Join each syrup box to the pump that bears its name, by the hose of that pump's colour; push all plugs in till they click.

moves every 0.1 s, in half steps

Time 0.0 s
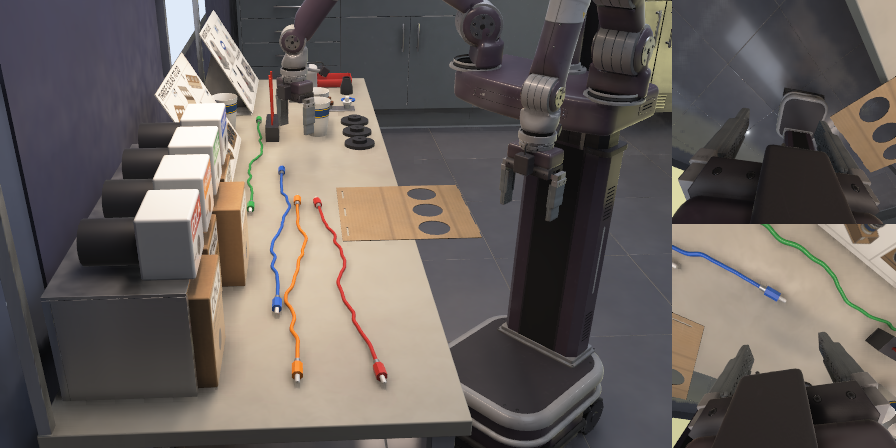C527 R477656704500600500433500574094e525548704 L595652568500600500434500575094e619533592

R503498501 L503498501
B501502497
B505508491
B511516481
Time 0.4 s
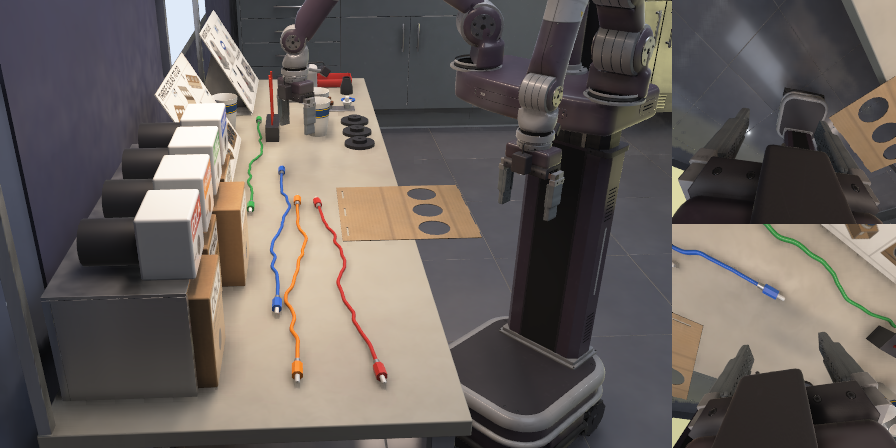C527 R478656705500600500434501575094e526548703 L594651567500600499435501576094e618533591

B517525471
B522532462
B527539455
B532544448
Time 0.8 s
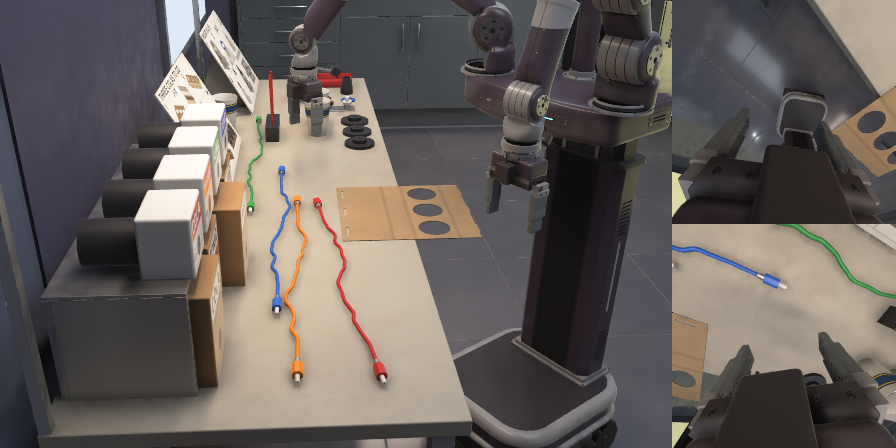C527 R484656705500600500443500582094e531548699 L583652554500600500445500583094e611533577

B536548441
B538552436
B540555433
B541556432
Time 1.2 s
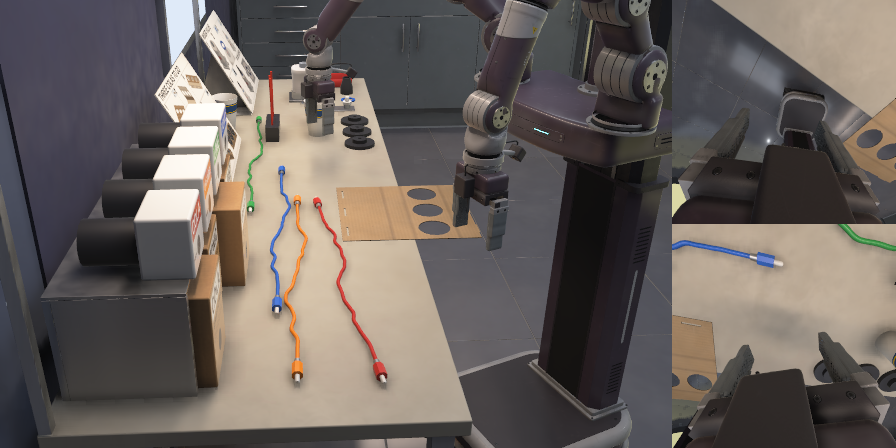C527 R494656706500600500460500592094e538548691 L562651539500600500462500592094e594533557

B542556432
B541555433
B539553436
B536550440
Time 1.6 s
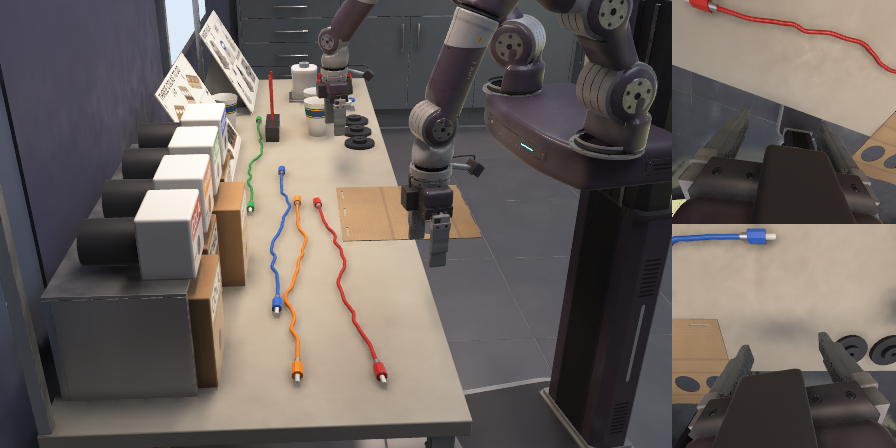C527 R504656703500600500479500598094e545548681 L538652526500600500480500598094e573533538

B533546445
B529541451
B524534459
B518527468
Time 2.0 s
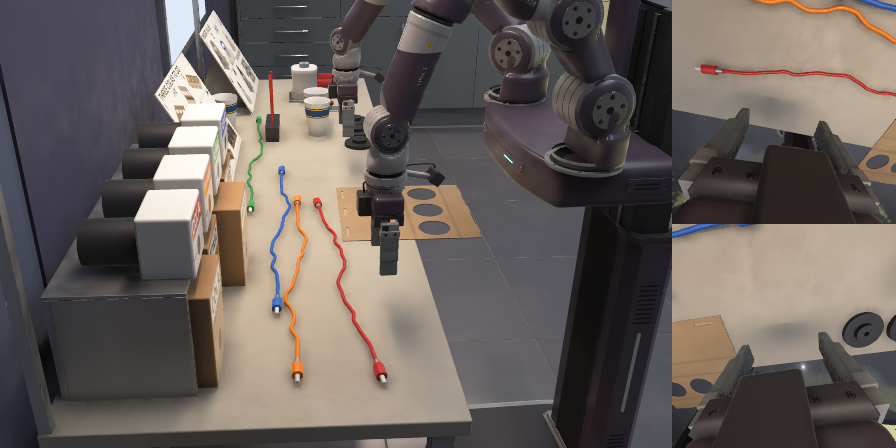C527 R510656701500600500493500600094e548548672 L520652521500600500494500600094e555533527

B513519477
B508511487
hold
hold
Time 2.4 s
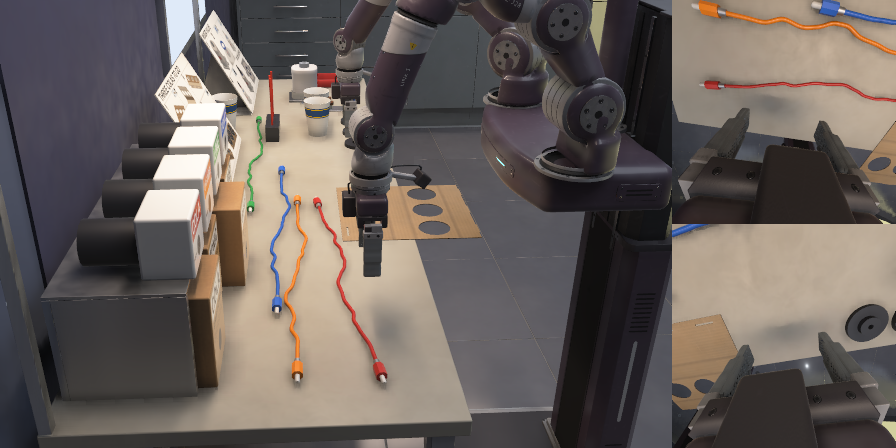C527 R512656700500600500496500600094e549548670 L515652520500600500497500600094e549533524

hold
hold
hold
R494498494503508501460 L493502497498494501460
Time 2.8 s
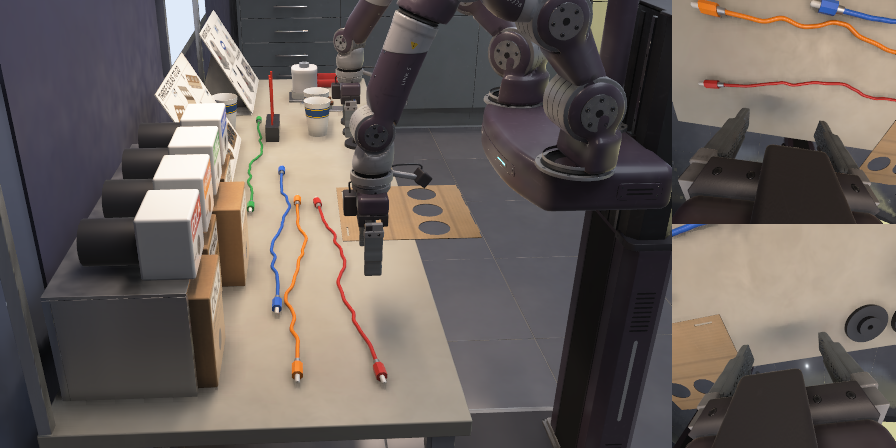C527 R512656701500600500496500600094e549548670 L516652521500600500497500600094e549533524

R487500494506516501460 L489502497496486500460
R478502495508524502462 L482502497492476502460
R471502492510532501500 L475504497490470504500
R469502488511536503500 L470506497489468505460
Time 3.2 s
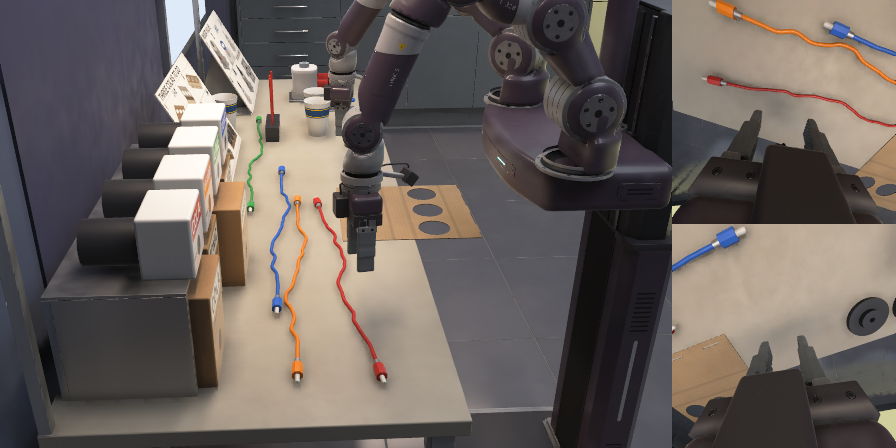C527 R506657699500600506517494598038e546549667 L510653520499600493478506597052e547535526

R468502489512536504500 L469506495489468505471
R469502491512536504500 L472506496489468505500
R469502491512534504500 L472504496487468506500
R469502491511534507500 L472504496488468507500
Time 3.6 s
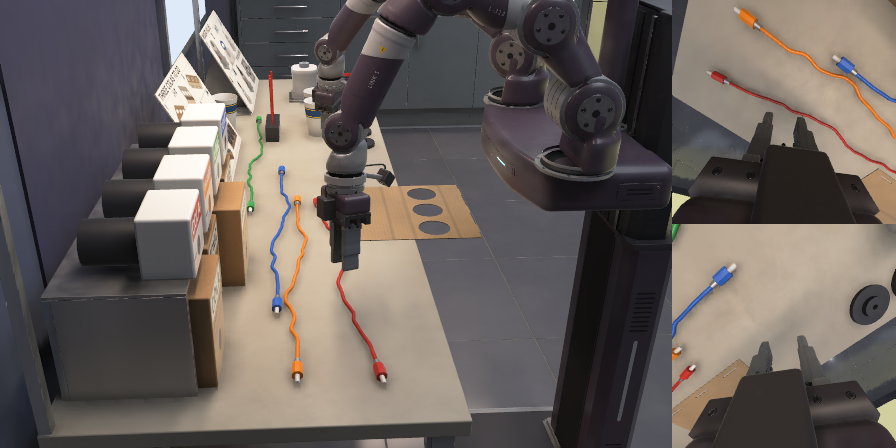C527 R500657698500599514539487591038e542552663 L505654520498599485458513590032e544539529

R468504489511536507500 L469506495489468509500
R468502489512536509500 L470506497489468509500
R468502489512534509500 L470506497489468509500
R468502489512534509500 L472504496489468509500
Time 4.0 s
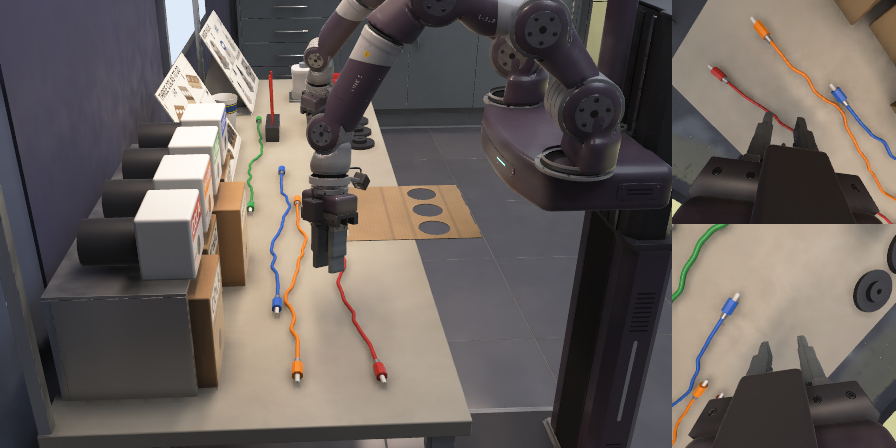C527 R492659696500597524565482574038e538555659 L497656520497597476434516574032e540543532

R468504489512534512500 L471504494487470510500
R468502489512534512500 L470506497488470512500
R468502489512534512500 L470506497489470513500
R468502489513534513500 L470506497489470513500
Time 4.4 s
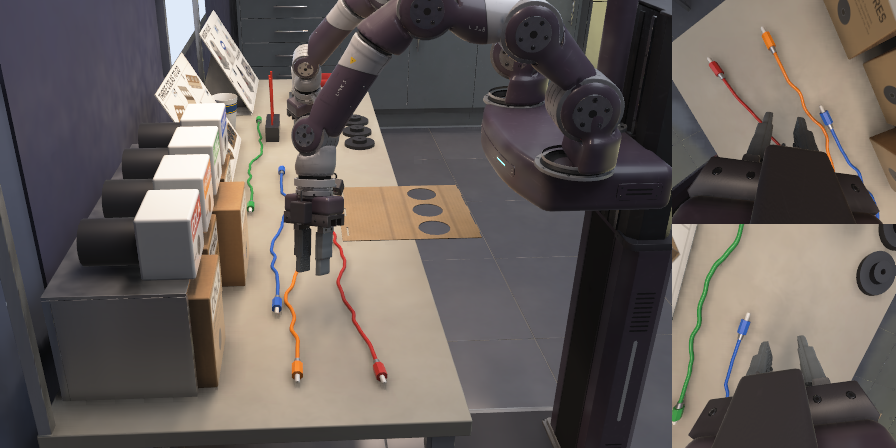C527 R484660694499595533583482554038e534559655 L490657519496594467418516555032e537549535

R469502491513532513500 L470506497489470513500
R469504491513532513500 L470506497489470513500
R469504491512532516500 L472508496488472515500
R469504491512532516500 L472510496489472516500
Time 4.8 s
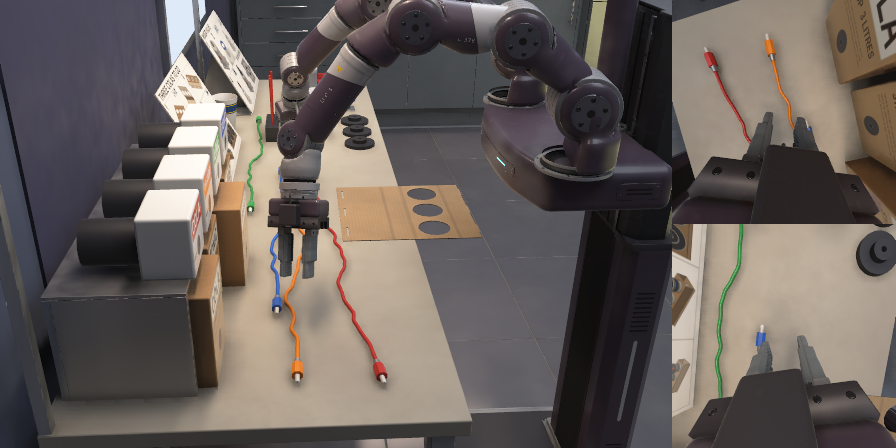C527 R477661692499591541595488530038e530565651 L483659519495591458407511535032e534555537

R470506490512532516500 L472512496489472516500
R470510490510530517500 L470516497491472515500
R471514492510528517500 L472524496492474517500
R475522494508522514500 L477534497494484513500
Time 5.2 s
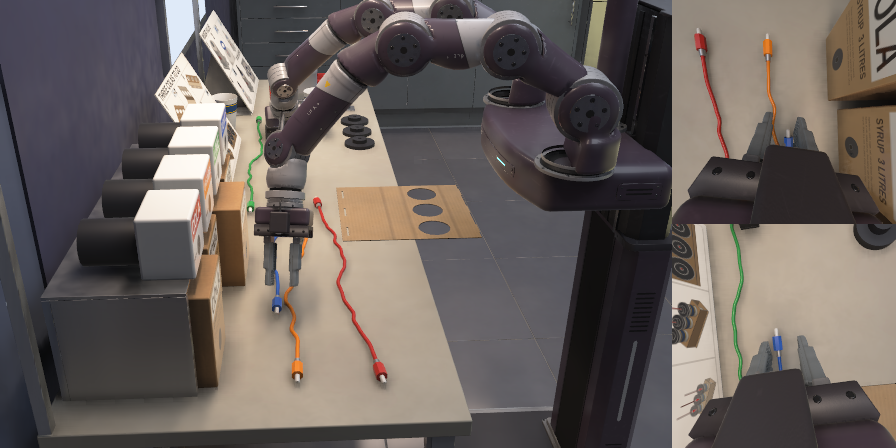C527 R471664691499588548599496510038e527573647 L477663518494588452401502516032e530564540

R481528495505512509500 L483540499497492507500
R489524497503504505500 L490530499
R494514499 L496516498
hold
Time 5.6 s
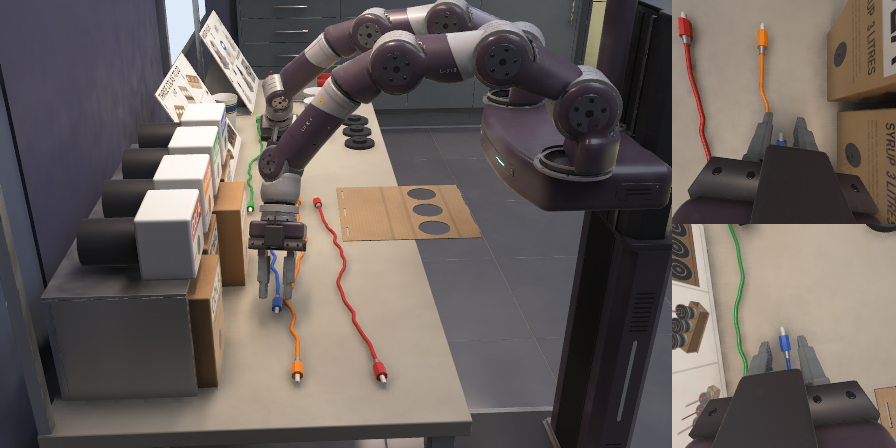C527 R468669690498587550600500504038e525580646 L474669518494587451401500512032e528571540

R503498498500500500500
hold
hold
hold
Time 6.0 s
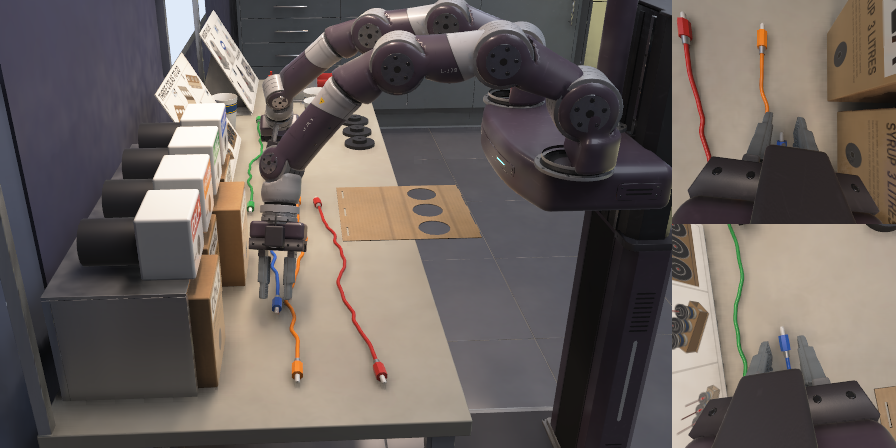C527 R468669690498587550600500504038e525581646 L474669518494587451401500513032e528572540

hold
R503496498 L504498500
R505494497
L503498498
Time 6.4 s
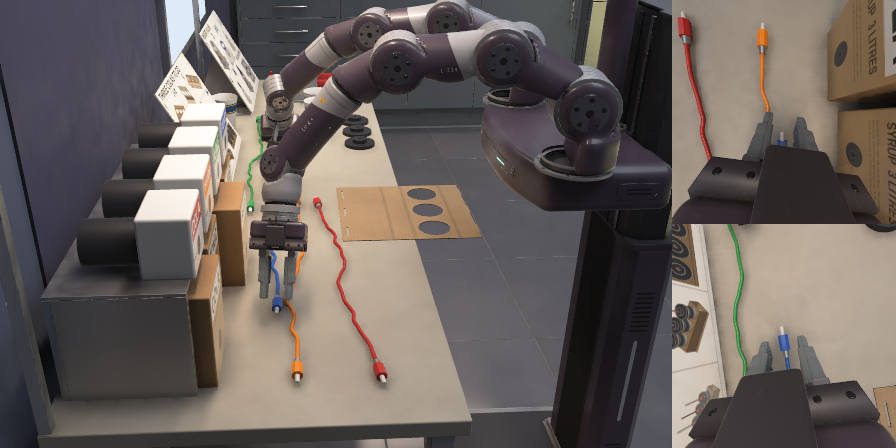C527 R468669690498587550600500504038e525580646 L475669518494587451401500513032e528571540

hold
hold
hold
R503502501 L500504500500502500500
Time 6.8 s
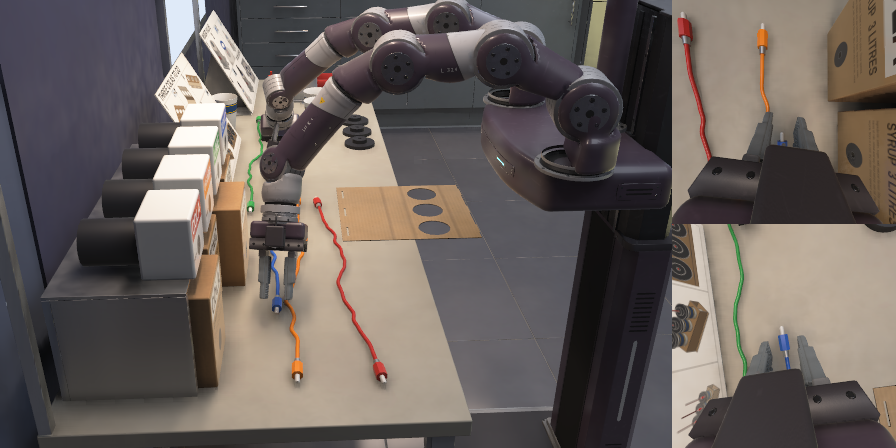C527 R468669690498587550600500504038e525580646 L475669518494587451401500513032e528571540

R503506501 L498514501
R501512502 L494524501500504500500
R501516502 L492532502500506500500
R502518503 L495534503
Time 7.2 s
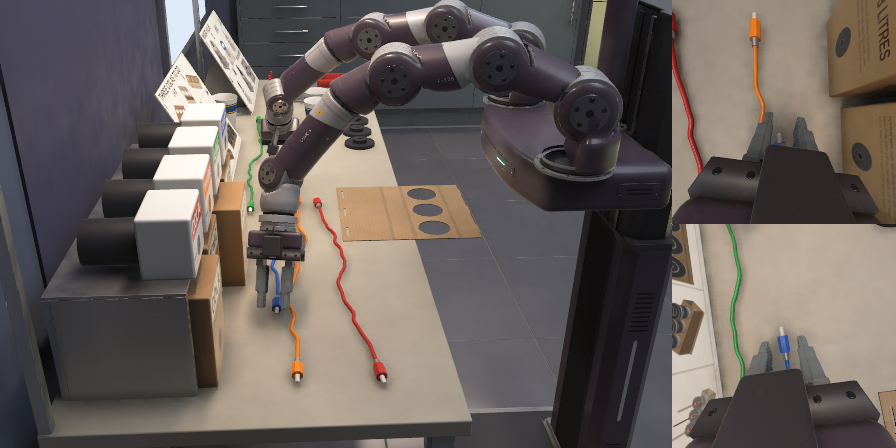C527 R468672691498587550600500504038e525583647 L473675519493587451401501516032e527576540

R502516503500498500500 L500532507
R501518502 L502524518501502502500
R500516500 L502514527
R502518499 L504504533
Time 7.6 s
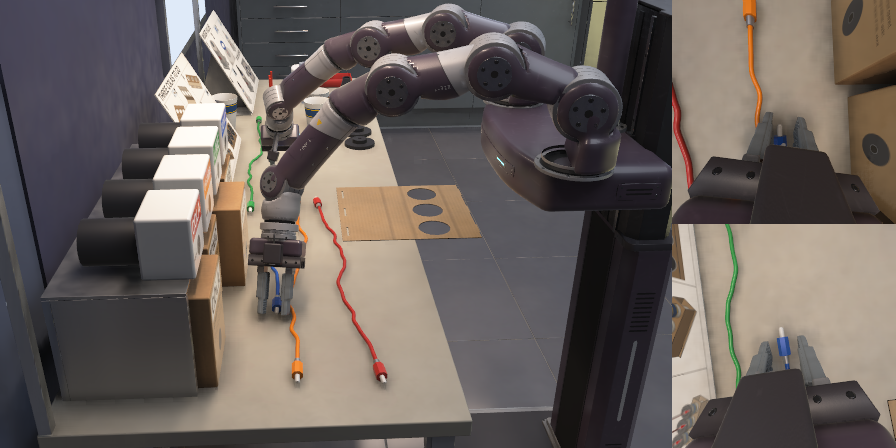C527 R467676691498587550600500505038e524587647 L473680523492587451401500517032e527582543

R502518499 L505500535
R503516498 L504500530
R503512498 L506498525
R502504499 L505498516
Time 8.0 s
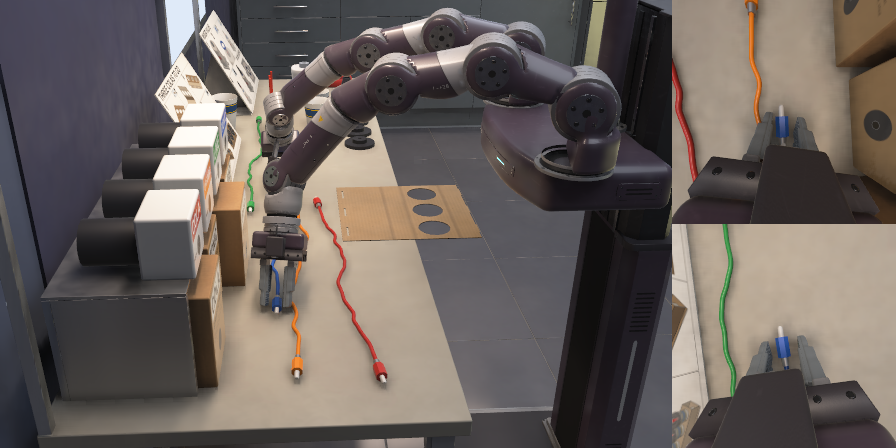C527 R467680691498587550600500505038e524591647 L473680530492587451401500517032e528582547

R502502499 L502498508
L502498503500500500500
R503498498
hold
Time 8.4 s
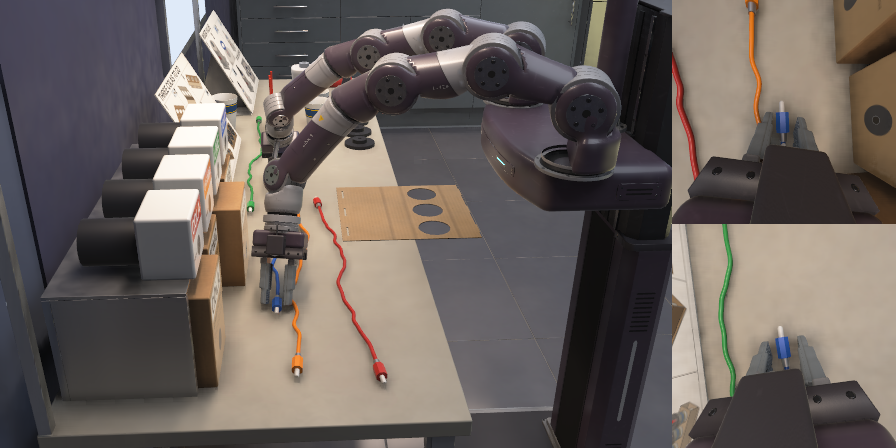C527 R467681692498587550600500505038e524592647 L474680531492587451401500517032e528582548

hold
R503496498500500500462 L503498498500500500468
hold
hold
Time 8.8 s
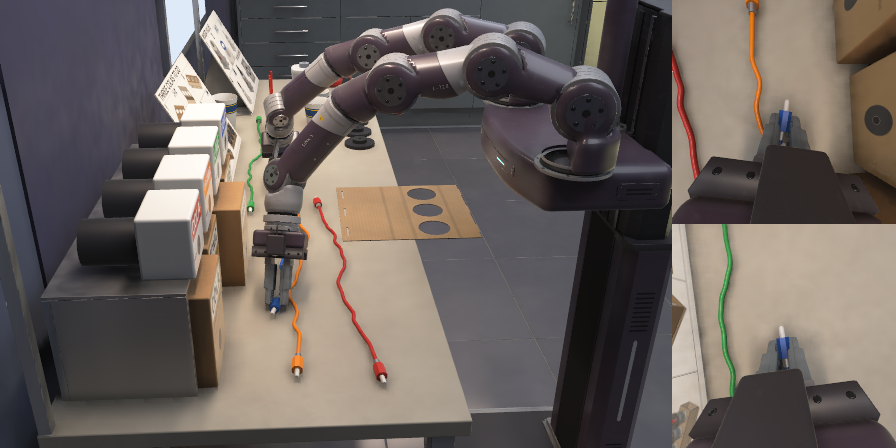C527 R467681692498587550600500505016e524592647 L474680531492587451401500517016e528582548

hold
R503486498 L501488497
R503464498 L502468499
R506438482499492498500 L510448496502506499500
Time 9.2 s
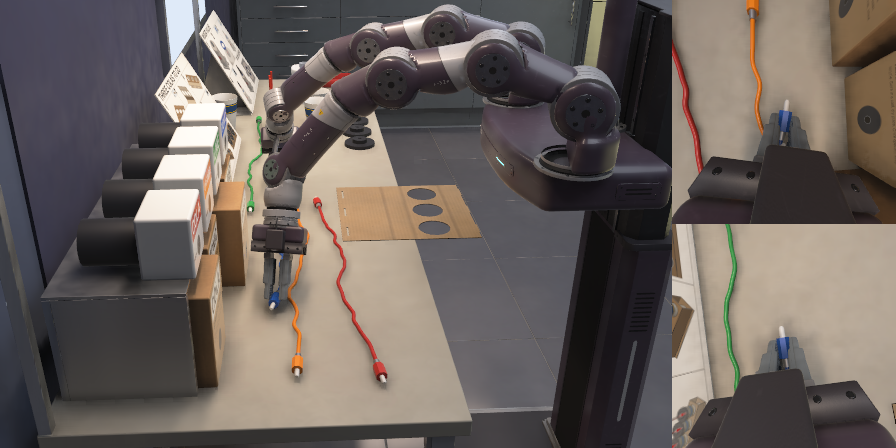C527 R467676691497587550600500506016e524588647 L474676531491587451402500517016e528580548

R514420458497482495500 L524436493502516496500
R521416438495474491500 L536438490505524492500
R525424426494468490500 L540452489504528491500
R525434422494466490500 L542466488504530491500
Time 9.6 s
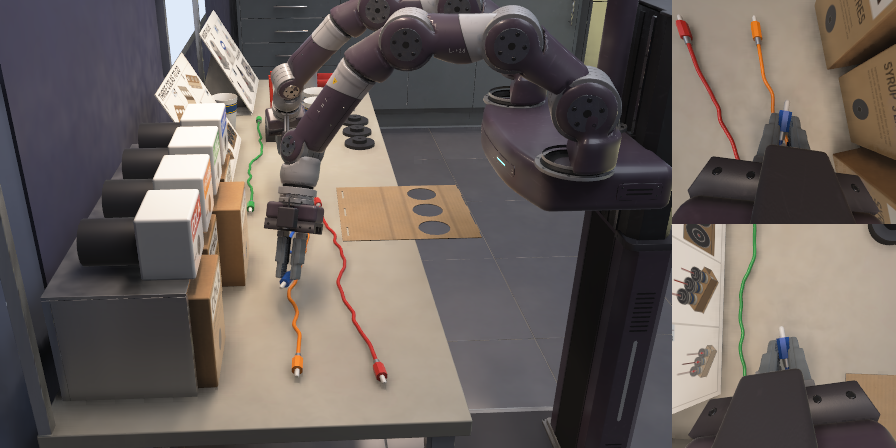C527 R471660678492588546596495527016e528567642 L480665529486588455407504535016e533563546

R524438420495464489500 L542474488504532491500
R524440420495464489500 L542476488505532492500
R525442419495464489500 L542478488503532493500
R525444419496464490500 L539480490503534493500
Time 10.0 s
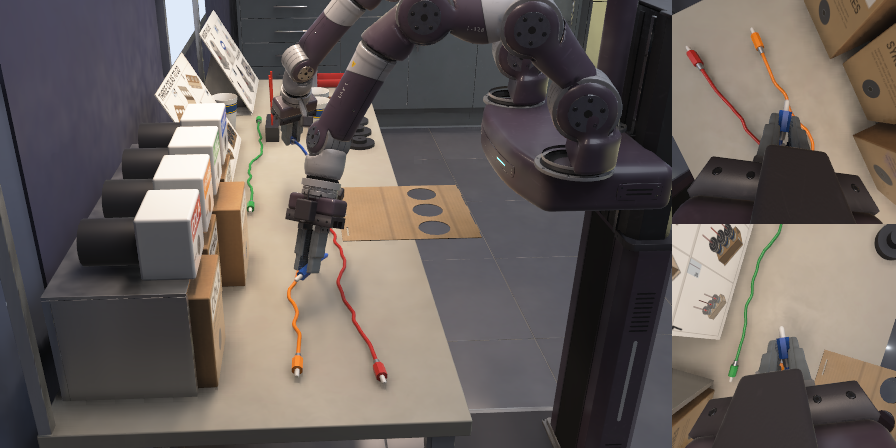C527 R476648661486590541585490552016e534550633 L489660527481590461418507557016e539552542

R524446420496464493500 L535482492501534494500
R521448419496464493500 L528486492501532494500
R519450420498462492500 L522490494501532494500
R517452421499462494500 L513494494500532496500
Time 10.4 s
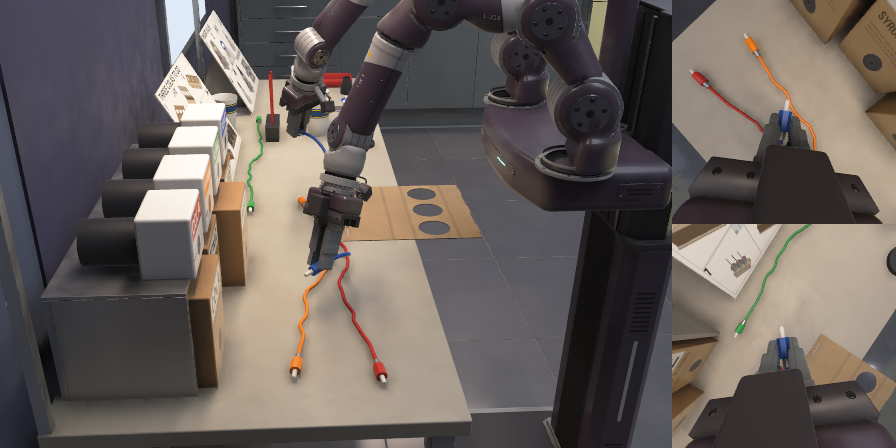C527 R480637645479591535567487573016e542538626 L494658525475591467435509576016e544546539

R514454423500462496500 L506496494499532498500
R512458427501462497500 L499498494500534500500
R508464429502462499500 L491502496500534500500
R503468432503462501500 L480508498498532501500
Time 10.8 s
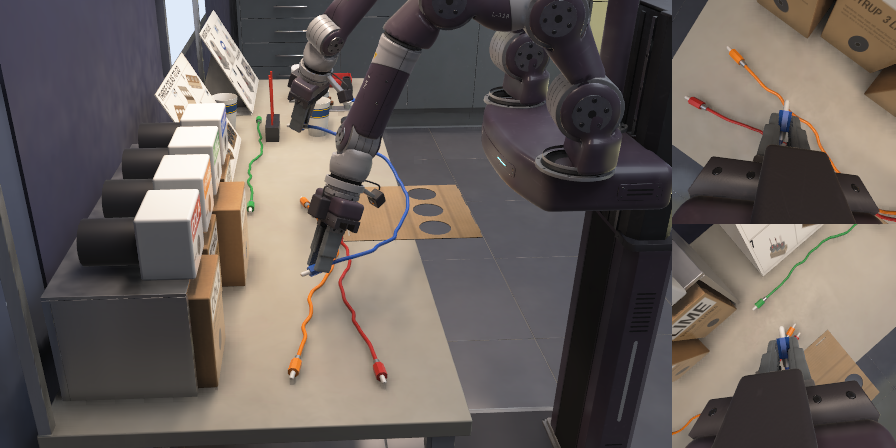C527 R482630631472591530547485587016e550531620 L493658524469591473454510588016e546545536

R495474435504462502500 L469510500497532502500
R488482442505464504500 L462514500497534502500
R481490446504464507500 L457516498496534505500
R475496452505464509500 L451518500495532508500
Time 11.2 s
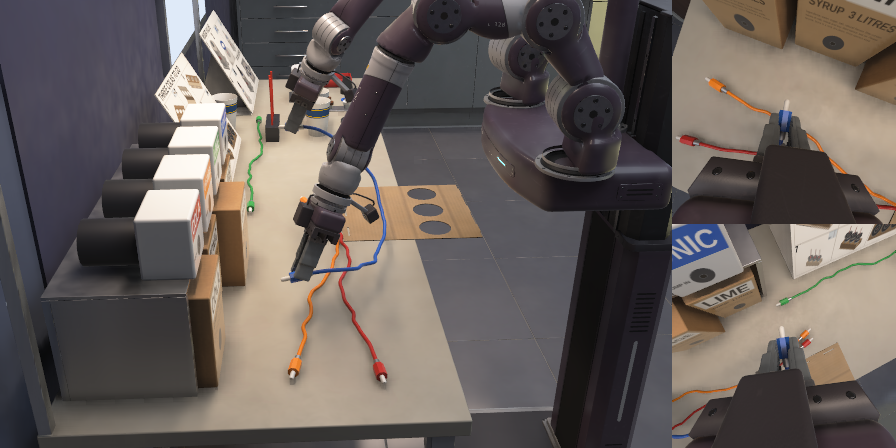C527 R479626618462589525523483596016e553529615 L485661524462590479476512596016e543550534

R470500455508464509500 L446520500493532507500
R459502460508466509500 L438522498493528507500
R447504467507472507500 L431526498494518509500e465550493
R445502475504480507500 L435524498494510509500e467548497
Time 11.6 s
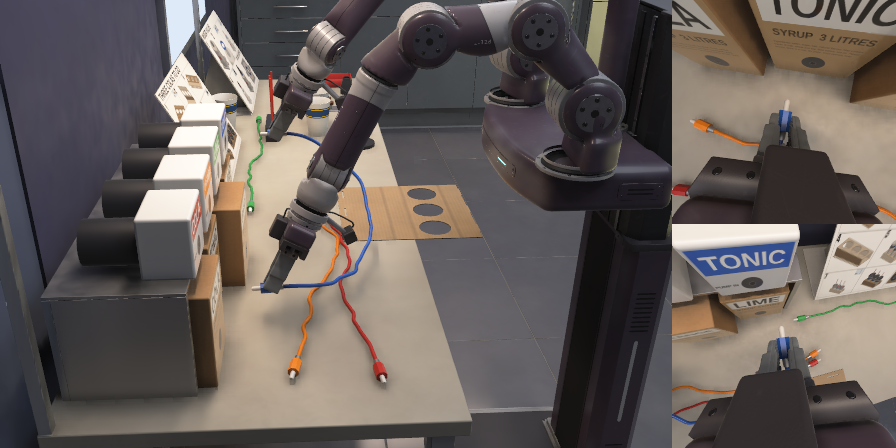C527 R469627609451585519499477597016e549532612 L470668524453587482495517598016e538559532

R455500488e483516496 L452516499495506508500e475536501
R470498497 L472508501
R485496502501500502500 L488500500
R497498502 L496498500
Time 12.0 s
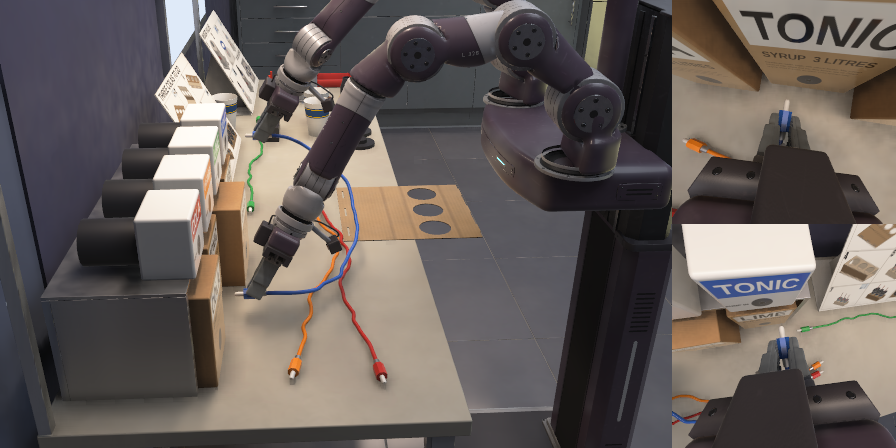C527 R462627608449584518497477597016e545536612 L464670524451585482497519598016e534564532

hold
hold
hold
hold
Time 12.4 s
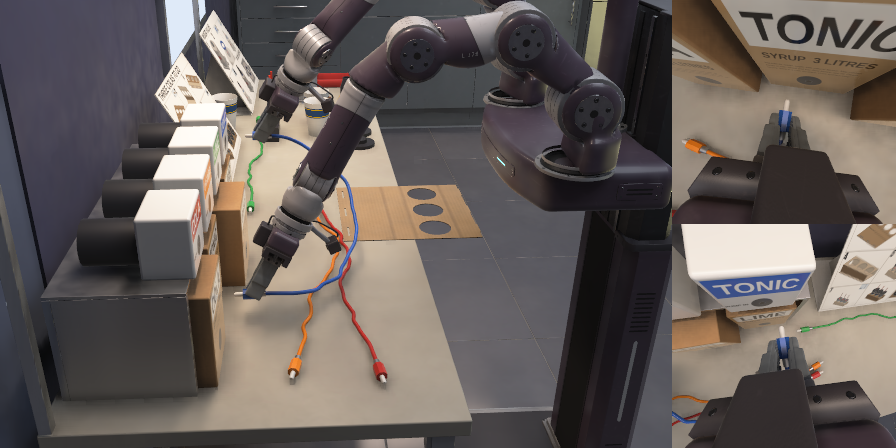C527 R462627608449584519497477597016e545536611 L464670524451585482497519598016e534564532

hold
hold
L504498502
hold
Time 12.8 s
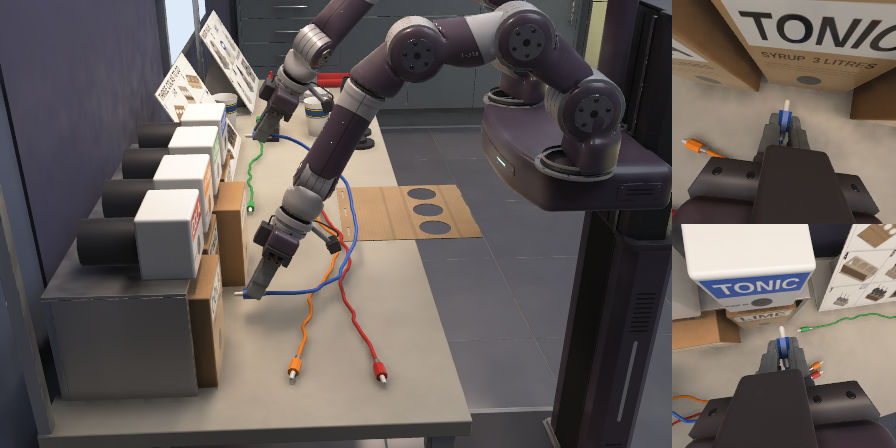C527 R462627608449584519497477597016e545536611 L464670524451585482497519598016e534564533

hold
hold
R493502493 L495500510
R482504483 L485502521
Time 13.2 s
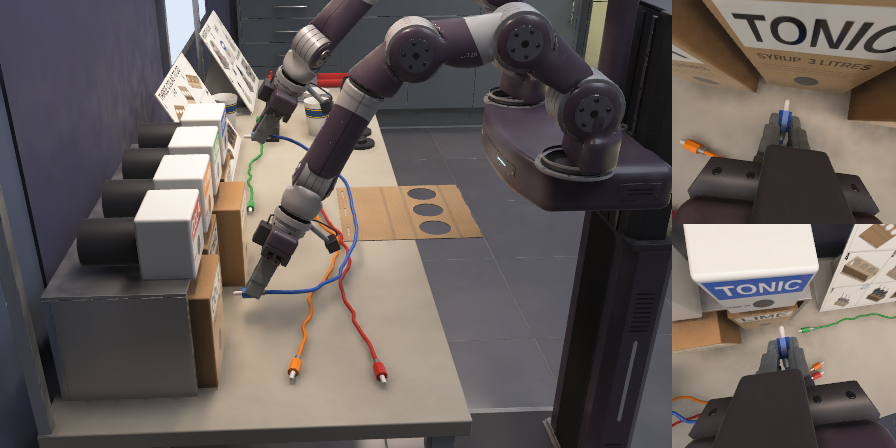C527 R461628607450584519497476597016e545537611 L463670525451585482497519598016e533565533

R475506478 L478504525
R470506478 L475504525
R474504485 L478500518
R479500492 L482498509
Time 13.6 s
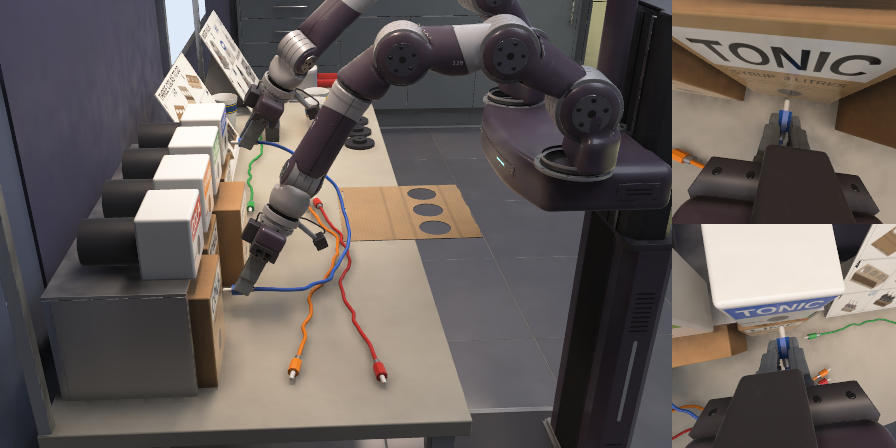C527 R455629603450584519497476597016e540541609 L458671530451585482497519598016e529567536

R485498498 L485496502
R487496498 L488498500
R490498499 L490498499
R490496499 L490498499
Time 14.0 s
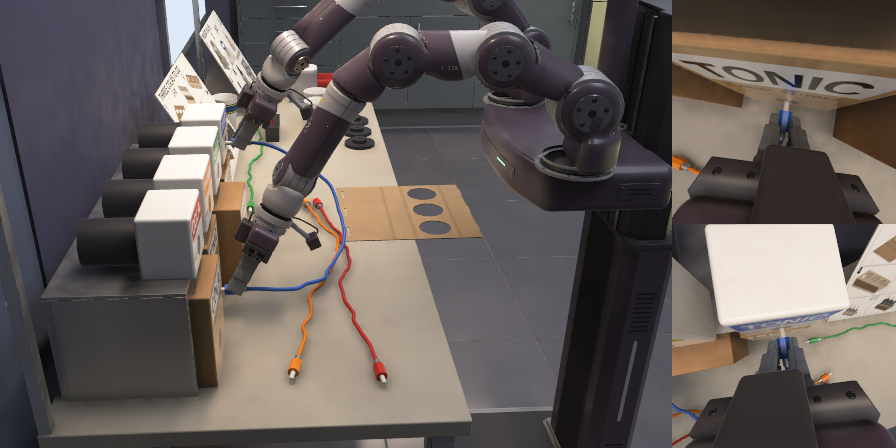C527 R452629603450584519497477597016e538543608 L455671530451585482497519598016e528568536

R494498501
hold
hold
hold
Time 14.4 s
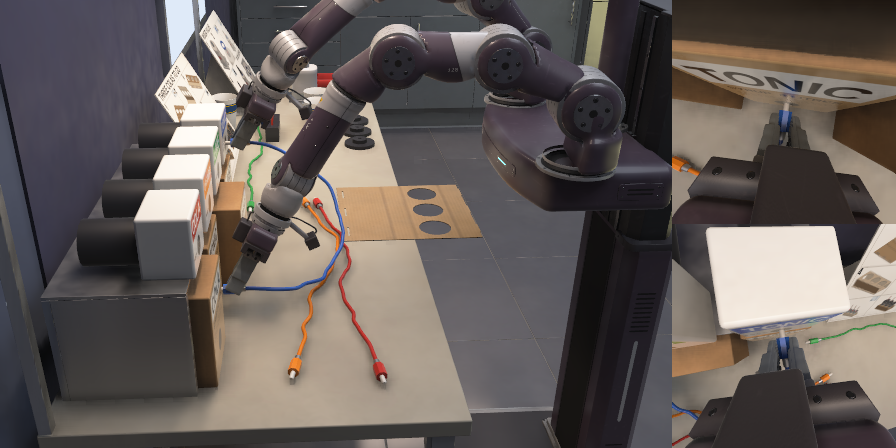C527 R451629603450584518497477597016e538544608 L454671530451585482497519598016e527568536

R491498501 L490498499
R482498502 L481498500
R475498501 L476500499
R475498501 L474500500
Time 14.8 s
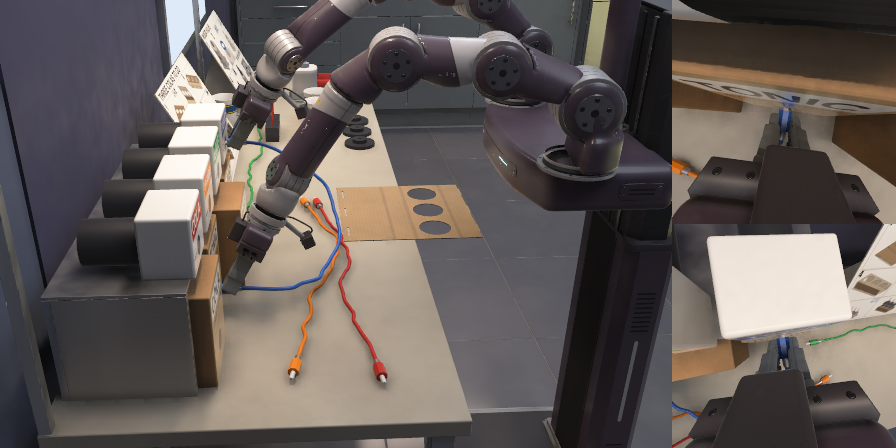C527 R449629602451585519496477597016e536546608 L452671530452586482497519598016e526569536

R472498501 L471500499
R475498501 L474500500
R477498500
hold
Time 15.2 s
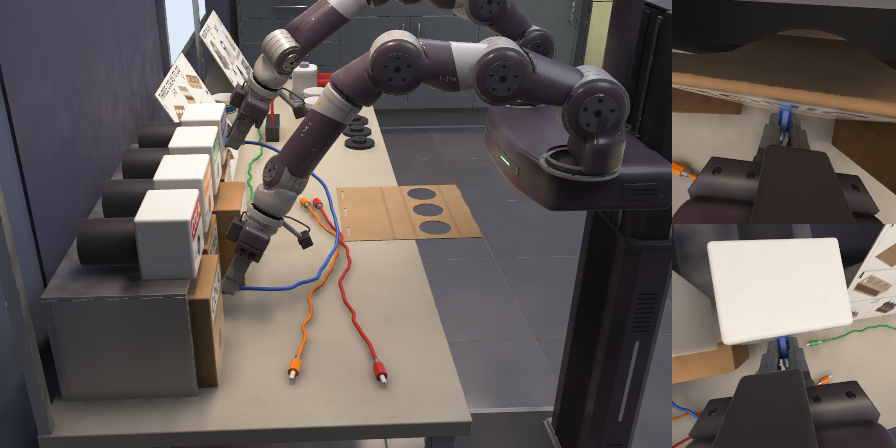C527 R449629602451585519496477597016e534548608 L452671530452586482497519598016e525571536

hold
R487500501 L487498498
R497500502 L497498499
R506498501 L507498500
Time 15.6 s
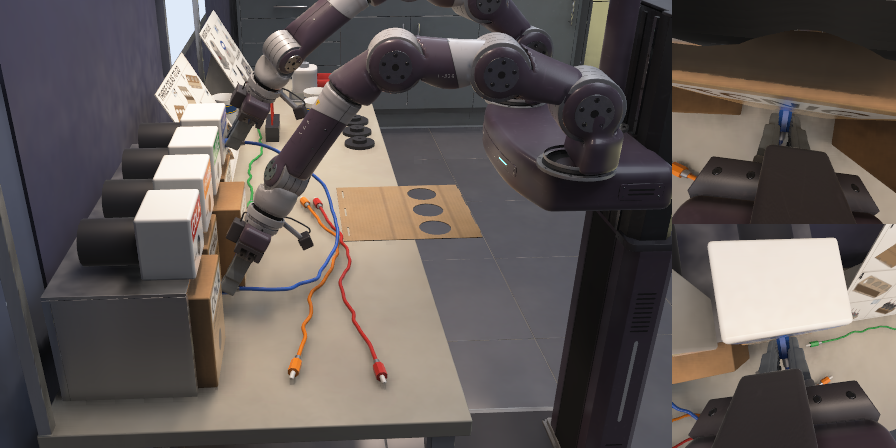C527 R449629602450584518496477597016e535547608 L452671530451585482497519598016e525570536

R511498503 L513498502499500503500
R511498503 L513498502
L513498502
hold
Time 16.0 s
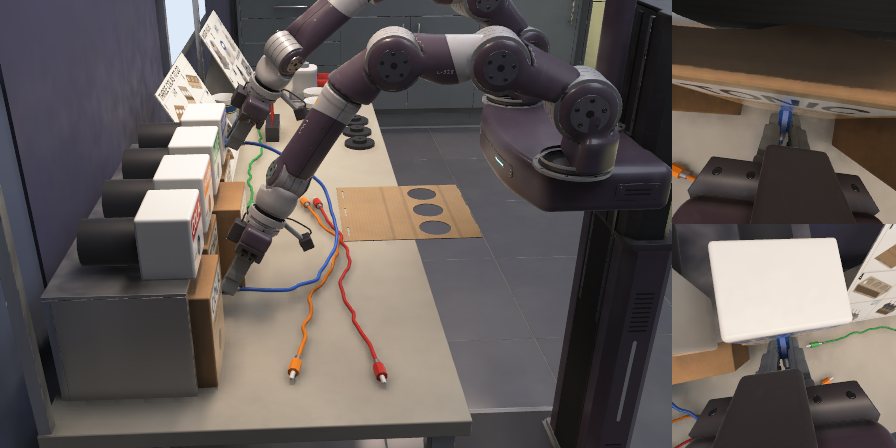C527 R449629602449584518497477597016e537545608 L452671530450585482497519598016e527569536

hold
R506496501500500500500 L507496500500500500500 B500500500
hold
hold
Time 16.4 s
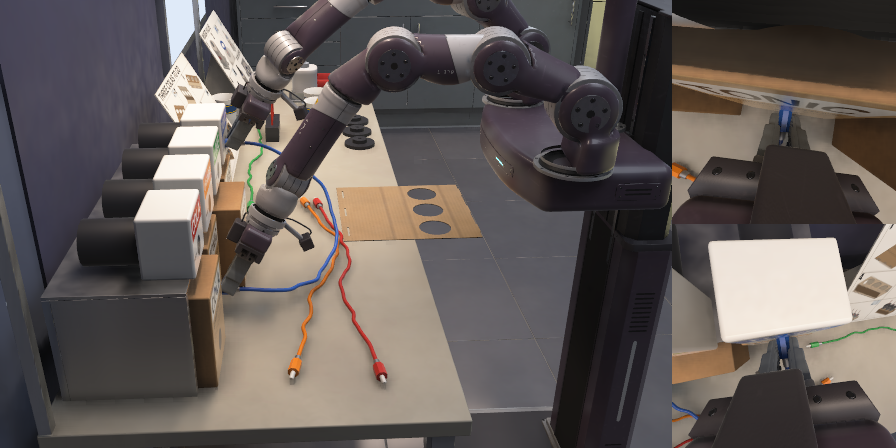C527 R449629603449584518496477597016e537545608 L452671530450585482497519598016e526569536

hold
R503498501 L506498501
hold
hold
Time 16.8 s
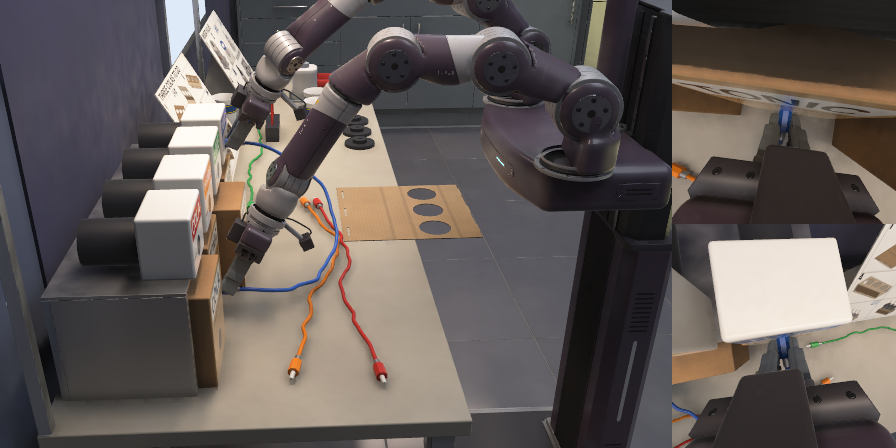C527 R449629602449584518497477597016e536545608 L452671530450585482497519598016e526569536

hold
R504498500500500500515 L504498500500500500522
hold
hold
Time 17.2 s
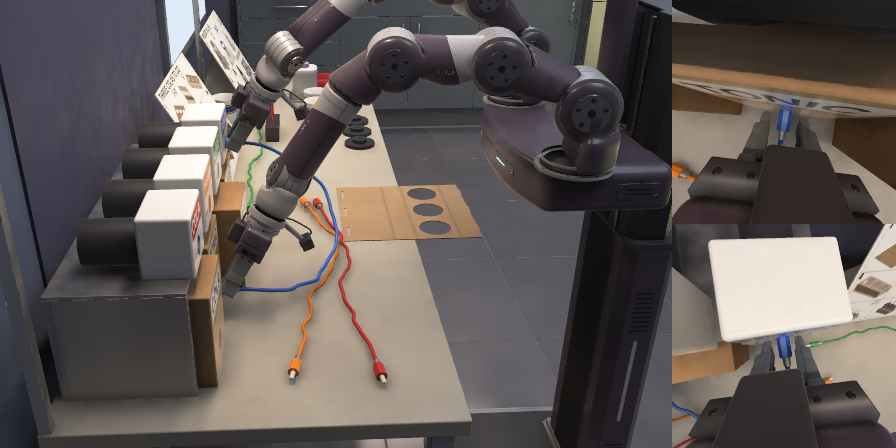C527 R449629602449584518497477597031e537545608 L452671529450585482497519598038e526569536

hold
R506494501 L508494502
R519478500499502498500 L521478504
R536464501497506499500 L534462502502496499500
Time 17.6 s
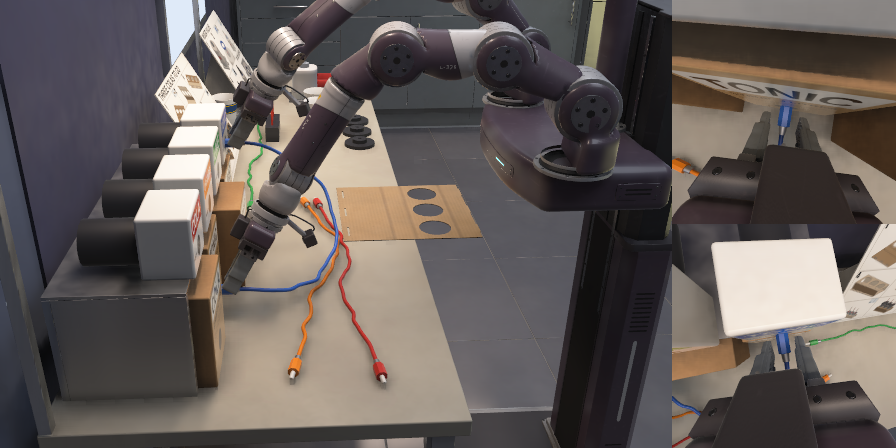C527 R451626602450584518497477597031e538543608 L454668530450585482496519598038e527567536

R549466515494518499500 L545456489505484497500
R552478531491528496500 L546462472509472495500
R546492540490534495500 L541472463509466492500
R541502543491536494500 L534482460507464493500
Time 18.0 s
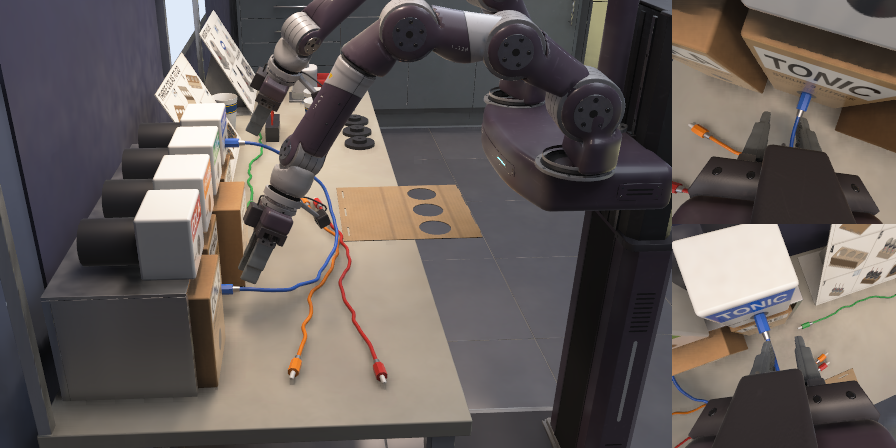C527 R461622609456587523517483597031e544536611 L462661524457588478477513596038e531557535

R538508547492536495500 L533486459507464496500
R539506549493538497500 L534484456507464496500
R541508548494538499500 L534486456506464494500
R541508548494536499500 L532486457504464495500
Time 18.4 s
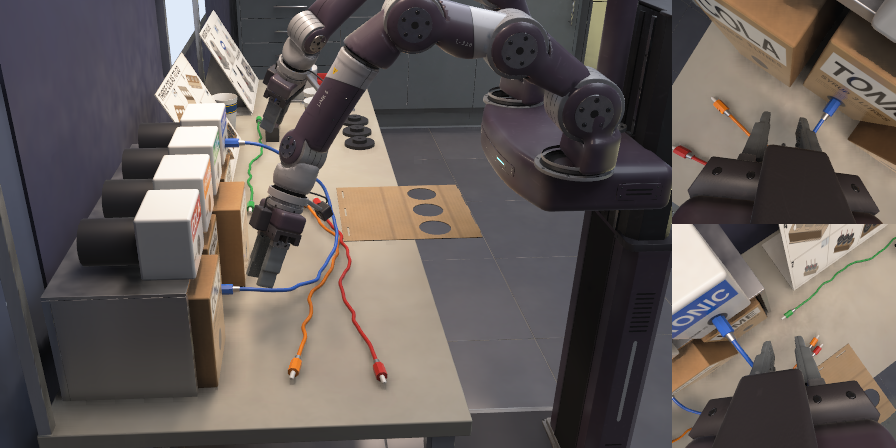C527 R468624618463588528540487591031e546534614 L468659516466590473456510589038e532553531

R539512549494536499500 L531488455503464498500
R536512548496536500500 L529488456502464499500
R535516546498536501500 L531490455500464500500
R536520548498538501500 L529488456500464500500
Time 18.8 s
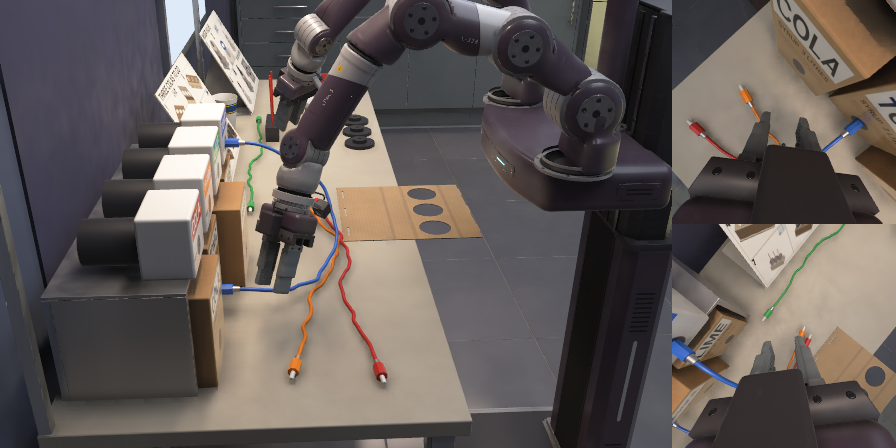C527 R476628629472589535565491575031e547534617 L475656505475591466431509572038e533551527

R536528548498538501500 L529490456500464500500
R533536546499536503500 L528494457498464501500
R527550544501536506500 L528498457497464502500
R522564543502534508500 L528500457497464502500
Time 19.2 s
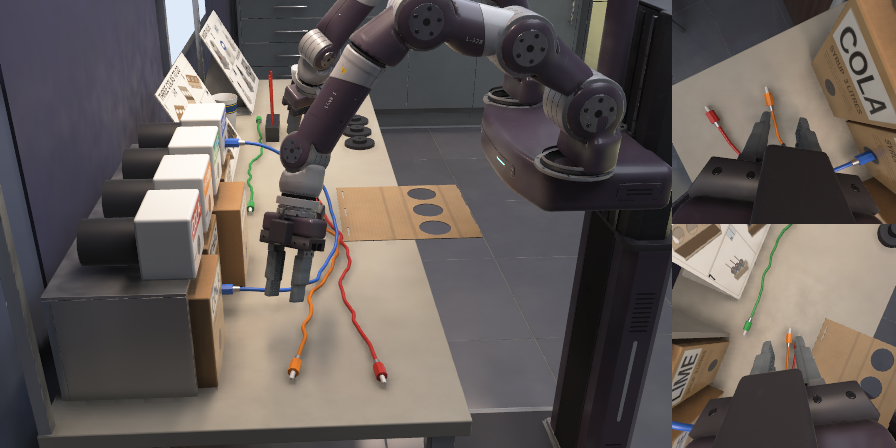C527 R482637639480589541583493555031e545537620 L480655495485590460414508551038e534550524

R514584534502530508500 L525506461495464503500
R506596525502524508500 L522516463494466506500
R499600517502518508500 L516532469494468509500
R495594510501514509500 L513544476495470510500
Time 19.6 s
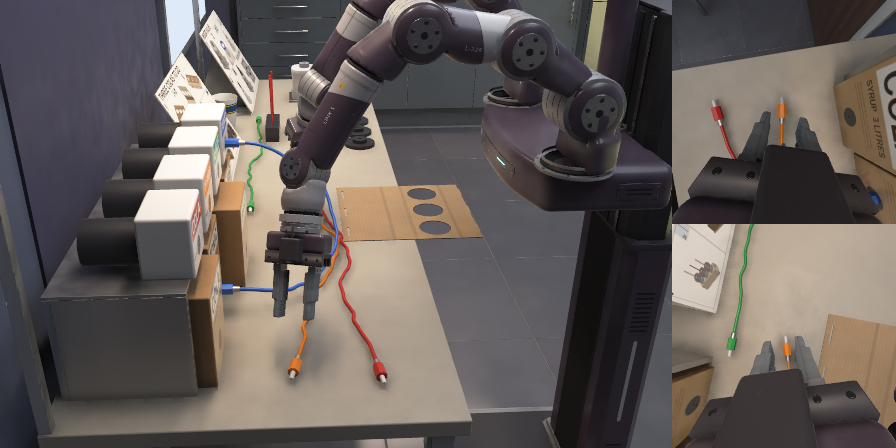C527 R483658644483587546592497539031e537551621 L484661488491588454404505528038e533554521

R495576508500510507500 L508548483495476510500
R496554505500506504500 L505542490496482509500
R499532503 L502526496499490506500
R500516500499500503500 L503512501499496503500
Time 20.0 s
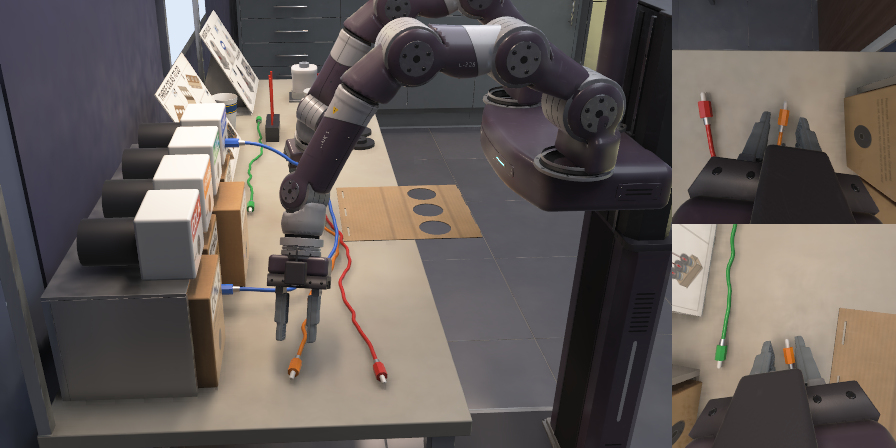C527 R482668645483587547594499535031e533562621 L484669486493587451401501516038e530562520

hold
R500500500501500502500
hold
hold
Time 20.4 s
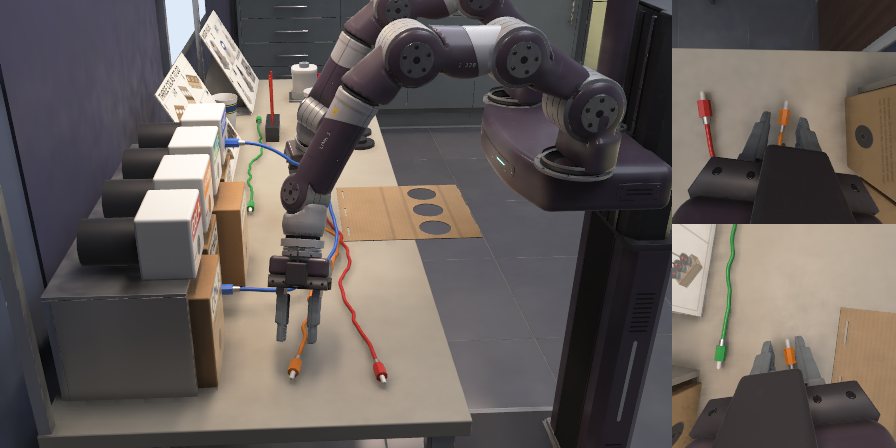C527 R482669645483586547594500535031e533563621 L484669486492587451401500516038e530563520

R503498501
L502498499
R501502502 L502500499
R501510502 L501506497
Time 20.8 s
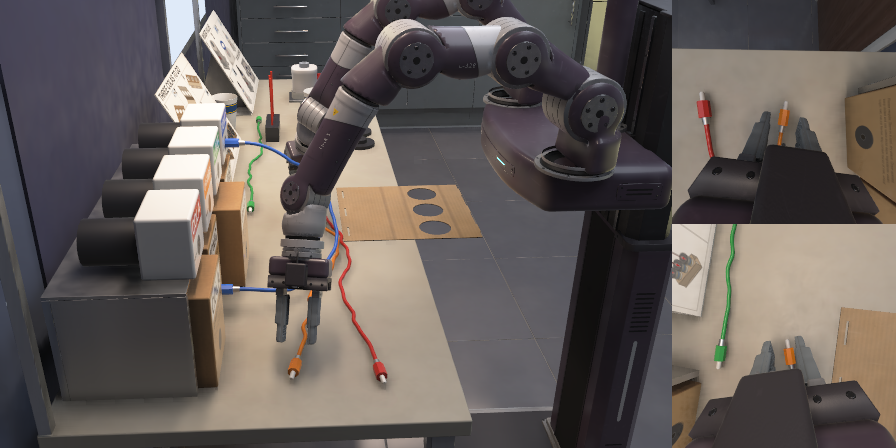C527 R482670645483586547594500535031e533563621 L484669485492587451401500516038e530563520

R500520504 L500512496
R500530507 L500518496
R500534507 L500522496
R500534504 L500522496
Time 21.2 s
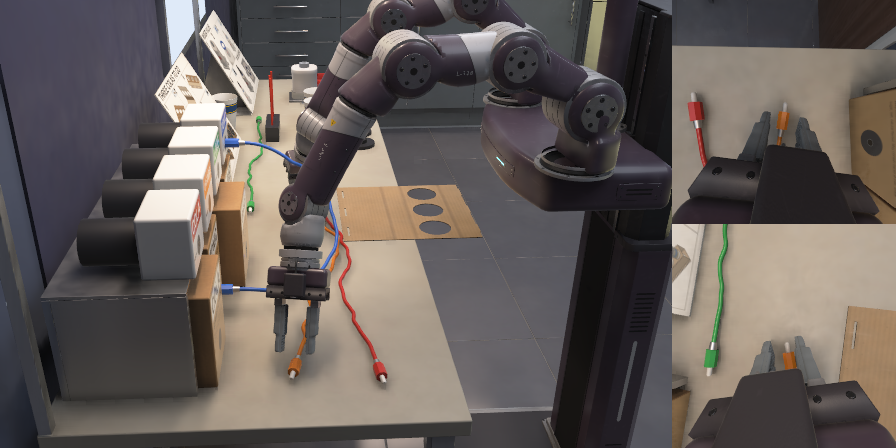C527 R481675646483586547594500535031e531569622 L484673484492587451401500516038e529567519

R504528495 L502522496
R510520482 L502522499
R513510476 L502520499
R511502477 L502518499
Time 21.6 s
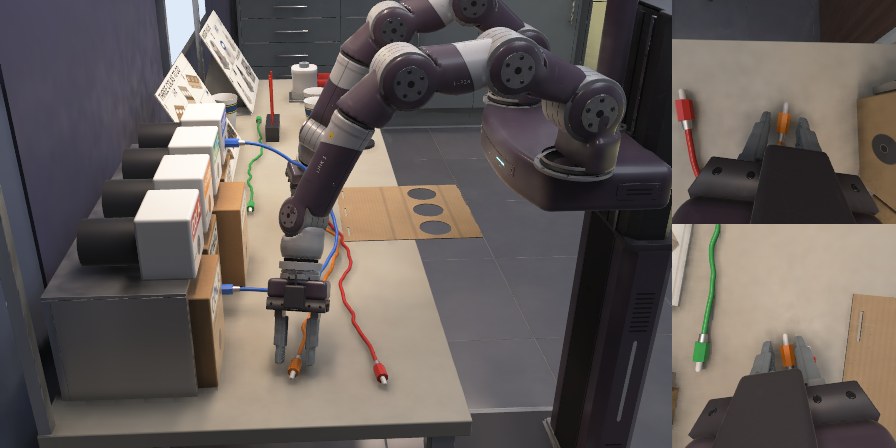C527 R483680643482586547594500535031e531573620 L484679484492587451401500516038e528571518

R509500480 L503512501
R506500487 L501506502
hold
R504500500
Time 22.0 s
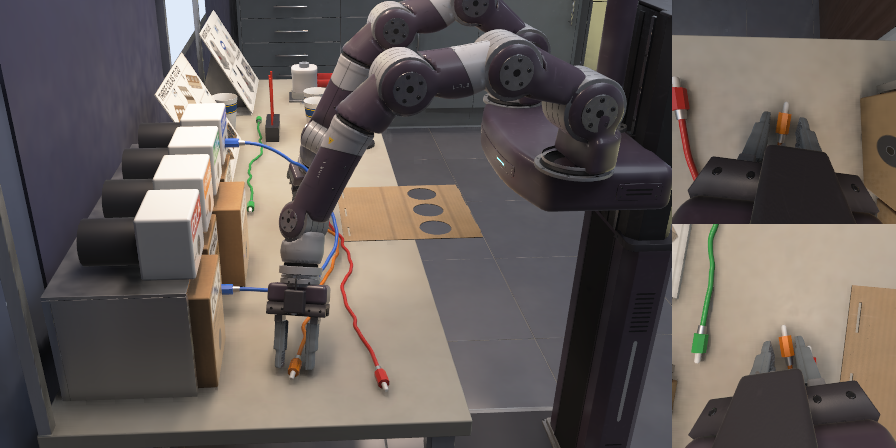C527 R483680640482586547594500535031e532572618 L483680484492587451401500516038e528573518

hold
hold
R503500501500500500469 L503498501500500500462
hold
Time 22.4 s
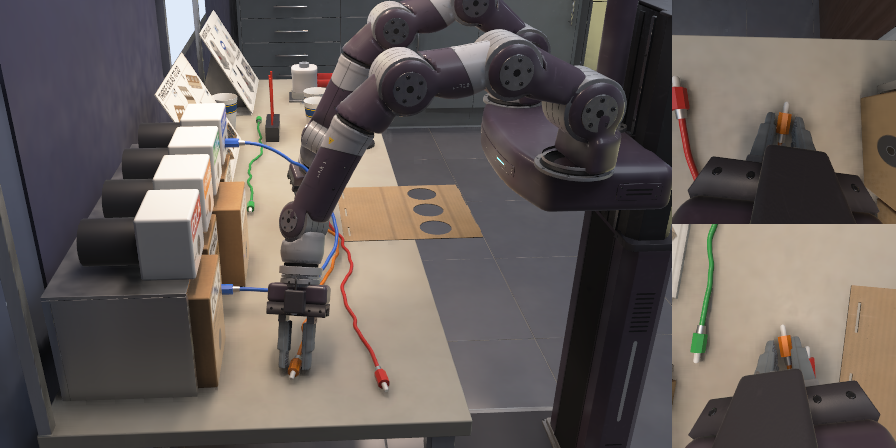C527 R484680640483586547594500535016e532572618 L484680484492587451401500516017e528573518

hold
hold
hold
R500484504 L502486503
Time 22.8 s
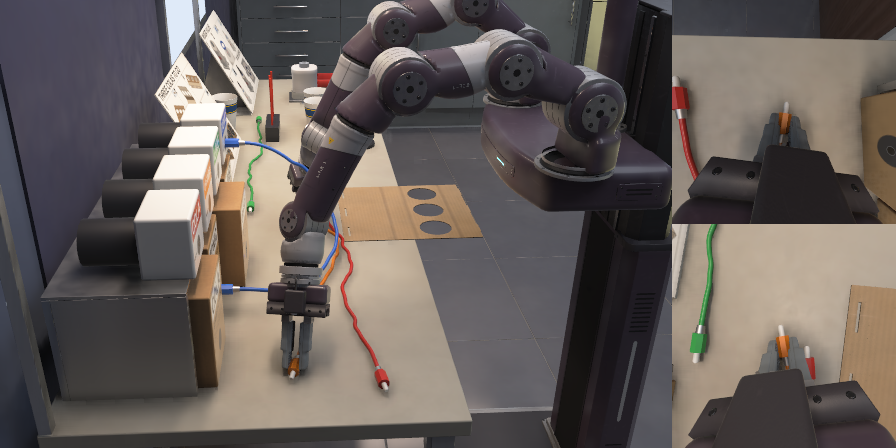C527 R484680640483586547594500535016e532572618 L484680484492587451401500516016e528573518

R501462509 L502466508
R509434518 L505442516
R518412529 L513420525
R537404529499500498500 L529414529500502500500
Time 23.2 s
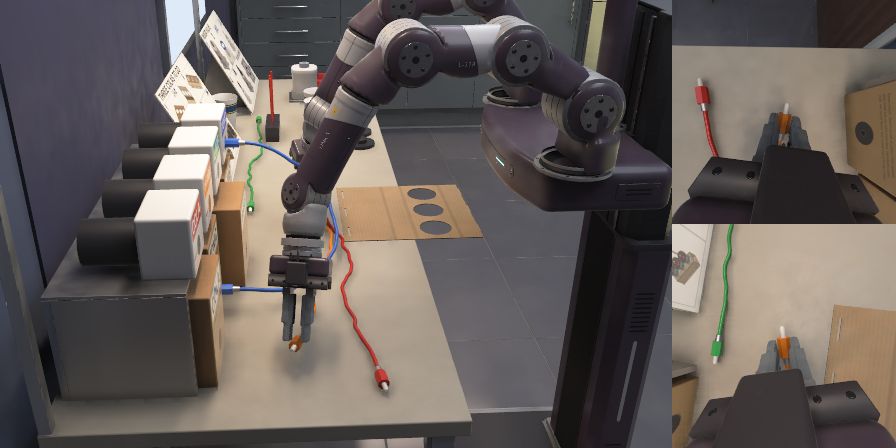C527 R486665645482586547593500536018e535561620 L485667488491587451401500517018e530563521

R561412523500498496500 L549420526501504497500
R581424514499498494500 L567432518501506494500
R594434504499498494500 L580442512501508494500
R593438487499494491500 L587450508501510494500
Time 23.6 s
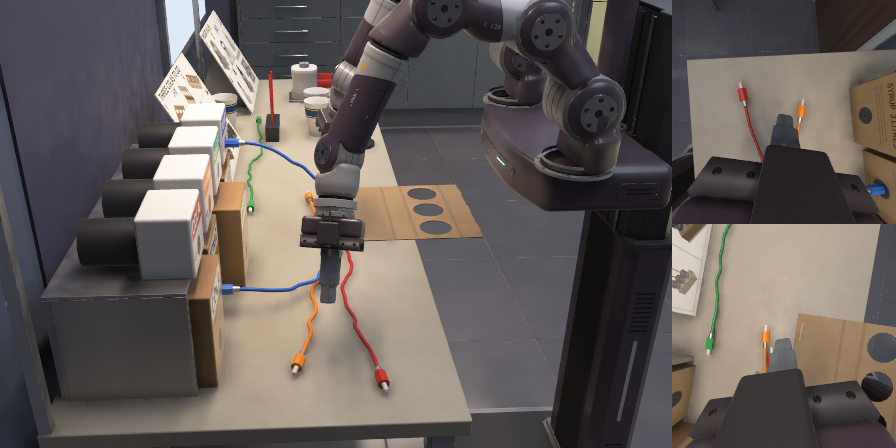C527 R500651647483587545593499538000e549543623 L497654491490587452402501522000e540546523

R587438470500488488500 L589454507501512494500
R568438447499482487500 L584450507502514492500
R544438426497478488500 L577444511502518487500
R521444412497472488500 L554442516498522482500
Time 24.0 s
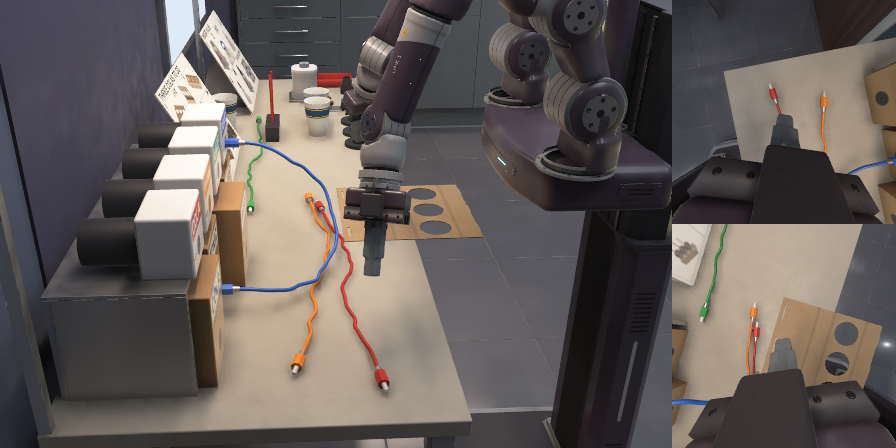C527 R515636634483589542585492552000e563530619 L516642493489588454407507535000e553532524

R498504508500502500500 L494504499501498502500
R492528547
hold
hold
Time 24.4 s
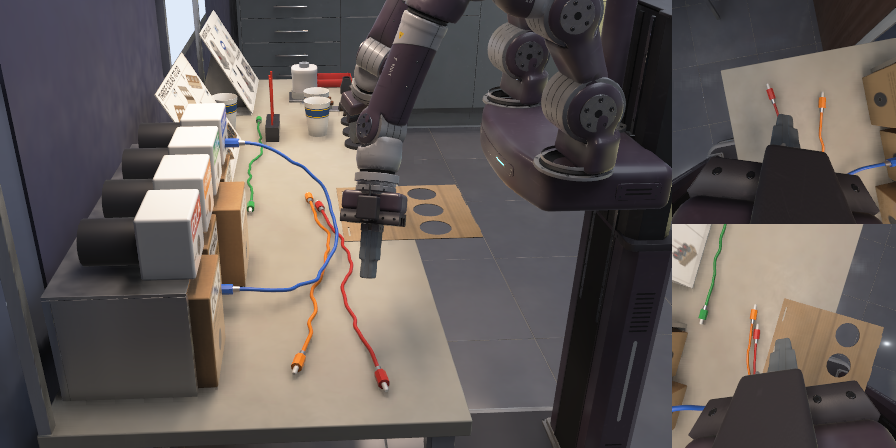C527 R513639637484589542587493549000e562530619 L513644493489588454406505532000e553532524

hold
R491508508501508502538 L489506497498498501538
R467520518500516504500 L465516493498494501500
R439534530501524506500 L441528492498492504500
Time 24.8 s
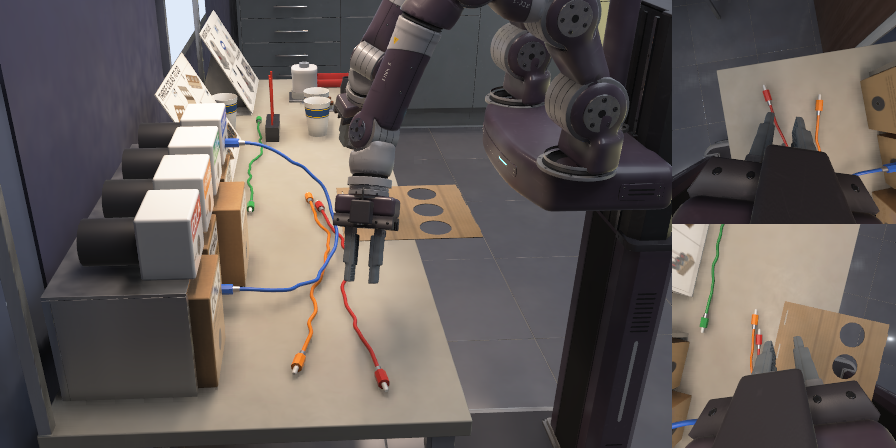C527 R509642640486589544591494541038e558533619 L509646492490588453405505530038e550535524

R424544537502532508500 L427534488497492507500
R421552539504534510500 L424540488497490507500
R426558536504532510500 L427544488499490506500
R438568526504524510500 L441556492499494506500
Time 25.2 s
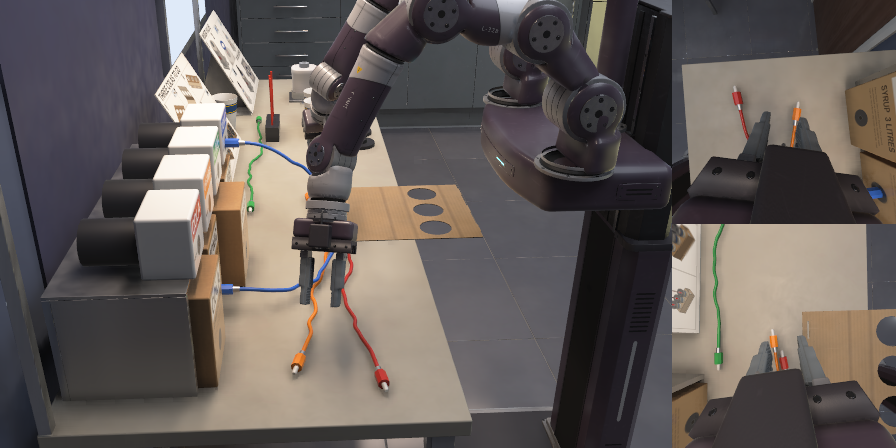C527 R493654647493587549598498518038e542547622 L492656489491587451403502522038e539547523

R453576515502514508500 L455562492499498506500
R469570507 L470556497
R483556503 L483544499499500503500
R491534501 L493528500
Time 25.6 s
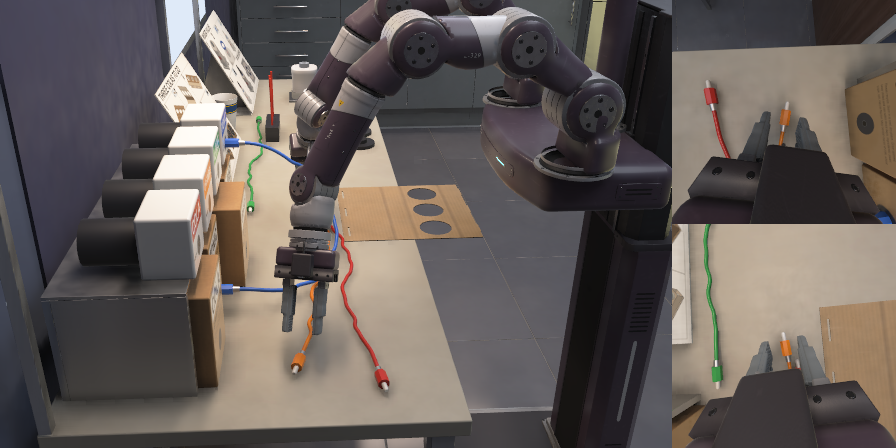C527 R487667649493586550599500514038e534562622 L487667489490586451402501522038e532560522

R496516500 L498514501
R500504500
hold
R500500500500500500500 L502498499
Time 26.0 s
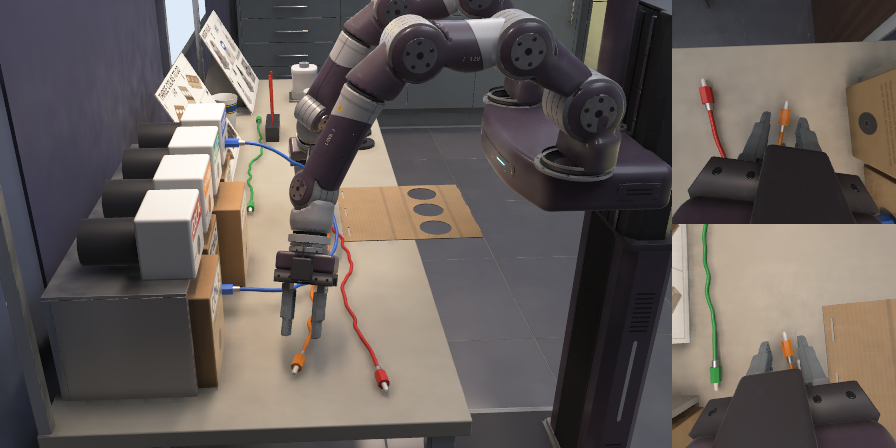C527 R486669649492586550599501514038e533564622 L486669489489586451402500522038e532562522

hold
R502498499
R502498499
R503506498 L501506497
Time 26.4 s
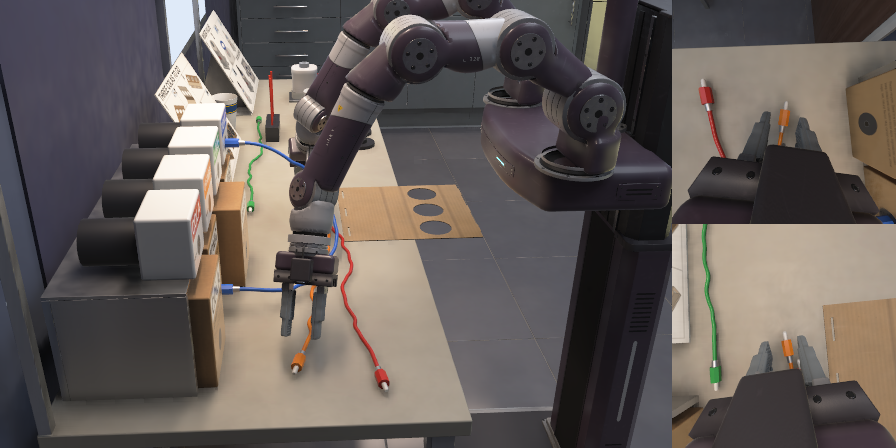C527 R486669649493586550599500514038e533564622 L486669489489586451402500522038e532562522

R505518497500498500500 L500518496
R504532495500496500500 L498530492
R505538492500496500500 L496538490
R504538495 L499538494
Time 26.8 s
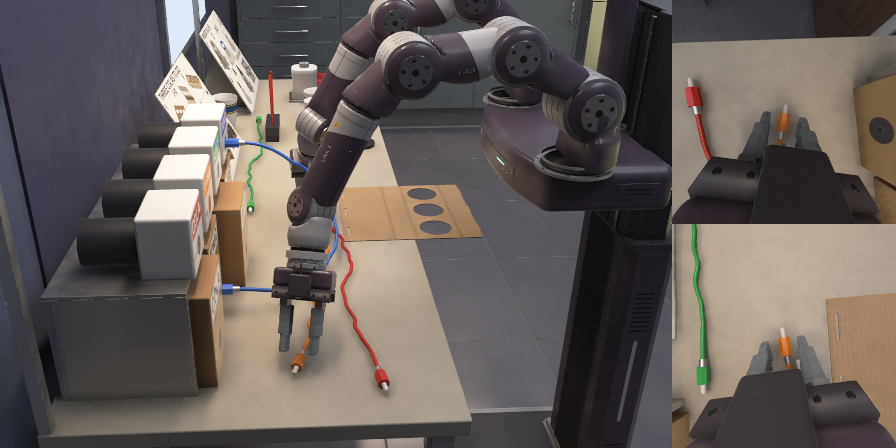C527 R486675648492586550599500516038e532569621 L485675487490586451402501522038e530568521

R503532498 L502530499
R503520501 L503518501
R502510499 L503508501
L503504501
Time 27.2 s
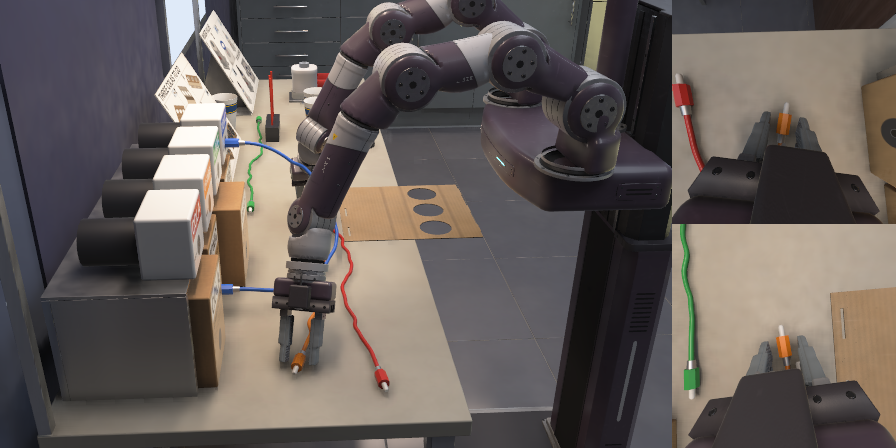C527 R486680647492586550599500516038e531574621 L485680487489586451402501522038e529572520

hold
hold
hold
hold
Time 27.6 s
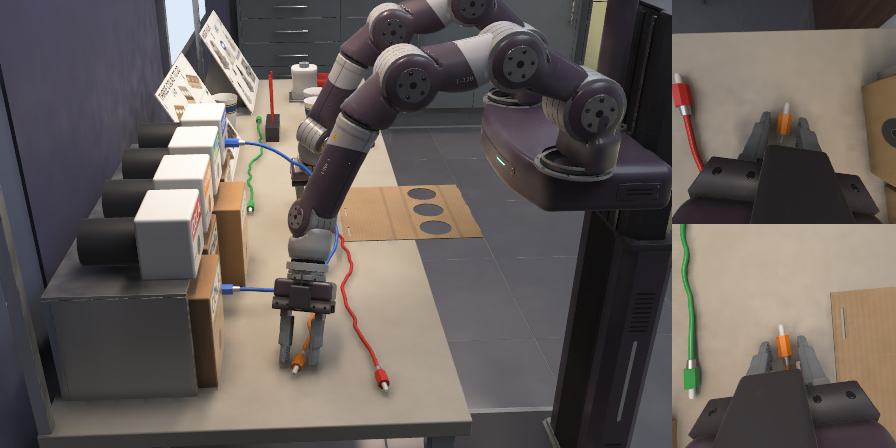C527 R486681647492586550599500517038e531574621 L485680487489586451402500522038e529573520

R501498502500498500462 L503498501500500500462
hold
R503498501
hold
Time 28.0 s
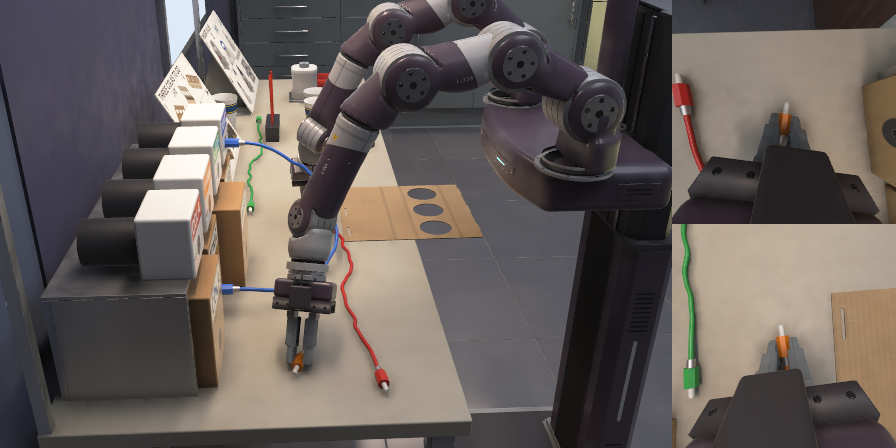C527 R486681647491586550598500517016e531574621 L485680487489586451402500522016e529572520

hold
hold
R503486501 L503488501
R503464501 L503466501
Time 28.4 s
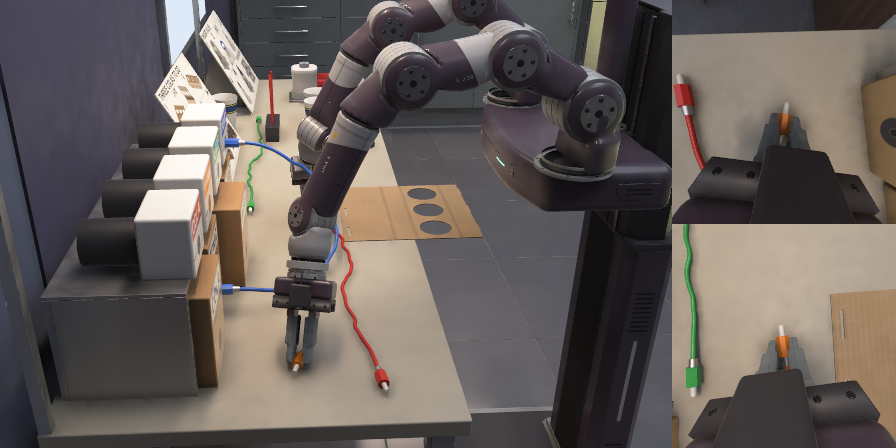C527 R486679647491586550598500518016e531573621 L485679487489586451402500522016e530572520

R508436502 L506440506
R518410506 L514416515
R536404506499498498500 L530408519502502499500
R559410504500492496500 L554414519501504497500
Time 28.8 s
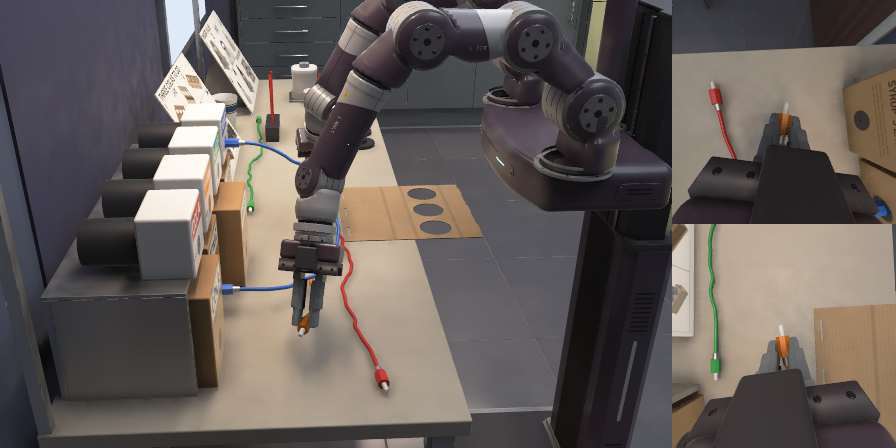C527 R491661648490587549598501520016e538557622 L489662490488587451403500523016e534557522

R577424500499486494500 L573430516501504494500
R588432495498482492500 L584440514501506494500
R587436484498478492500 L590446513503508493500
R578434466496474490500 L592448512502512492500
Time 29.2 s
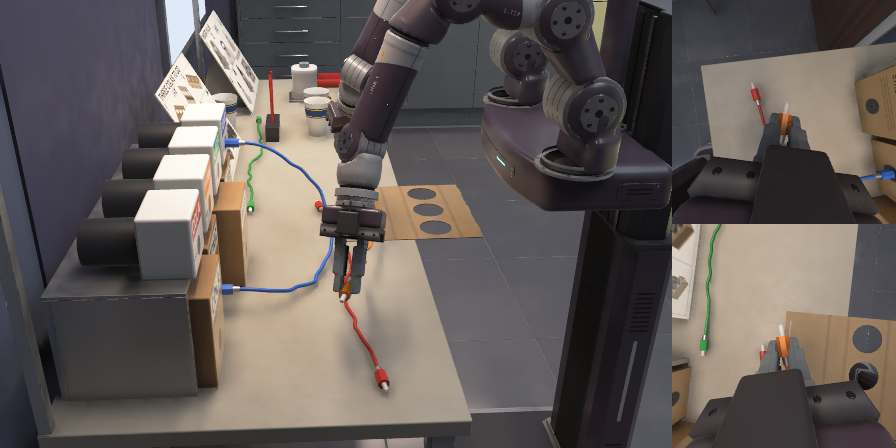C527 R509646645486588546594497535016e553540622 L507649493488587453404502529016e547541524

R559434447495472491500 L582448511503516489500
R535436427495472491500 L561446512504524488500
R512440413493470493500 L536450513504530488500
R493444404491470494500 L515458512503534489500
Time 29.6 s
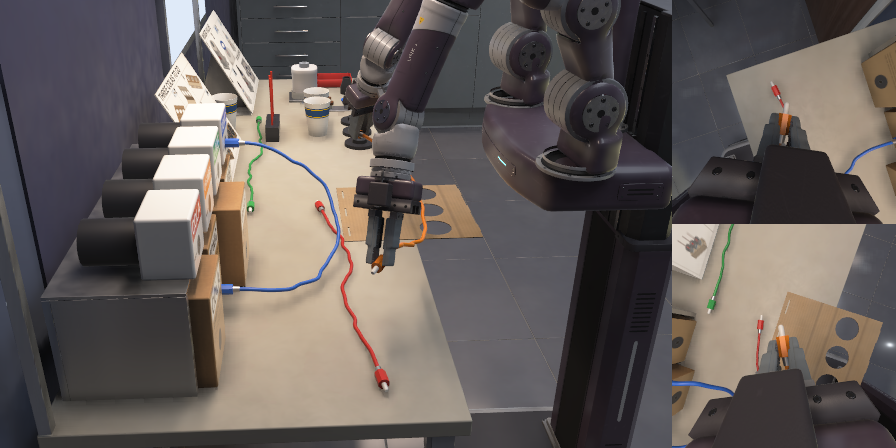C527 R515634632481590540585495552016e567527618 L518640495486589457411508544016e559528525

R477454401491470496500 L496462512503534489500
R465464402489468497500 L484466512504534491500
R457480407487464498500e497496488 L475470513502534492500e500474500
R449494414486464499500 L472472515501534494500
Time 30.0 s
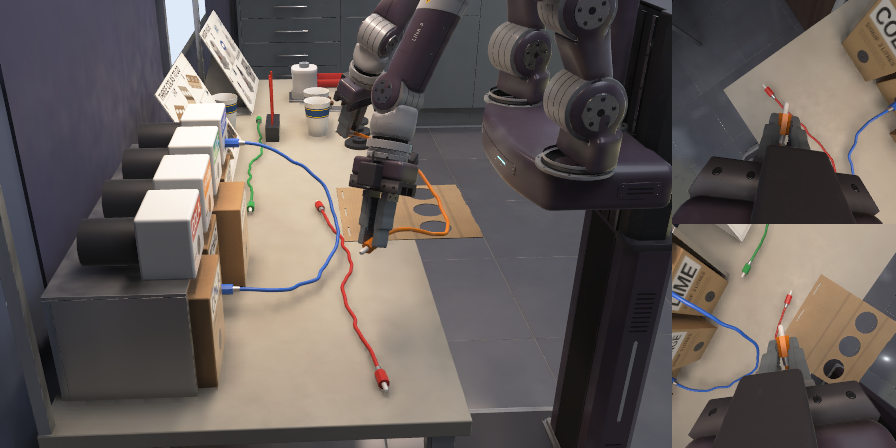C527 R507626609474593527568498573016e568525613 L514632498481591463428513568016e562522525

R444508424485464502500 L467472518500536496500
R440518433483464503500 L461476521501536497500
R437528440483464506500 L458480528500534500500
R436536445484464508500 L454482533498534501500
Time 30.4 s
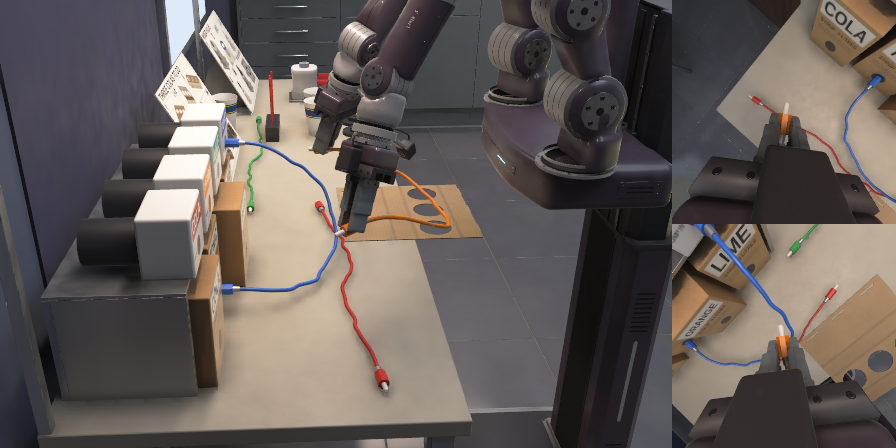C527 R494631595468594509547508588016e560529609 L505627503474591468448515584016e562519526

R436546450486464508500e438530484 L448486537498536501500e494502506
R436554450488464512500 L443490542498536504500
R445566452494466513500 L439494547497534507500
R457580456503468512500 L434498552495534508500
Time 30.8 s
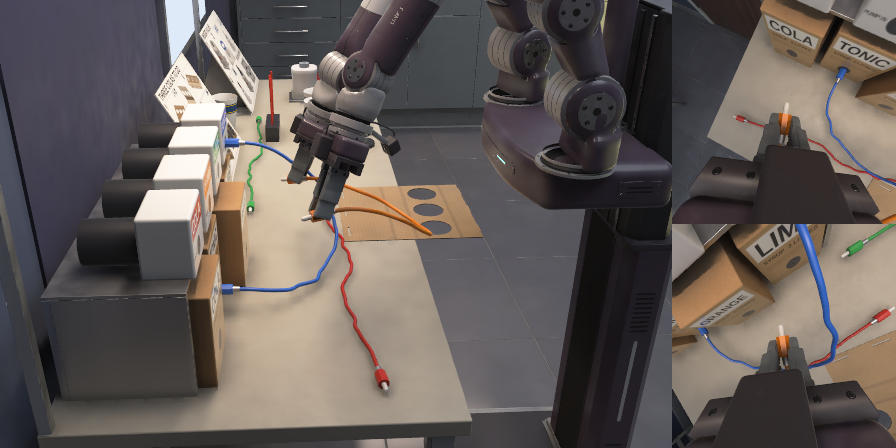C527 R482642586462592496526515595016e548538605 L494626511465590473468516594016e559521529

R476592461512470512500 L429500553495534510500
R495600468520476509500 L425500553495534510500
R497592469518480510500 L423500547494530509500
R487578463507482512500 L421502536494524509500
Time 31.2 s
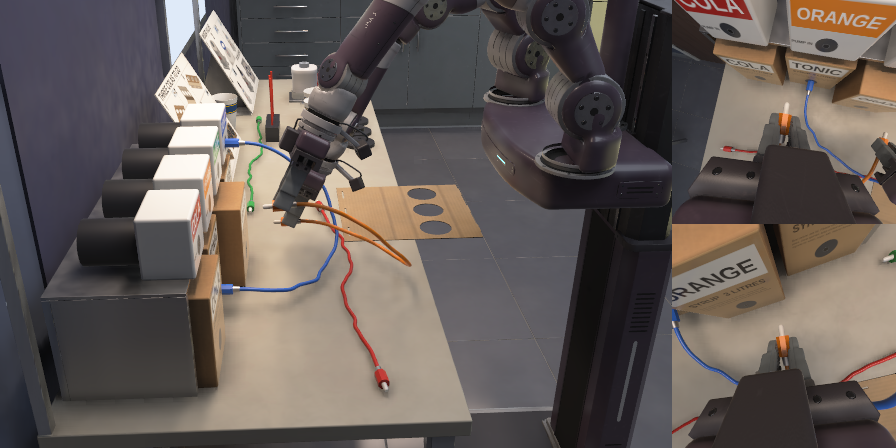C527 R478665577456590499506504600016e544557599 L476626523454586479493520598016e552526533

R480558463498484513500 L432502523497516507500
R481534469495486510500 L450500510
R486514478494490509500 L471498502
R494504490 L487496498
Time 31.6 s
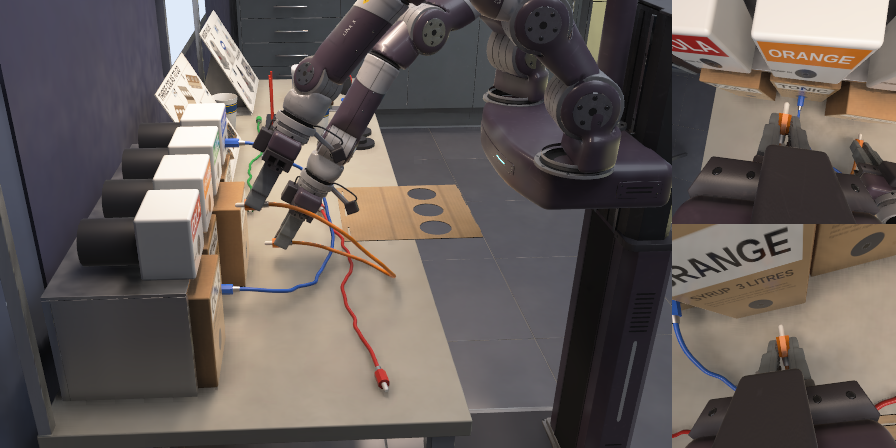C527 R474671571450587493497507600016e544569597 L466627525451585481497520598016e546531534

R500502496 L497496499
L500498500
hold
hold
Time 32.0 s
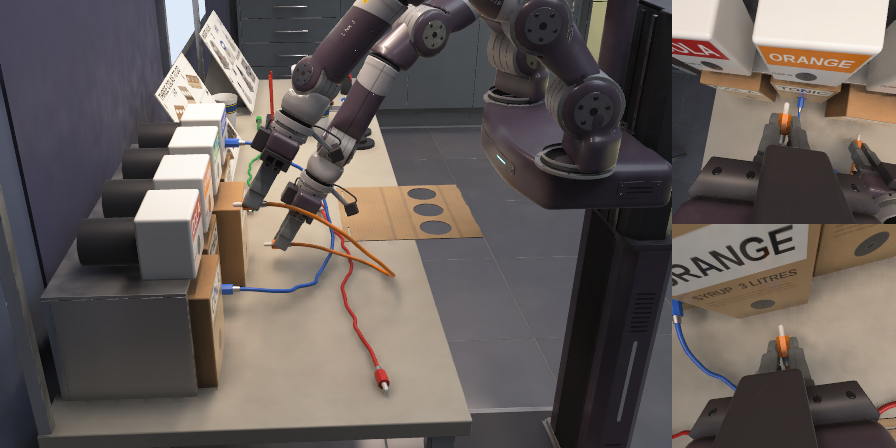C527 R474672571450586492497507600016e544570597 L465627525451585481497520598016e545531533

hold
R493498493 L492500510
R485498483 L480504517
R479498478 L470506521498500501500
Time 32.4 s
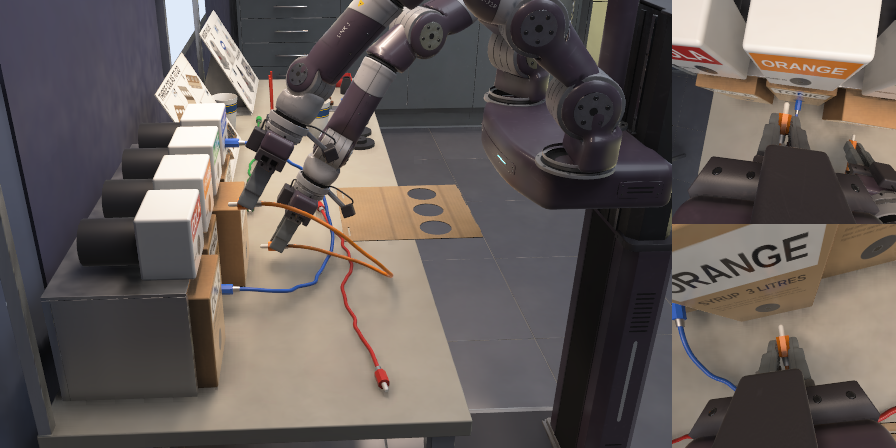C527 R471672568450586493497507600016e542571595 L462628527451585481497520598016e544533534

R476498477 L469504522
R479496485 L472500515
R484496493 L476498507
R487496498 L482498504
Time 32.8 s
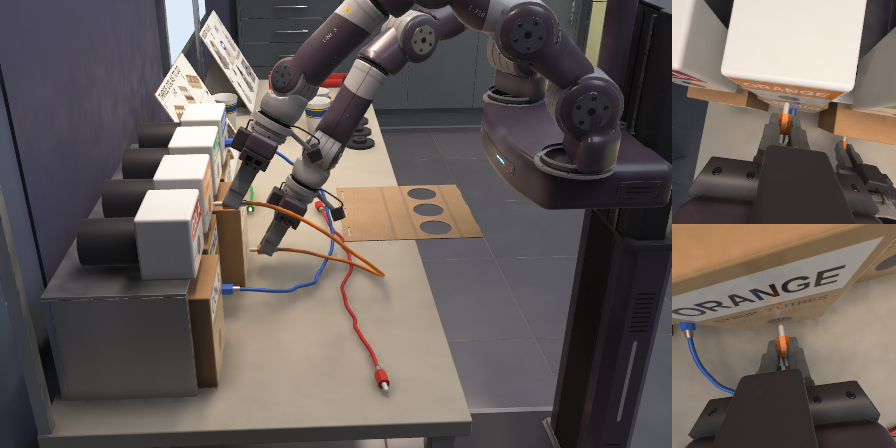C527 R467672565450586492497507600016e538572593 L456629529451585480497521598016e540537536

R488498500 L487498501
R488498500 L488496500
R489498502 L488498500
R494496501
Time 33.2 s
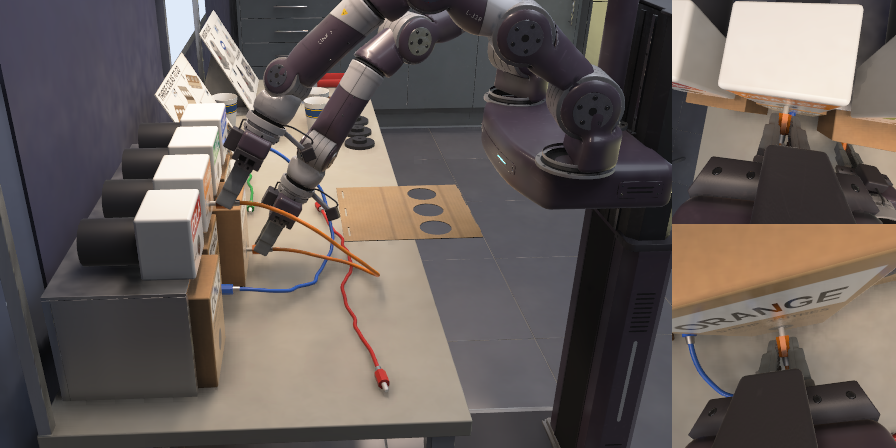C527 R464672565450586492497507600016e536572593 L453628530451585480497521598016e538539536

hold
hold
R490498499 L488498500
R481498500 L481498500
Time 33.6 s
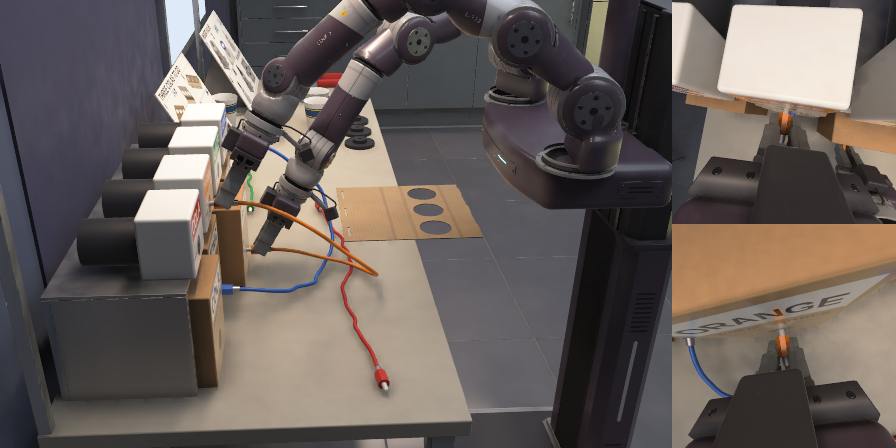C527 R463672565451587493497507600016e536573593 L452628529451585480497521598016e538540536

R477498500 L476500499
R476498499 L474500500
R471498499 L473500498
R474498500 L474500500
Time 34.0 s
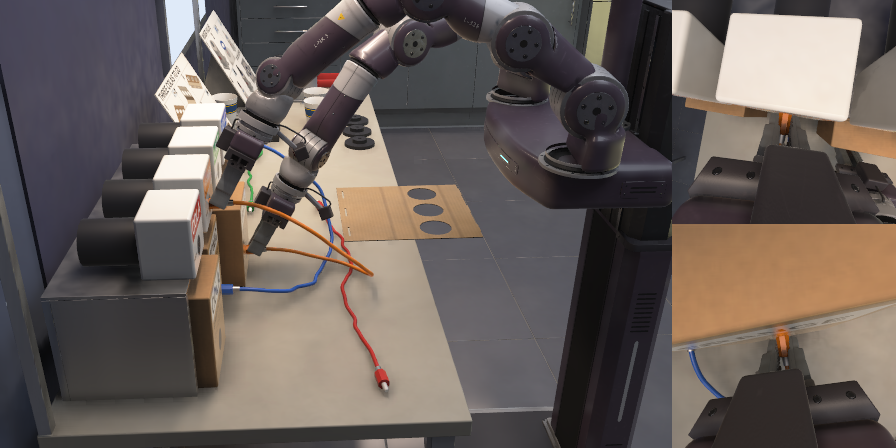C527 R461672565451587493497507600016e533574592 L451628529452585480497521598016e536543536

R476498499 L473500498
hold
hold
R487498498 L486500499
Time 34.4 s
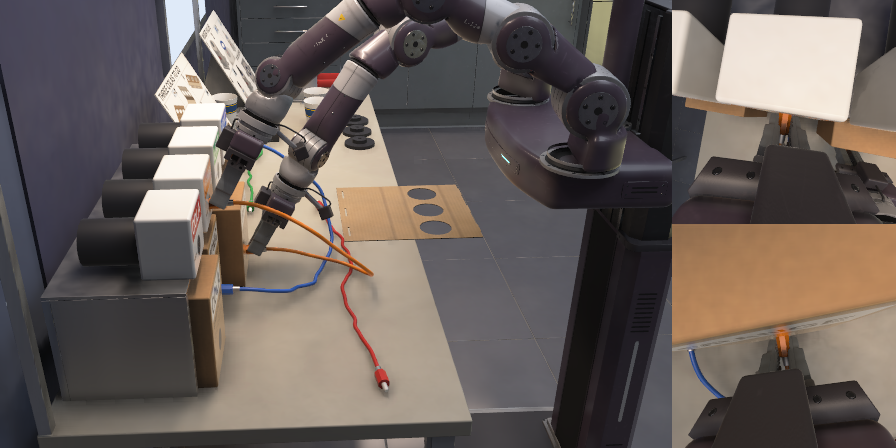C527 R461672565451587492496507600016e532574592 L451628529452585480497521598016e535543536

R497500499 L497500499
R504498500 L507500500
R510498501 L513500502
R510498501 L513498502
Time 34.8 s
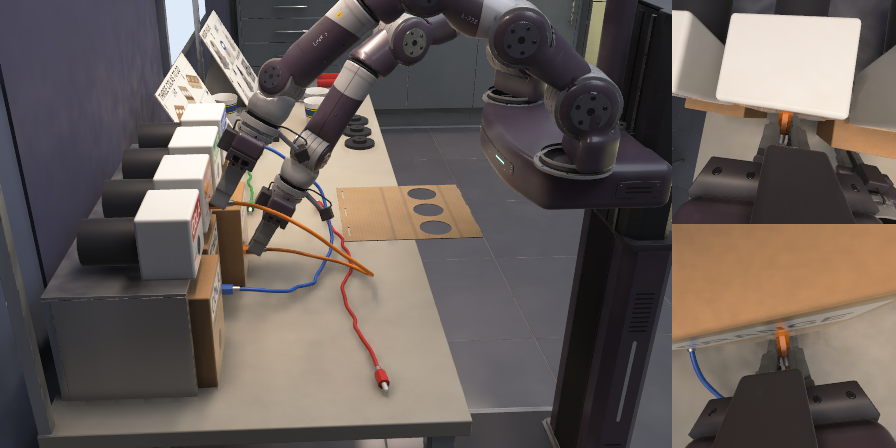C527 R461672565450586492497507600016e535573593 L451628529450584480497521598016e537540536

R510498501 L513498502
hold
hold
R506496501500500500500 L506496501500500500500 B500500500
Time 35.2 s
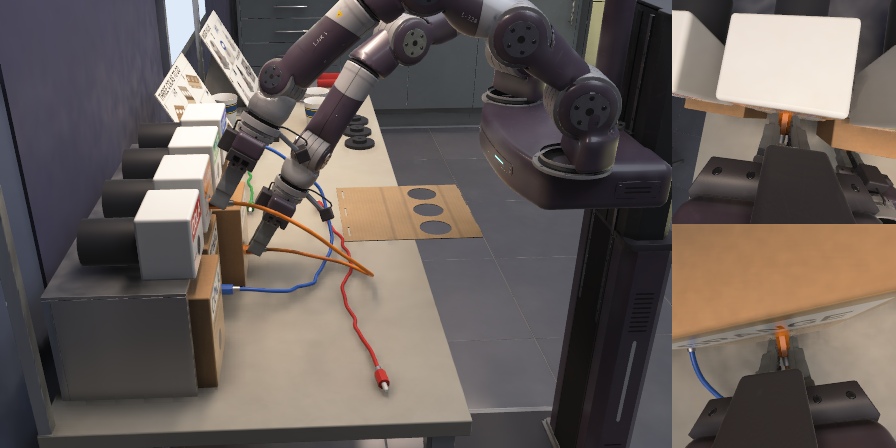C527 R461672565450586492497507600016e535573593 L451628529450584480497521598016e538540536

hold
hold
hold
R504498502 L504498502
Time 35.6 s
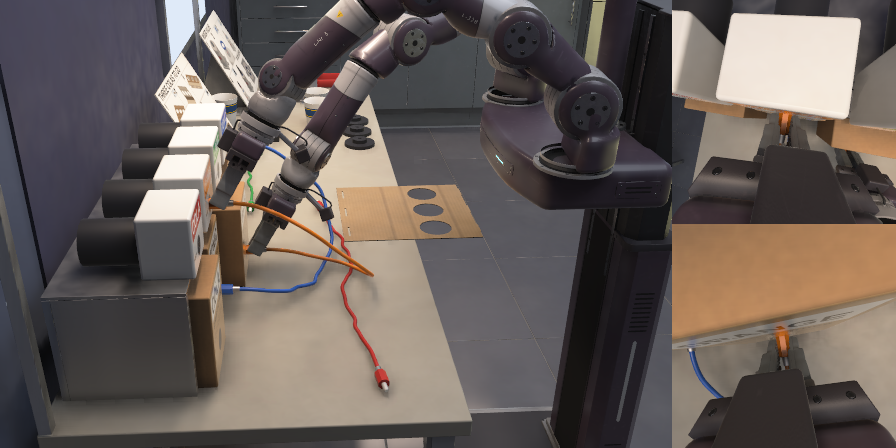C527 R461672565450586492497507600016e535573593 L451628529450584480497521598016e538540536

hold
hold
hold
R504498502500500500522 L504498502500500500522
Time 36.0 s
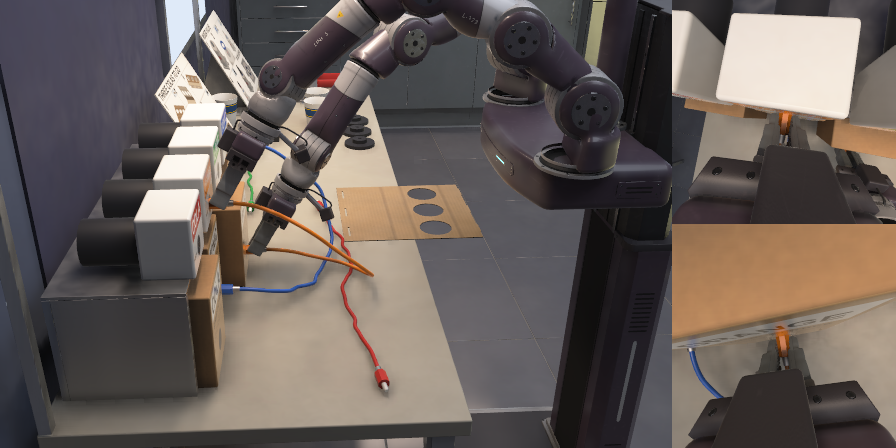C527 R461672565450586492497507600016e535573593 L451628529450584480497521598016e537540536

hold
hold
hold
R507494500 L506494501
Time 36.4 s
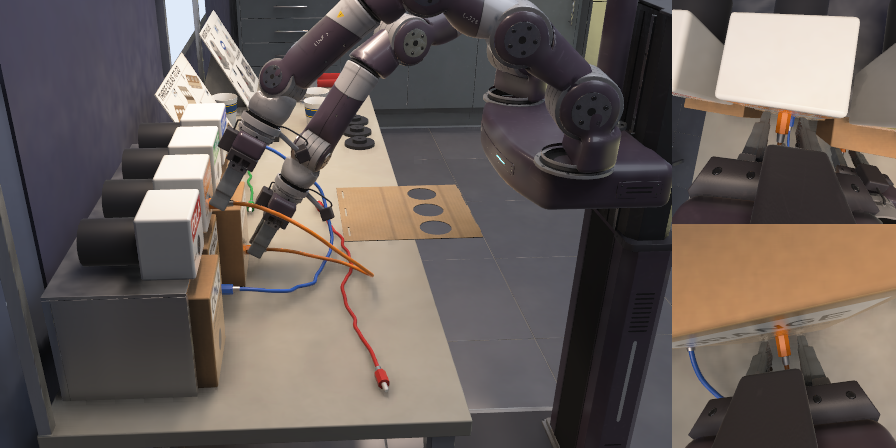C527 R462672565450586492497507600038e535573593 L451628530450584480497521598038e537540536

R524480501 L523478503502498499500
R548464501 L540466501502494496500
R575452503 L555466490507482496500
R595450505 L563476476509470495500
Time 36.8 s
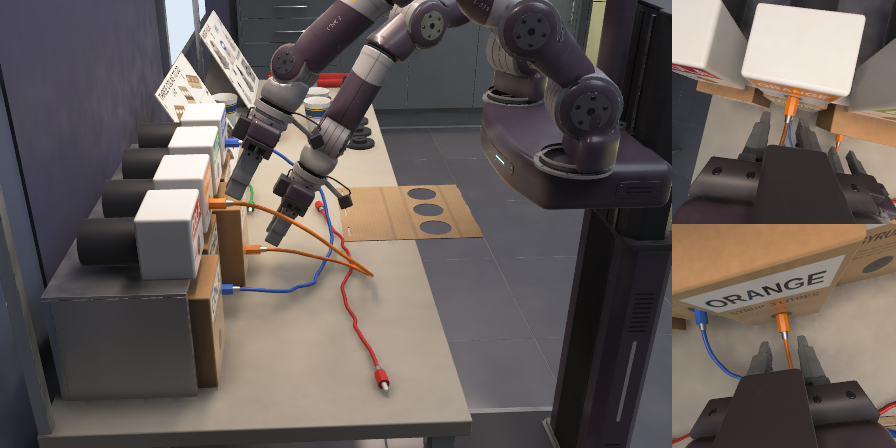C527 R473664566449586492496507600038e542565594 L459623528453586479488517598038e542534536

R604458509501504494500 L562490467510466494500
R607468514501508490500 L557500463509466492500
R610474519502510487500 L554504462509464492500
R612476523502512485500 L554502462507464493500
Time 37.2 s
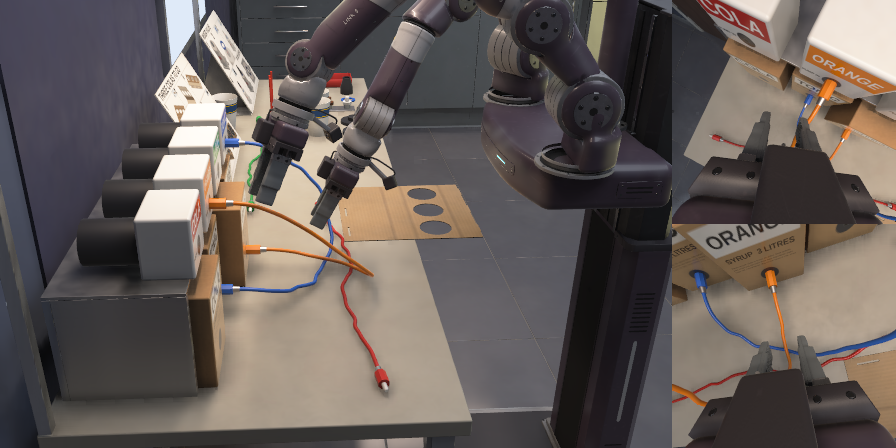C527 R496657568454589495502507600038e557554597 L471623520464590475464512593038e547529533

R614478526503514482500 L556504461506464494500
R610478534505516481500 L556504461504464495500
R600482552506522482500 L555504459504464495500
R585486570506530482500e527456521 L555506459504462495500e508496490
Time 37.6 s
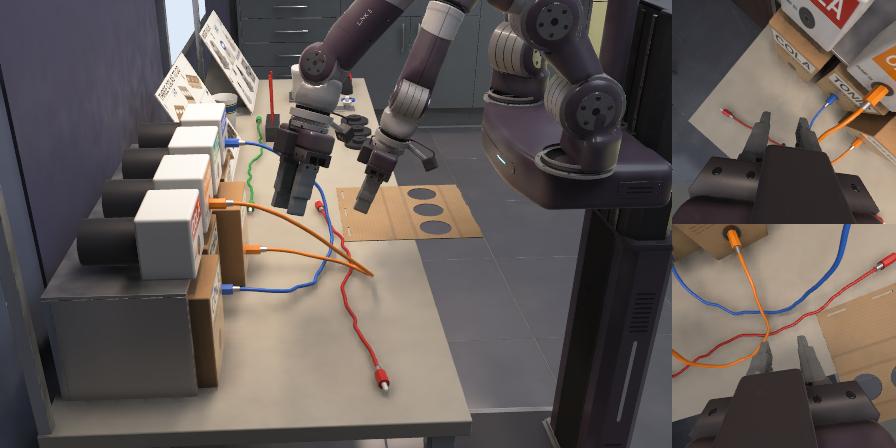C527 R517652577464593503517503599038e568543601 L483624511474592470441510580038e550527530

R563490583505536485500e515464524 L555506459502462496500e512494488
R542492592504538488500e501470525 L556508461501464497500e509494485
R525496595506538491500e493480528 L553506460499464498500
R513498598507538493500e484484524 L553510460499464498500e503502493
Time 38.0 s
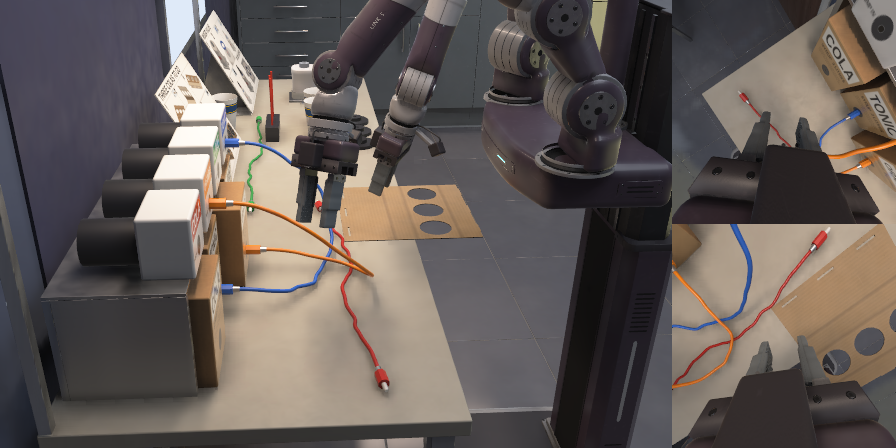C527 R525651596474595514542499591038e570537606 L494626502484592465422510561038e553525527

R501498598508538498500e480490524 L552512459499464498500e504502483
R493500600509540499500 L554514458496464498500e501502483
R489502601510540501500 L555516459494464499500e500504484
R486504600510538501500 L551520461494464501500e497508483
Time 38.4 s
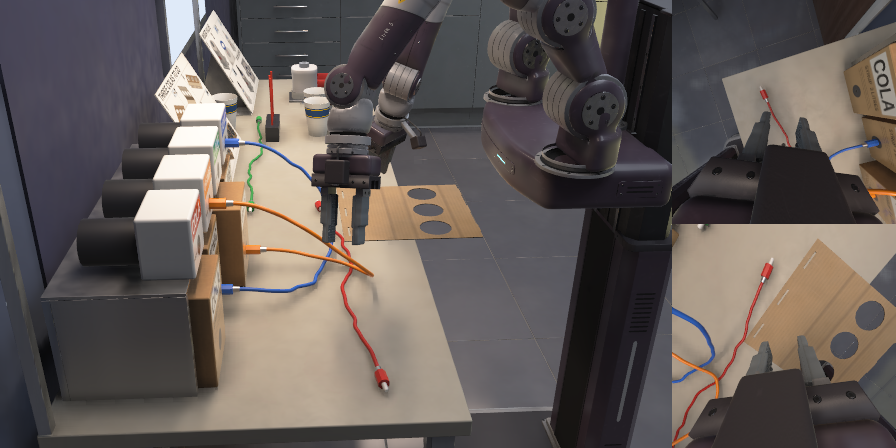C527 R523651617480595525566494575038e567536613 L505630492495592461408511538038e554525523

R482506598509538504500 L551524461494464501500
R475506593511538507500 L547530462492464502500
R467510588512538509500 L545542463492464502500
R460518581512538509500 L540556466490466504500
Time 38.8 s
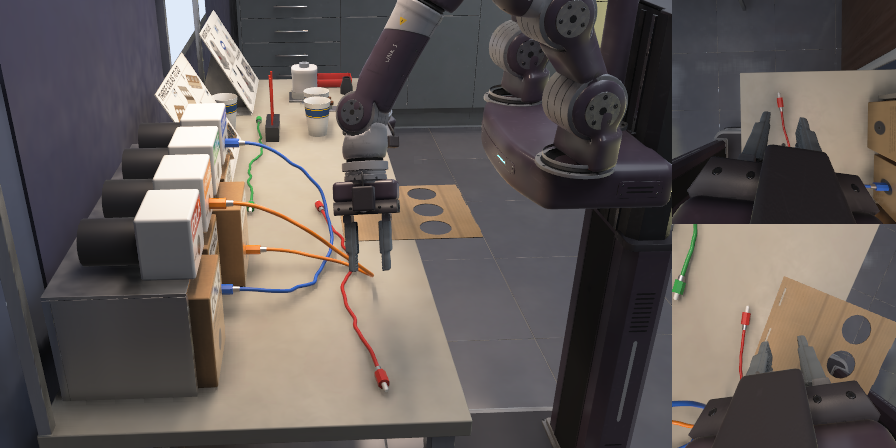C527 R517654636485592536584493554038e562540619 L514638484505590456401511511038e552529519

R444528569511536510500 L531576470490468506500
R427538554510534513500 L520590476489470509500
R417546532510528513500 L513596483492476510500
R418548515510522513500 L507592489493480511500
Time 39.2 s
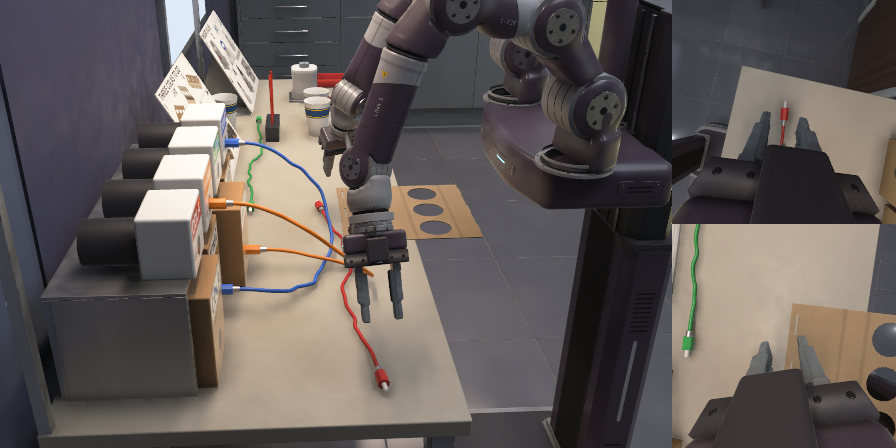C527 R501663645488588546595496532038e549553622 L518658479509587452401505490038e543543515

R432540504506516510500 L505576492495486510500
R452530501504510510500 L502556496495490508500
R471516502502506508500 L502532499
R484506500 L502514499499498503500
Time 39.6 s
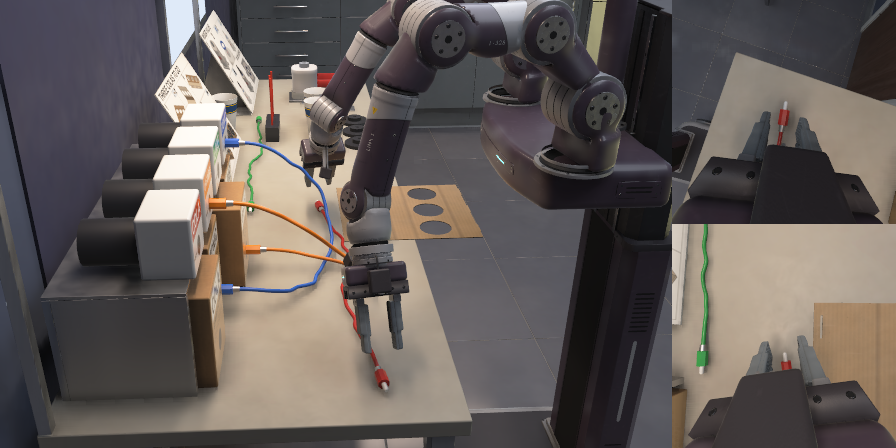C527 R492669646488586549597499525038e542564621 L518668478509586450401501483038e539554513

L503504501
hold
hold
R501500502
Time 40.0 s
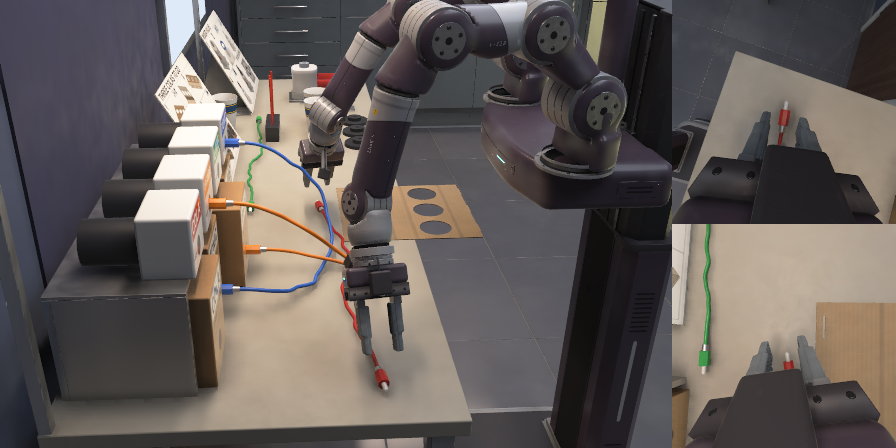C527 R491669645487586549597500525038e541565621 L518669478509586450401500483038e539555513

hold
R503500501
R504508495 L501504497
R504516491 L500512496
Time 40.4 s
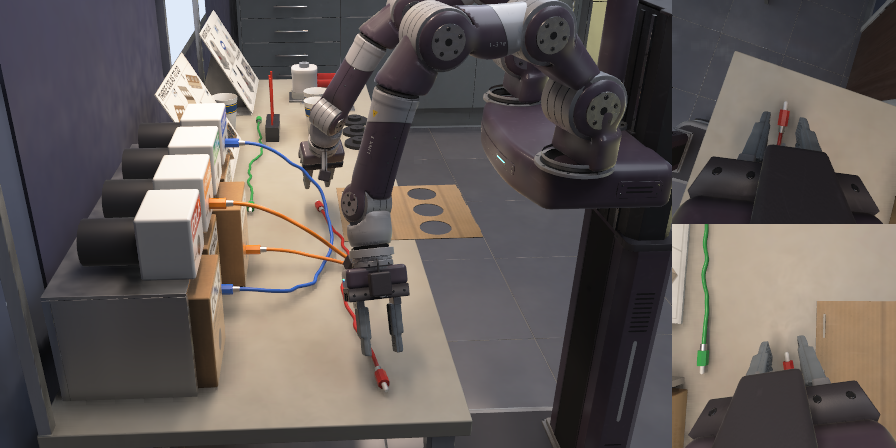C527 R491670645487586549597500525038e541565621 L518669478509586450401500483038e539555513

R504526483 L501522494
R505534478 L502528492500502500500
R508534474 L500530493
R508530471 L502530496
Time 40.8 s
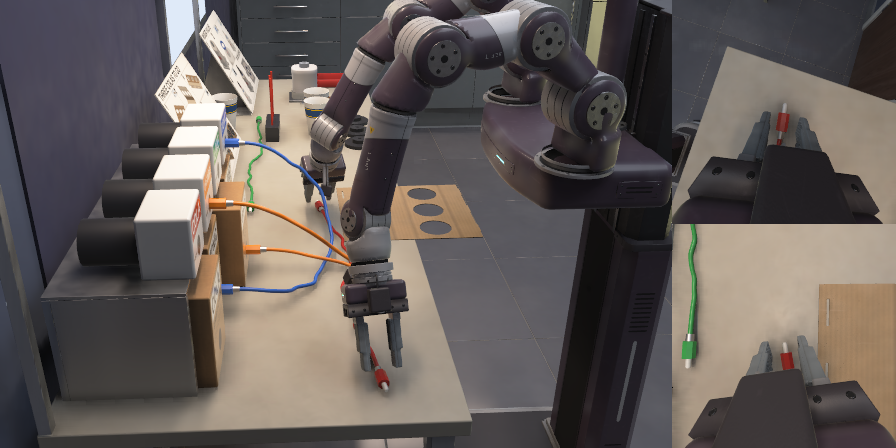C527 R492677640487586549597500525038e540571618 L518676476509586450401500483038e537561512

R510522470 L502526499
R510514475 L501520502
R507508484 L502512503
R502504492 L501504502
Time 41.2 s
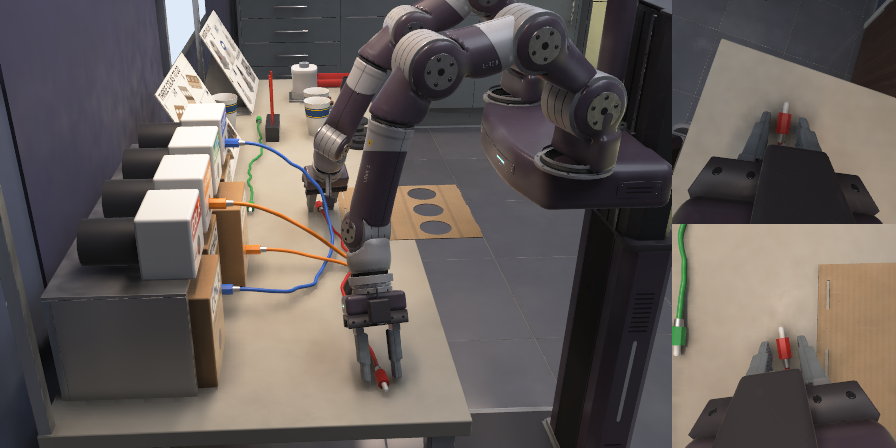C527 R493680635487586549597500525038e540574614 L518680476509586450401500483038e536565511

hold
hold
R503500501498500501462 L503498501500500500462
hold
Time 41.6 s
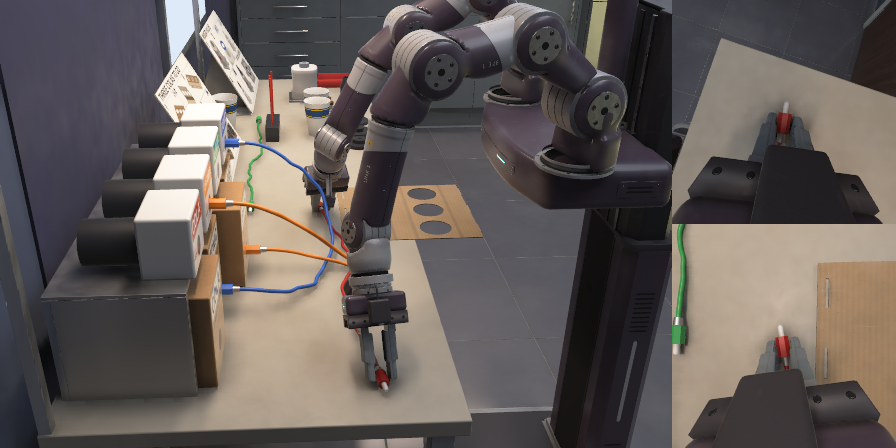C527 R493680635487586549597500525020e540574614 L518680476508586450401500484024e536565511

hold
hold
hold
R501490509 L502488511
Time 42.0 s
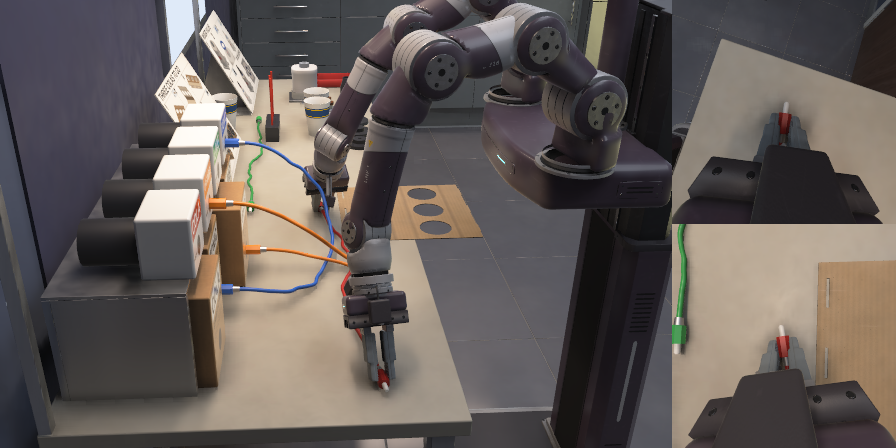C527 R493680635487586549597501525016e540574614 L518680476509586450401500484016e536565511

R504470521 L503472524
R512442530500500500500 L509444537
R524416535 L518420545
R546412528500500496500 L532412541501508497500
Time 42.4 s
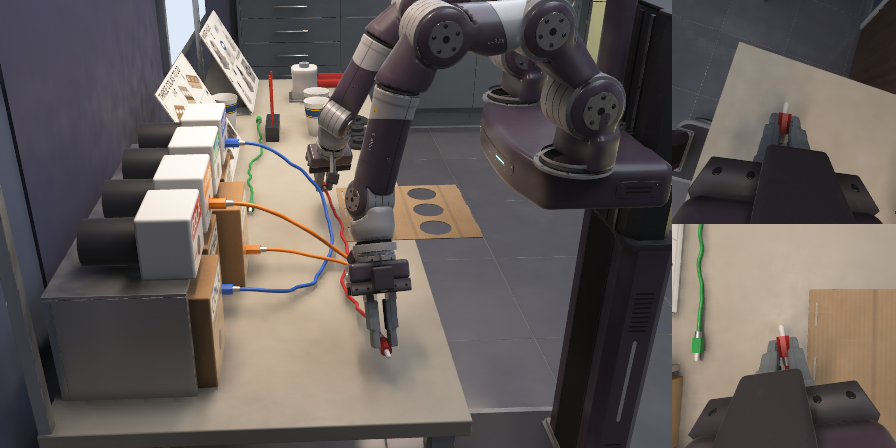C527 R496667641486587548597501526016e544563618 L520667484507586450401500485016e539555517

R573424519499502491500 L548418532505518492500
R594442508498502489500 L556434519507526489500
R603456500498502489500 L557452512507532489500
R602460491497498488500 L551456506507534489500
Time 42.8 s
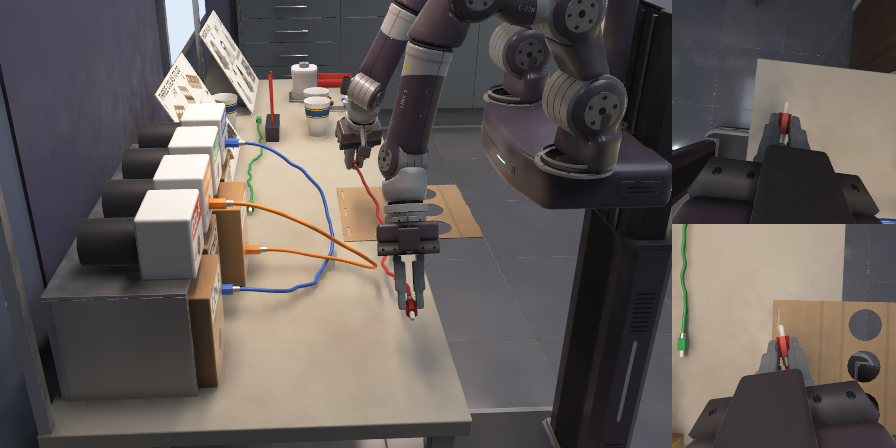C527 R516656642491588547596496526016e557548620 L531655488503588453400506506016e550539520

R598454484496494486500 L543450504507534489500
R582438478497486488500 L528438504506536491500
R559420471495478489500 L519426505506536494500
R534408467495470491500 L508416505505536497500
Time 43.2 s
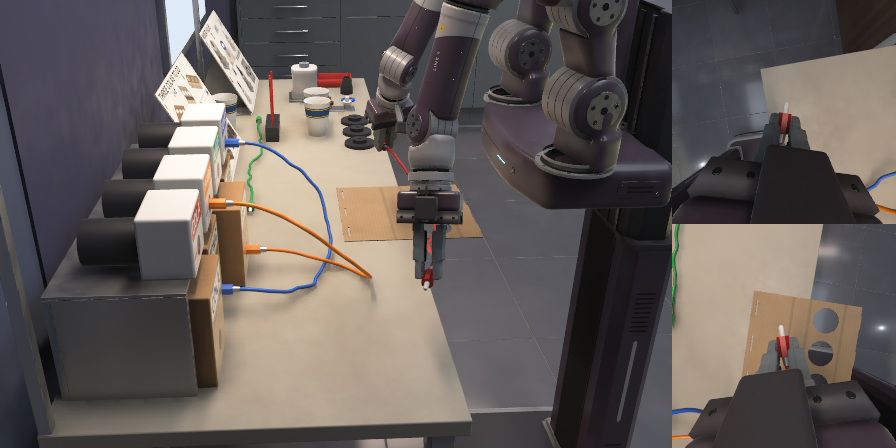C527 R530641636491590543592491539016e572534620 L536640489495590457406510533016e563526520

R510406466496466493500e534454502 L497412507505536497500e555426509
R491412470497464495500 L486414511502536496500e551434511
R480420475498464497500e515462502 L478424514502536496500e555452518
R472428484499464498500 L469430519502538499500e554464519
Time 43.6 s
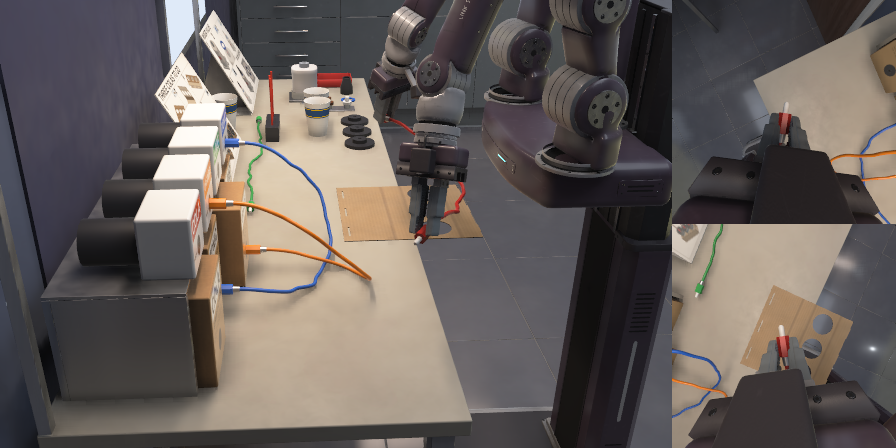C527 R528623630483591538578489562016e583521621 L533623491485591461418511557016e576513523

R467438492498462501500e515482505 L464440525500538500500e545476517
R463444497500462500500 L458444531500536500500
R458450500501464502500 L455452534500536500500
R462458502502470503500 L459460530499532503500
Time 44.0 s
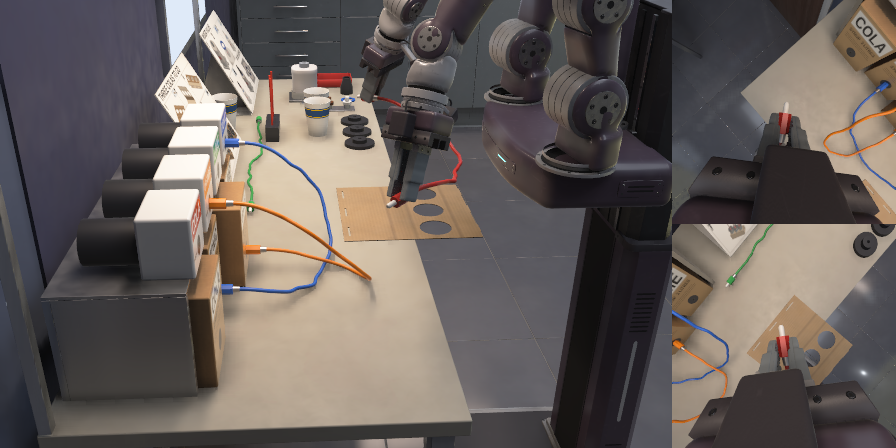C527 R520612630473591531558490581016e587516623 L524612498475591466437511576016e583508527

R469470503504476502500 L469470522499526503500
R479480501503484501500e472460496 L478480514498516501500e507500503
R491488501501492502500e472462496 L488490507500508500500e501504502
R496498500500496500500 L495496503e503500501
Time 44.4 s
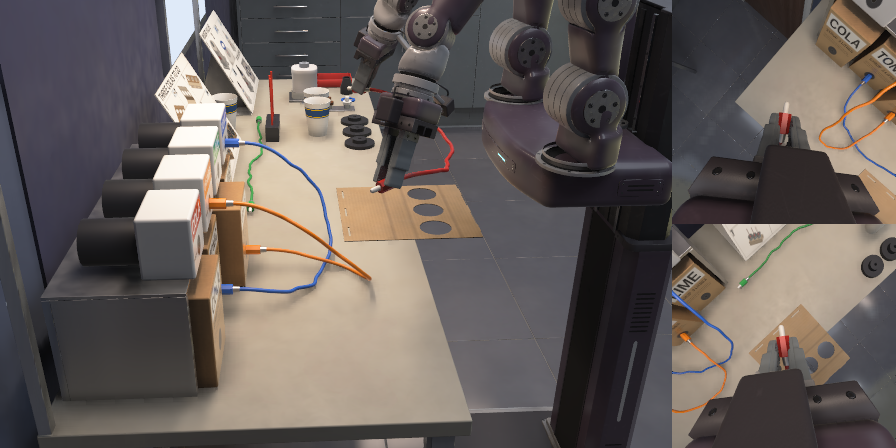C527 R516608630469590530550489586016e584510623 L520608501472590468445512582016e585508528

L501498502501502502500
hold
hold
hold
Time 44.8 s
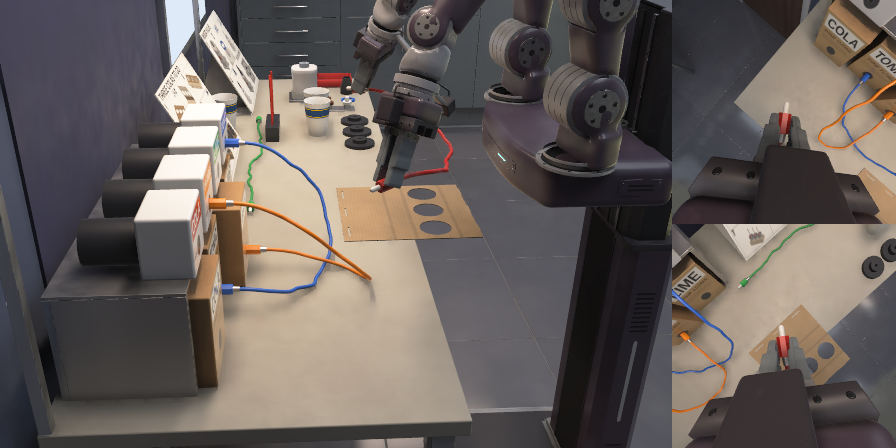C527 R516608630469590529549489586016e584510623 L520608501471590469445511583016e586508528

B500504500
B500514500
B499527500
B499539500
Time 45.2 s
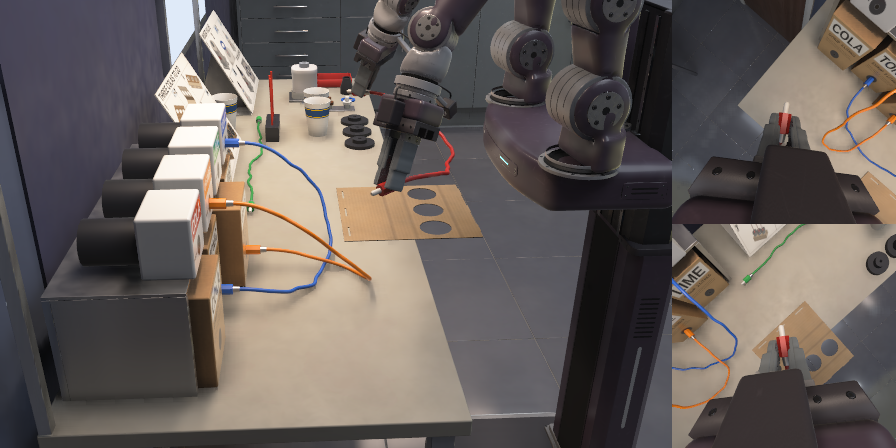C527 R516609626469591529549490586016e584510617 L520608497471590468445512583016e586508522

L503502486502500499500 B499550500
L502500492 B499558500
B498562500
B498563499
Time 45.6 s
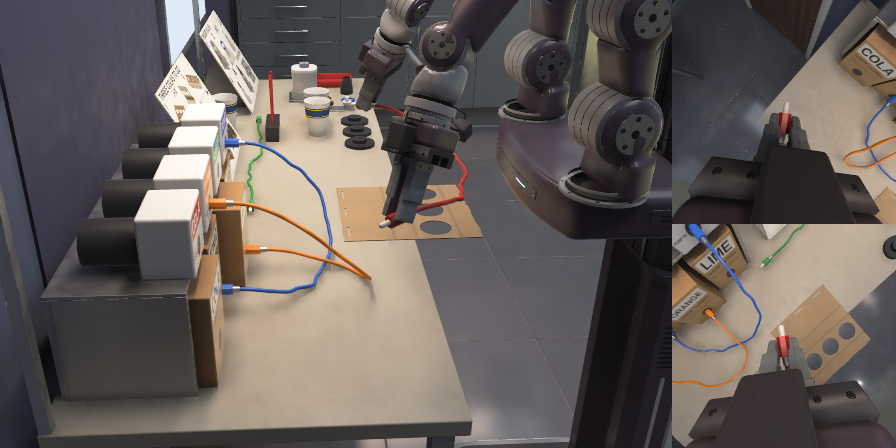C527 R517608600469590529549489586016e586510593 L521608471471590469445511583016e587508499

B499561499
B499556500
B499548500
B499537500
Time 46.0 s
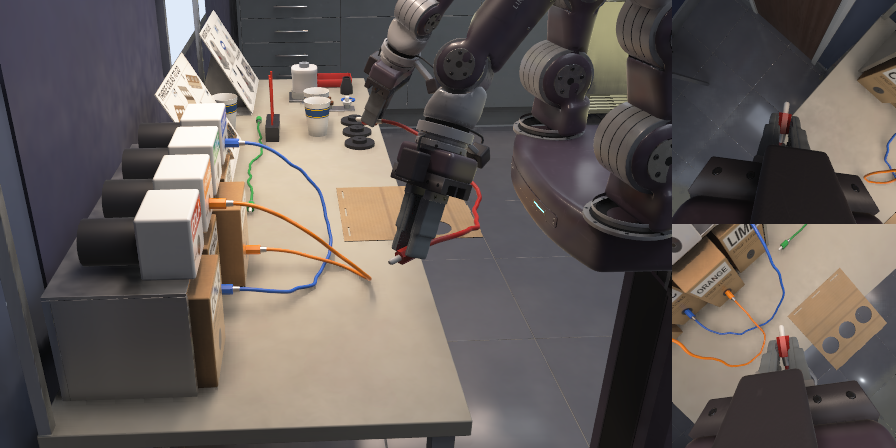C527 R519608574469590530549488586016e587510569 L523608445471591469445511583016e589508475

B499524500
B500511500
hold
hold
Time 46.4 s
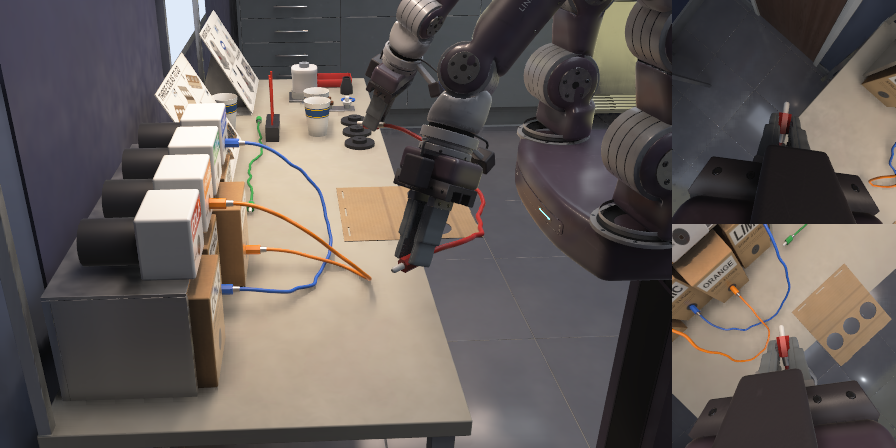C527 R519608571469590529549489586016e588510563 L523608442471590469445511583016e589508468

hold
hold
hold
hold
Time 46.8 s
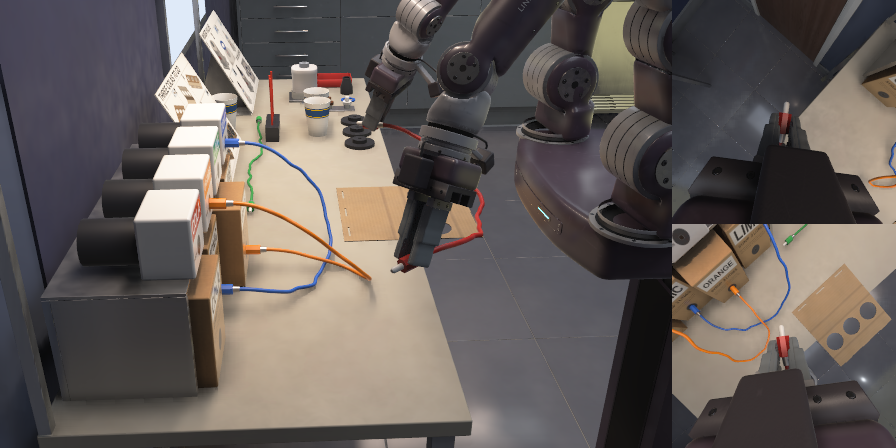C527 R519608570469590530549489586016e588510563 L523608441471590469445511583016e589508468

hold
hold
R506512482499498498500 L499500498
R510526459497496495500 L499504494499500498500
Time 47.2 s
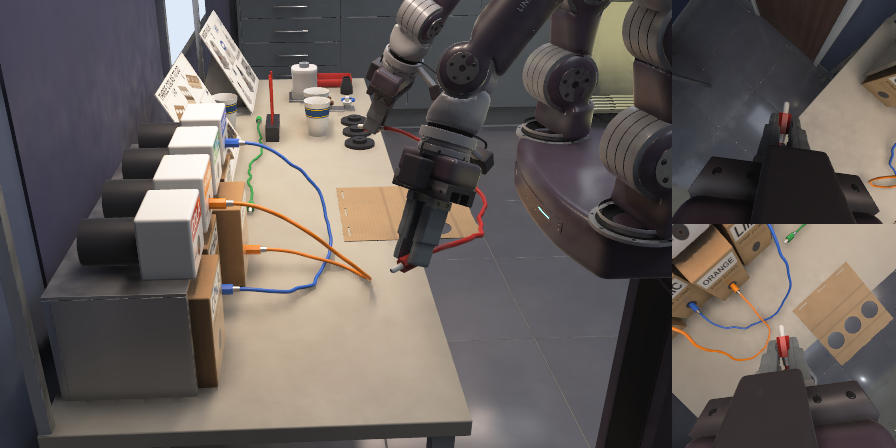C527 R520610568469591529549489587016e587510563 L523608441471590469445511583016e589508468

R513540433495494491500 L498508489496500498500
R515552418494492490500 L496510486496502498500
R517558410494492490500 L494512487496502498500
R519560409494492490500 L496512486496502498500
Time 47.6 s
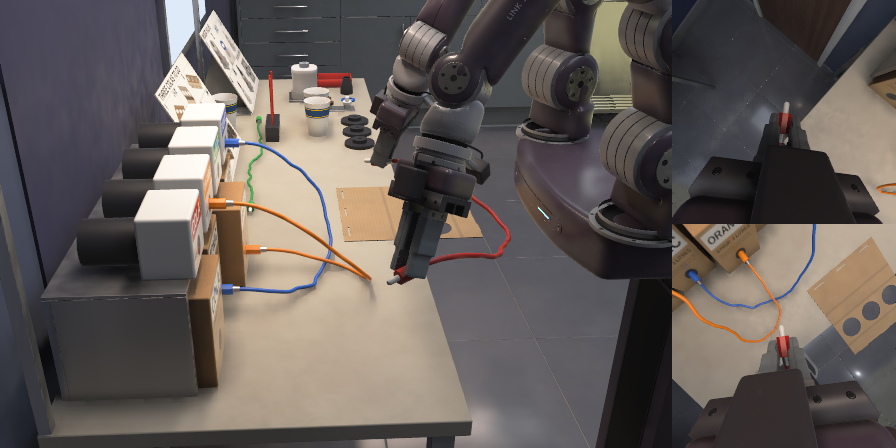C527 R523621550475593525543488589016e579514556 L522611438473590466447515583016e585509467

R519560409491492489500 L496510486496500498500
R516560408491490489500 L496510486496500498500
R515558409490490492500 L497510488495502496500
R515560409490490492500 L497510488495502496500
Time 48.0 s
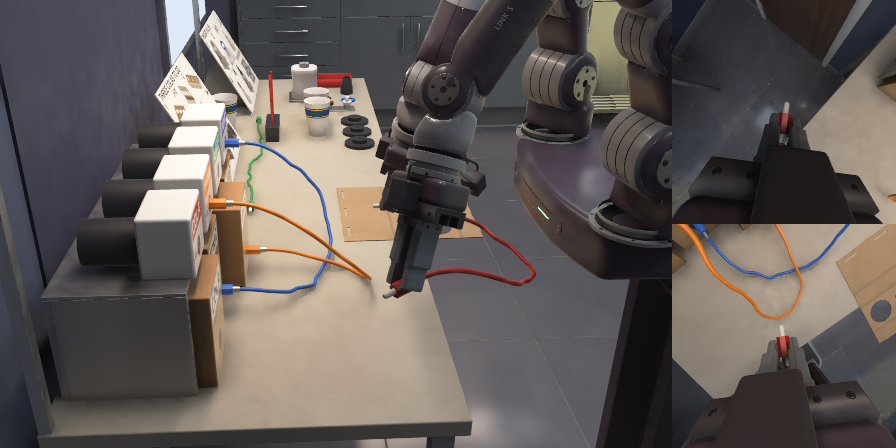C527 R526634531480596520537489592016e570521544 L520614435475590464448519583016e581511466

R509560408490490492500 L495510489496500498500
R503560409491488494500 L495510489496500498500
R492560411491486496500 L495510489496500498500
R479558412488484500500 L497510488496502498500
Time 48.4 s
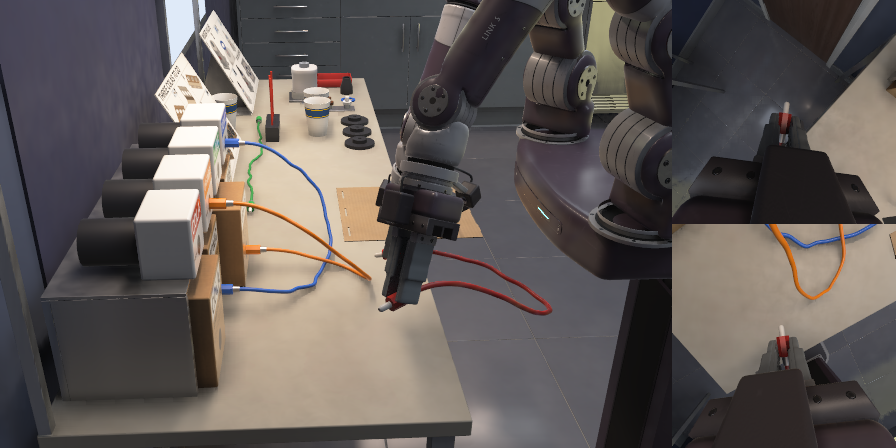C527 R525647511483598513528492596016e563532531 L519617432477589461448522583016e577513465

R458554420490480506500 L497510488496502498500
R438550433489478513500 L497510488496500498500
R415538453491478520500 L495510489495500496500
R398528471492478526500 L495510489495502496500
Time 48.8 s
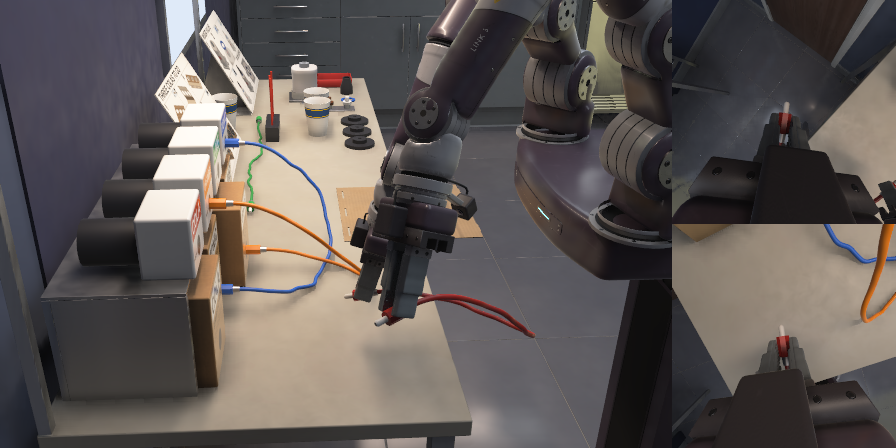C527 R513657499474596506515498599016e556544523 L518619429478589459449525582016e574515464

R391522482494480529500 L496510490496502498500
R389520488497480530500 L498508489494500499500
R393526490498482527500 L497508488494500499500
R397534493497486523500 L495510489495500496500
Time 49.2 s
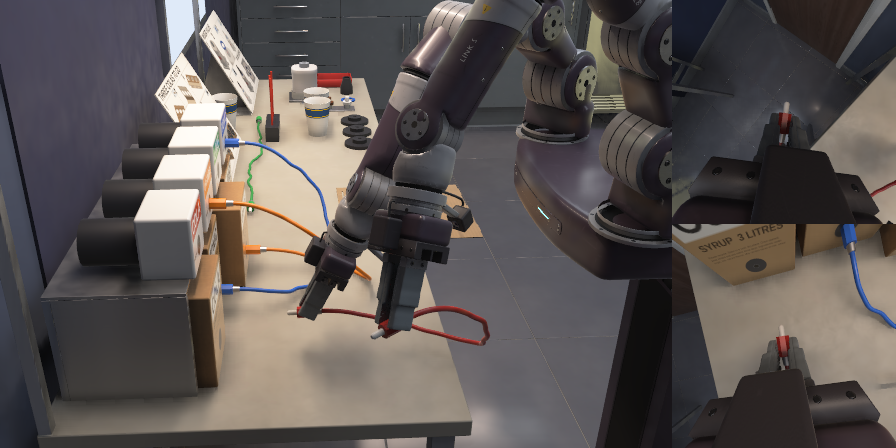C527 R490663496456590499500501600016e549557524 L516622426480588457450529582016e570517462

R408540495498492515500 L495510489
R422538499 L496506490496502498500
R442524501 L499504494
R459508502 L501502497
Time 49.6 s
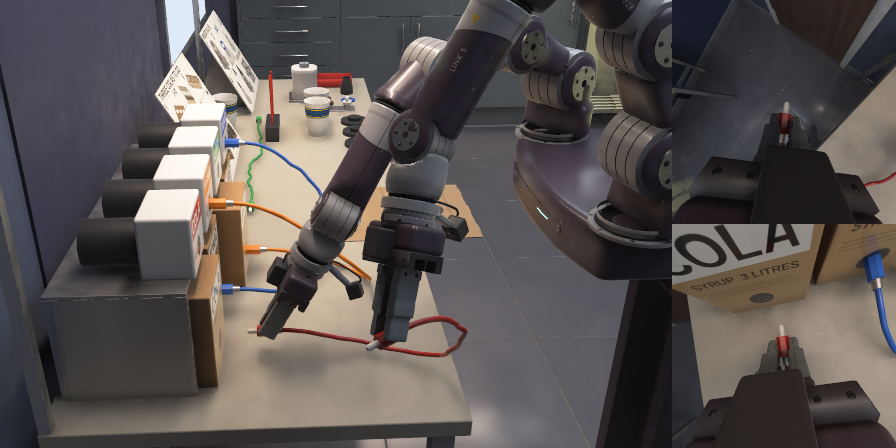C527 R472671495451587497497502600016e541570524 L515624424481587455452532582016e568519461

R475498501 L503500501499500498500
R488496503
R495496503
hold
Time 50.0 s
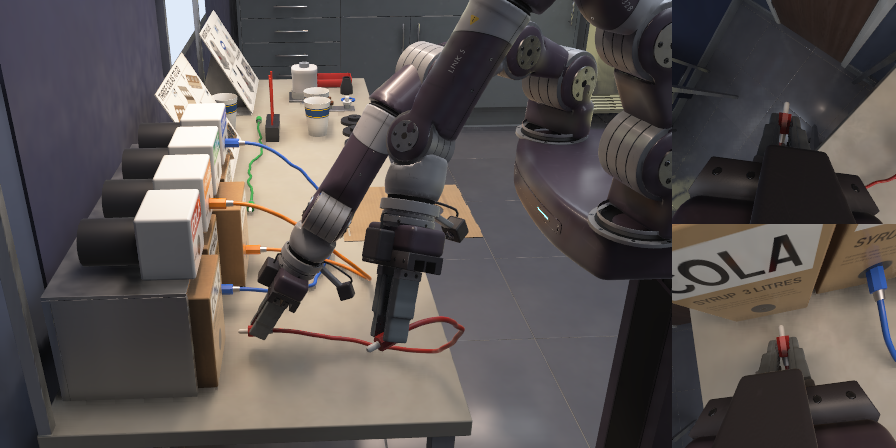C527 R469671495450587496497502600016e539572524 L515624423482587454452533581016e567519461

hold
hold
R496498493
R488498484
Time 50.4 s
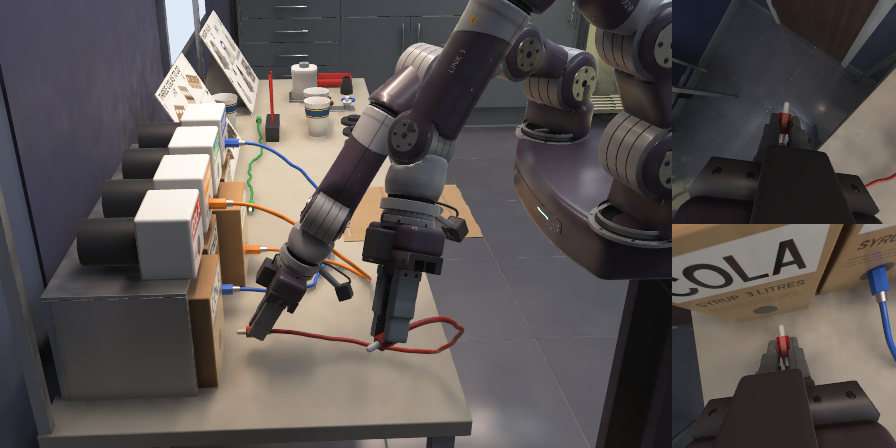C527 R468671494451587497497502600016e539573524 L515624423482587454452533581016e567519461

R483498480
R479498480
R482498485
R484496493
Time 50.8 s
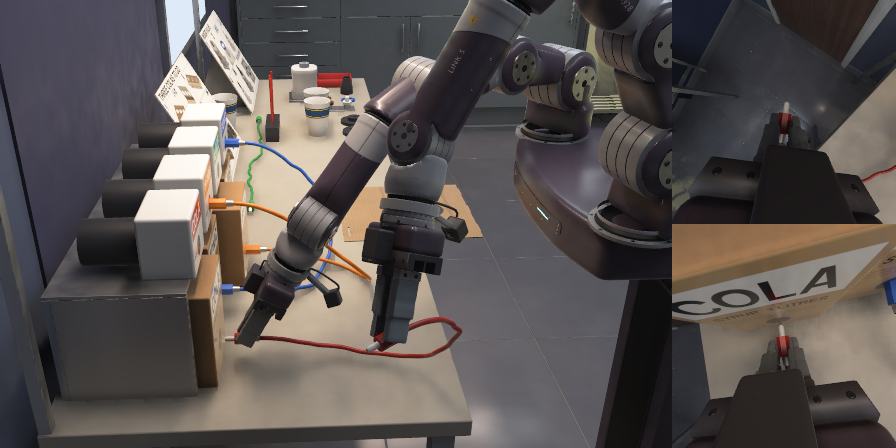C527 R464672490451587497497502600016e538578522 L515624423482587454452533581016e567519461

R486496499
R489498502
R489496502
R490498504
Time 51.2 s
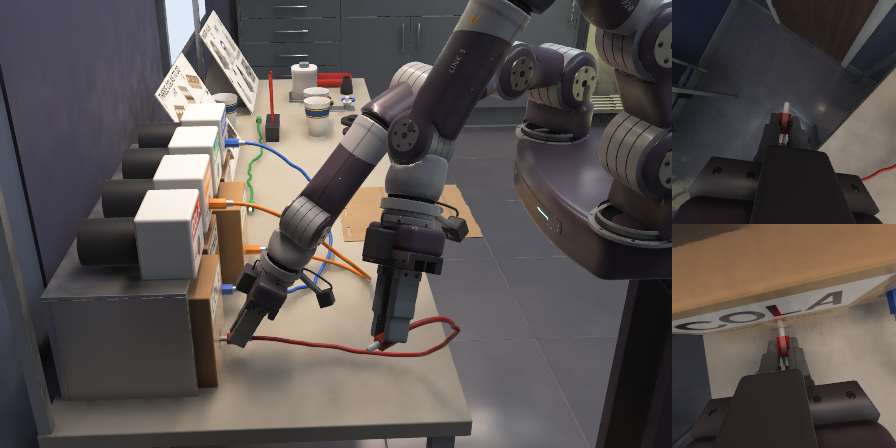C527 R461671489451587496497502600016e537580523 L515624423482587454452533581016e567519461

hold
hold
hold
R499498503
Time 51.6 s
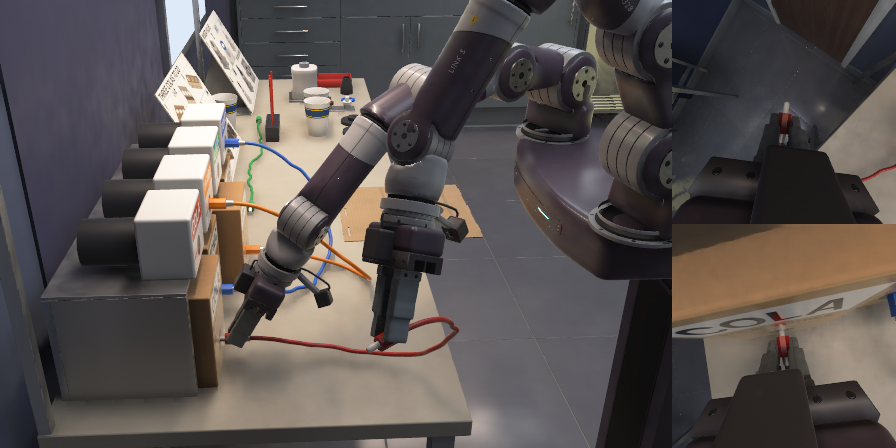C527 R461671489451587496496502600016e536581523 L515624423482587454452533581016e567519461

R499498503
R492498502
R485498502
R480498503
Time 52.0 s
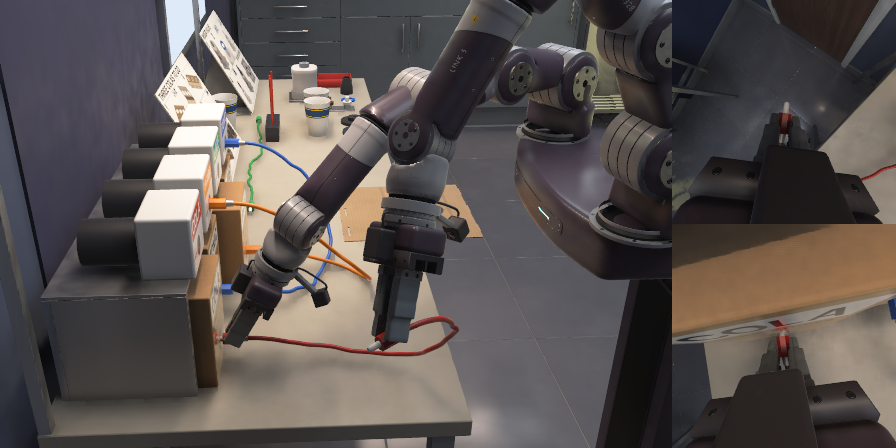C527 R460671489451587497497502600016e536582523 L515624423482587454452533581016e567519461

R476498503499500503500
R475498501
R478498502
hold
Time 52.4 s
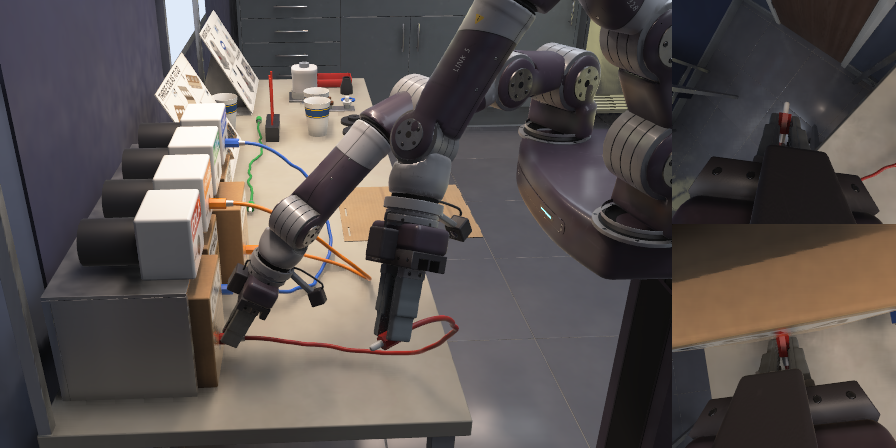C527 R459671489452588497496502600016e535585523 L516624423481587454452532581016e567519461

R478498502
hold
hold
hold
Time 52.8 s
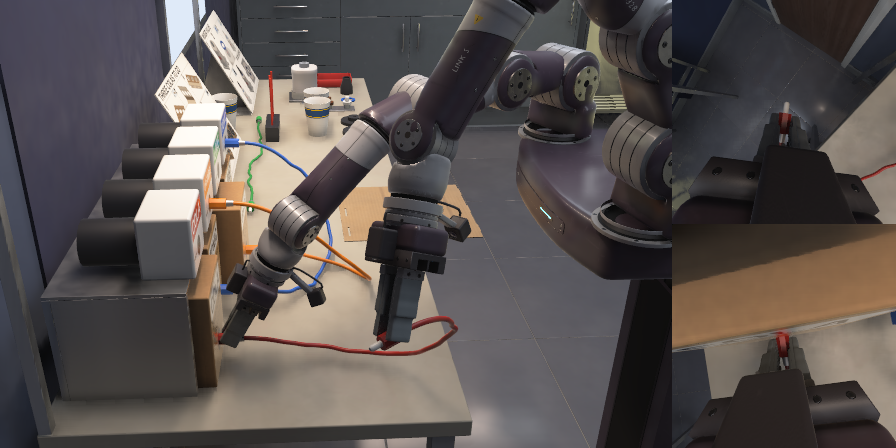C527 R458671489452588497496502600016e535585524 L516624423482587454452532581016e567519461

R488498503
R497498502
R504498502
R508498502
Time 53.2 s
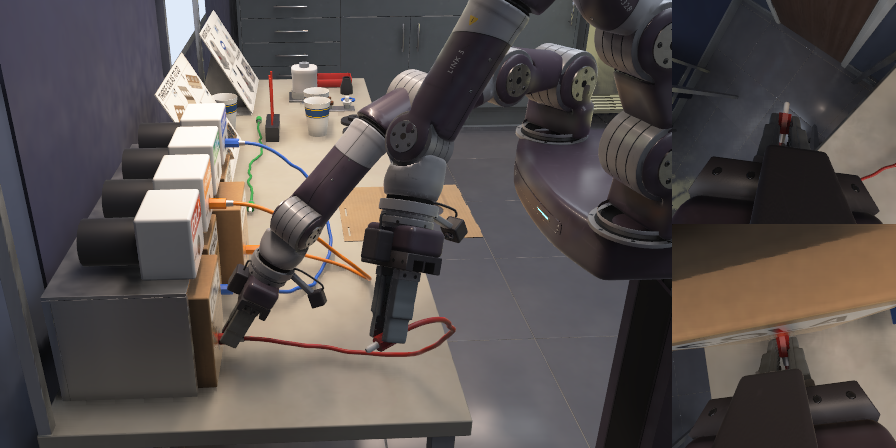C527 R458671489450587496496502600016e536583523 L514624423482587454452533581016e567519461

hold
hold
R508496505500500500522
hold
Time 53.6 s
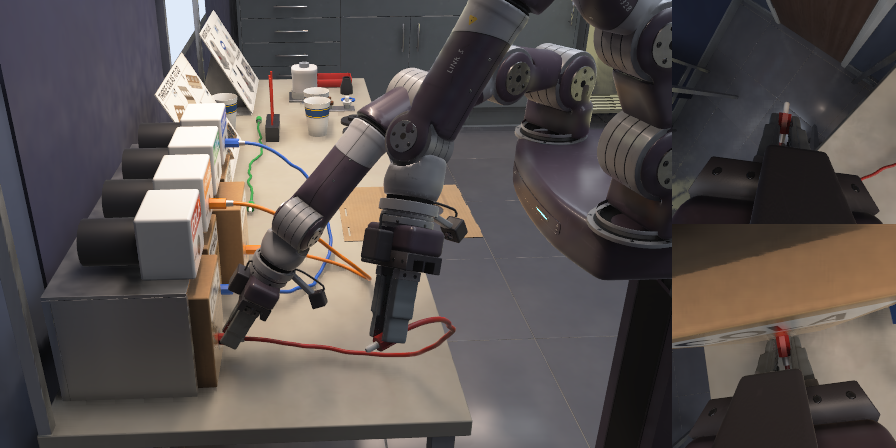C527 R459672490450587496496502600036e536582523 L515624423482587454452533581016e567519461

R507496503
hold
R504496502
R514480503
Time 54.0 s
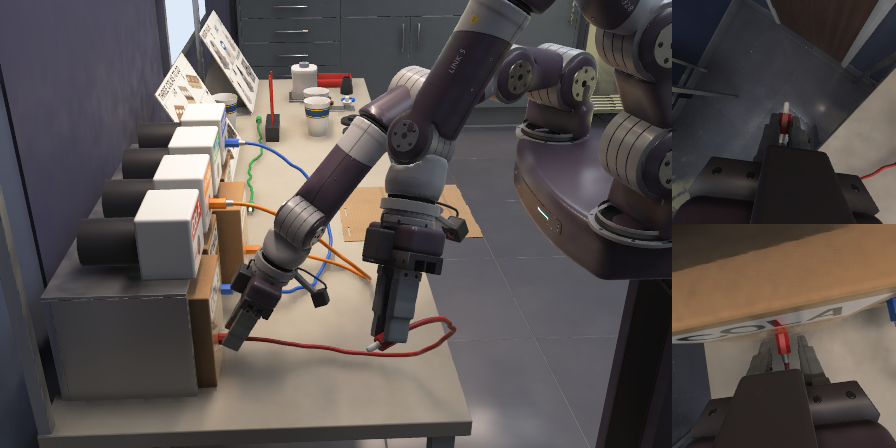C527 R459671490450587496496502600038e536582523 L515624423482587454452533581016e567519461

R525460506500502500500 L500498504
R540440520499510498500 L495498515501504502500
R552428536497516495500 L487498529504506502500
R558424549496520493500 L477498547504510502500
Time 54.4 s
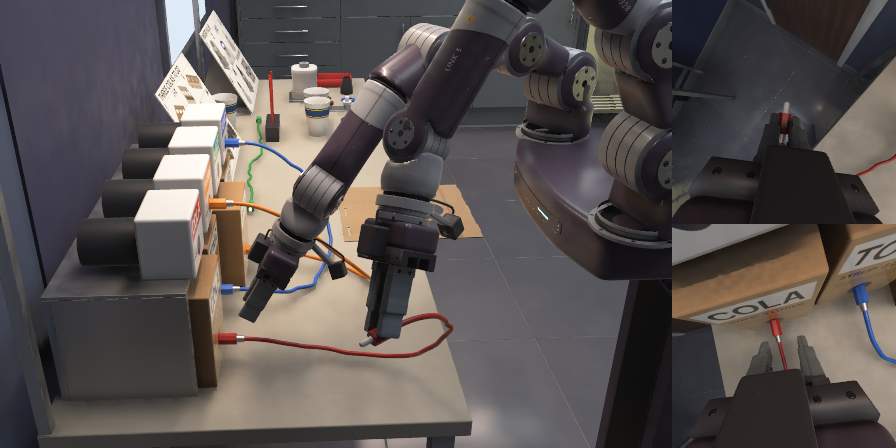C527 R468658494451587498504504600038e540565524 L513624427480588456454531583016e567519462

R560428555498524492500e527402521 L468500559505514504500e493504511
R560430559499526494500 L465500566505516504500e489504521
R558430561499528494500 L465500566507516503500e488504519
R559432562499528494500 L464500564508516505500e488504522
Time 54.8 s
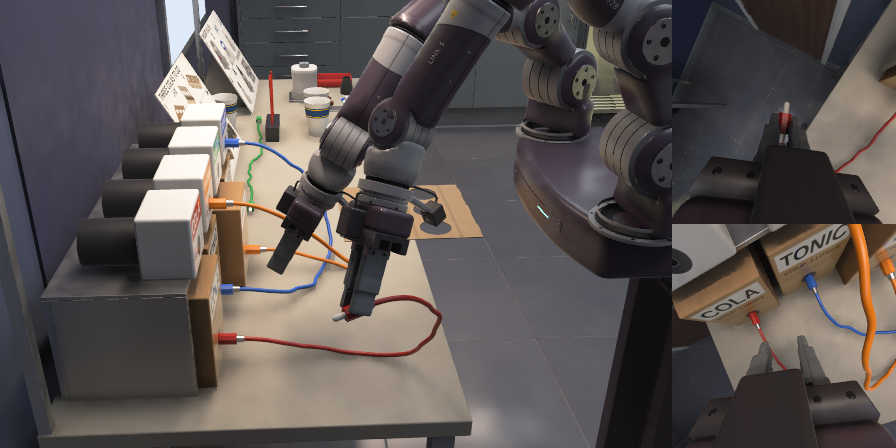C527 R479645505454589504520506598038e547545530 L506625439474588461462528588016e565520467

R559432565499530494500e520460518 L464500564506518506500e486504520
R553434568499532494500e539434537 L463500565504518507500e493504511
R552436574497532495500e520462521 L463500565503516505500e486508523
R548442578499534494500e539446544 L464500567503516505500
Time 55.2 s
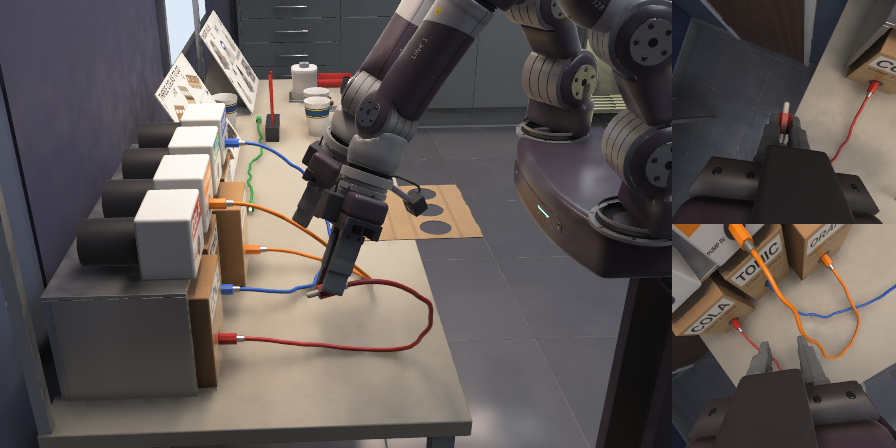C527 R491630520459590513544507589038e556531537 L497625455466588468474524593016e562521472

R542446584498536497500e537454545 L464500567504516507500
R534454587499536498500e531462542 L464500564504516507500
R527462589501536497500e521470539 L463500562504518507500
R518470587502538499500e515480536 L462500561503518505500
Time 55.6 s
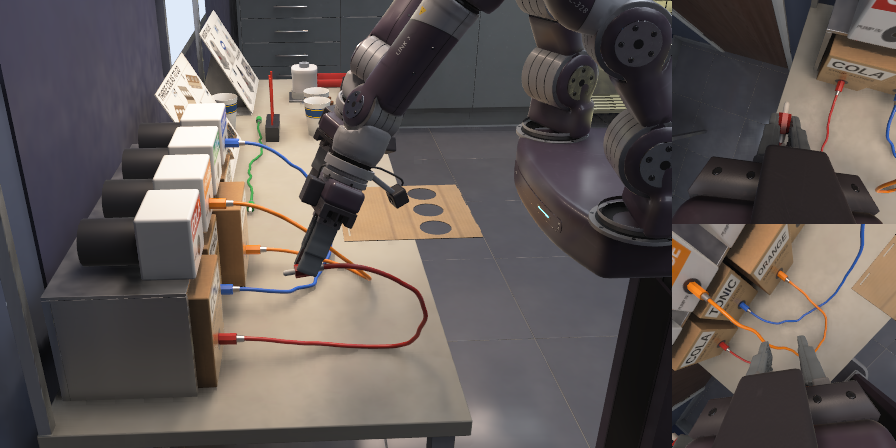C527 R497621538465591522566507575038e563522547 L489625468458587475484520597016e559523477

R514476588503538501500e508484533 L462500561503516505500
R509480588503536501500 L459498563502516508500
R506482590502536503500 L458500561502514508500
R504484591503538505500 L455504553501512506500
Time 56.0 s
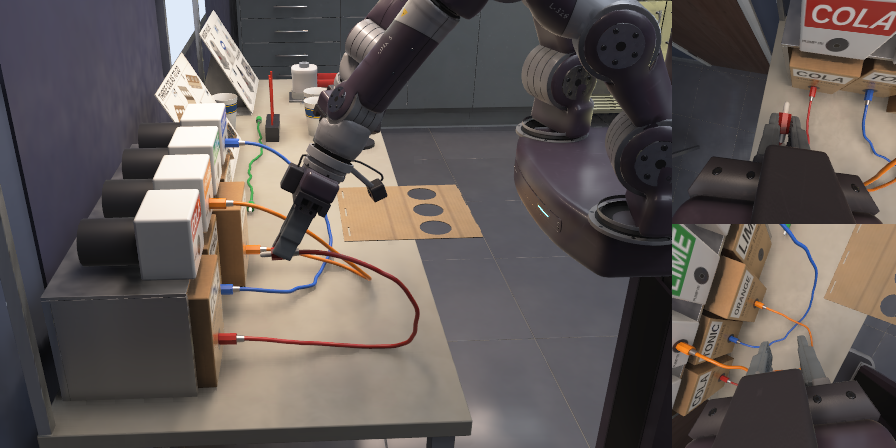C527 R498617557470590531583509555038e565519554 L480626481453586481494519598016e555526482

R502486588505536504500 L451504542500508504500
R502488581505534504500 L447504528
R502488572503530505500 L446502512501502502500
R502490553503522505500 L459500502
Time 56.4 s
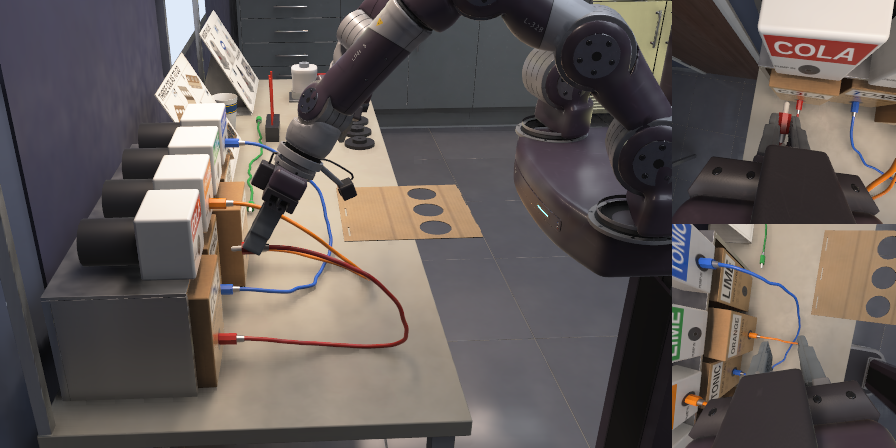C527 R498615573475589538593511535038e565519559 L468627487451585482497519598016e549532485

R502492534504516502500 L473498498
R503494520 L486496497
R504496510501504502500 L495496496
L501498497
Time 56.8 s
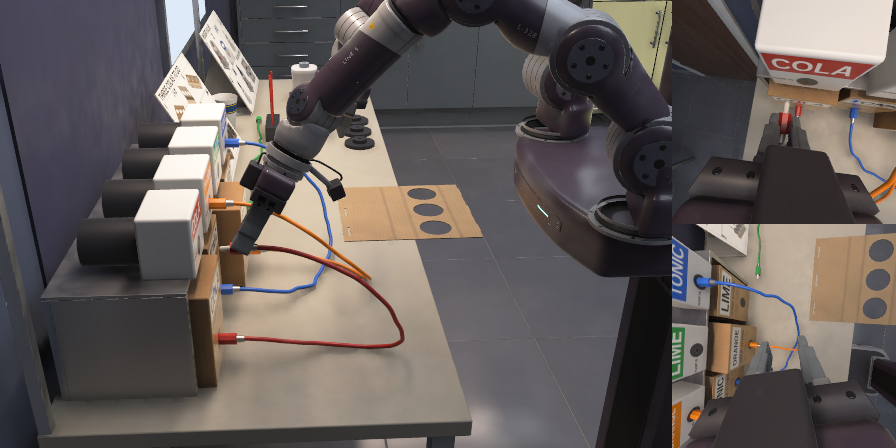C527 R498614577477588541595511530038e564519561 L465627487451585482497518598016e546534485

hold
hold
hold
hold
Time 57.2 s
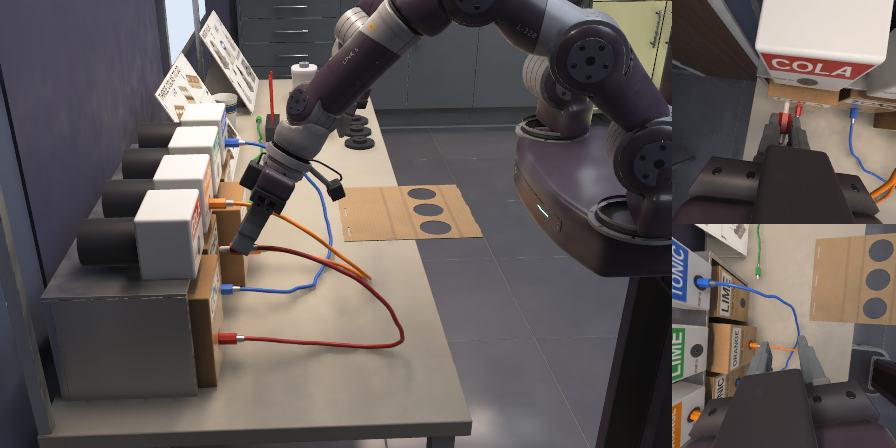C527 R498614577477588541595511530038e564519561 L465627487451585482497518598016e546534485

R501498497
hold
hold
hold
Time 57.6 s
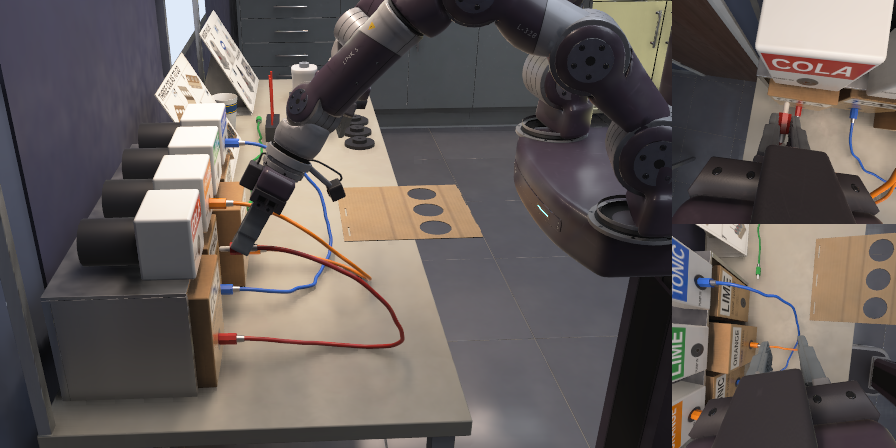C527 R498614577477588541595511530038e564519560 L465627487451585482497518598016e546534485

L494500509
L483502518
L477504524
L475504525
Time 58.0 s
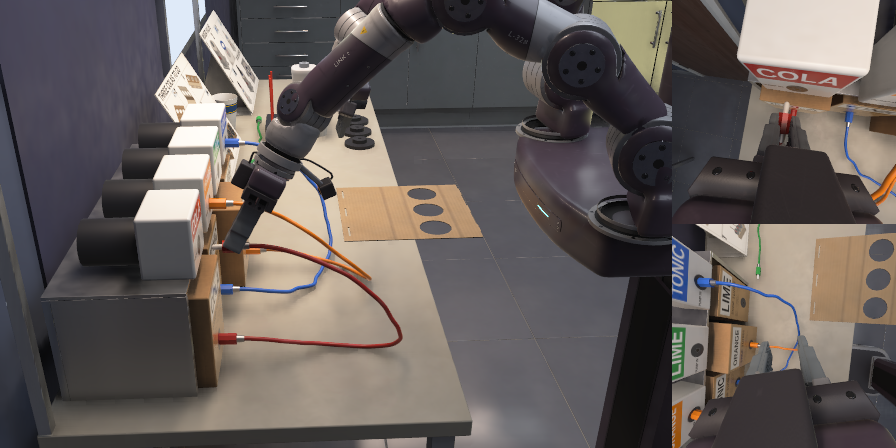C527 R498614577477588541595511530038e564519560 L461628490451585482497519598016e544537486

L477500516
L481498507
L486498499
L487498498
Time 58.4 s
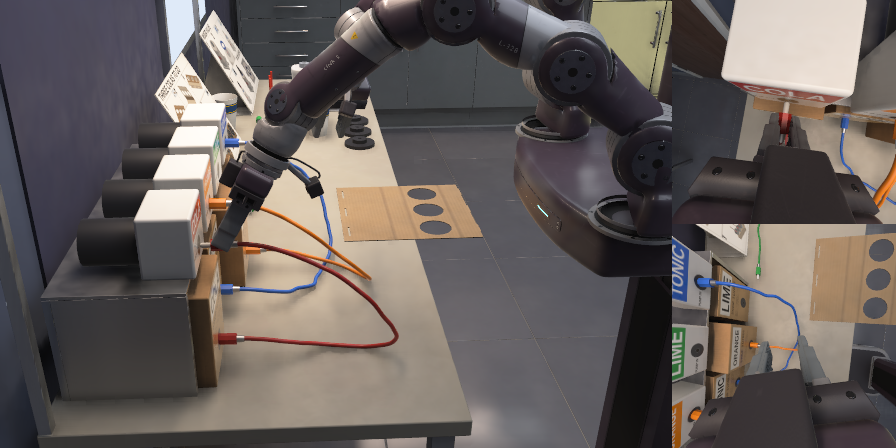C527 R498614577477588541595511530038e564519560 L457628492451585482497519598016e542540488

L488498500
L490498499
hold
hold
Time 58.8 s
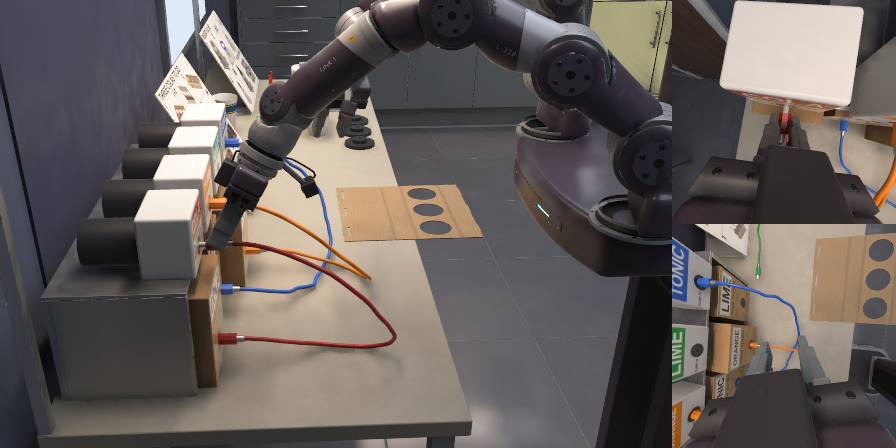C527 R498614577477588541595511530038e564519560 L455628492451585482497518598016e540542488

hold
L490498499
L483498499
L479498496
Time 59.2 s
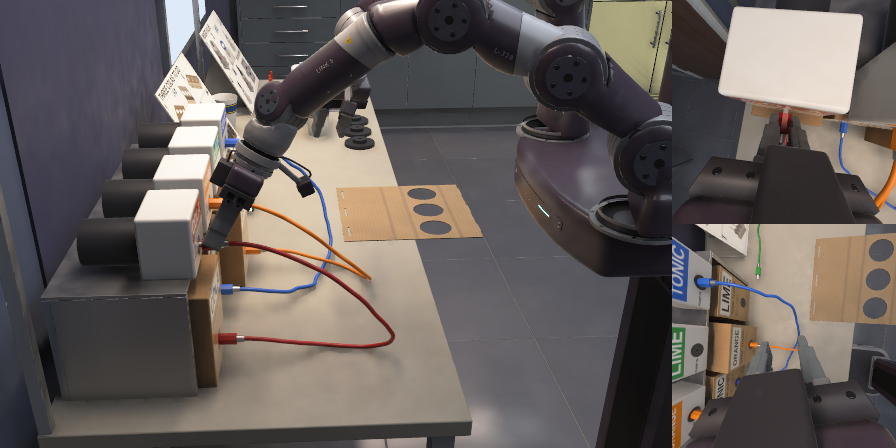C527 R498614577477588541595511530038e564519560 L454628492452586482497519598016e540543488

L479498496
L477500497
L479500496
L480498498
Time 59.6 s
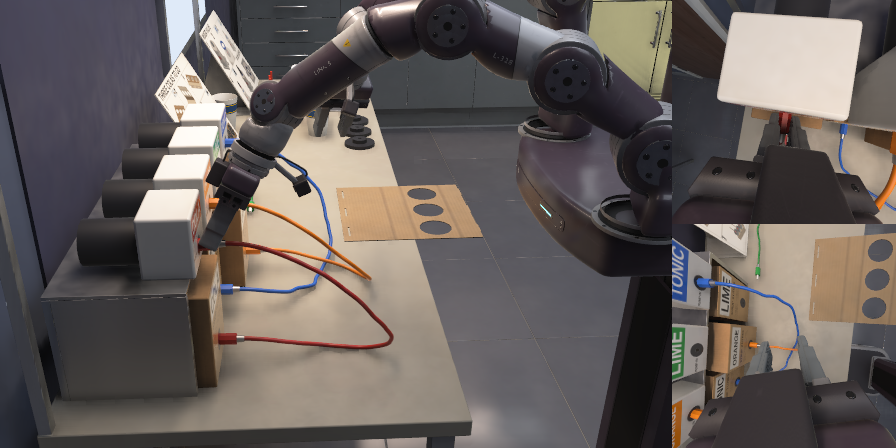C527 R499614577476588541595512530038e564519560 L453628492452586482497519598016e538545488

hold
R494502499
hold
hold
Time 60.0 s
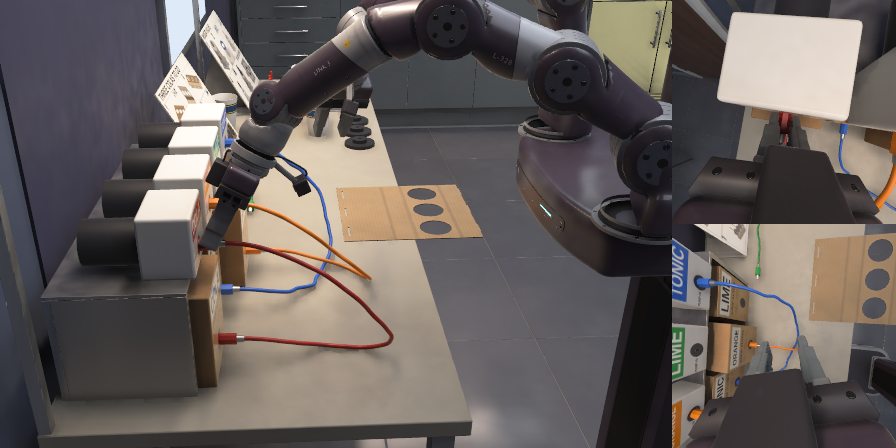C527 R499614577477588541595512530038e564519560 L453628492452586482497519598016e538545488

L489500497
L496500498
L503498498
L509498499
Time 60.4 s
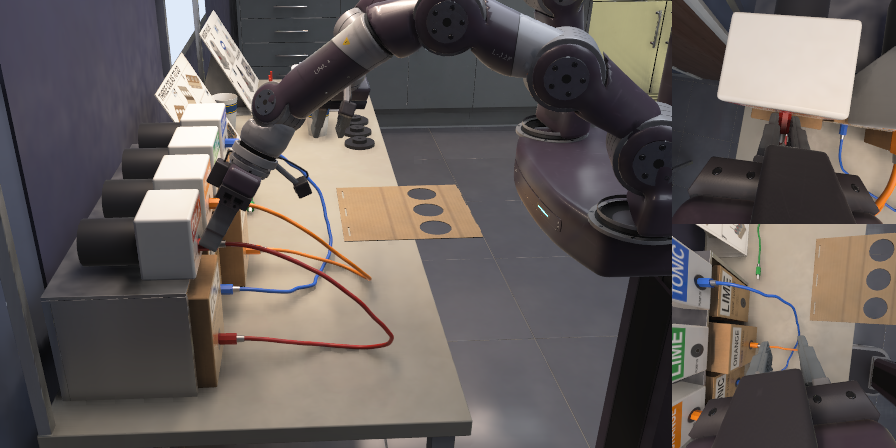C527 R498614577477588541595511530038e564519560 L453628492451585482497519598016e539544488

hold
hold
L509498499500500500522
hold
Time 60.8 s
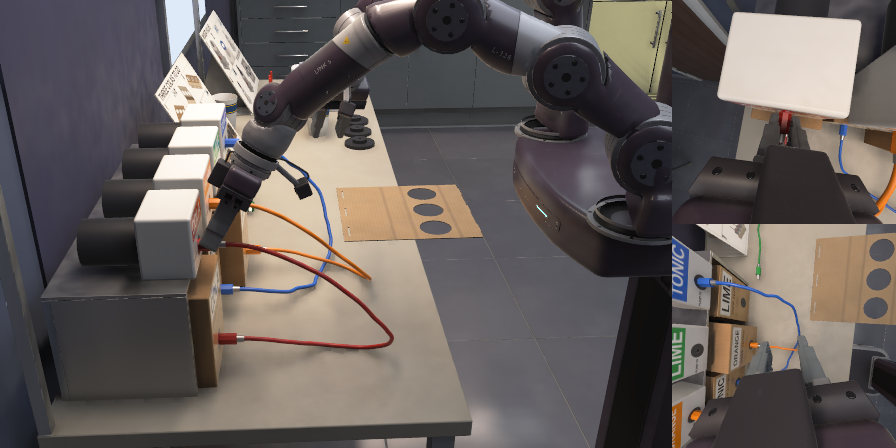C527 R498614577477588541595511530038e564519560 L453628492450585482497518598016e540543488

hold
hold
L509498499
hold
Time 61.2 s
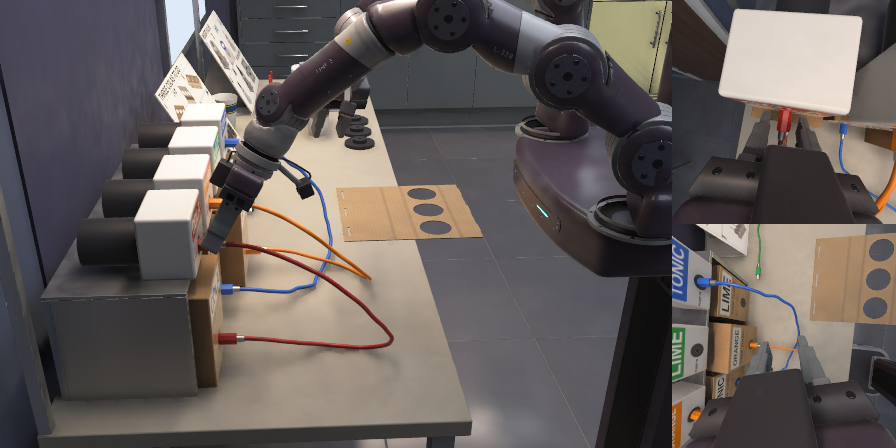C527 R498614577477588541595511530038e564519560 L454628492450585482497518598038e540543488

L504494500
L513480502
L526464505502496499500
L553458498504484500500
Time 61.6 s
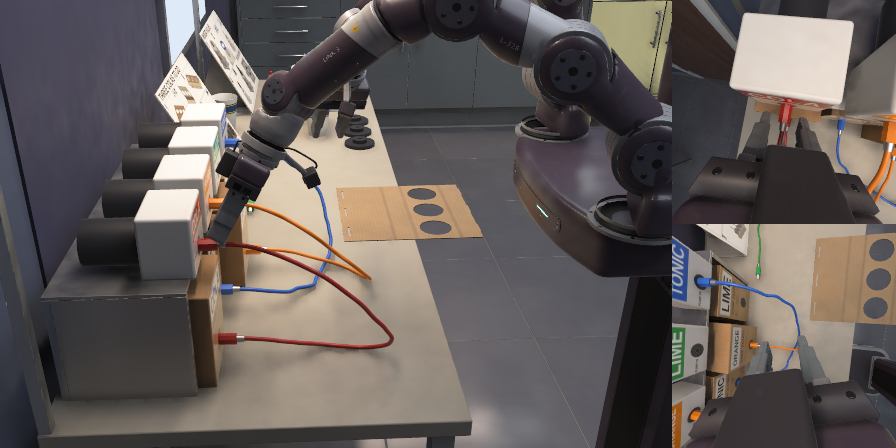C527 R498614577477588541595511530038e564519560 L456624493451585482496518598038e542539488

L574460487509472499500
L579472480511466498500
L575484473511464498500
L571494471511462498500
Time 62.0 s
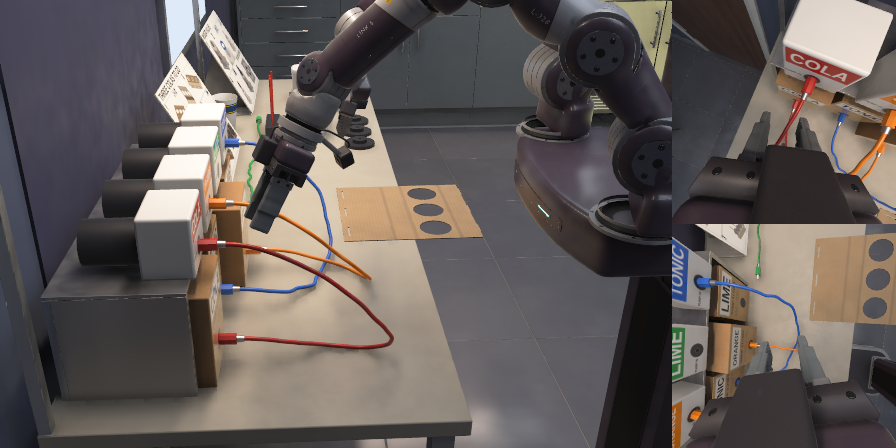C527 R498614577477588541595511530038e564519560 L471618489455587478474511596038e552528486

L568496470509462499500
L564494470509462499500
L558494469507462500500
L553496468508462502500
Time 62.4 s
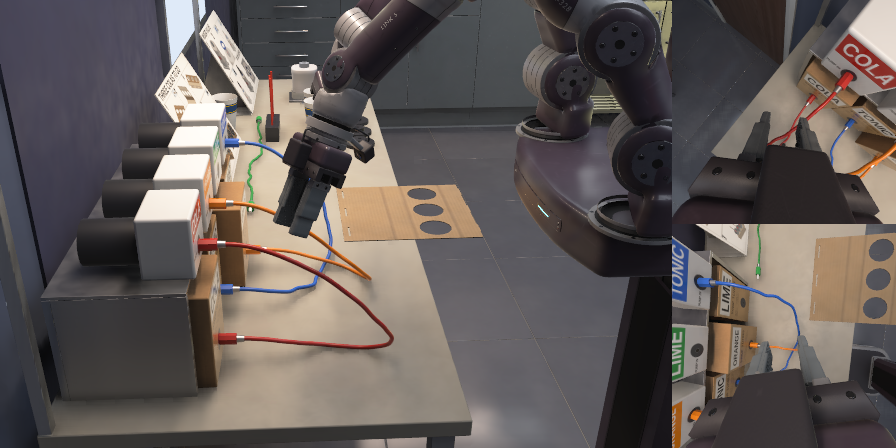C527 R498614577477588541595511530038e564519560 L485617482462588472446504584038e559523484

L549494465507462503500
L544494464506462501500
L536494464506462501500
L532494464505462504500
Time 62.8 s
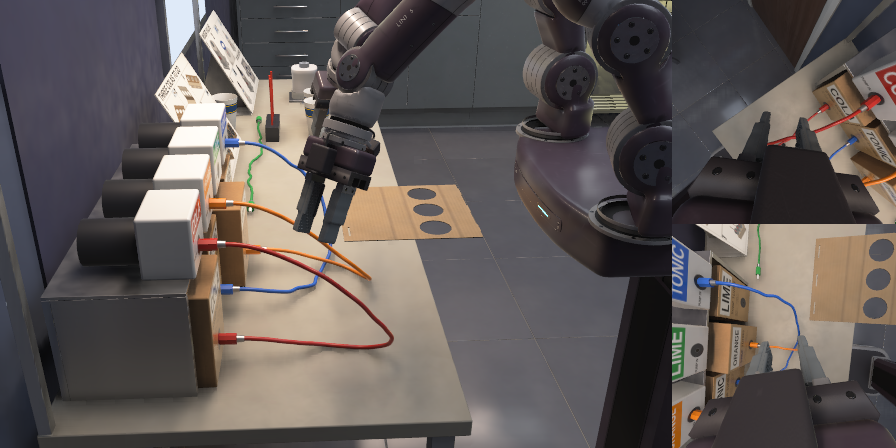C527 R498614577477588541595511530038e564519560 L494616474469589467425498566038e563520482

L529492463503462505500
L529494463503462505500
L526494465503464505500
L525494464501464506500
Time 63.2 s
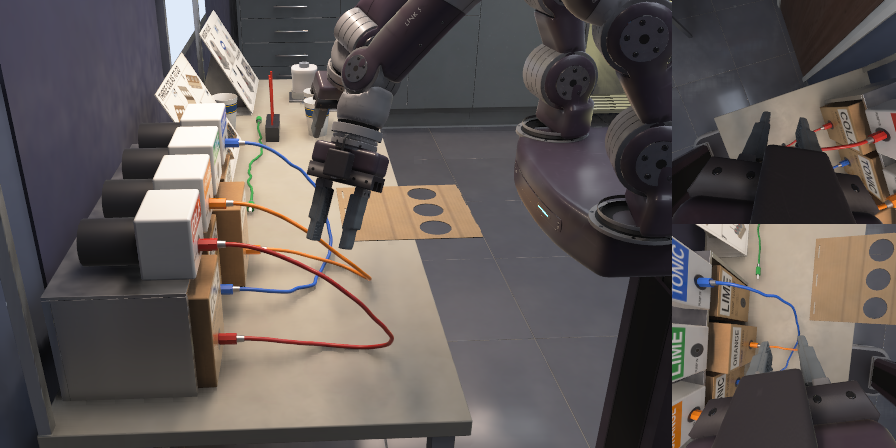C527 R498614577477588541595511530038e564519560 L498615467474589462411494546038e565519479

L521492466501466506500
L518492472501472506500
L515494479500478504500
L511496487499488503500
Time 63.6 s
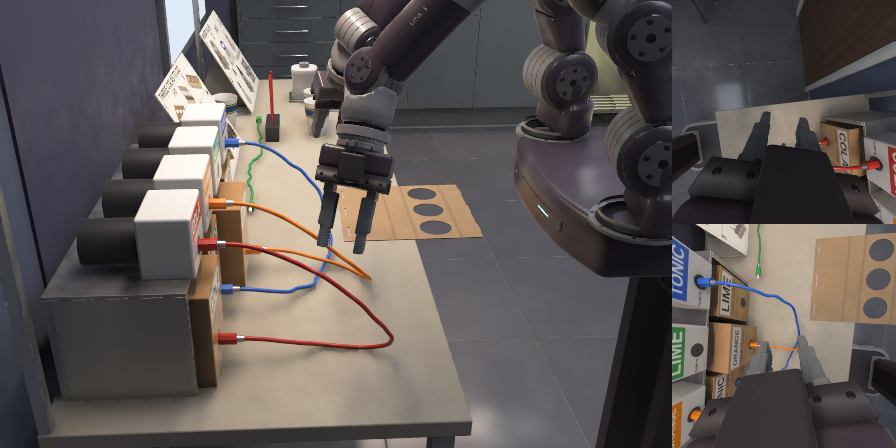C527 R498614576477588541595511530038e564519560 L502614461479588458404489526038e566518477

L506498494498494501500
hold
hold
hold
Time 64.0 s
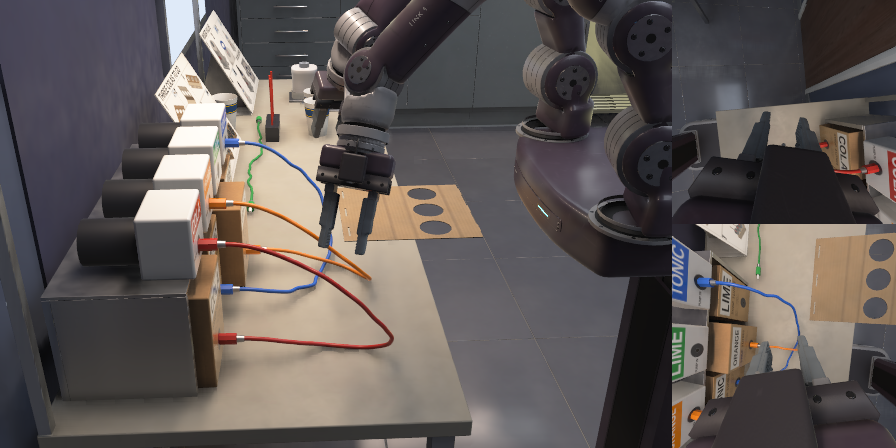C527 R498614577477588541595511530038e564519560 L502614460480588457403489523038e566518477

B500499500
B501494500
B502487500
B503480500
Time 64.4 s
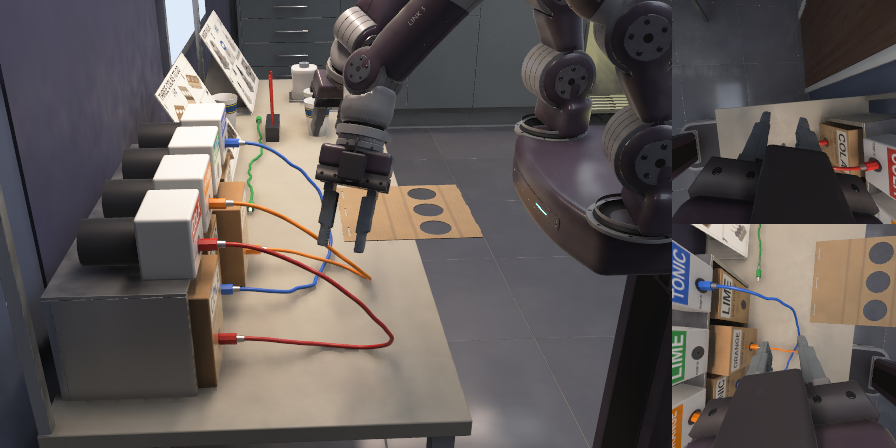C527 R498614579477588541595511530038e564519563 L502614463480588457403489523038e565518480

B504474500
B505467500
B506461499
B507456499
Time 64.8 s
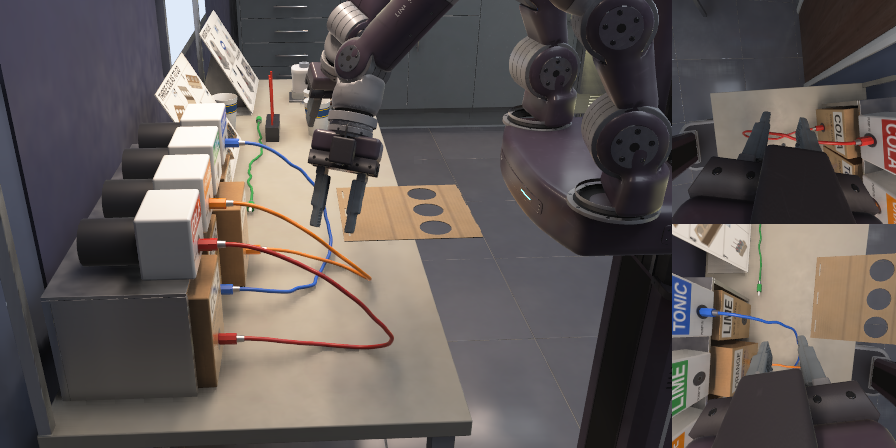C527 R495614592477588541595511529038e561519577 L499614476480588457403489524038e563518494

B508451500
B508445500
B509441499
B510437499
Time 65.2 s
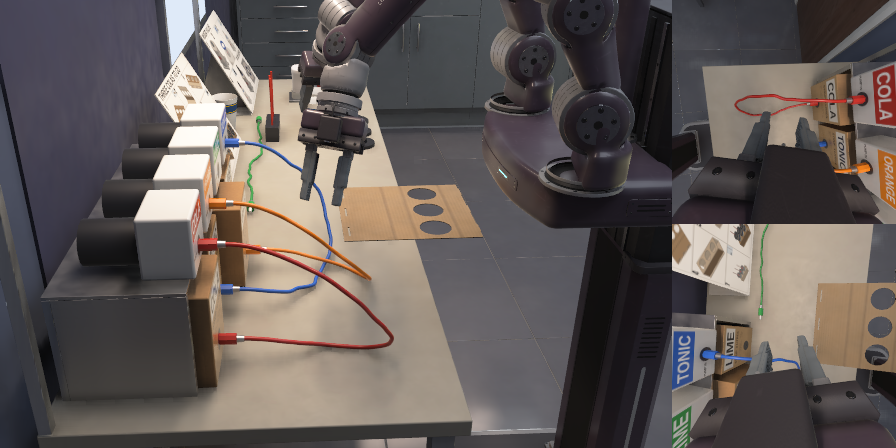C527 R491614615477588541595511529038e557519599 L495614499479588457403489524038e558518516

B510434500
B510431500
B511429499
B511428499
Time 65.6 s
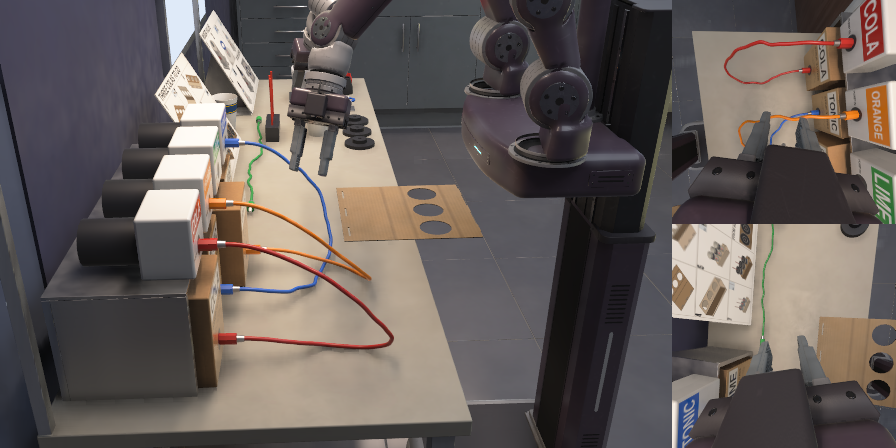C527 R486614645477588541595511529038e552519628 L489614528479588457404489524038e553518545

B511427499
B511427500
B511427500
B511428499
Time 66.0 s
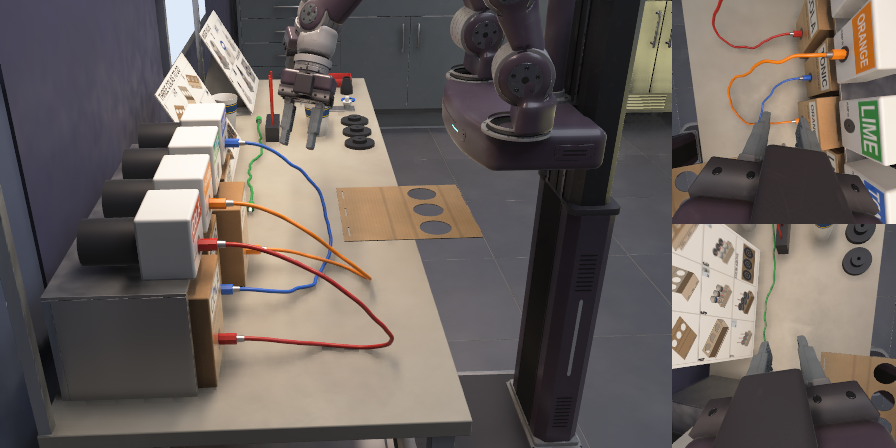C527 R479614680477588541595511529038e546519660 L483614564479588457404489524038e547518577

B511430499
B511433499
B510436500
B509439500
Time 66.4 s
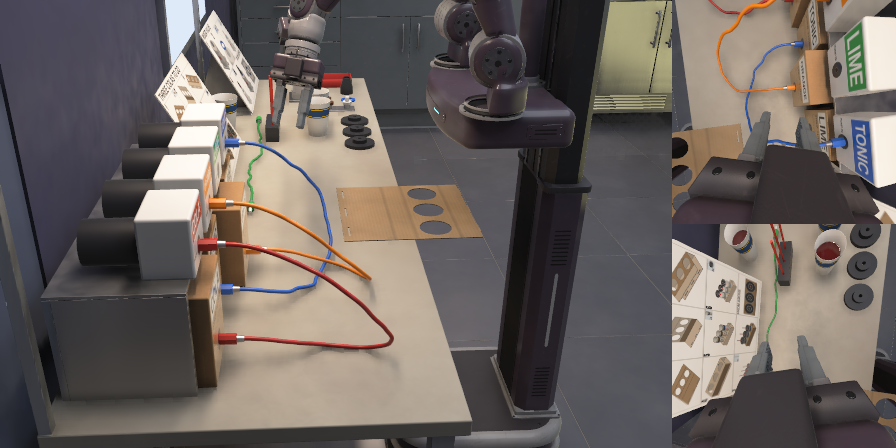C527 R474614709477588541595511529038e541519689 L477614593479588457404489524038e542518606

B508443500
B508448499
B507453499
B506459500
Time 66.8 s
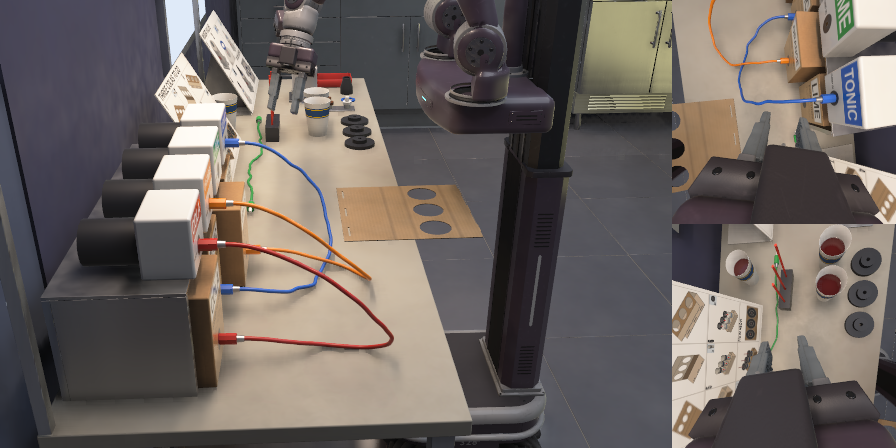C527 R471615731477588541595511529038e537519712 L474614615479588457404489524038e538518628

B506465500
B505471500
B503477500
B502484500
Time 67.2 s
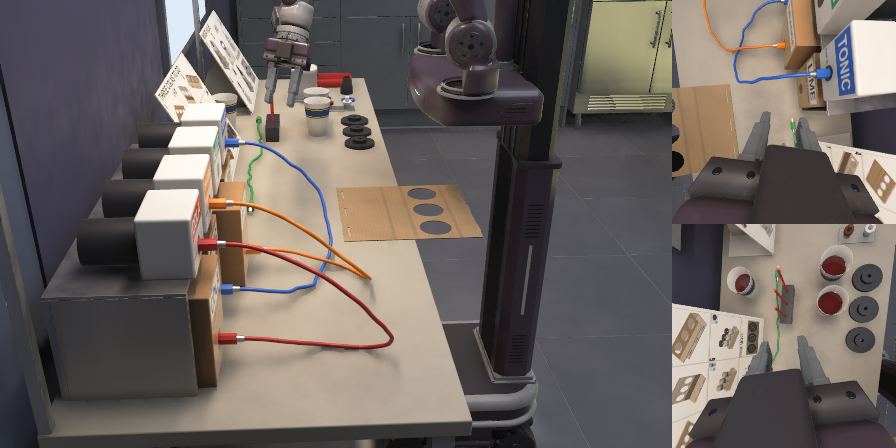C527 R468615741477588541595511529038e535519724 L472614625479588457404489524038e536518641

B502491499
hold
hold
hold
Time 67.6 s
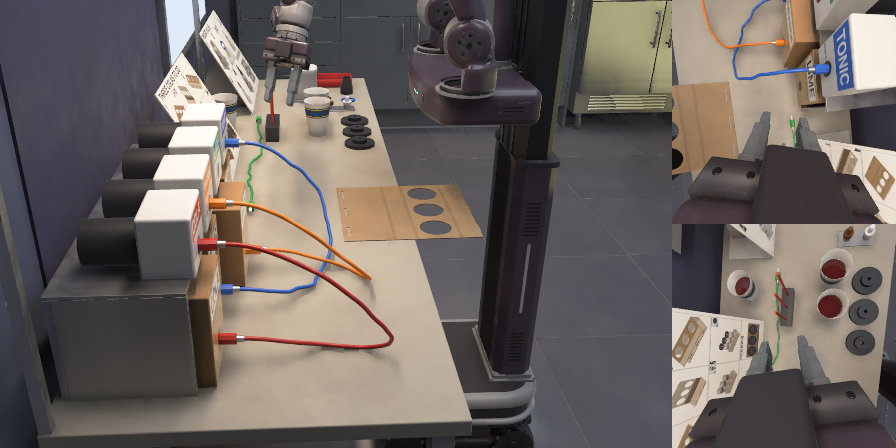C527 R468614743477588541595511529038e534519727 L471614627479588457404489524038e535518644

hold
hold
hold
hold
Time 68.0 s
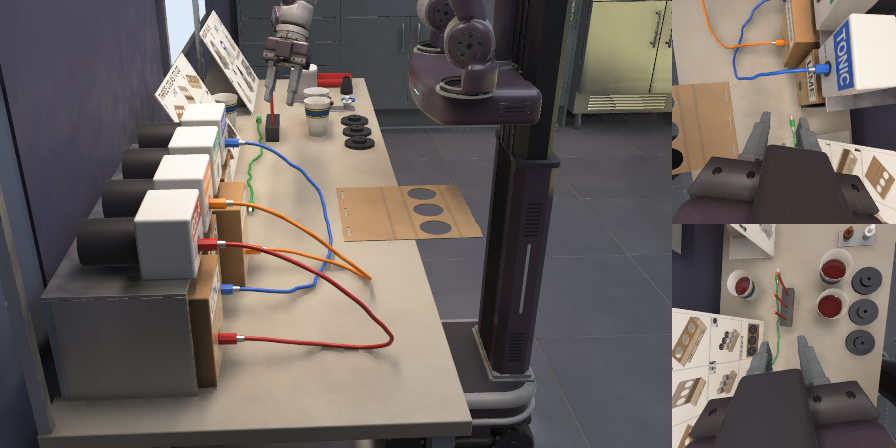C527 R468614744477588541595511529038e534519727 L471614627479588457404489524038e535518644

hold
L494514506499496498500
L486534516498492497500
L476554526499488494500
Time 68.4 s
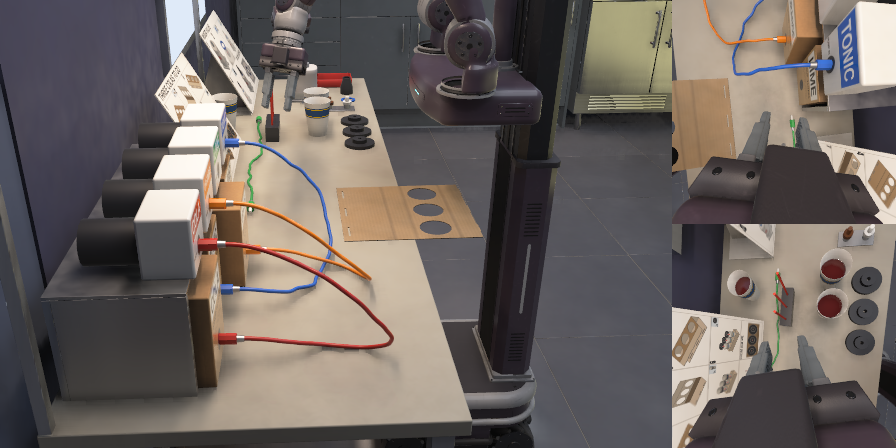C527 R468614743477588541595511529038e534519727 L469619630483588455403491521038e531521645

L470568532498486492500
L469576533496486493500
L468578532496486493500
L470578528497488495500
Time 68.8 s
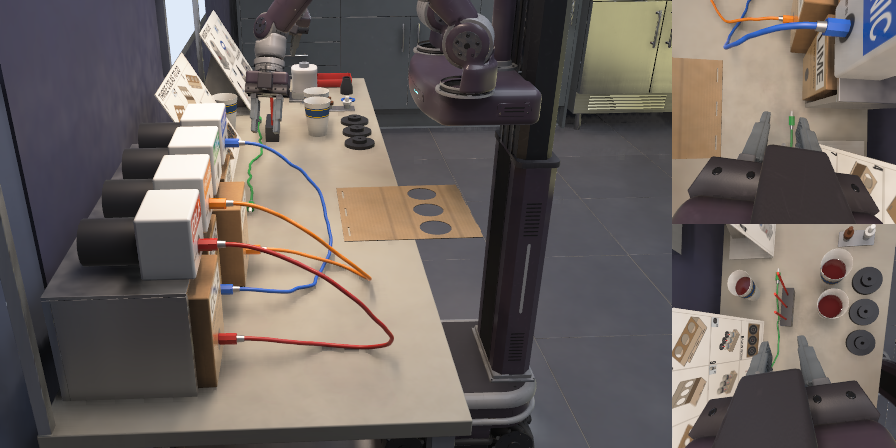C527 R468614744477588541595511529038e534519727 L462634636493587452401498511038e516536651

L471582522498490497500
L472584515497494499500
L473586510498496501500
L474586504500498500500
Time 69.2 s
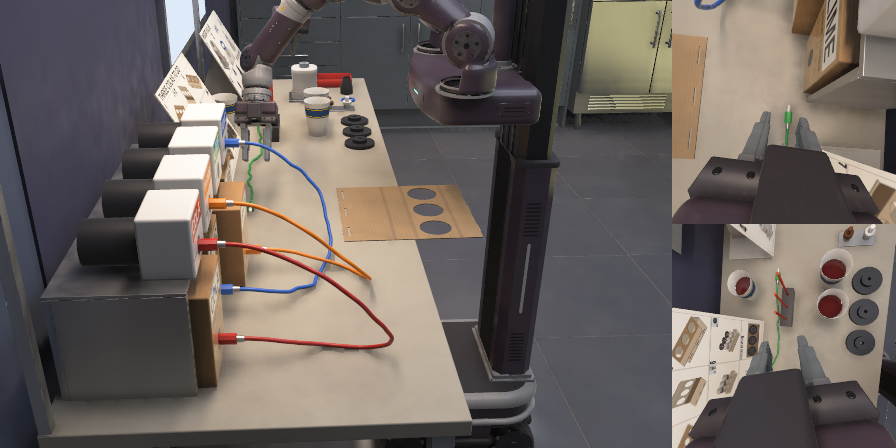C527 R468614744477588541595511529038e534519727 L455654640498586450400501504038e506554656

L477582500
L483568499
L488550500
L493530500
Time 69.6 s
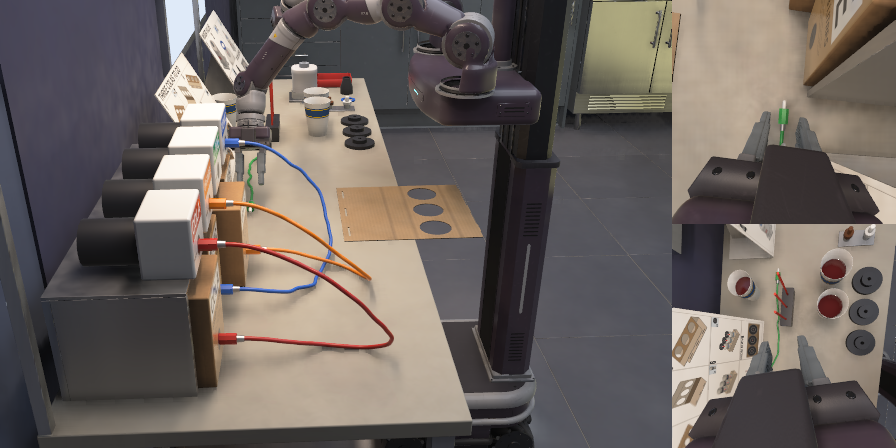C527 R468614744477588541595511529038e534519727 L452668640499586450400501504038e501569656

L497514499
hold
hold
hold
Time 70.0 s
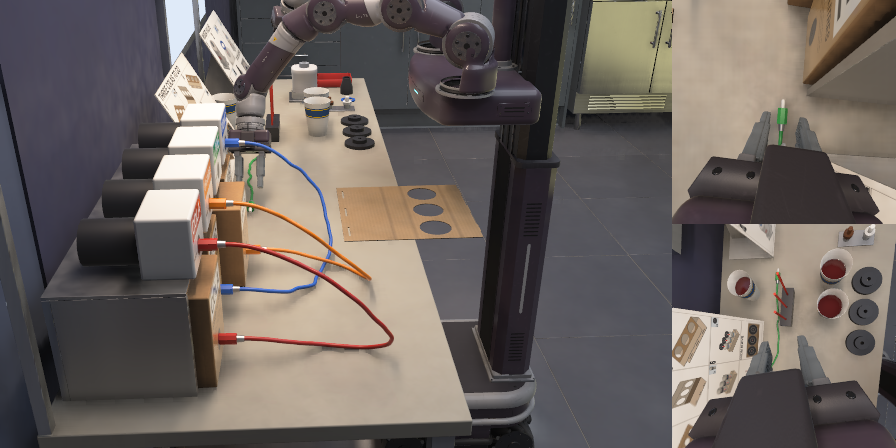C527 R468614744477588541595511529038e534519727 L451669640498587450400500505038e500571656

L501508497
L500518493
L503530489
L503538489
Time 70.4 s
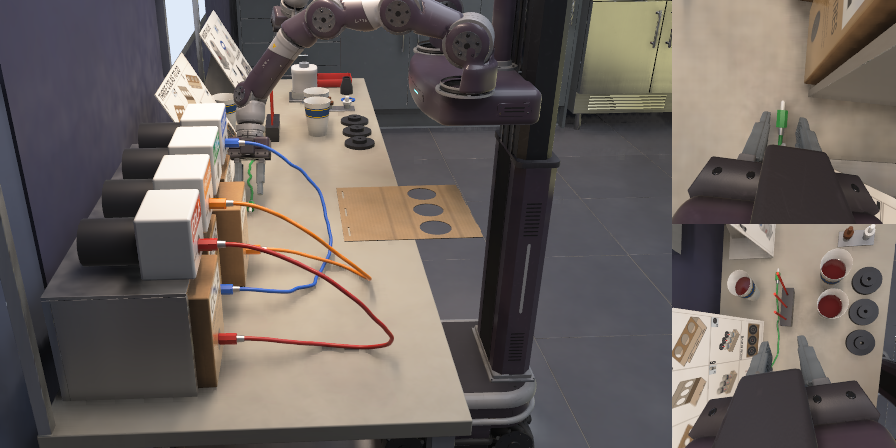C527 R468614744477588541595511529038e534519727 L451674638498587450400501504038e500574656

L503538493
L501530497
L502520499501502502500
L502510499
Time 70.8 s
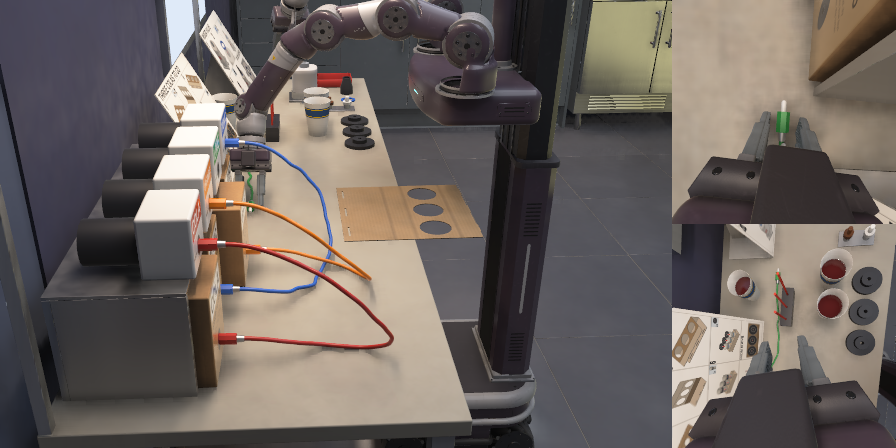C527 R468614744477588541595511529038e534519727 L451680638498587450400500505038e499580655

hold
hold
hold
L503500501500500500462
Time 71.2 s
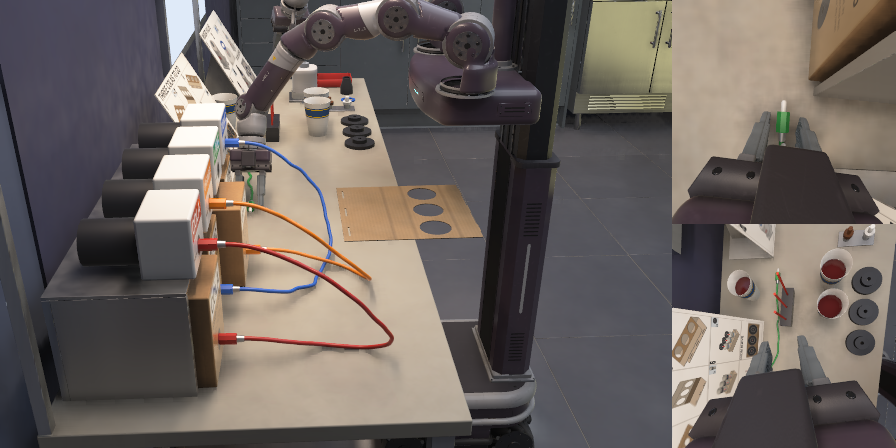C527 R468614744477588541595511529038e534519727 L451680638497587450400500505038e499580655

hold
hold
hold
R501502497500502500500 L503490498
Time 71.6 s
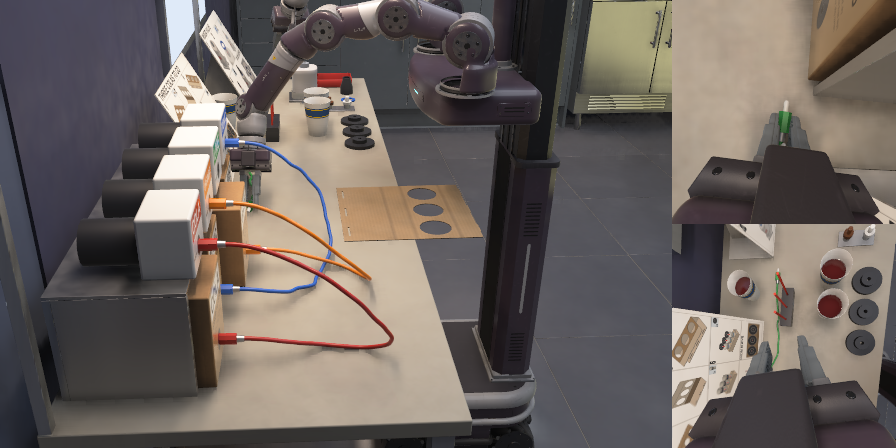C527 R468614744477588541595511528038e534519727 L451680638497587450400500505016e499580655

R498512492502504499500 L503470498
R491524485502506496500 L504444500501500502500
R486534478501510494500 L507420500500500504500
R485540476501512494500 L509406499501502509500
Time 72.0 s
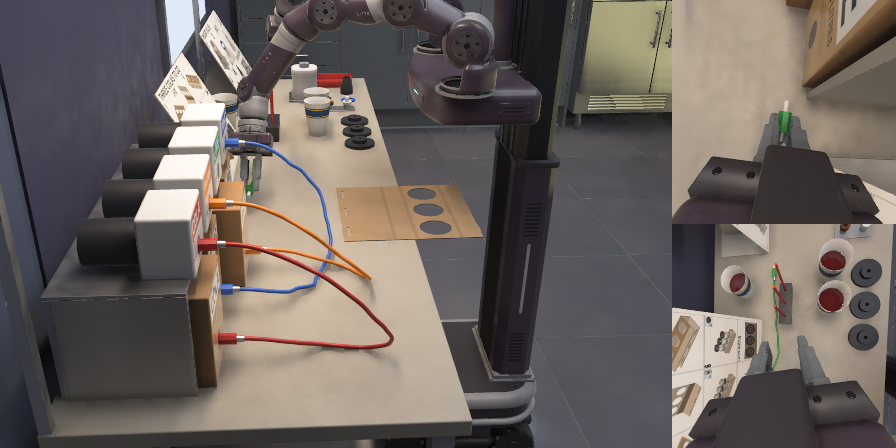C527 R465621740483588544597508523038e528523724 L452667638494587451400497506016e501569655

R485542476502512496500 L512402500500502512500
R484542474502512496500 L516402500499502514500
R483542475502512496500 L516400500500502516500
R484542477502510496500 L516402500500504516500
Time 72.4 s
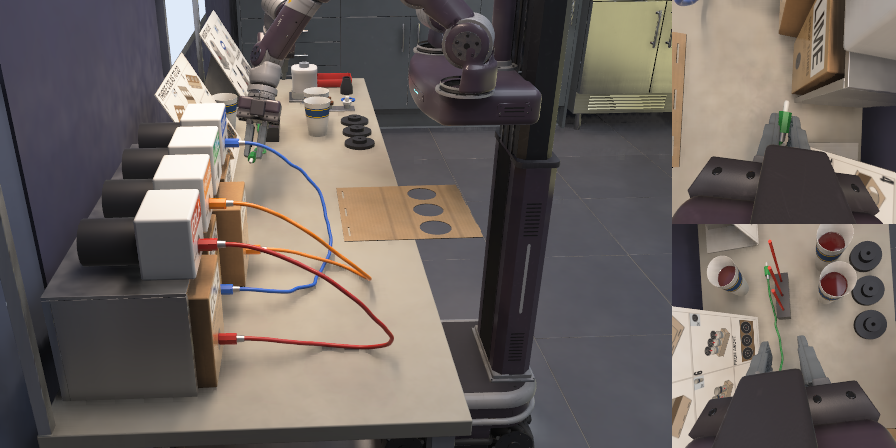C527 R461630735491588547599503514038e519532720 L455647638483586452402485509016e509549654

R483544480503510498500 L516402500500504516500
R484546482503508498500 L515402498499504514500
R485546483503508498500 L514400496499504514500
R484546486502506499500 L514402492501504513500
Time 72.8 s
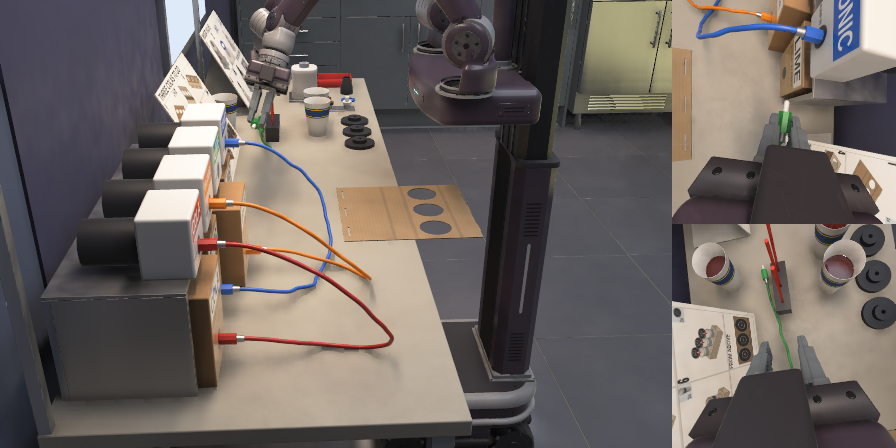C527 R458640731496587549600501507038e511542716 L458626637471583453404474512016e522532652

R482548490500504500500 L513402487500504512500
R483550492500504500500 L515408474499504510500
R485550495 L517420455499506510500
R485550498 L519440435500506507500
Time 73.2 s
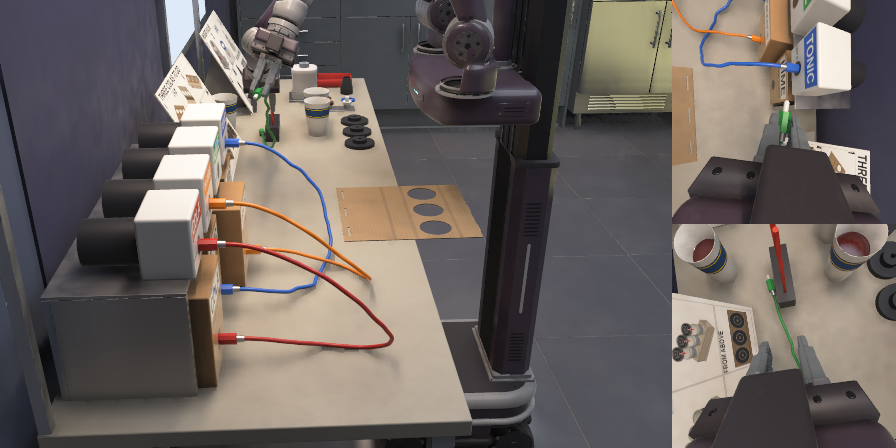C527 R454651730498587550600500504038e505553714 L461609630462581455407466517016e535521646

R485550498501500502500 L520462417499506503500
R485550498 L520480410499504498500
R484548500 L517490410499504498500
R487542501 L515494421
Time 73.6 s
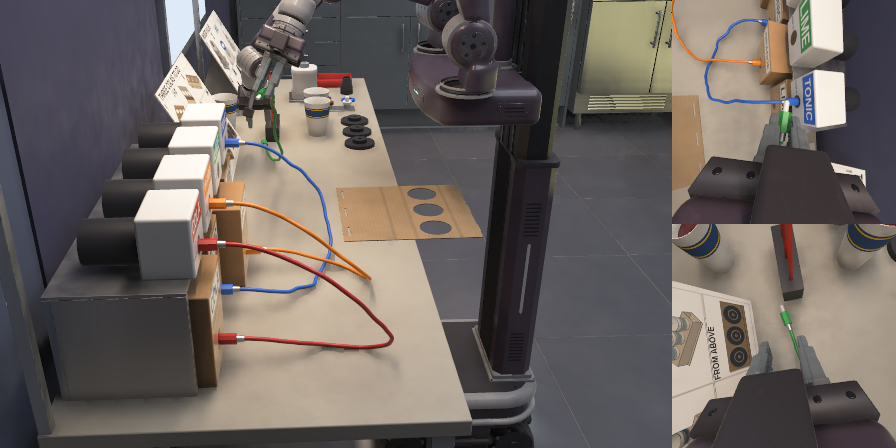C527 R450662729499586550600500504038e501564713 L464605611461581456408466520016e541516638

R491534501 L513496438499502498500
R494522501 L512496458
R497512502 L507498477
L504498491
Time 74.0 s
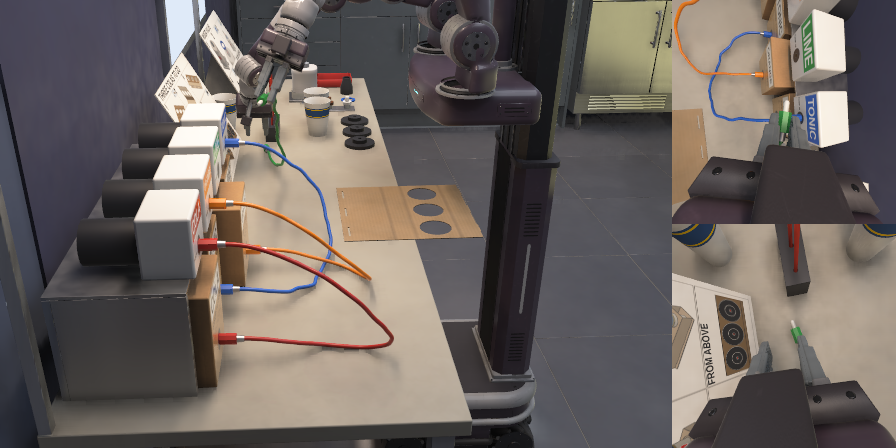C527 R449667729498586550600500504038e499570713 L465605603461581456408467521016e543516634

hold
R503498501
hold
L503496501500502500500
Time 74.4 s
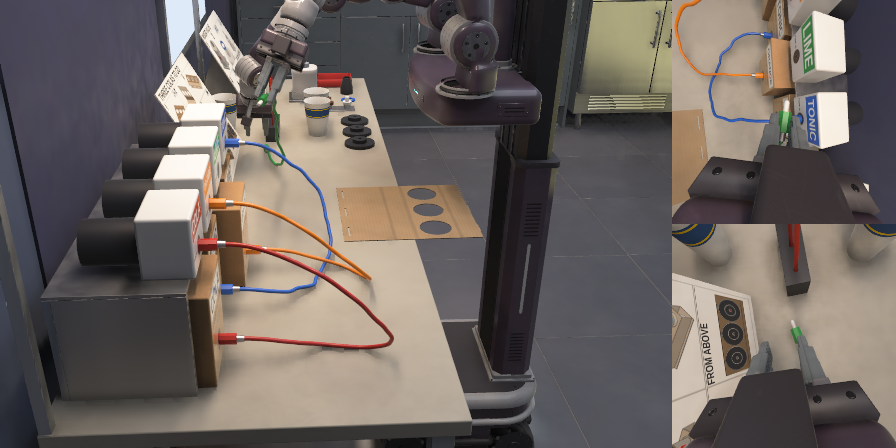C527 R449667729498586550600500504038e499570713 L465605603461581456408467521016e542516634

hold
L501498502
hold
hold
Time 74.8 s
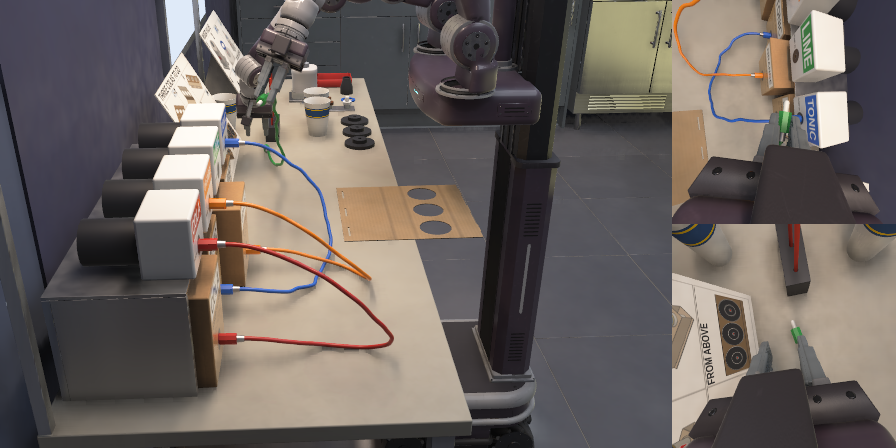C527 R449667729498586550600500504038e499570713 L465605603461581456408468522016e542516634

R502498503
hold
hold
hold
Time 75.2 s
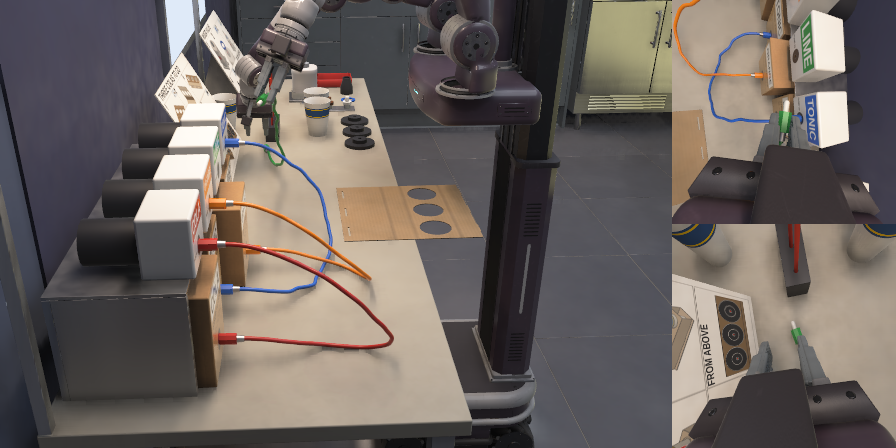C527 R449667730498586550600500504038e499570713 L465605603461581456408467522016e543516634

R508504505500494500500
R514508508500488500500
R522514512500482500500
R526522515500478500500
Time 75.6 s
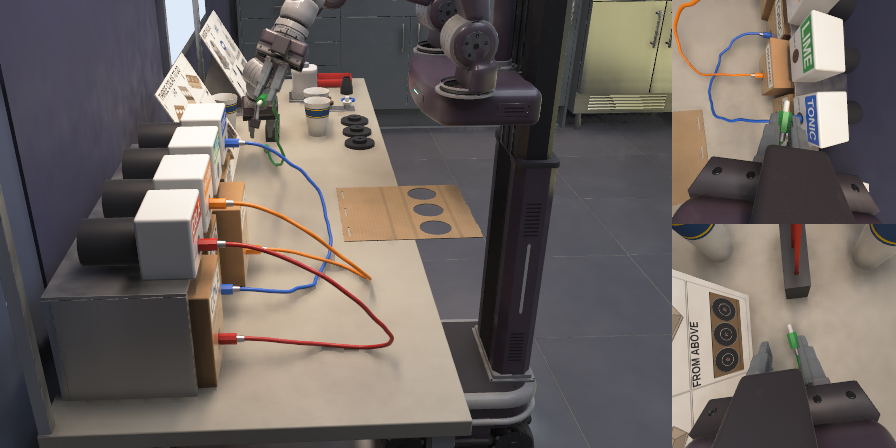C527 R451669731494586550599500512038e500568714 L465605603461581456408468522016e542516634

R524532513500480500500
R520540509500486500500
R510540505 L503498501
R504536502
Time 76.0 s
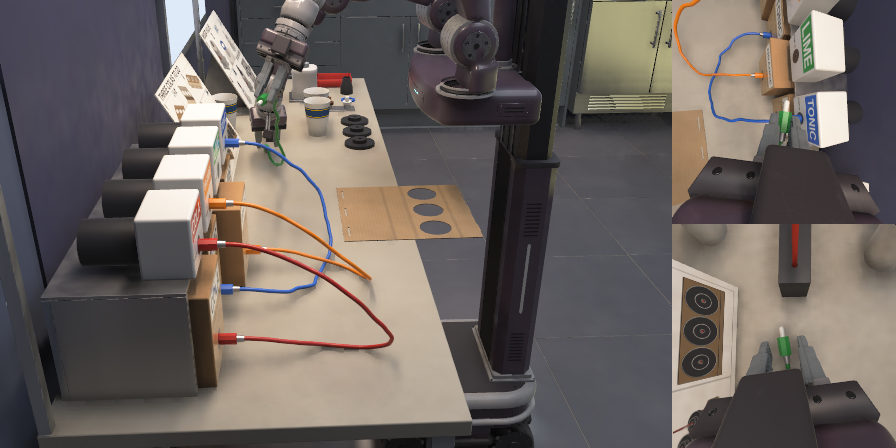C527 R455678733489586549597500522038e501571714 L465605603461581456408467522016e543516634

R503524501500498500500
R503510501
R503502501
R503500501498500501500
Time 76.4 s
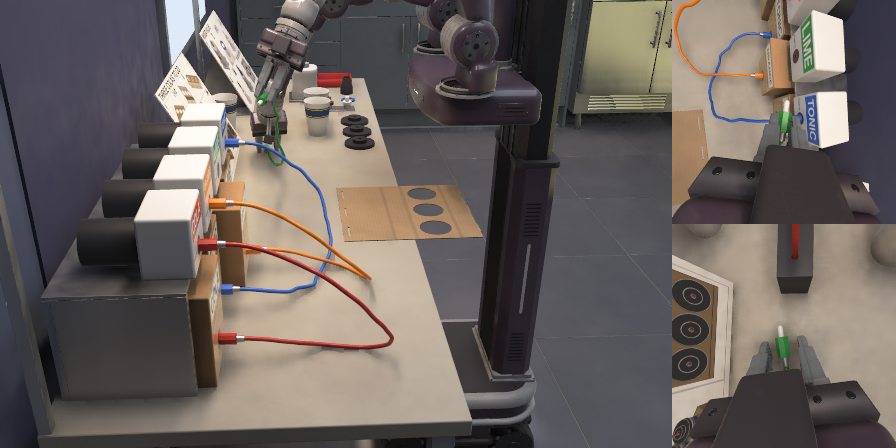C527 R455680733488586549597500523038e500574714 L465605603461581456408467522016e543516634

hold
R500498500
R500498500500500500462
hold
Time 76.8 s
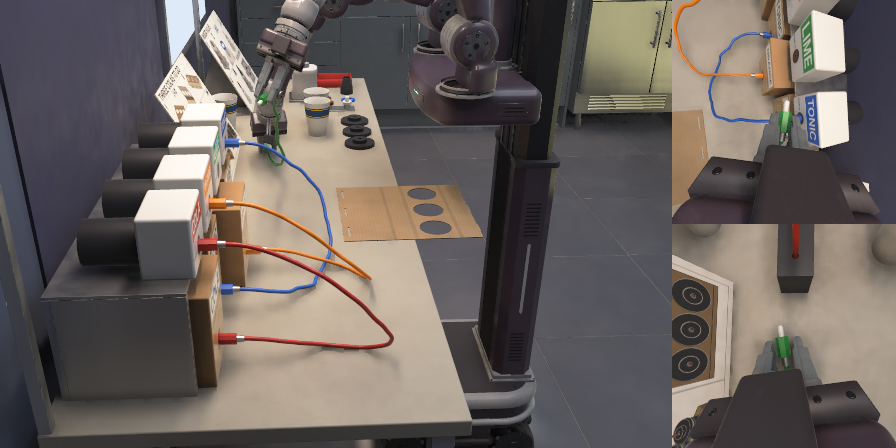C527 R455680733488586549597500523017e500574714 L465605603461581456408467522016e543516634

hold
R503498501
R503494501
R503474501 L506498506499504498500
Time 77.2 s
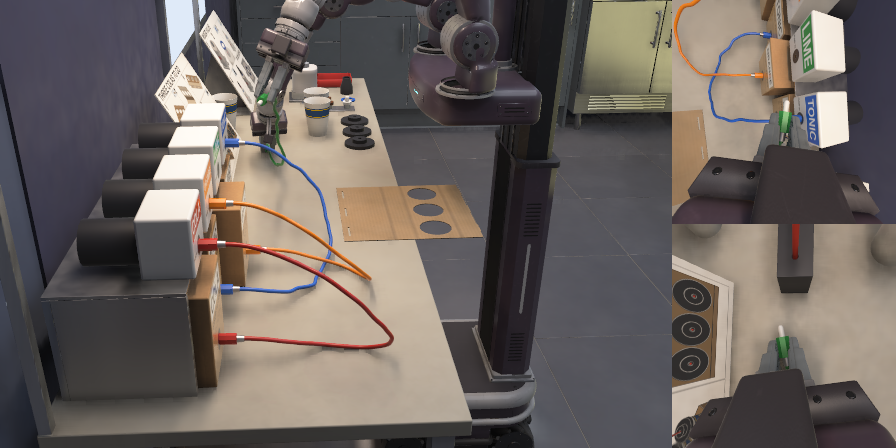C527 R455680733488587549597500523016e500574714 L465605603461581456408468522016e543516634

R503450501 L509498511497510495500
R506422499499496503500e506474501 L512500516496516490500e498490504
R511400498499492506500 L515500521494520487500
R517388497498488508500 L516500523494522487500
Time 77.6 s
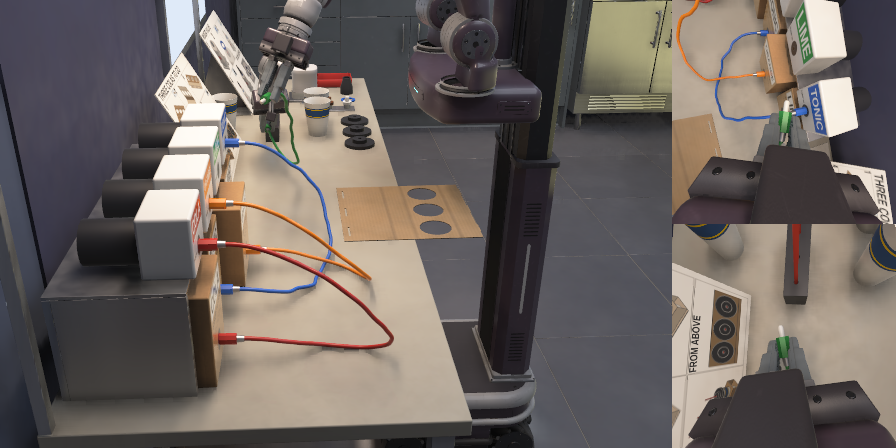C527 R456662732483586547596504528016e506561715 L467605606462582458409476535016e543514635

R520388497498486508500 L516502523494522487500
R520390497498484508500 L514500519494522487500
R520390497499482510500 L514500519496524486500
R522390498500478507500 L513500520496524486500
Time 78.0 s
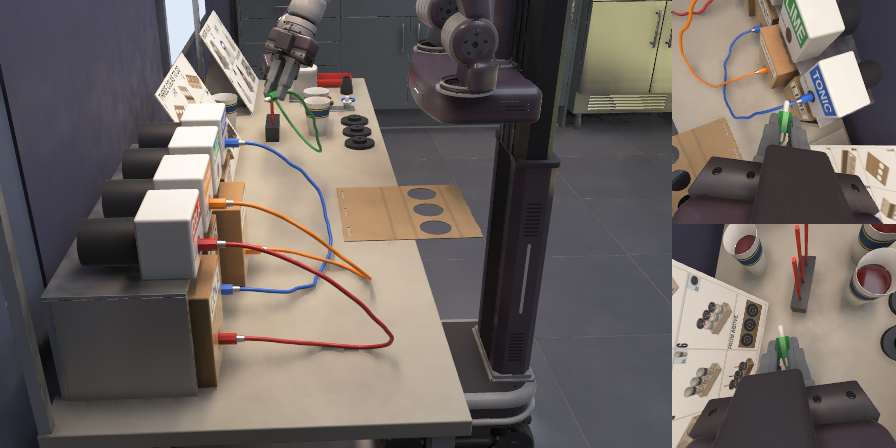C527 R460639731470585543591511540016e519540718 L470606610463585461415486551016e545513636

R525394499502474503500 L513500520495522489500
R525404503503470498500 L513500518495522489500
R524418509506466494500 L512500516495524489500
R522436512507464489500 L512500516494524487500
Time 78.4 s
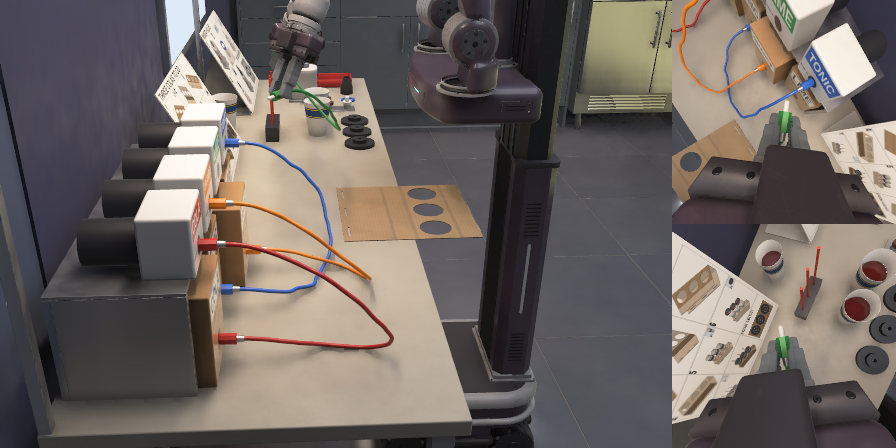C527 R465620732462585537579509561016e534524722 L473606614464586464424496565016e546512636

R520450514508466486500 L510500517494524487500
R519458512509466485500 L510500517495524489500
R518464515509466485500 L511500514495524489500
R520468514507466484500 L513500513495522489500
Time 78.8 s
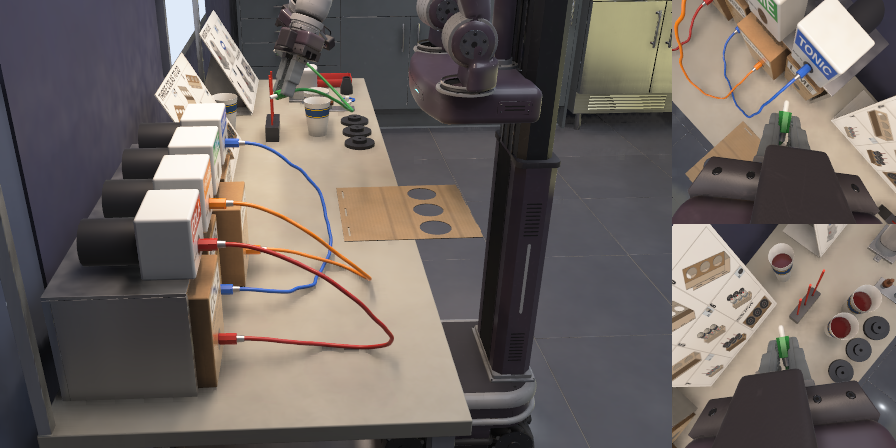C527 R468612735462587532561497580016e541517726 L474606617466588466437505578016e547511637

R519470512505468485500 L514500515496522490500
R515476512504476488500 L510500513498518492500
R511482510505482492500 L506500510497514495500
R508488505504488495500 L504500507498508497500
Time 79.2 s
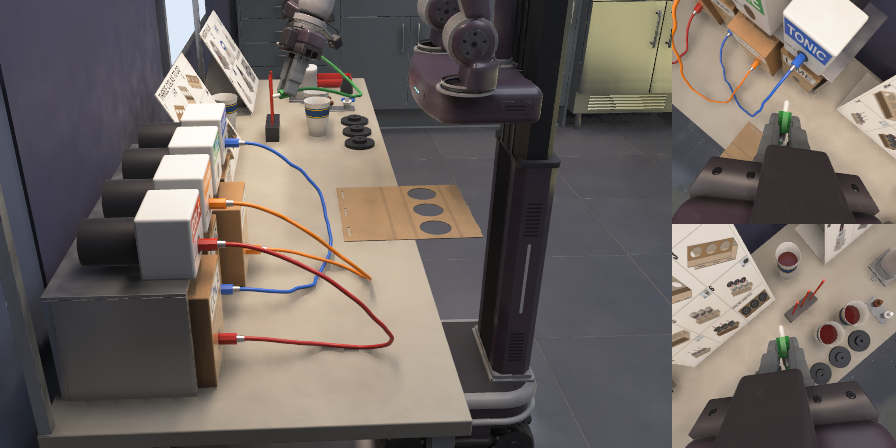C527 R471607737463588529545490589016e546513728 L476607620466589468448510585016e548510637

R504492502502494496500 L504498502499504498500
hold
R503498501
L503498501
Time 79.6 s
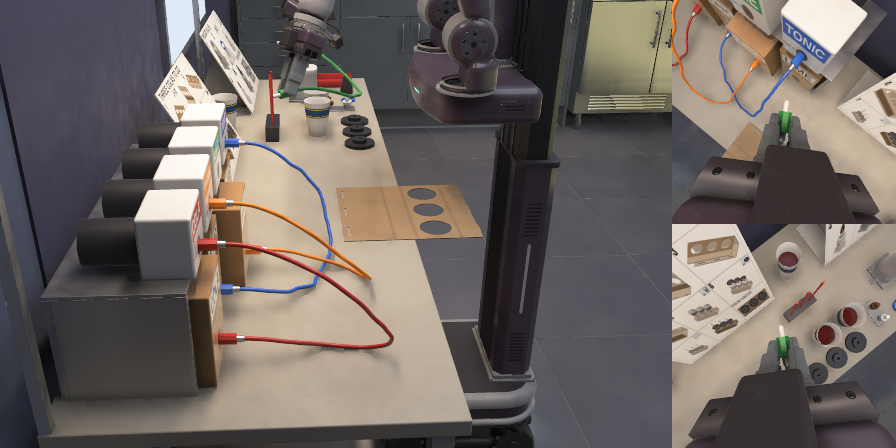C527 R471607737464589529544489589016e546513728 L476607620466589468448511585016e548510638

hold
hold
hold
B499502500
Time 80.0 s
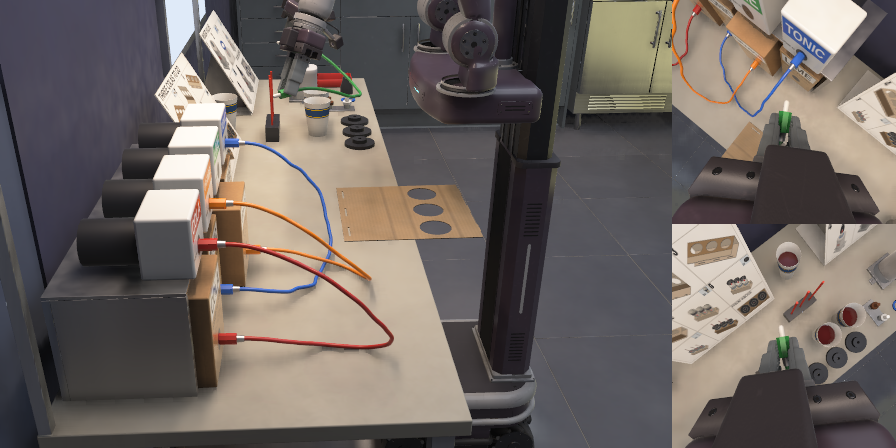C527 R471607737464589529544489589016e546513728 L476607620466589468448511585016e548510638

B498509500
B495518500
B492528501
B490538501
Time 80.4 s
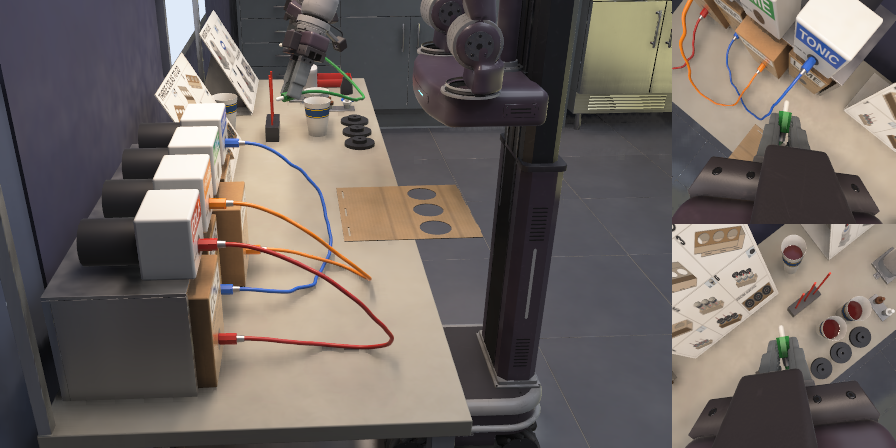C527 R473607731464589528544489589016e548513721 L478607614467589468448511585016e550510631

B488546501
B486553501
B484558501
B483562501
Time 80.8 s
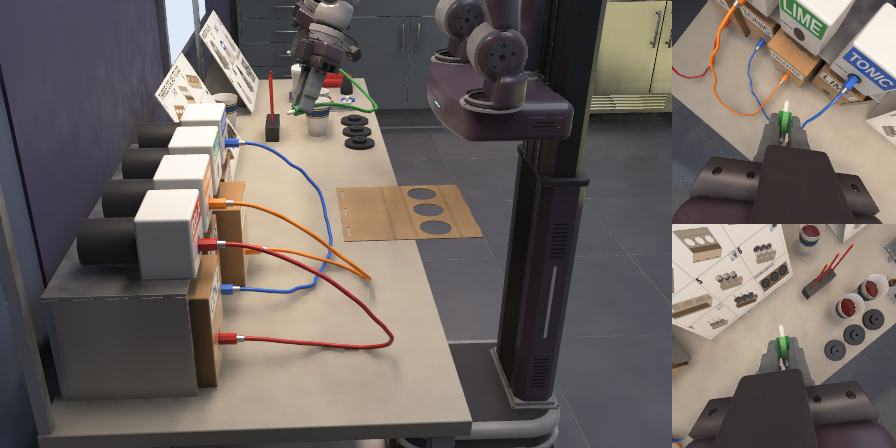C527 R480607705464589529544489589016e554513699 L486607588467589468448511585016e557510609

B482565502
B482567502
B482567501
B483565501
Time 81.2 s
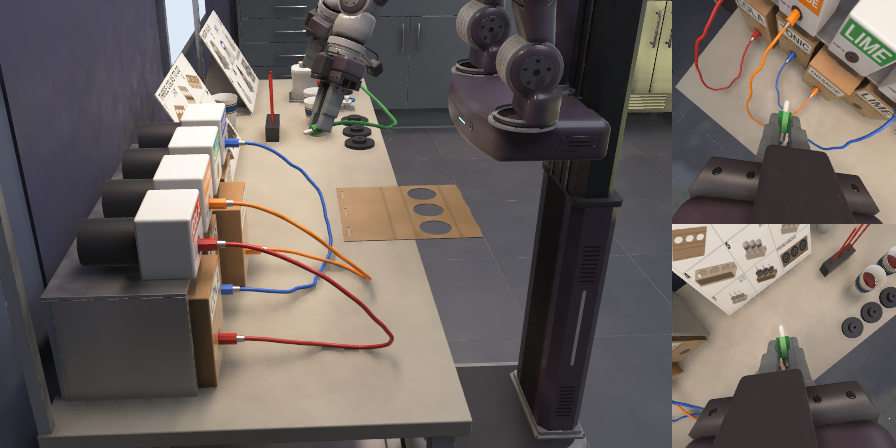C527 R489607676464589529543489589016e563513671 L495607558467589468448511585016e565510580

B483561502
B484557502
B486551501
B489543501
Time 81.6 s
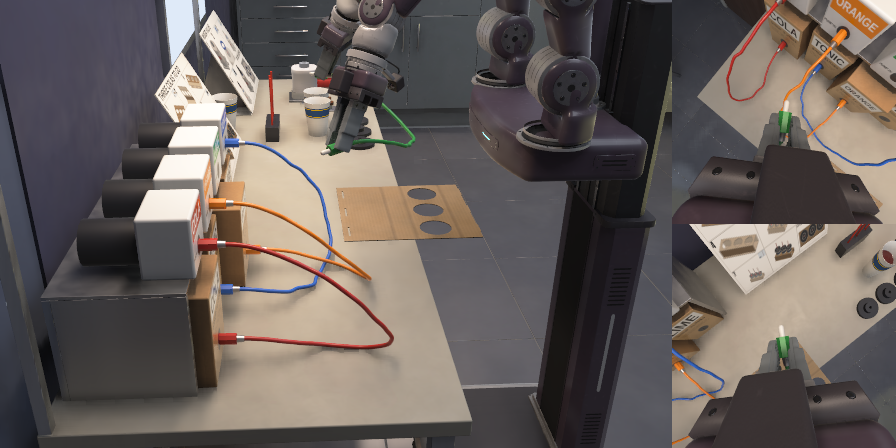C527 R496607651464589529543489590016e570513646 L502607534467589468447510584016e573510556

B491535501
B493526500
B495517500
hold
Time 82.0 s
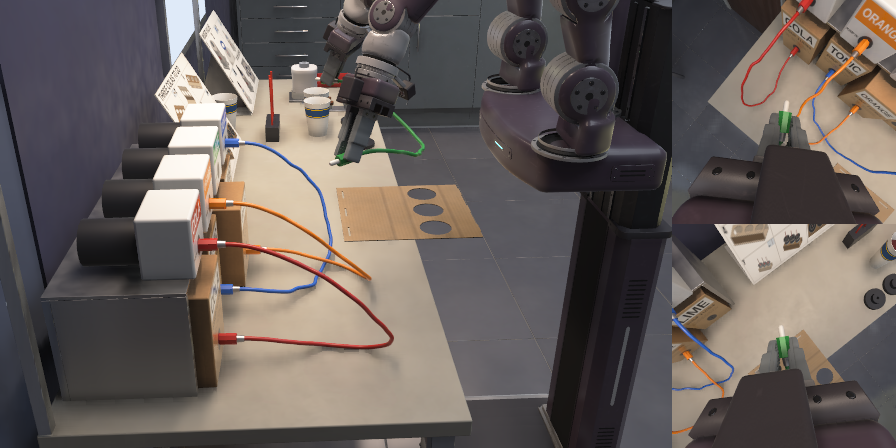C527 R499607641464589529543489590016e573513635 L506607524467589468447510584016e577510544

hold
hold
hold
hold
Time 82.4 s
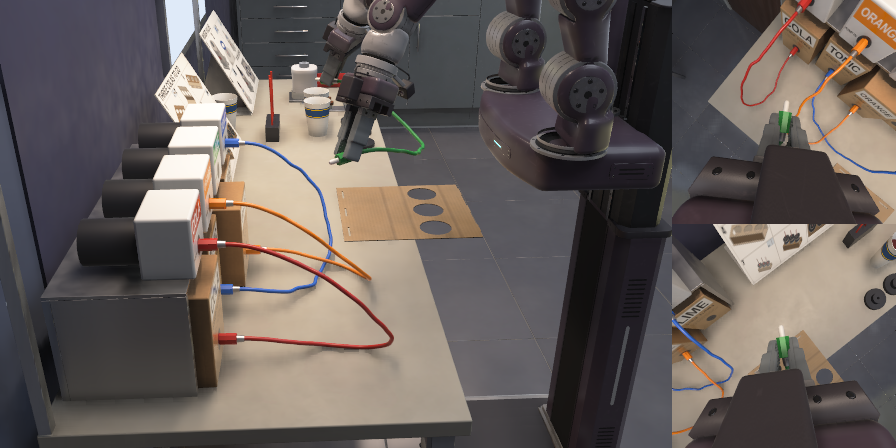C527 R499607643464589528543489590016e574513634 L505607526467589468447511584016e577510544

hold
hold
hold
hold
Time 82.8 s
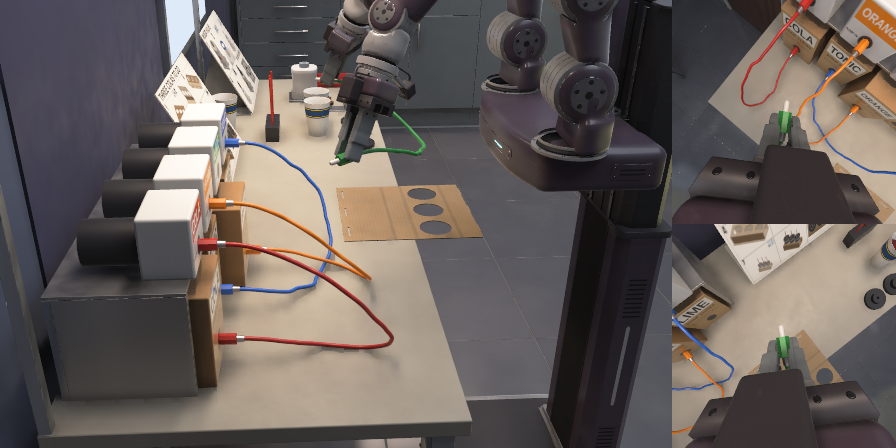C527 R499607642464589528543489590016e574513634 L505607525467589468447511584016e577510544

hold
hold
hold
R509510485494502494500 L504508507
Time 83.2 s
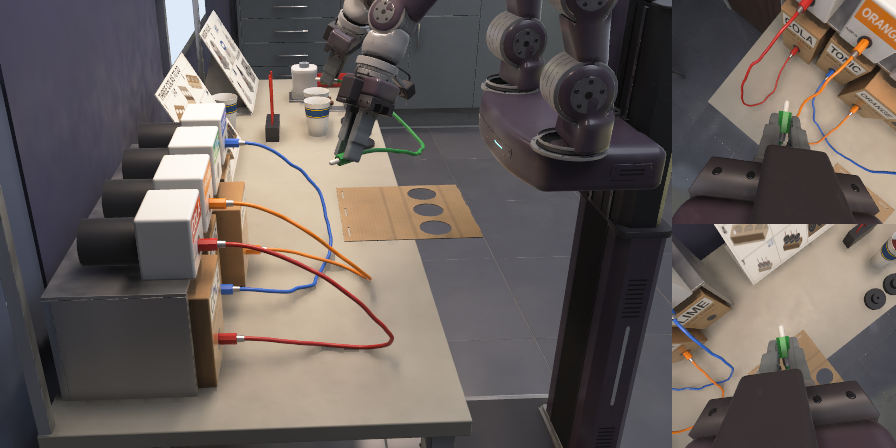C527 R499607642464589528543489590016e574513634 L505607525467589468447511584016e577510544

R516528469490502487500 L504518514501500497500
R521546450484504482500 L505530523500500493500
R522558437478504476500 L503540528502502492500
R514564435472500477500 L501544532502502492500
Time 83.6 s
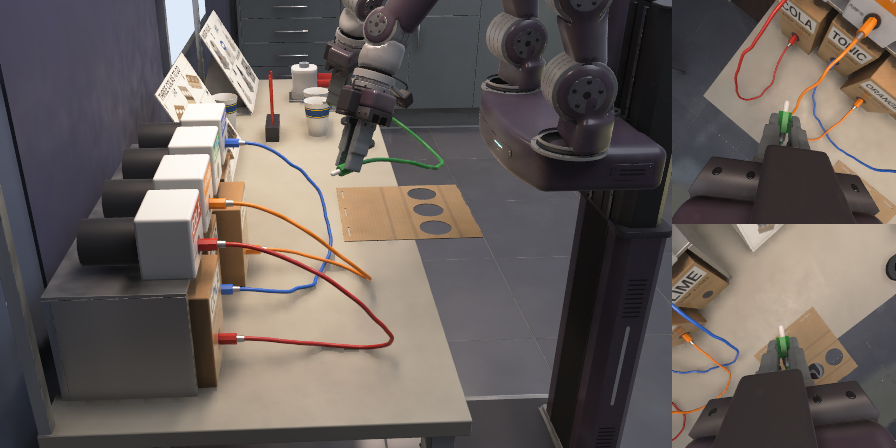C527 R502616632476595520544492589016e567515632 L506613530470590468448513584016e572513545

R504564441468494482500 L499542533501504494500
R491558454465490489500 L492536537502506496500
R480552468465488496500 L485530540503510498500
R469544479464486503500 L474524542504514500500
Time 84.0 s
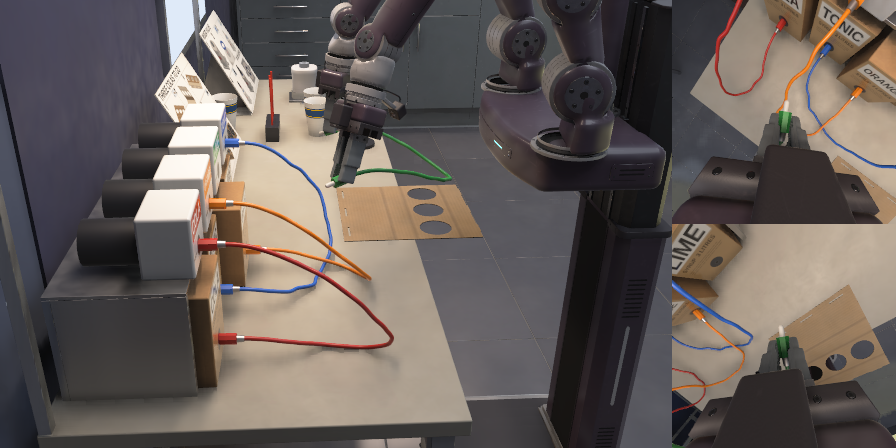C527 R501629622486599496539510592016e556522632 L504622537472591470452513587016e565517549

R463540485466484509500 L467518541504518502500
R460534489468484513500 L465512538504518502500
R461532494469486514500 L463508535502518503500
R459530495467488515500 L462504533501518506500
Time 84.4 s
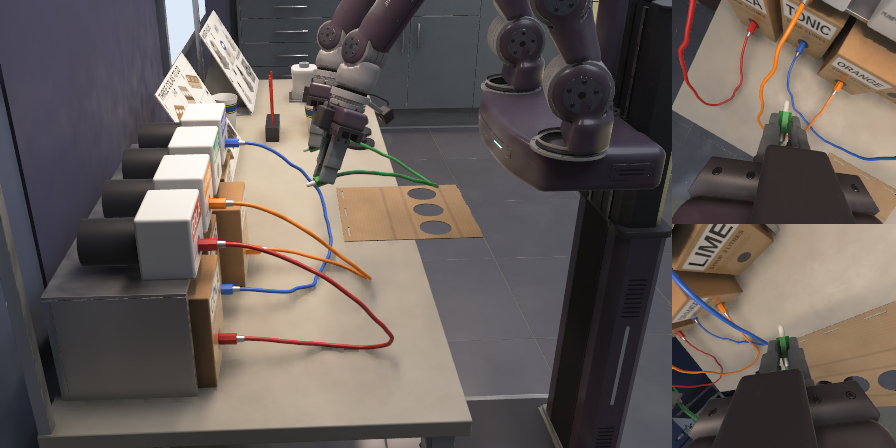C527 R492637619481594471527533590016e548530638 L496625546468592476464511592016e560520551

R459528495466490516500 L463502532502518508500
R459528495467490518500 L463500532502518508500
R457530496468492520500 L462500530501518506500
R459532495468496520500 L463500527501518506500
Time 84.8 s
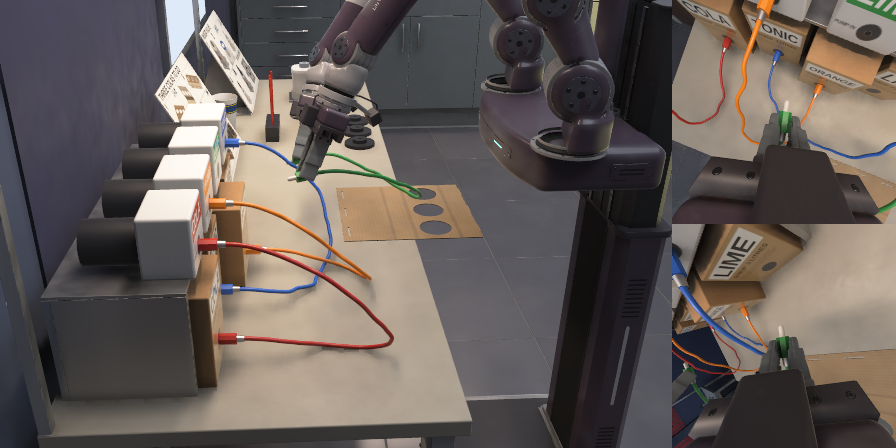C527 R482645617473579445513559579016e542544644 L486626553460590482477509597016e556523553

R461536494468498520500 L458500528502518508500
R461546491468500520500 L458500528501518509500
R459556487470502521500 L456500527500518507500
R463574483484506519500 L452500525500516507500
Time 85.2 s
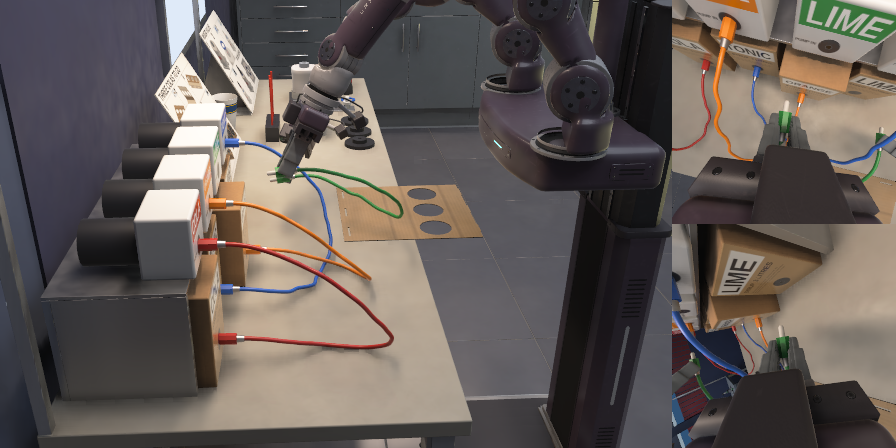C527 R473656615464561430504576565016e535562649 L476626560454588488490508599016e552526555

R468588478499508517500 L451502520500514507500
R467582473506508517500 L455500511
R464566473507506515500 L460500503500504504500
R468544478505504511500 L469500500
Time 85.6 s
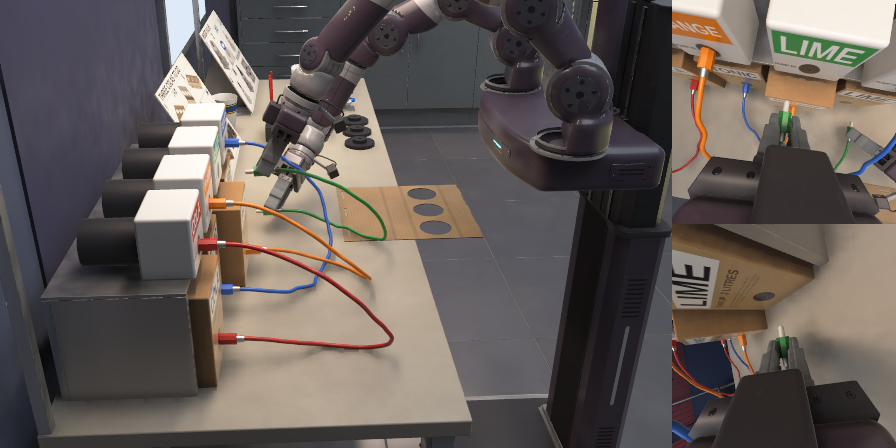C527 R465673609455559433499575567016e532581646 L466627562450586491495508600016e547531556

R472524484502502508500 L480498498
R483508492500502504500 L490498499500500500500
R493502497
L502498499
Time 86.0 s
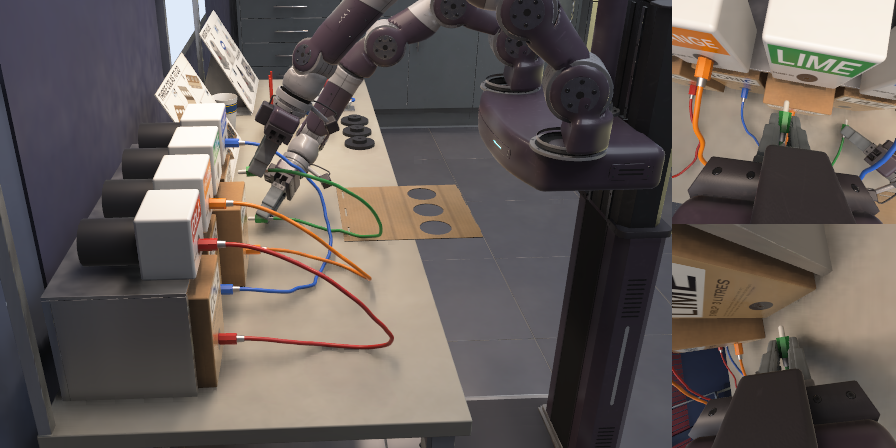C527 R461675607453558433497574567016e531586644 L464627562450586491495508600016e545532556

R502498499
hold
hold
hold
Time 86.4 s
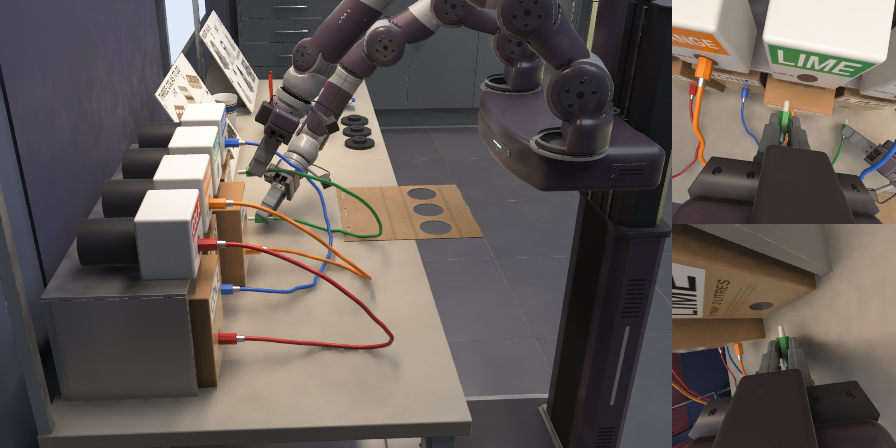C527 R461675607453558434497574567016e531586644 L464627562450586491495508600016e545532556

hold
hold
R503498498
hold
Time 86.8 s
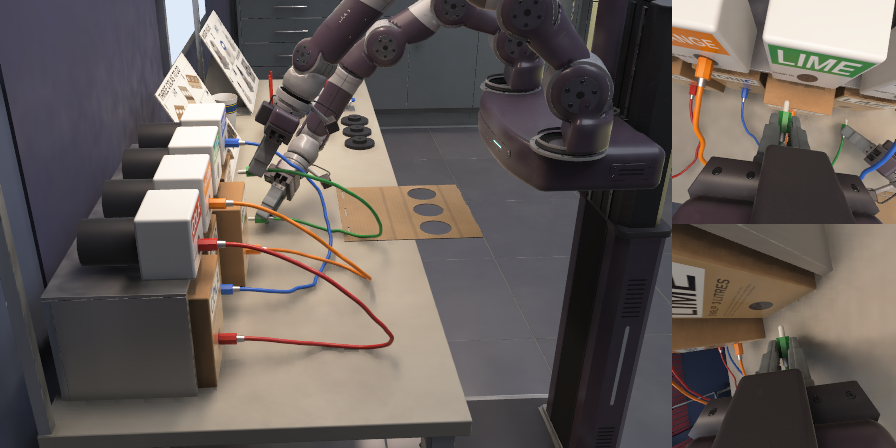C527 R461675607453558434497574567016e531586644 L464627562450586491495508600016e545532556

hold
hold
R492490491 L494500509
R482484483 L481502519
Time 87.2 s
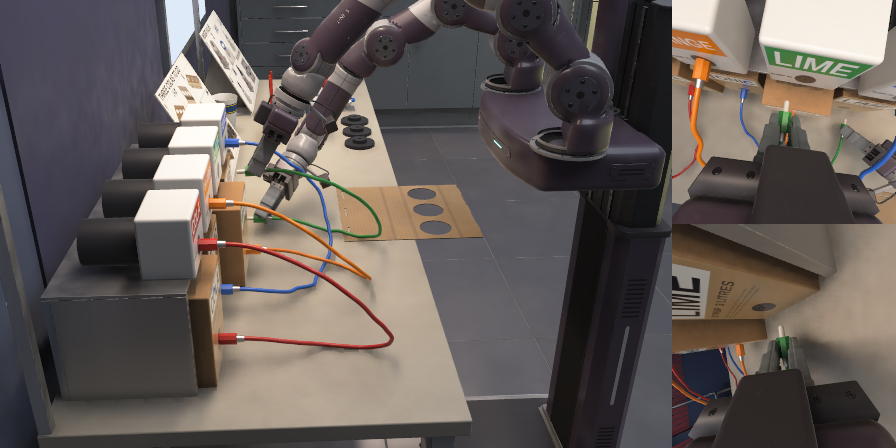C527 R460674606453558434497574567016e531586643 L463627563450586491495508600016e544533556

R476482477 L474504523
R475484478 L473504521
R476488484 L475500513
R480492491 L478498506
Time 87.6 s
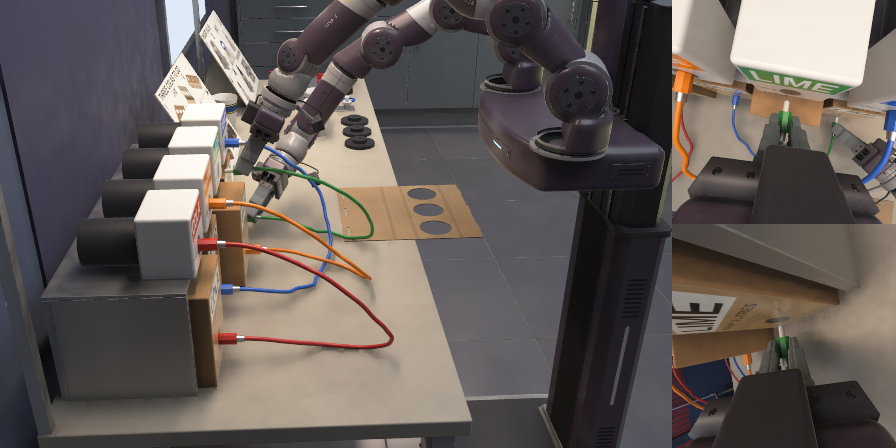C527 R455672602453558434497574567016e529586641 L457628567451587491495508600016e541537559

R483494496 L482498502
R487496498 L487498498
R490496499 L490498499
R490496499 L492498498
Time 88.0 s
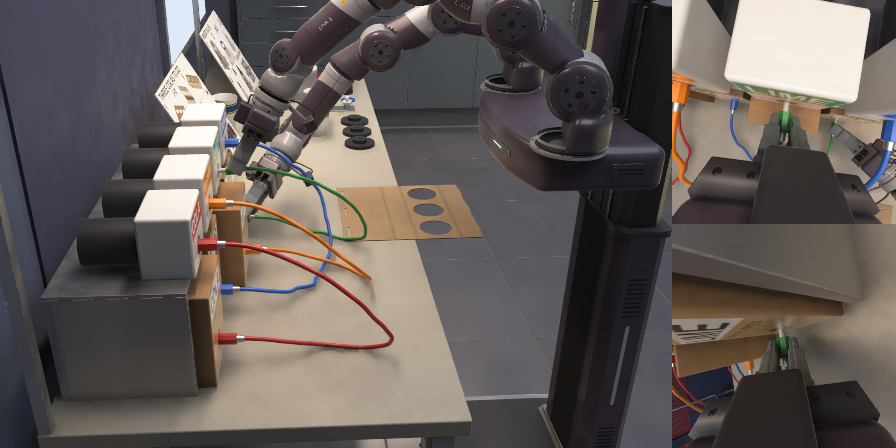C527 R452671602453558433497574567016e528588640 L454628567451586491495508600016e539540559

L494498499
hold
hold
hold
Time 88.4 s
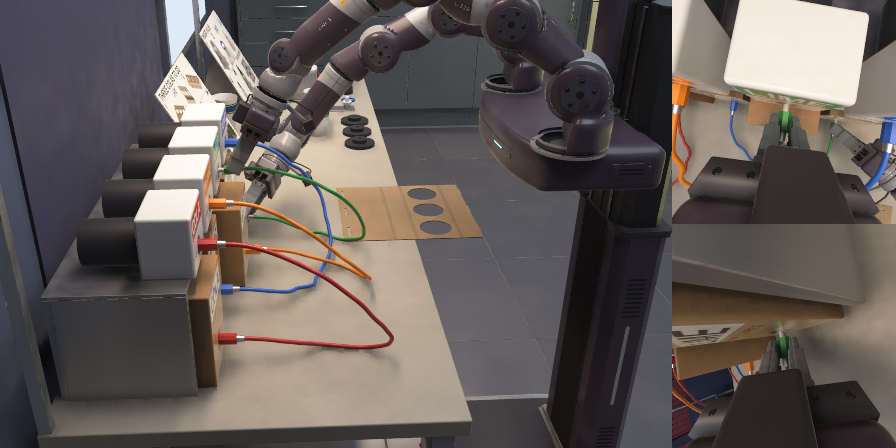C527 R451671602453558434497574567016e527589640 L453628567450586491495508600016e538541559

R490498499 L492500498
R482498497 L482500497
R477498497 L476500496
R473498498 L475500497
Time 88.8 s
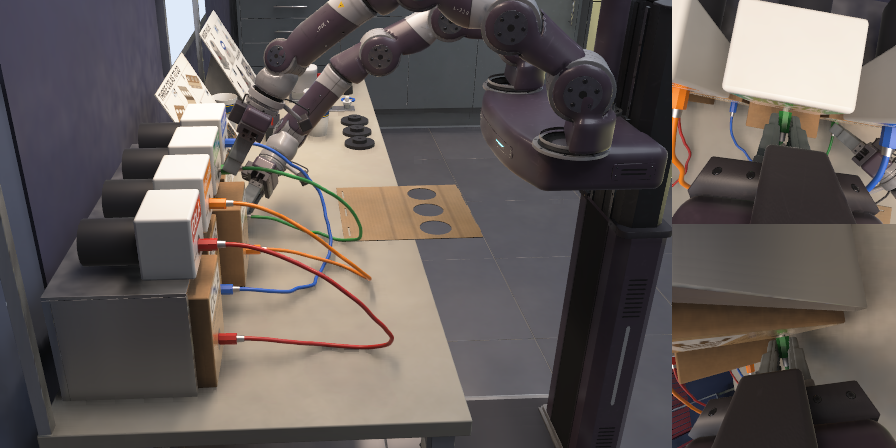C527 R449671602454559433497574567016e526591640 L451628567451587491496508600016e537543559

R470498497 L472500496
R472498496 L469500495
hold
hold
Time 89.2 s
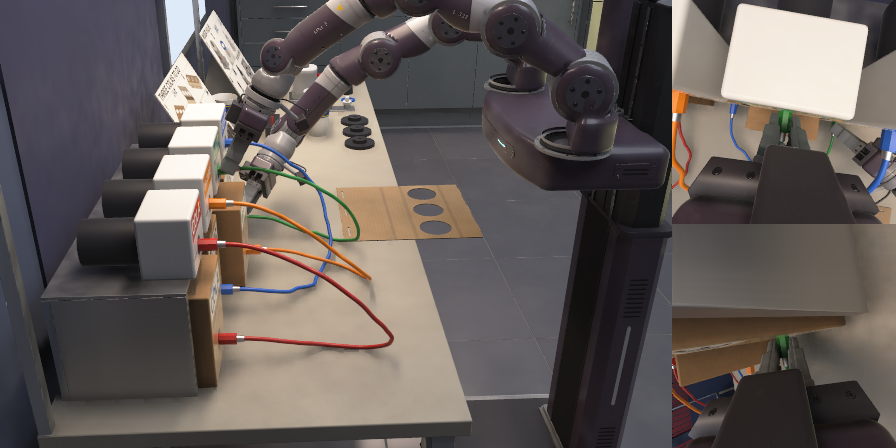C527 R449671602455559433497574567016e526593640 L450628567452587491496508600016e536545559

hold
R475498497
hold
R475498497
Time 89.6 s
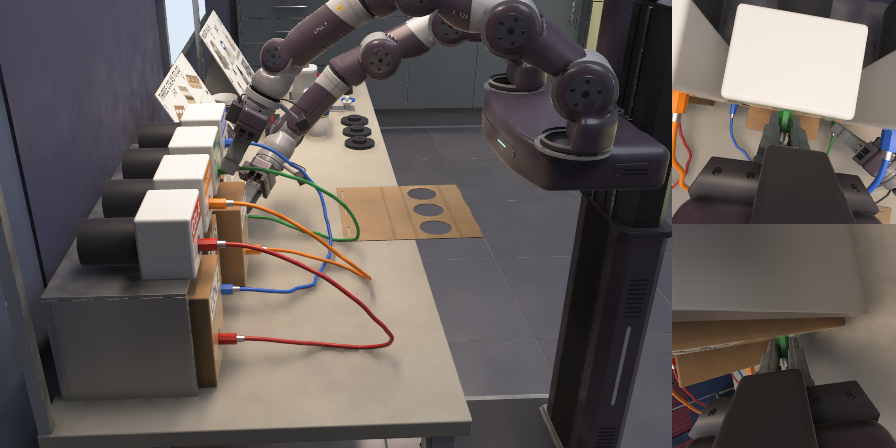C527 R448671602455559433497574567016e525593640 L450628567452587491496508600016e535545559

R477498497 L477500497
R485498498 L486500497
R496498498 L496500498
R503498498 L506500499
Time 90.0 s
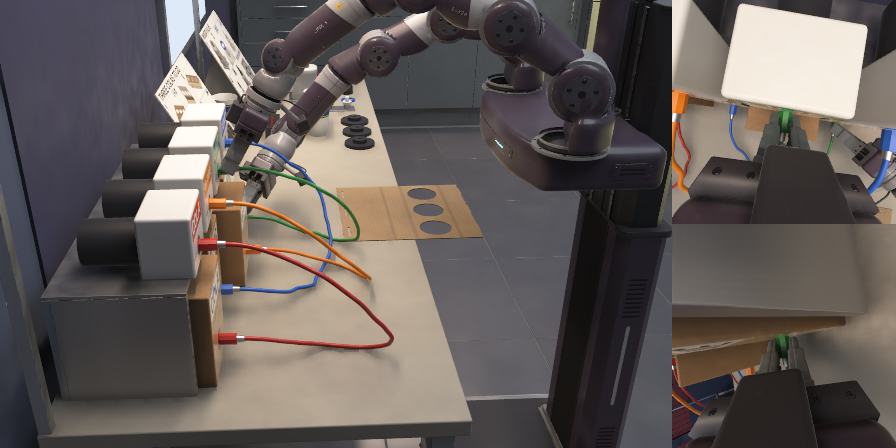C527 R448671602454558433497574567016e526591640 L450628567451586491496508600016e536543559

R511498498 L511498498
R511498498 L511498498
L511498498
hold
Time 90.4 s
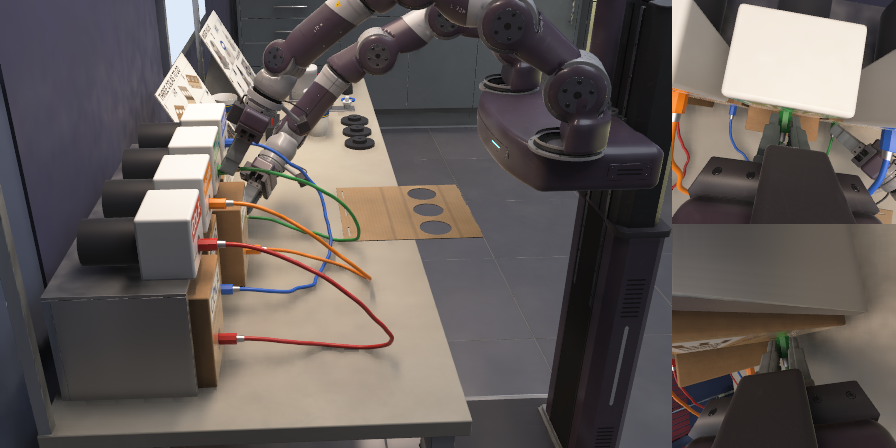C527 R448671602453558434497574567016e527590640 L450628567450586491496508600016e538541559

hold
R506496499500500500500 L506496499500500500500 B500500500
hold
hold
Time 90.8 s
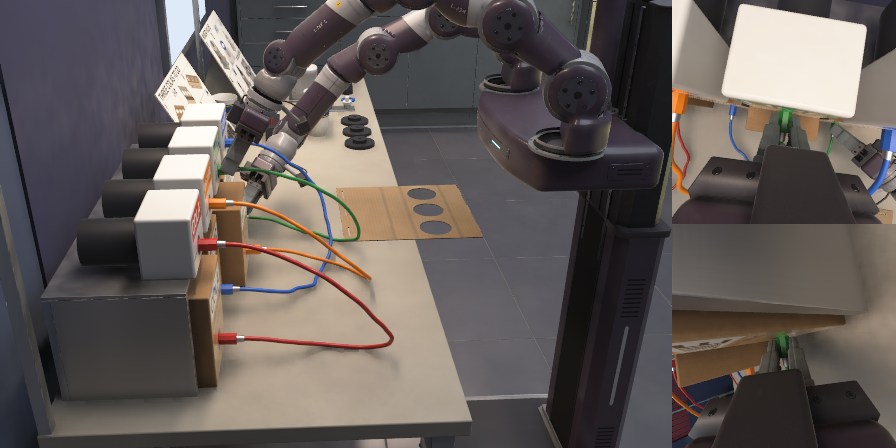C527 R449671602452558434497574567016e527590640 L450628567450586491496508600016e538541559

hold
R506496499500500500522 L506496499500500500522
hold
hold
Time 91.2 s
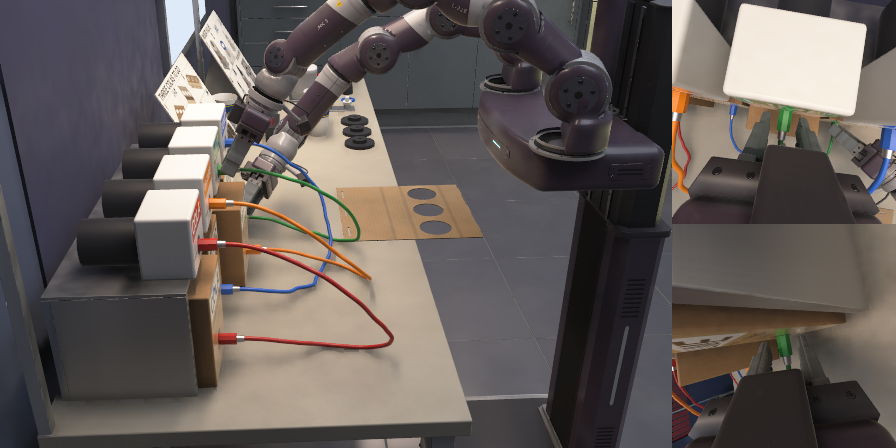C527 R449671602452558434497574567038e527589640 L451628567450586491496508600038e538541559

R503496501
R508494505 L504496500
R524488516500498500500 L513488502
R544476529 L524476501499498498500
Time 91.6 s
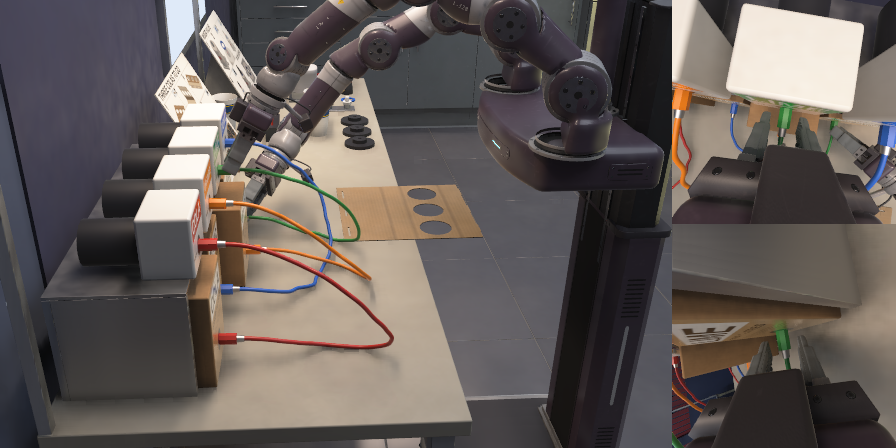C527 R452670604453558434497574567038e528587641 L452626567450586491496508600038e539540559

R564466543 L536464501
R575462553 L541460498499500498500
R578464555 L545466493500500496500
R580466554502498499500 L549474489499500494500
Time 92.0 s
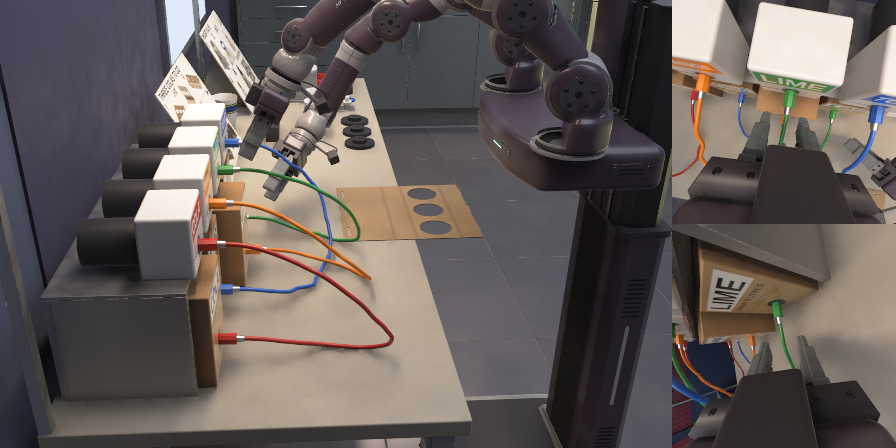C527 R467662616452558434497574567038e534574648 L461619566452587490495509600038e545532558

R581470551508498498500 L552478485497500495500
R587470546515498493500 L555480483497500495500
R590470539524498490500 L557482482496498493500
R591472533529498487500 L557484482496498493500
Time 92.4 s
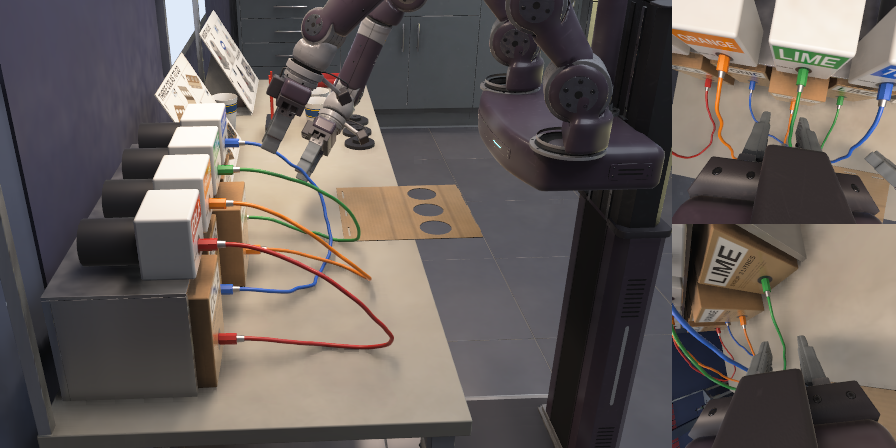C527 R485656625455568442500565576038e544559652 L472615563455588488495512599038e552524556

R589476527531498486500 L555484483498500492500
R585478520533500485500 L554484481498500492500
R583478517532504483500 L554486481497498495500
R583478517532506483500 L554486481497498495500
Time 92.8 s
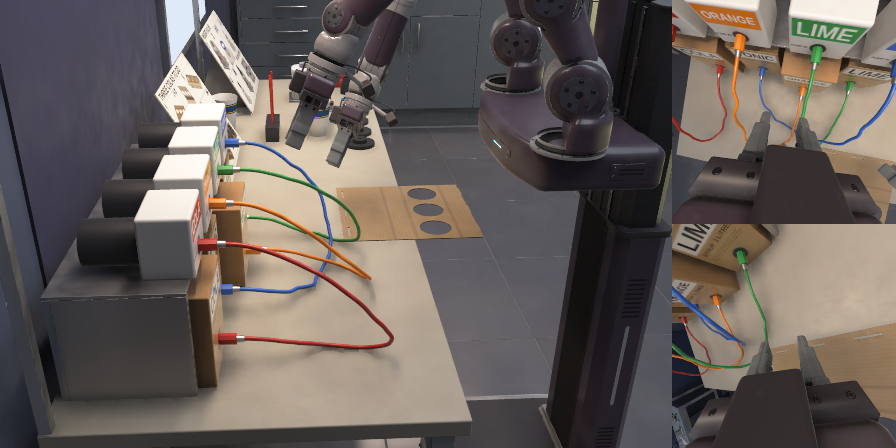C527 R503651630462584461508545589038e556543648 L483612559458590486495514599038e560519554

R582478515530506484500 L555486483498500492500
R577478514527506483500 L549486484498500492500
R563482511522506486500 L538488486
R546488507515504491500 L527492490498498497500
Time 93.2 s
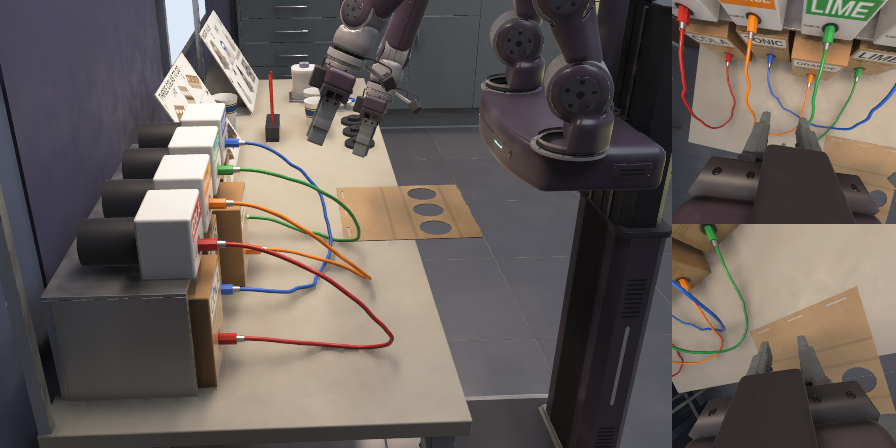C527 R516647633468592477515529594038e565532643 L492610556462591484496515599038e567514553

R528494504510504494500 L517496494
R514498501
R507500500 L504498500
hold
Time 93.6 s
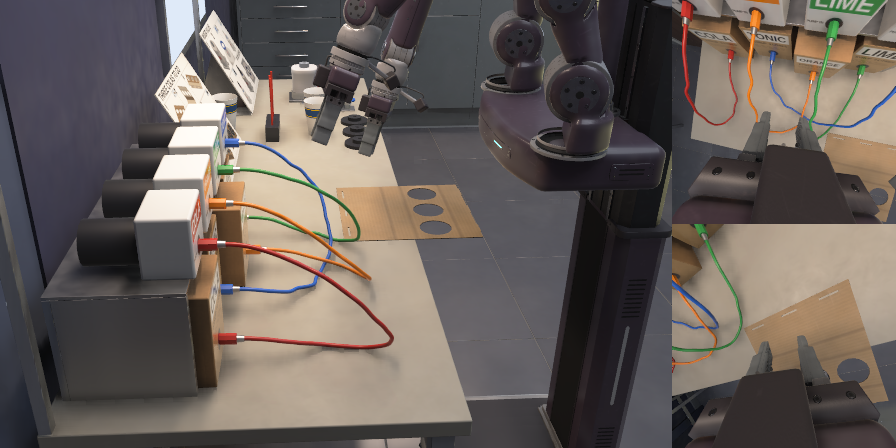C527 R520647634470594481517524595038e567530642 L494610556463591484495516599038e568514552

hold
hold
hold
hold
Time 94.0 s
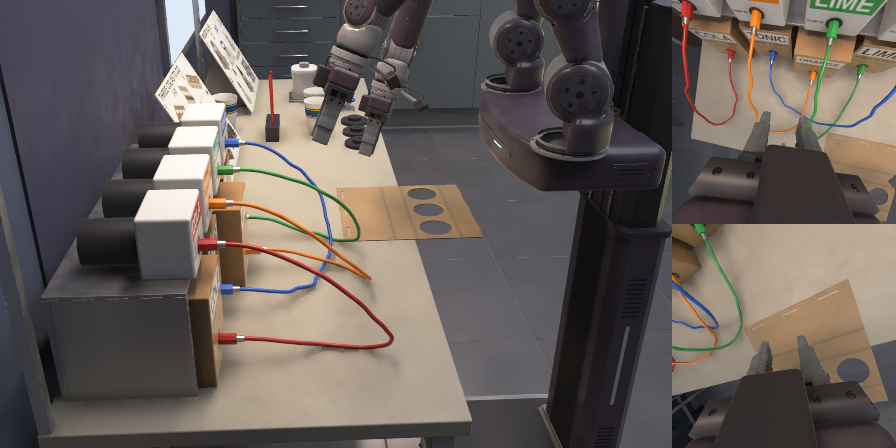C527 R520647634470594481517525595038e566530642 L494610556463591483495516599038e568514552

hold
hold
hold
hold
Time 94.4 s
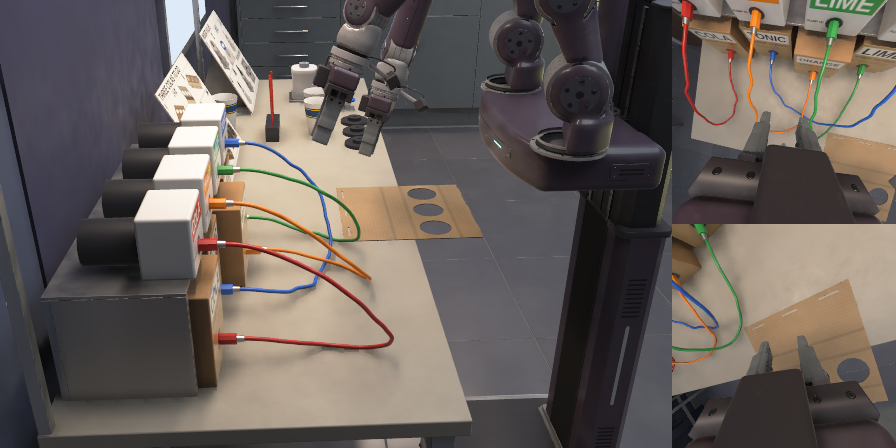C527 R520647634470594481517525595038e566530642 L494610556463591483495516599038e568514552

hold
hold
hold
hold
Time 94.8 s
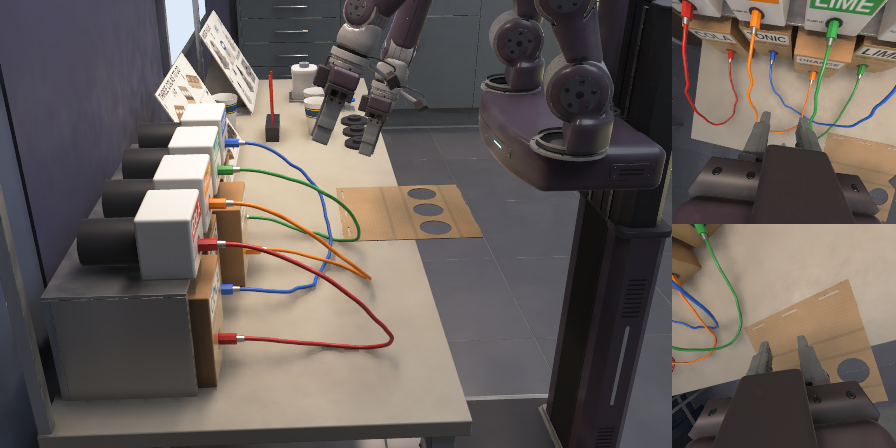C527 R520647634470594481517525595038e566530642 L494610556463591483495516599038e568514552

hold
hold
hold
hold
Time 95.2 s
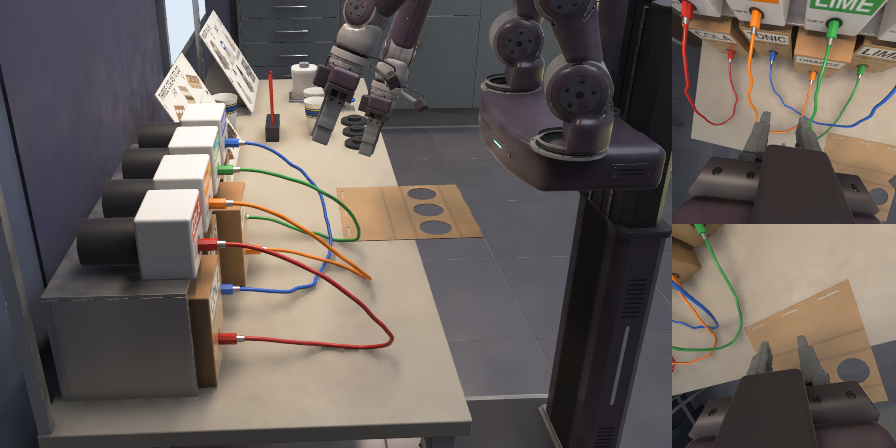C527 R520647634470594481517525595038e566530642 L494610556463591483495516599038e568514552

done
